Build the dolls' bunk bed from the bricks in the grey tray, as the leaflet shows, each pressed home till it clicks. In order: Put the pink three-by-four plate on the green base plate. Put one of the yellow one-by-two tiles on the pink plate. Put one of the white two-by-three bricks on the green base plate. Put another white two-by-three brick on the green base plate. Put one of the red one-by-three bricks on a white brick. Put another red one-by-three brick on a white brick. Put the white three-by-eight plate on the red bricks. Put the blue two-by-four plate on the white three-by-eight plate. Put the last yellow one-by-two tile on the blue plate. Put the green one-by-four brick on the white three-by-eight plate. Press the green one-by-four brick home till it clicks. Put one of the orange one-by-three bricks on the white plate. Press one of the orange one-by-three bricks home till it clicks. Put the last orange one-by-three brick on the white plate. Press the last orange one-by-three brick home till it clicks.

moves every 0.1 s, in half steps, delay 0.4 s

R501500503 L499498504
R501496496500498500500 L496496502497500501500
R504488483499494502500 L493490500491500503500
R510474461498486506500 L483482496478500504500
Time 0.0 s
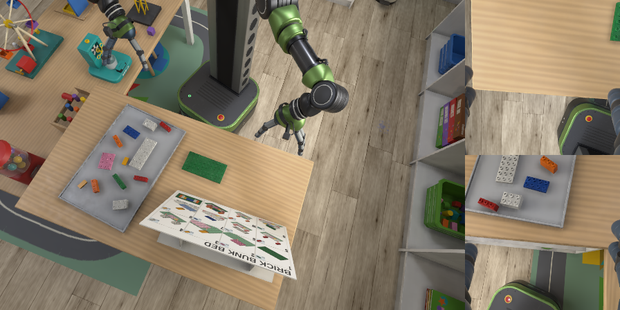C570 R411687406492581441401503517126t500425646i512574647m488574647e435635520 L546688334494597475407503536126t500575645i512426647m488426647e535629423

R516456436499478509500 L474470492466500508500
R520442412499470512500 L467460488454500510500
R525432399498466513500 L462456484448500513500
R527428392497466515500 L461454483444500515500
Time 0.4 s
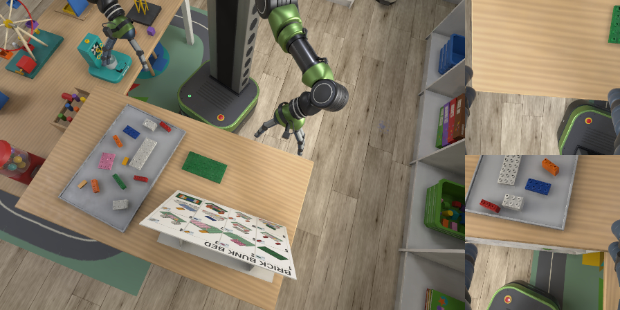C570 R412685403493580441401502514126t500425646i512574647m488574647e433635518 L545686333492595470407504536126t500575645i512426647m488426647e534630425

R528426391497466515500 L458454484444500515500
R528426391497466512500 L460454485444500515500
R528426391497466512500 L460454485444500515500
R528428391496468514500 L459454482444500515500
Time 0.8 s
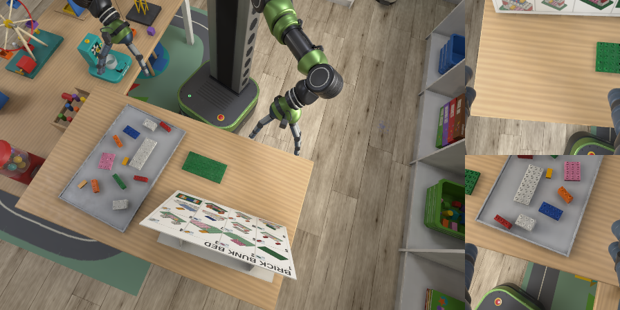C570 R416674386498579439400494495126t500425646i512574647m488574647e428633501 L539679329486582444406507534126t500575645i512426647m488426647e530633436

R528426391496468514500 L459456482444500515500
R526430397494470513500 L461458483445500514500
R524432403493472510500 L462460484448500513500
R521446422494478508500 L469468489458500513500
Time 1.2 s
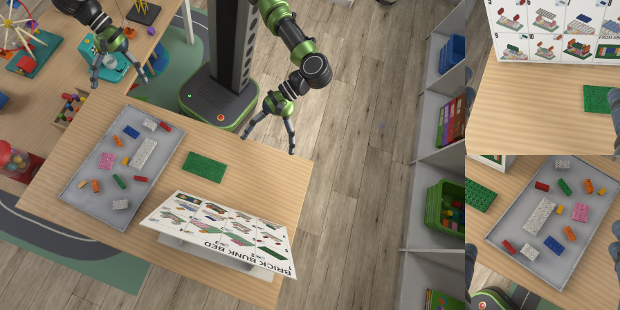C570 R421662366504578438404486475126t500425646i512574647m488574647e424626480 L532670325480558421406509531126t500575645i512426647m488426647e527635445

R515458445496484507500 L478476493470500509500
R508476470497490505500 L488486497482500505500
L493492503491500503500
L498496503
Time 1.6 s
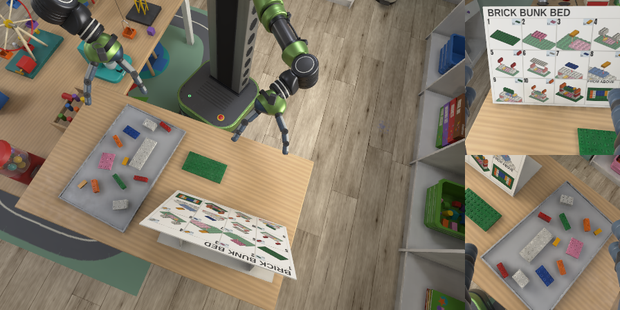C570 R426650349510577437411478460126t500425646i512574647m488574647e422614462 L525663321476530408405511528126t500575645i512426647m488426647e525635450

R501498503500500500500
hold
hold
hold
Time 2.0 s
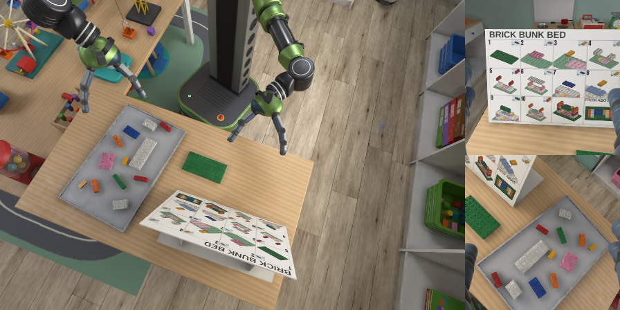C570 R427647344511576436413476456126t500425646i512574647m488574647e422610458 L523661321476522405404511527126t500575645i512426647m488426647e524635451

R498500506 L498500503
R497500508 L497498505
L496498507
hold
hold
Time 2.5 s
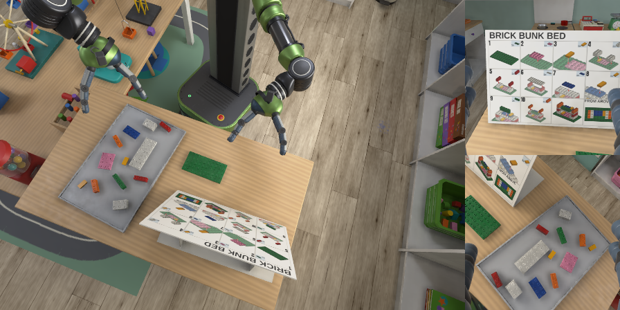C570 R427647344511576436413476456126t500425646i512574647m488574647e422610457 L523661321475521405404510527126t500575645i512426647m488426647e524635450

hold
B500500501
B502500506
B506500517
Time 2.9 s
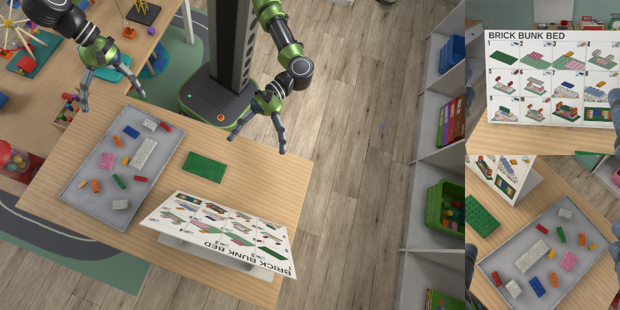C570 R427647345511576436413476456126t500425646i512574647m488574647e422610458 L523661321475521405404511527126t500575645i512426647m488426647e524635451

B511500529
B515501539
B518501549
B521501558
B524501566
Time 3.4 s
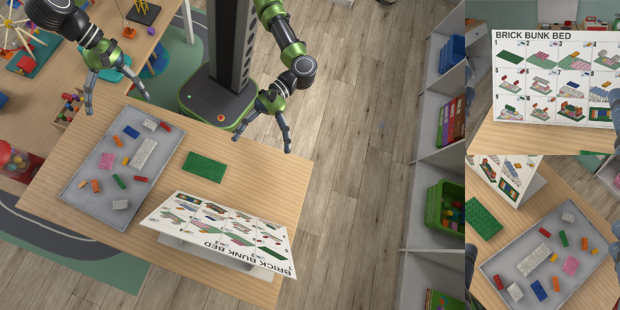C570 R435647339515576437416476451126t500425646i512574647m488574647e422610453 L532660321481521404403510521126t500575645i512426647m488426647e525635451

B526502572
B528502577
B529502580
B529503581
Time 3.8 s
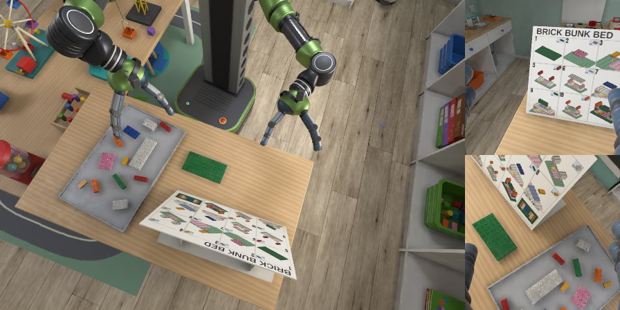C570 R460647323525576440426476437126t500425646i512574647m488574647e427610435 L559661323498521402401511504126t500575645i512426647m488426647e529635450

B529503581
B528502579
B527502575
B525502568
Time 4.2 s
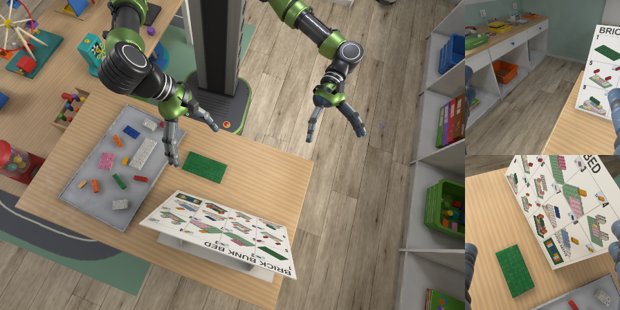C570 R491647311537576447440476424126t500425646i512574647m488574647e438610412 L589661331518521404402511484126t500575645i512426647m488426647e534635449

B523501561
B519501553
B516501544
B512500533
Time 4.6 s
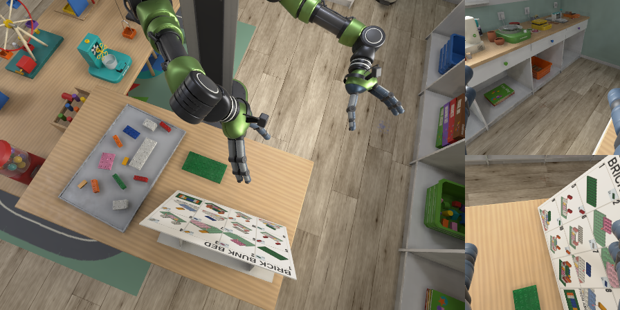C570 R528647306548576456458476412126t500425646i512574647m488574647e454610393 L618661347539521410408510463126t500575645i512426647m488426647e539635450

B508500522
B503500511
hold
hold
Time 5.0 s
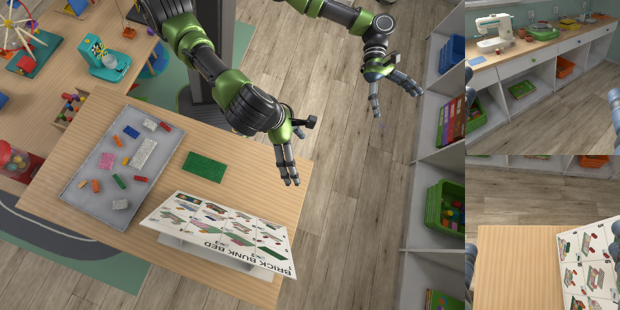C570 R550647307553576463470476408126t500425646i512574647m488574647e465610383 L634661359550522416414510451126t500575645i512426647m488426647e542635451

hold
hold
hold
R499502502 L497502501
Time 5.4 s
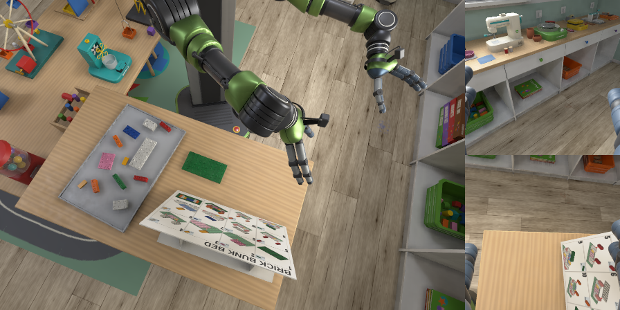C570 R553647308554576464472476407126t500425646i512574647m488574647e467610382 L636661362552521417415510449126t500575645i512426647m488426647e542635452

R496510502e508506498 L496510502e509510497
R495526504e508522498 L495524504e509526497
R495544504e507538500 L496542502e511542495
R496558502e507546500 L499556502e512550496
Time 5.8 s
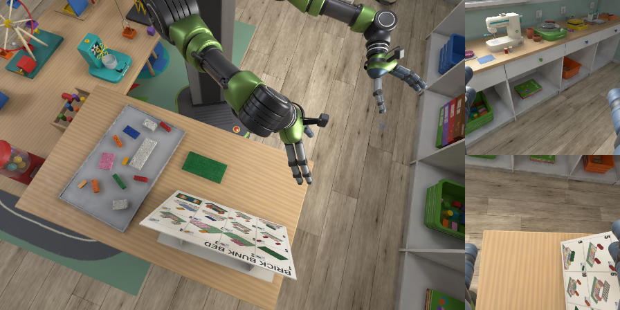C570 R553647308554576464472476407126t500425646i512574647m488574647e467610382 L636661361552521417415511449126t500575645i512426647m488426647e542635452

R499564502e508548498 L499564502e513552495
R499560502e508548498 L499560502e511552495
R498552503e508548498 L496552502e509552497
R496550502e508548498 L496550502e509552497
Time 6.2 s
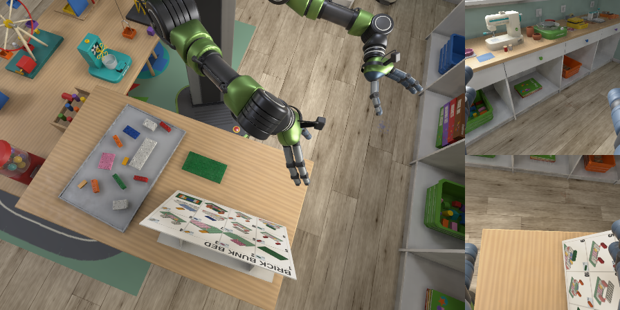C570 R553655308554576464472476407126t500425646i512574647m488574647e467616382 L636669362552521417415511449126t500575645i512426647m488426647e543641452

R496552502e508548498 L496550502e509552497
R496552502e508548498 L497552501e511552495
R497550501e508546498 L497552501e511552495
R497548501e508546498 L497550501e509552497
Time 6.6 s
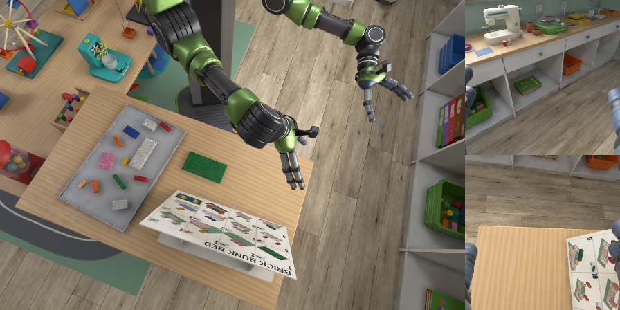C570 R553664308554576464472476407126t500425646i512574647m488574647e467626382 L636677362552521417415510449126t500575645i512426647m488426647e543650452

R496540502e508546498 L496540502e508552496
R496526502e508534498 L496524502e507540497
hold
hold
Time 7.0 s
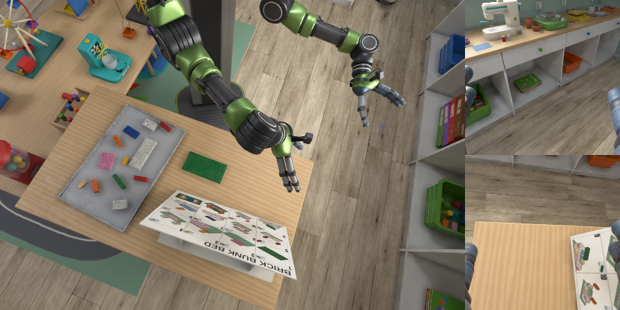C570 R553673308554576464472476407126t500425646i512574647m488574647e467635382 L636687362552521417415510449126t500575645i512426647m488426647e543659451

hold
hold
hold
hold
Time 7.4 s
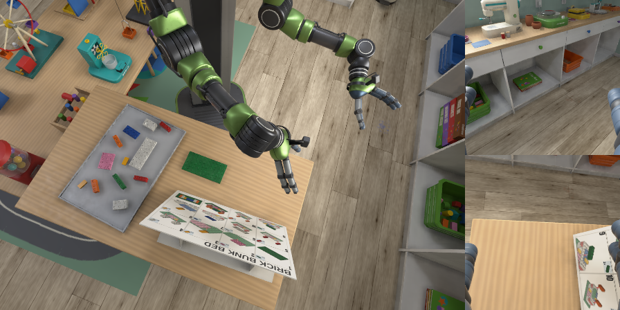C570 R553676308554576464472476407126t500425646i512574647m488574647e467640382 L636690362552521417415510449126t500575645i512426647m488426647e542664452

hold
R498500503
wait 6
R491486499500502500500t500505500i500495500m500495500
R480472491502504501500t500512500i500488500m500488500 L494496501503500499500
R447468474505512503500 L490494501506500502500
R411476457508520506500t500511499i500490499m500490499 L487490501509498501500
R378492445510526507500t500511500i500489500m500489500 L486488500511498502500
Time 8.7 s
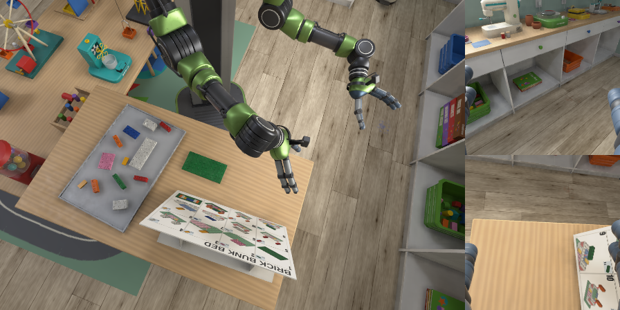C570 R553676308554576464472476407126t500425646i512574647m488574647e467640382 L636690362552521417415510449126t500575645i512426647m488426647e542664452

R362506443512530508500t500511500i500489500m500489500 L483486500512498503500
R355518446513532509500t500512500i500488500m500488500 L483484500512500503500
R354522452513532509500t500511498i500489498m500489498 L483486500512500503500
R354526459513532509500t500511494i500488494m500488494 L484486499512500503500
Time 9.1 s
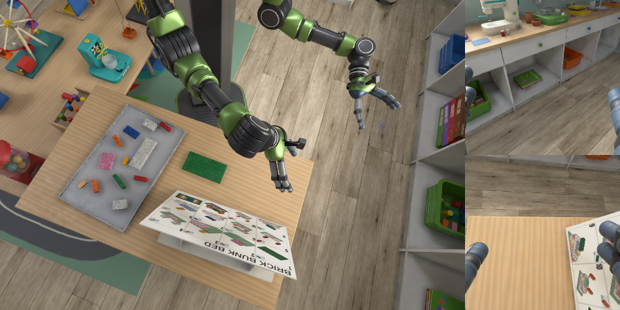C570 R540672301548579462464478409100t500441646i512558647m488558647e462640380 L635689362552526419415512449126t500575645i512426647m488426647e541664452

R351528467513532509500t500512488i500487488m500488488 L484488499513498502500
R349530473514534507500t500513486i500488486m500488486 L483486500513498502500
R348532479514534507500t500512490i500490490m500490490 L483486500512500503500
R348534487514534507500t500504499i500498500m500498500 L483486500512500503500
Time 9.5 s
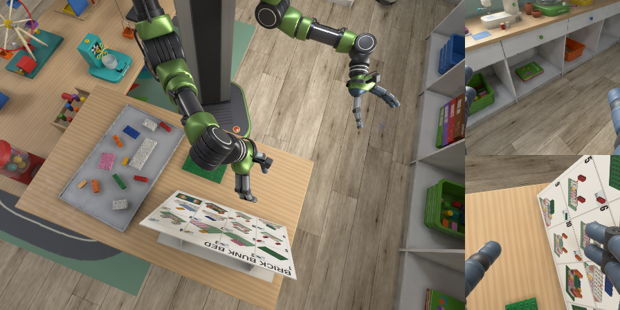C570 R518674293538584461450483415075t500454645i512545646m488545646e453643378 L632687361552532421415514450126t500575645i512426647m488426647e540664453

R350534493514534507500t500501498i500499498m500499498 L486486500512500503500
R349534502516534506500t500501498i500498498m500498498 L486486500513500502500
R349536509516534506500t500501497i500498497m500498497 L484486499512500503500
R350536515516536506500t500500499i500498499m500498499 L483486500512498503500
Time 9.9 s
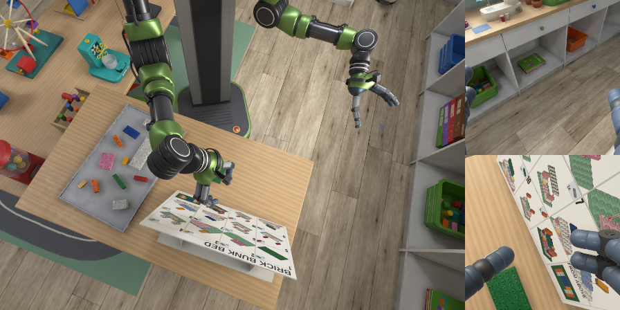C570 R492680289526589462434487426044t500469631i512530632m488530632e443646379 L630685361552539424415516450126t500575645i512426647m488426647e539664453

R350538522517536507500t500501500i500499500 L483486500512498503500
R353538529518536505500 L484486502513498502500
R355540537518536505500 L483486500513500502500
R359540545518536502500 L486486500513500502500
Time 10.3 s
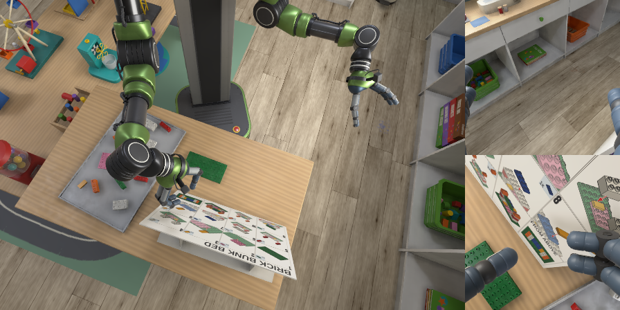C570 R466686289516593466421491439042t500470629i512529631m488529631e433649382 L628682361551546427414519452126t500575645i512426647m488426647e539664453

R360542550518536502500 L484488499512500503500
R363544560518536502500 L484488499512500503500
R367546565518538502500 L483488500512500503500
R372548573519538501500 L483486500512500503500
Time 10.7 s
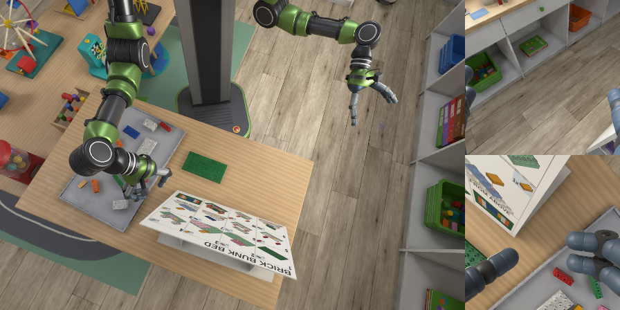C570 R437693295506597475409495460040t500471630i512528631m488528631e425652387 L625680361551553432415522453126t500575645i512426647m488426647e539664453

R375548578519538501500 L483486500512500503500
R383552585519538501500 L484486499513500502500
R390558588517538500500 L484486499513500502500
R405566583516534498500 L484488499511500502500
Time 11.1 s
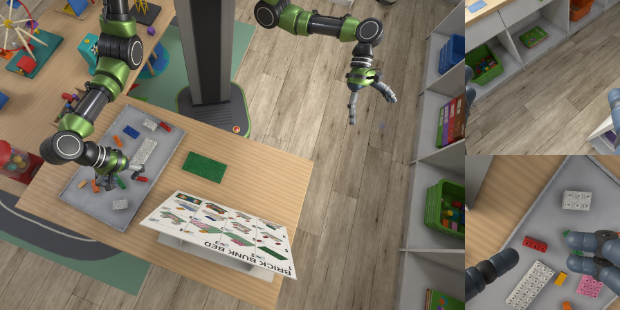C570 R417700304501599483402498478040t500471630i512528631m488528631e419654394 L623678361550558436414523454126t500575645i512426647m488426647e540664452

R421572575516530498500 L486488500511500502500
R448566552511520498500 L488492499508500503500
R471554529 L491494499506500502500
R488534511502504501500
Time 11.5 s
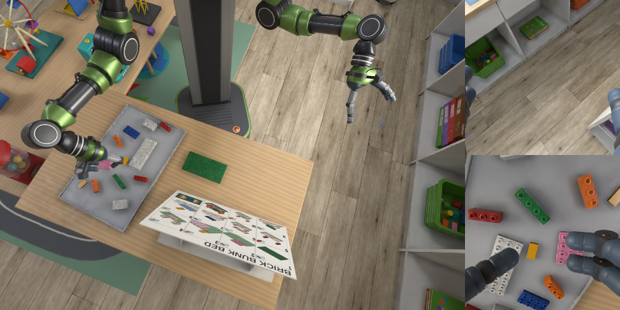C570 R395711321500600495400500503040t500471630i512528631m488528631e414657401 L620676361549564441414526456126t500575645i512426647m488426647e542664451

hold
hold
hold
hold
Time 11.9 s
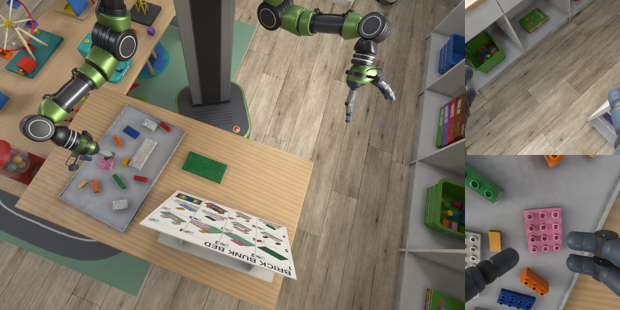C570 R388720328501600500401501512040t500471630i512528631m488528631e413658404 L619675360549567443414526457126t500575645i512426647m488426647e543664450

hold
hold
R500504500
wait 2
R497502501
hold
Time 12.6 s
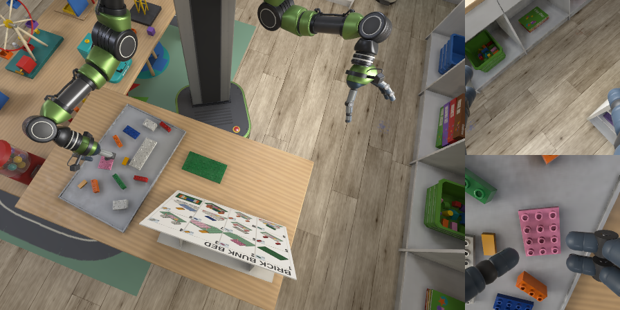C570 R388721328500600500401500512040t500471630i512528631m488528631e413658404 L619675360548567444414526457126t500575645i512426647m488426647e543664450

hold
R499510502
R499520504
R501534506
R500542507
R500542507
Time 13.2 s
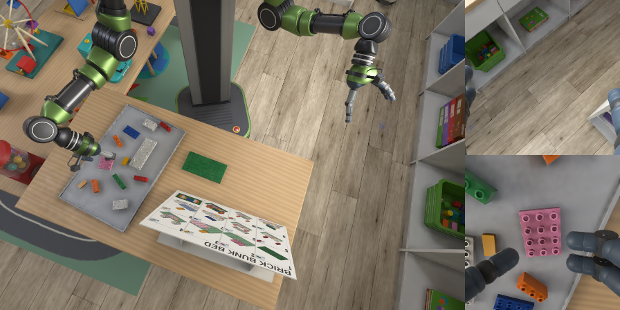C570 R388721328500600500401500512040t500471630i512528631m488528631e413658404 L619675360548567444414526457126t500575645i512426647m488426647e543664450

R498538503
R499528502
R497520501
hold
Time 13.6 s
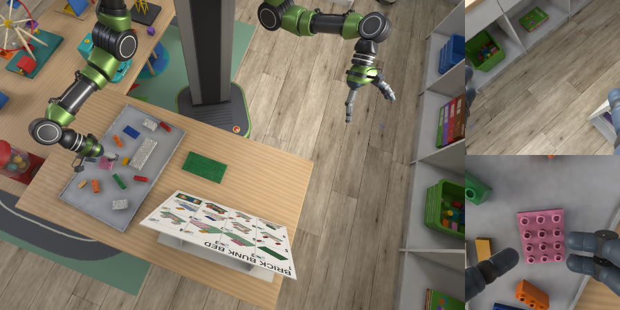C570 R389728329500600500401500512040t500471630i512528631m488528631e413658404 L619675360548567444414526457126t500575645i512426647m488426647e543664450

hold
hold
Rt500504500i500496500m500496500
Rt500505500i500495500m500495500
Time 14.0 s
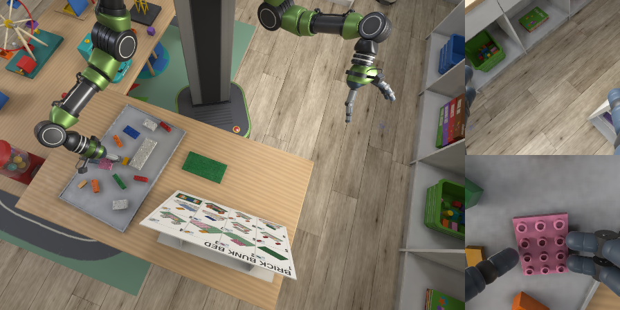C570 R389731329500600500401500512040t500471630i512528631m488528631e413657403 L619675360548567444414526457126t500575645i512426647m488426647e543664450

Rt500505500i500495500m500495500
Rt500505500i500495500m500495500
Rt500505500i500495500m500495500
Rt500503500i500498500m500495500
Rt500503498i500498499m500498499
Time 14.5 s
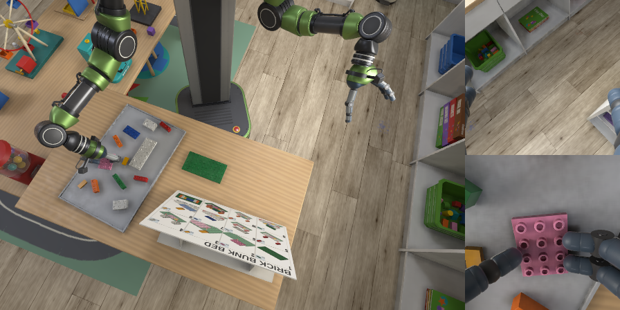C570 R389731329500600500401500512032t500475630i512524631m488524631e413657403 L619675360548567444414526457126t500575645i512426647m488426647e543664450

Rt500506497i500496498m500497498
Rt500508495i500494497m500495497
R497500501t500506497i500496498m500496498
R497496501
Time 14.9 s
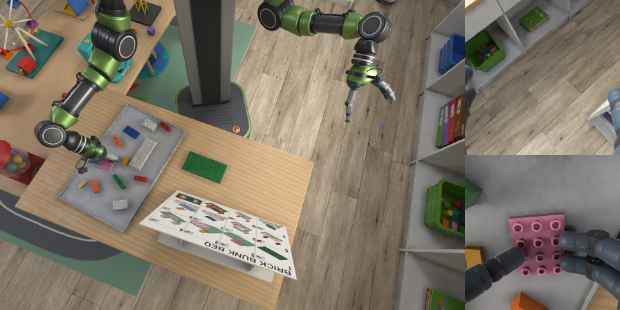C570 R389731329500600500401500512029t500476630i512523631m488522631e413657403 L619675360548567444414526457126t500575645i512426647m488426647e543664450

R497488501
R499480502
R499472502
R497468501
R497468501
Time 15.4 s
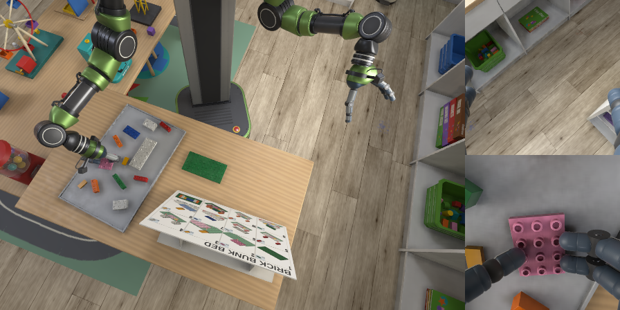C570 R389730329500600500401500512029t500476630i512523631m488523631e413657403 L619675360548567444414526457126t500575645i512426647m488426647e543664450

R497472501
R497480501
hold
hold
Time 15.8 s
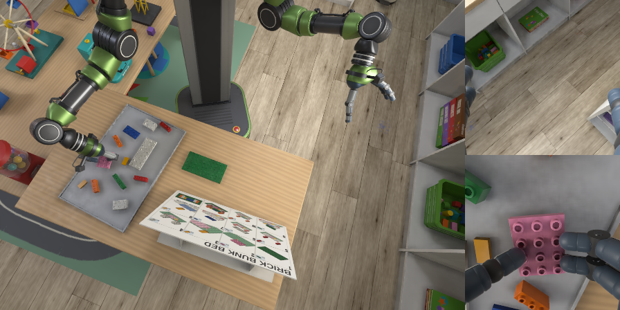C570 R389725329500600500401500512029t500476630i512523631m488523631e413658404 L619675360548567444414526457126t500575645i512426647m488426647e543664450

hold
R501498498496498502500
R507494497491496503500
R523494491478490507500
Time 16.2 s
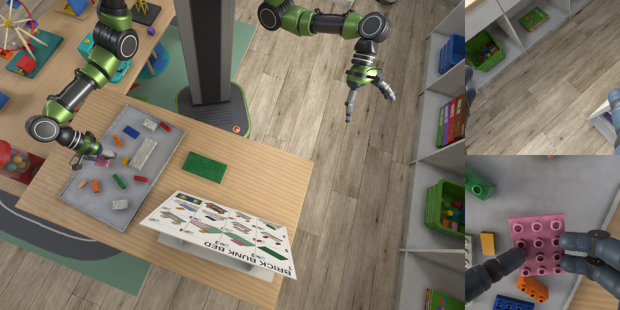C570 R389722329500600500401500512029t500476630i512523631m488523631e413658405 L619675360548567444414526457126t500575645i512426647m488426647e543664450

R536494486469484510500 L498500503
R552496480462478513500
R562496476459474514500
R568498474461470512500
R574500473462468513500
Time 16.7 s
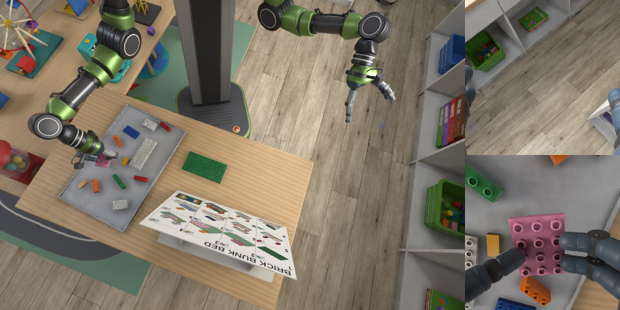C570 R392721327496599490400497508029t500476630i512523631m488523631e417660409 L619675360548567444414526457126t500575645i512426647m488426647e543664450

R578500473465466513500i500495498m500495498
R583502477466466511500t500507497
R588500477470464509500i500494497m500494497
R591502479474464509500i500495498m500495498
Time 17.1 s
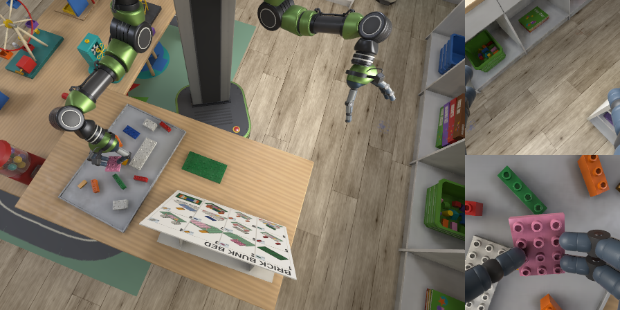C570 R404720322492594466401489492029t500476630i512523631m488523631e424663418 L619675361548567444414526457126t500575645i512426647m488426647e543664450

R597502481480462508500t500506497m500496498
R599502485484462509500i500496498
R602502489490460508500
R603502494494460508500
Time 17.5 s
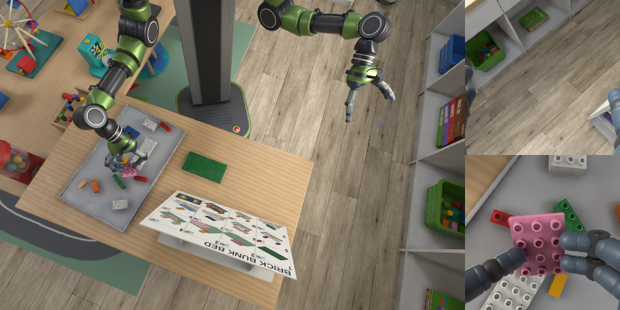C570 R419720317495585448406479475029t500476630i512523631m488522631e428664424 L619675361548567444414526457126t500575645i512426647m488426647e543664450

R604500500502460508500
R603500504509460508500
R601500508515460510500
R597500510519462511500
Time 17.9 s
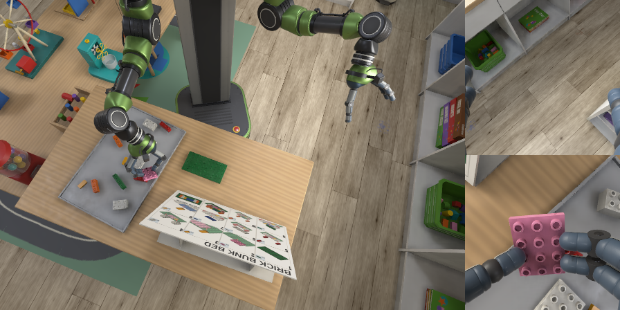C570 R440720314504581442417470453029t500476629i512523631m488523631e429664424 L619675360548567444414526457126t500575645i512426647m488426647e543664450

R592500514525464512500
R589502519530466513500
R582504521532466514500
R578506524535468516500i500495498m500495498
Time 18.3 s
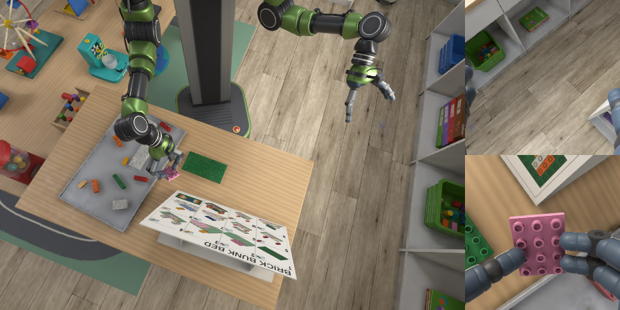C570 R456720315511586449430470435029t500477629i512523631m488523631e431663418 L619675361548567444414526457126t500575645i512426647m488426647e543664450

R573508525537470517500t500505498
R568510524539472517500
R559514520539476517500m500496498
R547518517537480517500t500506498m500495498
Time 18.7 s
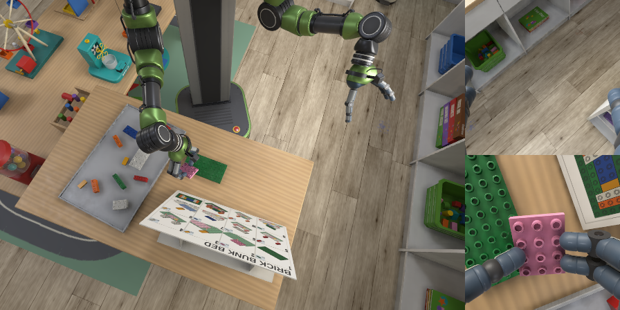C570 R471721319511594468448478418029t500477629i512523631m488523631e436660406 L619675360548567444414526457126t500575645i512426647m488426647e543664450

R528524512527488513500
R512526508517494507500t500506497
R502518504
Rm500496498
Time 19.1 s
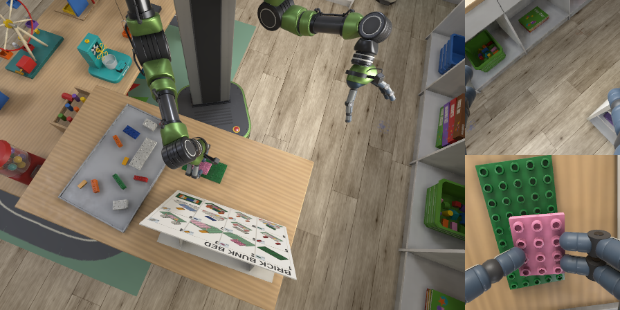C570 R482723323503600492463494407029t500476630i512523631m488523631e445653392 L619675360548567444414526457126t500575645i512426647m488426647e543664450

Rt500505498
hold
hold
R493510503
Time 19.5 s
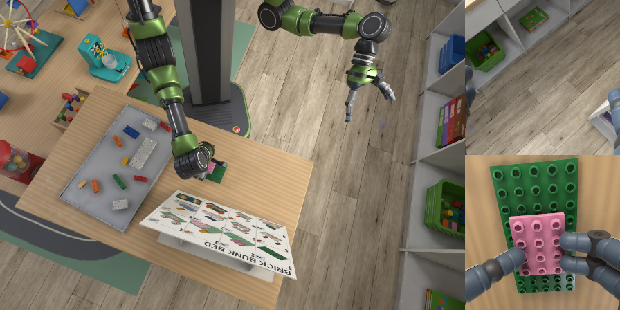C570 R484727324500600500465500406029t500476630i512523631m488523631e448649386 L619675360548567444414526457126t500575645i512426647m488426647e543664450

R491518503
R489520505
R493516503
R496512502499498502500
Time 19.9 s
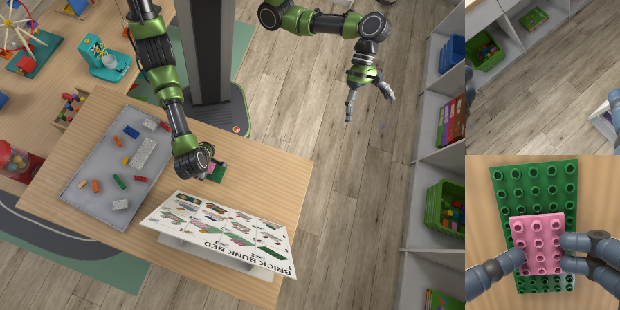C570 R484727324501600499465500406029t500476630i512523631m488522630e448649386 L619675361548567444414526457126t500575645i512426647m488426647e543664450

R496508502
R496506502
R493506503
Rt500507497i500495498m500495498
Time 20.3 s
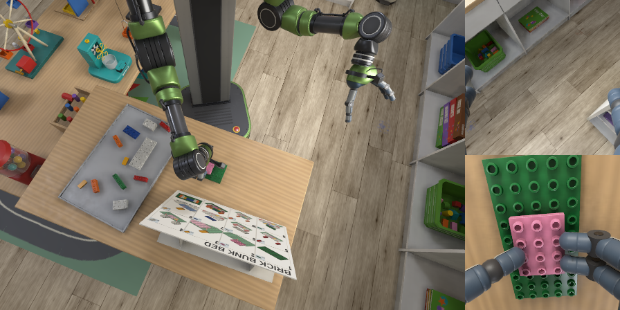C570 R482730324500600500465500406029t500476630i512523631m488522630e447649386 L619675361548567444414526457126t500575645i512426647m488426647e543664450

R492506504i500494498m500494498
R493504503
hold
hold
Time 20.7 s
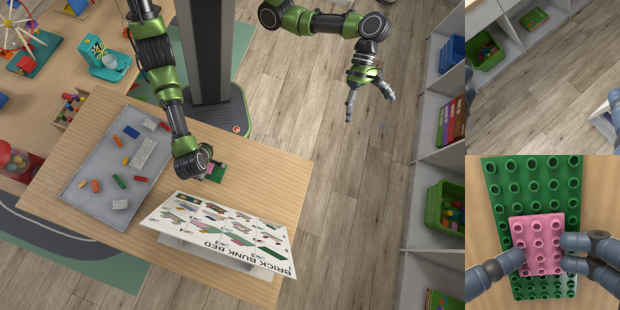C570 R482730324500600499466499406029t500476630i512523630m488522630e447649386 L619675361548567444414526457126t500575645i512426647m488426647e543664450

hold
R496508502
R499514502
R499518502
R499522502
R498526503
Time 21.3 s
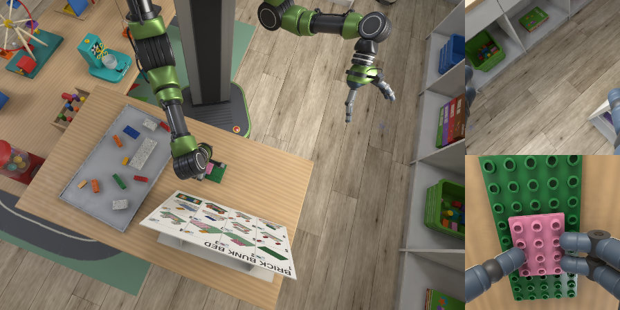C570 R482730324500600499466499406029t500476629i512523630m488522630e447649386 L619675361548567444414526457126t500575645i512426647m488426647e543664450

R496530502
R496534502500500500500
R498538503
R498540503
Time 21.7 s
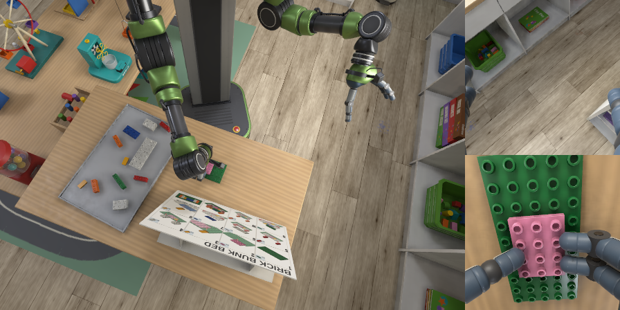C570 R482731324500600499466499406029t500476628i512522630m488522629e448649385 L618675361548567443414526457126t500575645i512426647m488426647e543664450

R498544503500500500500
R495544504497500493500
R495542504496500492500
R498542503499500504500
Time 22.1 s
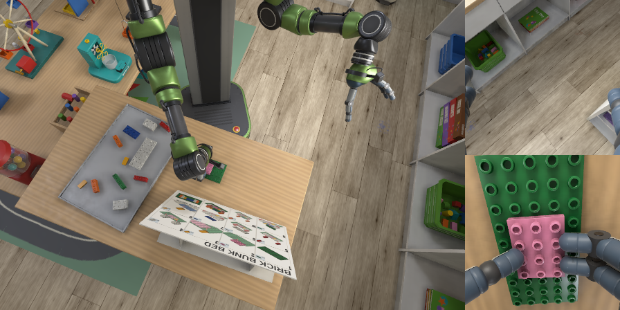C570 R482732324501600499466500406030t500476627i512523629m488522629e448648383 L619674361548567443414526457126t500575645i512426647m488426647e543664450

R501540503505500518500
R499526502503500514500
R498512503499500502500
R498504503496500495500
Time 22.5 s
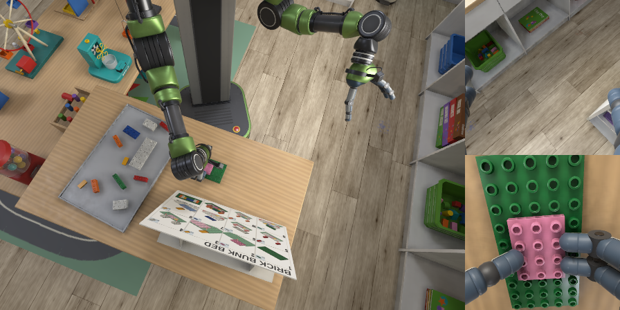C570 R482732324503600499467500406030t500476626i512523629m488523628e447648384 L619675362548567443414526457126t500575645i512426647m488426647e543664450

R496500502
R498500503
hold
hold
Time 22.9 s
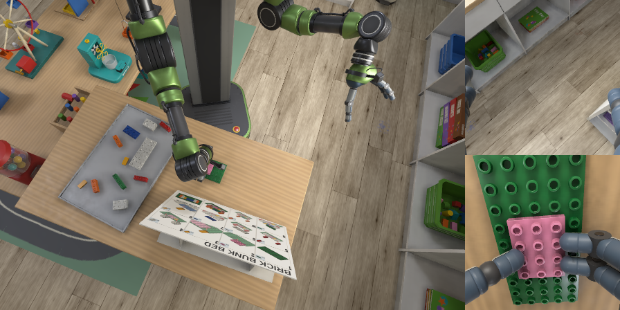C570 R482732324499600500466500406029t500476627i512523630m488522630e448648384 L619675361548567444414526457126t500575645i512426647m488426647e543664450

hold
R496500502t500506498i500495498m500496498
R496498502t500502499i500498499m500498499
R497494501t500499500i500501500m500501500
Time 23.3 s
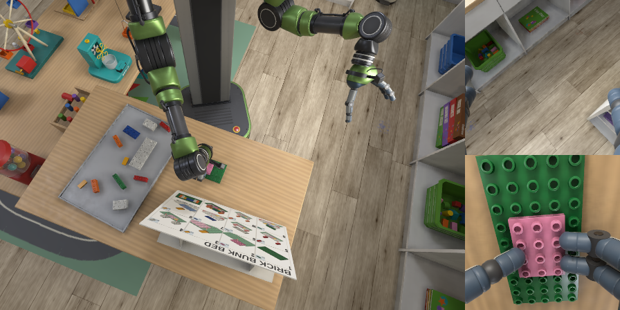C570 R482732324500600500466500406029t500476629i512523631m488523631e448649385 L619675360548567444414526457126t500575645i512426647m488426647e543664450

R499486502t500497500i500502500m500502500
R499476502t500496500i500504500m500504500
R497470501t500496500i500505500m500505500
R487464494500506500500
R472464484497514501500
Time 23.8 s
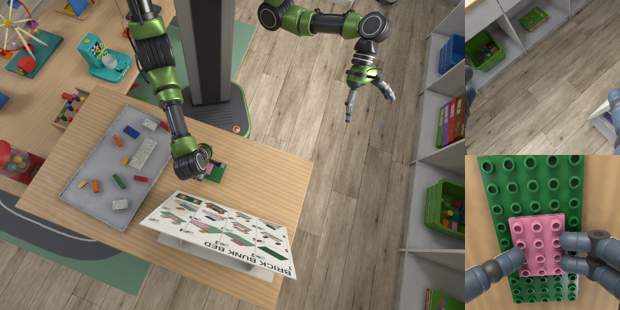C570 R482730324500600499466499406031t500476629i512523631m488523631e447649386 L619675360548567444414526457126t500575645i512426647m488426647e543664450

R444464465496530502500
R416470449495546504500t500499501
R394474439494556506500
R384480439494560506500
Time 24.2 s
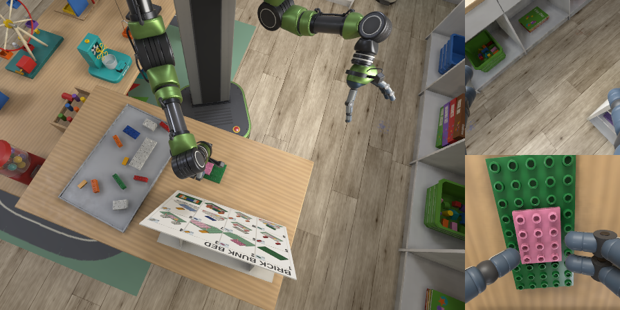C570 R479724322499600498462498408039t500472629i512528631m488528631e446650387 L619675361548567444414526457126t500575645i512426647m488426647e543664450

R381482444494560506500
R379486450495562504500
R378488456495562504500
R374488461495562504500
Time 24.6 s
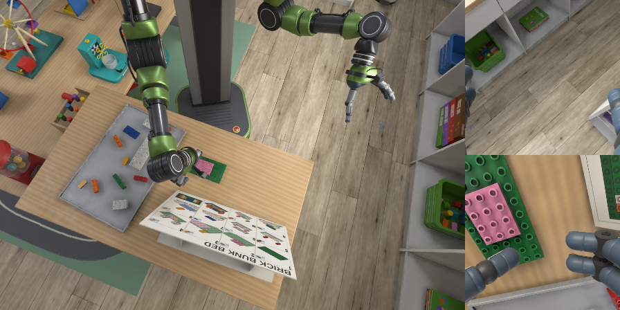C570 R464720313496600496438495422040t500471630i512528631m488528631e439651385 L619675360548567444414526457126t500575645i512426647m488426647e543664450

R373490467497560505500
R369490472498562503500
R369492479499562502500
R367492486497562501500
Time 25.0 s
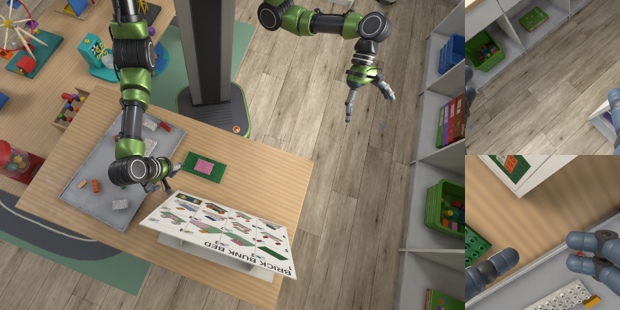C570 R443717305492600496414491450040t500471630i512528631m488528631e431650384 L619675361548567444414526457126t500575645i512426647m488426647e543664450

R369494491497562501500
R367494497498562499500
R368496503498562499500
R369496508498562496500
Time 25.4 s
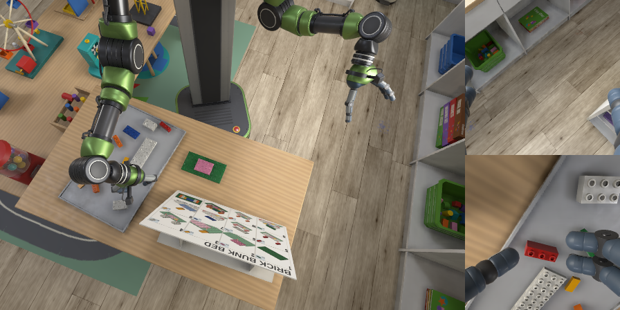C570 R421715301490600499402490486040t500471630i512528631m488528631e422649383 L619675360548567444414526457126t500575645i512426647m488426647e543664450

R368498513498562496500
R370502518498562496500
R377508521498558496500
R391514523498552496500
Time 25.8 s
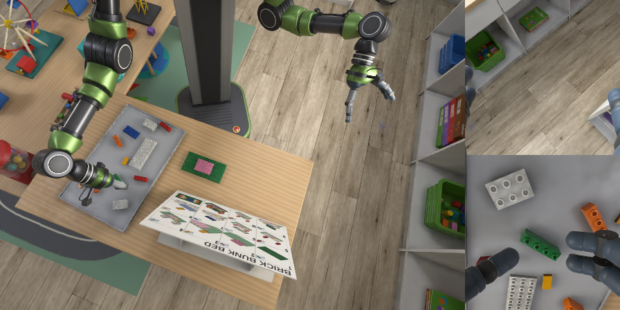C570 R395714301492600502404492528040t500471630i512528631m488528631e413649385 L619675360548567444414526457126t500575645i512426647m488426647e543664450

R420520519498538496500
R449524514498524499500
R476520508
hold
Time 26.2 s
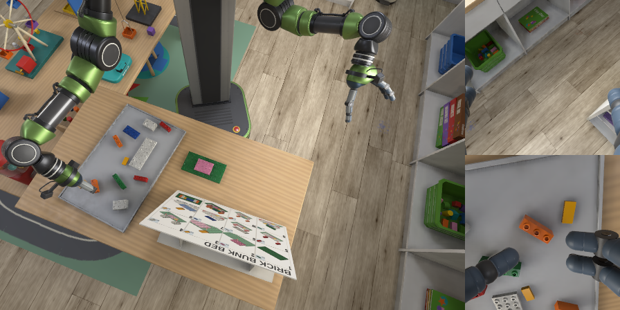C570 R377715304496600503417495556040t500471630i512528631m488528631e405648387 L619675361548567444414526457126t500575645i512426647m488426647e543664450

hold
R497502501500500500500
hold
hold
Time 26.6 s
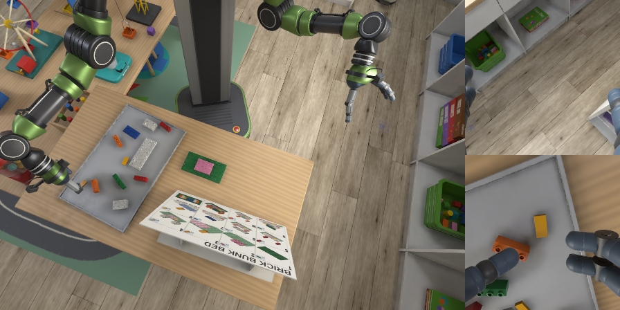C570 R370718306497600503423496564040t500471630i512528631m488528631e402647388 L619675360548567444414526457126t500575645i512426647m488426647e543664450

Rt500494505i500505505m500505505
Rt500480514i500519514m500519514
Rt500464516i500535516m500535516
Rt500464511i500538510m500539510
Rt500477504m500526503
Rt500488499i500513499m500513499
Rt500494498
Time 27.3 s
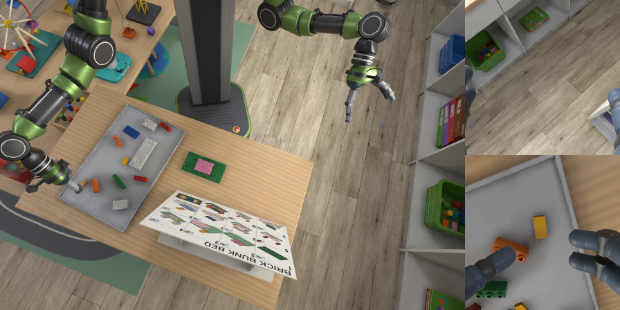C570 R370718306496600503423495564078t500452643i512547644m488547644e402647388 L619675360548567444414526457126t500575645i512426647m488426647e543664450

Rm500501500
Rt500503499i500496500m500496500
Rt500512500i500488500m500488500
Rt500512500i500488500m500488500
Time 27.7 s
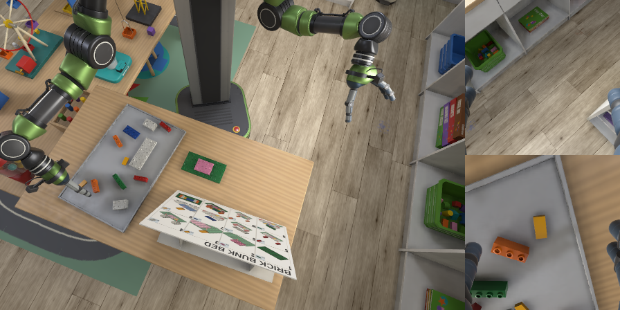C570 R370718306496600503423495564126t500427646i512573647m488573647e402647388 L619675361548567444414526457126t500575645i512426647m488426647e543664450

Rt500512500i500489500m500489500
Rt500511500i500489500m500489500
Rt500512500i500489500m500489500
Rt500512500i500489500m500489500
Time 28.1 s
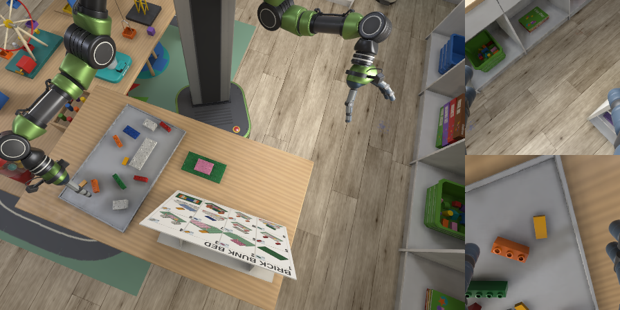C570 R370718306496600503423495564116t500433646i512566647m488566647e402647388 L619675361548567444414526457126t500575645i512426647m488426647e543664450

Rt500511500i500489500m500489500
Rt500512500i500489500m500489500
Rt500512500i500489500m500489500
Rt500512500i500489500m500488500
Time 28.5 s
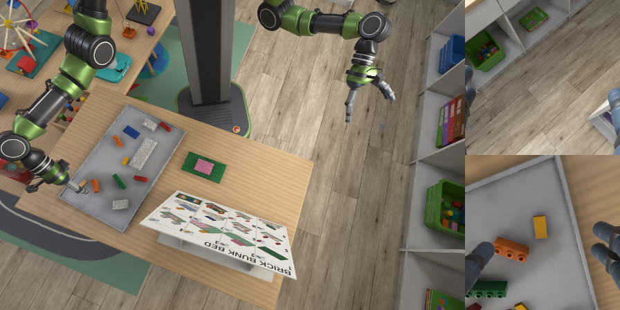C570 R370718306496600503423495564085t500449646i512551647m488551647e402647388 L619675361548567444414526457126t500575645i512426647m488426647e543664450

Rt500512500i500488500m500488500
Rt500512500i500488500m500488500
Rt500512500i500487500m500487500
Rt500513500i500487500m500487500
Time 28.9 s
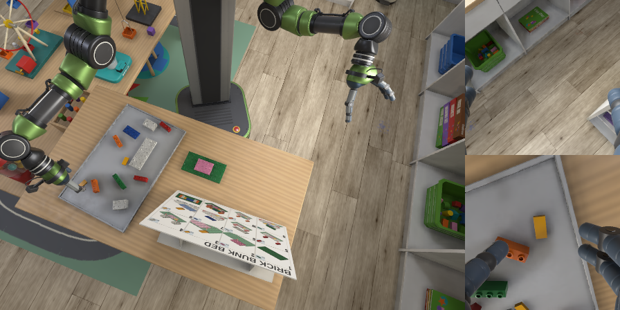C570 R370718306496600503423495564062t500461646i512540647m488540647e402647388 L619675360548567444414526457126t500575645i512426647m488426647e543664450

Rt500511500i500487500m500487500
Rt500506500i500494500m500494500
Rt500504499i500494499m500494499
R497504501t500506498i500495498m500495498
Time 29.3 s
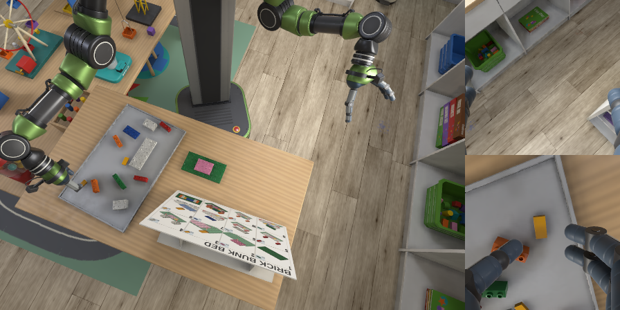C570 R370718306496600503423495564029t500477646i512524647m488523647e402647388 L619675360548567444414526457126t500575645i512426647m488426647e543664450

R500512500t500501500i500497500m500497500
R500520500t500503499i500497499m500497499
R500534500500498500500t500498501i500500501m500500501
R498542499
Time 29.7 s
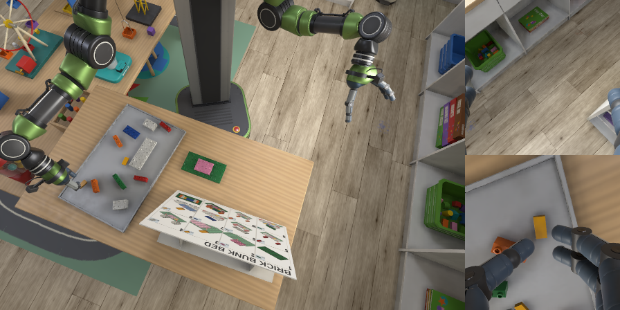C570 R370718306496600503423495564015t500484645i512516647m488516647e402647388 L619675361548567444414526457126t500575645i512426647m488426647e543664450

R499544502
R499538502
R499528502
R497520501
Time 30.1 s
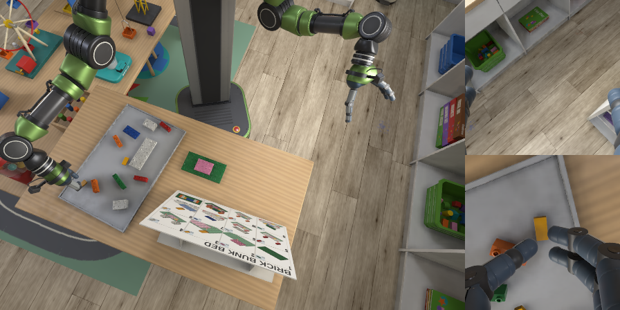C570 R371722306496600503423495564011t500486645i512514647m488513647e402646387 L619675361548567444414526457126t500575645i512426647m488426647e543664450

hold
hold
hold
Rt500504500i500495500m500495500
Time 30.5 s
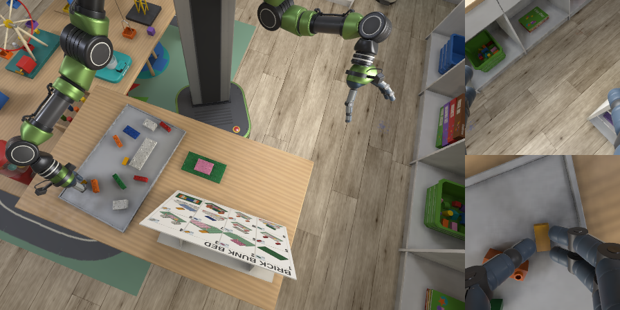C570 R371727306496600503423495564012t500485646i512514647m488514647e401645385 L619675360548567444414526457126t500575645i512426647m488426647e543664450

Rt500505500i500494500m500494500
Rt500505500i500494500m500494500
Rt500505500i500494500m500494500
Rt500505500i500494500
Rt500502499i500498499m500497499
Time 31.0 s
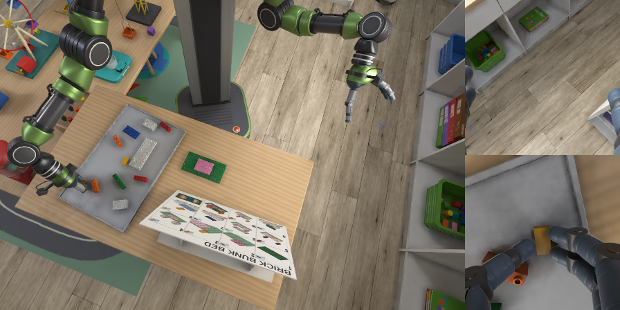C570 R371728306496600503423495564006t500488646i512511647m488511647e401645385 L619675361548567444414526457126t500575645i512426647m488426647e543664450

R497502501t500504497i500496497m500496497
R497500501t500506497i500494497m500494497
R497494501
R497486501
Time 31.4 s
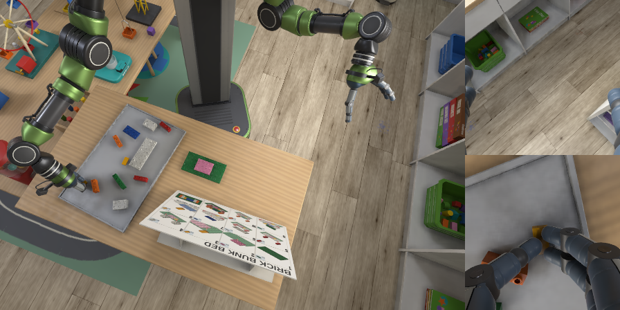C570 R371728306496600503423495564000t500491646i512508648m488507648e401645385 L619675361548567444414526457126t500575645i512426647m488426647e543664450

R497480501
R497474501
R497470501
R497470501
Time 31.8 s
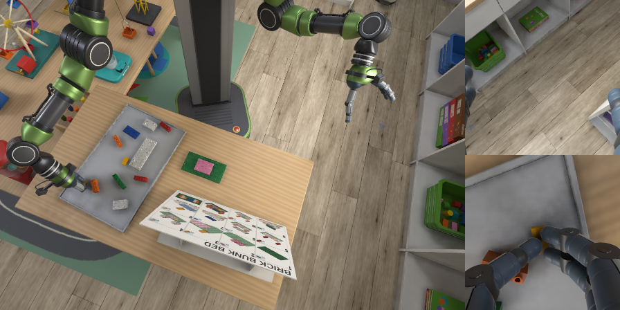C570 R371727306496600503423495564000t500491646i512507647m488507647e401645386 L619675360548567444414526457126t500575645i512426647m488426647e543664450

R499474502
hold
hold
R497500501
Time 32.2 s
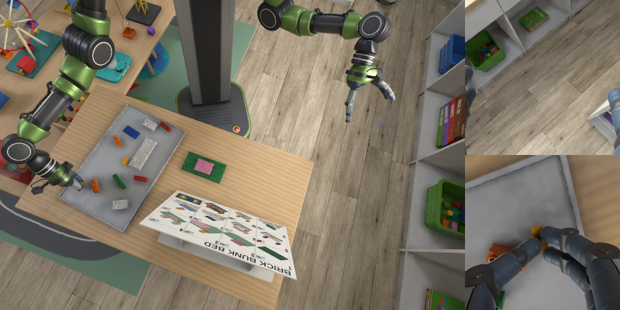C570 R371721306496600503423495564000t500491646i512507647m488507647e402647387 L619675360548567444414526457126t500575645i512426647m488426647e543664450

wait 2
R504494501
R518486502498498499500
R548482508
R579484515500496500500
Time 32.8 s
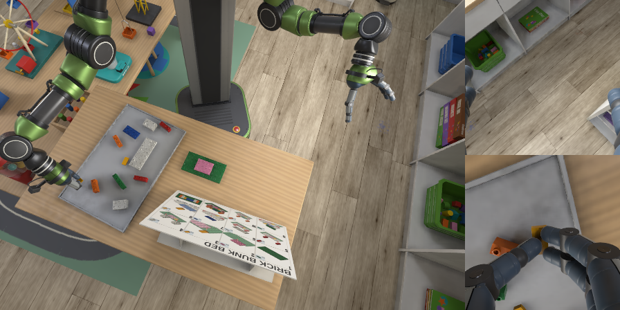C570 R371719306496600503423495564000t500491646i512507647m488507647e402647388 L619675360548567444414526457126t500575645i512426647m488426647e543664450

R603488519500496500500
R616492520501494498500
R618496522501494498500
R618498522501492498500
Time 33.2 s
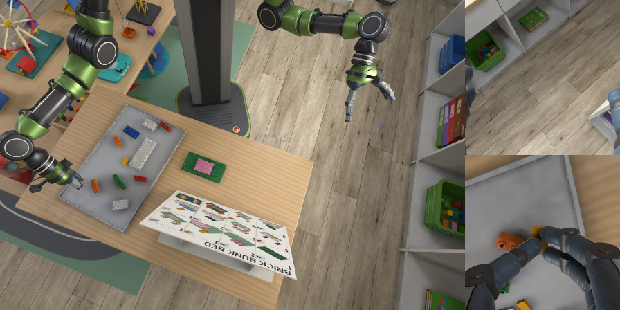C570 R376717306497600502422496563000t500491646i512507647m488507647e407651391 L619675360548567444414526457126t500575645i512426647m488426647e543664450

R618500522498492499500
R621502521498490499500
R621502521499490497500
R621502521501488498500
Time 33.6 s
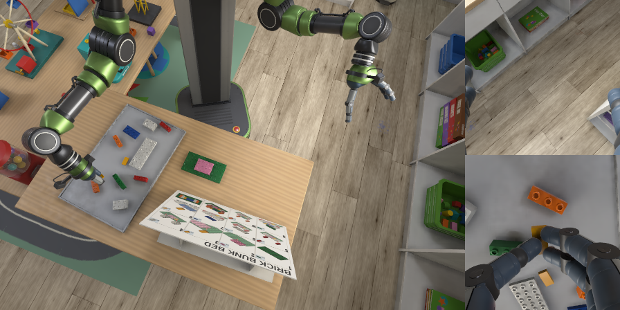C570 R399715310496600503420495560000t500491646i512507647m488507647e417657399 L619675361548567444414526457126t500575645i512426647m488426647e543664450

R621502521501488498500
R621502521499488497500
R620502523499488497500
R620500523499488497500
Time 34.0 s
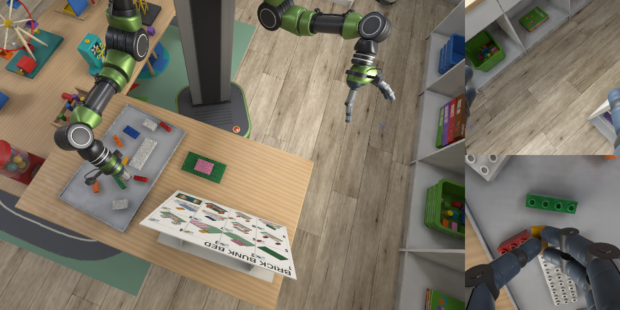C570 R417715313496600502417496556000t500491646i512507647m488507647e424660406 L619675361548567444414526457126t500575645i512426647m488426647e543664450

R621500521501488498500
R621502521501488498500
R619504520498486499500
R619506520498486499500
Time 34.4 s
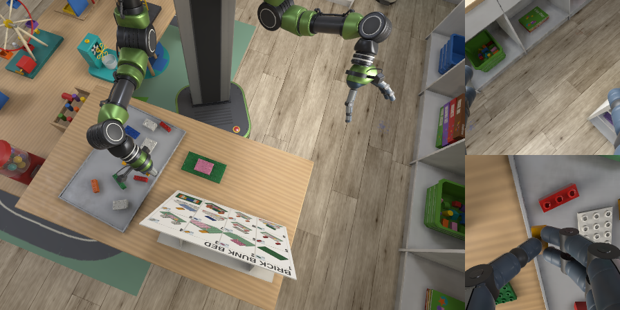C570 R439715317496600502413496549000t500491646i512507647m488507647e430661411 L619675360548567444414526457126t500575645i512426647m488426647e543664450

R620508523499488497500
R618510522499490497500
R610516519499490497500
R597524517499490497500
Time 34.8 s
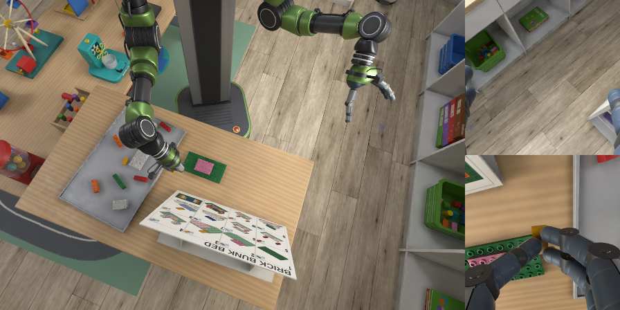C570 R463715320496600502409496541000t500491646i512507647m488507647e434662412 L619675360548567444414526457126t500575645i512426647m488426647e543664450

R566530513
R533530508
R509520504
R499510502500500500500
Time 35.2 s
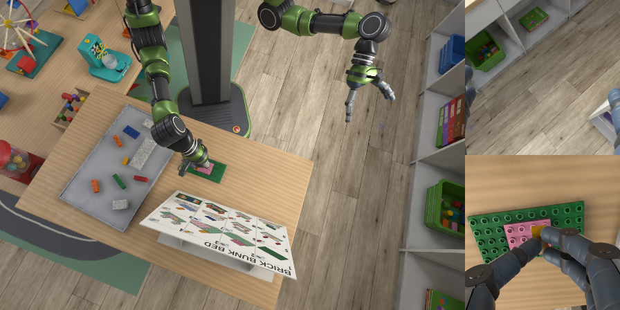C570 R481717323497600501407496536000t500491646i512507647m488507647e439661410 L619675361548567444414526457126t500575645i512426647m488426647e543664450

R497504501
hold
hold
R497508501
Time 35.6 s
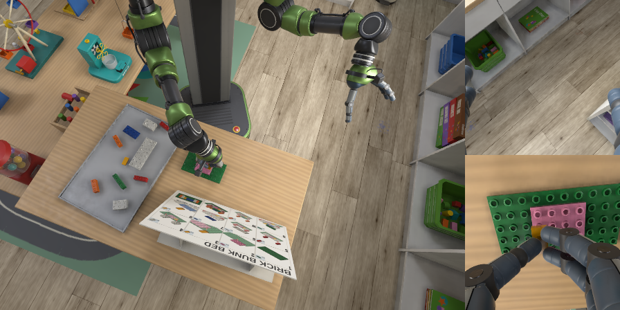C570 R488722324497600501406497534000t500491646i512507647m488507647e440661410 L619675360548567444414526457126t500575645i512426647m488426647e543664450

R497514501
R499518502
R499516502
R499512502
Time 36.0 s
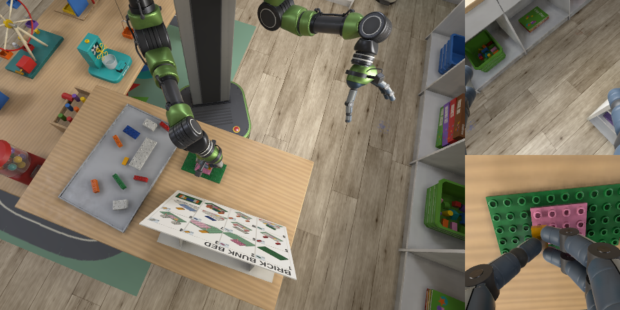C570 R488722324497600502406496534000t500491646i512507647m488507647e440661410 L619675361548567444414526457126t500575645i512426647m488426647e543664450

R498508503
hold
R498504506
R500504507
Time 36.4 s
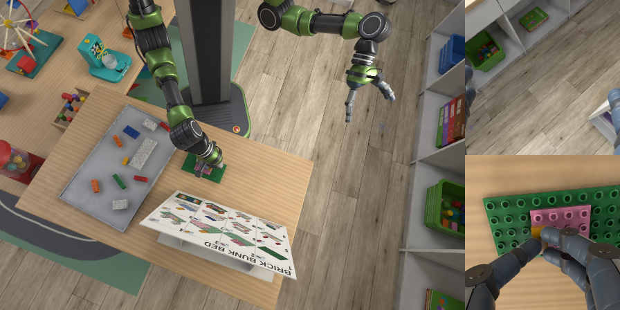C570 R488725324497600502406496534000t500491646i512507647m488507647e440661409 L619675360548567444414526457126t500575645i512426647m488426647e543664450

hold
hold
hold
R498502503
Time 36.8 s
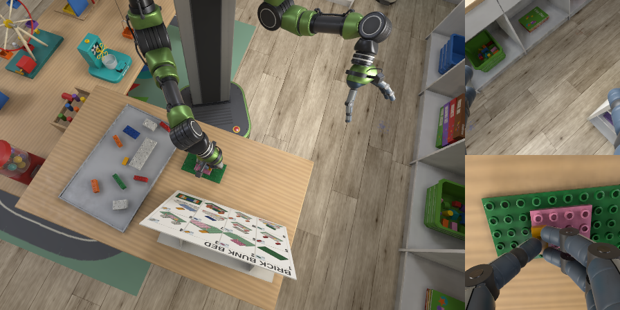C570 R488725325497600501406497534000t500491646i512507647m488507647e440661410 L619675361548567444414526457126t500575645i512426647m488426647e543664450

R498500503
R498498503
hold
R497500501
R497504501
hold
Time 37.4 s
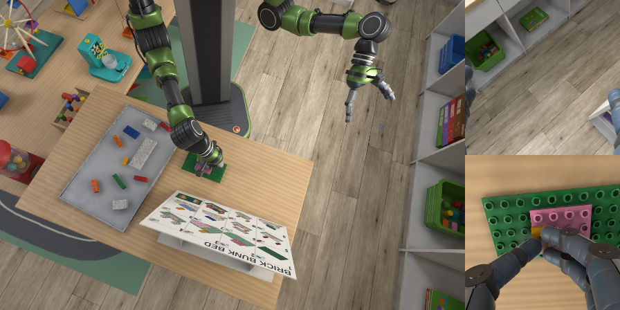C570 R488725325497600502406496534000t500491646i512507647m488507647e440661410 L619675360548567444414526457126t500575645i512426647m488426647e543664450

R498504503
R499502504
R500502507
hold
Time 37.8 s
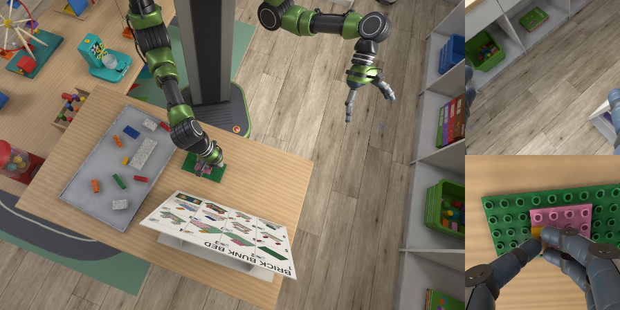C570 R488725325497600502406496534000t500491646i512507647m488507647e440661410 L619675361548567444414526457126t500575645i512426647m488426647e543664450

hold
hold
hold
R497508501499498497500
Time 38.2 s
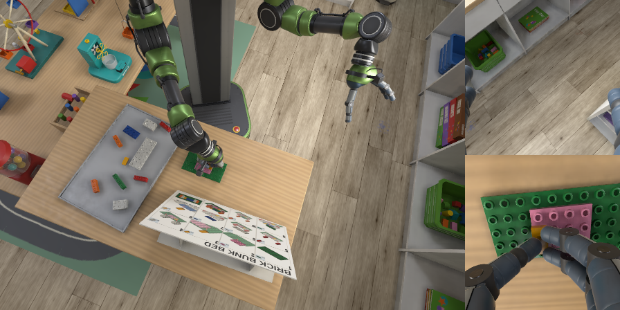C570 R488725326497600501406496534000t500491646i512507647m488507647e440661411 L619675361548567444414526457126t500575645i512426647m488426647e543664450

R496512502498498496500
R496516502
R496518502
R498516503496500502500
R498516503496500502500
R497516501500500500500
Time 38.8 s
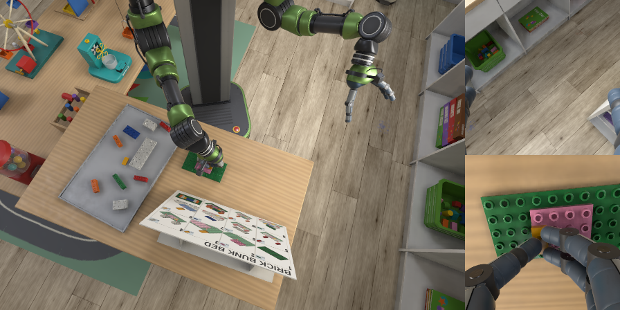C570 R488726326498600501406498534000t500491646i512507647m488507647e439661411 L619675361548567444414526457126t500575645i512426647m488426647e543664450

R496514499509500497500
R496508499507500497500
R497502501500500500500
hold
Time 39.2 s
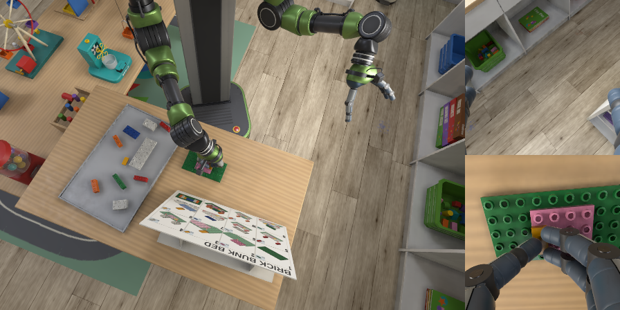C570 R488726326498600499406498534000t500491645i512507647m488507647e439661412 L619675361548567443414526457126t500575645i512426647m488426647e543664450

hold
R496502502
hold
hold
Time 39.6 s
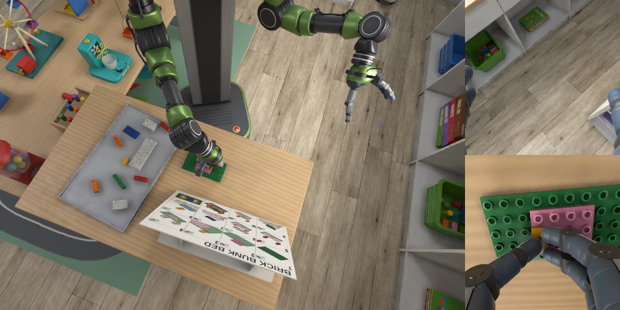C570 R488726326499600501406498534000t500491646i512507647m488507647e440661411 L619675361548567444414526457126t500575645i512426647m488426647e543664450

R497500501t500506497i500495497
R497498501t500498499i500503499m500503499
R497492501t500483500i500515500m500515500
R499484502t500478500i500522500m500522500
R499476502t500476500i500526500m500526500
R498468503t500485500i500518500
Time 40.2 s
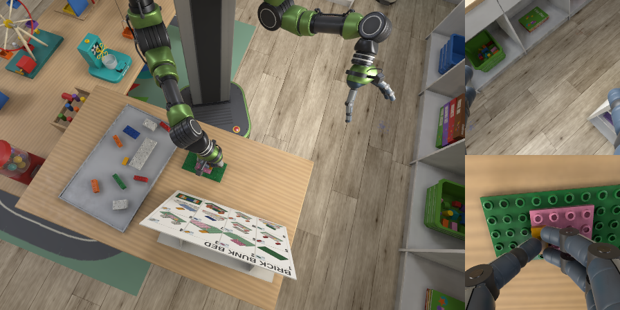C570 R488726326498600500406498534000t500490645i512507646m488507647e439661411 L619675360548567444414526457126t500575645i512426647m488426647e543664450

R495458504
R486450510
R454450529501498498500
R419456552
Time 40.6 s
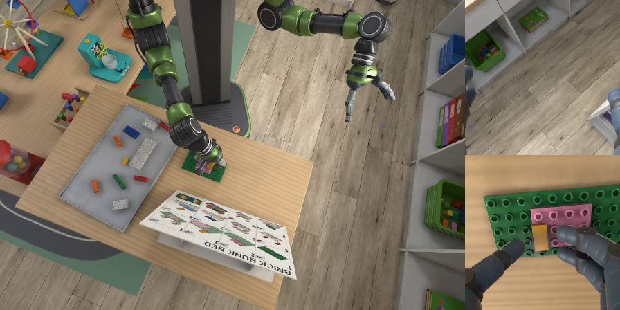C570 R488722326498600500406498534049t500466645i512532647m488532647e439661412 L619675361548567444414526457126t500575645i512426647m488426647e543664450

R392470572499498497500
R382482579
R378494584
R377500583500502500500
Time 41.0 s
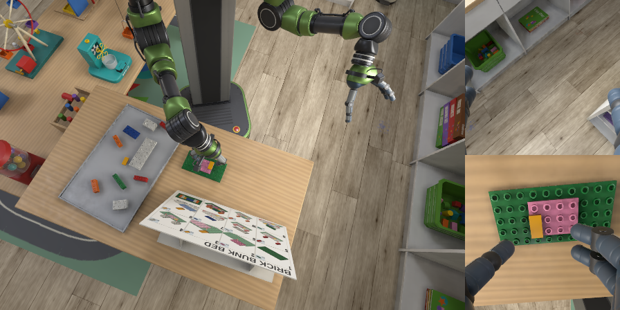C570 R482714330499600500406499533055t500463646i512535647m488536646e436663417 L619675360548567444414526457126t500575645i512426647m488426647e543664450

R377502583502506501500
R377504583502510501500
R377504583503512502500
R378508582502516504500
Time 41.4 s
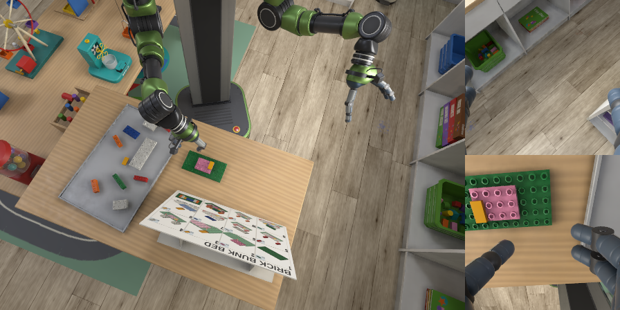C570 R464711342500600499405501533055t500463646i512536647m488536646e430664435 L619675361548567444414526457126t500575645i512426647m488426647e543664450

R385514577502518504500
R398522569503520507500
R427528547503516507500
R455532528
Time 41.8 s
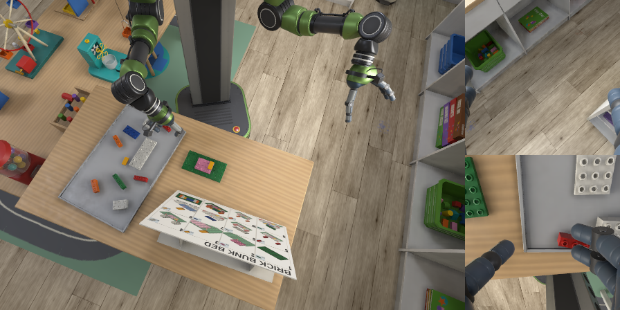C570 R443712356500600500408500538055t500463646i512536647m488536646e432663450 L619675361548567444414526457126t500575645i512426647m488426647e543664450

R479526513
hold
hold
hold
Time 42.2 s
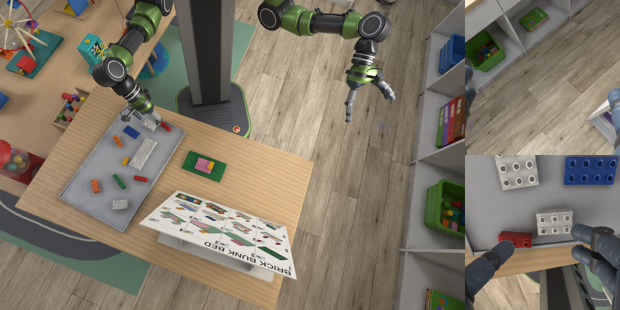C570 R428715367498600501412498548055t500463646i512536647m488536646e438661457 L619675361548567444414526457126t500575645i512426647m488426647e543664450

R498510499
R497520498
R495534497
R493544496
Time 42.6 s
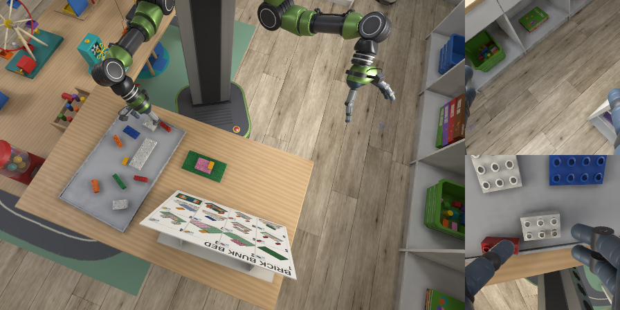C570 R426717368497600501412497548055t500463646i512536647m488536646e438661457 L619675361548567444414526457126t500575645i512426647m488426647e543664450

R495544497
R497538498
R499528502
R499518502
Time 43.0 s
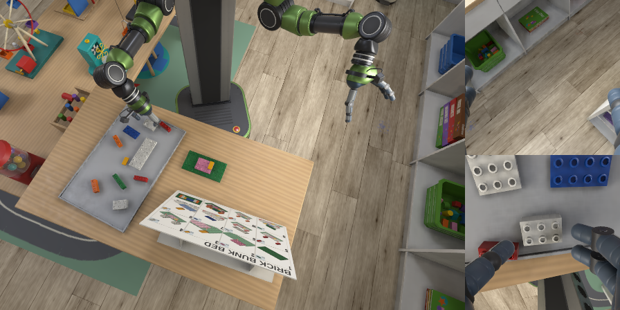C570 R426722367497600502412497548055t500463646i512536647m488536646e438661456 L619675361548567444414526457126t500575645i512426647m488426647e543664450

R499510502
hold
hold
hold
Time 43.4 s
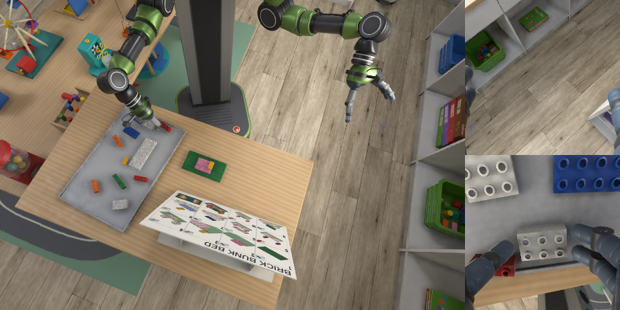C570 R426727367497600502412497548055t500463646i512536647m488536646e438661456 L619675361548567444414526457126t500575645i512426647m488426647e543664450

Rt500505500i500495500m500495500
hold
Rt500505500i500495500
Rt500505500i500495500m500495500
Rt500505500i500495500m500495500
Rt500501500i500499500m500500501
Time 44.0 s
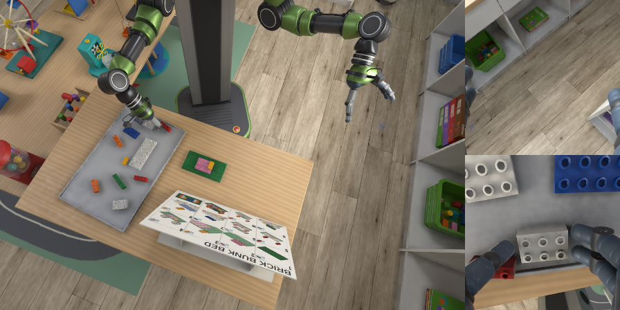C570 R426727367497600501412497548052t500465646i512534647m488534646e438661456 L619675361548567444414526457126t500575645i512426647m488426647e543664450

Rt500510497i500492498m500493498
Rt500520493i500484496m500485496
Rt500528489i500478493m500479493
Rt500526490m500479494
Ri500477493m500478494
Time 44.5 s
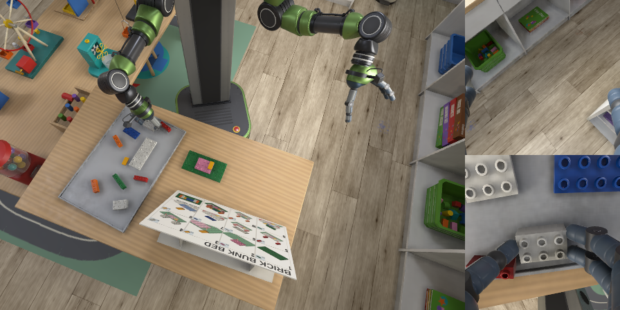C570 R426727367497600501412497548044t500469646i512530647m488531647e438661456 L619675361548567444414526457126t500575645i512426647m488426647e543664450

R497498501t500525491
R497492501
R497484501
R496476502
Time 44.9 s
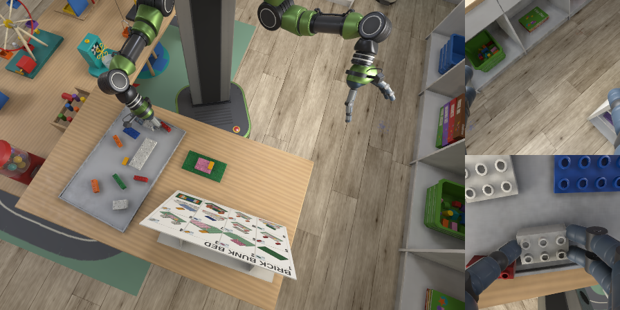C570 R426727367497600501412497548041t500472644i512530647m488530646e438661456 L619675361548567444414526457126t500575645i512426647m488426647e543664450

R496468502
R497466501
R497468501
R497476501
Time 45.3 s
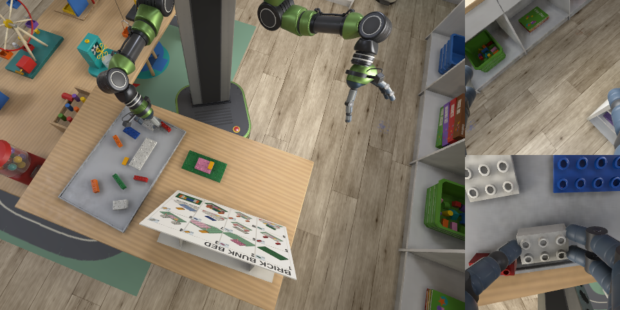C570 R426725367497600501412497548041t500472644i512530647m488530646e438661456 L619675361548567444414526457126t500575645i512426647m488426647e543664450

hold
hold
hold
hold
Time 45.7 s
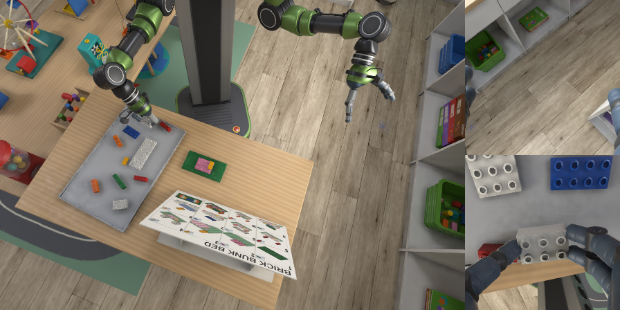C570 R426719367497600501412497548041t500472644i512530647m488530646e438661456 L619675361548567444414526457126t500575645i512426647m488426647e543664450

R504498493498494499500
R514492486494486498500
R532490466487472498500
R549492449482460498500
R564494434482448498500
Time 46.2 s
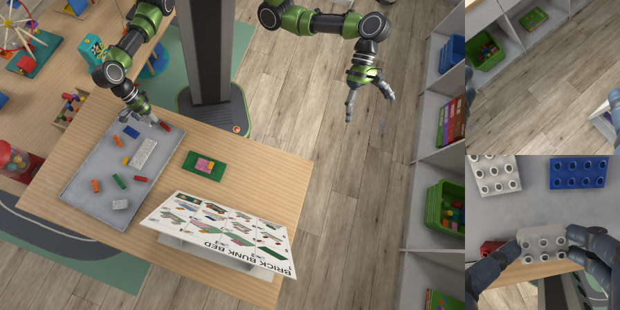C570 R426718367497600501412497548041t500472644i512530647m488530646e438661456 L619675361548567444414526457126t500575645i512426647m488426647e543664450

R572496425482444498500
R579498423484440499500
R581500422484440499500
R585498424486440500500
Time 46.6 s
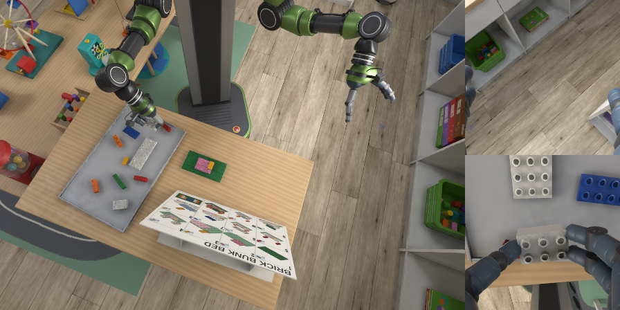C570 R434717359498600492404501528041t500472644i512530647m488530646e435662452 L619675361548567444414526457126t500575645i512426647m488426647e543664450

R586500425489440502500
R588500429491440503500
R590500430494440506500
R591500436497438505500
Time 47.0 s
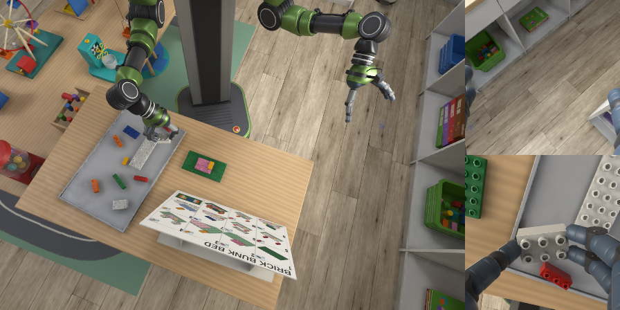C570 R448716345503599483400501492041t500472644i512530647m488530646e431664439 L619675361548567444414526457126t500575645i512426647m488426647e543664450

R592498442498436506500
R592500449502436508500
R593500454502436511500
R591504462505436513500
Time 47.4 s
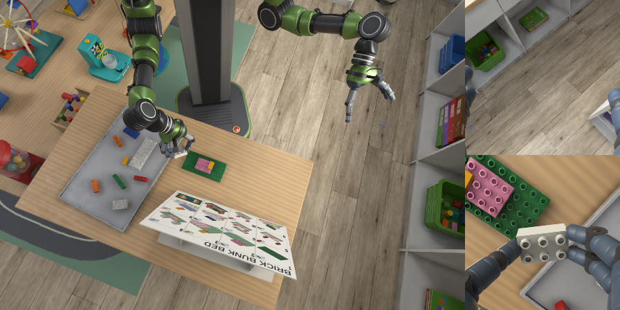C570 R464716332506598480410497457041t500472644i512530647m488530646e432663421 L619675360548567444414526457126t500575645i512426647m488426647e543664450

R589506471509436516500
R583514481512440518500t500524492m500477493
R572522490513446516500
R547530498511462512500
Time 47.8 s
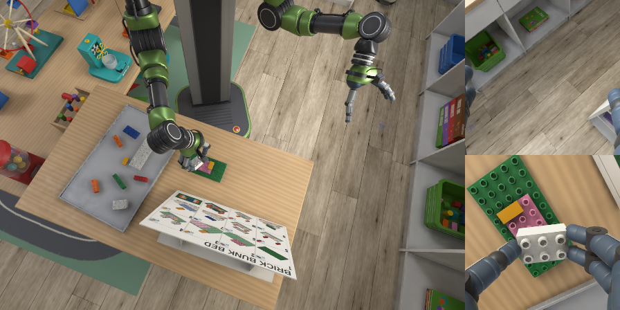C570 R480717324506599484433492426041t500472644i512530647m488530646e440658402 L619675360548567444414526457126t500575645i512426647m488426647e543664450

R523532501507480507500
R506524502
R499512502500498500500
hold
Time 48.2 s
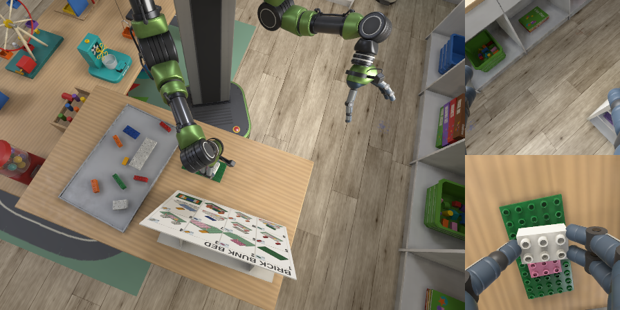C570 R494720321500600493462493408041t500472644i512530647m488530646e451649387 L619675360548567444414526457126t500575645i512426647m488426647e543664450

R497500501
hold
hold
R496508502
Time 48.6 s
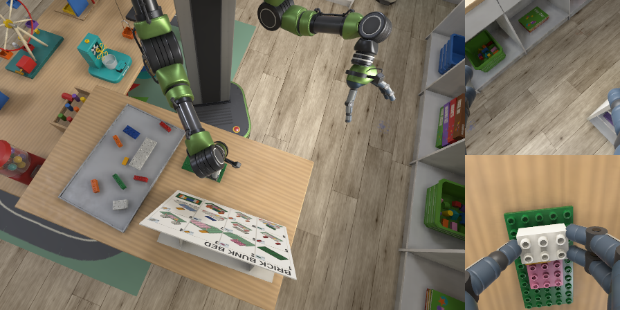C570 R494723321499600494465494406041t500472644i512530647m488530646e453647385 L619675361548567444414526457126t500575645i512426647m488426647e543664450

R495516504501502503500
R495518504
R498514503
R498510503
R496508502
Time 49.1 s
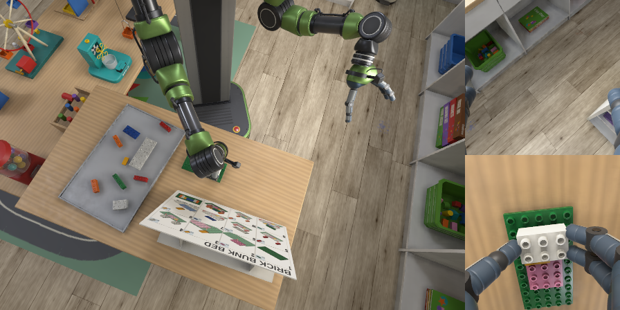C570 R494725321498600494465494407041t500472644i512530647m488530646e453647384 L619675361548567444414526457126t500575645i512426647m488426647e543664450

hold
R493504503
R493504503
R492504504
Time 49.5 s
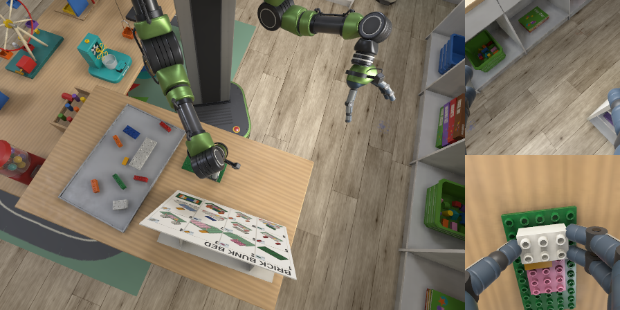C570 R494727322498600494464494407041t500472644i512530647m488530646e453647384 L619675360548567444414526457126t500575645i512426647m488426647e543664450

hold
hold
hold
R497508501
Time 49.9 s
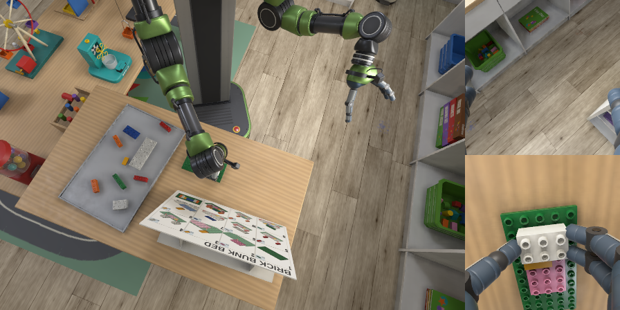C570 R494727322498600494464494407041t500472644i512530647m488530646e453647384 L619675361548567444414526457126t500575645i512426647m488426647e543664450

R497512501
R497516501
R497522501
R497526501
R497528501
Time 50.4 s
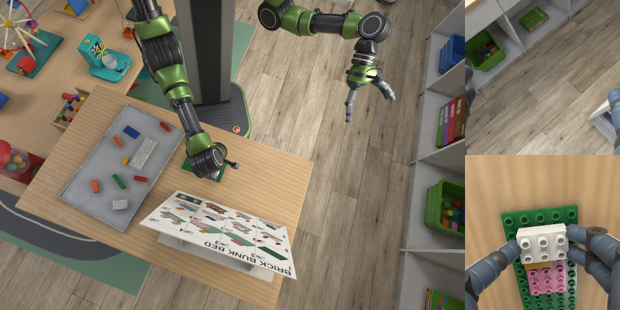C570 R493727322498600494464494407041t500471644i512530646m488530646e453647384 L619675361548567444414526457126t500575645i512426647m488426647e543664450

R498526503493500503500t500526491i500479494m500480495
R498524503491500503500
R498518503496500502500
R496508499503500499500
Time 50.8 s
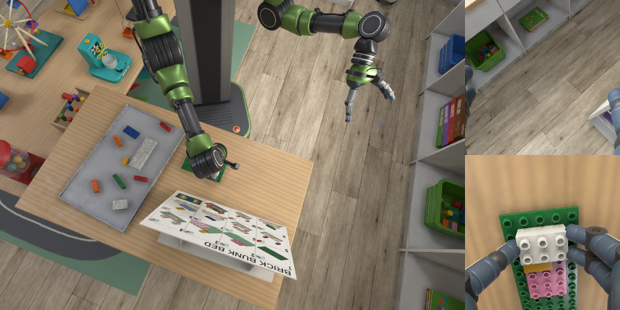C570 R493728322498600494464494407041t500471644i512529646m488529646e453646383 L619675361548567443414526457126t500575645i512426647m488426647e543664450

R496504499506500499500
R496502499
R497502501
hold
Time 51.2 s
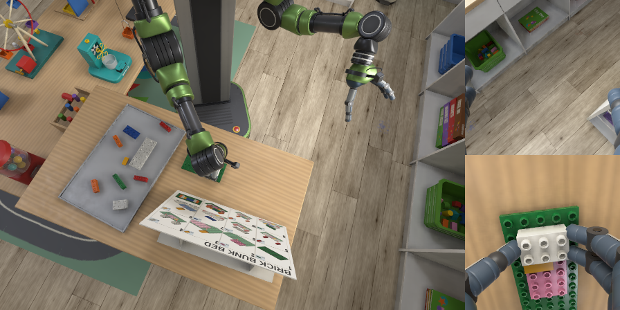C570 R494728322497600492465492407041t500472643i512530646m488530646e453647384 L619675361548567443414526457126t500575645i512426647m488426647e543664450

hold
hold
R497506501499500497500
R497510501
R497514501
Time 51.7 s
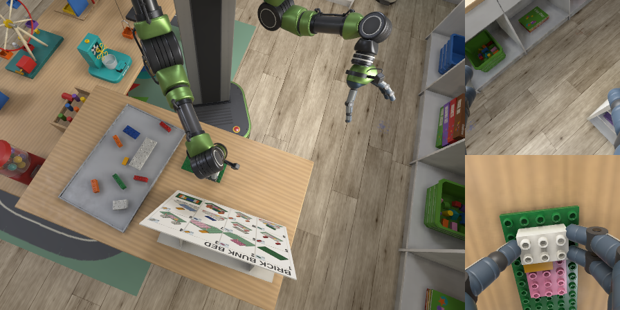C570 R494728322498600494465494407041t500472644i512530646m488530646e453647384 L619675361548567444414526457126t500575645i512426647m488426647e543664450

R497518501
R497524501
R497528501
R497532501498500499500
R496532502493500503500
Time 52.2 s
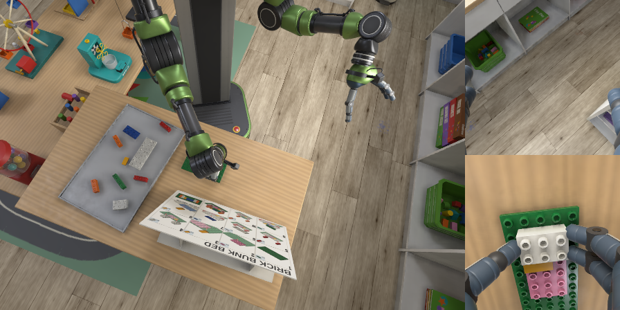C570 R494728322499600494464494407041t500472644i512530646m488530646e453646384 L619675361548567443414526457126t500575645i512426647m488426647e543664450

R498530503491500503500
R496522502496500502500
R496512499503500499500
R496506499506500499500
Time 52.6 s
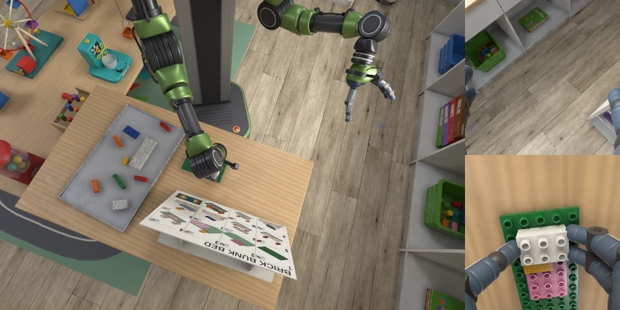C570 R494728322499600493464493407041t500472643i512530646m488530646e453646383 L618674361548567443414526457126t500575645i512426647m488426647e543664450

R496502499
R497502501
hold
hold
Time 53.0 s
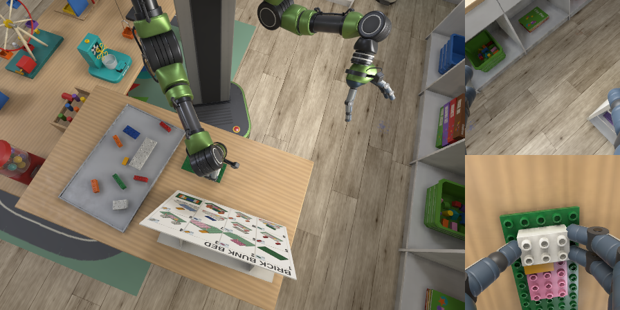C570 R494728322499600493465493407041t500472643i512530646m488530646e453647384 L619675361548567443414526457126t500575645i512426647m488426647e543664450

R496500502t500513497i500489498m500489498
R497498501t500499500i500499500m500499500
R497492501t500499500i500501500m500501500
R499486502t500498500i500503500m500503500
R498476503t500497500i500504500m500504500
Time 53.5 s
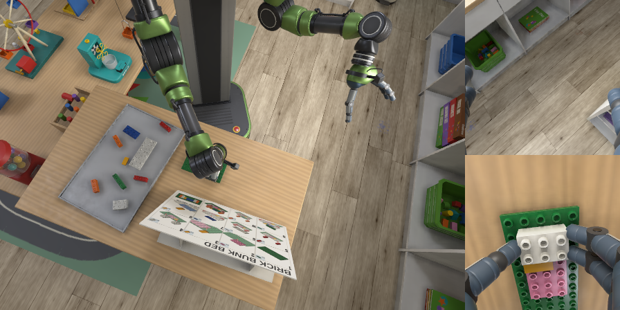C570 R494728321499600493465493407042t500472644i512530646m488530646e453647384 L619675361548567444414526457126t500575645i512426647m488426647e543664450

R498468503
R496460502497500498500t500497500
R494454501490498493500t500497501
R484458499471488485500t500497501i500501500m500501500
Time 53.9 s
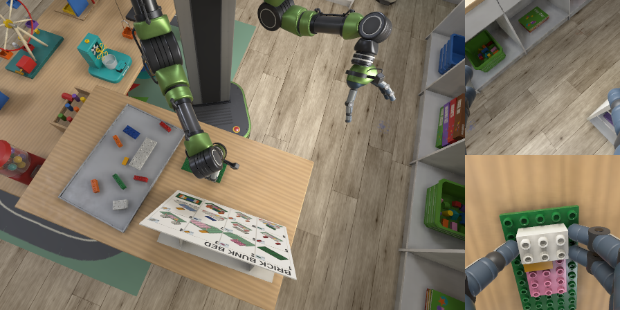C570 R493726321499600493465493407048t500469644i512533646m488533646e452648385 L619675360548567444414526457126t500575645i512426647m488426647e543664450

R469464499452476478500
R455472496440462479500t500498501i500501500
R442476493437454486500
R435482485438450499500
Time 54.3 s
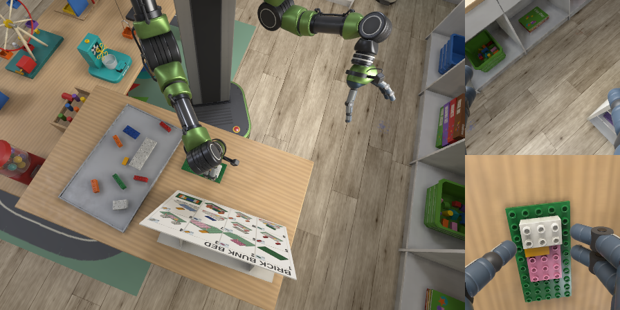C570 R493718321503599487466489407053t500465645i512535646m488535646e450651390 L619675360548567444414526457126t500575645i512426647m488426647e543664450

R427488480439448512500
R422494476444448525500
R416496475449450536500
R414498474455452545500
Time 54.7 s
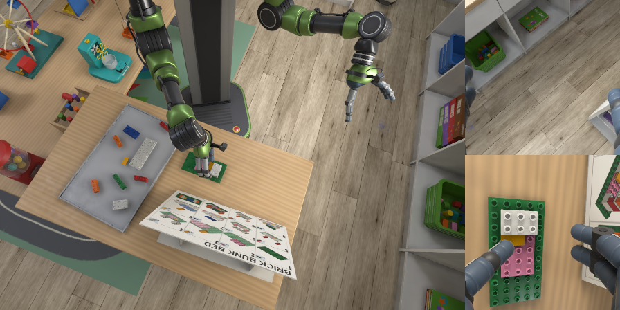C570 R483713318520586453491453412056t500463645i512536646m488535646e440660408 L619675361548567444414526457126t500575645i512426647m488426647e543664450

R412500470461454551500
R410500466469456556500
R406500464479458560500
R405500462488460564500
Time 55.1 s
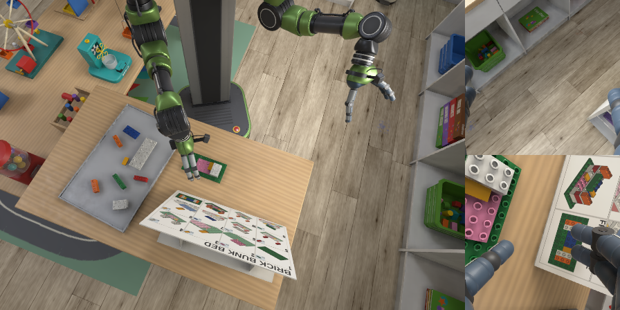C570 R471712314522574437523433429056t500463646i512536646m488535646e435663419 L619675361548567444414526457126t500575645i512426647m488426647e543664450

R403502461495460564500
R403500459504458563500
R401500457513458559500
R399500456523456556500
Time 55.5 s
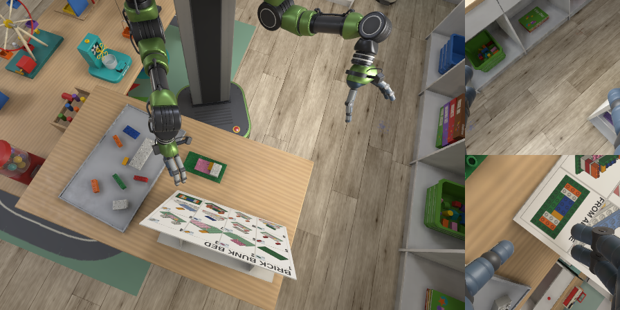C570 R455712308515571431562439450056t500463646i512536646m488535646e434663420 L619675361548567444414526457126t500575645i512426647m488426647e543664450

R399500454529456551500
R400502452536454543500
R401504453545454537500
R405506455551454527500
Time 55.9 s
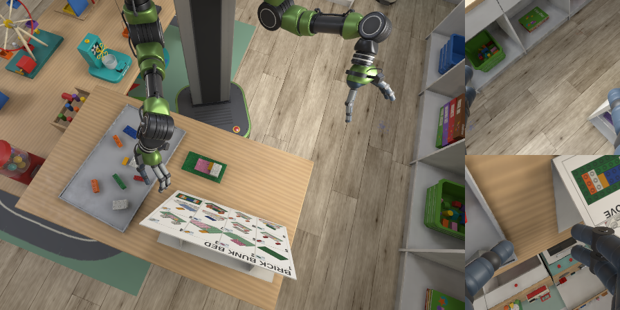C570 R438712301505578438590469468056t500463646i512536646m488535646e434662414 L619675361548567444414526457126t500575645i512426647m488426647e543664450

R409508456557456519500
R423512460559462509500
R437516468559468501500
R458518479545480497500
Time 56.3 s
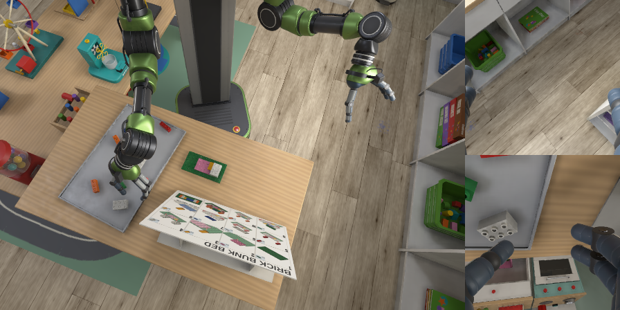C570 R421713293500592461600496492056t500463646i512536646m488535646e432658399 L619675361548567444414526457126t500575645i512426647m488426647e543664450

R478518490529490496500
R491514499
hold
hold
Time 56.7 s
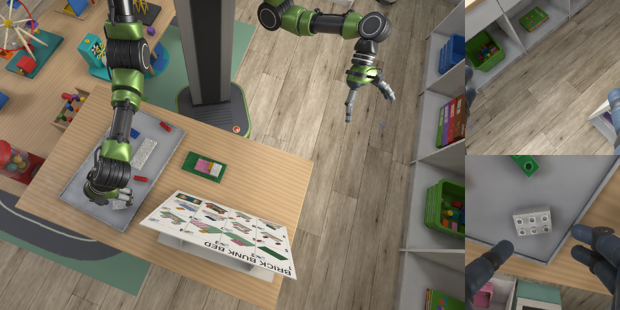C570 R409716287503600496599498512056t500463646i512536646m488535646e428646377 L619675360548567444414526457126t500575645i512426647m488426647e543664450

R499502502500500500500
hold
hold
R497510501
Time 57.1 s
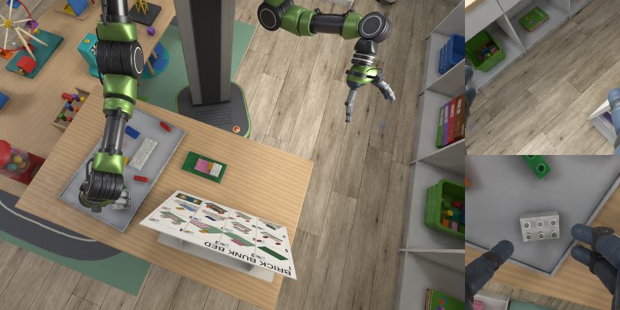C570 R409717287504600500599496512056t500463646i512536646m488535646e427642373 L619675361548567444414526457126t500575645i512426647m488426647e543664450

R496520502
R496534502
R494544501
R496544499
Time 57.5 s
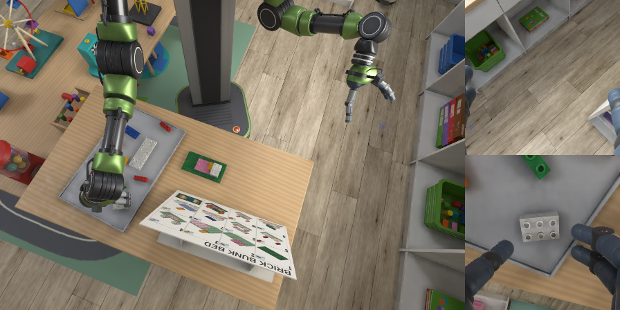C570 R409717287504600500599496513056t500463646i512536646m488535646e427642373 L619675360548567444414526457126t500575645i512426647m488426647e543664450

R496538499
R497528501
R497518501
hold
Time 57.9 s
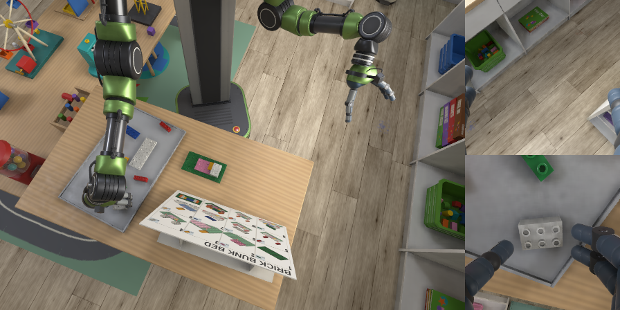C570 R409724287504600500599496513056t500463646i512536646m488535646e427640370 L619675361548567444414526457126t500575645i512426647m488426647e543664450

hold
hold
Rt500504500i500496500m500496500
Rt500505500i500495500m500495500
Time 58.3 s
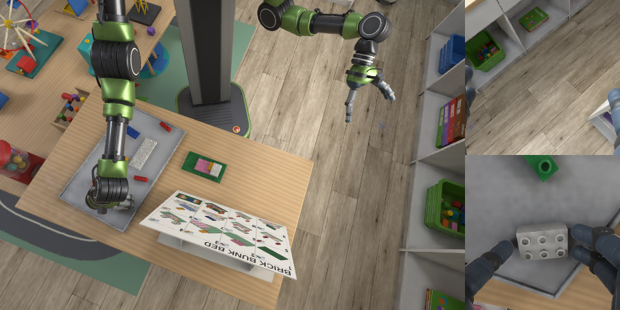C570 R408727287504600500599496513056t500463646i512536646m488535646e427638368 L619675361548567444414526457126t500575645i512426647m488426647e543664450

R499502502t500505500
Rt500505500i500495500m500495500
Rt500505500i500495500m500495500
Rt500501500i500495500m500499500
Rt500510498i500494499m500494499
Rt500520494i500486497m500486497
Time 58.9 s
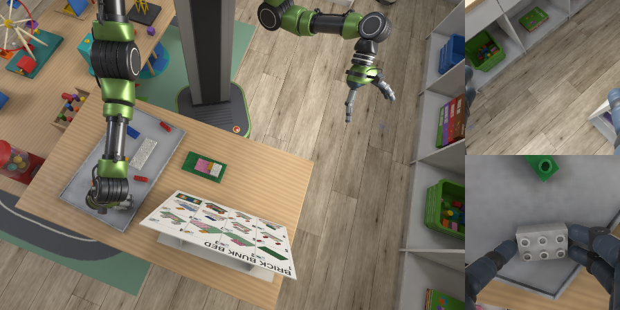C570 R409727287504600500599496513045t500468646i512530647m488530647e427638368 L619675361548567444414526457126t500575645i512426647m488426647e543664450

Rt500528489i500480494m500479494
R497498501t500526490i500479494
R497494501t500526490i500477493m500477493
R497488501t500525491
R499480502
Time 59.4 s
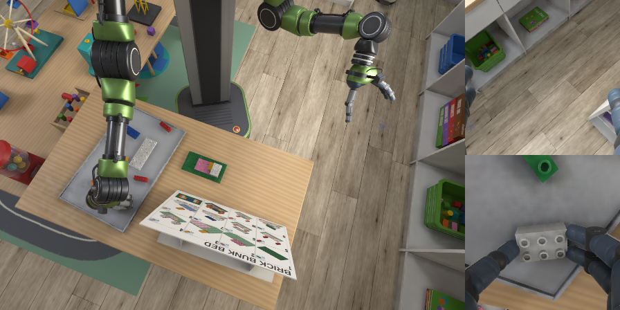C570 R409727287504600500599496513042t500471645i512530647m488530646e427638369 L619675360548567444414526457126t500575645i512426647m488426647e543664450

R499472502
R497466501
R497466501
R497472501
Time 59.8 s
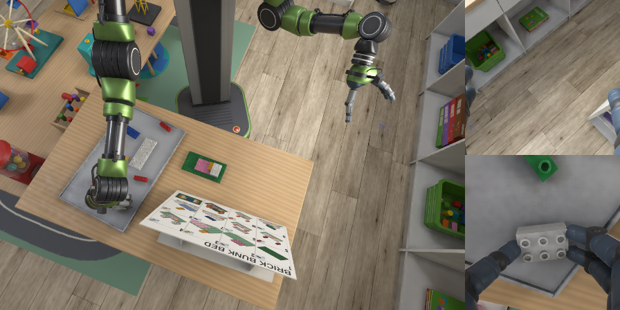C570 R409726287504600500599496513041t500471644i512530647m488530646e427639370 L619675360548567444414526457126t500575645i512426647m488426647e543664450

R499482502
hold
hold
hold
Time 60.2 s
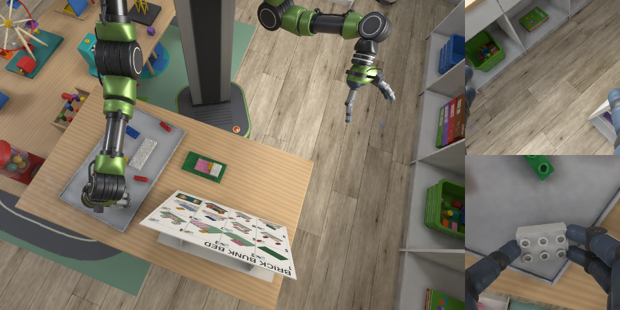C570 R409720287504600500599497513041t500471644i512530647m488530646e427642372 L619675361548567444414526457126t500575645i512426647m488426647e543664450

R499498502494500501500
R504494505483498503500
R515494517467494507500
R527494528450488510500
R539496538438484514500
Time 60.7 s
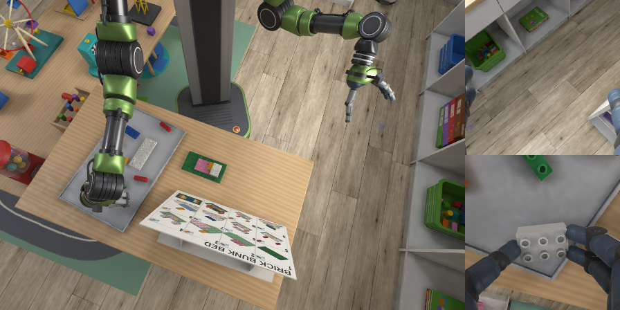C570 R409718287504600500599496513041t500471644i512530647m488530646e427642373 L619675360548567444414526457126t500575645i512426647m488426647e543664450

R549496545432478515500
R559498552432474515500
R567500557435470514500
R579502562439466515500
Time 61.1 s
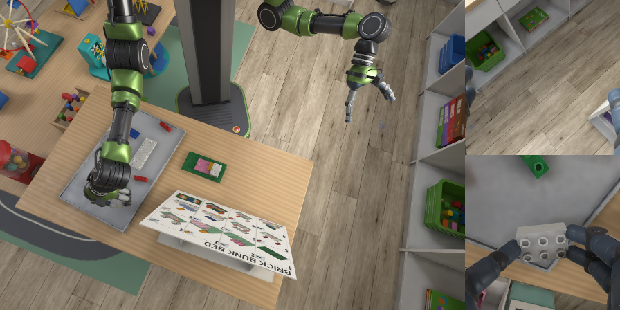C570 R413717290499597475598506518041t500471644i512530647m488530646e430655393 L619675361548567444414526457126t500575645i512426647m488426647e543664450

R587502568447462518500
R596504572462458518500
R601504575476454518500
R602502574495452518500
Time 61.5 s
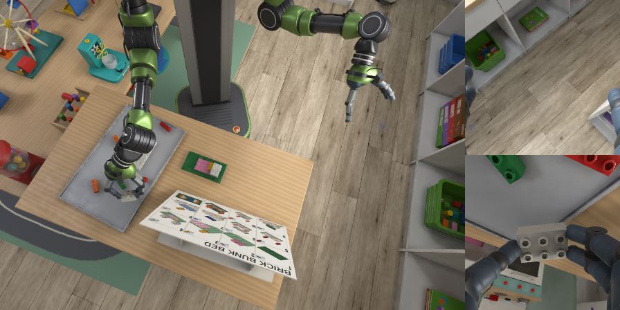C570 R422716297497583444594522527041t500471644i512530647m488530646e432663421 L619675361548567444414526457126t500575645i512426647m488426647e543664450

R599502571513452521500
R592500564530454520500
R585500557543456522500
R576502549553460521500
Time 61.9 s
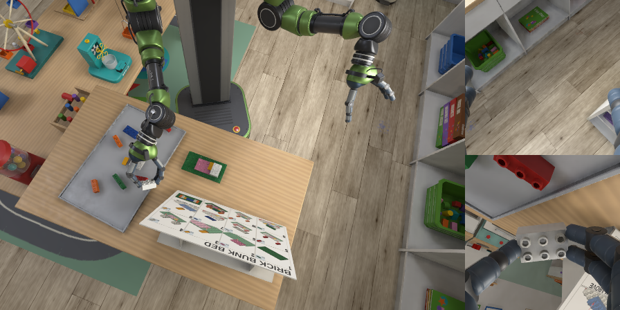C570 R439716309505569428582539542041t500471644i512530647m488530646e429664439 L619675361548567444414526457126t500575645i512426647m488426647e543664450

R569504541559462520500
R560508536564464519500
R554512531566466520500
R545516526566472520500
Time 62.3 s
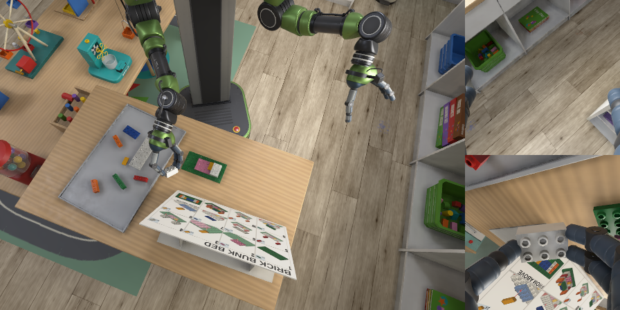C570 R455716320512582444562538569041t500471644i512530647m488530646e427664442 L619675361548567444414526457126t500575645i512426647m488426647e543664450

R535520519561478520500
R522524510544486513500
R510526507527492506500
R502520504
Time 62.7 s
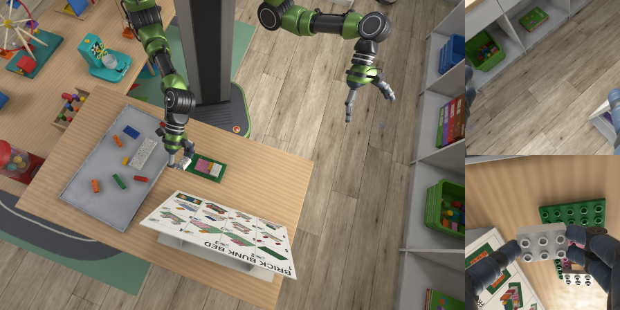C570 R466718327509597479543515589041t500471644i512530647m488530646e432664430 L619675361548567444414526457126t500575645i512426647m488426647e543664450

R498510503504500501500
hold
hold
Rt500524492i500477492
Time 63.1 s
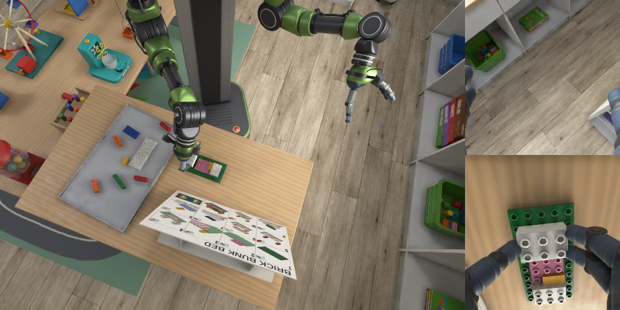C570 R470723330502600505534494594041t500471644i512530647m488530646e437663421 L619675360548567444414526457126t500575645i512426647m488426647e543664450

hold
R498508499
R501514498499500497500
R502518497
R501516498
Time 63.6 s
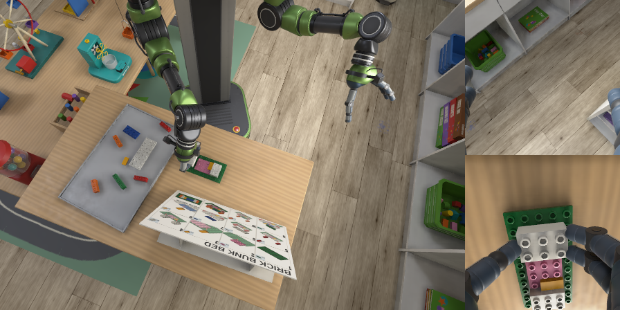C570 R470723330502600506535494594041t500471644i512530646m488530646e437663421 L619675360548567444414526457126t500575645i512426647m488426647e543664450

R498512499
R499508502
R500504500
R502504501
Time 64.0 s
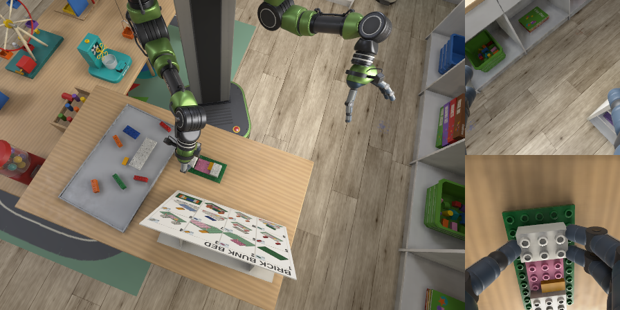C570 R470725329503600506535494594041t500471644i512530646m488530646e437663420 L619675361548567444414526457126t500575645i512426647m488426647e543664450

R503504499
hold
hold
hold
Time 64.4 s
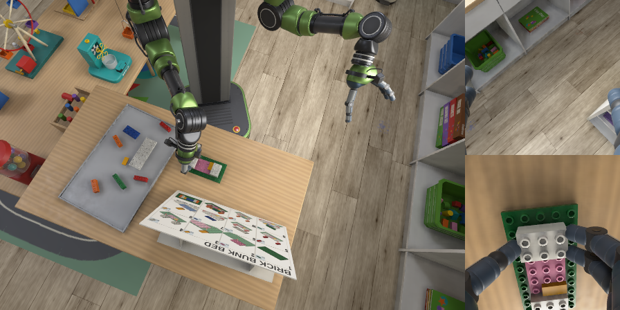C570 R471727329503600506535494594041t500471644i512530646m488530646e437663420 L619675361548567444414526457126t500575645i512426647m488426647e543664450

R499508502498500496500
R497512501
R496518502498500496500
R496522502
R496526502
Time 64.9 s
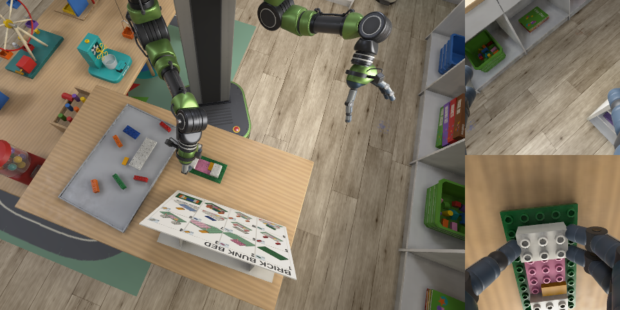C570 R471727329503600505535494594041t500471644i512530646m488530646e437663420 L619675361548567444414526457126t500575645i512426647m488426647e543664450

R497528501
R497526501507500497500t500526491i500478495m500478494
R497524501509500497500
R497516501506500499500
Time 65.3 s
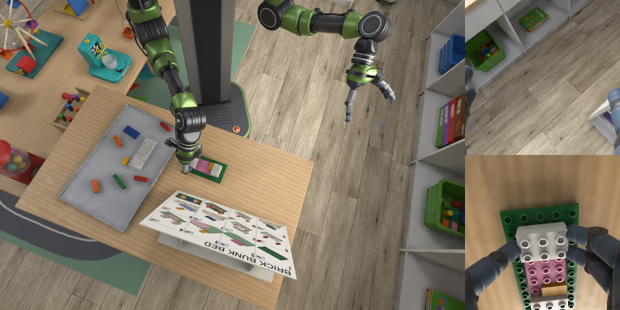C570 R471728329504600504535495594041t500471644i512530646m488530646e437663420 L619675361548567443414526457126t500575645i512426647m488426647e543664450

R498510503497500501500
R498504506494500501500
R499502504
R498502503499500502500
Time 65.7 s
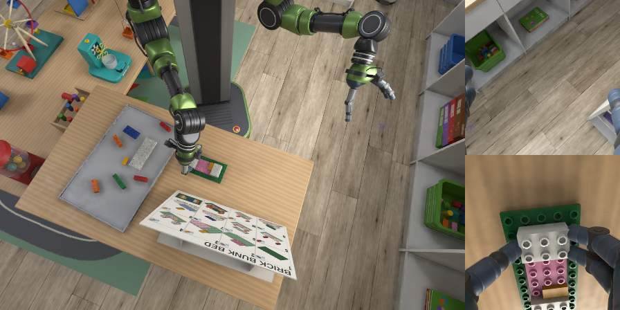C570 R471728328506600506534492594041t500473643i512531646m488531646e437663419 L619675361548567443414526457126t500575645i512426647m488426647e543664450

hold
hold
hold
R498502503t500513497i500488498m500488498
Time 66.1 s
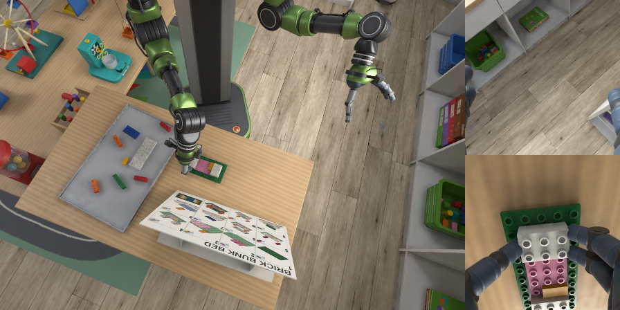C570 R471728328505600504534494594041t500472644i512531646m488531646e437663420 L619675361548567444414526457126t500575645i512426647m488426647e543664450

R498498503t500501500i500499500m500500501
R498492503t500499500i500501500m500502500
R497486501t500498500i500503500m500503500
R497476501t500497500i500503500m500503500
R497470501m500502500
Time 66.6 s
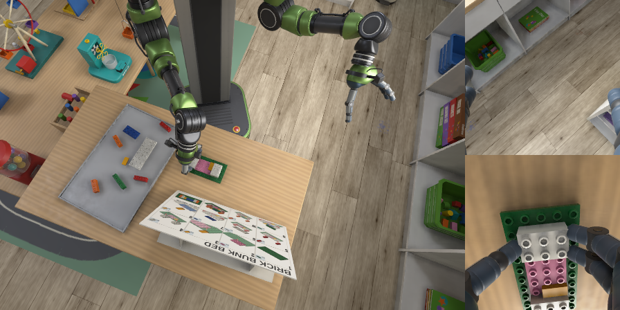C570 R471727329504600504534494594043t500471645i512531647m488531647e437663420 L619675361548567444414526457126t500575645i512426647m488426647e543664450

R497466501t500497500i500501500
R497468501t500497501
R499472502t500497501
R499478502
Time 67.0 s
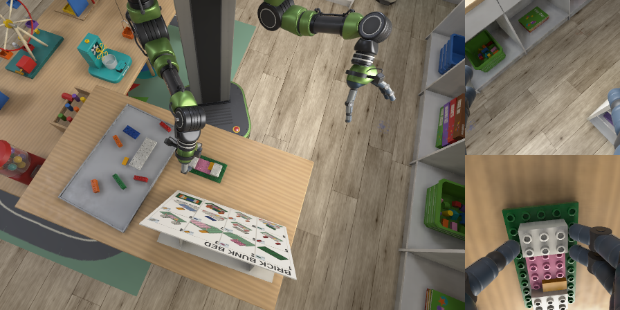C570 R471724329504600504534495594049t500468645i512534647m488534647e437663421 L619675360548567444414526457126t500575645i512426647m488426647e543664450

hold
R497494501t500499500
hold
hold
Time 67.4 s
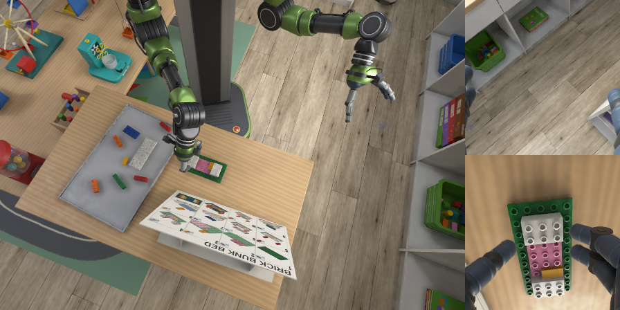C570 R471718329504600504534495594053t500465646i512534647m488535647e437663421 L619675361548567444414526457126t500575645i512426647m488426647e543664450

hold
R499500502 L497498501
R499490502e504488498 L497488501e505488496
R499474502e504472498 L497472501e505472496
R497458501e502456497 L496456502e505456496
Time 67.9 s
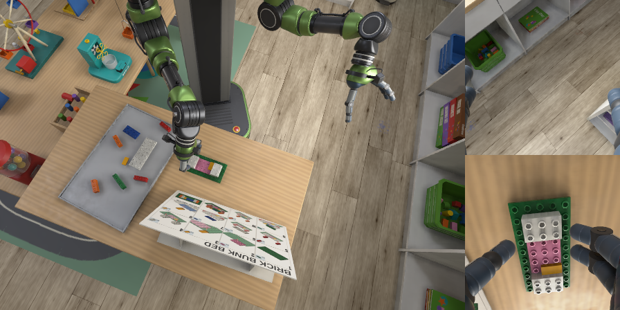C570 R471718329504600504534495594053t500464645i512534647m488535647e437663421 L619675361548567444414526457126t500575645i512426647m488426647e543664450

R496452502e501450498 L496450502e505450496
R496456502e501452498 L496454502e504452498
R496470502e503466499 L497470501e505466496
hold
hold
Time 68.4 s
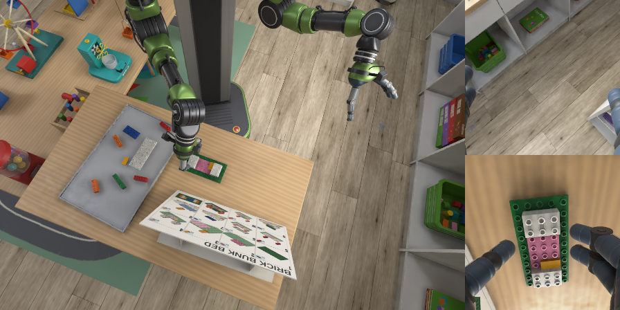C570 R471713329504600504534495594053t500464645i512534647m488535647e437657421 L619670360548567444414526457126t500575645i512426647m488426647e543658450

hold
R496500499492500497500 L498498503
R490500501480500494500
R478502500461500490500
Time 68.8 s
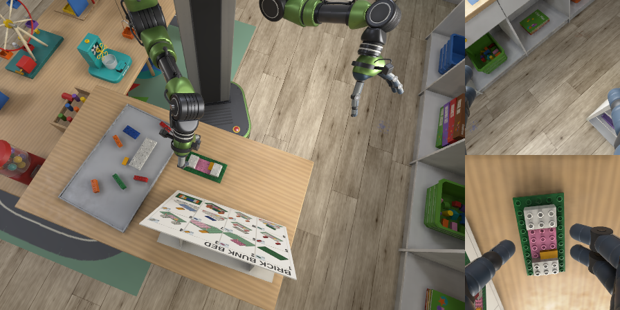C570 R471708329504600504534495594053t500464645i512534647m488535647e437653421 L619665360548567444414526457126t500575645i512426647m488426647e543654450

R463502497444500486500
R448502491431500488500
R437502486426498489500
R429502484433496496500
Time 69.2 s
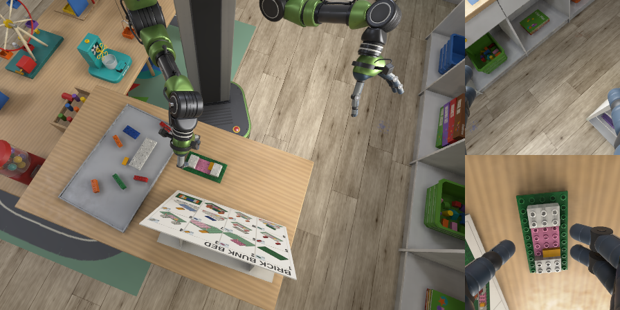C570 R470708328507600494534503594053t500464645i512534647m488535647e434654426 L619665360548567444414526457126t500575645i512426647m488426647e543654450

R424502480441496501500
R417504476456496509500
R400504466476494518500
R392504463499496523500
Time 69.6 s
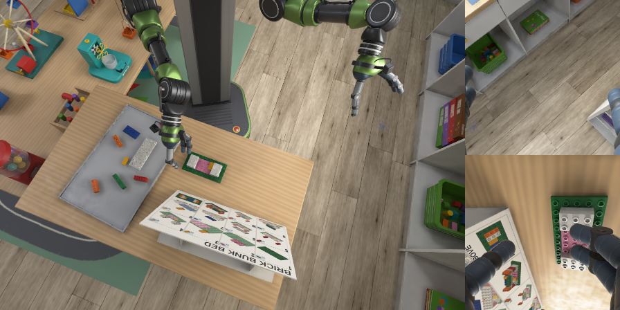C570 R460708325513588455535538585054t500464645i512534647m488535647e427654444 L619665361548567444414526457126t500575645i512426647m488426647e543654450

R407500466515498520500
R431500473526498515500
R451500479529496510500
R455500482535496509500
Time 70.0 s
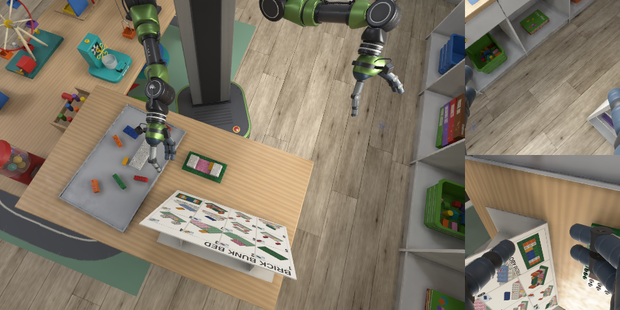C570 R442708318506581442528555579054t500464645i512534647m488535647e428653448 L619665361548567444414526457126t500575645i512426647m488426647e543654450

R451506479548496508500
R448512477562494505500
R454522476570492504500
R460530480568492500500
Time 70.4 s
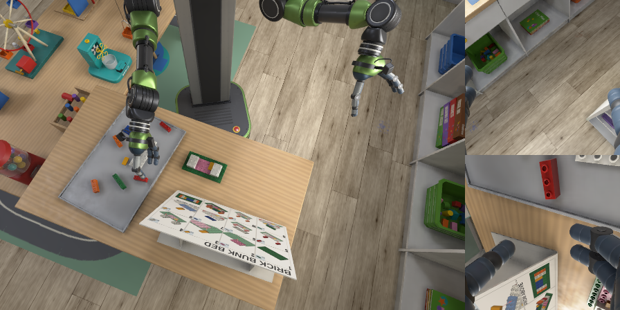C570 R434709315502589455524544587054t500464645i512534647m488535647e430654441 L619665361548567444414526457126t500575645i512426647m488426647e543654450

R475534488550494500500
R486534496
R494526501512500501500
hold
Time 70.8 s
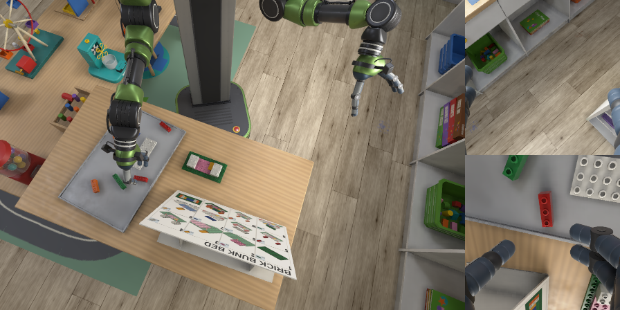C570 R425713312501600495519504598054t500464645i512534647m488535647e430653420 L619665360548567444414526457126t500575645i512426647m488426647e543654450

hold
hold
hold
Rt500508500i500492500m500492500
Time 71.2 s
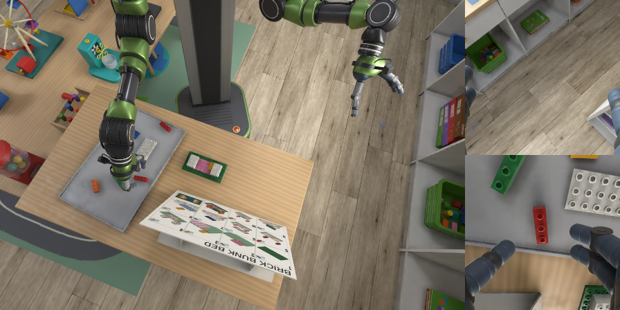C570 R424717312501600504519496598054t500464645i512534647m488535647e430652412 L619665361548567444414526457126t500575645i512426647m488426647e543654450

Rt500512500i500488500m500488500
Rt500512500i500488500m500488500
Rt500503499i500498499m500497499
Rt500511497i500492498m500491498
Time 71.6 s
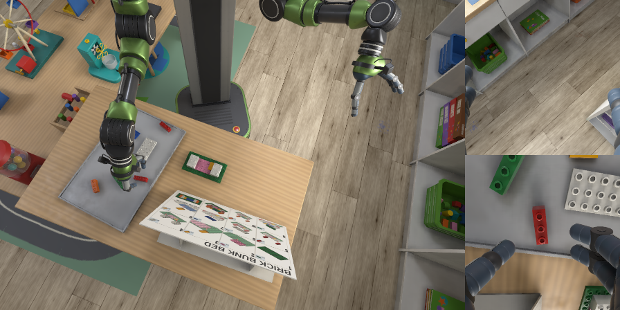C570 R424717311501600504519496598051t500465646i512533647m488534647e430652412 L619665360548567444414526457126t500575645i512426647m488426647e543654450

Rt500502500i500499500m500498500
Rt500511497i500491498m500491498
Rt500499502i500500501m500500501
Rt500504499i500497499m500496499
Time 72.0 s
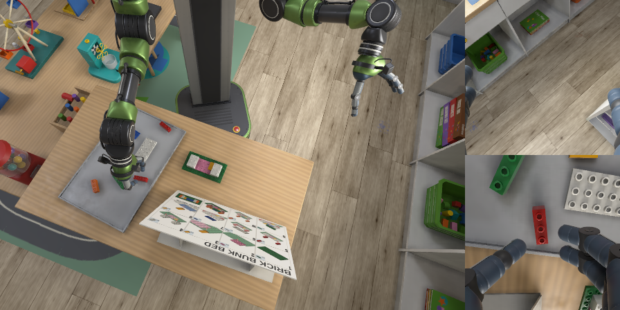C570 R424717311501600504519496598030t500476645i512524646m488523646e430652412 L619665361548567444414526457126t500575645i512426647m488426647e543654450

Rt500496502i500502501m500502501
R497506501i500501501
R497514501
R496526499
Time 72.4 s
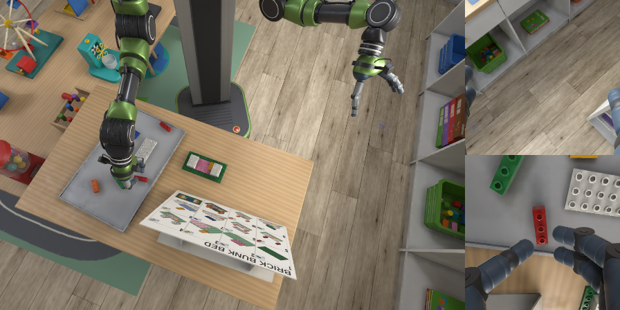C570 R424717311501600504519496598019t500482644i512519645m488518646e430652412 L619665361548567444414526457126t500575645i512426647m488426647e543654450

R494538501498500499500
R493544500
R496542499
R497534501
R499524502
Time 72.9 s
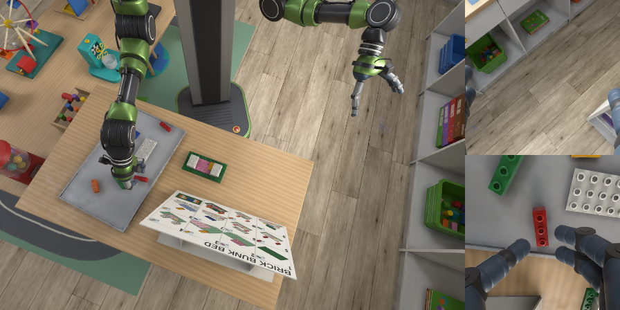C570 R424720311501600504519496598023t500479645i512520647m488520646e429651411 L619665361548567444414526457126t500575645i512426647m488426647e543654450

R499516502
hold
R497504501
hold
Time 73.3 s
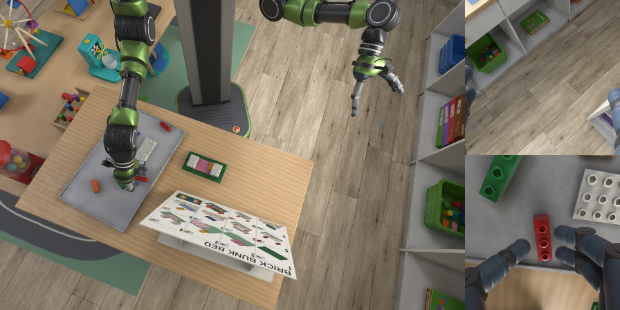C570 R424726311501600503519497598024t500479646i512520647m488520646e429651410 L619665361548567444414526457126t500575645i512426647m488426647e543654450

hold
Rt500505500i500495500m500496500
hold
Rt500505500i500495500m500495500
Rt500505500i500495500m500495500
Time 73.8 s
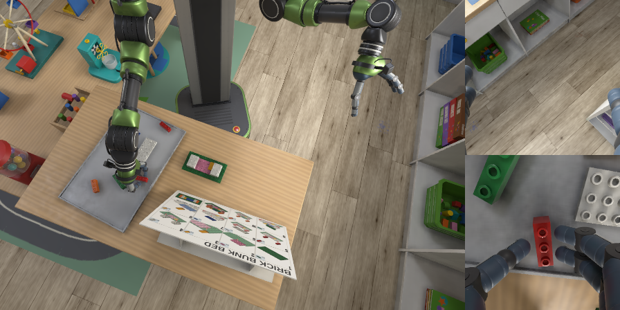C570 R424728311501600503519497598023t500479646i512520647m488520646e429651410 L619665361548567444414526457126t500575645i512426647m488426647e543654450

Rt500505500i500495500m500495500
Rt500501500i500499500m500499500
Rt500509496i500493497m500493497
Rt500519490i500486493m500486493
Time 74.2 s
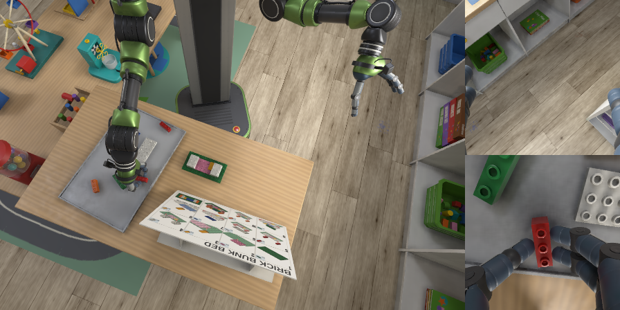C570 R424728311501600503519497598013t500485646i512515647m488515647e429651410 L619665361548567444414526457126t500575645i512426647m488426647e543654450

Rt500526485i500480490m500480490
Rt500524487m500481491
R497498501i500480491
R497496501m500480491
R497492501
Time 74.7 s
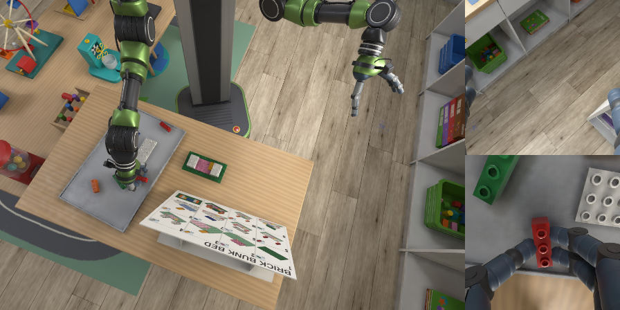C570 R424728311501600503519497598010t500487644i512514646m488514646e429651410 L619665361548567444414526457126t500575645i512426647m488426647e543654450

R499486502
R499476502
R498470503
R496466502
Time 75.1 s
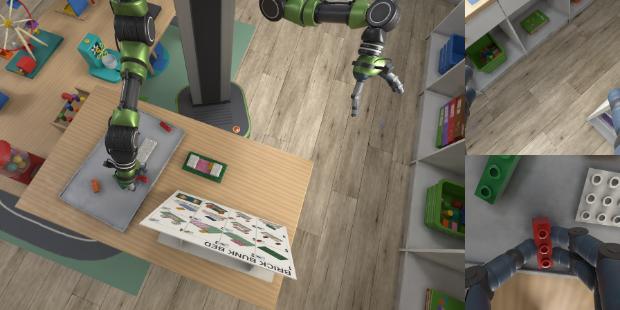C570 R424727311501600503519497598009t500488644i512514646m488514646e429651410 L619665361548567444414526457126t500575645i512426647m488426647e543654450

R497468501
R497474501
hold
hold
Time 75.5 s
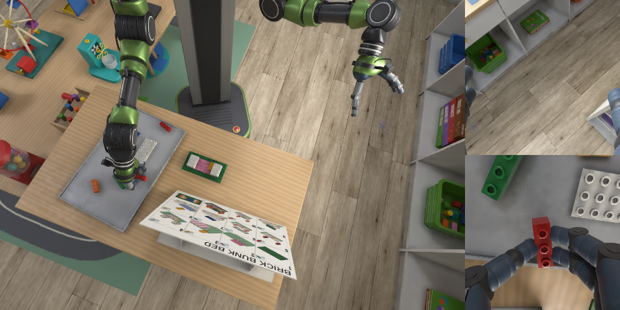C570 R424721311501600503519497598009t500488644i512514646m488514646e429652412 L619665361548567444414526457126t500575645i512426647m488426647e543654450

hold
R497500501
hold
hold
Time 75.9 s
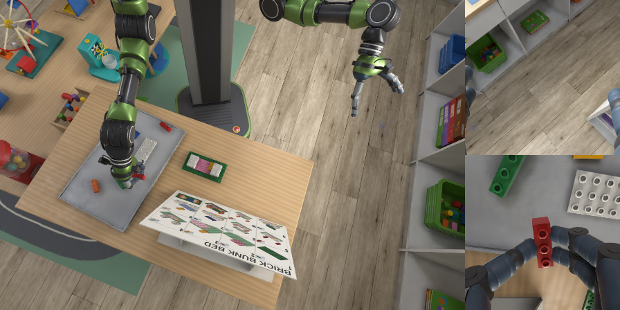C570 R424719311501600503519497598009t500488644i512514646m488514646e429652412 L619665361548567444414526457126t500575645i512426647m488426647e543654450

R499488502496500499500
R502478504490502501500
R513474506473510501500
R524478511455518499500
R536484515443526495500
R543488515439532490500
R549492514441534484500
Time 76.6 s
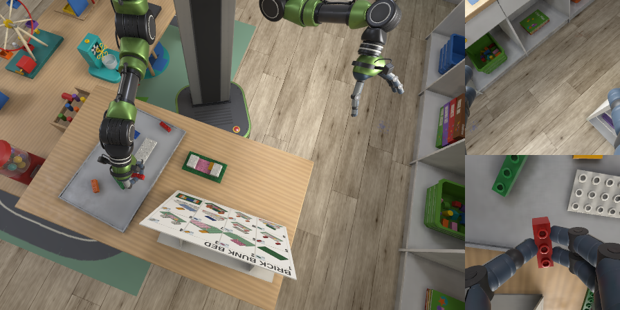C570 R424716311501600500520500598009t500488644i512514646m488514646e430652416 L619665360548567444414526457126t500575645i512426647m488426647e543654450

R552494513445532478500
R557498512451532472500t500522489i500479490
R563500514454534464500
R572500512460538456500
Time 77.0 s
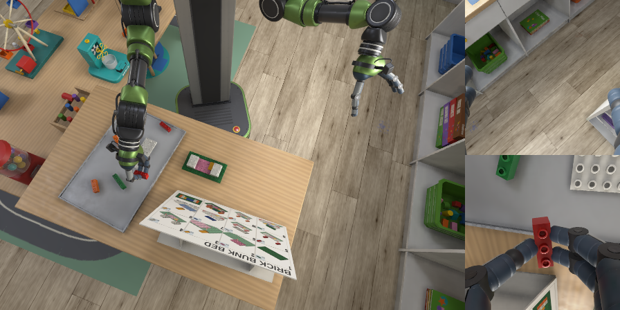C570 R432713313501593464538533586009t500488644i512514646m488514646e431654433 L619665361548567444414526457126t500575645i512426647m488426647e543654450

R576498513464538449500
R580498510475538444500
R583500513487538441500
R583500513500538440500
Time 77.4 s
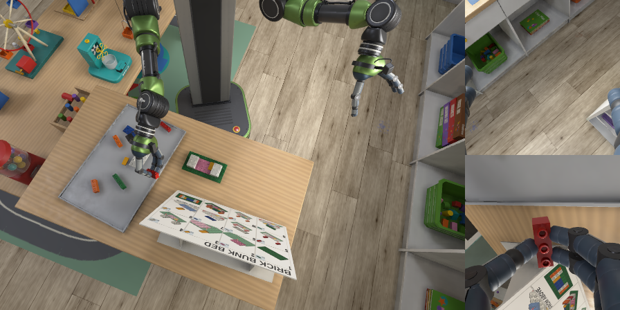C570 R443712314507579439562544565009t500488644i512514646m488514646e429654441 L619665361548567444414526457126t500575645i512426647m488426647e543654450

R584500511513536441500
R584500511525536445500
R584500511536536450500
R583500510545536455500
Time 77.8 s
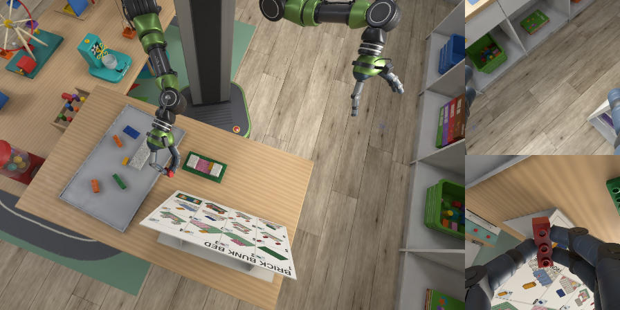C570 R456712316515568428584529546009t500488644i512514646m488514646e428654439 L619665361548567444414526457126t500575645i512426647m488426647e543654450

R579500508551536464500
R575502507557536473500
R570504506563538482500
R567506504564538490500
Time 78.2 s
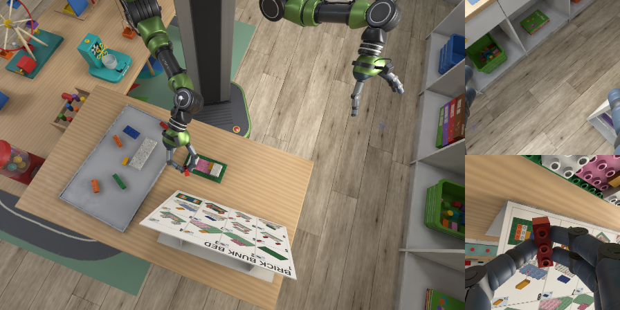C570 R471712318522572434596494526009t500488644i512514646m488514646e432654431 L619665361548567444414526457126t500575645i512426647m488426647e543654450

R564506502566538499500
R557510502566534506500
R548514501562530512500
R533518501550522515500
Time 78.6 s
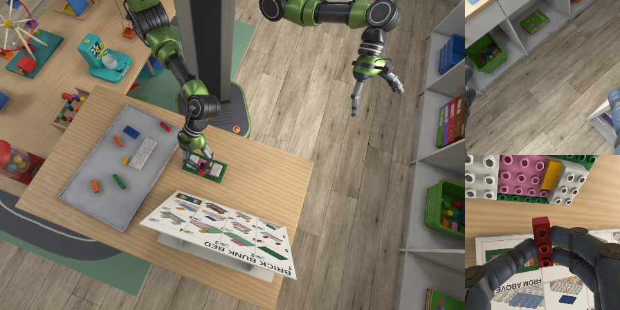C570 R484713319522587455597475498009t500488644i512514646m488514646e443651414 L619665361548567444414526457126t500575645i512426647m488426647e543654450

R519522501533514512500
R505520503517506507500
hold
R496504502
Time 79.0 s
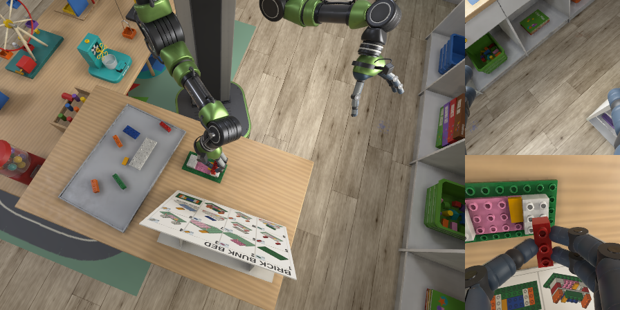C570 R495716320511599489594486468009t500488644i512514646m488514646e458639391 L619665360548567444414526457126t500575645i512426647m488426647e543654450

hold
hold
hold
hold
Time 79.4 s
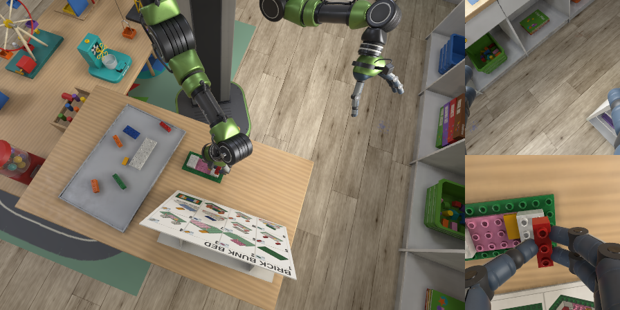C570 R496719320507600497593492465009t500488644i512514646m488514646e462634385 L619665361548567444414526457126t500575645i512426647m488426647e543654450

hold
Rt500521490i500478490m500479491
R497498505
hold
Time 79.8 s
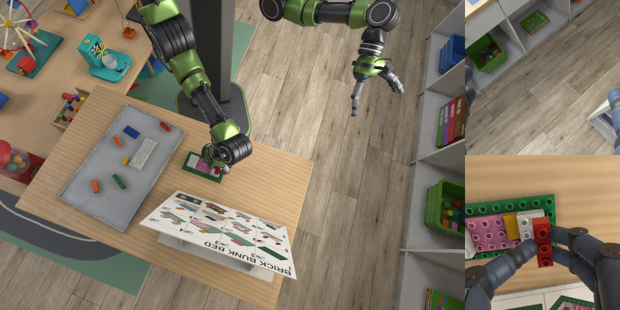C570 R496719320507600497593492465009t500488644i512514646m488514646e462634385 L619665361548567444414526457126t500575645i512426647m488426647e543654450

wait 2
R496508502502500501500
R496516502
R497518501
R497514501
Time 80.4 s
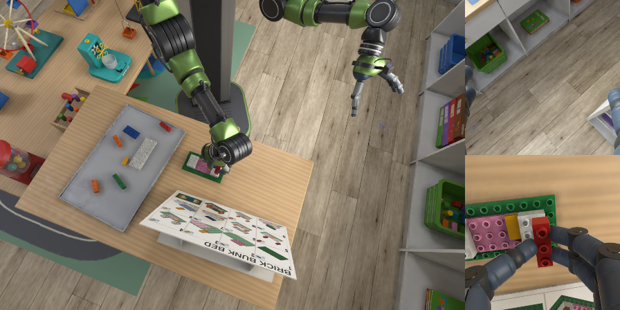C570 R496719321507600497593492465009t500487645i512514646m488514646e462634385 L619665361548567444414526457126t500575645i512426647m488426647e543654450

R497510501
R494508501
R496504499
R497502498
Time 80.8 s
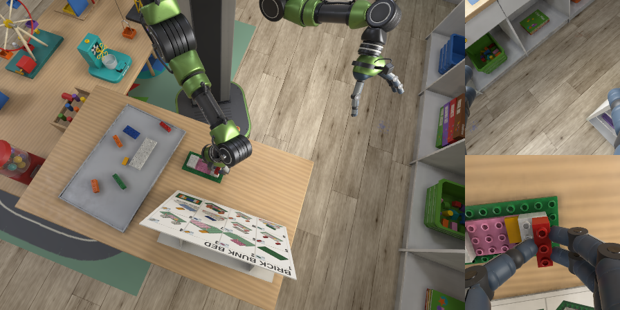C570 R495721320507600497593493465009t500487645i512514646m488514646e463632383 L619665360548567444414526457126t500575645i512426647m488426647e543654450

R497502498
R497502498
hold
hold
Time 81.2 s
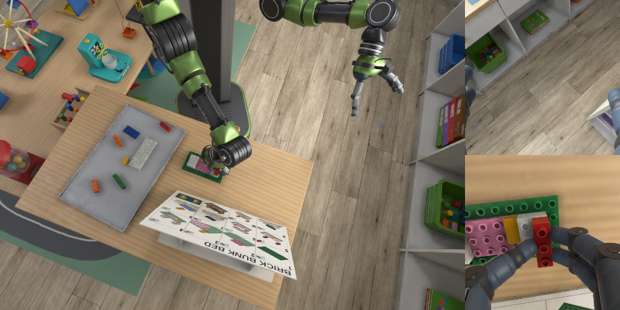C570 R495722320507600497593493465009t500487645i512514646m488514646e463632382 L619665361548567444414526457126t500575645i512426647m488426647e543654450

hold
R496506502
R498510503499500502500
R498514503
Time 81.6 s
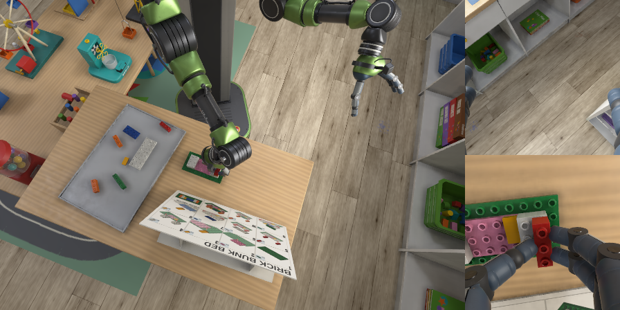C570 R495722320507600497593493465009t500487645i512514646m488514646e464631382 L619665361548567444414526457126t500575645i512426647m488426647e543654450

R498516503
R496518502
R496520502
Rt500524487i500481491m500481491
hold
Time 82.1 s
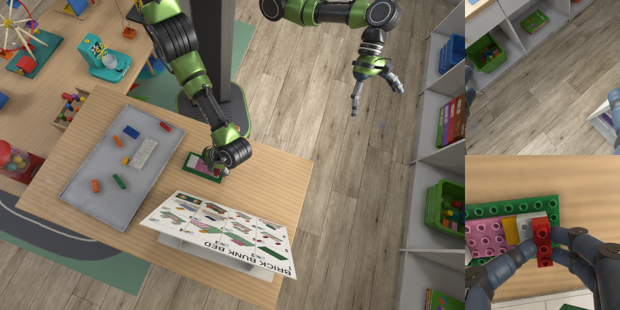C570 R495723320506600497593493465009t500487644i512513646m488514646e465630381 L619665361548567444414526457126t500575645i512426647m488426647e543654450

R496512502
R496506502
R498502503
R498500503
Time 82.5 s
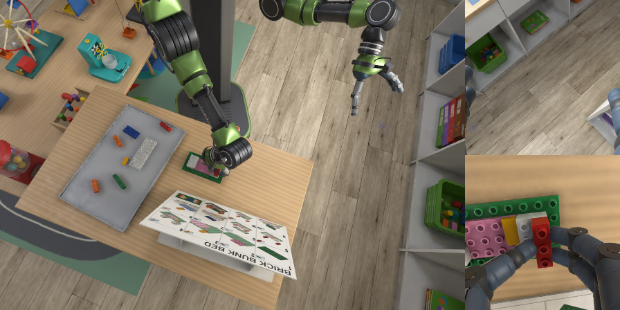C570 R495723320506600497593493465009t500487644i512513646m488514645e465628379 L619665361548567443414526457126t500575645i512426647m488426647e543654450

hold
hold
hold
hold
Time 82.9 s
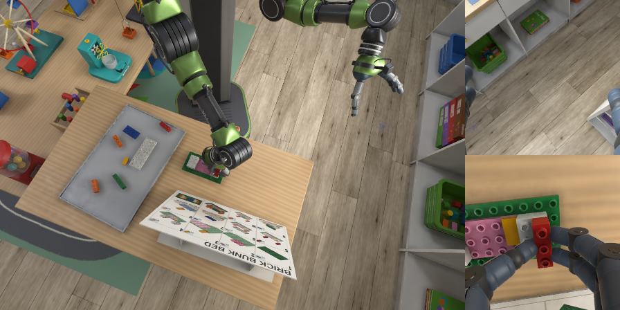C570 R495723319506600497593493465009t500487644i512513646m488514646e465630381 L619665361548567444414526457126t500575645i512426647m488426647e543654450

R495500504t500512495i500490497m500490497
R495498504t500499500i500499500m500499500
R495492504t500498500i500501500m500501500
R498484503t500498500i500502500m500502500
R499474502t500498499i500503499m500503499
R499468502498500499500
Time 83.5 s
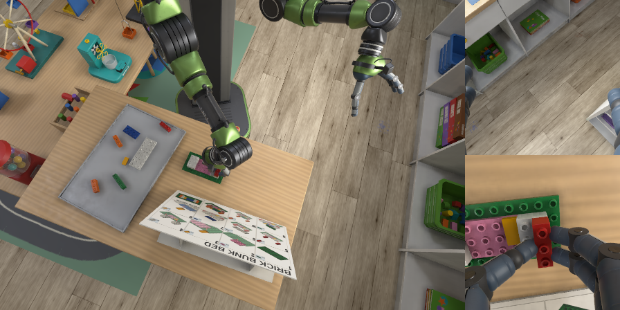C570 R495723320506600497593493465011t500486644i512514646m488514646e464630381 L619665361548567444414526457126t500575645i512426647m488426647e543654450

R495466504493498496500t500498500i500502500m500502500
R492466509486496493500t500497501i500502501m500502501
R481472518470490487500i500502501m500502501
R471478529456484483500t500497502
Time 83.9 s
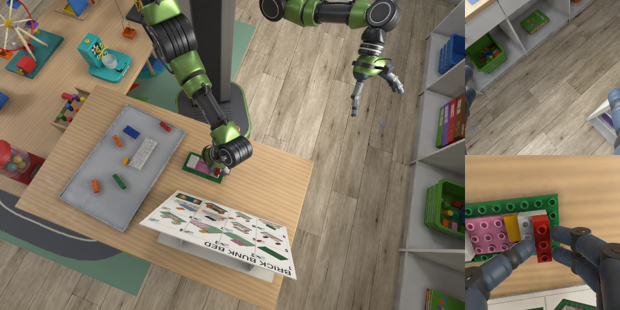C570 R495719320506600497593493465016t500483644i512517646m488517645e463633383 L619665361548567444414526457126t500575645i512426647m488426647e543654450

R459486540446476483500t500498501
R452488547438470485500i500501500m500501500
R444492551435466490500
R438494557433464496500
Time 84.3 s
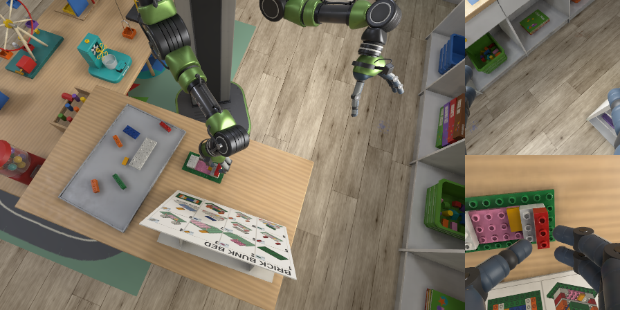C570 R493714321513598483594482471021t500481645i512519646m488519646e454644398 L619665360548567444414526457126t500575645i512426647m488426647e543654450

R433496561436464505500
R426500566441462513500
R421502570448462523500
R419502573456462533500
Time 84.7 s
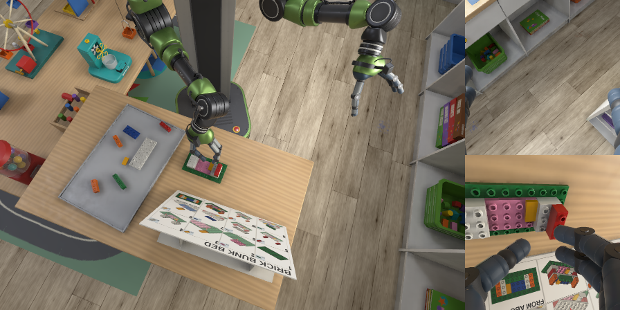C570 R483712330526582449596471503023t500479645i512520646m488520646e436654425 L619665361548567444414526457126t500575645i512426647m488426647e543654450

R418502575469462542500
R416502574484462549500
R419502571501464552500
R422500566516466552500
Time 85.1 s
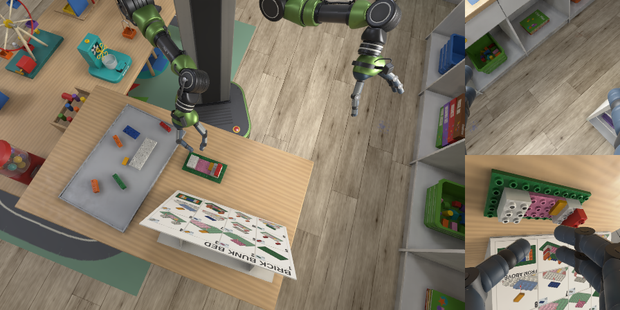C570 R470711342528569433595490530023t500479645i512520646m488520646e420652448 L619665361548567444414526457126t500575645i512426647m488426647e543654450

R428502557531468547500
R432504551542468545500
R441506545554470539500
R446508541561472534500
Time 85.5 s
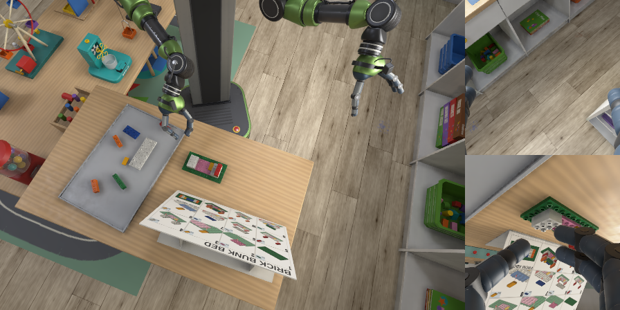C570 R458712353522576438586515548023t500479645i512520646m488520646e410648461 L619665361548567444414526457126t500575645i512426647m488426647e543654450

R454510532564476526500
R462514525564478519500
R472518517553484511500
R483522510536490507500
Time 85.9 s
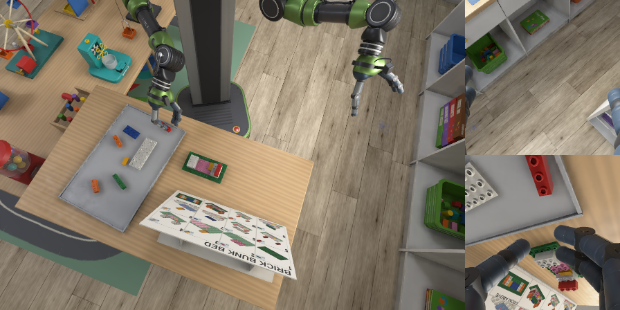C570 R447713362510594466572517568023t500479645i512520646m488520646e413647467 L619665361548567444414526457126t500575645i512426647m488426647e543654450

R491518506519496503500
R496512502
hold
hold
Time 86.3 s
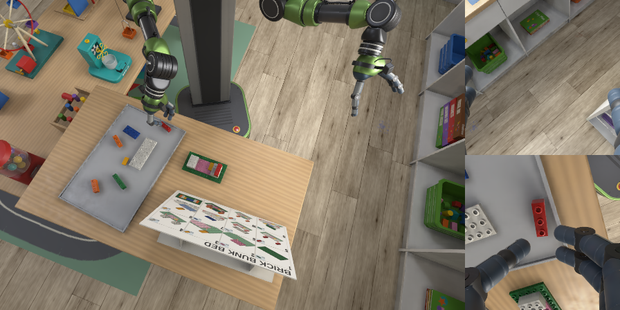C570 R442716366503600499563499577023t500479645i512520646m488520646e421650461 L619665361548567444414526457126t500575645i512426647m488426647e543654450

hold
hold
hold
R497504498
hold
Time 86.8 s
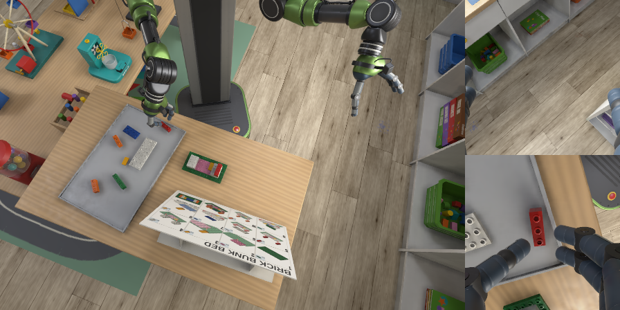C570 R442717366502600502563497578023t500479645i512520646m488520646e422650459 L619665361548567444414526457126t500575645i512426647m488426647e543654450

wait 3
R497510501
R496520499502498501500
R494534498
R492542497500496500500
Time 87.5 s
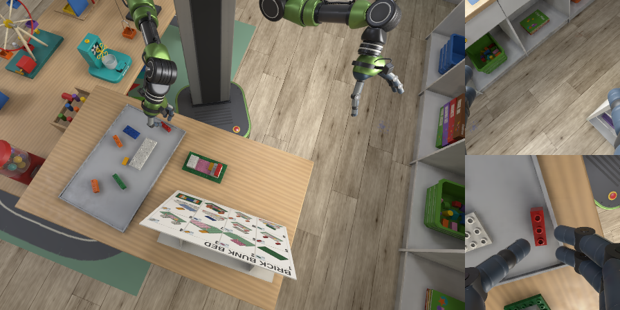C570 R442717366502600502563497578023t500479645i512520646m488520646e422650459 L619665361548567444414526457126t500575645i512426647m488426647e543654450

R494544498
R496538499
R497528501500500500500
R497518501
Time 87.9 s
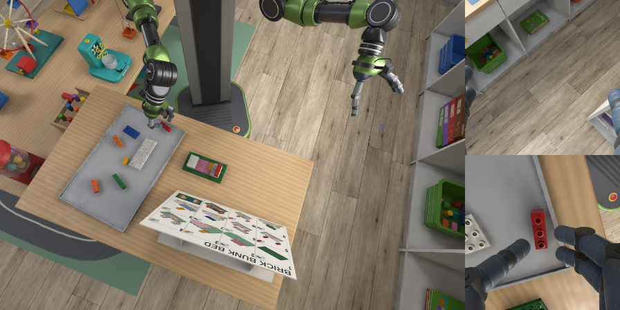C570 R442721366502600503562497578023t500479645i512520646m488520646e422651458 L619665361548567444414526457126t500575645i512426647m488426647e543654450

R497510501
hold
hold
hold
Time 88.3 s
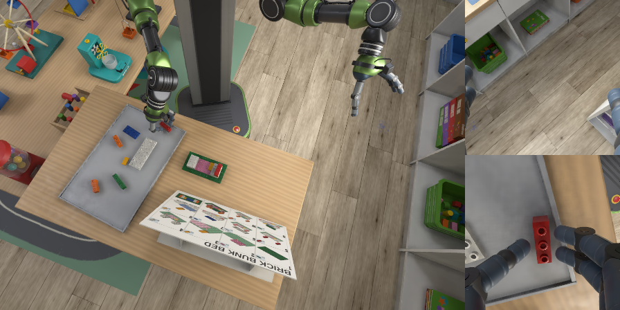C570 R441727365502600503561497579023t500479645i512520646m488520646e423651457 L619665361548567444414526457126t500575645i512426647m488426647e543654450

Rt500504500i500496500m500496500
Rt500505500i500495500
Rm500496500
Rt500505500i500495500m500496500
Rt500505500i500495500m500496500
Rt500499500i500498500m500495500
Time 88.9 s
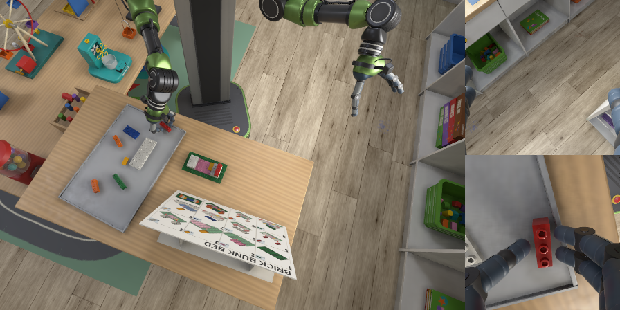C570 R441728366502600503561497579020t500481645i512518646m488518646e423651457 L619665361548567444414526457126t500575645i512426647m488426647e543654450

Rt500505498i500496499m500496499
Rt500515493i500489495m500489495
Rt500525487i500482491m500484492
Rt500525486i500480490m500482491
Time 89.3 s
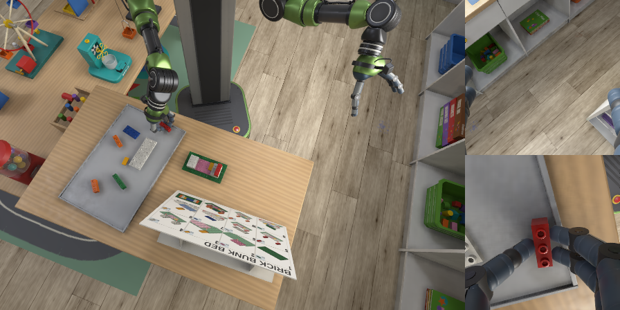C570 R441728366502600503561497579013t500485646i512514647m488515647e423651457 L619665361548567444414526457126t500575645i512426647m488426647e543654450

Rt500524487m500481491
R497498501t500523488
R497494501
R497488501
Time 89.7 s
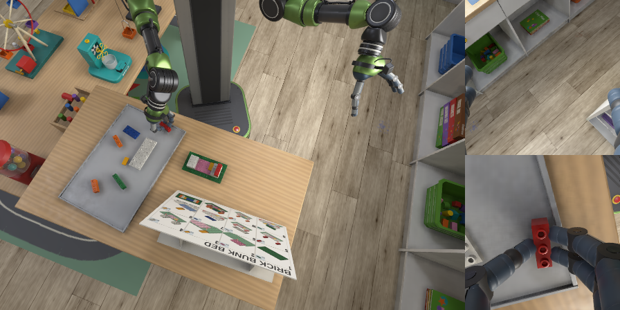C570 R441728366502600503561497579009t500487644i512513646m488514646e423651457 L619665361548567444414526457126t500575645i512426647m488426647e543654450

R497480501
R497472501
R497466501
R499468502
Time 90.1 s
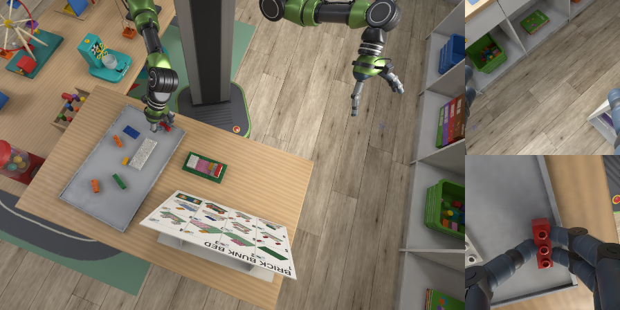C570 R441727365502600503561497579009t500487644i512513646m488514646e423651457 L619665361548567444414526457126t500575645i512426647m488426647e543654450

R499472502
R497482501
hold
hold
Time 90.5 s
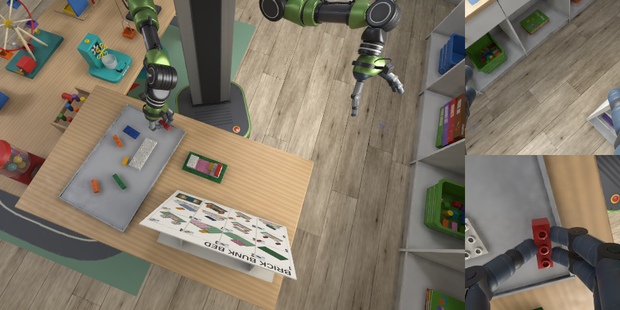C570 R441721366502600503561497579009t500487644i512513646m488514646e422651458 L619665361548567444414526457126t500575645i512426647m488426647e543654450

hold
R498488499496500499500
R502476497489500498500
R512468489470498494500
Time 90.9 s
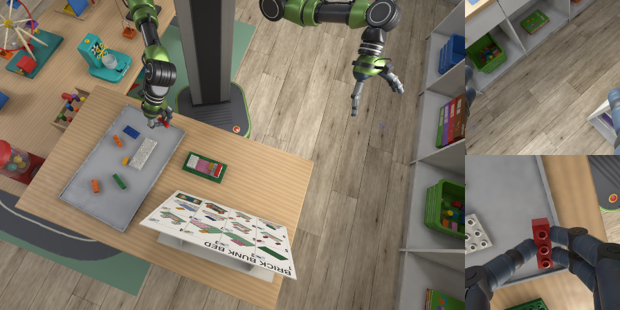C570 R441719366502600503561497579009t500487644i512513646m488514646e422650459 L619665361548567444414526457126t500575645i512426647m488426647e543654450

R524468475453498490500
R536476464440500486500
R545486451434506480500
R551496445437516472500
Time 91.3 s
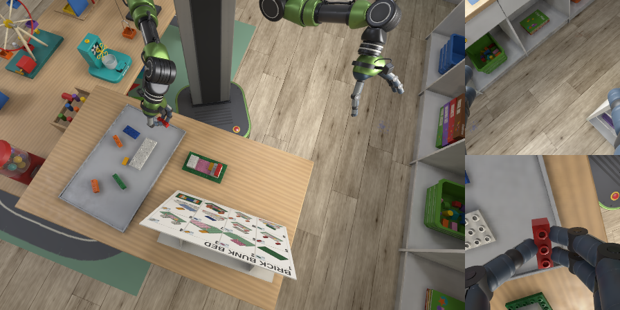C570 R442715364503600496561501579009t500487644i512513646m488514646e421650461 L619665361548567444414526457126t500575645i512426647m488426647e543654450

R553502439443526466500
R551502438453536459500
R549504439466544453500
R544504442481548449500t500522489i500479490m500480491
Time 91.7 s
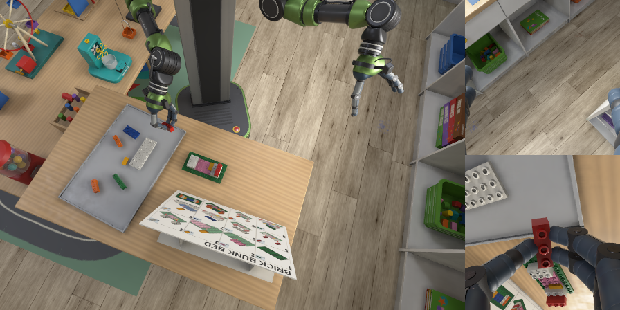C570 R449712356512591461565523572009t500487644i512513646m488514646e414647465 L619665361548567444414526457126t500575645i512426647m488426647e543654450

R541504446495552446500
R536504450509552448500
R531504454521554451500
R527506460533552457500
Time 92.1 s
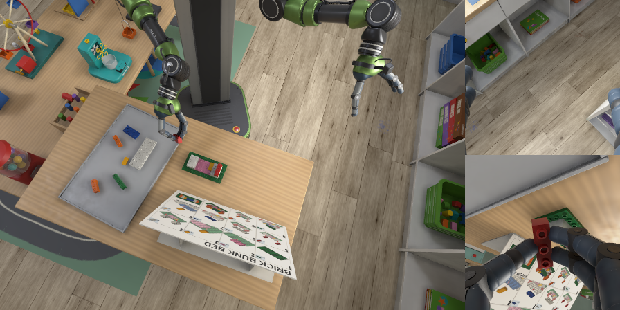C570 R459712345521575437585517549009t500487644i512513646m488514646e415650457 L619665361548567444414526457126t500575645i512426647m488426647e543654450

R525506463545552462500
R521508468552548472500
R517510471559546480500
R514510476564540490500
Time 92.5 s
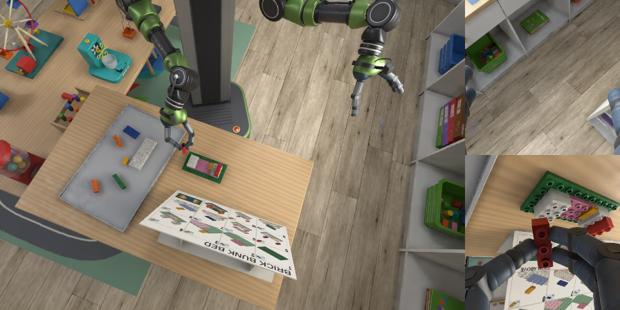C570 R465713336522576438598484515009t500487644i512513646m488514646e423653446 L619665361548567444414526457126t500575645i512426647m488426647e543654450

R512510479569536498500
R507510486568524507500
R503510488564516512500
R499514494548508511500
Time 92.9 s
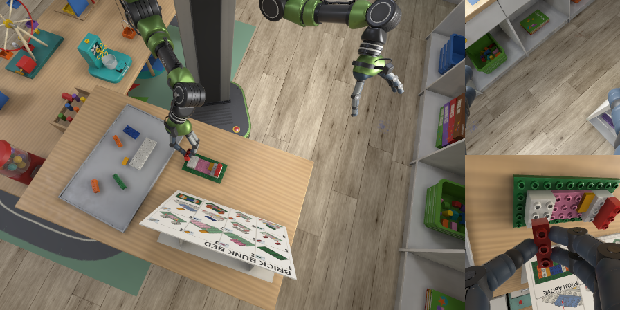C570 R468715332518589458595473484009t500487644i512513646m488514646e433654428 L619665361548567444414526457126t500575645i512426647m488426647e543654450

R497516498529504507500
R496514502512500503500
hold
hold
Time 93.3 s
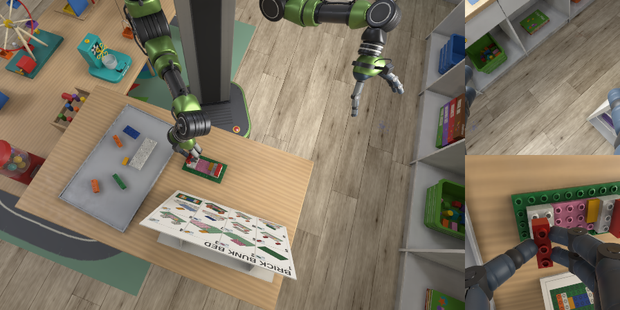C570 R470717330510599492593487464009t500487644i512513646m488514646e443649406 L619665360548567444414526457126t500575645i512426647m488426647e543654450

R500500500500500500500
hold
hold
hold
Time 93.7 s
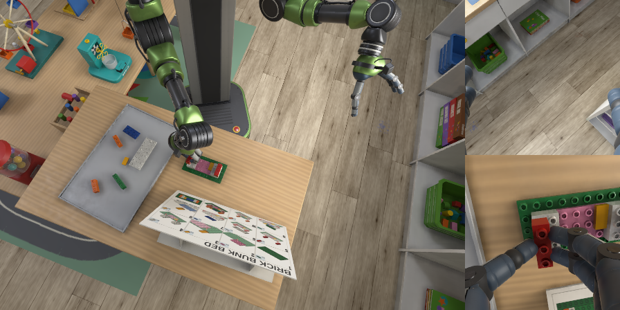C570 R469719330509600497593491464009t500487644i512513646m488514646e444648403 L619665361548567444414526457126t500575645i512426647m488426647e543654450

hold
Rt500521490m500480490
R498500503
hold
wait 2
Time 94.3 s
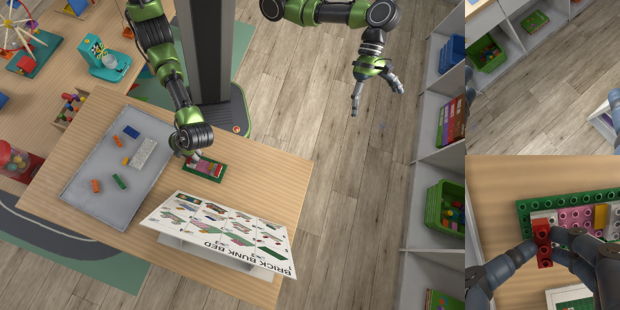C570 R470718330509600497593491464009t500487644i512513646m488514646e445648403 L619665361548567444414526457126t500575645i512426647m488426647e543654450

R497510501
R494516501503498499500
R496520499
R496516499
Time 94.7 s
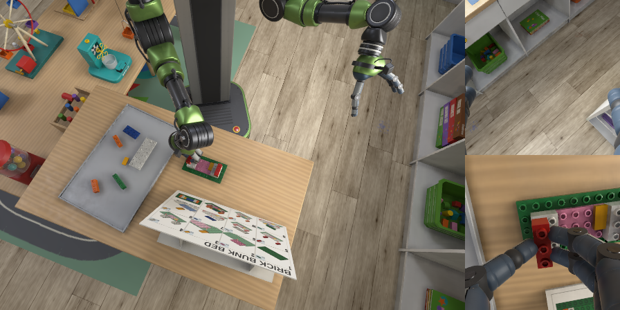C570 R470718330509600497593491464009t500487644i512513646m488513646e444648403 L619665361548567444414526457126t500575645i512426647m488426647e543654450

R497512501
R497508501
R497506501
R496504499
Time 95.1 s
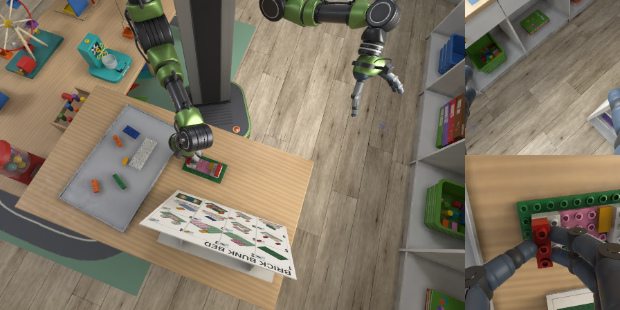C570 R469721330509600499593491464009t500487644i512513646m488513646e445647402 L619665361548567444414526457126t500575645i512426647m488426647e543654450

R497504498
R495504497
hold
hold
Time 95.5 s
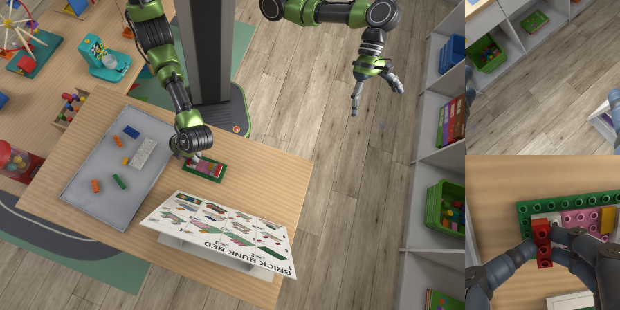C570 R469722330509600499593491464009t500487644i512513646m488513646e445647401 L619665361548567444414526457126t500575645i512426647m488426647e543654450

hold
R497502501
R497498501
hold
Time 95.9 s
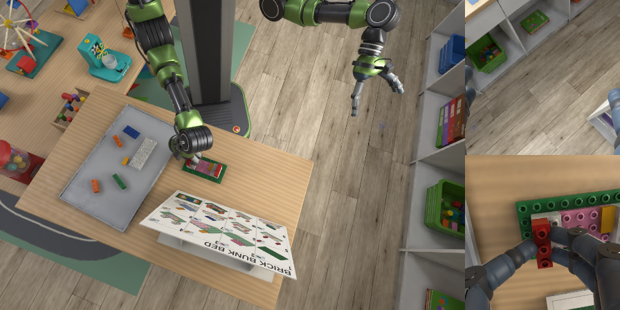C570 R469722329509600499593491464009t500487644i512513646m488513646e445647401 L619665361548567444414526457126t500575645i512426647m488426647e543654450

R498498503498498499500
R498502503
R498504503
R497504501500500500500
R497504498
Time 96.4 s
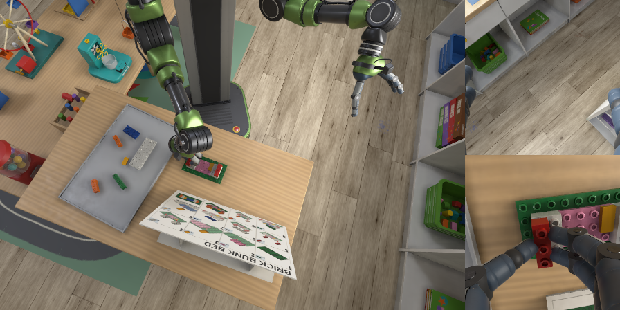C570 R469722329509600499593491464009t500487644i512513646m488513646e445647401 L619665360548567444414526457126t500575645i512426647m488426647e543654450

R495504497
hold
R497502498
hold
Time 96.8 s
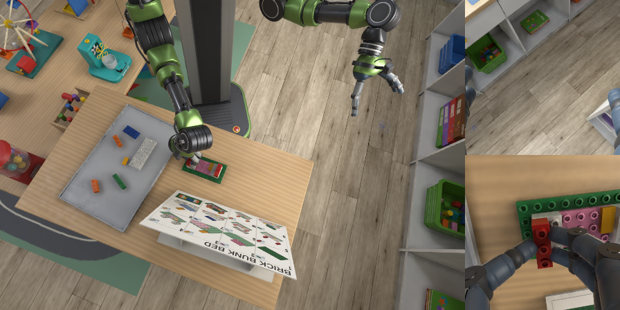C570 R469722329509600498593491465009t500487644i512513646m488513646e445647401 L619665361548567444414526457126t500575645i512426647m488426647e543654450

Ri500478489
hold
hold
R499506502
R499510502
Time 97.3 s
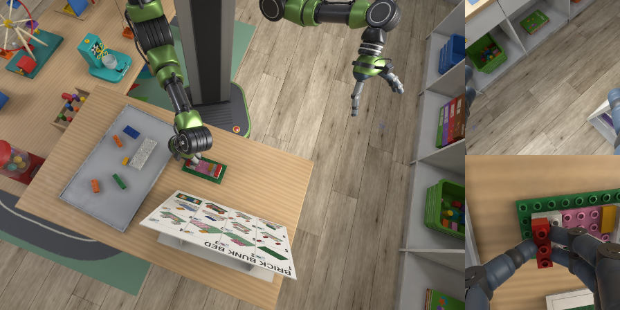C570 R469722329509600498593491465009t500487644i512513646m488513646e445647401 L619665361548567444414526457126t500575645i512426647m488426647e543654450

R499514502
R499518502
R499520502
R499520502
R496520502502500501500
Rt500524488i500481492m500482493
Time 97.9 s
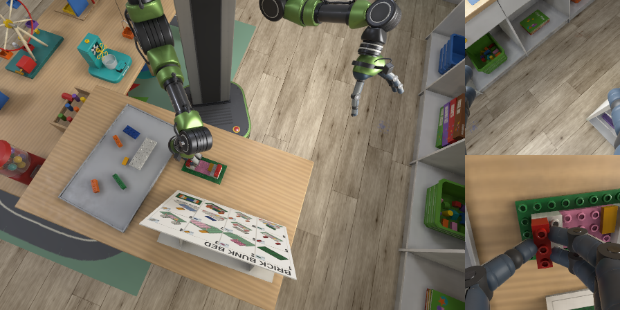C570 R469723329509600498593491465009t500487644i512513646m488513645e445647400 L619665361548567444414526457126t500575645i512426647m488426647e543654450

R496514502
R498508503
R499504502
R499502502
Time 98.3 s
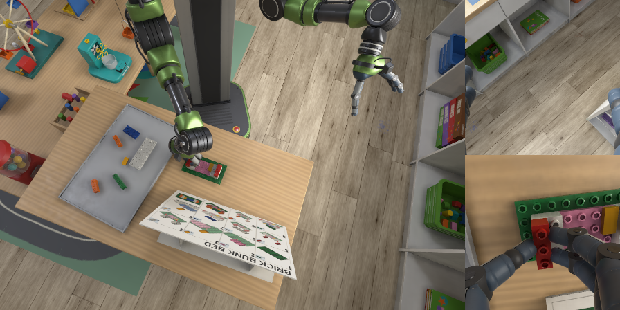C570 R469723329509600498593491465009t500487644i512513646m488513645e445646400 L619665361548567443414526457126t500575645i512426647m488426647e543654450

hold
hold
hold
R499502502t500512495i500490496m500490496
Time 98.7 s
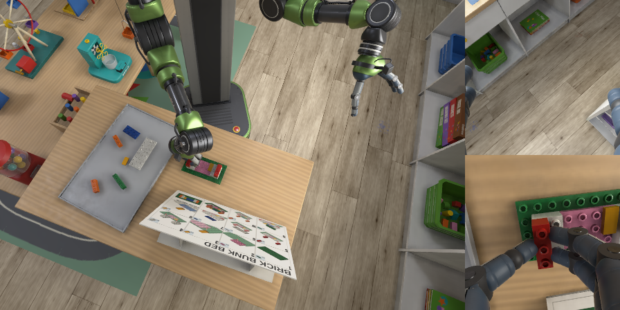C570 R469723329508600499593492465009t500487644i512513646m488514646e445647400 L619665361548567444414526457126t500575645i512426647m488426647e543654450

R499498502t500500499i500499500m500499500
R499492502t500499500i500501500m500501500
R499486502t500498500i500503500m500503500
R497476501t500497500i500504500m500504500
R496470502498500499500t500492501i500509500m500508500
R493466503489502498500t500488501i500511500m500511500
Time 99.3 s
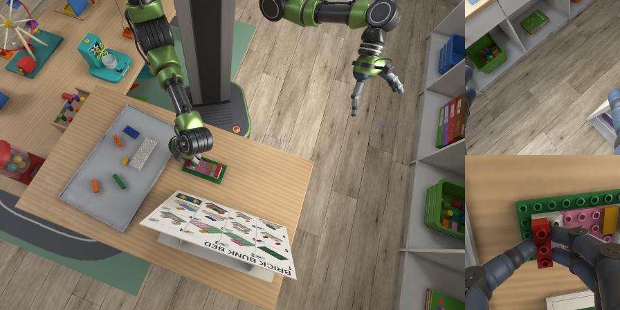C570 R469723329508600499593492465013t500485644i512515647m488515646e445647400 L619665360548567444414526457126t500575645i512426647m488426647e543654450

R489468505479502495500
R479476510458502491500
R466482515438502488500t500497500
R448488520425504486500i500501500
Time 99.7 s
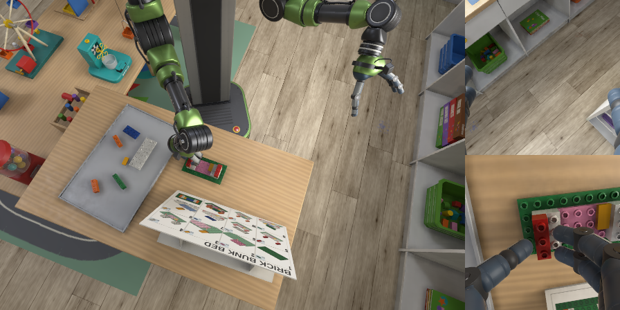C570 R469718329509600497593491465027t500478645i512522647m488522646e444648402 L619665361548567444414526457126t500575645i512426647m488426647e543654450

R437490522421504488500 L496498502
R418494525422506494500
R404498525430508501500
R386500527457512510500
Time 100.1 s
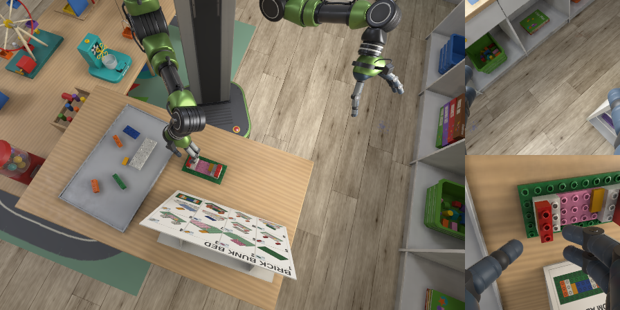C570 R463714330515591461591472470039t500471645i512527647m488528646e436653422 L619665361548567444414526457126t500575645i512426647m488426647e543654450

R375500524493514517500
R381502519530512520500
R399504514558510517500
R421508507573508513500
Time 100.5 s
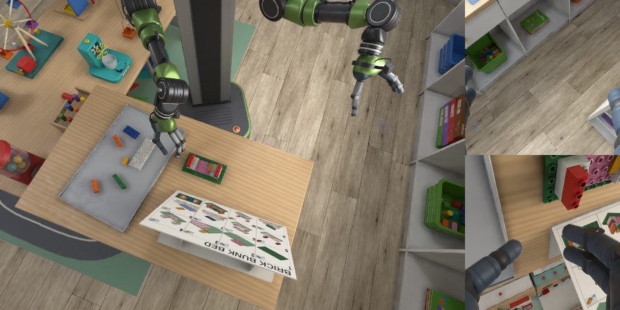C570 R446712334511572432591464477039t500471645i512528647m488528646e426653447 L619665361548567444414526457126t500575645i512426647m488426647e543654450

R437512504582506507500
R451516501580504503500
R464520500573504499500
R478524500554502498500
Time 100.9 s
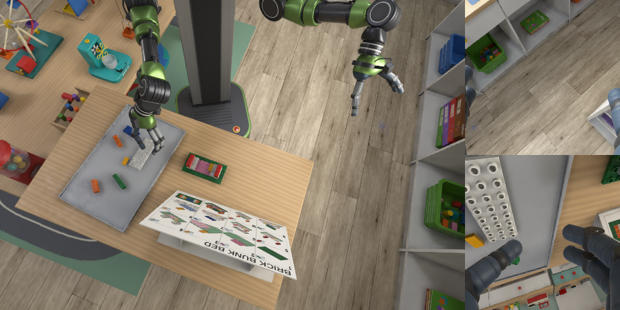C570 R430713337501588452592480465039t500471645i512528647m488528646e429654441 L619665361548567444414526457126t500575645i512426647m488426647e543654450

R487524501534502499500
R493518503
R496510502
hold
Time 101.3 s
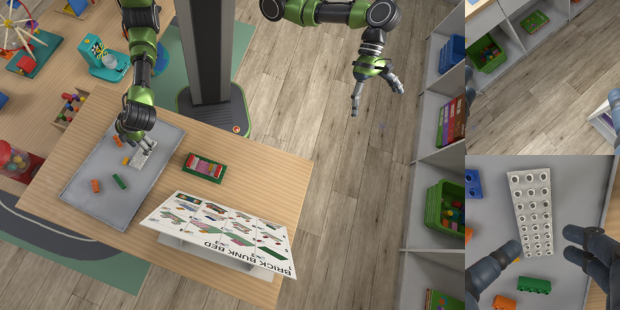C570 R423717337500600496591498458039t500471645i512528647m488528646e432653420 L619665360548567444414526457126t500575645i512426647m488426647e543654450

hold
hold
hold
hold
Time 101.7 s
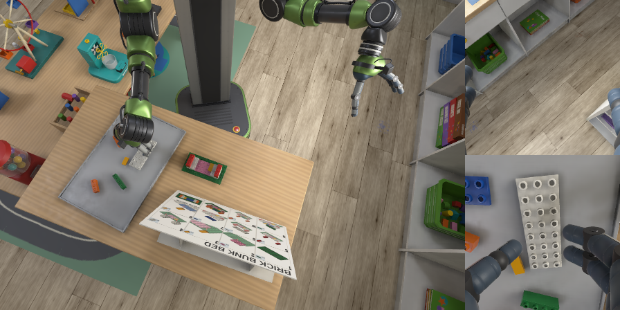C570 R423719338500600500591500458039t500471645i512528647m488528646e432652416 L619665361548567444414526457126t500575645i512426647m488426647e543654450

Rt500497501i500503501m500503501
Rt500486504i500514504m500513504
Rt500470504i500525503m500527504
Rt500462500i500538500m500539500
Rt500470498i500534497
Rt500480496m500521496
Ri500510497
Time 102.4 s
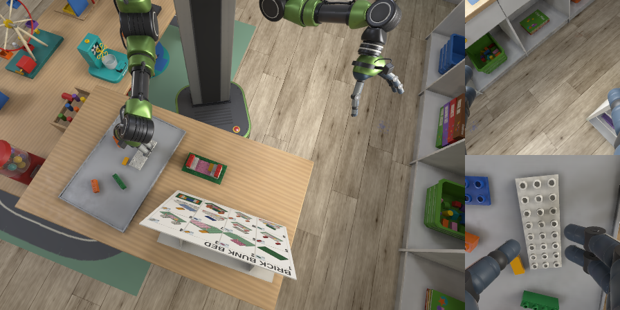C570 R423719338500600500591500458065t500458649i512540650m488540650e432652415 L619665360548567444414526457126t500575645i512426647m488426647e543654450

hold
hold
Rt500508500i500492500m500492500
Rt500512500i500488500m500489500
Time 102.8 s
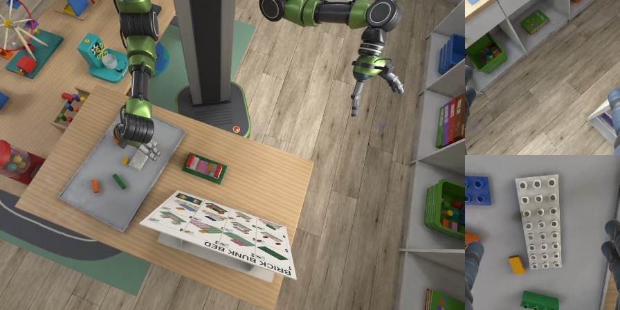C570 R423719338500600500591500458126t500427647i512572648m488571648e432652415 L619665360548567444414526457126t500575645i512426647m488426647e543654450

Ri500489500m500489500
Rt500510499i500490499m500490499
Rt500510499i500489499m500490499
Rt500511500i500489500m500490500
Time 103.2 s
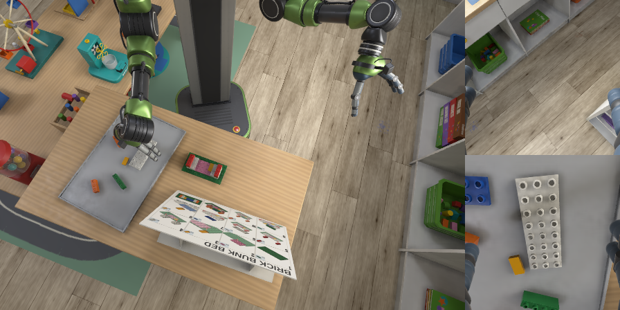C570 R423719338500600500591500458117t500432646i512566647m488566647e432652416 L619665360548567444414526457126t500575645i512426647m488426647e543654450

Rt500512500i500488500m500489500
Rt500512497i500487495m500488496
Rt500512493i500488492m500489493
Rt500513487i500487485m500487487
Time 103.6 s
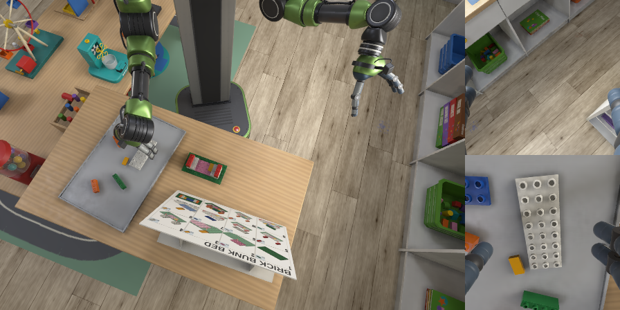C570 R423719338500600500591500458089t500446646i512552646m488552647e432652415 L619665360548567444414526457126t500575645i512426647m488426647e543654450

Rt500513487i500488488m500488487
Rt500508493i500496496m500494495
Rt500505498i500498499m500497499
Rt500501498i500499499m500499498
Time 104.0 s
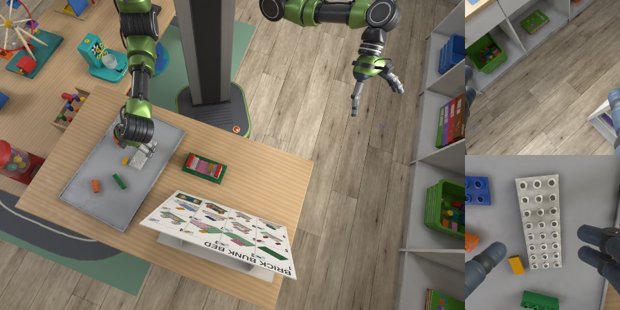C570 R423719338500600500591500458060t500460639i512537638m488538640e432652415 L619665360548567444414526457126t500575645i512426647m488426647e543654450

Rt500502498i500497498m500498497
Rm500498497
Rt500504499i500497499m500501499
Rt500501500i500499500m500499500
R497506501i500499500
R497518501t500499500m500498500
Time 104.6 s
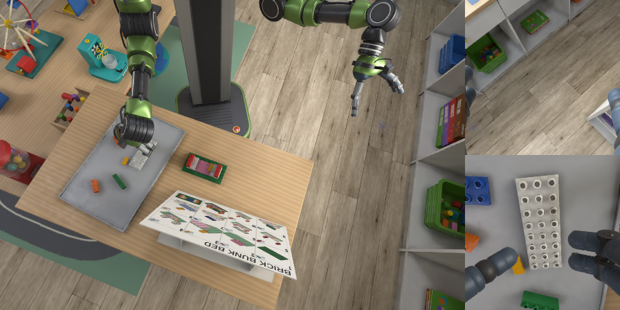C570 R423719338500600500591500458041t500471630i512529631m488529631e432652415 L619665360548567444414526457126t500575645i512426647m488426647e543654450

R497532501
R494546501
R494552501
R496550499
R497538501
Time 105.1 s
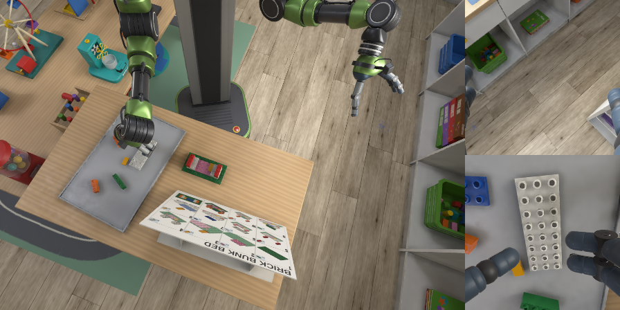C570 R423722338500600500591500458040t500471630i512528631m488528631e432652415 L619665360548567444414526457126t500575645i512426647m488426647e543654450

R497526501
R498516503
hold
hold
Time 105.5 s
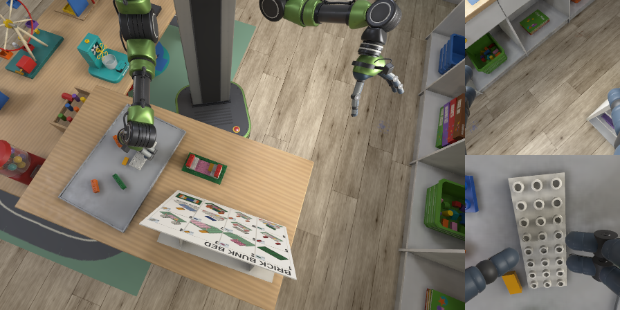C570 R422730337500600500591500458040t500471630i512528631m488528631e432652413 L619665360548567444414526457126t500575645i512426647m488426647e543654450

R497502501
hold
hold
hold
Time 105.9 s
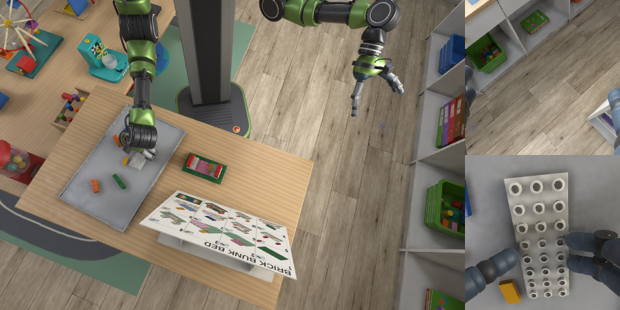C570 R422731338500600500591500458040t500471630i512528631m488528631e432652413 L619665360548567444414526457126t500575645i512426647m488426647e543654450

Rt500505500i500495500m500496500
Rm500495500
Rt500505500i500495500m500495500
Rt500505500i500495500m500495500
Rt500505500i500495500m500495500
Rt500503500i500500499m500499500
Rt500503498i500497498m500498499
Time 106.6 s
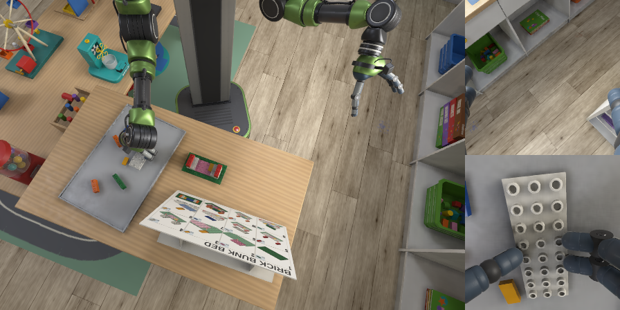C570 R422731338500600500591500458031t500475630i512523631m488524631e432652413 L619665360548567444414526457126t500575645i512426647m488426647e543654450

Rt500506496i500495497m500496497
Rt500508495i500493497m500494497
R499498502
R499494502
R499488502t500507497i500494498m500495498
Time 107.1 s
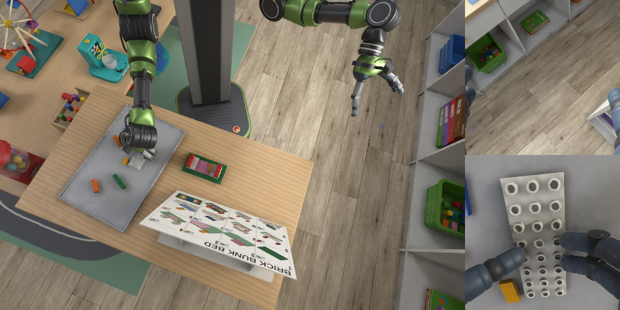C570 R422731338500600500591500458029t500477630i512523631m488523631e432652413 L619665360548567444414526457126t500575645i512426647m488426647e543654450

R497482501t500506497i500495498m500496498
R497472501
R497466501
R497466501
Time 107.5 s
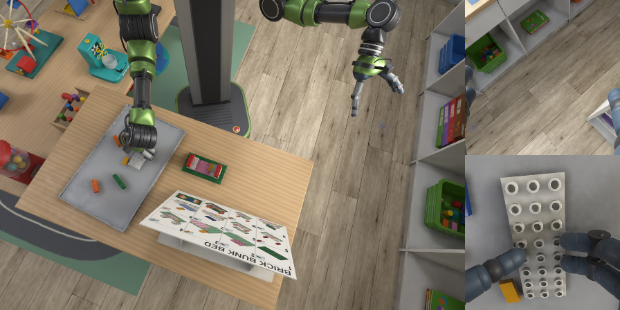C570 R422731338500600500591500458029t500477629i512523631m488523631e432652413 L619665360548567444414526457126t500575645i512426647m488426647e543654450

R497470501
R497482501
R499492502
hold
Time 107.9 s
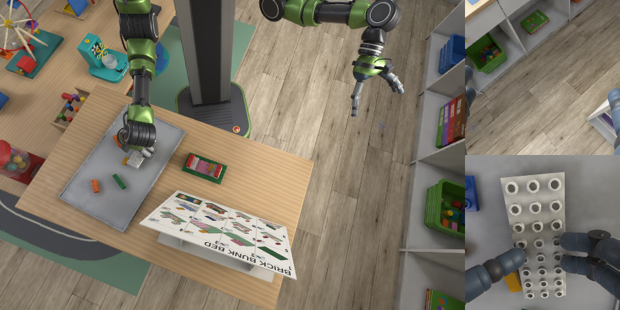C570 R422725338500600500591500458029t500476629i512523631m488523631e432652414 L619665360548567444414526457126t500575645i512426647m488426647e543654450

hold
hold
R497488501
R497472501498498499500
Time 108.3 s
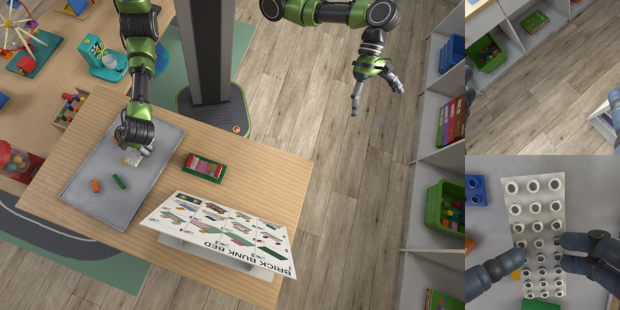C570 R422722338500600500591500458029t500476629i512523631m488523631e432652415 L619665360548567444414526457126t500575645i512426647m488426647e543654450

R506458499487494501500
R513454499474486502500
R526460498463476504500
R532468495461470505500
R538478494459464506500m500495498
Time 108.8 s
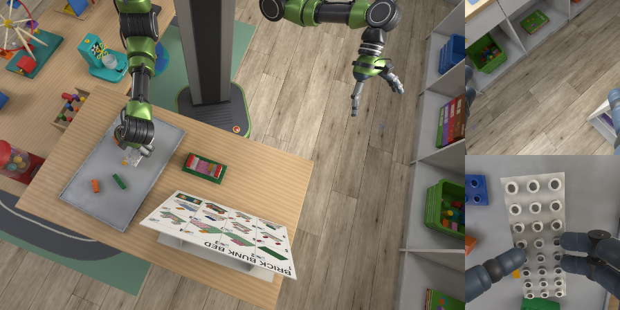C570 R422718337500600498591499459029t500476629i512523631m488523631e432653416 L619665360548567444414526457126t500575645i512426647m488426647e543654450

R541486489459462506500t500507497i500494498
R544492489461460508500t500506497i500495498
R548494486466458508500t500507497i500494498
R551496486469456510500t500508497m500494498
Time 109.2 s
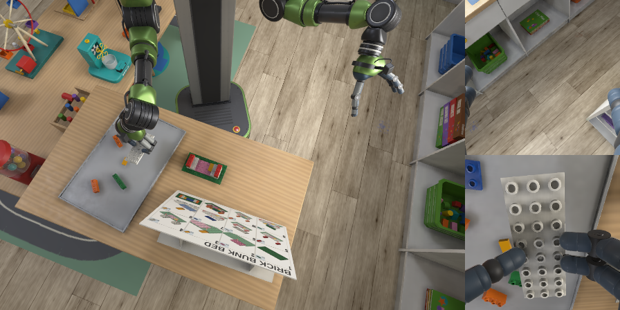C570 R427713336499598479596495472029t500477629i512523631m488523631e431654430 L619665361548567444414526457126t500575645i512426647m488426647e543654450

R554498484471454512500
R554502484474452514500
R557502483480452515500m500494497
R559502480485452519500
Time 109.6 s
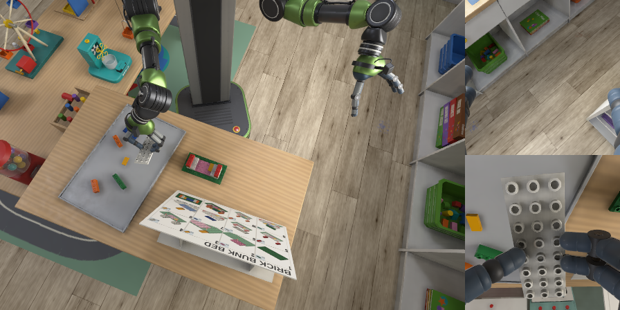C570 R436710333502590456600498501029t500477629i512523631m488523631e429654440 L619665360548567444414526457126t500575645i512426647m488426647e543654450

R562500479489450519500t500506497m500495498
R563500478494450520500i500495498
R563502478501450520500m500496498
R562500476507452522500
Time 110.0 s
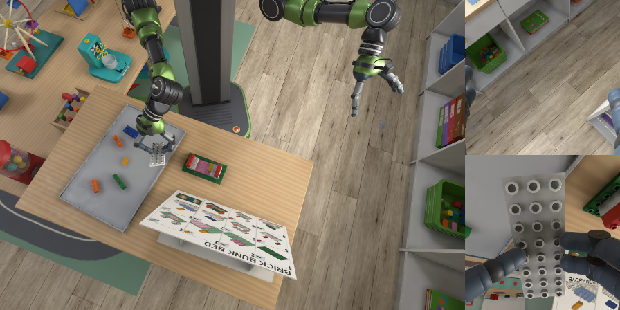C570 R447710329508584447595509529029t500477630i512523631m488523631e427654443 L619665361548567444414526457126t500575645i512426647m488426647e543654450

R559502477514454522500t500505498
R556502477519456522500
R556502477523456523500
R553504478528458523500
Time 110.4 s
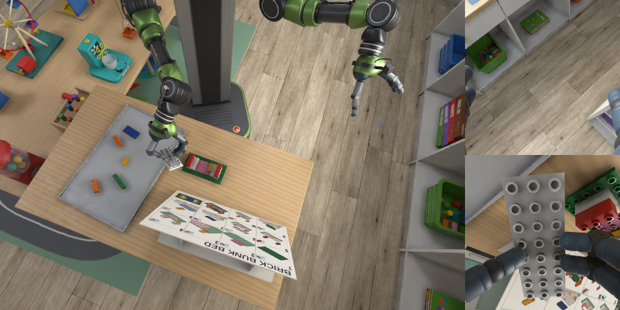C570 R458710325513585449581521555029t500477630i512523631m488523631e428654440 L619665361548567444414526457126t500575645i512426647m488426647e543654450

R551504479532460521500
R547506481534464521500
R543510483537466520500t500506497m500495498
R537516484540470520500t500507497i500494498
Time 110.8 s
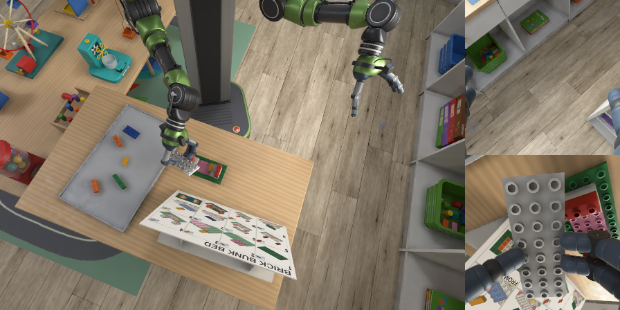C570 R467711322512592462563523575029t500476630i512523631m488523630e432654431 L619665360548567444414526457126t500575645i512426647m488426647e543654450

R529520486538476516500t500506497i500495498
R517522492528484512500t500507497i500494498
R507524497m500494498
R502518501i500495498m500495498
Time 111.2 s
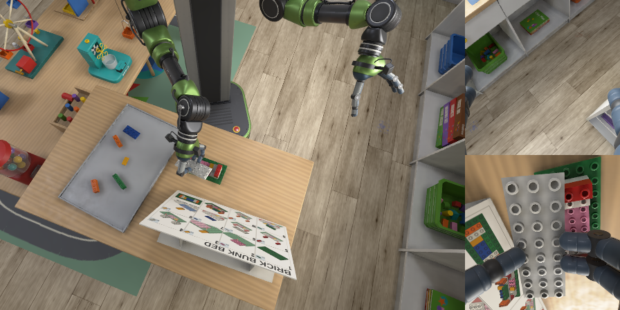C570 R476713319505599484542512590029t500476630i512523631m488523630e439652417 L619665360548567444414526457126t500575645i512426647m488426647e543654450

R498510503502500501500t500506497m500496498
hold
hold
hold
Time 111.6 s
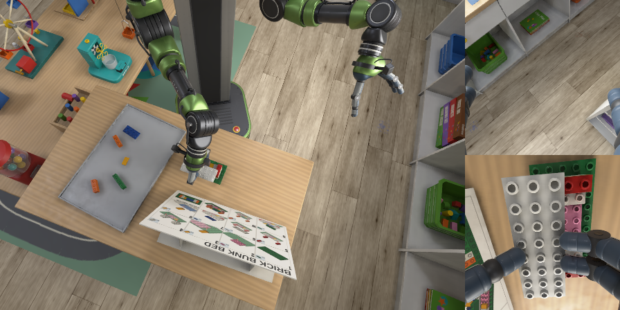C570 R479717317499600500533500594029t500476630i512523631m488523630e443650410 L619665360548567444414526457126t500575645i512426647m488426647e543654450

R504502512
R510502528
R514504541499498502500
R514504541
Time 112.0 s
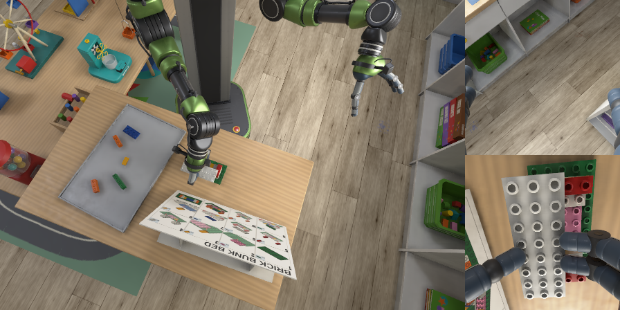C570 R479717318499600501533500594029t500476630i512523631m488523630e444650409 L619665360548567444414526457126t500575645i512426647m488426647e543654450

R510508528
R505512513
R501514506500500500500
R500514500
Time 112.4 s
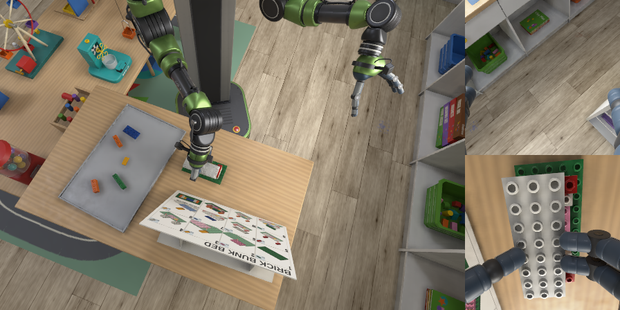C570 R481718323498600500533501595029t500476630i512523631m488523630e443651413 L619665361548567444414526457126t500575645i512426647m488426647e543654450

R500510500
R499508502
R499506502
R500504500
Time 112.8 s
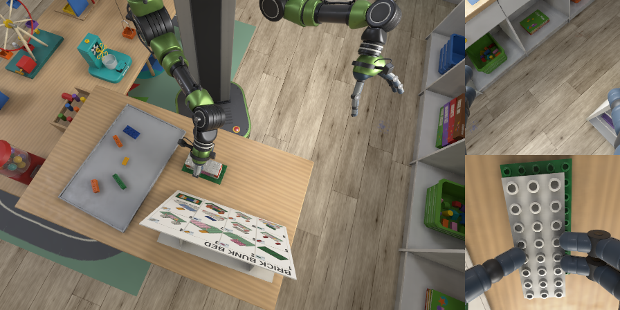C570 R482720324498600500533501595029t500476630i512523631m488523630e443651414 L619665360548567444414526457126t500575645i512426647m488426647e543654450

R503502499
hold
Rt500507497m500495498
Ri500494498
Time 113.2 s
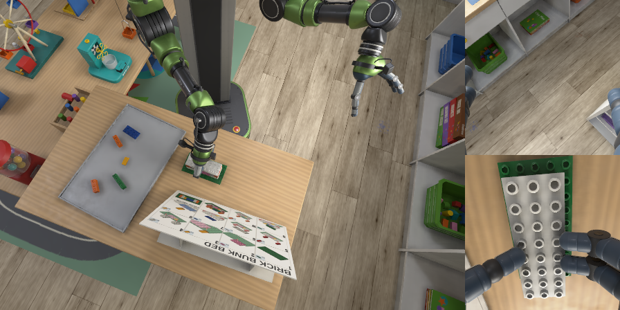C570 R482721324498600500533501594029t500476629i512523631m488523630e443651413 L619665361548567444414526457126t500575645i512426647m488426647e543654450

Rt500508496m500494498
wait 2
R499506502
R499512502
R499516502
R497520501
R497524501500500500500
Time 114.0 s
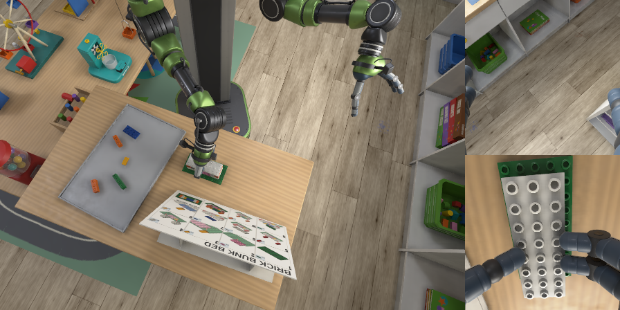C570 R483721324498600500533501595029t500476629i512523631m488523630e444651413 L619665361548567444414526457126t500575645i512426647m488426647e543654450

R497526501
R499528502
R499532502
R499532502
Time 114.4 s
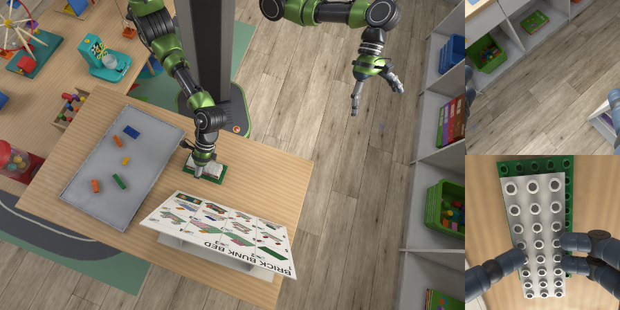C570 R483722324498600499533501594029t500477628i512523630m488523630e444651412 L619665361548567443414526457126t500575645i512426647m488426647e543654450

R499530502
R499520502
R498508503
R499502502
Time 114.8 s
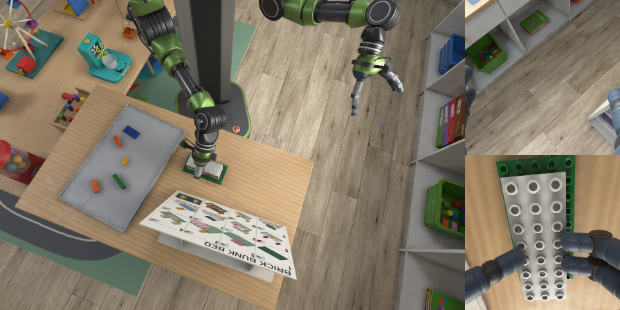C570 R483723324498600498533502594030t500477627i512524629m488524629e444651412 L618664361548567443414526457126t500575645i512426647m488426647e543654450

R499498502
hold
hold
hold
R497500501t500504499i500497499m500497499
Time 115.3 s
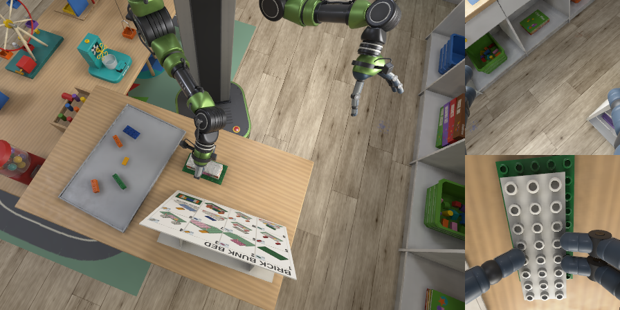C570 R483722324498600500533501594029t500476628i512523631m488523630e444651413 L619665360548567444414526457126t500575645i512426647m488426647e543654450

R497498501t500500499i500500499m500500499
R497492501t500498500i500502500m500502500
R497486501t500497500i500503500m500503500
R496476502t500496500i500505500m500504500
R494470501m500504500
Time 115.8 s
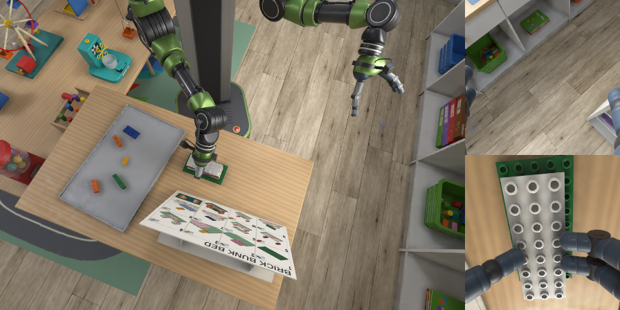C570 R483722324498600500533501595029t500476629i512523631m488523630e444651413 L619665360548567444414526457126t500575645i512426647m488426647e543654450

R487464491t500498501
R475462476501502498500t500498501
R439468451
R402474434501504496500
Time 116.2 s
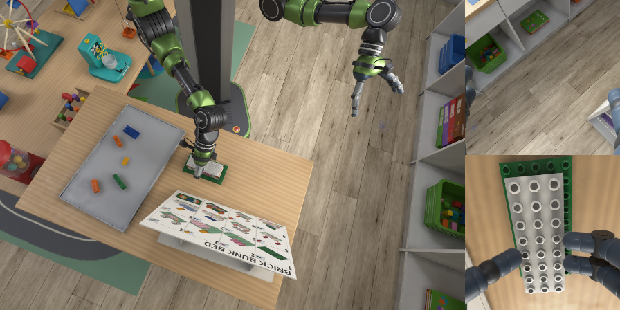C570 R483718324498600500533501595037t500473629i512527631m488526630e443651413 L619665360548567444414526457126t500575645i512426647m488426647e543654450

R367486444
R349492473499504497500
R345498516
R350498551500504500500
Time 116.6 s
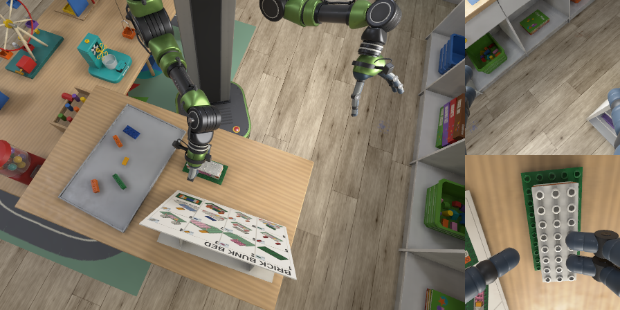C570 R475712317499600500534500594040t500471629i512528631m488528630e442651411 L619665360548567444414526457126t500575645i512426647m488426647e543654450

R359502581499506502500
R368502599499508502500
R379506612499510502500
R386508619500512500500
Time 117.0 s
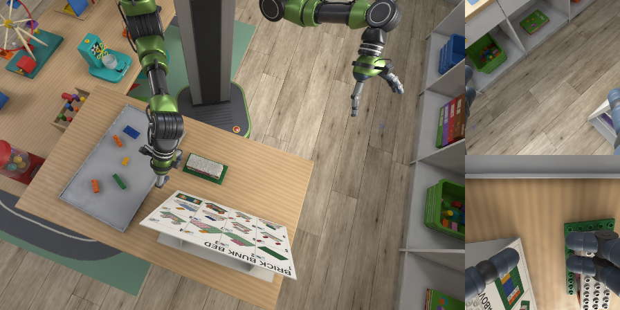C570 R449711316500600501536499593040t500471630i512528631m488528630e434653417 L619665360548567444414526457126t500575645i512426647m488426647e543654450

R394512626500516500500
R400516628502518501500
R411526621502520501500
R425536608502520501500
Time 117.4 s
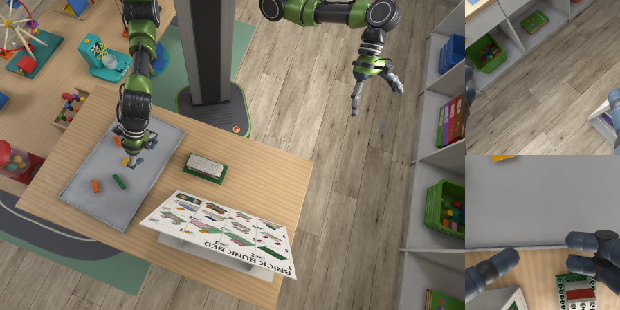C570 R427712334500600500541500591040t500471630i512528631m488528630e430654437 L619665361548567444414526457126t500575645i512426647m488426647e543654450

R449542572
R473544537
R491532510
R496518502
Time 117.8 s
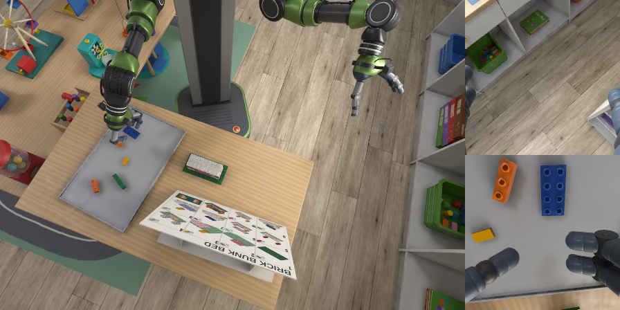C570 R411715356501600500551500586040t500471630i512528631m488528630e435652455 L619665361548567444414526457126t500575645i512426647m488426647e543654450

R497506501500502500500
hold
hold
hold
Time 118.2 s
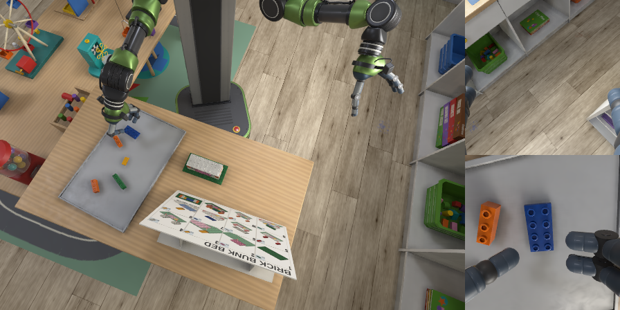C570 R408721360500600500553500585040t500471630i512528631m488528630e436651457 L619665360548567444414526457126t500575645i512426647m488426647e543654450

Rt500504500i500496500m500496501
Rt500505500i500495500
Rt500505500i500495500m500495500
Rt500505500i500495500m500495500
Rt500502499i500499499m500498499
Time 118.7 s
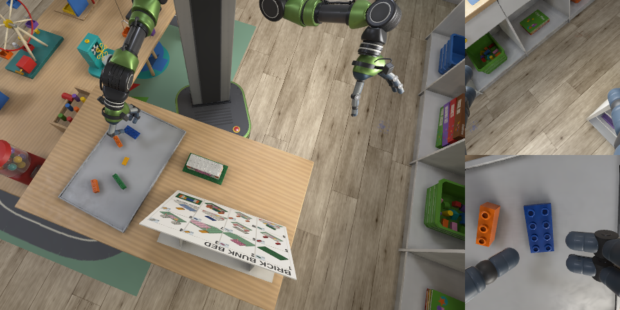C570 R408721360500600500554500584040t500471630i512528631m488528630e436651457 L619665361548567444414526457126t500575645i512426647m488426647e543654450

Rt500507497i500495498m500494498
Rt500502499i500498499m500498499
R497510501t500506498i500495499m500496499
R496520499t500500501i500500501m500500501
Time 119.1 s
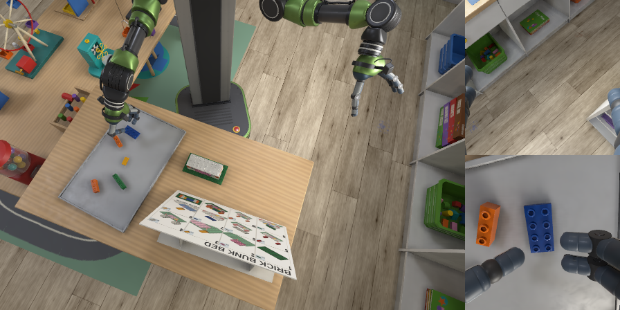C570 R408721360500600500554500584028t500477629i512522630m488522631e436651457 L619665361548567444414526457126t500575645i512426647m488426647e543654450

R494534498t500498502
R494544498
R496546499i500501501m500501501
R496540499
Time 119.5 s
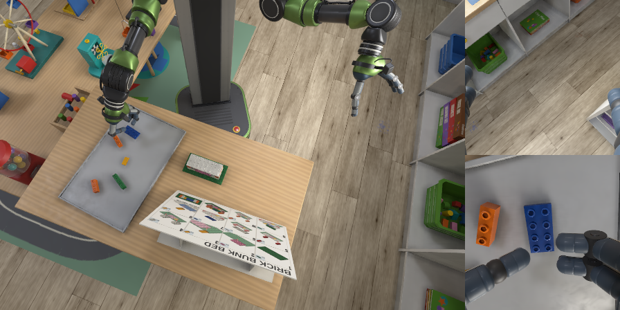C570 R408722360500600500554500584020t500482627i512519629m488519629e436651457 L619665361548567444414526457126t500575645i512426647m488426647e543654450

R497528501
R497518501
R497510501
hold
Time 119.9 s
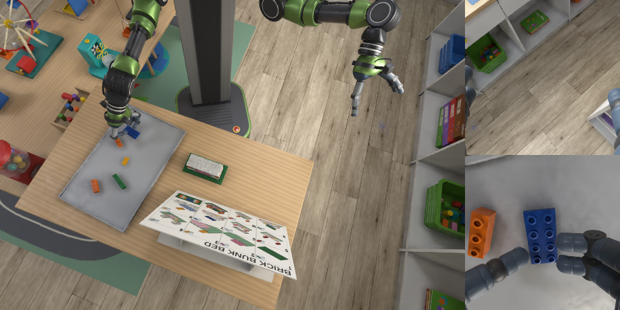C570 R408729360500600501554499584023t500479630i512520630m488519631e436652455 L619665361548567444414526457126t500575645i512426647m488426647e543654450

hold
hold
Rt500505500i500495500m500495500
hold
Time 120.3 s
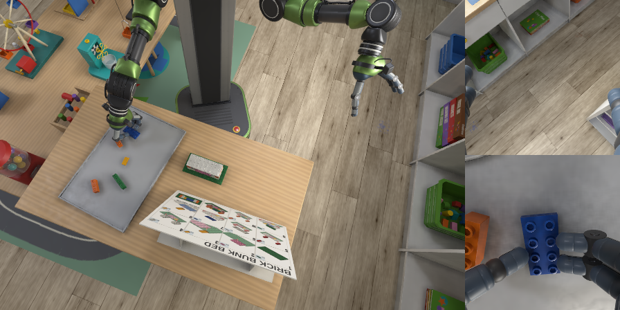C570 R408731360500600500554500584024t500479630i512520631m488520631e436652454 L619665361548567444414526457126t500575645i512426647m488426647e543654450

Rt500505500i500495500m500495500
Rt500501500i500499500m500499500
Rt500503498i500498498m500497498
Rt500506496i500496497m500495497
Rt500508496i500494497m500494497
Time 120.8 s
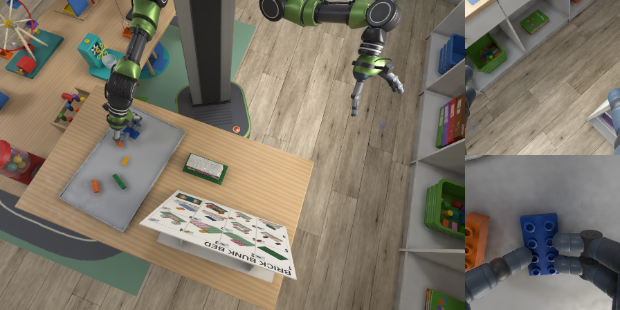C570 R408731360500600500554500584017t500482630i512517631m488517632e436652454 L619665361548567444414526457126t500575645i512426647m488426647e543654450

hold
R497500501
R497498501
R497492501
R497484501
R497476501
R497468501
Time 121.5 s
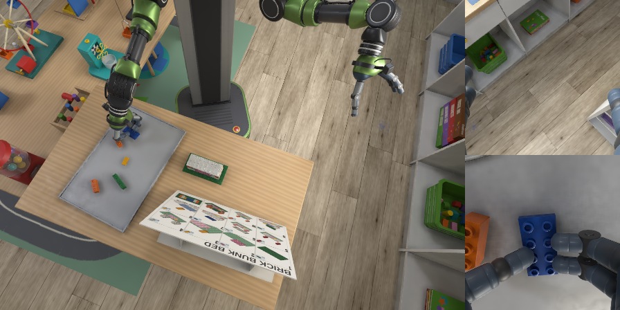C570 R408731360500600500554500584015t500484629i512516630m488516630e436652454 L619665361548567444414526457126t500575645i512426647m488426647e543654450

R498468503500500500500
R497468501
R499476502
hold
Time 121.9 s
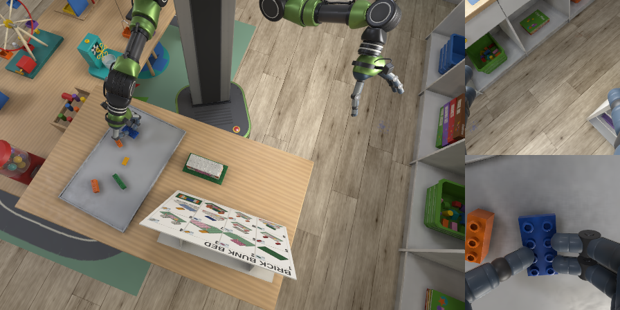C570 R408727359500600500554500584015t500484629i512516630m488516630e436652455 L619665361548567444414526457126t500575645i512426647m488426647e543654450

hold
R496502502
hold
hold
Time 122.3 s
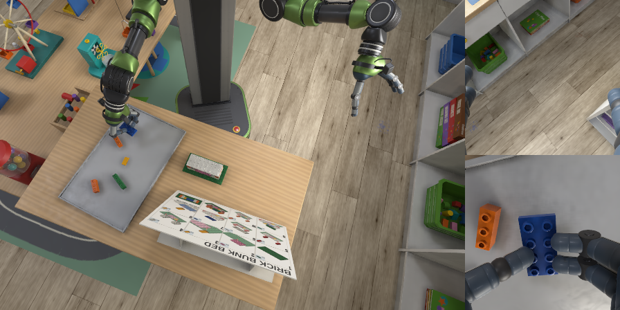C570 R408723360500600500554500584015t500484629i512516630m488516630e436651456 L619665361548567444414526457126t500575645i512426647m488426647e543654450

R497508501
R497516501
R497528501
R497536501
R497536501
R497534501
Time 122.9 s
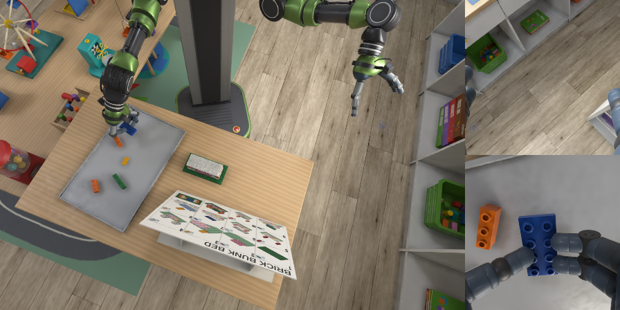C570 R408723360500600500554500584015t500484629i512516630m488516630e436651456 L619665361548567444414526457126t500575645i512426647m488426647e543654450

R497526501
R497518501
hold
hold
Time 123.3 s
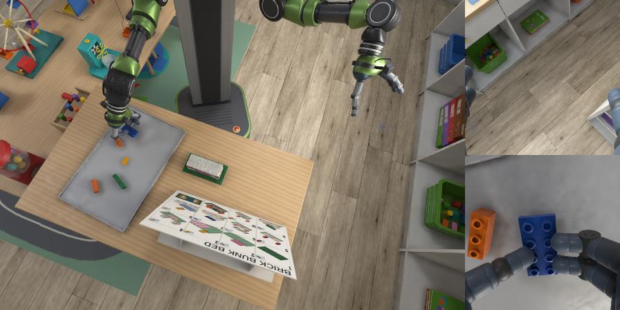C570 R408729360500600500554500584015t500484629i512516630m488516630e436652455 L619665361548567444414526457126t500575645i512426647m488426647e543654450

hold
Rt500505497i500496498m500496498
Rt500502499i500499499m500499499
Rt500499500i500501500m500501500
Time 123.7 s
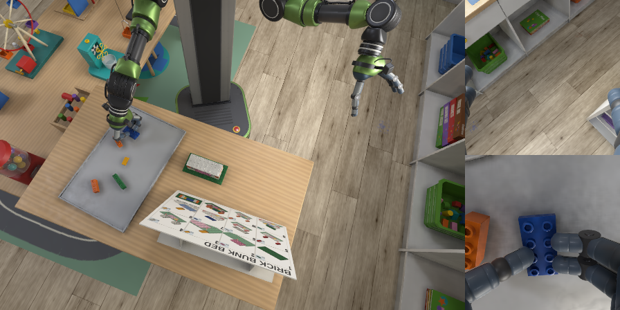C570 R408731360500600500554500584015t500484629i512516630m488516630e436652454 L619665361548567444414526457126t500575645i512426647m488426647e543654450

Rt500498500i500502500m500502500
Rt500496500i500504500m500504500
Rt500496500
hold
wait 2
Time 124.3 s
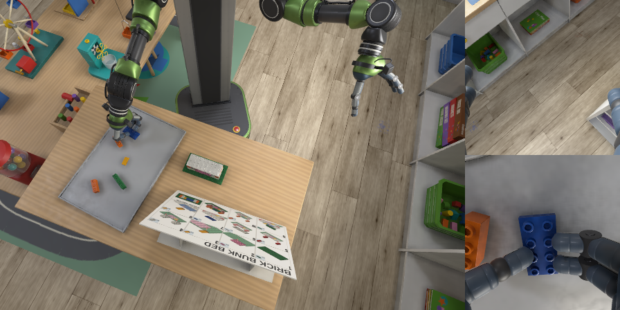C570 R408731360500600500554500584020t500481629i512518630m488518630e436652454 L619665361548567444414526457126t500575645i512426647m488426647e543654450

hold
Rt500505500i500496500m500495500
hold
Ri500496500m500495500
Rt500505500i500496500m500495500
Rt500500501i500496500m500499500
Rt500501500i500500501
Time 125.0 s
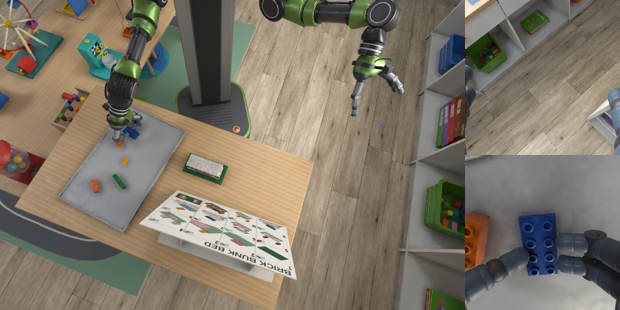C570 R408731360500600500554500584019t500482629i512518630m488518630e436652454 L619665361548567444414526457126t500575645i512426647m488426647e543654450

Rt500503498i500498499m500497498
Rt500506496i500497498m500496498
Rt500508495i500495497m500494497
hold
R497500501
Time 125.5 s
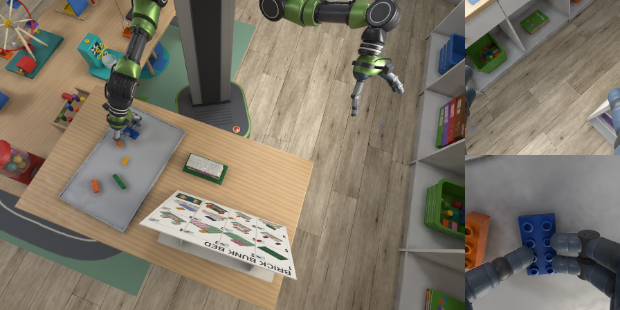C570 R408731360500600500554500584014t500484630i512516631m488515631e436652454 L619665361548567444414526457126t500575645i512426647m488426647e543654450

R497498501
R497492501
R497484501
R497476501
R496470502
R496468502
R497468501
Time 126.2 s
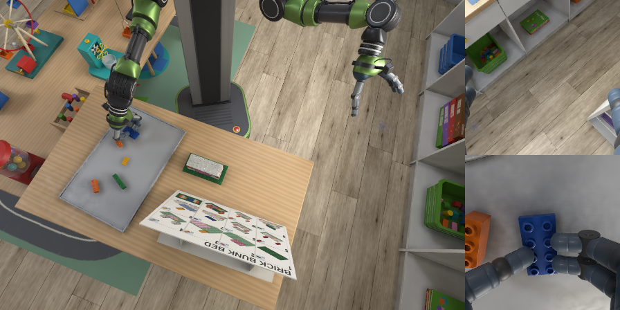C570 R408730360500600500554500584014t500484630i512516631m488515631e436652455 L619665361548567444414526457126t500575645i512426647m488426647e543654450

R499476502
hold
hold
R497500501
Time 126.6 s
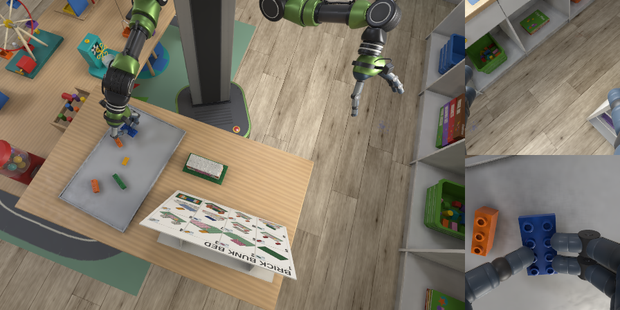C570 R408724360500600500554500584014t500484630i512516631m488515631e436651456 L619665361548567444414526457126t500575645i512426647m488426647e543654450

hold
hold
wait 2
R496502499
hold
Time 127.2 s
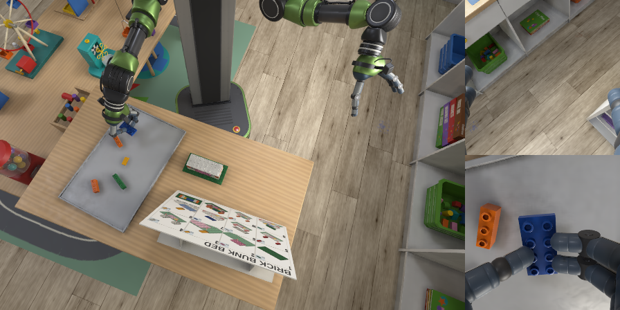C570 R408722360500600500554500584014t500484630i512516631m488515631e436651456 L619665361548567444414526457126t500575645i512426647m488426647e543654450

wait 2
R499492497
R508482488500498500500
R528474466501494498500
R548476443503490499500
R567480425504488498500
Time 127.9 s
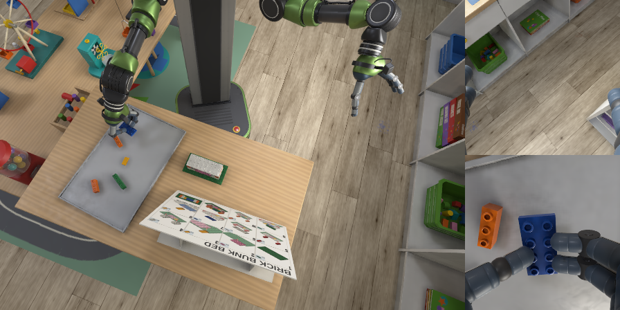C570 R408722359500600500554500584014t500484630i512516631m488515631e436651456 L619665361548567444414526457126t500575645i512426647m488426647e543654450

R581486419504488498500
R590490421501490498500
R595492427501490498500
R601492433501490498500
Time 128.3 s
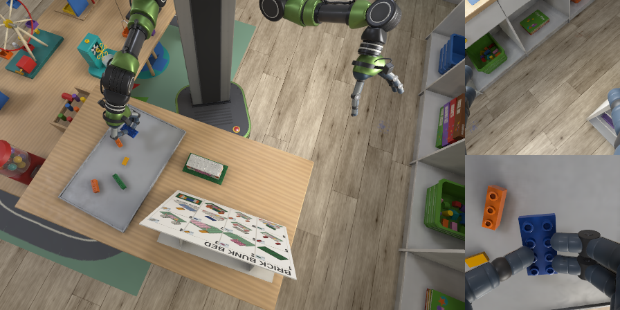C570 R413718353500600501551499586014t500484630i512516631m488515631e433653450 L619665361548567444414526457126t500575645i512426647m488426647e543654450

R603490439501490498500
R607490444499490497500
R610490451498490499500
R613490458498490499500
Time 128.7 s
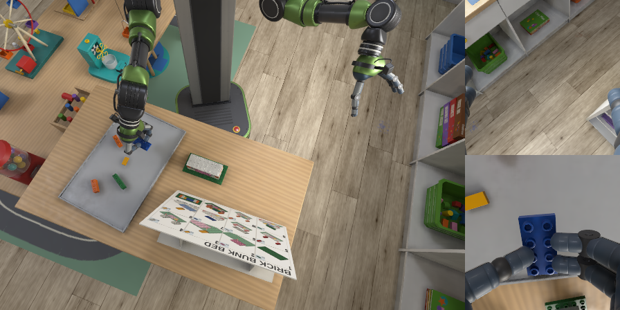C570 R429716339500600503545497589014t500484630i512516631m488515631e430654437 L619665360548567444414526457126t500575645i512426647m488426647e543654450

R614490463498492499500
R617490470498492499500
R616492474498492499500
R612498481498492499500
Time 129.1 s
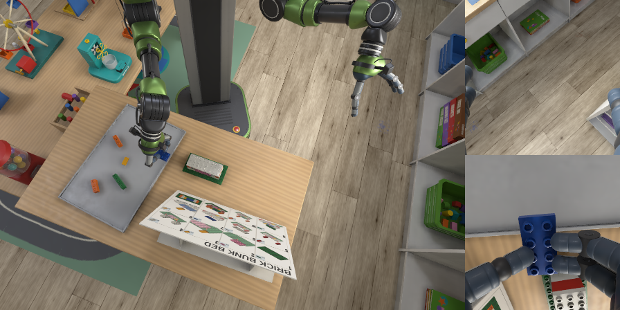C570 R451714328500600503539498592014t500484630i512516631m488515631e433654426 L619665360548567444414526457126t500575645i512426647m488426647e543654450

R600504488498494499500
R571514495498496499500
R542520499
R516516501498498499500
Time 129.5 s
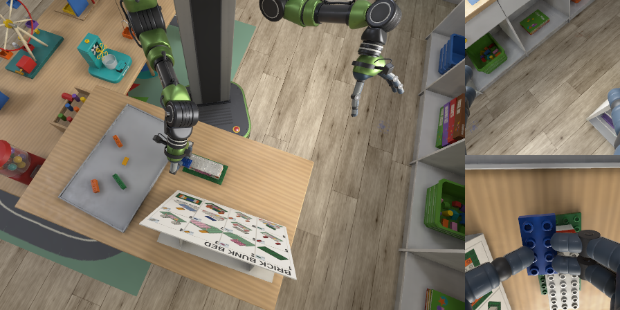C570 R472713323500600502535498594014t500484630i512516631m488515631e439652416 L619665360548567444414526457126t500575645i512426647m488426647e543654450

hold
hold
hold
Ri500494496m500495498
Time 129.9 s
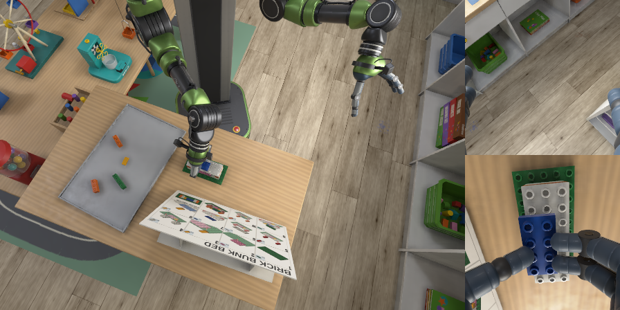C570 R482715322500600501533499594014t500484630i512516631m488515631e443651413 L619665360548567444414526457126t500575645i512426647m488426647e543654450

hold
R498506499
R500512500
R500518500498502499500
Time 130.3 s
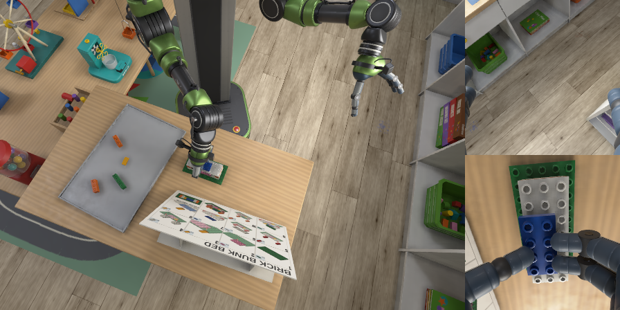C570 R482716322500600501532499595014t500484630i512516631m488515631e443651413 L619665360548567444414526457126t500575645i512426647m488426647e543654450

R502516501
R500514500
R500508500
R500506500
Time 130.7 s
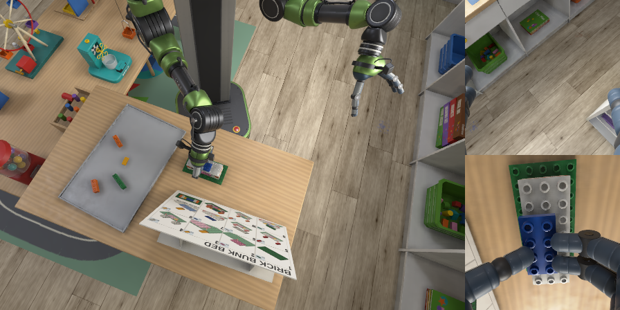C570 R482718322500600500533500594014t500484630i512516630m488515631e443651412 L619665360548567444414526457126t500575645i512426647m488426647e543654450

R500504500
R500504500
R503502499
hold
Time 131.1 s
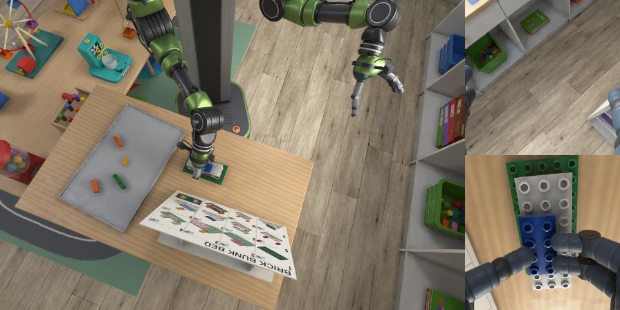C570 R482719322500600500533500594014t500484630i512516630m488515631e443651412 L619665360548567444414526457126t500575645i512426647m488426647e543654450

hold
hold
hold
R497508501498500499500
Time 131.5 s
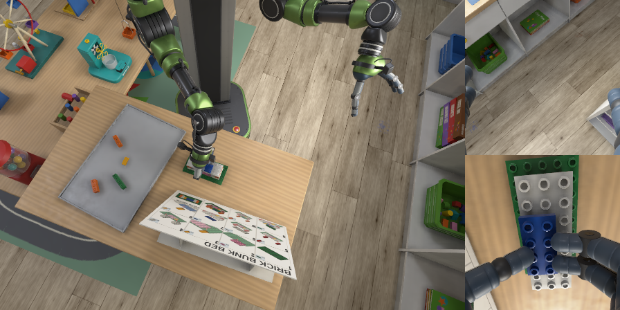C570 R483719322500600500533500594014t500484630i512516630m488515631e444651412 L619665361548567444414526457126t500575645i512426647m488426647e543654450

R497514501497500501500
R497520501
R497524501
R497528501
R496532502
R498532503i500494499m500493498
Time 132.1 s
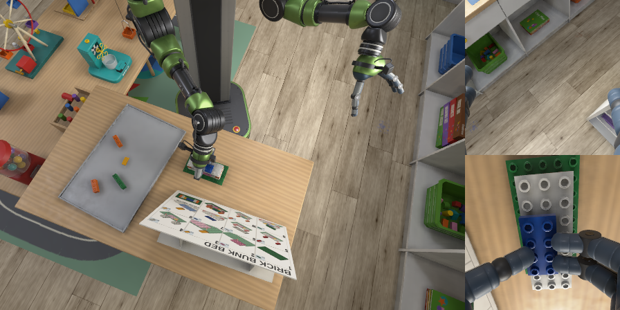C570 R483720321500600499533501594015t500484629i512516630m488516631e444651412 L619665361548567444414526457126t500575645i512426647m488426647e543654450

R498536503
R498536503
R498534503
R498522503
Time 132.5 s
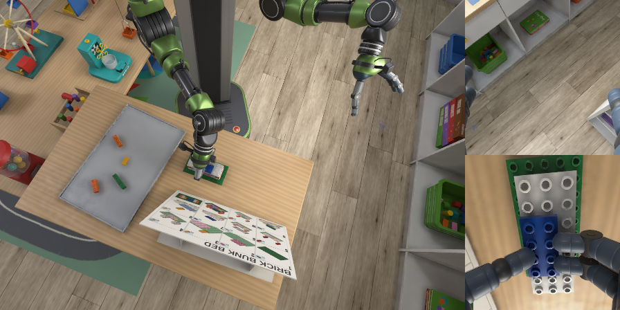C570 R483721321500600498533502594015t500485627i512517629m488517630e444650411 L619664361548567443414526457126t500575645i512426647m488426647e543654450

R498510503
R498504503
R498498503
hold
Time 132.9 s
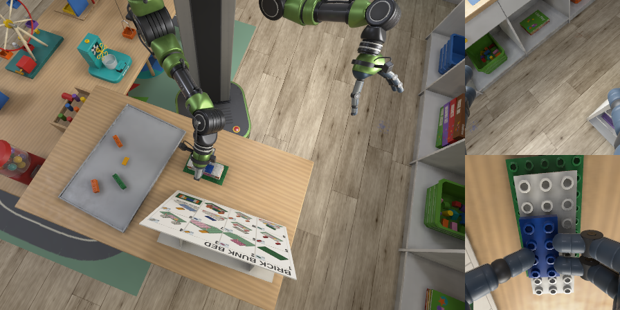C570 R483721321500600497533502594015t500485627i512517629m488517629e444650411 L618664361548567443414526457126t500575645i512426647m488426647e543654450

hold
hold
hold
hold
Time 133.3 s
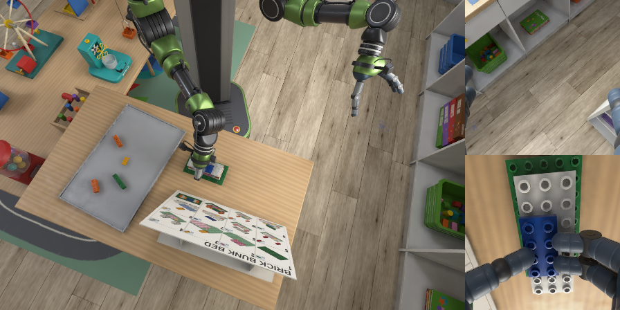C570 R483721321500600499533501594015t500484628i512516631m488516631e444651412 L619665360548567444414526457126t500575645i512426647m488426647e543654450

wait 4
R498500503t500504499i500497499m500497499
Rt500499500i500499500m500499500
Rt500498500i500502500m500502500
R497500501t500497500i500503500m500503500
R497500501t500496500i500504500m500504500
Ri500503500m500503500
Rm500502500
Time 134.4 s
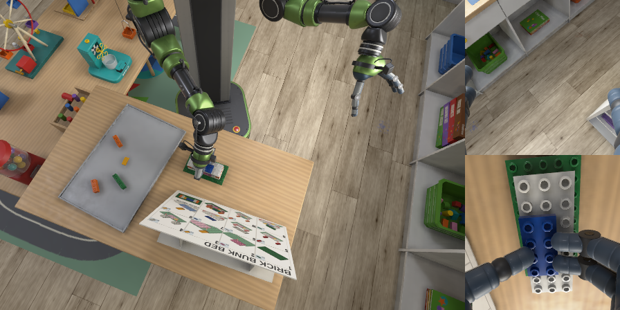C570 R483720322500600499533501594015t500483629i512516631m488516631e444651412 L619665360548567444414526457126t500575645i512426647m488426647e543654450

hold
R497496501
R497490501
R497482501
R499472502
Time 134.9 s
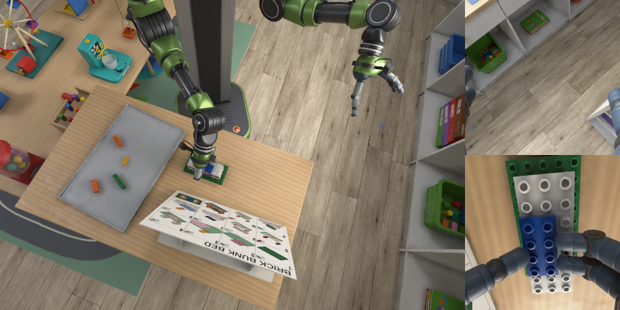C570 R483720322500600499533501594023t500480629i512520631m488520631e444651412 L619665360548567444414526457126t500575645i512426647m488426647e543654450

R496468502495502497500
R492468504490508493500
R484474506479522488500
R473480508469540482500
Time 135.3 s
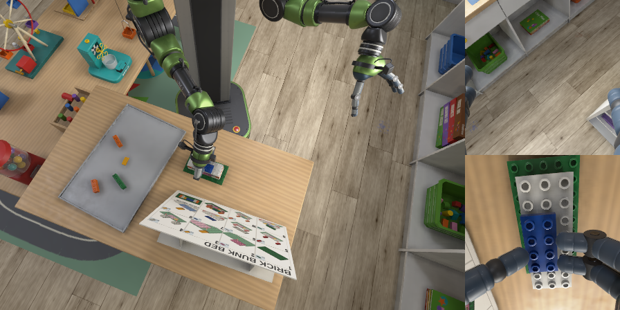C570 R483717322500600499533501594023t500480629i512520631m488520631e443651412 L619665360548567444414526457126t500575645i512426647m488426647e543654450

R463486509463554473500
R456490509462564467500
R454494508466568465500
R453496509470572463500
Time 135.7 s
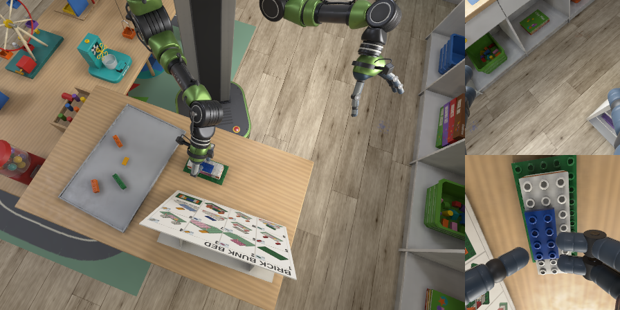C570 R481712322505599488544508589023t500480629i512520631m488520631e440652418 L619665360548567444414526457126t500575645i512426647m488426647e543654450

R453498509474572461500
R451498508477572458500
R451498508481570456500
R449500507485570454500
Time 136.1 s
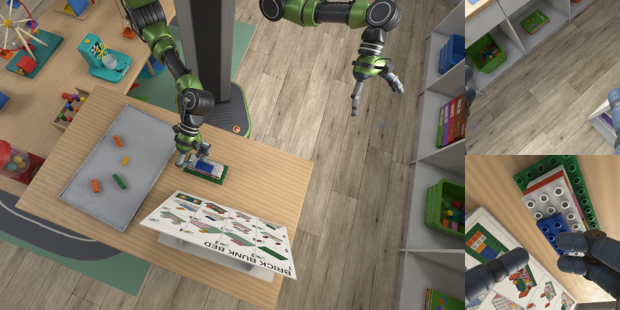C570 R474711323515592463577512563023t500480629i512520631m488520631e434654428 L619665361548567444414526457126t500575645i512426647m488426647e543654450

R449500507486568452500
R449502507490568450500
R451502508491568448500
R449502507494566448500
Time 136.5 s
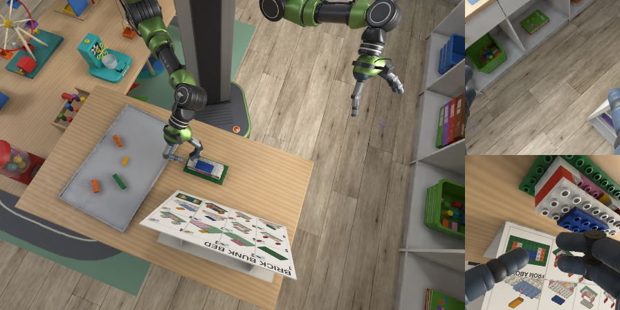C570 R466710324518582445597494524023t500480629i512520631m488520631e431654434 L619665360548567444414526457126t500575645i512426647m488426647e543654450

R448502509497566447500
R448502506500564447500
R449502507501564445500
R448502506504564445500
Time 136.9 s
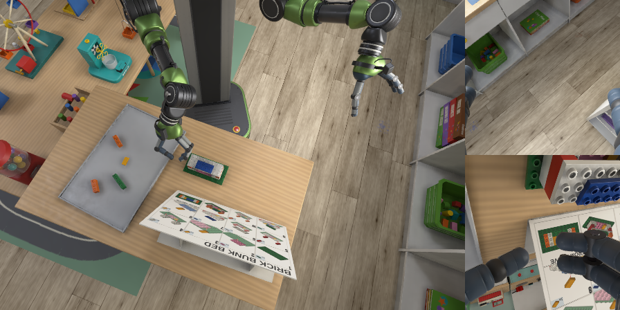C570 R458710325517572433592465485023t500480629i512520631m488520631e429654438 L619665360548567444414526457126t500575645i512426647m488426647e543654450

R448502509506564444500
R448500506506564444500
R448500506508564445500
R449500504510564446500
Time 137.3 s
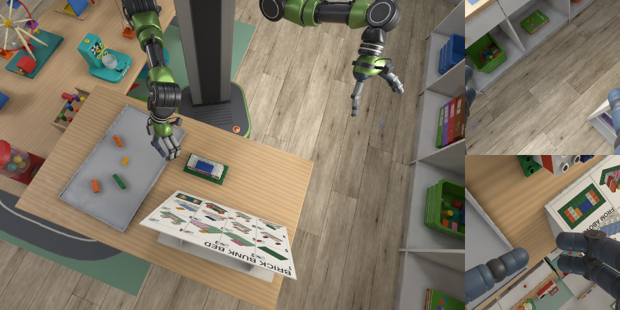C570 R449710326513568427564439454023t500480629i512520631m488520631e429654440 L619665360548567444414526457126t500575645i512426647m488426647e543654450

R449500504512564446500
R451500505514564447500
R449500504516566448500
R449500504517566449500
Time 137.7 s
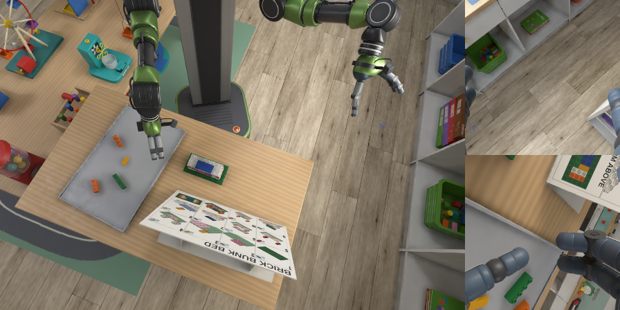C570 R440710326506568427518427434023t500480629i512520631m488520631e430654441 L619665361548567444414526457126t500575645i512426647m488426647e543654450

R449500504520566453500
R451502505521568454500
R452502504522568457500
R453502502523570458500
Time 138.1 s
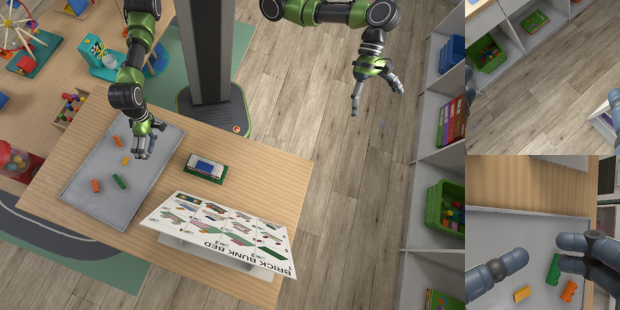C570 R431710327500574433463437432023t500480629i512520631m488520631e431654439 L619665360548567444414526457126t500575645i512426647m488426647e543654450

R453502502527570460500
R453504502529572464500
R455506503531572468500
R455508503532572471500
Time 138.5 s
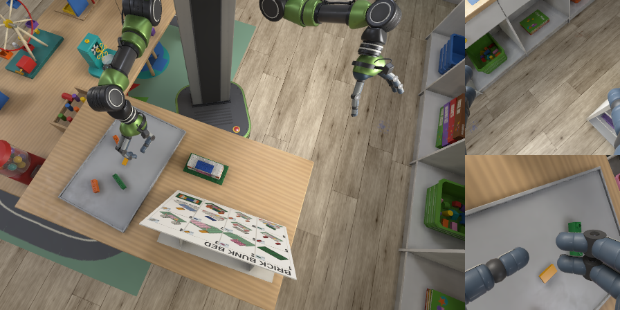C570 R422710328495583445423461449023t500480629i512520631m488520631e431654434 L619665360548567444414526457126t500575645i512426647m488426647e543654450

R456508501535572473500
R456510501540572476500
R460514499542568480500
R462518499543562486500
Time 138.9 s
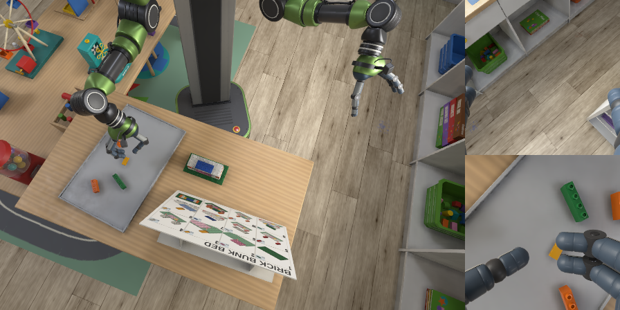C570 R416711329492592462404483478023t500480629i512520631m488520631e429654428 L619665360548567444414526457126t500575645i512426647m488426647e543654450

R471526500538546490500
R481530499526528493500
R492528502514512497500
R496518502
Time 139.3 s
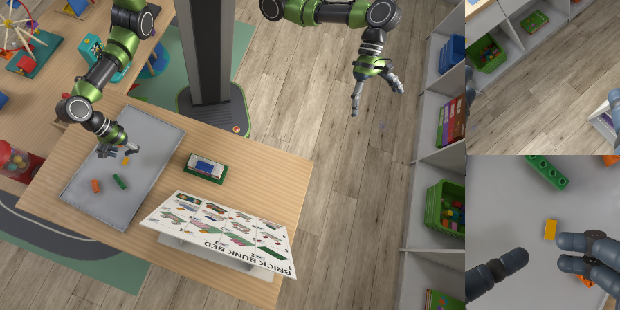C570 R409713329494599488401496516023t500480629i512520631m488520631e424653418 L619665360548567444414526457126t500575645i512426647m488426647e543654450

hold
hold
hold
hold
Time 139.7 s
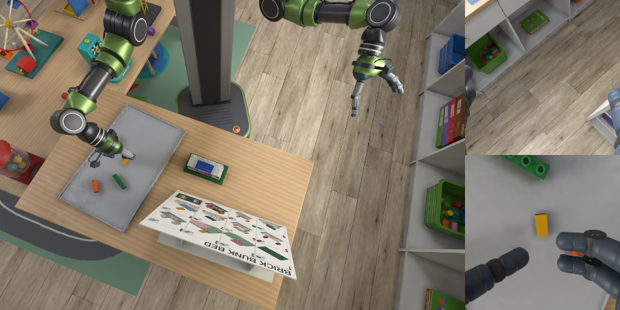C570 R407718329496600502404496528023t500480629i512520631m488520631e422651413 L619665360548567444414526457126t500575645i512426647m488426647e543654450

hold
Rt500499501
Rt500493507i500506506m500506506
Rt500476516i500523515m500523515
Rt500458516i500542516m500542516
Rt500457510i500546509m500546509
hold
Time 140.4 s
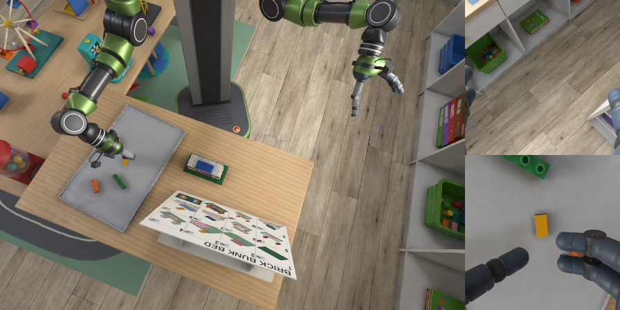C570 R407718329496600501404496528031t500475633i512523634m488523635e422651413 L619665360548567444414526457126t500575645i512426647m488426647e543654450

Rt500486499i500516498m500516498
Rt500493499
Rt500496499
Rt500503499i500497500m500496500
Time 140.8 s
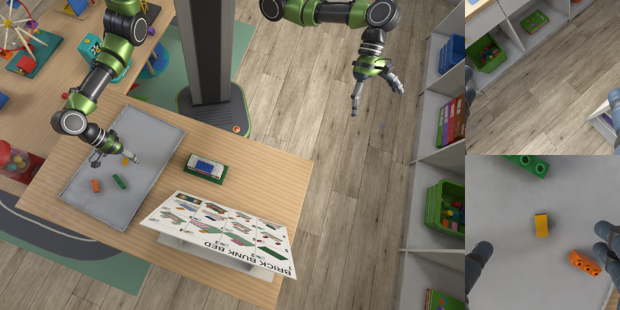C570 R407718329496600501404496528124t500430647i512571648m488571648e422651413 L619665360548567444414526457126t500575645i512426647m488426647e543654450

Rt500512500i500488500m500488500
hold
Rt500510499i500490499m500490499
Rt500510499i500490499m500490499
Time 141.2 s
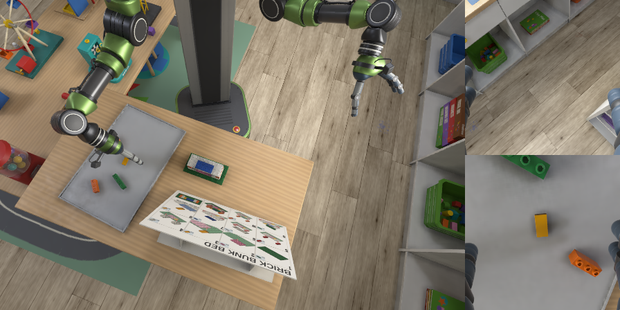C570 R407718329496600501404496528126t500426646i512573647m488573647e422651413 L619665360548567444414526457126t500575645i512426647m488426647e543654450

Rt500510500i500489500m500489500
Rt500511500i500488500m500488500
Rt500512500i500488500m500488500
Rt500511500i500488500m500488500
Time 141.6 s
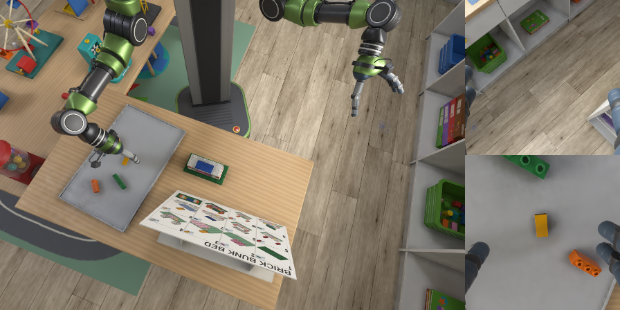C570 R407718329496600501404496528101t500440646i512558647m488558647e422651413 L619665360548567444414526457126t500575645i512426647m488426647e543654450

Rt500511500i500488500m500488500
Rt500512500i500488500m500488500
Rt500512500i500488500m500488500
Rt500512500i500488500m500488500
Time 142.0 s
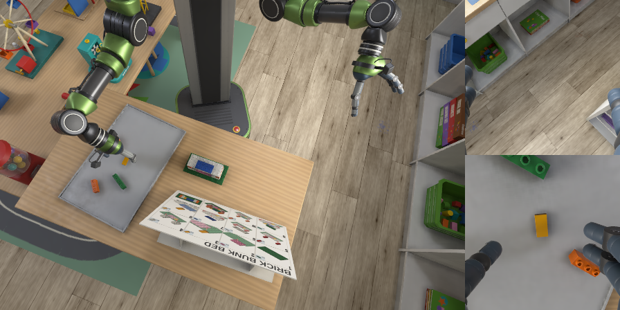C570 R407718329496600501404496528073t500454646i512544647m488544647e422651413 L619665360548567444414526457126t500575645i512426647m488426647e543654450

Rt500513500i500488500m500488500
Rt500513500i500488500m500488500
Rt500513500i500488500m500488500
Rt500504498i500496499m500496499
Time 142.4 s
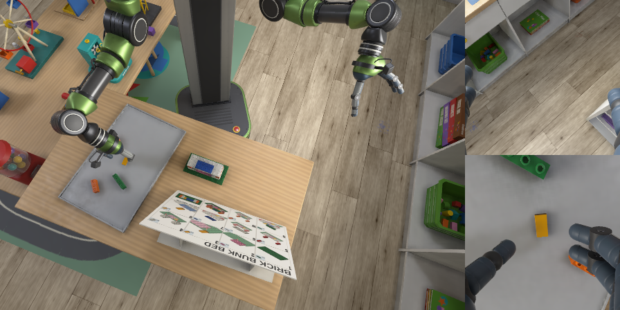C570 R407718329496600501404496528045t500468646i512530647m488530647e422651413 L619665360548567444414526457126t500575645i512426647m488426647e543654450

Rt500512495i500490497m500490497
Rt500502499i500498499m500498499
Rt500510497i500492498m500492498
Rt500515494i500488496m500488496
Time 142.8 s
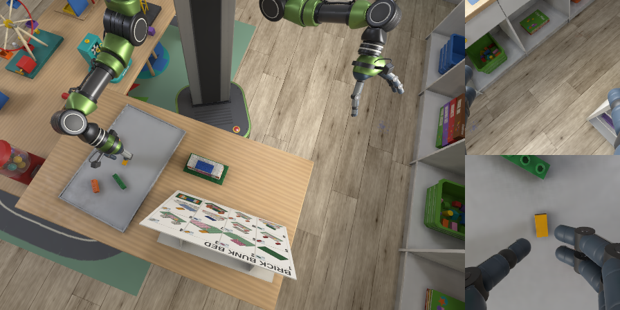C570 R407718329496600501404496528018t500482646i512518647m488518647e422651413 L619665360548567444414526457126t500575645i512426647m488426647e543654450

Rt500498502i500500501m500501501
R497504501t500499502i500500501m500500501
R497512501t500490505i500507503m500507503
R497522501i500504502
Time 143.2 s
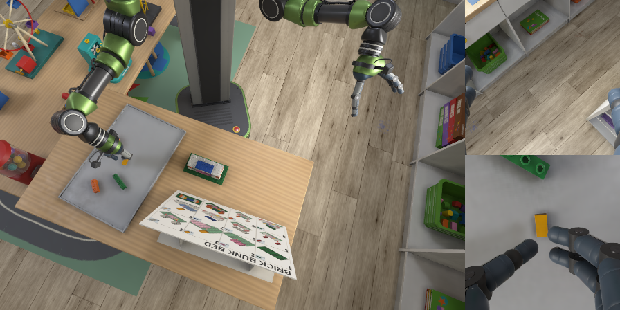C570 R407718329496600501404496528000t500495640i512507643m488507643e422651413 L619665360548567444414526457126t500575645i512426647m488426647e543654450

R497534501500502500500
R496542499
R497542501t500499500
R497538501
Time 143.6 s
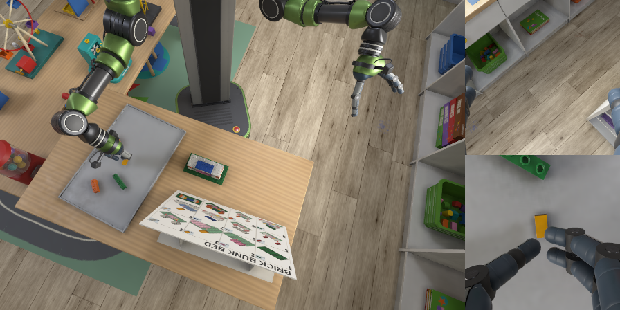C570 R407719329496600501404496528008t500487645i512513646m488513646e422651413 L619665360548567444414526457126t500575645i512426647m488426647e543654450

R499528502
R497520501
hold
R497506501
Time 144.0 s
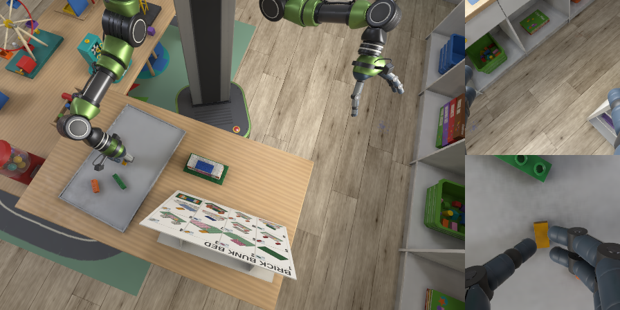C570 R407726329496600502404496529011t500485645i512514647m488514646e422651411 L619665360548567444414526457126t500575645i512426647m488426647e543654450

hold
hold
hold
Rt500503500i500496500m500497500
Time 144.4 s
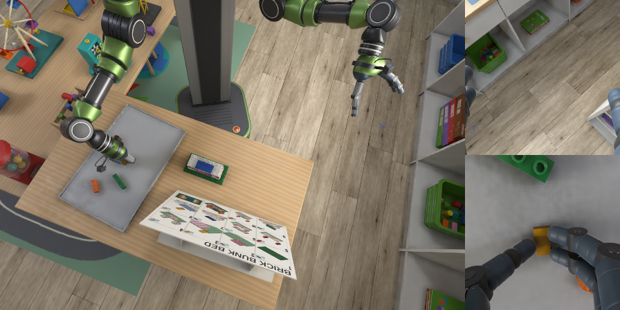C570 R406728329496600501404496529011t500485645i512514647m488514646e421651411 L619665360548567444414526457126t500575645i512426647m488426647e543654450

Rt500504500i500495500m500496500
Rt500504500i500495500m500496500
Rt500502500i500497500m500496500
Ri500498499m500499500
R499502502t500504498i500496498m500498499
R499500502t500505498i500495498m500497498
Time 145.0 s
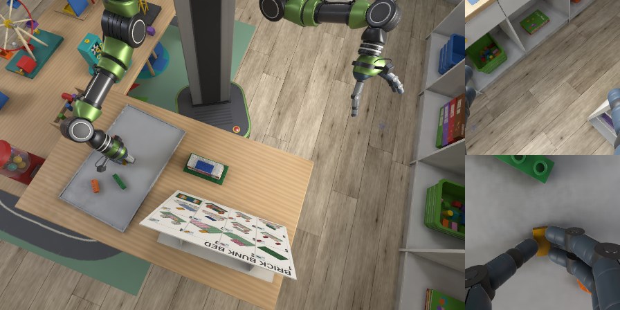C570 R406728329496600501404496529005t500488645i512510647m488511646e421651411 L619665360548567444414526457126t500575645i512426647m488426647e543654450

R499496502t500506497i500495498m500496498
R497492501m500496499
R497486501t500504499
R497482501
R497474501
R497470501
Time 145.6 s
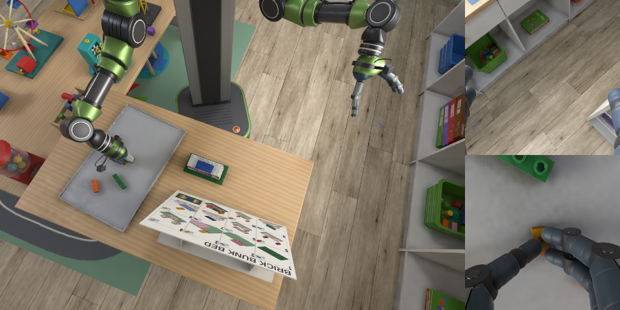C570 R407727329496600501404496529000t500491644i512508646m488509645e421651411 L619665360548567444414526457126t500575645i512426647m488426647e543654450

R498470503
R498474503
R497482501
R497492501
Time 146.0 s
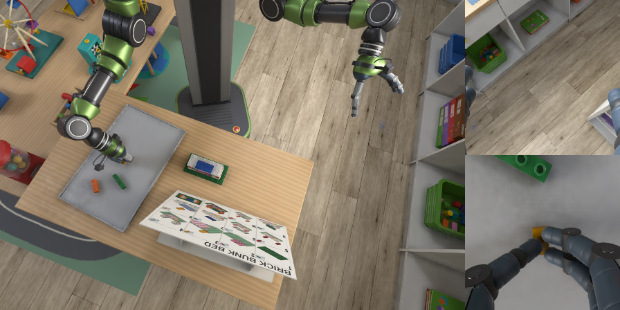C570 R406722329496600501404496529000t500491645i512508646m488508646e422651412 L619665360548567444414526457126t500575645i512426647m488426647e543654450

hold
hold
R497490501
R500474500
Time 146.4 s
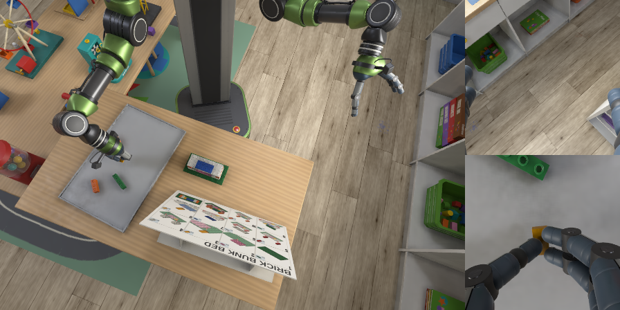C570 R406719329496600501404496529000t500491645i512508646m488508646e422651412 L619665360548567444414526457126t500575645i512426647m488426647e543654450

R510448499
R524432500
R553432497
R579446493
R599466492
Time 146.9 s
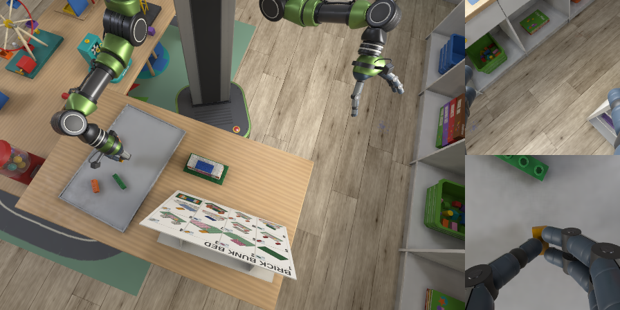C570 R407715329496600501404496529000t500491645i512508646m488508646e422651413 L619665360548567444414526457126t500575645i512426647m488426647e543654450

R609480492
R612492491
R612498491
R612500491499502497500
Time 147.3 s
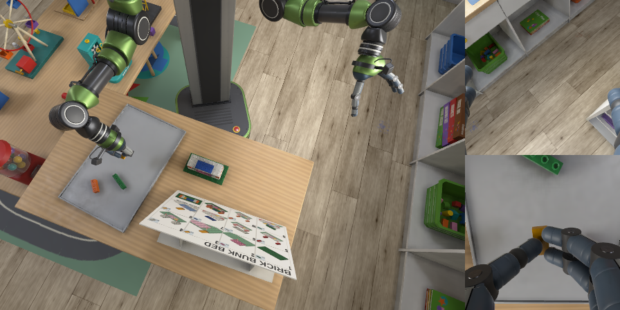C570 R419705328495600501404495529000t500491645i512508646m488508646e426652415 L619665361548567444414526457126t500575645i512426647m488426647e543654450

R612502491
R614502492
R612504491499502497500
R612506491499504497500
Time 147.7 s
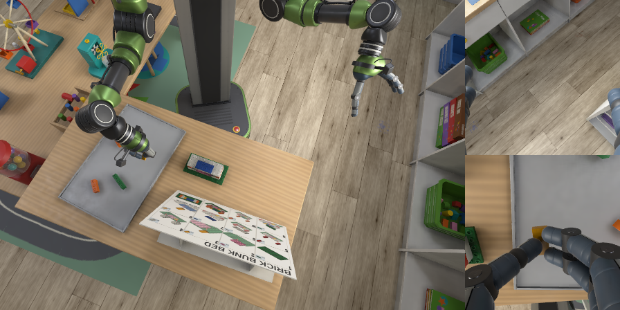C570 R437704326495600502404495529000t500491645i512508646m488508646e429652416 L619665360548567444414526457126t500575645i512426647m488426647e543654450

R610510490499506497500
R604518493
R588526494498504499500
R558532496498504499500
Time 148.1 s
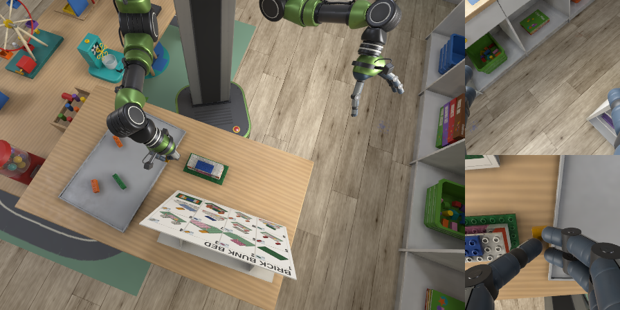C570 R457704324496600502405496530000t500491645i512508646m488508646e433652414 L619665360548567444414526457126t500575645i512426647m488426647e543654450

R527532499
R506522502
hold
hold
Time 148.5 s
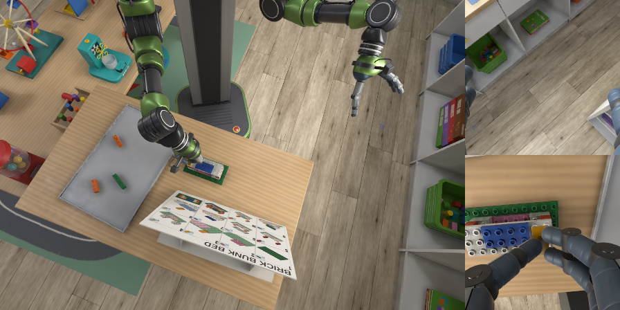C570 R474707323496600502406496533000t500491645i512508646m488508646e437651410 L619665360548567444414526457126t500575645i512426647m488426647e543654450

hold
hold
hold
hold
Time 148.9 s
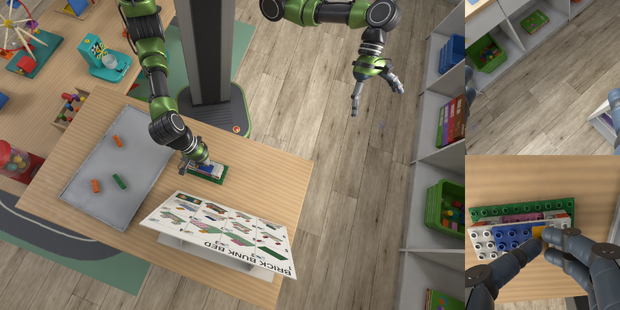C570 R477711322497600502406496534000t500491645i512508646m488508646e437651410 L619665360548567444414526457126t500575645i512426647m488426647e543654450

R498500499
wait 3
R499508504
R500516507
R500520507
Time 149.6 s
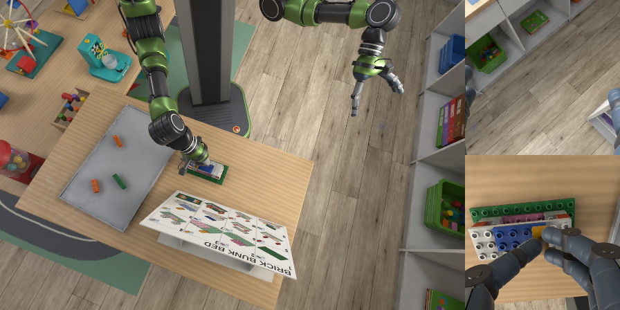C570 R477711322497600502406496534000t500491645i512508646m488508646e437651410 L619665360548567444414526457126t500575645i512426647m488426647e543654450

R499516504
R498512503
R498508503
R498506503
R499504504
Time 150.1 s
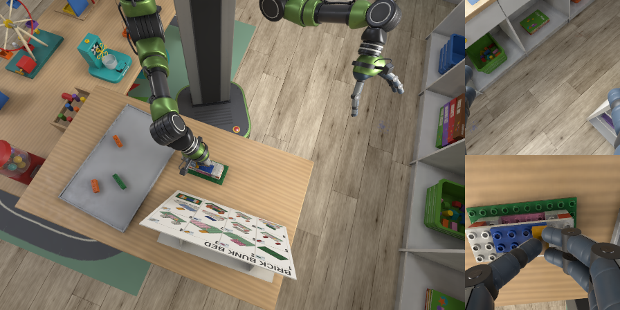C570 R477713323497600502406496534000t500491645i512508646m488508646e437651410 L619665360548567444414526457126t500575645i512426647m488426647e543654450

hold
R498502506
hold
hold
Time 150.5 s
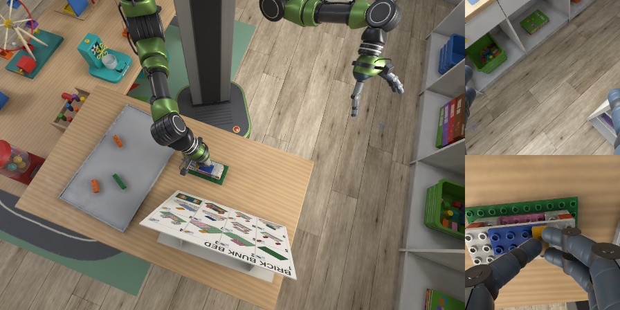C570 R477714323497600502406496534000t500491645i512508646m488508646e437651411 L619665360548567444414526457126t500575645i512426647m488426647e543654450

R499502502
hold
hold
R497506501498500499500
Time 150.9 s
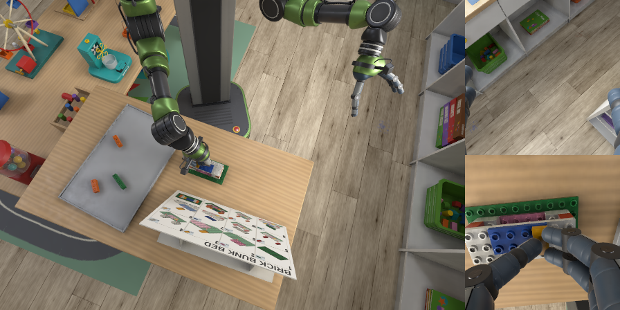C570 R477714324497600502406496534000t500491645i512508646m488508646e437651411 L619665360548567444414526457126t500575645i512426647m488426647e543654450

R496510502
R496516502
R496518502
R498516503497500501500
R498514503496500502500
R496514502503500499500
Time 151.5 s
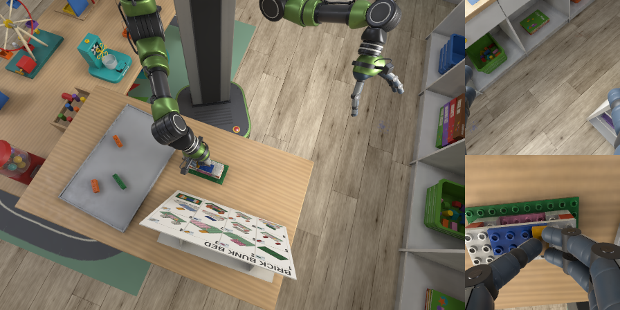C570 R477715324497600501406497534000t500491644i512508646m488509646e437651412 L619665361548567444414526457126t500575645i512426647m488426647e543654450

R496514499509500497500
R494508501507500497500
R496502502500500500500
R498500503
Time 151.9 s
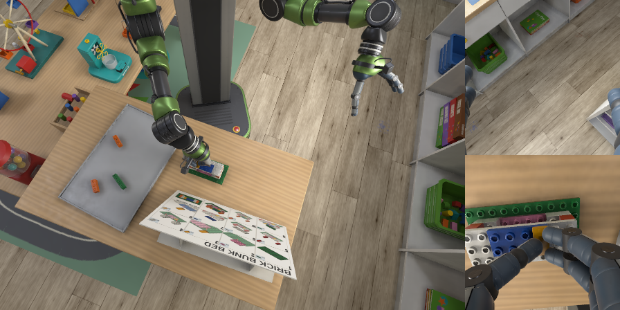C570 R477715324497600500406497534000t500492644i512509646m488509646e437651412 L619665361548567443414526457126t500575645i512426647m488426647e543654450

hold
hold
hold
R496500502t500500499i500499499m500501499
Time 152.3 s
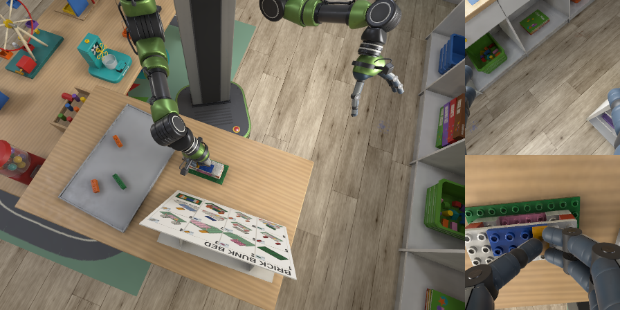C570 R477715324498600501406497534000t500491644i512509646m488509646e437651411 L619665360548567444414526457126t500575645i512426647m488426647e543654450

R497498501t500485502i500514502m500515502
R497492501t500475503i500527502m500530502
R497484501t500470502i500533501
R497476501t500473499i500525499m500525499
R497470501t500484498i500515498
R494468501492500497500i500507499
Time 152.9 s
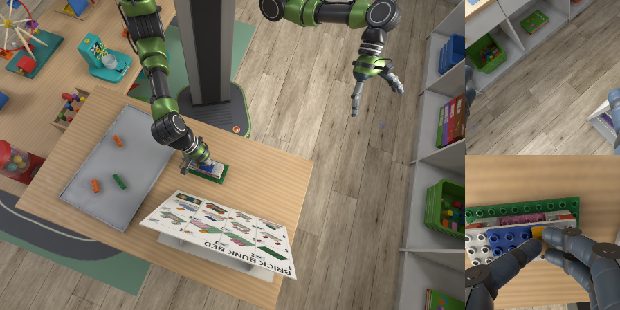C570 R477715324498600501406497534013t500485645i512514647m488515647e437651412 L619665360548567444414526457126t500575645i512426647m488426647e543654450

R489470502481502492500
R473476501462506484500m500501500
R456482501446510476500
R438486499434514473500
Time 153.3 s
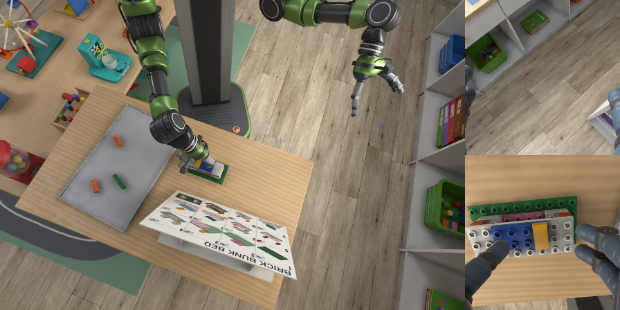C570 R477710324498600500406498534072t500455645i512544647m488544647e437651412 L619665360548567444414526457126t500575645i512426647m488426647e543654450

R426490496430518472500
R412494491430522475500
R398500487432526479500
R382502481443532484500
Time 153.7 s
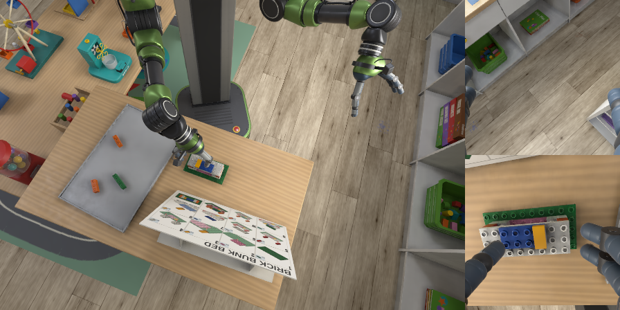C570 R473706323507597478408515536074t500454645i512545647m488545647e432654429 L619665360548567444414526457126t500575645i512426647m488426647e543654450

R369504477455536489500
R361504474477538494500
R359504473498538499500
R366502470523536501500
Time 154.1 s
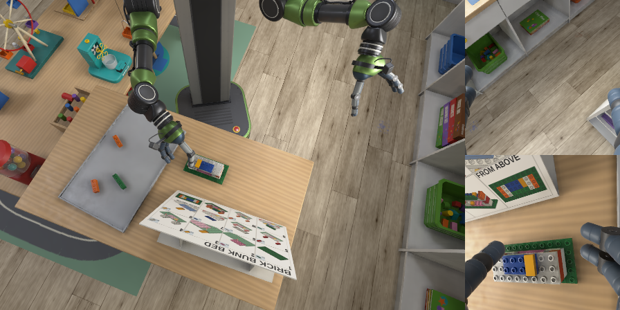C570 R459704320516579440417543535074t500454645i512545647m488545647e430653446 L619665361548567444414526457126t500575645i512426647m488426647e543654450

R376502470543534500500
R390504470559530499500
R401508472570528496500
R412516477575524495500
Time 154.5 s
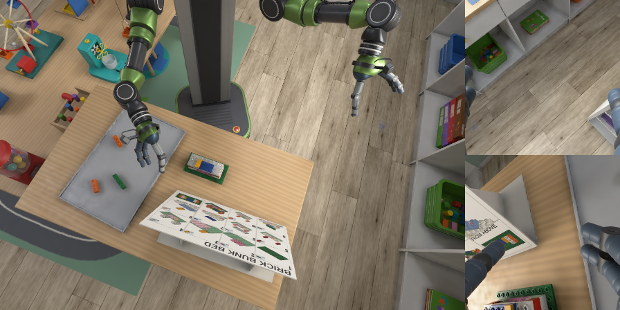C570 R435705316504571429427550546074t500454645i512545647m488545647e433654444 L619665361548567444414526457126t500575645i512426647m488426647e543654450

R424522480577520494500
R441534484572516493500
R457544488563512492500
R475546495542508495500
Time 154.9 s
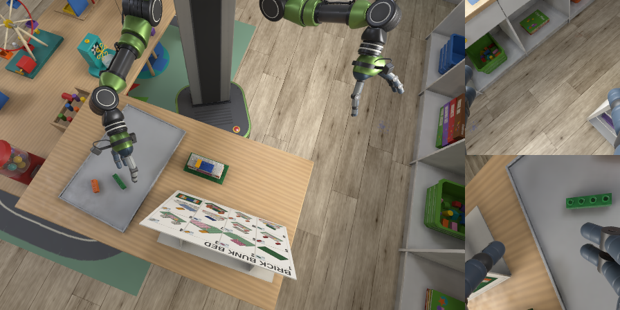C570 R417706311495590457438531572074t500454645i512545647m488545647e429654427 L619665361548567444414526457126t500575645i512426647m488426647e543654450

R488542499
R496528502
hold
hold
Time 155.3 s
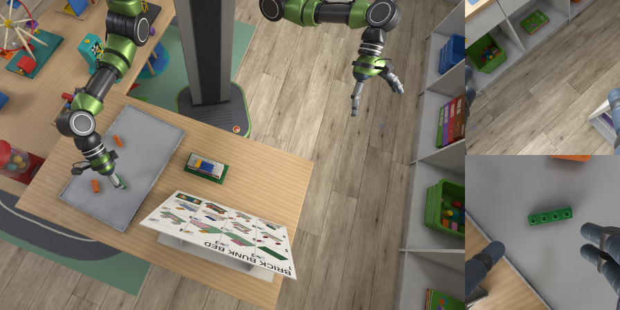C570 R407712309498600498446501584074t500454645i512545647m488545647e422649406 L619665360548567444414526457126t500575645i512426647m488426647e543654450

R497504501
hold
R497504501
R497510501
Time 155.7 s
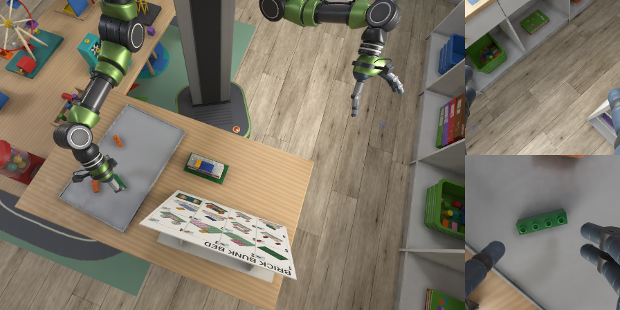C570 R406717309498600503447496584074t500454645i512545647m488545647e421649404 L619665361548567444414526457126t500575645i512426647m488426647e543654450

R497520501
R496534499
R496544499
R496544499
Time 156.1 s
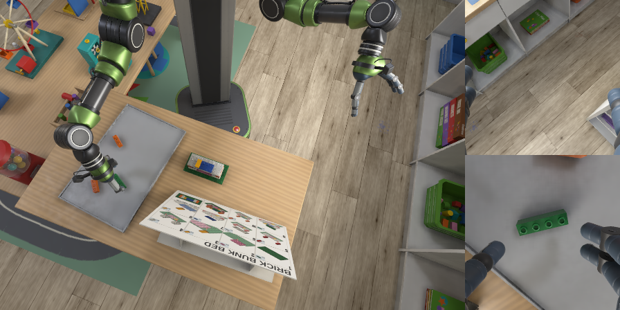C570 R406717309498600503447497584074t500454645i512545647m488545647e421649404 L619665360548567444414526457126t500575645i512426647m488426647e543654450

R496538502
R499528502
R499520502
hold
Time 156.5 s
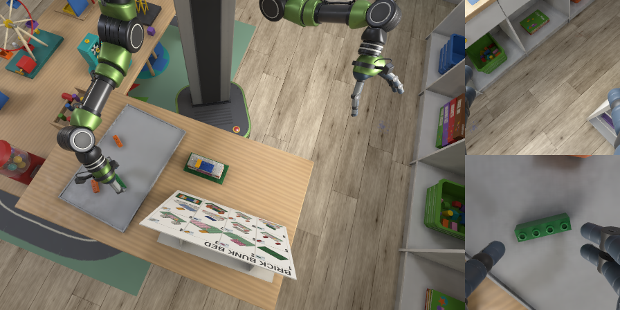C570 R406723309498600503446496584074t500454645i512545647m488545647e421648402 L619665360548567444414526457126t500575645i512426647m488426647e543654450

hold
hold
Rt500505500i500496500m500496500
Rt500513500i500488500m500488500
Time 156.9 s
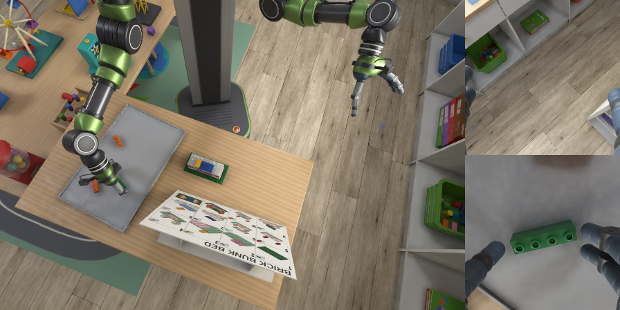C570 R406727309498600503446496584074t500454645i512545647m488545647e421648401 L619665360548567444414526457126t500575645i512426647m488426647e543654450

Ri500488500
Rt500503500i500498500m500498500
Rt500509499i500492499m500495499
Rt500520495i500483497m500488497
Rt500526492i500477495m500481496
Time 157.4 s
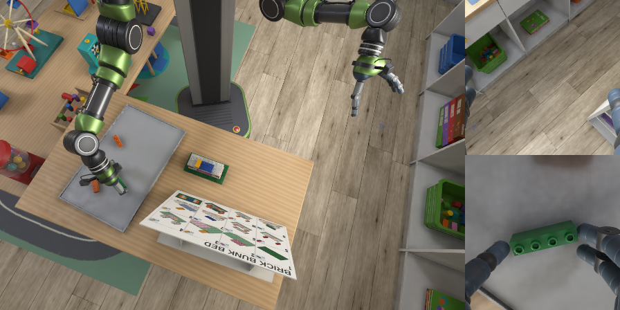C570 R406728309498600503446497584058t500462645i512538647m488537647e421648401 L619665360548567444414526457126t500575645i512426647m488426647e543654450

R497498501t500523493i500476495m500486497
R497494501t500523494i500469494m500489498
R497488501t500519496i500472495m500495499
R496482502t500515497i500474496m500500501
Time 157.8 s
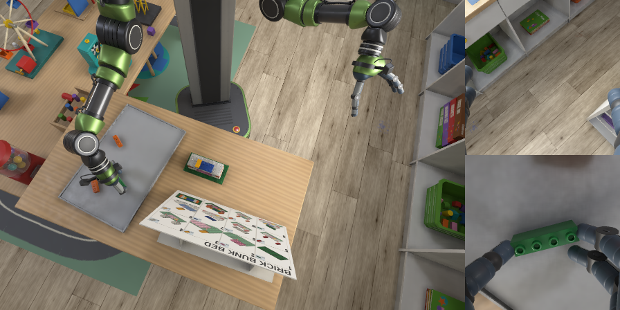C570 R406728309498600503446497584049t500467644i512541647m488526644e421648401 L619665360548567444414526457126t500575645i512426647m488426647e543654450

R498474503t500512498i500476496m500504501
R497468501t500510499i500478497m500506502
R499466502t500508499i500479497m500506501
R499470502t500508499i500480498m500505501
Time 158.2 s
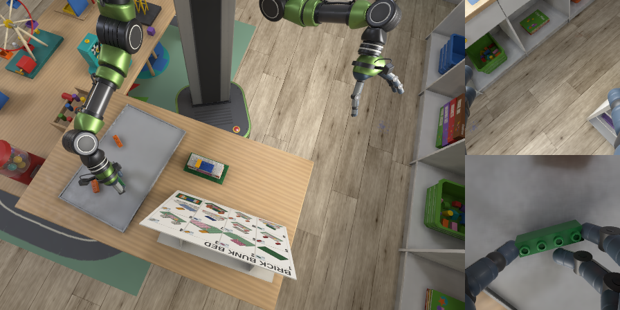C570 R406726309498600503447497584043t500470644i512543647m488517643e421648402 L619665360548567444414526457126t500575645i512426647m488426647e543654450

R499482502
R497492501i500479497
Rt500510498i500478497
Rt500511498m500499500
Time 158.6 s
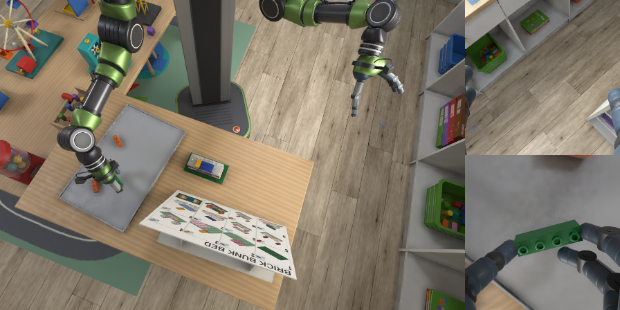C570 R406720309498600503446497584048t500468645i512542647m488523645e421649403 L619665360548567444414526457126t500575645i512426647m488426647e543654450

Rt500512498
R499500502
R499486502
R499470502497500501500
R508454506481498504500
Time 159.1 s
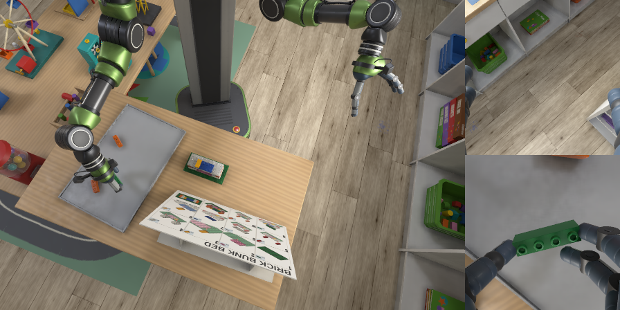C570 R406719309498600503446497584049t500467645i512541647m488524645e421649403 L619665360548567444414526457126t500575645i512426647m488426647e543654450

R522448510461496505500t500511498i500480497
R543454519442492507500
R558464525432490505500
R573476527427488504500
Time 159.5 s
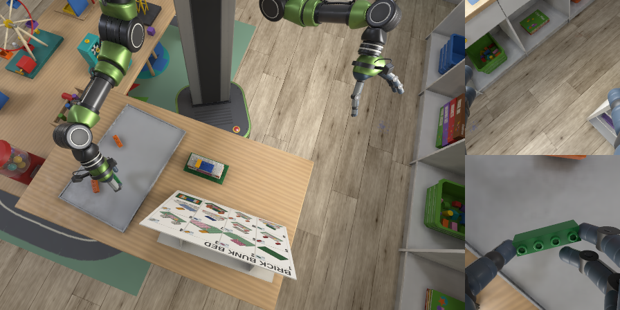C570 R407713309497600497446501584048t500467645i512541647m488523645e422650406 L619665360548567444414526457126t500575645i512426647m488426647e543654450

R582484529428486502500
R594492532433482499500
R604498536440480496500
R614502538452478492500
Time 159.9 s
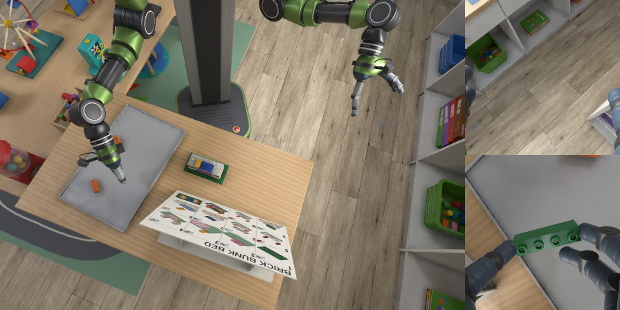C570 R418706312495591459440531574048t500467645i512541647m488523645e429654428 L619665361548567444414526457126t500575645i512426647m488426647e543654450

R624504538465476491500
R631502538484474492500
R635502536503472492500
R633500532524470497500
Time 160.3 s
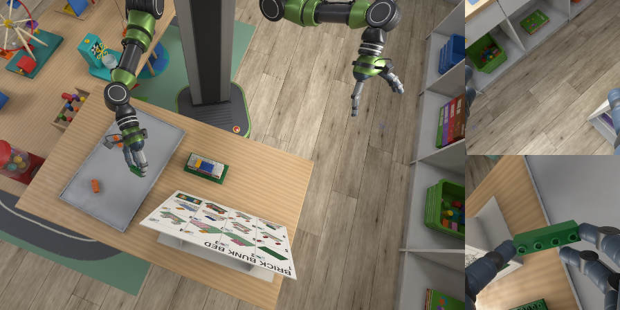C570 R434705316502574433434551555048t500467645i512541647m488523645e432653446 L619665361548567444414526457126t500575645i512426647m488426647e543654450

R626500527541472504500
R614502524553476511500
R602504520560480519500
R588508516564484526500
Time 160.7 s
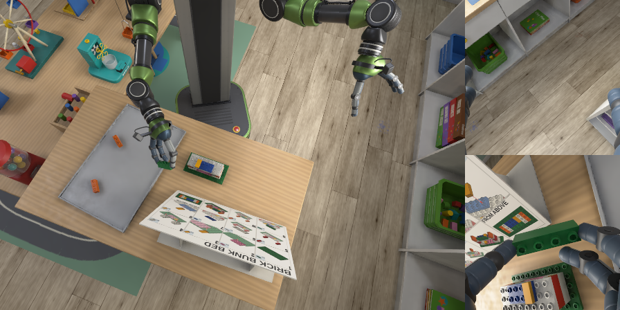C570 R458705322516572433428555543048t500467645i512541647m488523645e430653450 L619665361548567444414526457126t500575645i512426647m488426647e543654450

R576510513566488530500
R561514510563492532500
R548518508556494531500
R530522506540496522500
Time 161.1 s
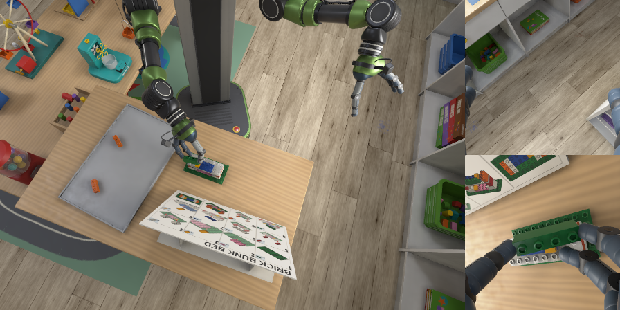C570 R479707327513594467417528548048t500467645i512541647m488523645e429654438 L619665361548567444414526457126t500575645i512426647m488426647e543654450

R514524504525498512500
R502518504511500505500
hold
hold
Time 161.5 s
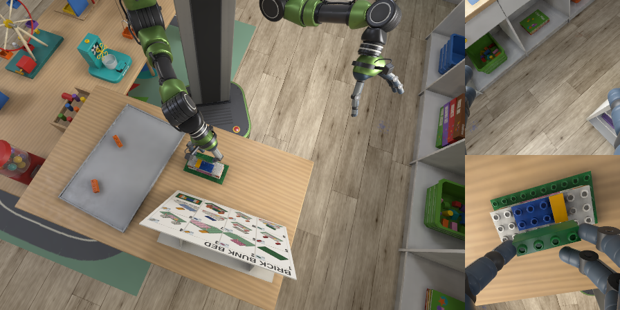C570 R487710328498600496413501549048t500467645i512541647m488523645e437653419 L619665360548567444414526457126t500575645i512426647m488426647e543654450

hold
hold
R498508499
R498516499501500498500
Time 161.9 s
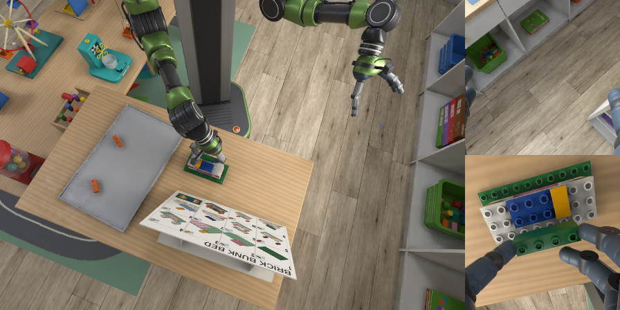C570 R487712329496600501413496549048t500467645i512541647m488523645e438652416 L619665361548567444414526457126t500575645i512426647m488426647e543654450

R498518499
R498516499
R497512501500500500500
hold
R497504501
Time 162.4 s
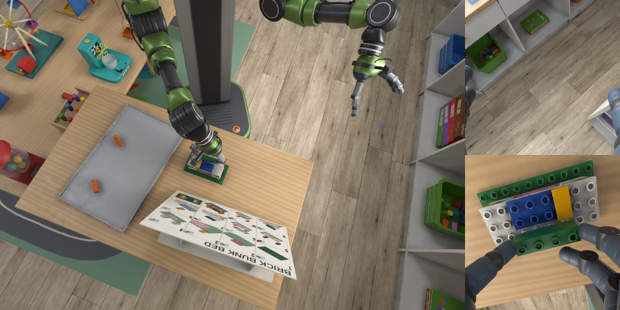C570 R487714328496600501413496549048t500467645i512541647m488523645e438652415 L619665360548567444414526457126t500575645i512426647m488426647e543654450

R497504498
hold
R497504498
hold
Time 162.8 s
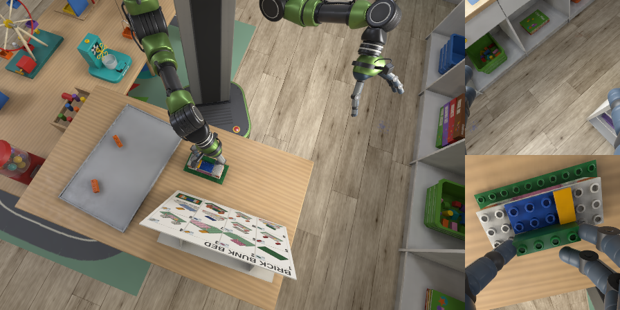C570 R487715328496600501413496549048t500467645i512541647m488523645e439652415 L619665360548567444414526457126t500575645i512426647m488426647e543654450

R496502499
Ri500481497m500501500
hold
hold
R499500502i500479497
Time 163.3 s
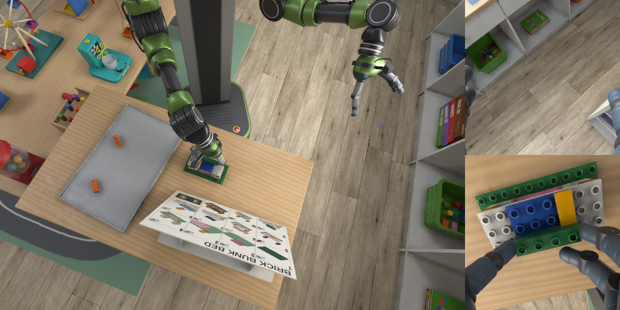C570 R487715327496600501413496549048t500467645i512541647m488523645e439652414 L619665361548567444414526457126t500575645i512426647m488426647e543654450

R498498503
R498498503497500501500
R497498505494500501500
R497500505
R498504503
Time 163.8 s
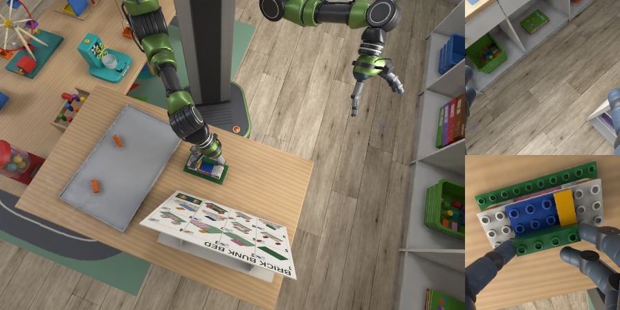C570 R487715328496600501413496549049t500467645i512541647m488524645e439652414 L619665360548567444414526457126t500575645i512426647m488426647e543654450

R497504501
R497504498
hold
R497502498
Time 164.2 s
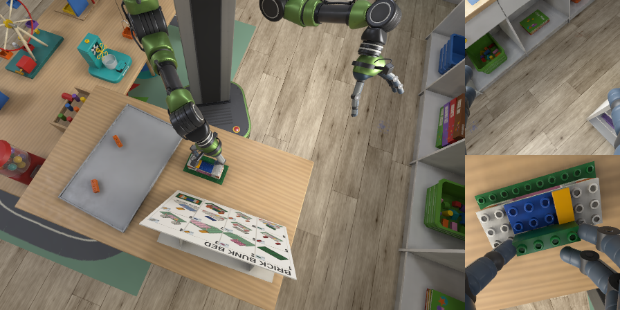C570 R487715328495600499413496549049t500467645i512541647m488524645e438652416 L619665361548567444414526457126t500575645i512426647m488426647e543654450

R497502498
hold
hold
hold
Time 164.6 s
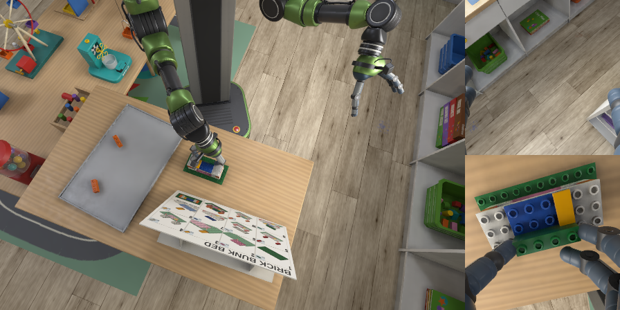C570 R487715328495600499413496549049t500467645i512541647m488524645e438652416 L619665360548567444414526457126t500575645i512426647m488426647e543654450

R497498501
R497496501
R498496503497498501500
R498498506493498503500
R498502506
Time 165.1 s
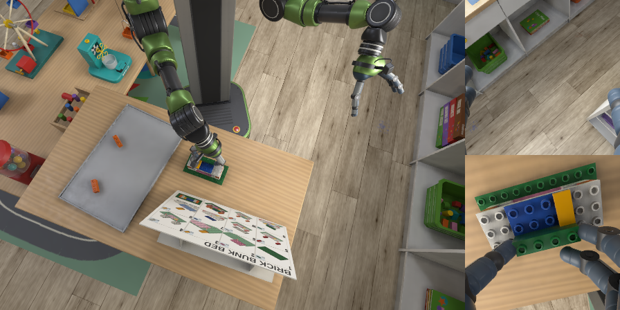C570 R487716327495600499413496549049t500467645i512541647m488524645e438652415 L619665360548567444414526457126t500575645i512426647m488426647e543654450

R498506503
R497506501
R497506498
hold
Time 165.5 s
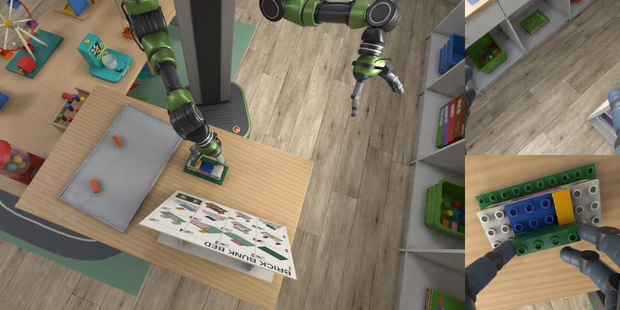C570 R487715328494600497413497549049t500467645i512541647m488524645e438652417 L619665360548567444414526457126t500575645i512426647m488426647e543654450

R497504498
R496502499
hold
hold
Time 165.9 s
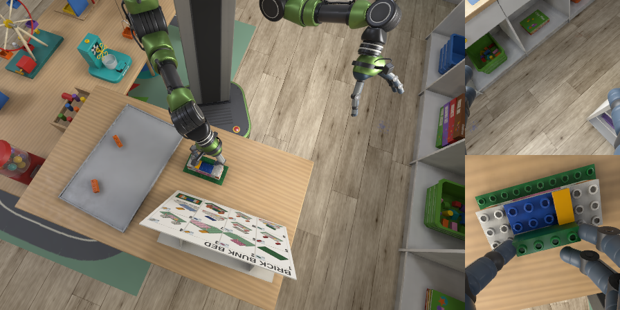C570 R487716327494600496413497548049t500467645i512541647m488524645e438652417 L619665360548567444414526457126t500575645i512426647m488426647e543654450

R497500501
R497498501
R497496501500498500500
R498496503
R498500503
R498504503
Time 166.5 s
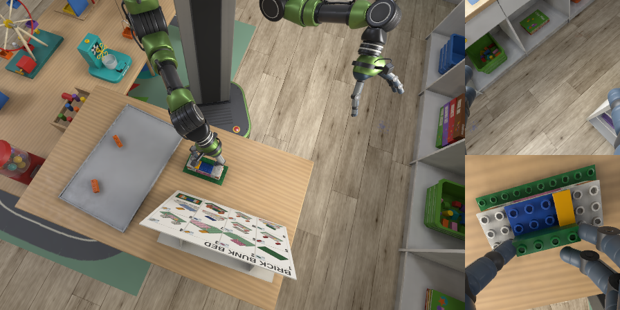C570 R486716327494600496413497548049t500467645i512541647m488524645e438652416 L619665360548567444414526457126t500575645i512426647m488426647e543654450

R497506501
R497504498
R495504497
hold
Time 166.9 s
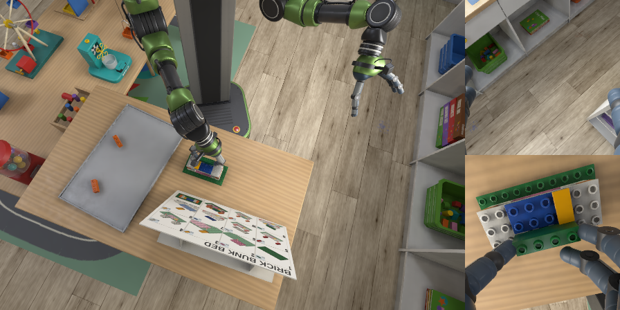C570 R486715327494600496412496548049t500467645i512541647m488524645e438652417 L619665360548567444414526457126t500575645i512426647m488426647e543654450

hold
hold
R497500501
R497496501
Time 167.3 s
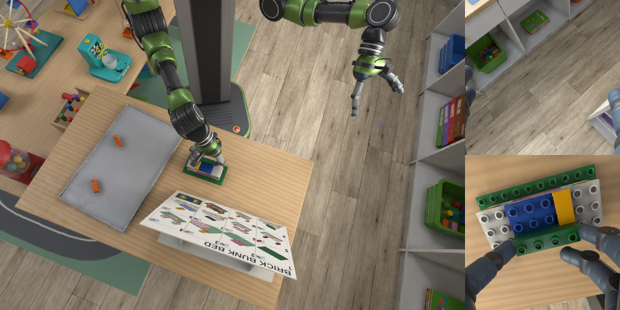C570 R486716327494600496412497548049t500467645i512541647m488524645e438652416 L619665361548567444414526457126t500575645i512426647m488426647e543654450

R497496501497498501500
R496496502496498499500
R498502503
R498506503497498501500
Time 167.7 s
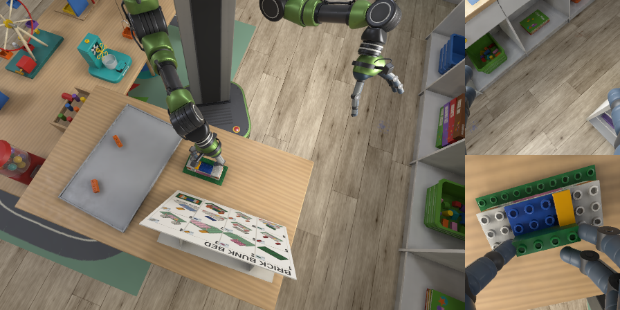C570 R486715327494600496412496548049t500467645i512541647m488524645e438652416 L619665360548567444414526457126t500575645i512426647m488426647e543654450

R497506501
R497504498
R495504497
R495504497
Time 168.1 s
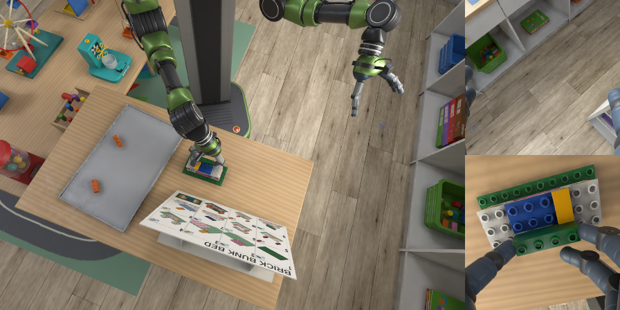C570 R486715327494600494412497547049t500467645i512541647m488524645e438652417 L619665361548567444414526457126t500575645i512426647m488426647e543654450

hold
hold
hold
R497500501
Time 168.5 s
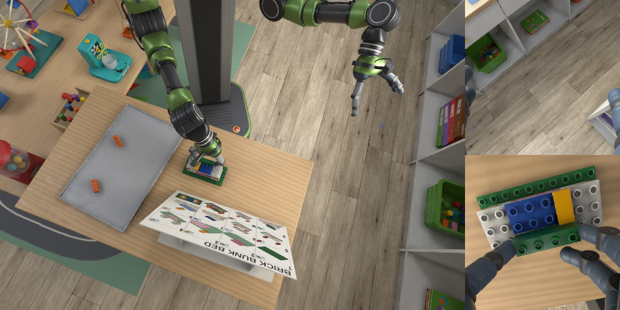C570 R486716326493600494411497546049t500467645i512541647m488524645e438652417 L619665361548567444414526457126t500575645i512426647m488426647e543654450

R497498501
R496496499503500499500
R495496497
R495500497504498498500
R496504499
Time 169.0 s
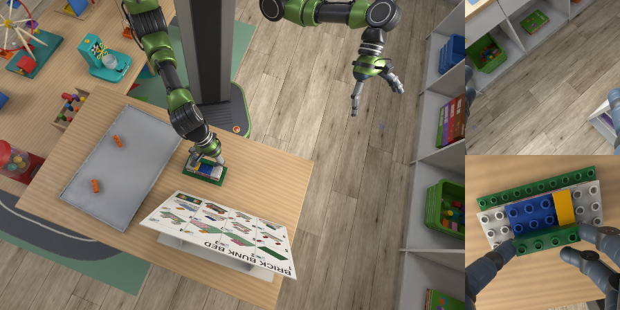C570 R486716326493600494411497546049t500467645i512541647m488524645e438652416 L619665360548567444414526457126t500575645i512426647m488426647e543654450

R496504499
R497504498
hold
R497504498
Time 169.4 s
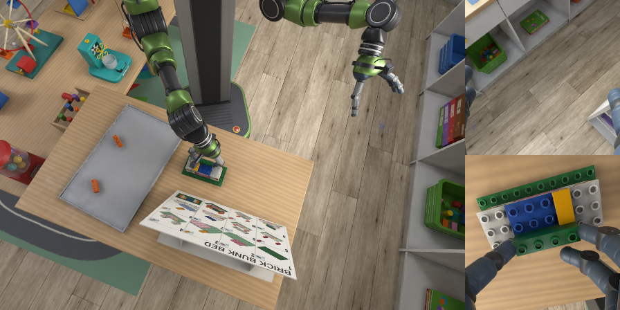C570 R485716326494600496411497546049t500467645i512541647m488524645e438652415 L619665360548567444414526457126t500575645i512426647m488426647e543654450

hold
hold
hold
R497506501
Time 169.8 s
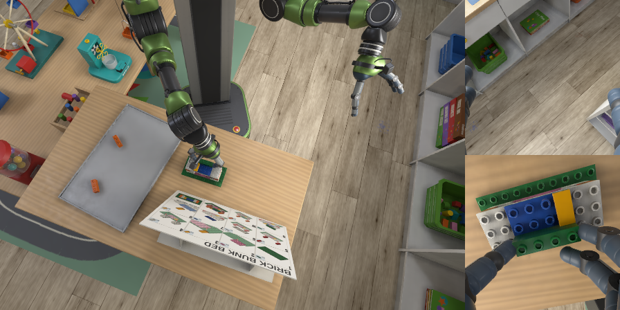C570 R485716325494600496411497546049t500467645i512541647m488524645e438652415 L619665361548567444414526457126t500575645i512426647m488426647e543654450

R500510500
R500514500
R499516502t500512498i500480497m500499500
R498516503500500500500i500481498
Rt500511498i500480497
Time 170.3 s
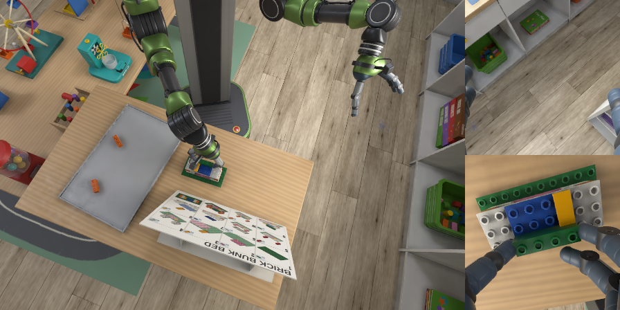C570 R485716325494600496411497546049t500467645i512541647m488524645e438652414 L619665361548567444414526457126t500575645i512426647m488426647e543654450

R496506502i500481498
R496502502
hold
hold
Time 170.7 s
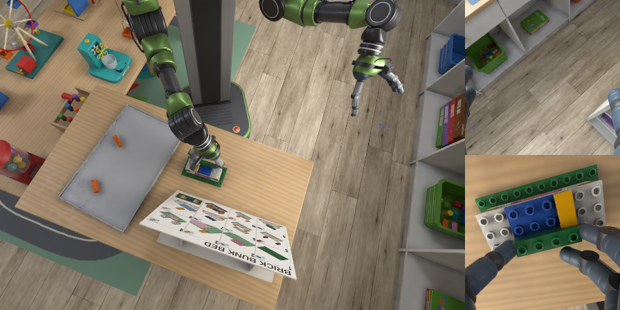C570 R485717325494600495411497546048t500467645i512542647m488524645e439652414 L619665361548567444414526457126t500575645i512426647m488426647e543654450

Rt500509498m500501500
hold
Ri500479497
Rt500508499i500484498
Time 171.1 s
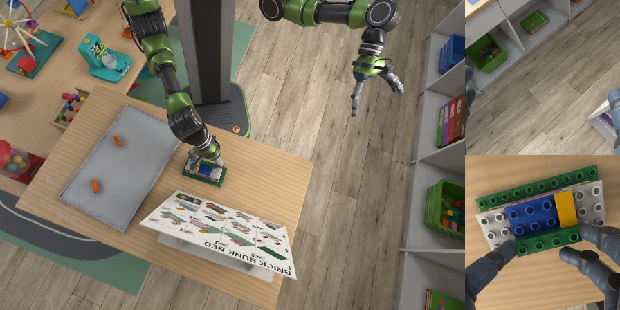C570 R485716325494600496411497546049t500467645i512541647m488524645e439652414 L619665360548567444414526457126t500575645i512426647m488426647e543654450

R499502502t500503500i500495500
R499498502t500499500i500501500
R499488502t500498500i500502500m500502500
R498474503t500497500i500503500m500504500
R496466502t500496500i500504500m500505500
R496468502500502500500t500491500i500507500m500516501
R494480501507510497500i500504500m500515501
R494490501512518493500i500499500m500512501
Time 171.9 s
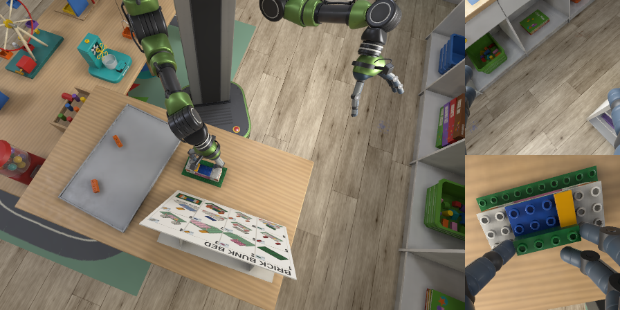C570 R485715325494600496411497546053t500465645i512544647m488526645e439652415 L619665360548567444414526457126t500575645i512426647m488426647e543654450

R493496500512516493500i500496500m500506501
Ri500495500
hold
hold
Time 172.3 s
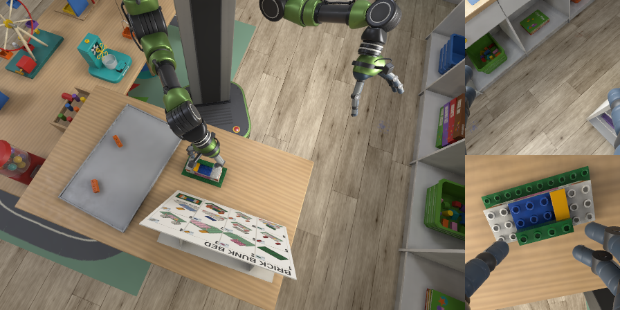C570 R485710325496600499413497550071t500456645i512549647m488540646e438652414 L619665361548567444414526457126t500575645i512426647m488426647e543654450

R499500502
Rt500505500i500496500m500496500
Rt500512500i500488500m500488500
Rt500512500i500488500m500488500
Rt500512500i500488500m500488500
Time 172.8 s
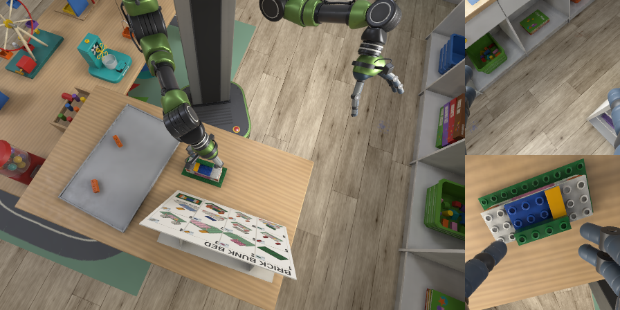C570 R485710325497600502415497553071t500456645i512544647m488543647e438652413 L619665361548567444414526457126t500575645i512426647m488426647e543654450

Rt500512500i500488500m500488500
Rt500502500i500499500m500499500
Rt500507498i500493498m500494498
Rt500503500i500496500m500496500
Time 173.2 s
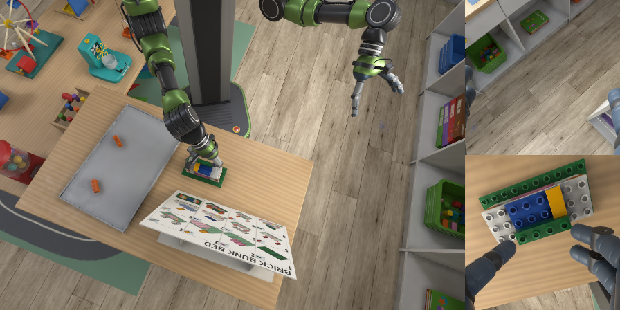C570 R485710325497600502415497553044t500470645i512531647m488530647e438652413 L619665360548567444414526457126t500575645i512426647m488426647e543654450

Ri500495500
Rt500502501i500496501m500496501
Rt500508498i500493498m500494498
Rt500501500i500498500m500498500
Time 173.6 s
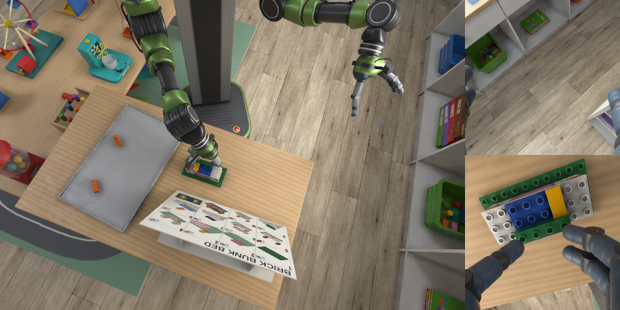C570 R485710325497600502415497553032t500476644i512525646m488525646e438652413 L619665360548567444414526457126t500575645i512426647m488426647e543654450

R497502501
R497506501
R497510501
R497514501
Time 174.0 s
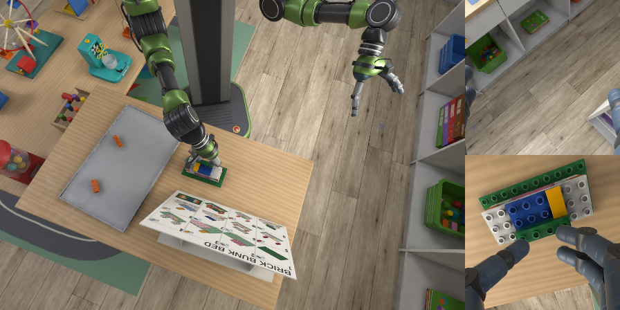C570 R485710325497600502415497553021t500481644i512519646m488519646e438652413 L619665360548567444414526457126t500575645i512426647m488426647e543654450

R499516502
R498518503
R498520503
R495524504
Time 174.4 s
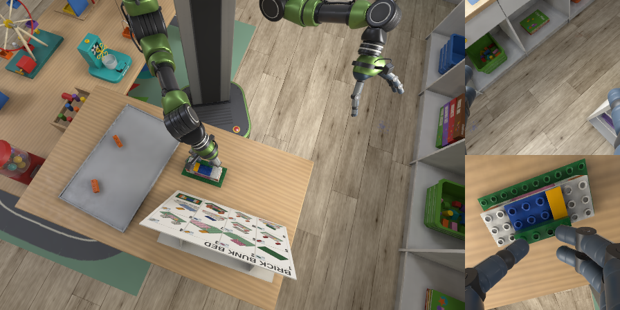C570 R485711325497600502415497553026t500478645i512521647m488521647e439652413 L619665360548567444414526457126t500575645i512426647m488426647e543654450

R493528503t500498502
R492528504501500498500t500496503
R489526505501500496500
R491526506504500505500t500493504
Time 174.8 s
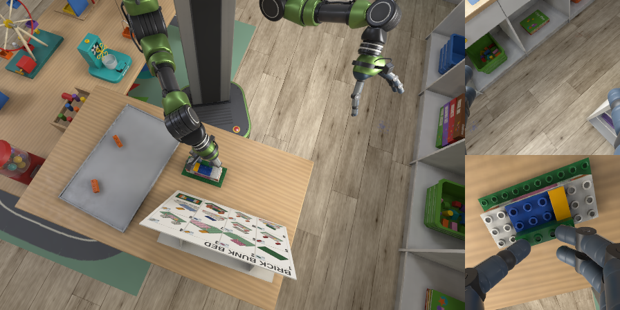C570 R485712325498600501415498553023t500481643i512521647m488521647e439651413 L619665361548567443414526457126t500575645i512426647m488426647e543654450

R492524504507500514500
R495516504507500514500t500492504
R492506504504500505500t500491504
R491500506
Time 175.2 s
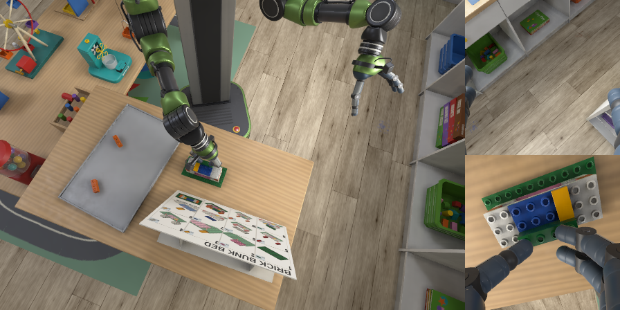C570 R485712324500600500415500553022t500482644i512521647m488521647e438652414 L619665361548567443414526457126t500575645i512426647m488426647e543654450

R492494504t500491503
Rt500492502
hold
R499498502t500502499
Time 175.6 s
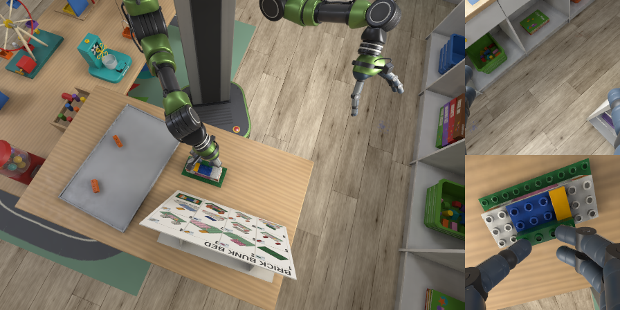C570 R485712325498600501415497553025t500478646i512521647m488521647e438652413 L619665360548567444414526457126t500575645i512426647m488426647e543654450

Rt500505498
Rt500506498
Rt500500499i500504500m500504500
Rt500489499i500513500m500513500
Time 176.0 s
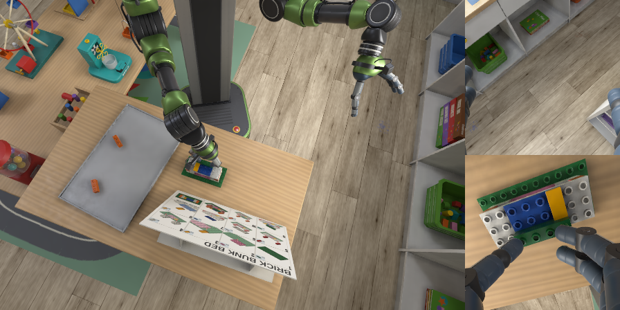C570 R485711325497600502415496553030t500473647i512521647m488521647e439652413 L619665360548567444414526457126t500575645i512426647m488426647e543654450

R497498501t500485500i500516500m500516500
R497492501
R497484501t500494500
R497476501
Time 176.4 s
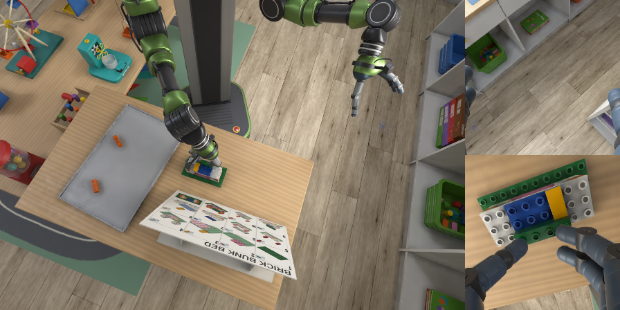C570 R485711325497600502415496553034t500474646i512525647m488525647e439652413 L619665360548567444414526457126t500575645i512426647m488426647e543654450

R496470502498500499500i500501500
R493468503493502496500
R484470502484504492500
R467478499466508482500
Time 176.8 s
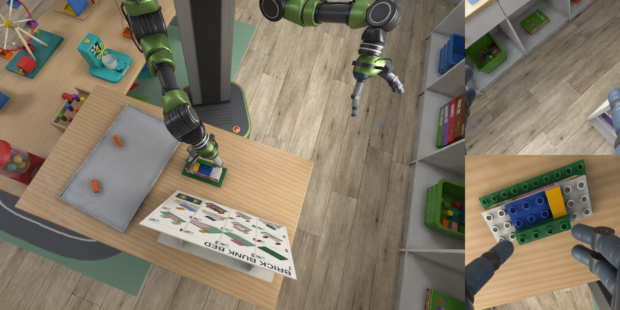C570 R485709325497600502415496553057t500462646i512537647m488537647e439652413 L619665360548567444414526457126t500575645i512426647m488426647e543654450

R445482496449512475500
R424488495440516471500
R412490491435520471500
R400494488437524475500
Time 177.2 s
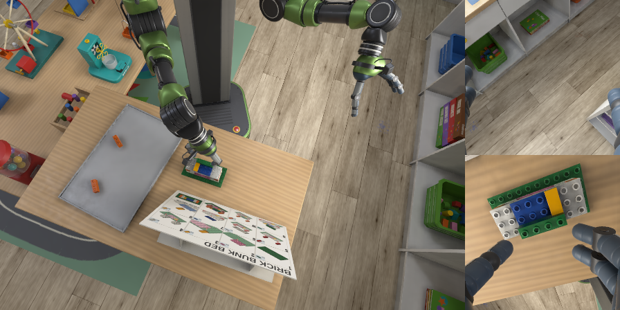C570 R483703324501600493416505554058t500462646i512537647m488537647e436653419 L619665360548567444414526457126t500575645i512426647m488426647e543654450

R390498484440528479500
R378500481446530483500
R370504478453534488500
R361506477464536493500
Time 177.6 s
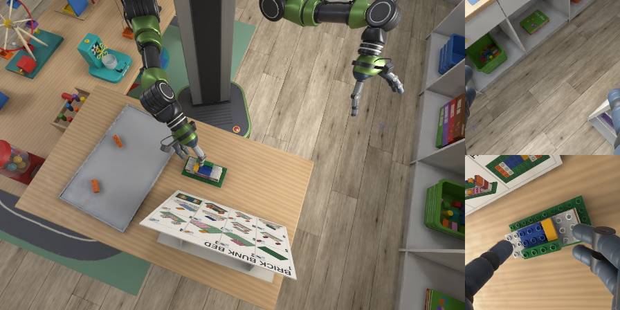C570 R470701322515589458426539555058t500462646i512537647m488537647e429654439 L619665361548567443414526457126t500575645i512426647m488426647e543654450

R358506474475538498500
R358504472488538499500
R359502470500538500500
R363500468516536498500
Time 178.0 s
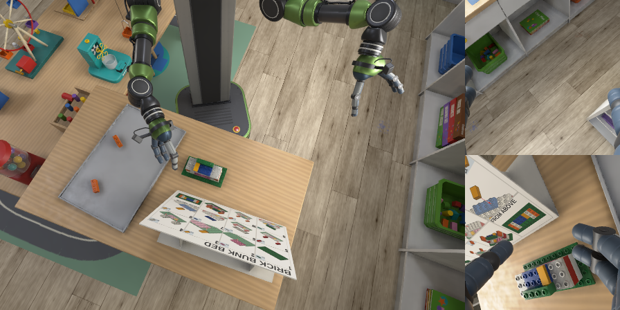C570 R446700317510571430442561553058t500462646i512537647m488537647e431653449 L619665361548567444414526457126t500575645i512426647m488426647e543654450

R365502467528532497500
R370502468541530496500
R376506470549530495500
R382512471559528491500
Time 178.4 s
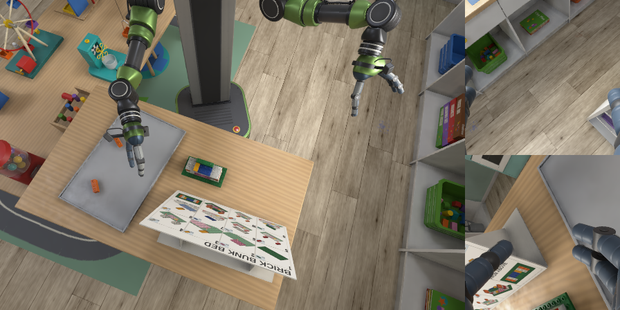C570 R424700313497570429453562563058t500462646i512537647m488537647e433653446 L619665361548567444414526457126t500575645i512426647m488426647e543654450

R390518474564526488500
R400524476568522485500
R412532480569520484500
R434548484562514484500
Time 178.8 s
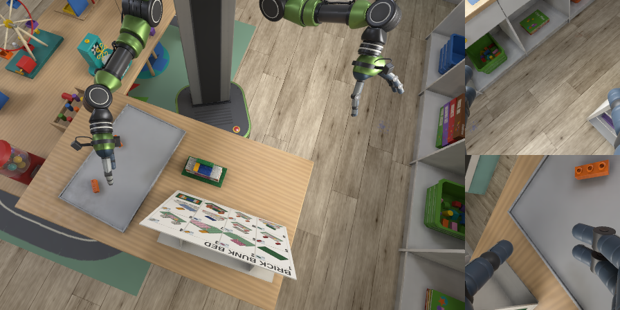C570 R401702307490589455469540586058t500462646i512537647m488537647e429654430 L619665361548567444414526457126t500575645i512426647m488426647e543654450

R453562488551510486500
R475562495531506490500
R488550499515502496500
R496532502
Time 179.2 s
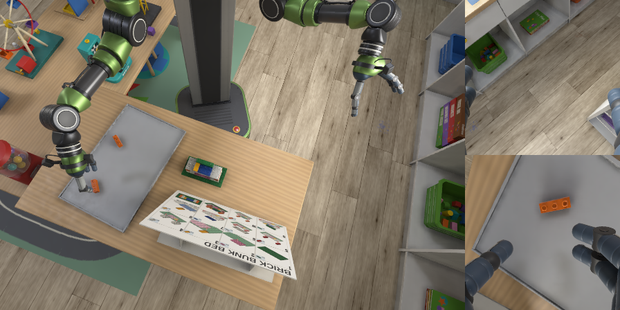C570 R388707304495599490480509598058t500462646i512537647m488537647e419649406 L619665360548567444414526457126t500575645i512426647m488426647e543654450

hold
hold
hold
hold
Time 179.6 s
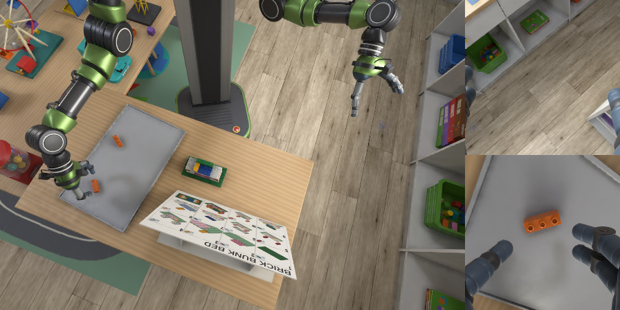C570 R385716304500600504483496598058t500462646i512537647m488537647e414645397 L619665360548567444414526457126t500575645i512426647m488426647e543654450

hold
R498510503
R498520503
R498536503
R497544501
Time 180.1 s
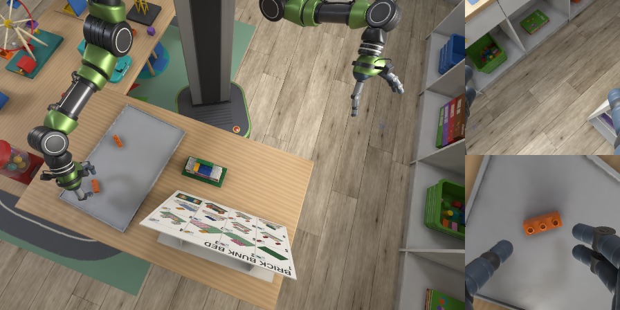C570 R385717304499600504483496598058t500462646i512537647m488537647e414645397 L619665360548567444414526457126t500575645i512426647m488426647e543654450

R497544501
R497538501
R497528501
R497520501
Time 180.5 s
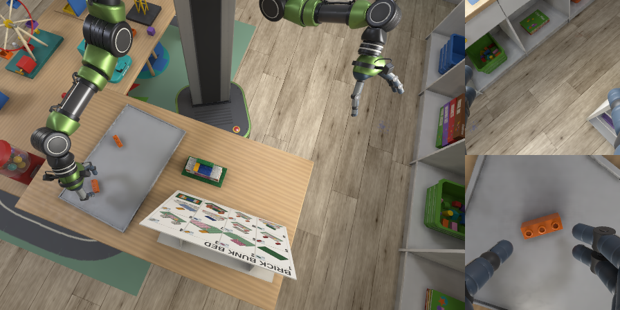C570 R385722304500600504482496598058t500462646i512537647m488537647e414645396 L619665360548567444414526457126t500575645i512426647m488426647e543654450

hold
hold
hold
hold
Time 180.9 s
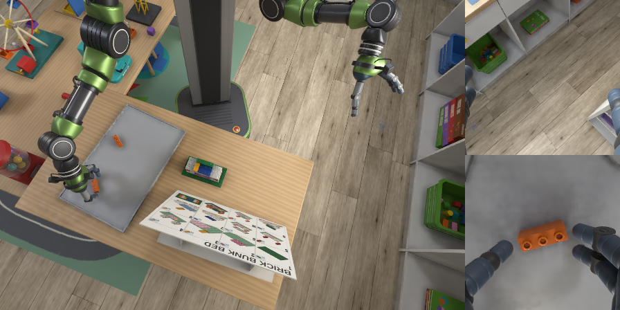C570 R385727304500600504483496598058t500462646i512537647m488537647e413644394 L619665360548567444414526457126t500575645i512426647m488426647e543654450

R499502502
Rt500508500i500492500m500492500
Rt500503500i500498500m500498500
Rt500512498i500491499m500491499
Rt500505500i500495500m500495500
Rt500505500i500495500m500495500
Rt500500501i500499500m500499500
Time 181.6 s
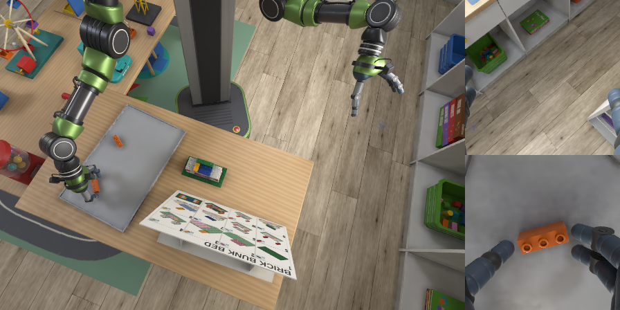C570 R385727304499600504483496598050t500466646i512533647m488533647e413644394 L619665360548567444414526457126t500575645i512426647m488426647e543654450

Rt500511497i500491498m500493498
Rt500521493i500484496m500486496
Rt500525490i500479494m500482495
Rt500520493m500488497
Rt500516495i500477495
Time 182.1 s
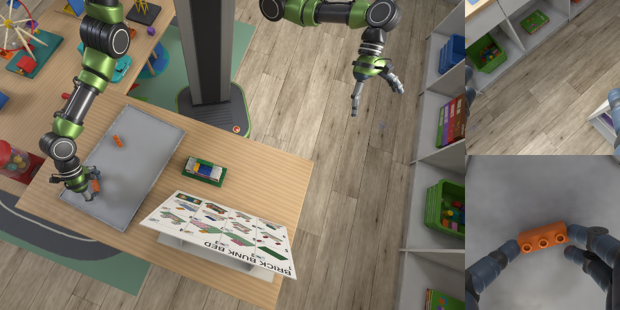C570 R385727304499600504483496598043t500470646i512531647m488528646e413644394 L619665360548567444414526457126t500575645i512426647m488426647e543654450

R497498501t500511498i500478496m500501501
R497492501t500509498i500480496m500504502
R497484501t500507499i500482497m500505502
R497476501t500505499i500484497m500506502
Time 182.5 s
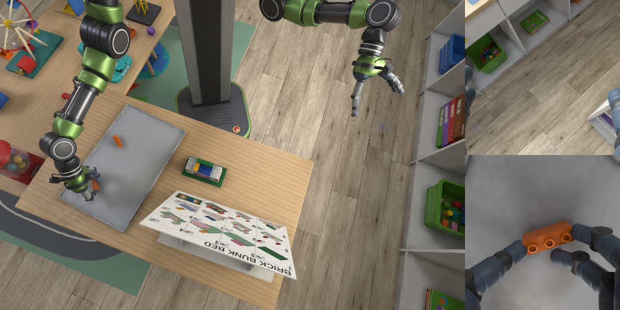C570 R385727304499600504483496598029t500477643i512535647m488512642e413644394 L619665360548567444414526457126t500575645i512426647m488426647e543654450

R497470501t500504499i500485497m500505501
R497466501t500504499i500487497m500505501
R497468501t500504499i500488498
R497476501t500506499i500485497
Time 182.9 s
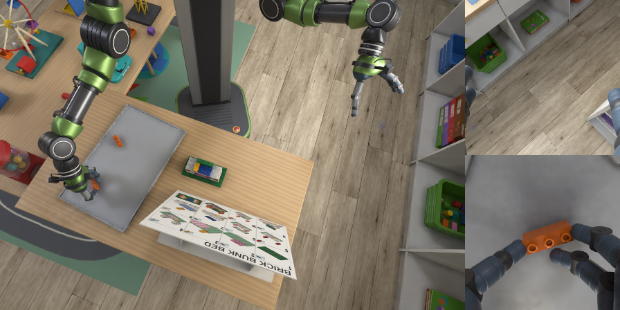C570 R385725304499600504482496598032t500476645i512534647m488516644e414644395 L619665360548567444414526457126t500575645i512426647m488426647e543654450

Rt500508498i500484497m500499500
Rt500510498m500498500
hold
hold
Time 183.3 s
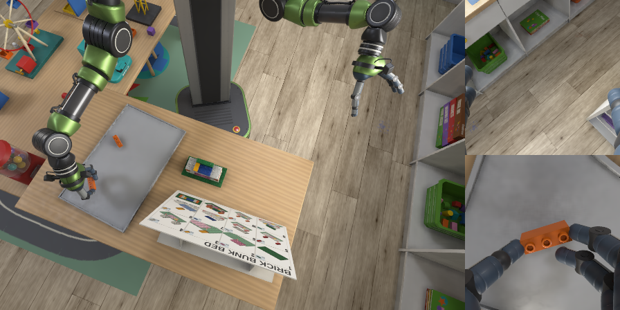C570 R385719304499600503483497598036t500474645i512533647m488520645e414645396 L619665360548567444414526457126t500575645i512426647m488426647e543654450

Rt500508498i500487498
Rt500507498i500488498m500501500
Rt500506499m500502501
Rt500505499i500489498
Rm500502500
Rt500505499m500502500
Rt500504499i500490498
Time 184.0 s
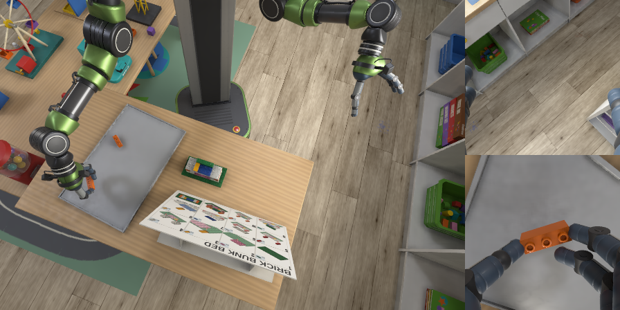C570 R385718304499600504483496598035t500474645i512533647m488519645e414645396 L619665360548567444414526457126t500575645i512426647m488426647e543654450

Rt500505499i500488498
Rt500506498i500487497m500499500
Rt500508498i500486497
R497486501
R499470502497498501500
R508450503488486504500
R519444508476472508500
R530450508467456514500i500487497
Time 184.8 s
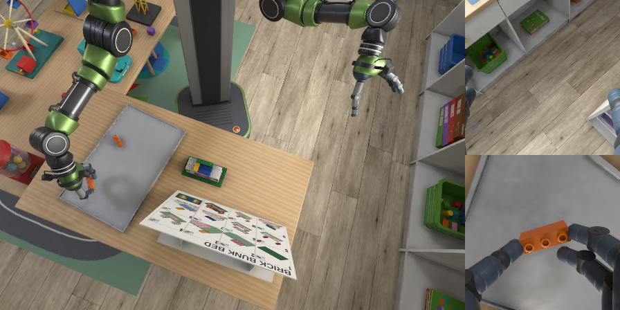C570 R385718304499600504483496598036t500473645i512532647m488521645e414645397 L619665360548567444414526457126t500575645i512426647m488426647e543654450

R539464510463444516500
R544478510465436520500
R547486510466434523500
R548490508469432525500
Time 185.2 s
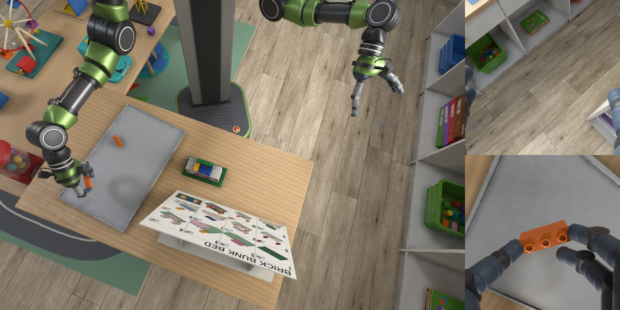C570 R388709304495600492469507595036t500473645i512532647m488520645e418649404 L619665360548567444414526457126t500575645i512426647m488426647e543654450

R548492508472432527500
R548494508475432529500
R548494508477432530500
R549496509479434532500
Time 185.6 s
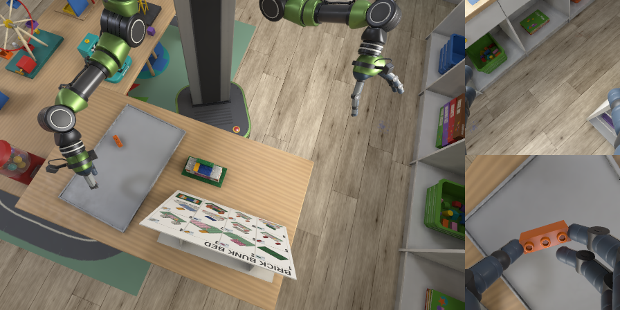C570 R395705305490595471438517577036t500473645i512532647m488520645e422652415 L619665360548567444414526457126t500575645i512426647m488426647e543654450

R549496506479434534500
R550500507483434537500
R550500507483434539500
R550500507485436540500
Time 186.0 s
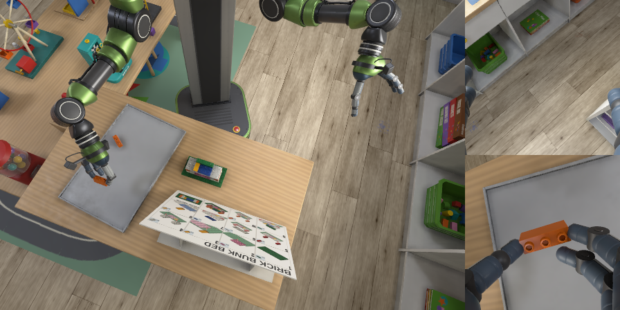C570 R403704306489588453410512543036t500473645i512532647m488520645e425653420 L619665360548567444414526457126t500575645i512426647m488426647e543654450

R549500509487436542500
R552500509488436543500
R550502507489438545500
R552502506490438547500
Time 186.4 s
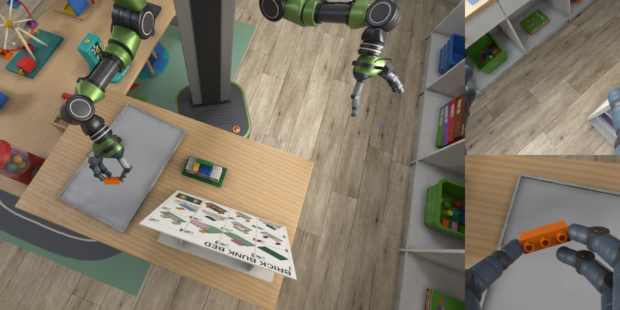C570 R414703307491578439401489500036t500473645i512532647m488520645e427653422 L619665360548567444414526457126t500575645i512426647m488426647e543654450

R552502506490440547500
R553500507493440546500
R552502509493440546500
R552502509494440549500
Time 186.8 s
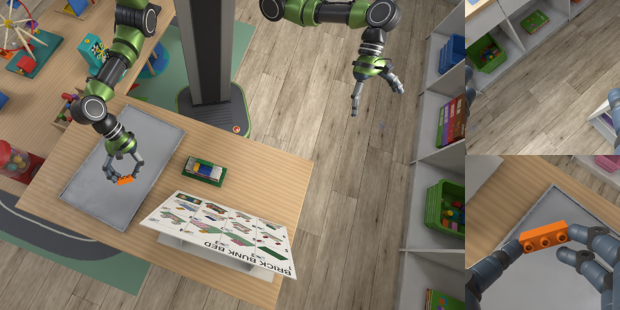C570 R422703308495573431411465470036t500473645i512532647m488520645e428654424 L619665360548567444414526457126t500575645i512426647m488426647e543654450

R552502509494440549500
R553502507494442549500
R552502506495442550500
R552500506495442550500
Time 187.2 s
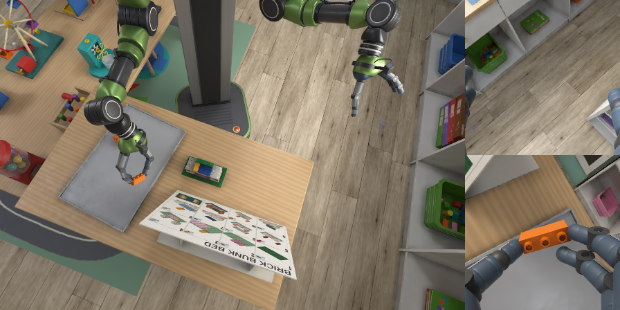C570 R433703309502568427446439442036t500473645i512532647m488520645e430654425 L619665360548567444414526457126t500575645i512426647m488426647e543654450

R553500504495442550500
R553500507498440549500
R553500507498440549500
R552500506501440549500
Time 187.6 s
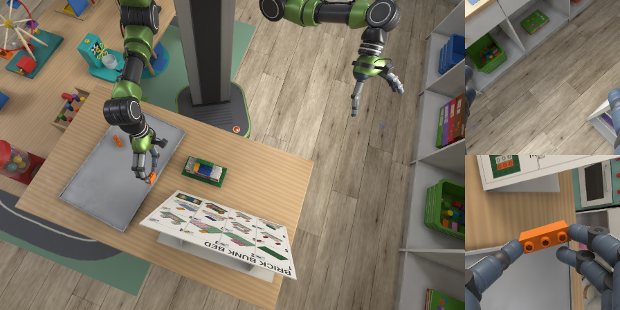C570 R441703309507567426484428433036t500473645i512532647m488520645e431654424 L619665360548567444414526457126t500575645i512426647m488426647e543654450

R553500504499440548500
R553500504501440549500
R552500506502440547500
R552500506502440547500
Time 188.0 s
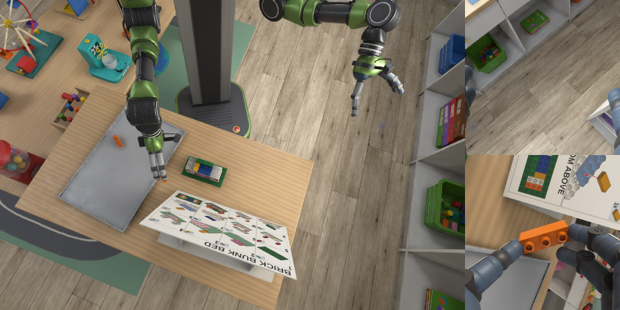C570 R452703310513570429536430438036t500473645i512532647m488520645e433654423 L619665360548567444414526457126t500575645i512426647m488426647e543654450

R552500506503438545500
R553500504504436544500
R551500503507436543500
R550502505508436542500
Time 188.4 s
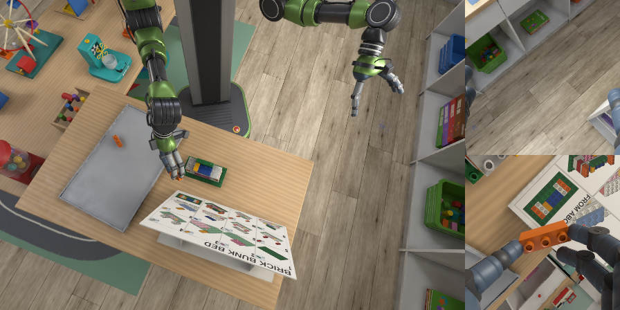C570 R461703311517574435569444454036t500473645i512532647m488520645e435653421 L619665360548567444414526457126t500575645i512426647m488426647e543654450

R551500503509436540500
R550502505510434538500
R551502503513434538500
R548504504514432536500
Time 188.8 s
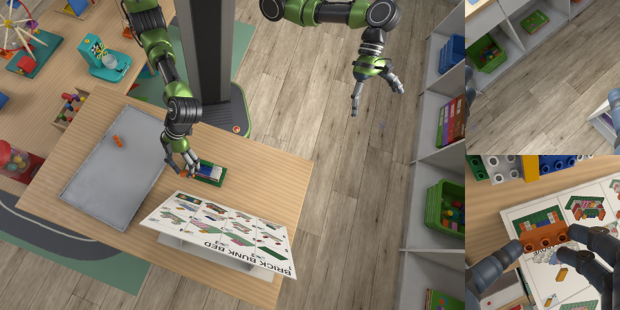C570 R470703312519581445593468485036t500473645i512532647m488520645e438652417 L619665360548567444414526457126t500575645i512426647m488426647e543654450

R548504504518432534500
R548504504520432531500
R548504504523432530500
R547506502525432527500
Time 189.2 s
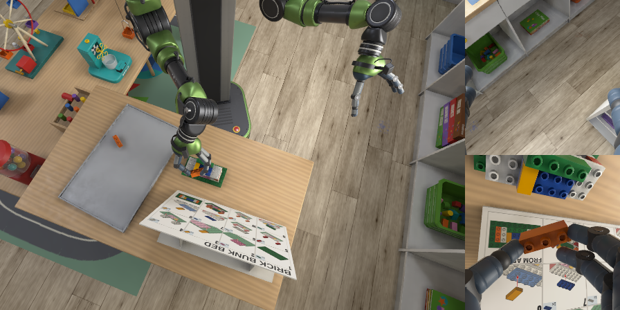C570 R481704312518590460596493527036t500473645i512532647m488520645e442651414 L619665360548567444414526457126t500575645i512426647m488426647e543654450

R545508501528434526500
R542512502532440524500
R538514501533448520500
R523520501527464513500
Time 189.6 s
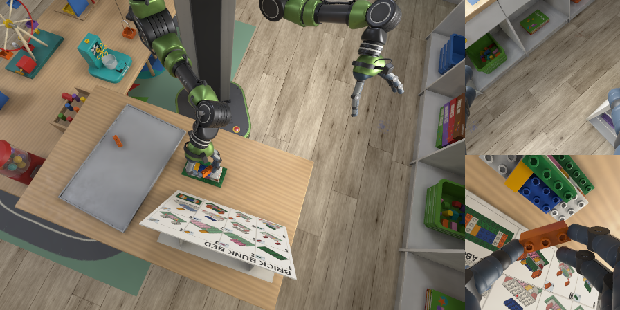C570 R489705313513597480577503563036t500473645i512532647m488520645e447649408 L619665360548567444414526457126t500575645i512426647m488426647e543654450

R512524501517480507500
R501518503508492503500
R498510503
hold
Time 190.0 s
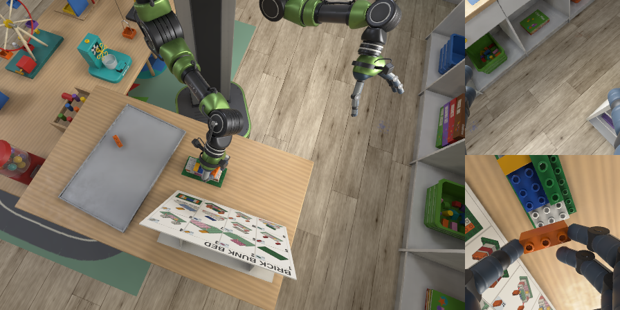C570 R496707314504600499555498584036t500473645i512532647m488520645e454644399 L619665360548567444414526457126t500575645i512426647m488426647e543654450

hold
hold
R497508501
R496516502
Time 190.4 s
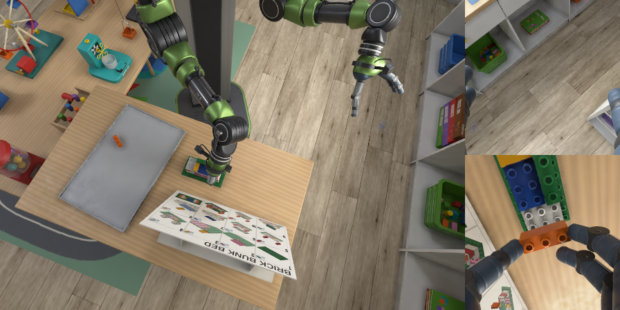C570 R496710314502600505550495586036t500473645i512532647m488520645e455643397 L619665361548567444414526457126t500575645i512426647m488426647e543654450

R496520502
R498520503498500499500
R498518503
R498516503
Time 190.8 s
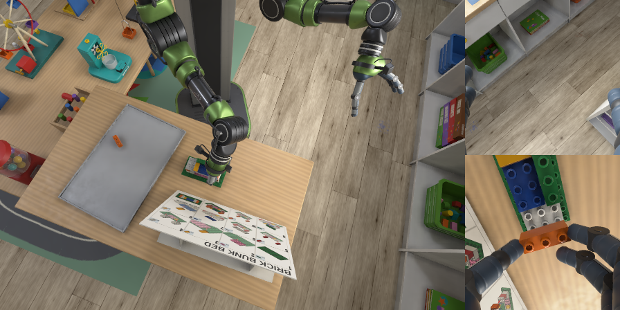C570 R496711314502600505550495586036t500473645i512532647m488520645e455643397 L619665360548567444414526457126t500575645i512426647m488426647e543654450

R498510503
R499506502
R498504503
R499504504
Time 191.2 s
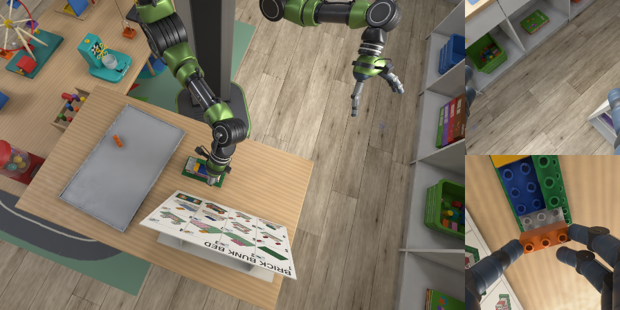C570 R496714314502600504550495586036t500473645i512532647m488520645e455643397 L619665360548567444414526457126t500575645i512426647m488426647e543654450

R498502506
R498502506
hold
R498502503
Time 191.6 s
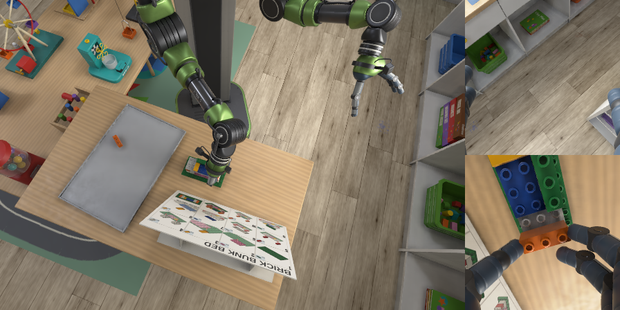C570 R497715314502600504550495586036t500473645i512532647m488520645e455643397 L619665360548567444414526457126t500575645i512426647m488426647e543654450

hold
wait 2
R499506502
R497510501
R497512501
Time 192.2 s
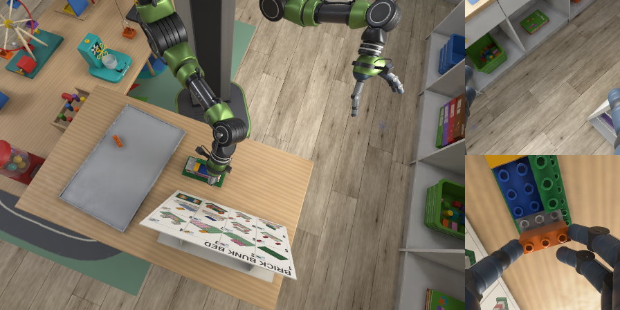C570 R497715315502600504550495586036t500473645i512532647m488520645e455643398 L619665360548567444414526457126t500575645i512426647m488426647e543654450

R497514501
R497512501
hold
R497504501
R497500501t500508498i500485497m500498499
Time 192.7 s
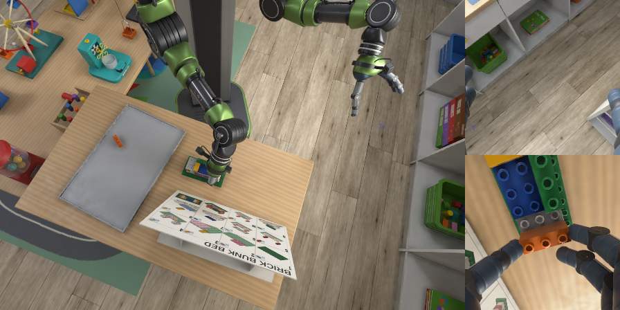C570 R497716315502600504550495586036t500473645i512532647m488520645e455643397 L619665361548567444414526457126t500575645i512426647m488426647e543654450

hold
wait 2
Rt500504499i500492499
Rt500501500i500500501m500501500
Rt500499500i500501500m500502500
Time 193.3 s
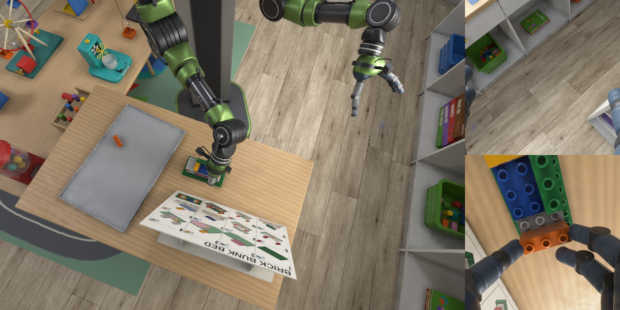C570 R497716315502600505550495586035t500474645i512532646m488519644e455643397 L619665360548567444414526457126t500575645i512426647m488426647e543654450

Rt500497500i500503500m500504500
R499500502t500496500i500503499m500505500
Rt500492500i500507500m500512501
Ri500505500m500512502
Rt500495500i500501500
Ri500496500m500506501
hold
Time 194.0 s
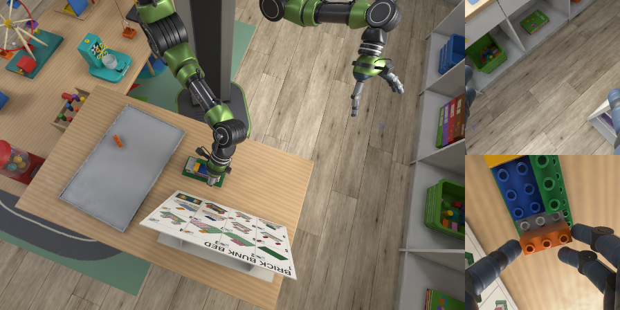C570 R497716315502600504550495586045t500469645i512537646m488525645e455643397 L619665360548567444414526457126t500575645i512426647m488426647e543654450

R497492501
R497480501
R496470502
R496468502
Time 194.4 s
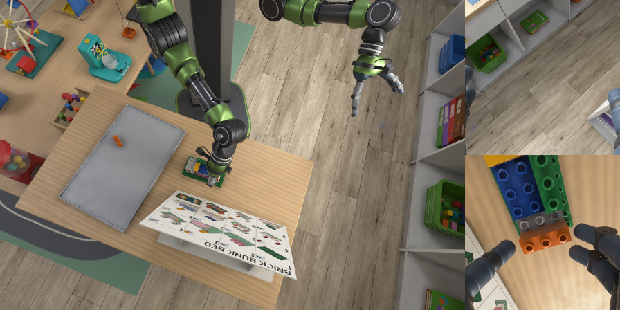C570 R497716315502600504550495586054t500464645i512536647m488535646e455643397 L619665360548567444414526457126t500575645i512426647m488426647e543654450

R498474503500510500500
R498486503499528502500
R498494503497534501500
R499498502497526501500
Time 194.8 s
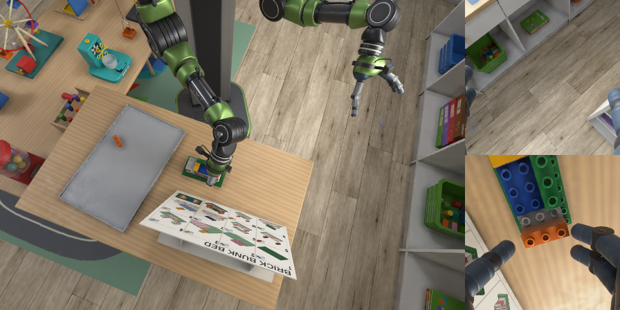C570 R497711315502600504550495586054t500464645i512536647m488535646e455644398 L619665360548567444414526457126t500575645i512426647m488426647e543654450

R499498502
hold
hold
hold
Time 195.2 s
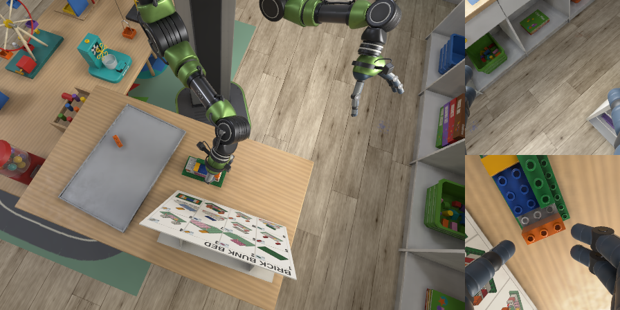C570 R497710315502600503563496578054t500464645i512536647m488535646e456643397 L619665360548567444414526457126t500575645i512426647m488426647e543654450

hold
hold
R498500503
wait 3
Rt500504500i500496500m500496500
Rt500512500i500488500m500488500
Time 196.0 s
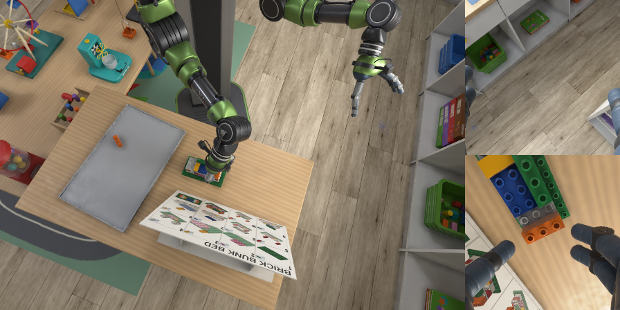C570 R497710315502600503564497577054t500464645i512536647m488535646e456643397 L619665360548567444414526457126t500575645i512426647m488426647e543654450

Ri500488500
Rt500511500i500488500m500488500
Rt500511500i500487500m500488500
Ri500491500m500492500
Rt500506498i500494498m500495498
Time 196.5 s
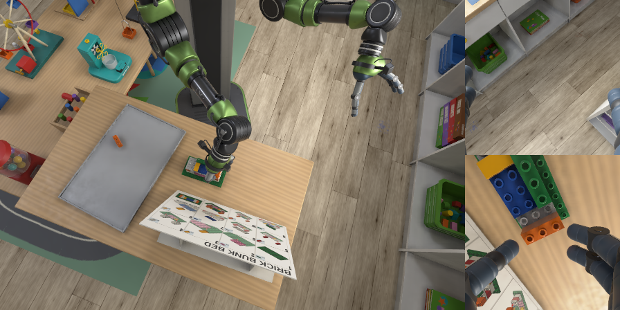C570 R497710315502600503564497577037t500473645i512527647m488527647e456643397 L619665360548567444414526457126t500575645i512426647m488426647e543654450

Rt500502500i500496500m500497500
Rt500504499i500495499m500496499
Rt500513495i500489496m500489497
Rt500500501i500499500m500499500
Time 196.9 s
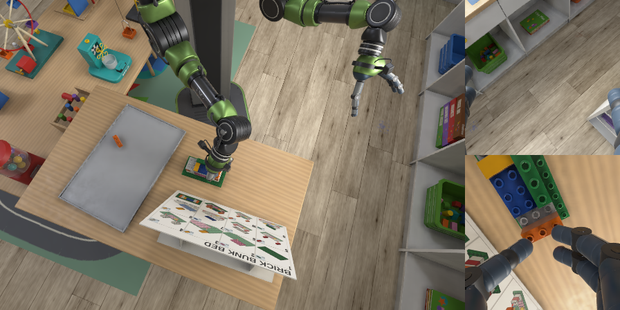C570 R497710315502600503564497577014t500484644i512515646m488516646e456643397 L619665360548567444414526457126t500575645i512426647m488426647e543654450

Rt500506498i500494498m500494498
Rt500495503i500504502m500503502
R499504502t500502499i500498500m500498500
R499510502t500496502i500504502m500503502
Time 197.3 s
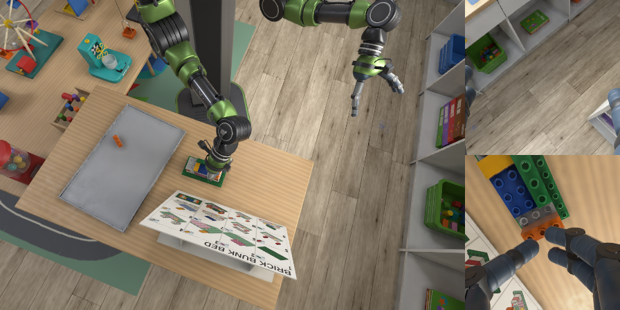C570 R497710315502600503564497577000t500491642i512508644m488509644e456643397 L619665360548567444414526457126t500575645i512426647m488426647e543654450

R499514502
R497514501t500497502
R496514502
R496516502i500501500
R498520503t500498501m500501500
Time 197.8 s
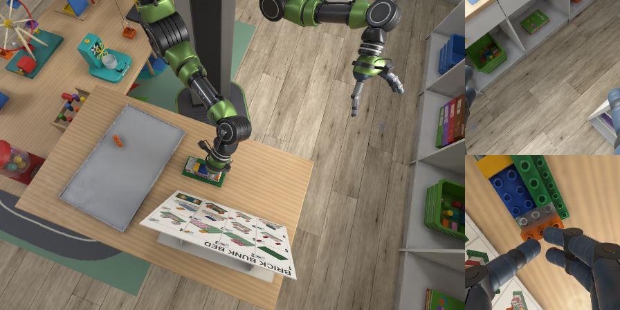C570 R497711315502600503564497577004t500489644i512510646m488510646e456643397 L619665360548567444414526457126t500575645i512426647m488426647e543654450

R498524503503500499500
R498524503507500497500t500496502
R498522503509500497500t500495503
R500522507501500498500t500494503
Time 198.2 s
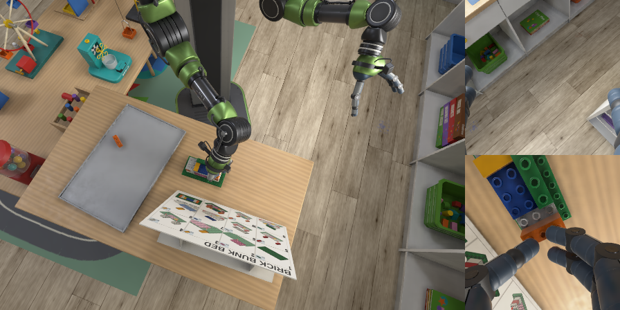C570 R497712315502600502564497577006t500489644i512512646m488512646e457642396 L619665361548567443414526457126t500575645i512426647m488426647e543654450

R501520510492500502500t500493504
R501512510494500501500t500492504
R498504506503498499500t500492504
R498498503507498497500t500492504
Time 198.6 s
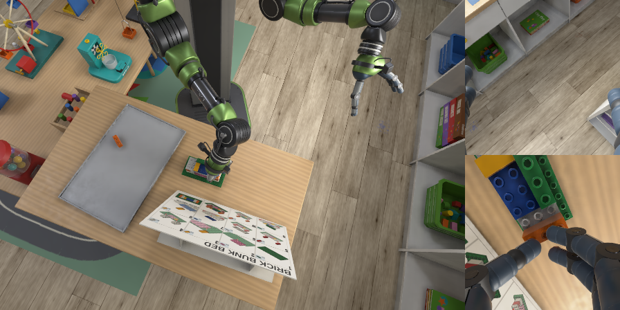C570 R497713314502600504564496576005t500490643i512512646m488513646e457642395 L618665361548567443414526457126t500575645i512426647m488426647e543654450

R496492502
hold
hold
Rt500501500
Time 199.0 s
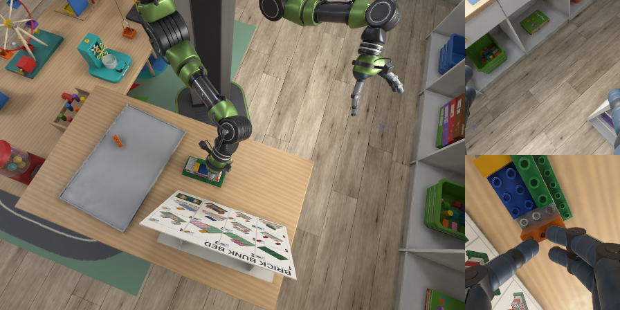C570 R497712315501600501564498577008t500487645i512512646m488513646e457643397 L619665361548567444414526457126t500575645i512426647m488426647e543654450

Rt500504498
Rt500505498
R497500501t500500498i500504500m500503500
R497498501t500490499i500512500m500512500
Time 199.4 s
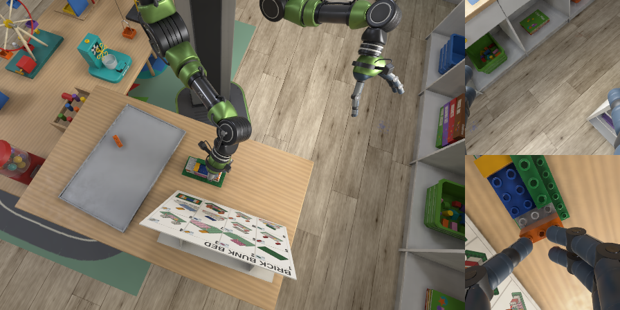C570 R497711315502600503564497577014t500481648i512512646m488513646e456643397 L619665360548567444414526457126t500575645i512426647m488426647e543654450

Rt500481499i500520500m500520500
Rt500480500i500521500m500521500
Rt500486500
hold
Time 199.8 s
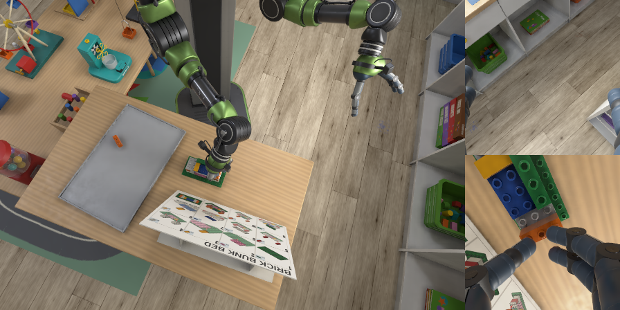C570 R497711315502600503564497577016t500482646i512516646m488516646e456643397 L619665360548567444414526457126t500575645i512426647m488426647e543654450

hold
hold
R497498501
R497492501
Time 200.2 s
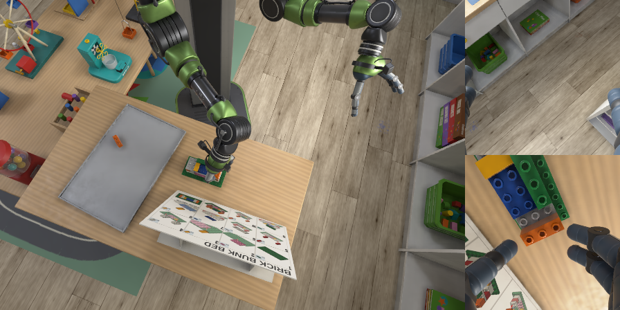C570 R497711315502600503564497577054t500464646i512535647m488535647e456643397 L619665360548567444414526457126t500575645i512426647m488426647e543654450

R497486501
R498476503
R493472503500502500500
R478480500501508498500
R456496497501518498500
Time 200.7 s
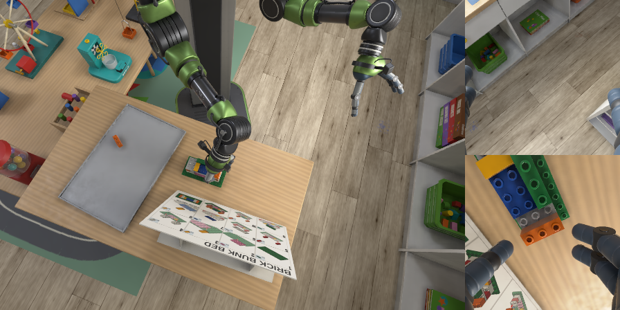C570 R497710315502600503564497577057t500462646i512537646m488537646e456643397 L619665360548567444414526457126t500575645i512426647m488426647e543654450

R421510495502530497500
R390518496502542497500
R370520499502550497500
R362520504501554498500
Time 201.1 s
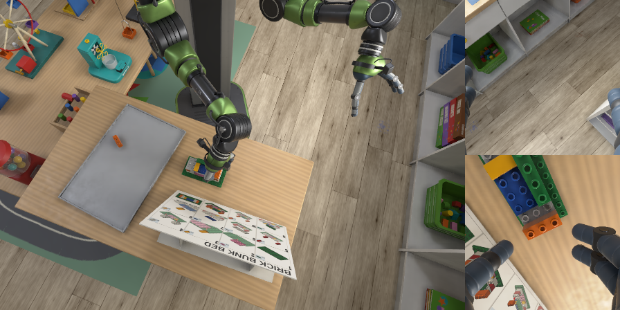C570 R494706315503600503567496574057t500462646i512537646m488537646e455644398 L619665361548567444414526457126t500575645i512426647m488426647e543654450

R362520511501556498500
R363518517501556498500
R366518523503556499500
R369518530502556501500
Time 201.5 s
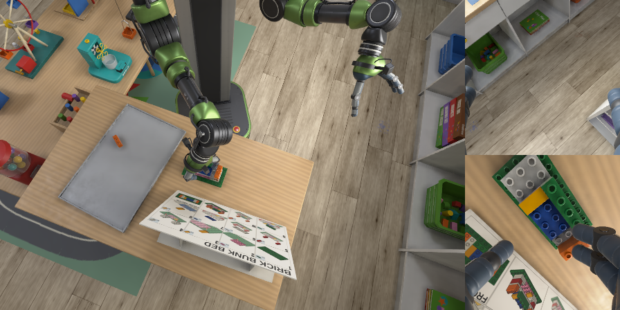C570 R477709314506600503582494557057t500462646i512537646m488537646e447646399 L619665360548567444414526457126t500575645i512426647m488426647e543654450

R371516538502556501500
R372516544502556501500
R374514551502556501500
R378514556501558503500
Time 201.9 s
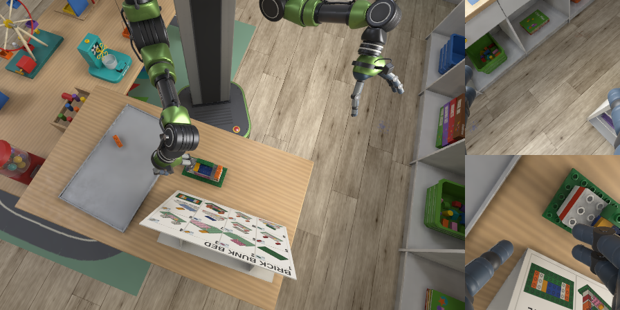C570 R454712317508600502596492526057t500462646i512537646m488537646e439649403 L619665360548567444414526457126t500575645i512426647m488426647e543654450

R383512563501558503500
R388512569501560503500
R391510576502560504500
R398510581502558504500
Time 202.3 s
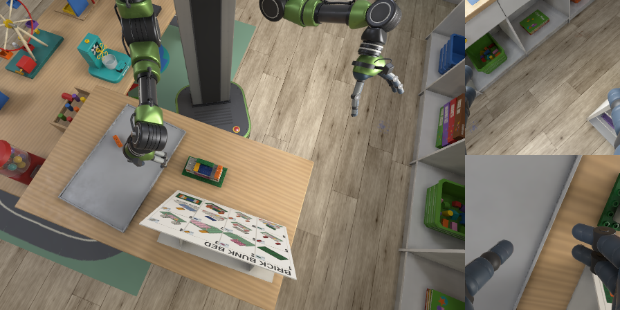C570 R432714324508600500599492492057t500462646i512537646m488537646e433651409 L619665360548567444414526457126t500575645i512426647m488426647e543654450

R408506580502556504500
R420506576502550504500
R440504561502540504500
R459504543502526504500
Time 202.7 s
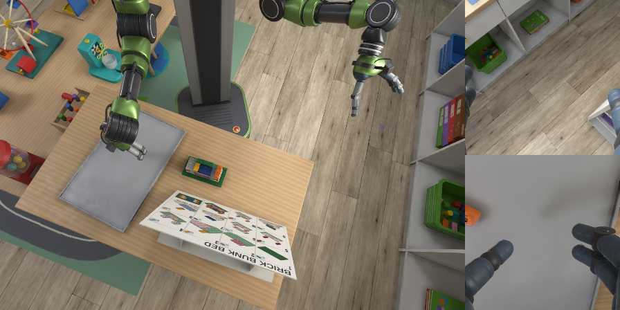C570 R412716336506600497590493457057t500462646i512537646m488537646e429653417 L619665360548567444414526457126t500575645i512426647m488426647e543654450

R479504524503514502500
hold
hold
hold
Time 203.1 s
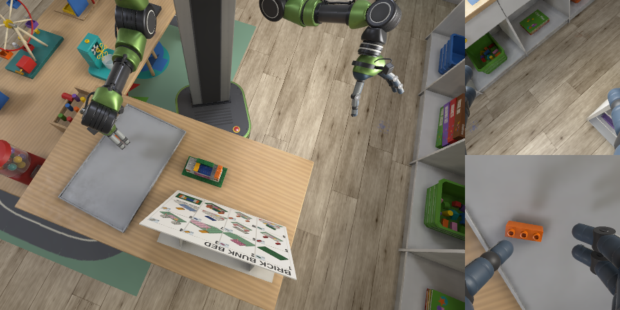C570 R399717349503600497574495433057t500462646i512537646m488537646e428653422 L619665361548567444414526457126t500575645i512426647m488426647e543654450

hold
hold
hold
hold
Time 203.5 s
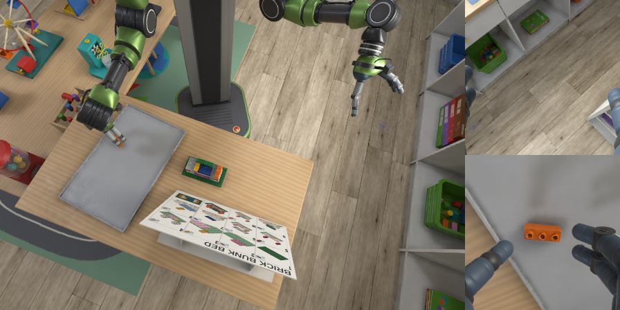C570 R398717351502600498572497430057t500462646i512537646m488537646e428653423 L619665360548567444414526457126t500575645i512426647m488426647e543654450

hold
R497512501
R497522501
R497536501
R496544499
R496544499
R497538501
R497528501
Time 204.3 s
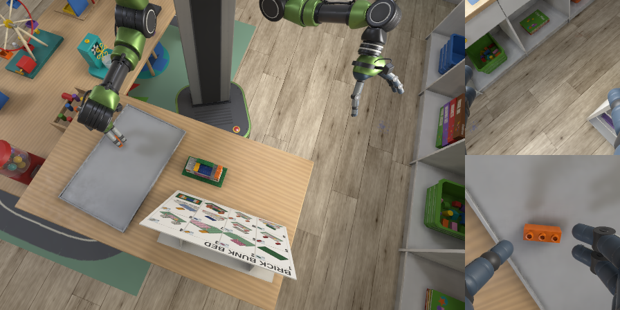C570 R398719350503600498572497430057t500462646i512537646m488537646e428653422 L619665360548567444414526457126t500575645i512426647m488426647e543654450

R499518502
R497510501
hold
hold
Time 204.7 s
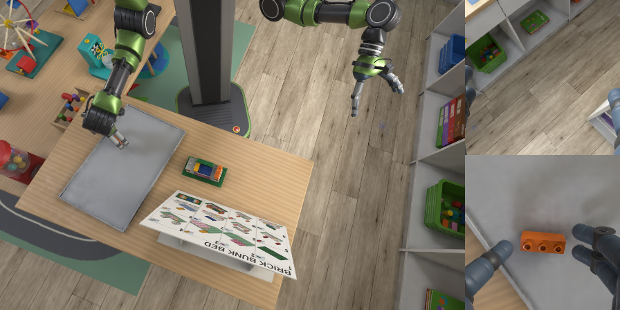C570 R398727350503600498572497430057t500462646i512537646m488537646e427653421 L619665360548567444414526457126t500575645i512426647m488426647e543654450

hold
Rt500504500i500496500m500496500
Rt500511500i500489500m500489500
R499502502t500507499i500495500m500495500
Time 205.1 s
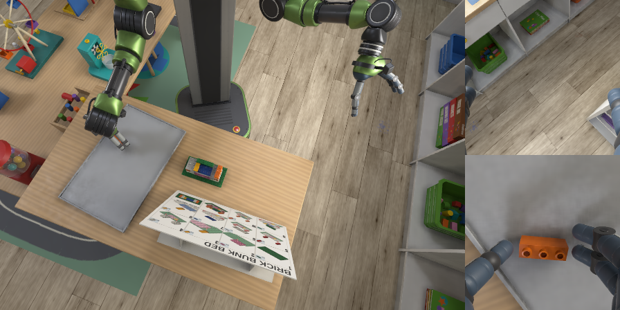C570 R398728350503600498572497430057t500462646i512537646m488537646e427653421 L619665360548567444414526457126t500575645i512426647m488426647e543654450

Rt500502500
Rt500502500i500499500m500498500
Rt500513497i500490498m500489498
Rt500523493i500482496m500482496
Rt500527489i500480494m500478493
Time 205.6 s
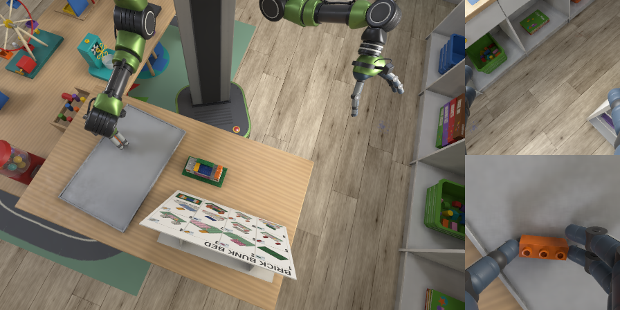C570 R398728350502600498572497430045t500469645i512530647m488531647e427653421 L619665360548567444414526457126t500575645i512426647m488426647e543654450

Rt500521492i500488496
R497498501t500516495i500495499m500476494
R497494501t500510498i500502502m500477495
R497488501t500508499i500504502m500479496
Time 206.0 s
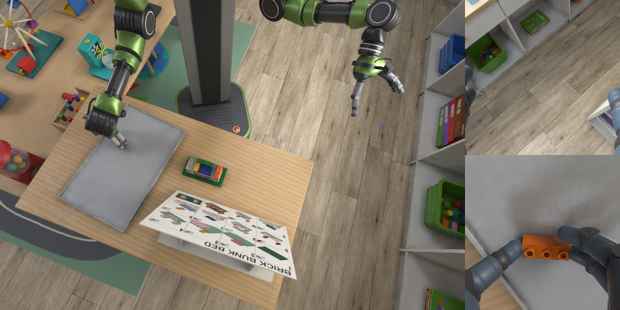C570 R398728350503600498572497430031t500476644i512516643m488534647e427653421 L619665360548567444414526457126t500575645i512426647m488426647e543654450

R499482502t500507499i500505502m500481496
R499474502500502500500t500506499i500505502m500483497
R499468502t500505499i500505501m500485497
R497466501t500505499i500505501m500486497
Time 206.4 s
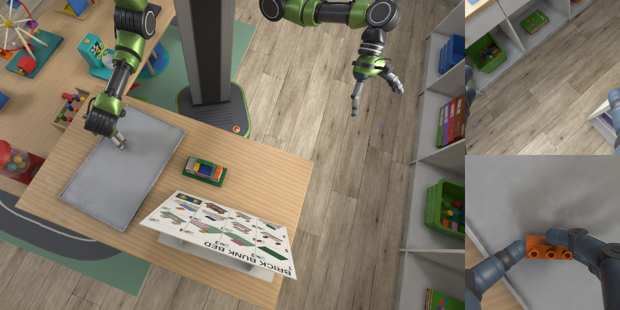C570 R398727350502600498572497430030t500476644i512513643m488534647e427653421 L619665360548567444414526457126t500575645i512426647m488426647e543654450

R496470502t500504499m500487498
R496482502t500505499m500486498
Rt500507498m500485497
Rt500508498i500499500m500485497
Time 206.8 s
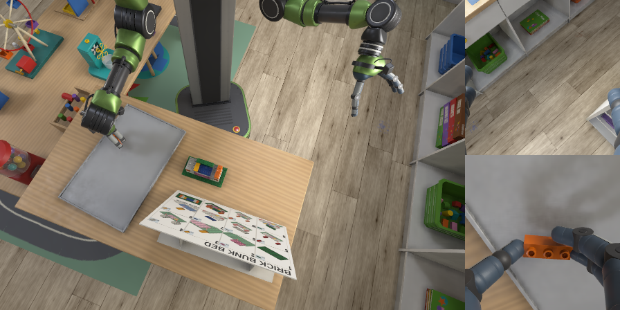C570 R398720350502600498571497430035t500474645i512519645m488533647e428653422 L619665360548567444414526457126t500575645i512426647m488426647e543654450

Rt500509498
hold
R500502500498498499500t500508498
R506502494499492497500i500501500m500487497
R517502490499484494500
R533500476497468491500
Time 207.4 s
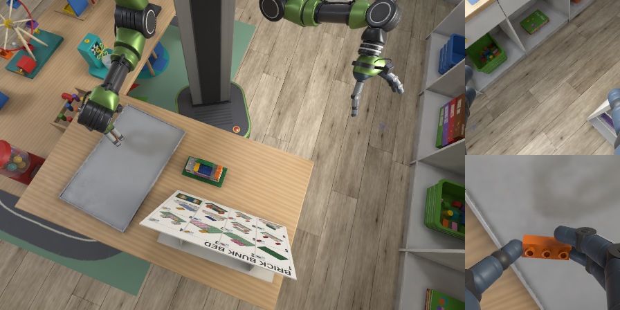C570 R398719350502600498571497430035t500473645i512519645m488532647e428653422 L619665360548567444414526457126t500575645i512426647m488426647e543654450

R551500467497452486500
R566500460497440483500m500485497
R573498460497434483500
R574498461497430483500
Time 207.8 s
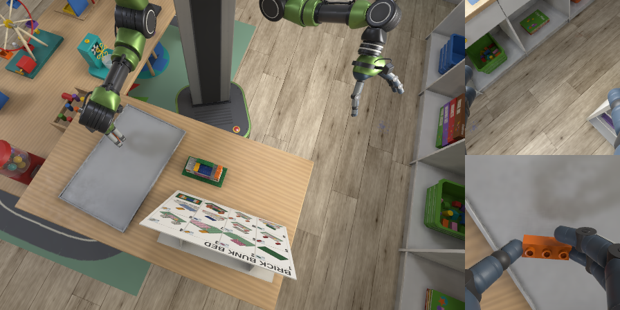C570 R400719348505600498577494436035t500473645i512520645m488532647e428653422 L619665360548567444414526457126t500575645i512426647m488426647e543654450

R575496464496430485500
R576496466496428488500
R576494469495428489500
R575492471497428491500
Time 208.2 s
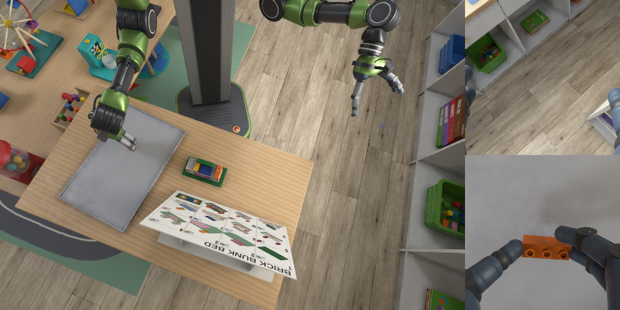C570 R413718341515599500594486470036t500473645i512520645m488532647e429653421 L619665360548567444414526457126t500575645i512426647m488426647e543654450

R576492474496428492500
R574492475494428494500
R575492478493428496500
R572490479492428497500
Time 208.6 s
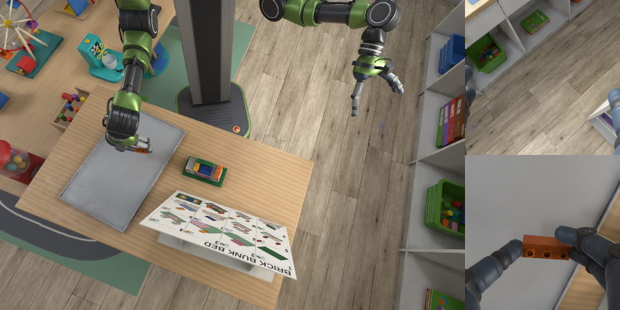C570 R427717335520598507597479513036t500473645i512520645m488532647e431653420 L619665360548567444414526457126t500575645i512426647m488426647e543654450

R574490480493426500500
R574490480491426503500
R575488478488428504500
R575486478488428504500
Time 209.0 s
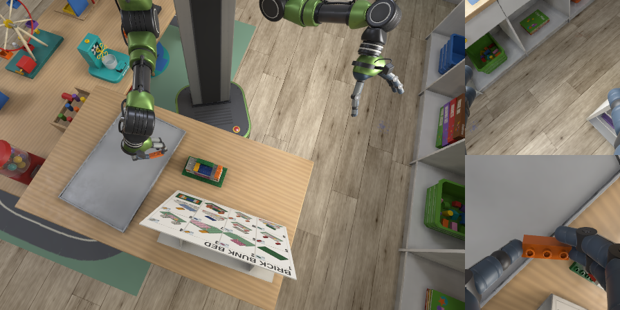C570 R442715331518598513579478558036t500473645i512520645m488532647e432653419 L619665360548567444414526457126t500575645i512426647m488426647e543654450

R576484481487430505500
R573486481487434505500
R566486484484440506500
R551488489488454504500
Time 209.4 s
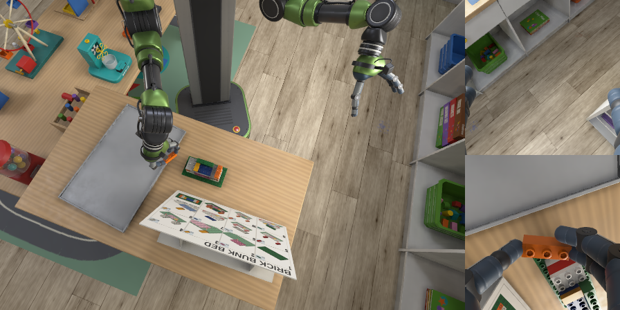C570 R453713327510599513551484584036t500473645i512520645m488532647e434653418 L619665360548567444414526457126t500575645i512426647m488426647e543654450

R534492492491468503500
R517496497
hold
hold
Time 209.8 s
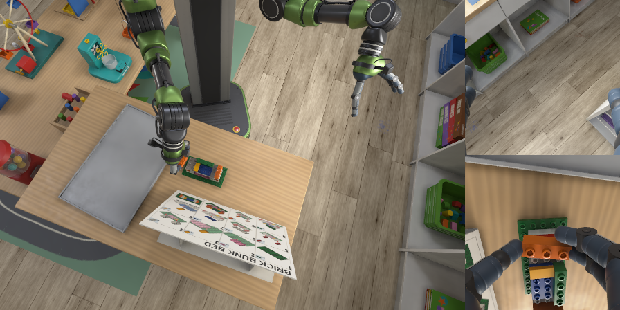C570 R466711324501600507515493599036t500473645i512520645m488532647e436653418 L619665360548567444414526457126t500575645i512426647m488426647e543654450

hold
R497508501501500498500
R497516501501498498500
R496522502
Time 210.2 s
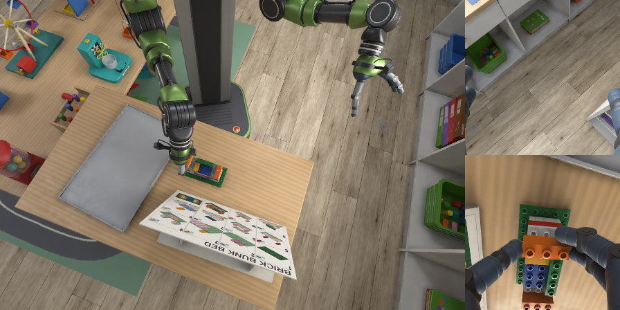C570 R468710323500600505510495599036t500473645i512520645m488532647e437653418 L619665360548567444414526457126t500575645i512426647m488426647e543654450

R498522503
R498518503
R498514503
R498510503
R498510503
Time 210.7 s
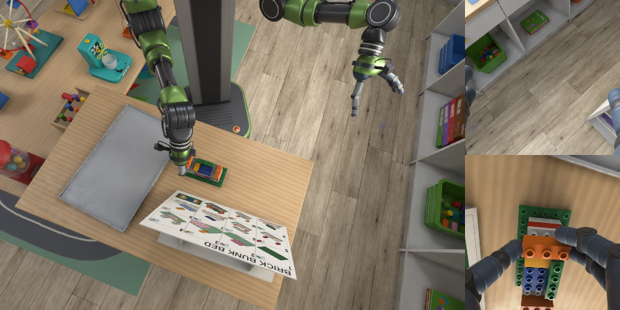C570 R467713323501600506510494599036t500473645i512520645m488532647e437653418 L619665360548567444414526457126t500575645i512426647m488426647e543654450

hold
R499504504
hold
R498504506
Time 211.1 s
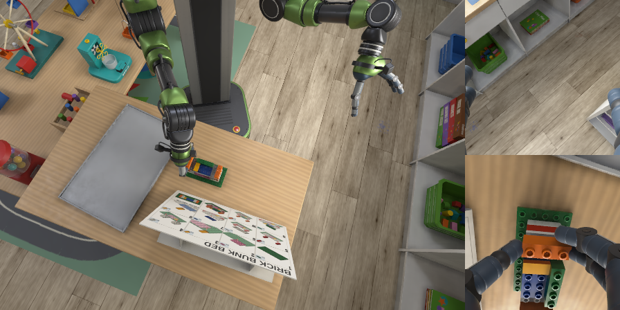C570 R468715324501600506510494599036t500473645i512520645m488532647e437653418 L619665360548567444414526457126t500575645i512426647m488426647e543654450

hold
R498502503
hold
hold
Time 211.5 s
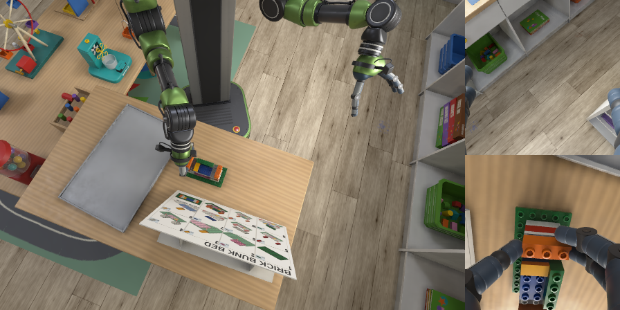C570 R468716324501600506510494599036t500473645i512520645m488532647e436653418 L619665360548567444414526457126t500575645i512426647m488426647e543654450

R497506501
R497510501
R497514501
R496516502
hold
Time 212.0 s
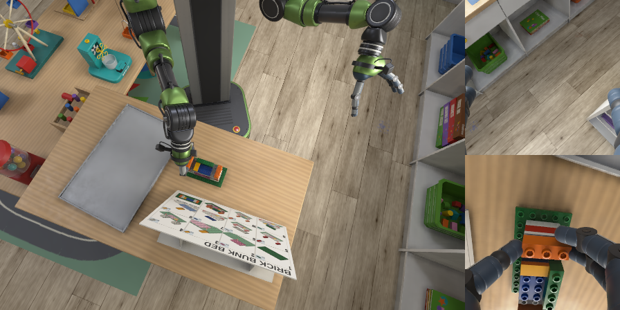C570 R468716324501600506510494599036t500473645i512520645m488532647e436653419 L619665360548567444414526457126t500575645i512426647m488426647e543654450

hold
R496506502t500507499i500499500m500484496
R496502502
hold
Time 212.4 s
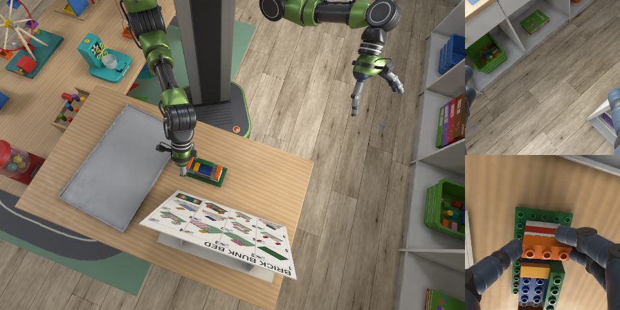C570 R468717324501600506510494599035t500474645i512520645m488532647e437653418 L619665361548567444414526457126t500575645i512426647m488426647e543654450

hold
Rm500486497
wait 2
R497502501t500504500m500493499
Rt500500499m500499500
Rt500498500i500502500m500501500
Rt500497500i500503500m500502500
Rt500496500i500505500m500503500
Rt500492500i500512501m500507500
Ri500512501
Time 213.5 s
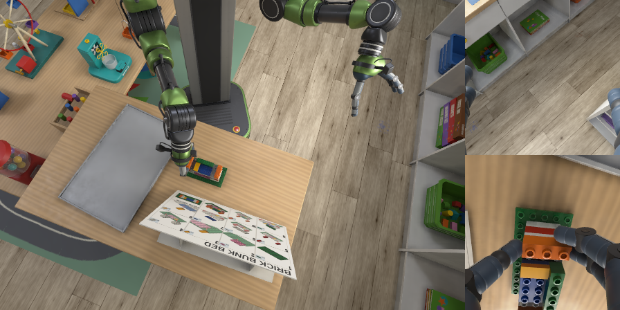C570 R468717324501600506510494599036t500473645i512519645m488533647e436653418 L619665360548567444414526457126t500575645i512426647m488426647e543654450

Ri500510501m500502499
Ri500506501m500497500
Rm500496500
R497492501
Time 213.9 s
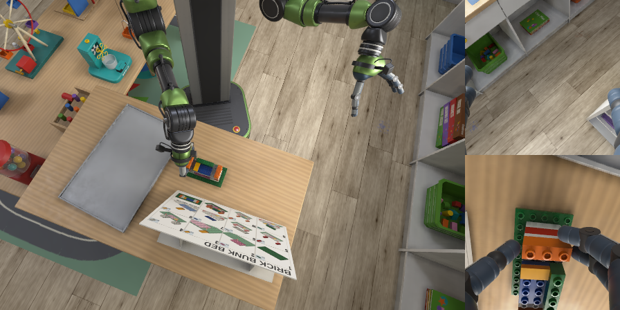C570 R468717324501600506510494599052t500465645i512529646m488539647e436653418 L619665360548567444414526457126t500575645i512426647m488426647e543654450

R496478502
R496468502
R498466503
R499474502498490499500
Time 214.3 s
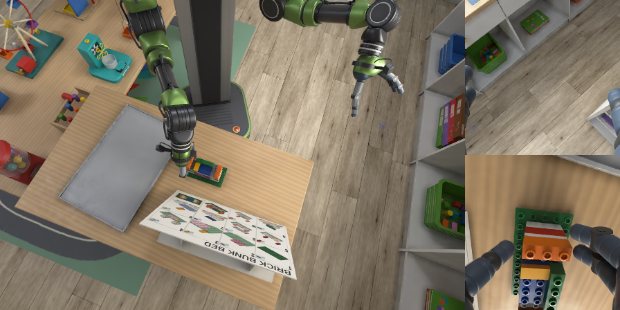C570 R468717324501600506510494599055t500464645i512535646m488537647e436653418 L619665360548567444414526457126t500575645i512426647m488426647e543654450

R499484502496474499500
R498494503494468501500
R496498502497476501500
hold
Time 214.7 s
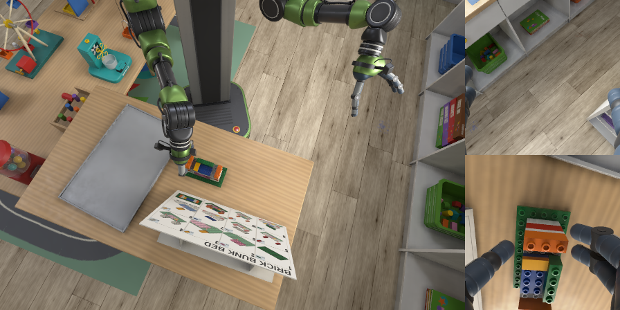C570 R468712324501600506509494599055t500464645i512535647m488536647e436653419 L619665360548567444414526457126t500575645i512426647m488426647e543654450

hold
hold
Rt500504500i500496500m500496500
Rt500512500i500488500m500488500
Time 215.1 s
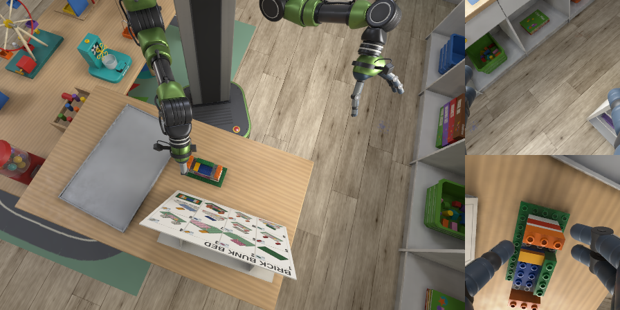C570 R468710324500600504494496600055t500464645i512535647m488536647e435653421 L619665361548567444414526457126t500575645i512426647m488426647e543654450

Ri500488500m500488500
Rt500511500i500488500m500487500
Rt500511500i500488500m500487500
Rt500511500i500489500m500488500
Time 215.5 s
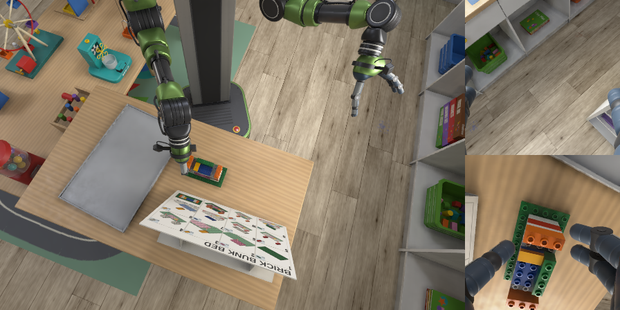C570 R468710324500600504494496600047t500468645i512531647m488532647e435653421 L619665360548567444414526457126t500575645i512426647m488426647e543654450

Rt500506498i500495498m500495498
Rt500502501i500497500m500497500
Rt500503499i500497499m500496499
Rt500512496i500490497m500489497
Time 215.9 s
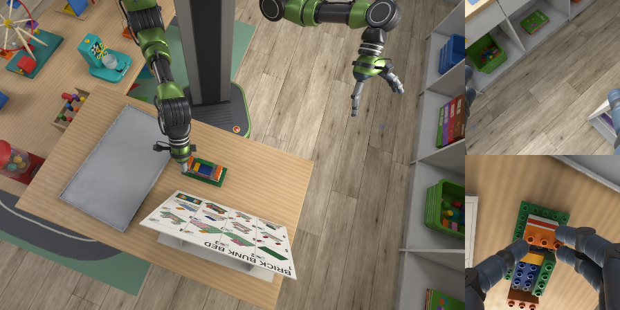C570 R468710324500600504494496600015t500483645i512515647m488515647e435653421 L619665360548567444414526457126t500575645i512426647m488426647e543654450

Rt500502500i500499500m500498500
Rt500508497i500494498m500494498
R499502502t500495503i500504502m500505502
R499506502
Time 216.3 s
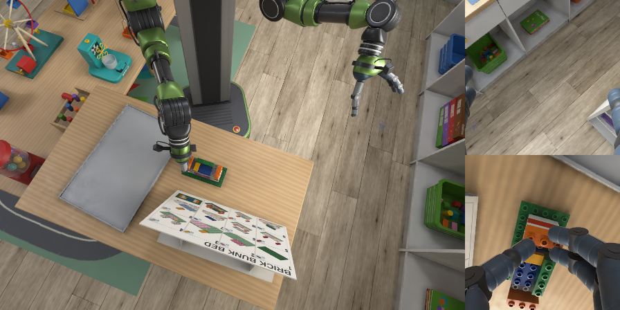C570 R468710324500600504494496600001t500490643i512509645m488509645e435653421 L619665360548567444414526457126t500575645i512426647m488426647e543654450

R499510502
R497514501
R497514501
R497516501
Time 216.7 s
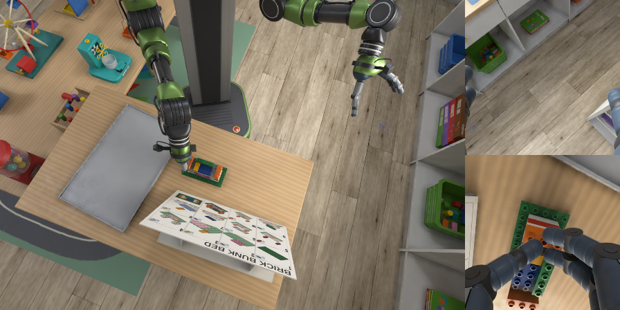C570 R468711324500600504494496600007t500488645i512511646m488511646e435653421 L619665360548567444414526457126t500575645i512426647m488426647e543654450

R498518503
R497522505
R497524505t500497501
R497524505507500500500t500496502
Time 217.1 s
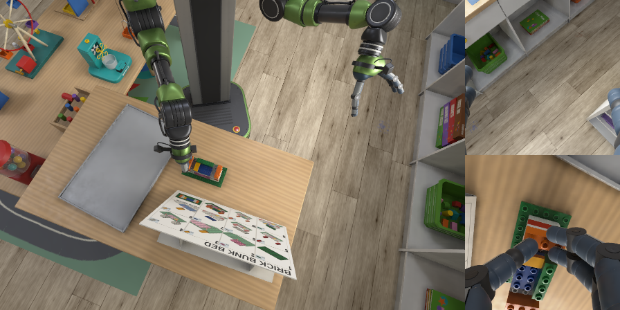C570 R468712324500600504494497600008t500488645i512512646m488512647e435653420 L619665361548567444414526457126t500575645i512426647m488426647e543654450

R496524507510500499500t500495503
R496522509502500501500t500493504
R497520512493500503500t500492504
R497512512496500502500t500491505
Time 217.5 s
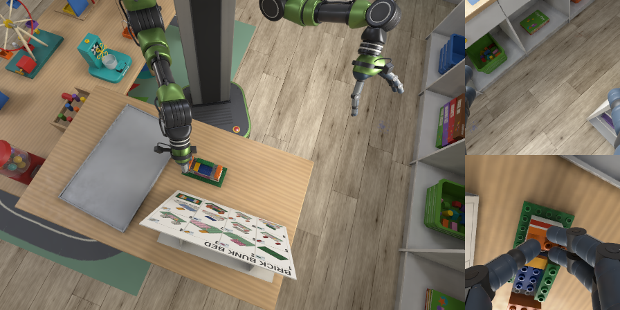C570 R468713323500600503494497600005t500490643i512512646m488512647e436653420 L619665361548567443414526457126t500575645i512426647m488426647e543654450

R496504509504500501500t500490505
R496498507t500491504
R498494503t500492503
R497494501
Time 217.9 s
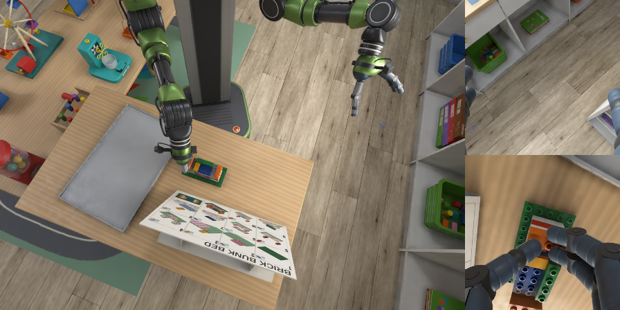C570 R468712324499600500494500600006t500489644i512512646m488513647e435653421 L619665361548567444414526457126t500575645i512426647m488426647e543654450

hold
Rt500502499
Rt500505498
Rt500505498
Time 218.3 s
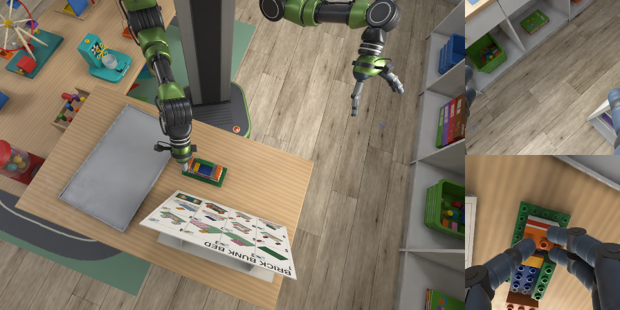C570 R468711324499600503494497600014t500482648i512512646m488513647e435653421 L619665360548567444414526457126t500575645i512426647m488426647e543654450

Rt500499499i500504501m500504500
Rt500489499i500513500m500512500
R497498501t500481500i500521500m500520500
R496492502t500475500i500525500m500525500
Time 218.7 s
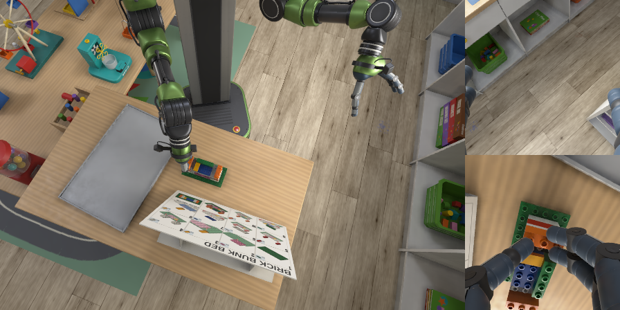C570 R468711324499600503494497600011t500484646i512512646m488513647e435653421 L619665361548567444414526457126t500575645i512426647m488426647e543654450

R498486503t500473500i500528500m500528500
R498478503t500473500i500527500m500528500
R499468502t500482499
R497456501t500490499i500511499
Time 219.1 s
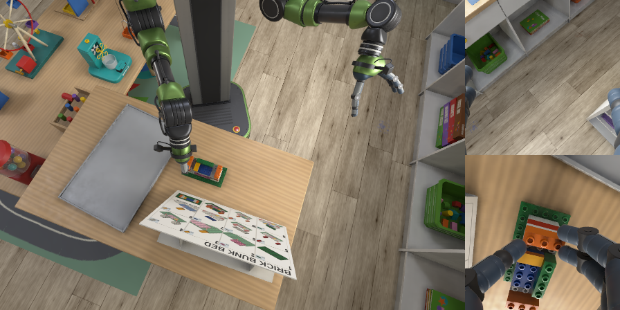C570 R468710324499600503494497600054t500463646i512534647m488534647e435653421 L619665360548567444414526457126t500575645i512426647m488426647e543654450

R498442499498500499500
R502422497486496500500
R506410494470494502500
R513432492455492503500
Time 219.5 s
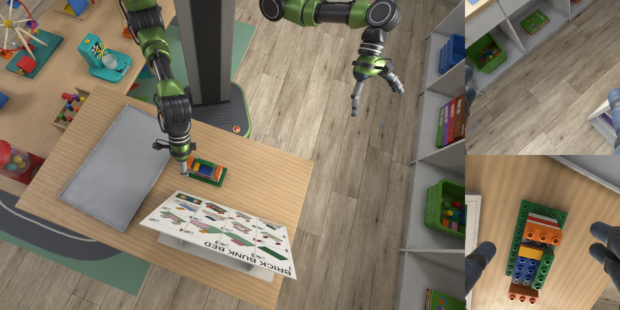C570 R468705324499600503494497600097t500442646i512556647m488557647e435653421 L619665360548567444414526457126t500575645i512426647m488426647e543654450

R516466491445490504500
R514492493450490503500
R511502495462492503500
R505502496
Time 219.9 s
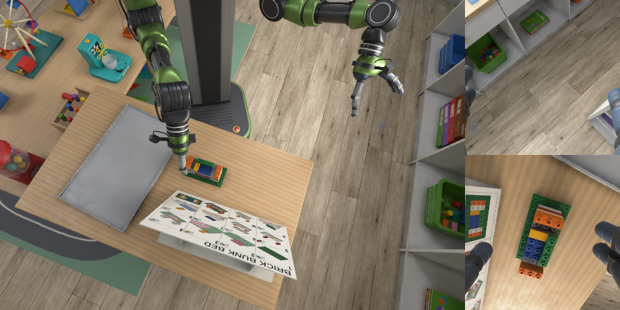C570 R469691322499599485490515598100t500441645i512558646m488558647e434654425 L619665360548567444414526457126t500575645i512426647m488426647e543654450

hold
hold
hold
hold
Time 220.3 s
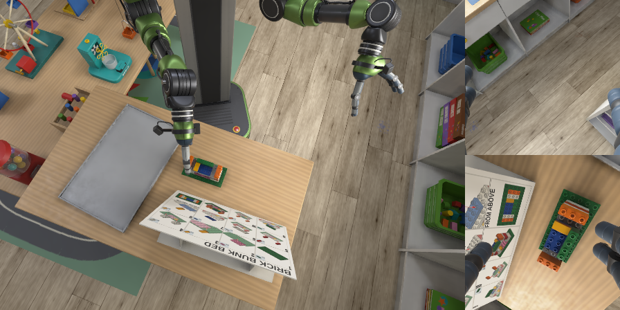C570 R471690321498593465486535593100t500441645i512558646m488558647e431654433 L619665361548567444414526457126t500575645i512426647m488426647e543654450

hold
hold
R496500502
hold
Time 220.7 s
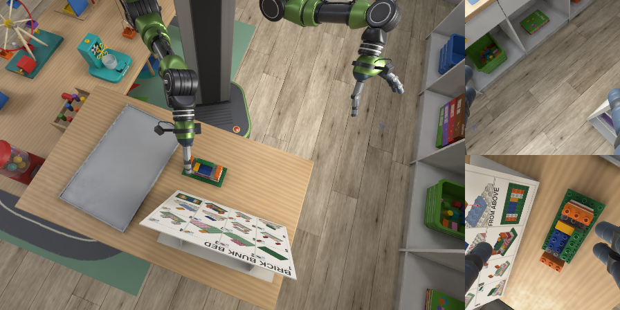C570 R472690321498593464486535593100t500441645i512558646m488558647e431654434 L619665360548567444414526457126t500575645i512426647m488426647e543654450

hold
hold
hold
hold
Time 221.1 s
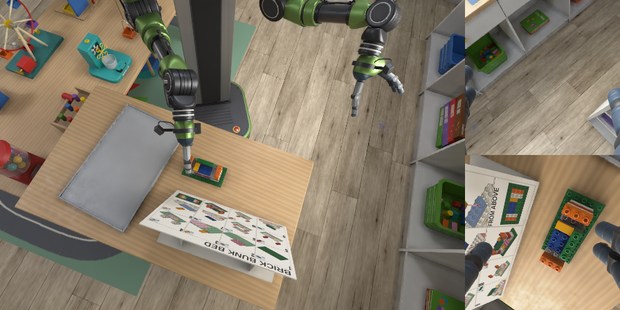C570 R471690321498593464486535593100t500441645i512558646m488558647e431654434 L619665360548567444414526457126t500575645i512426647m488426647e543654450

hold
hold
hold
hold
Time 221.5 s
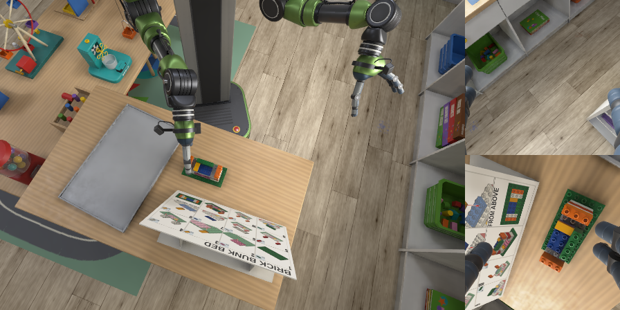C570 R471690321498593464486535593100t500441645i512558646m488558647e431654434 L619665360548567444414526457126t500575645i512426647m488426647e543654450

done
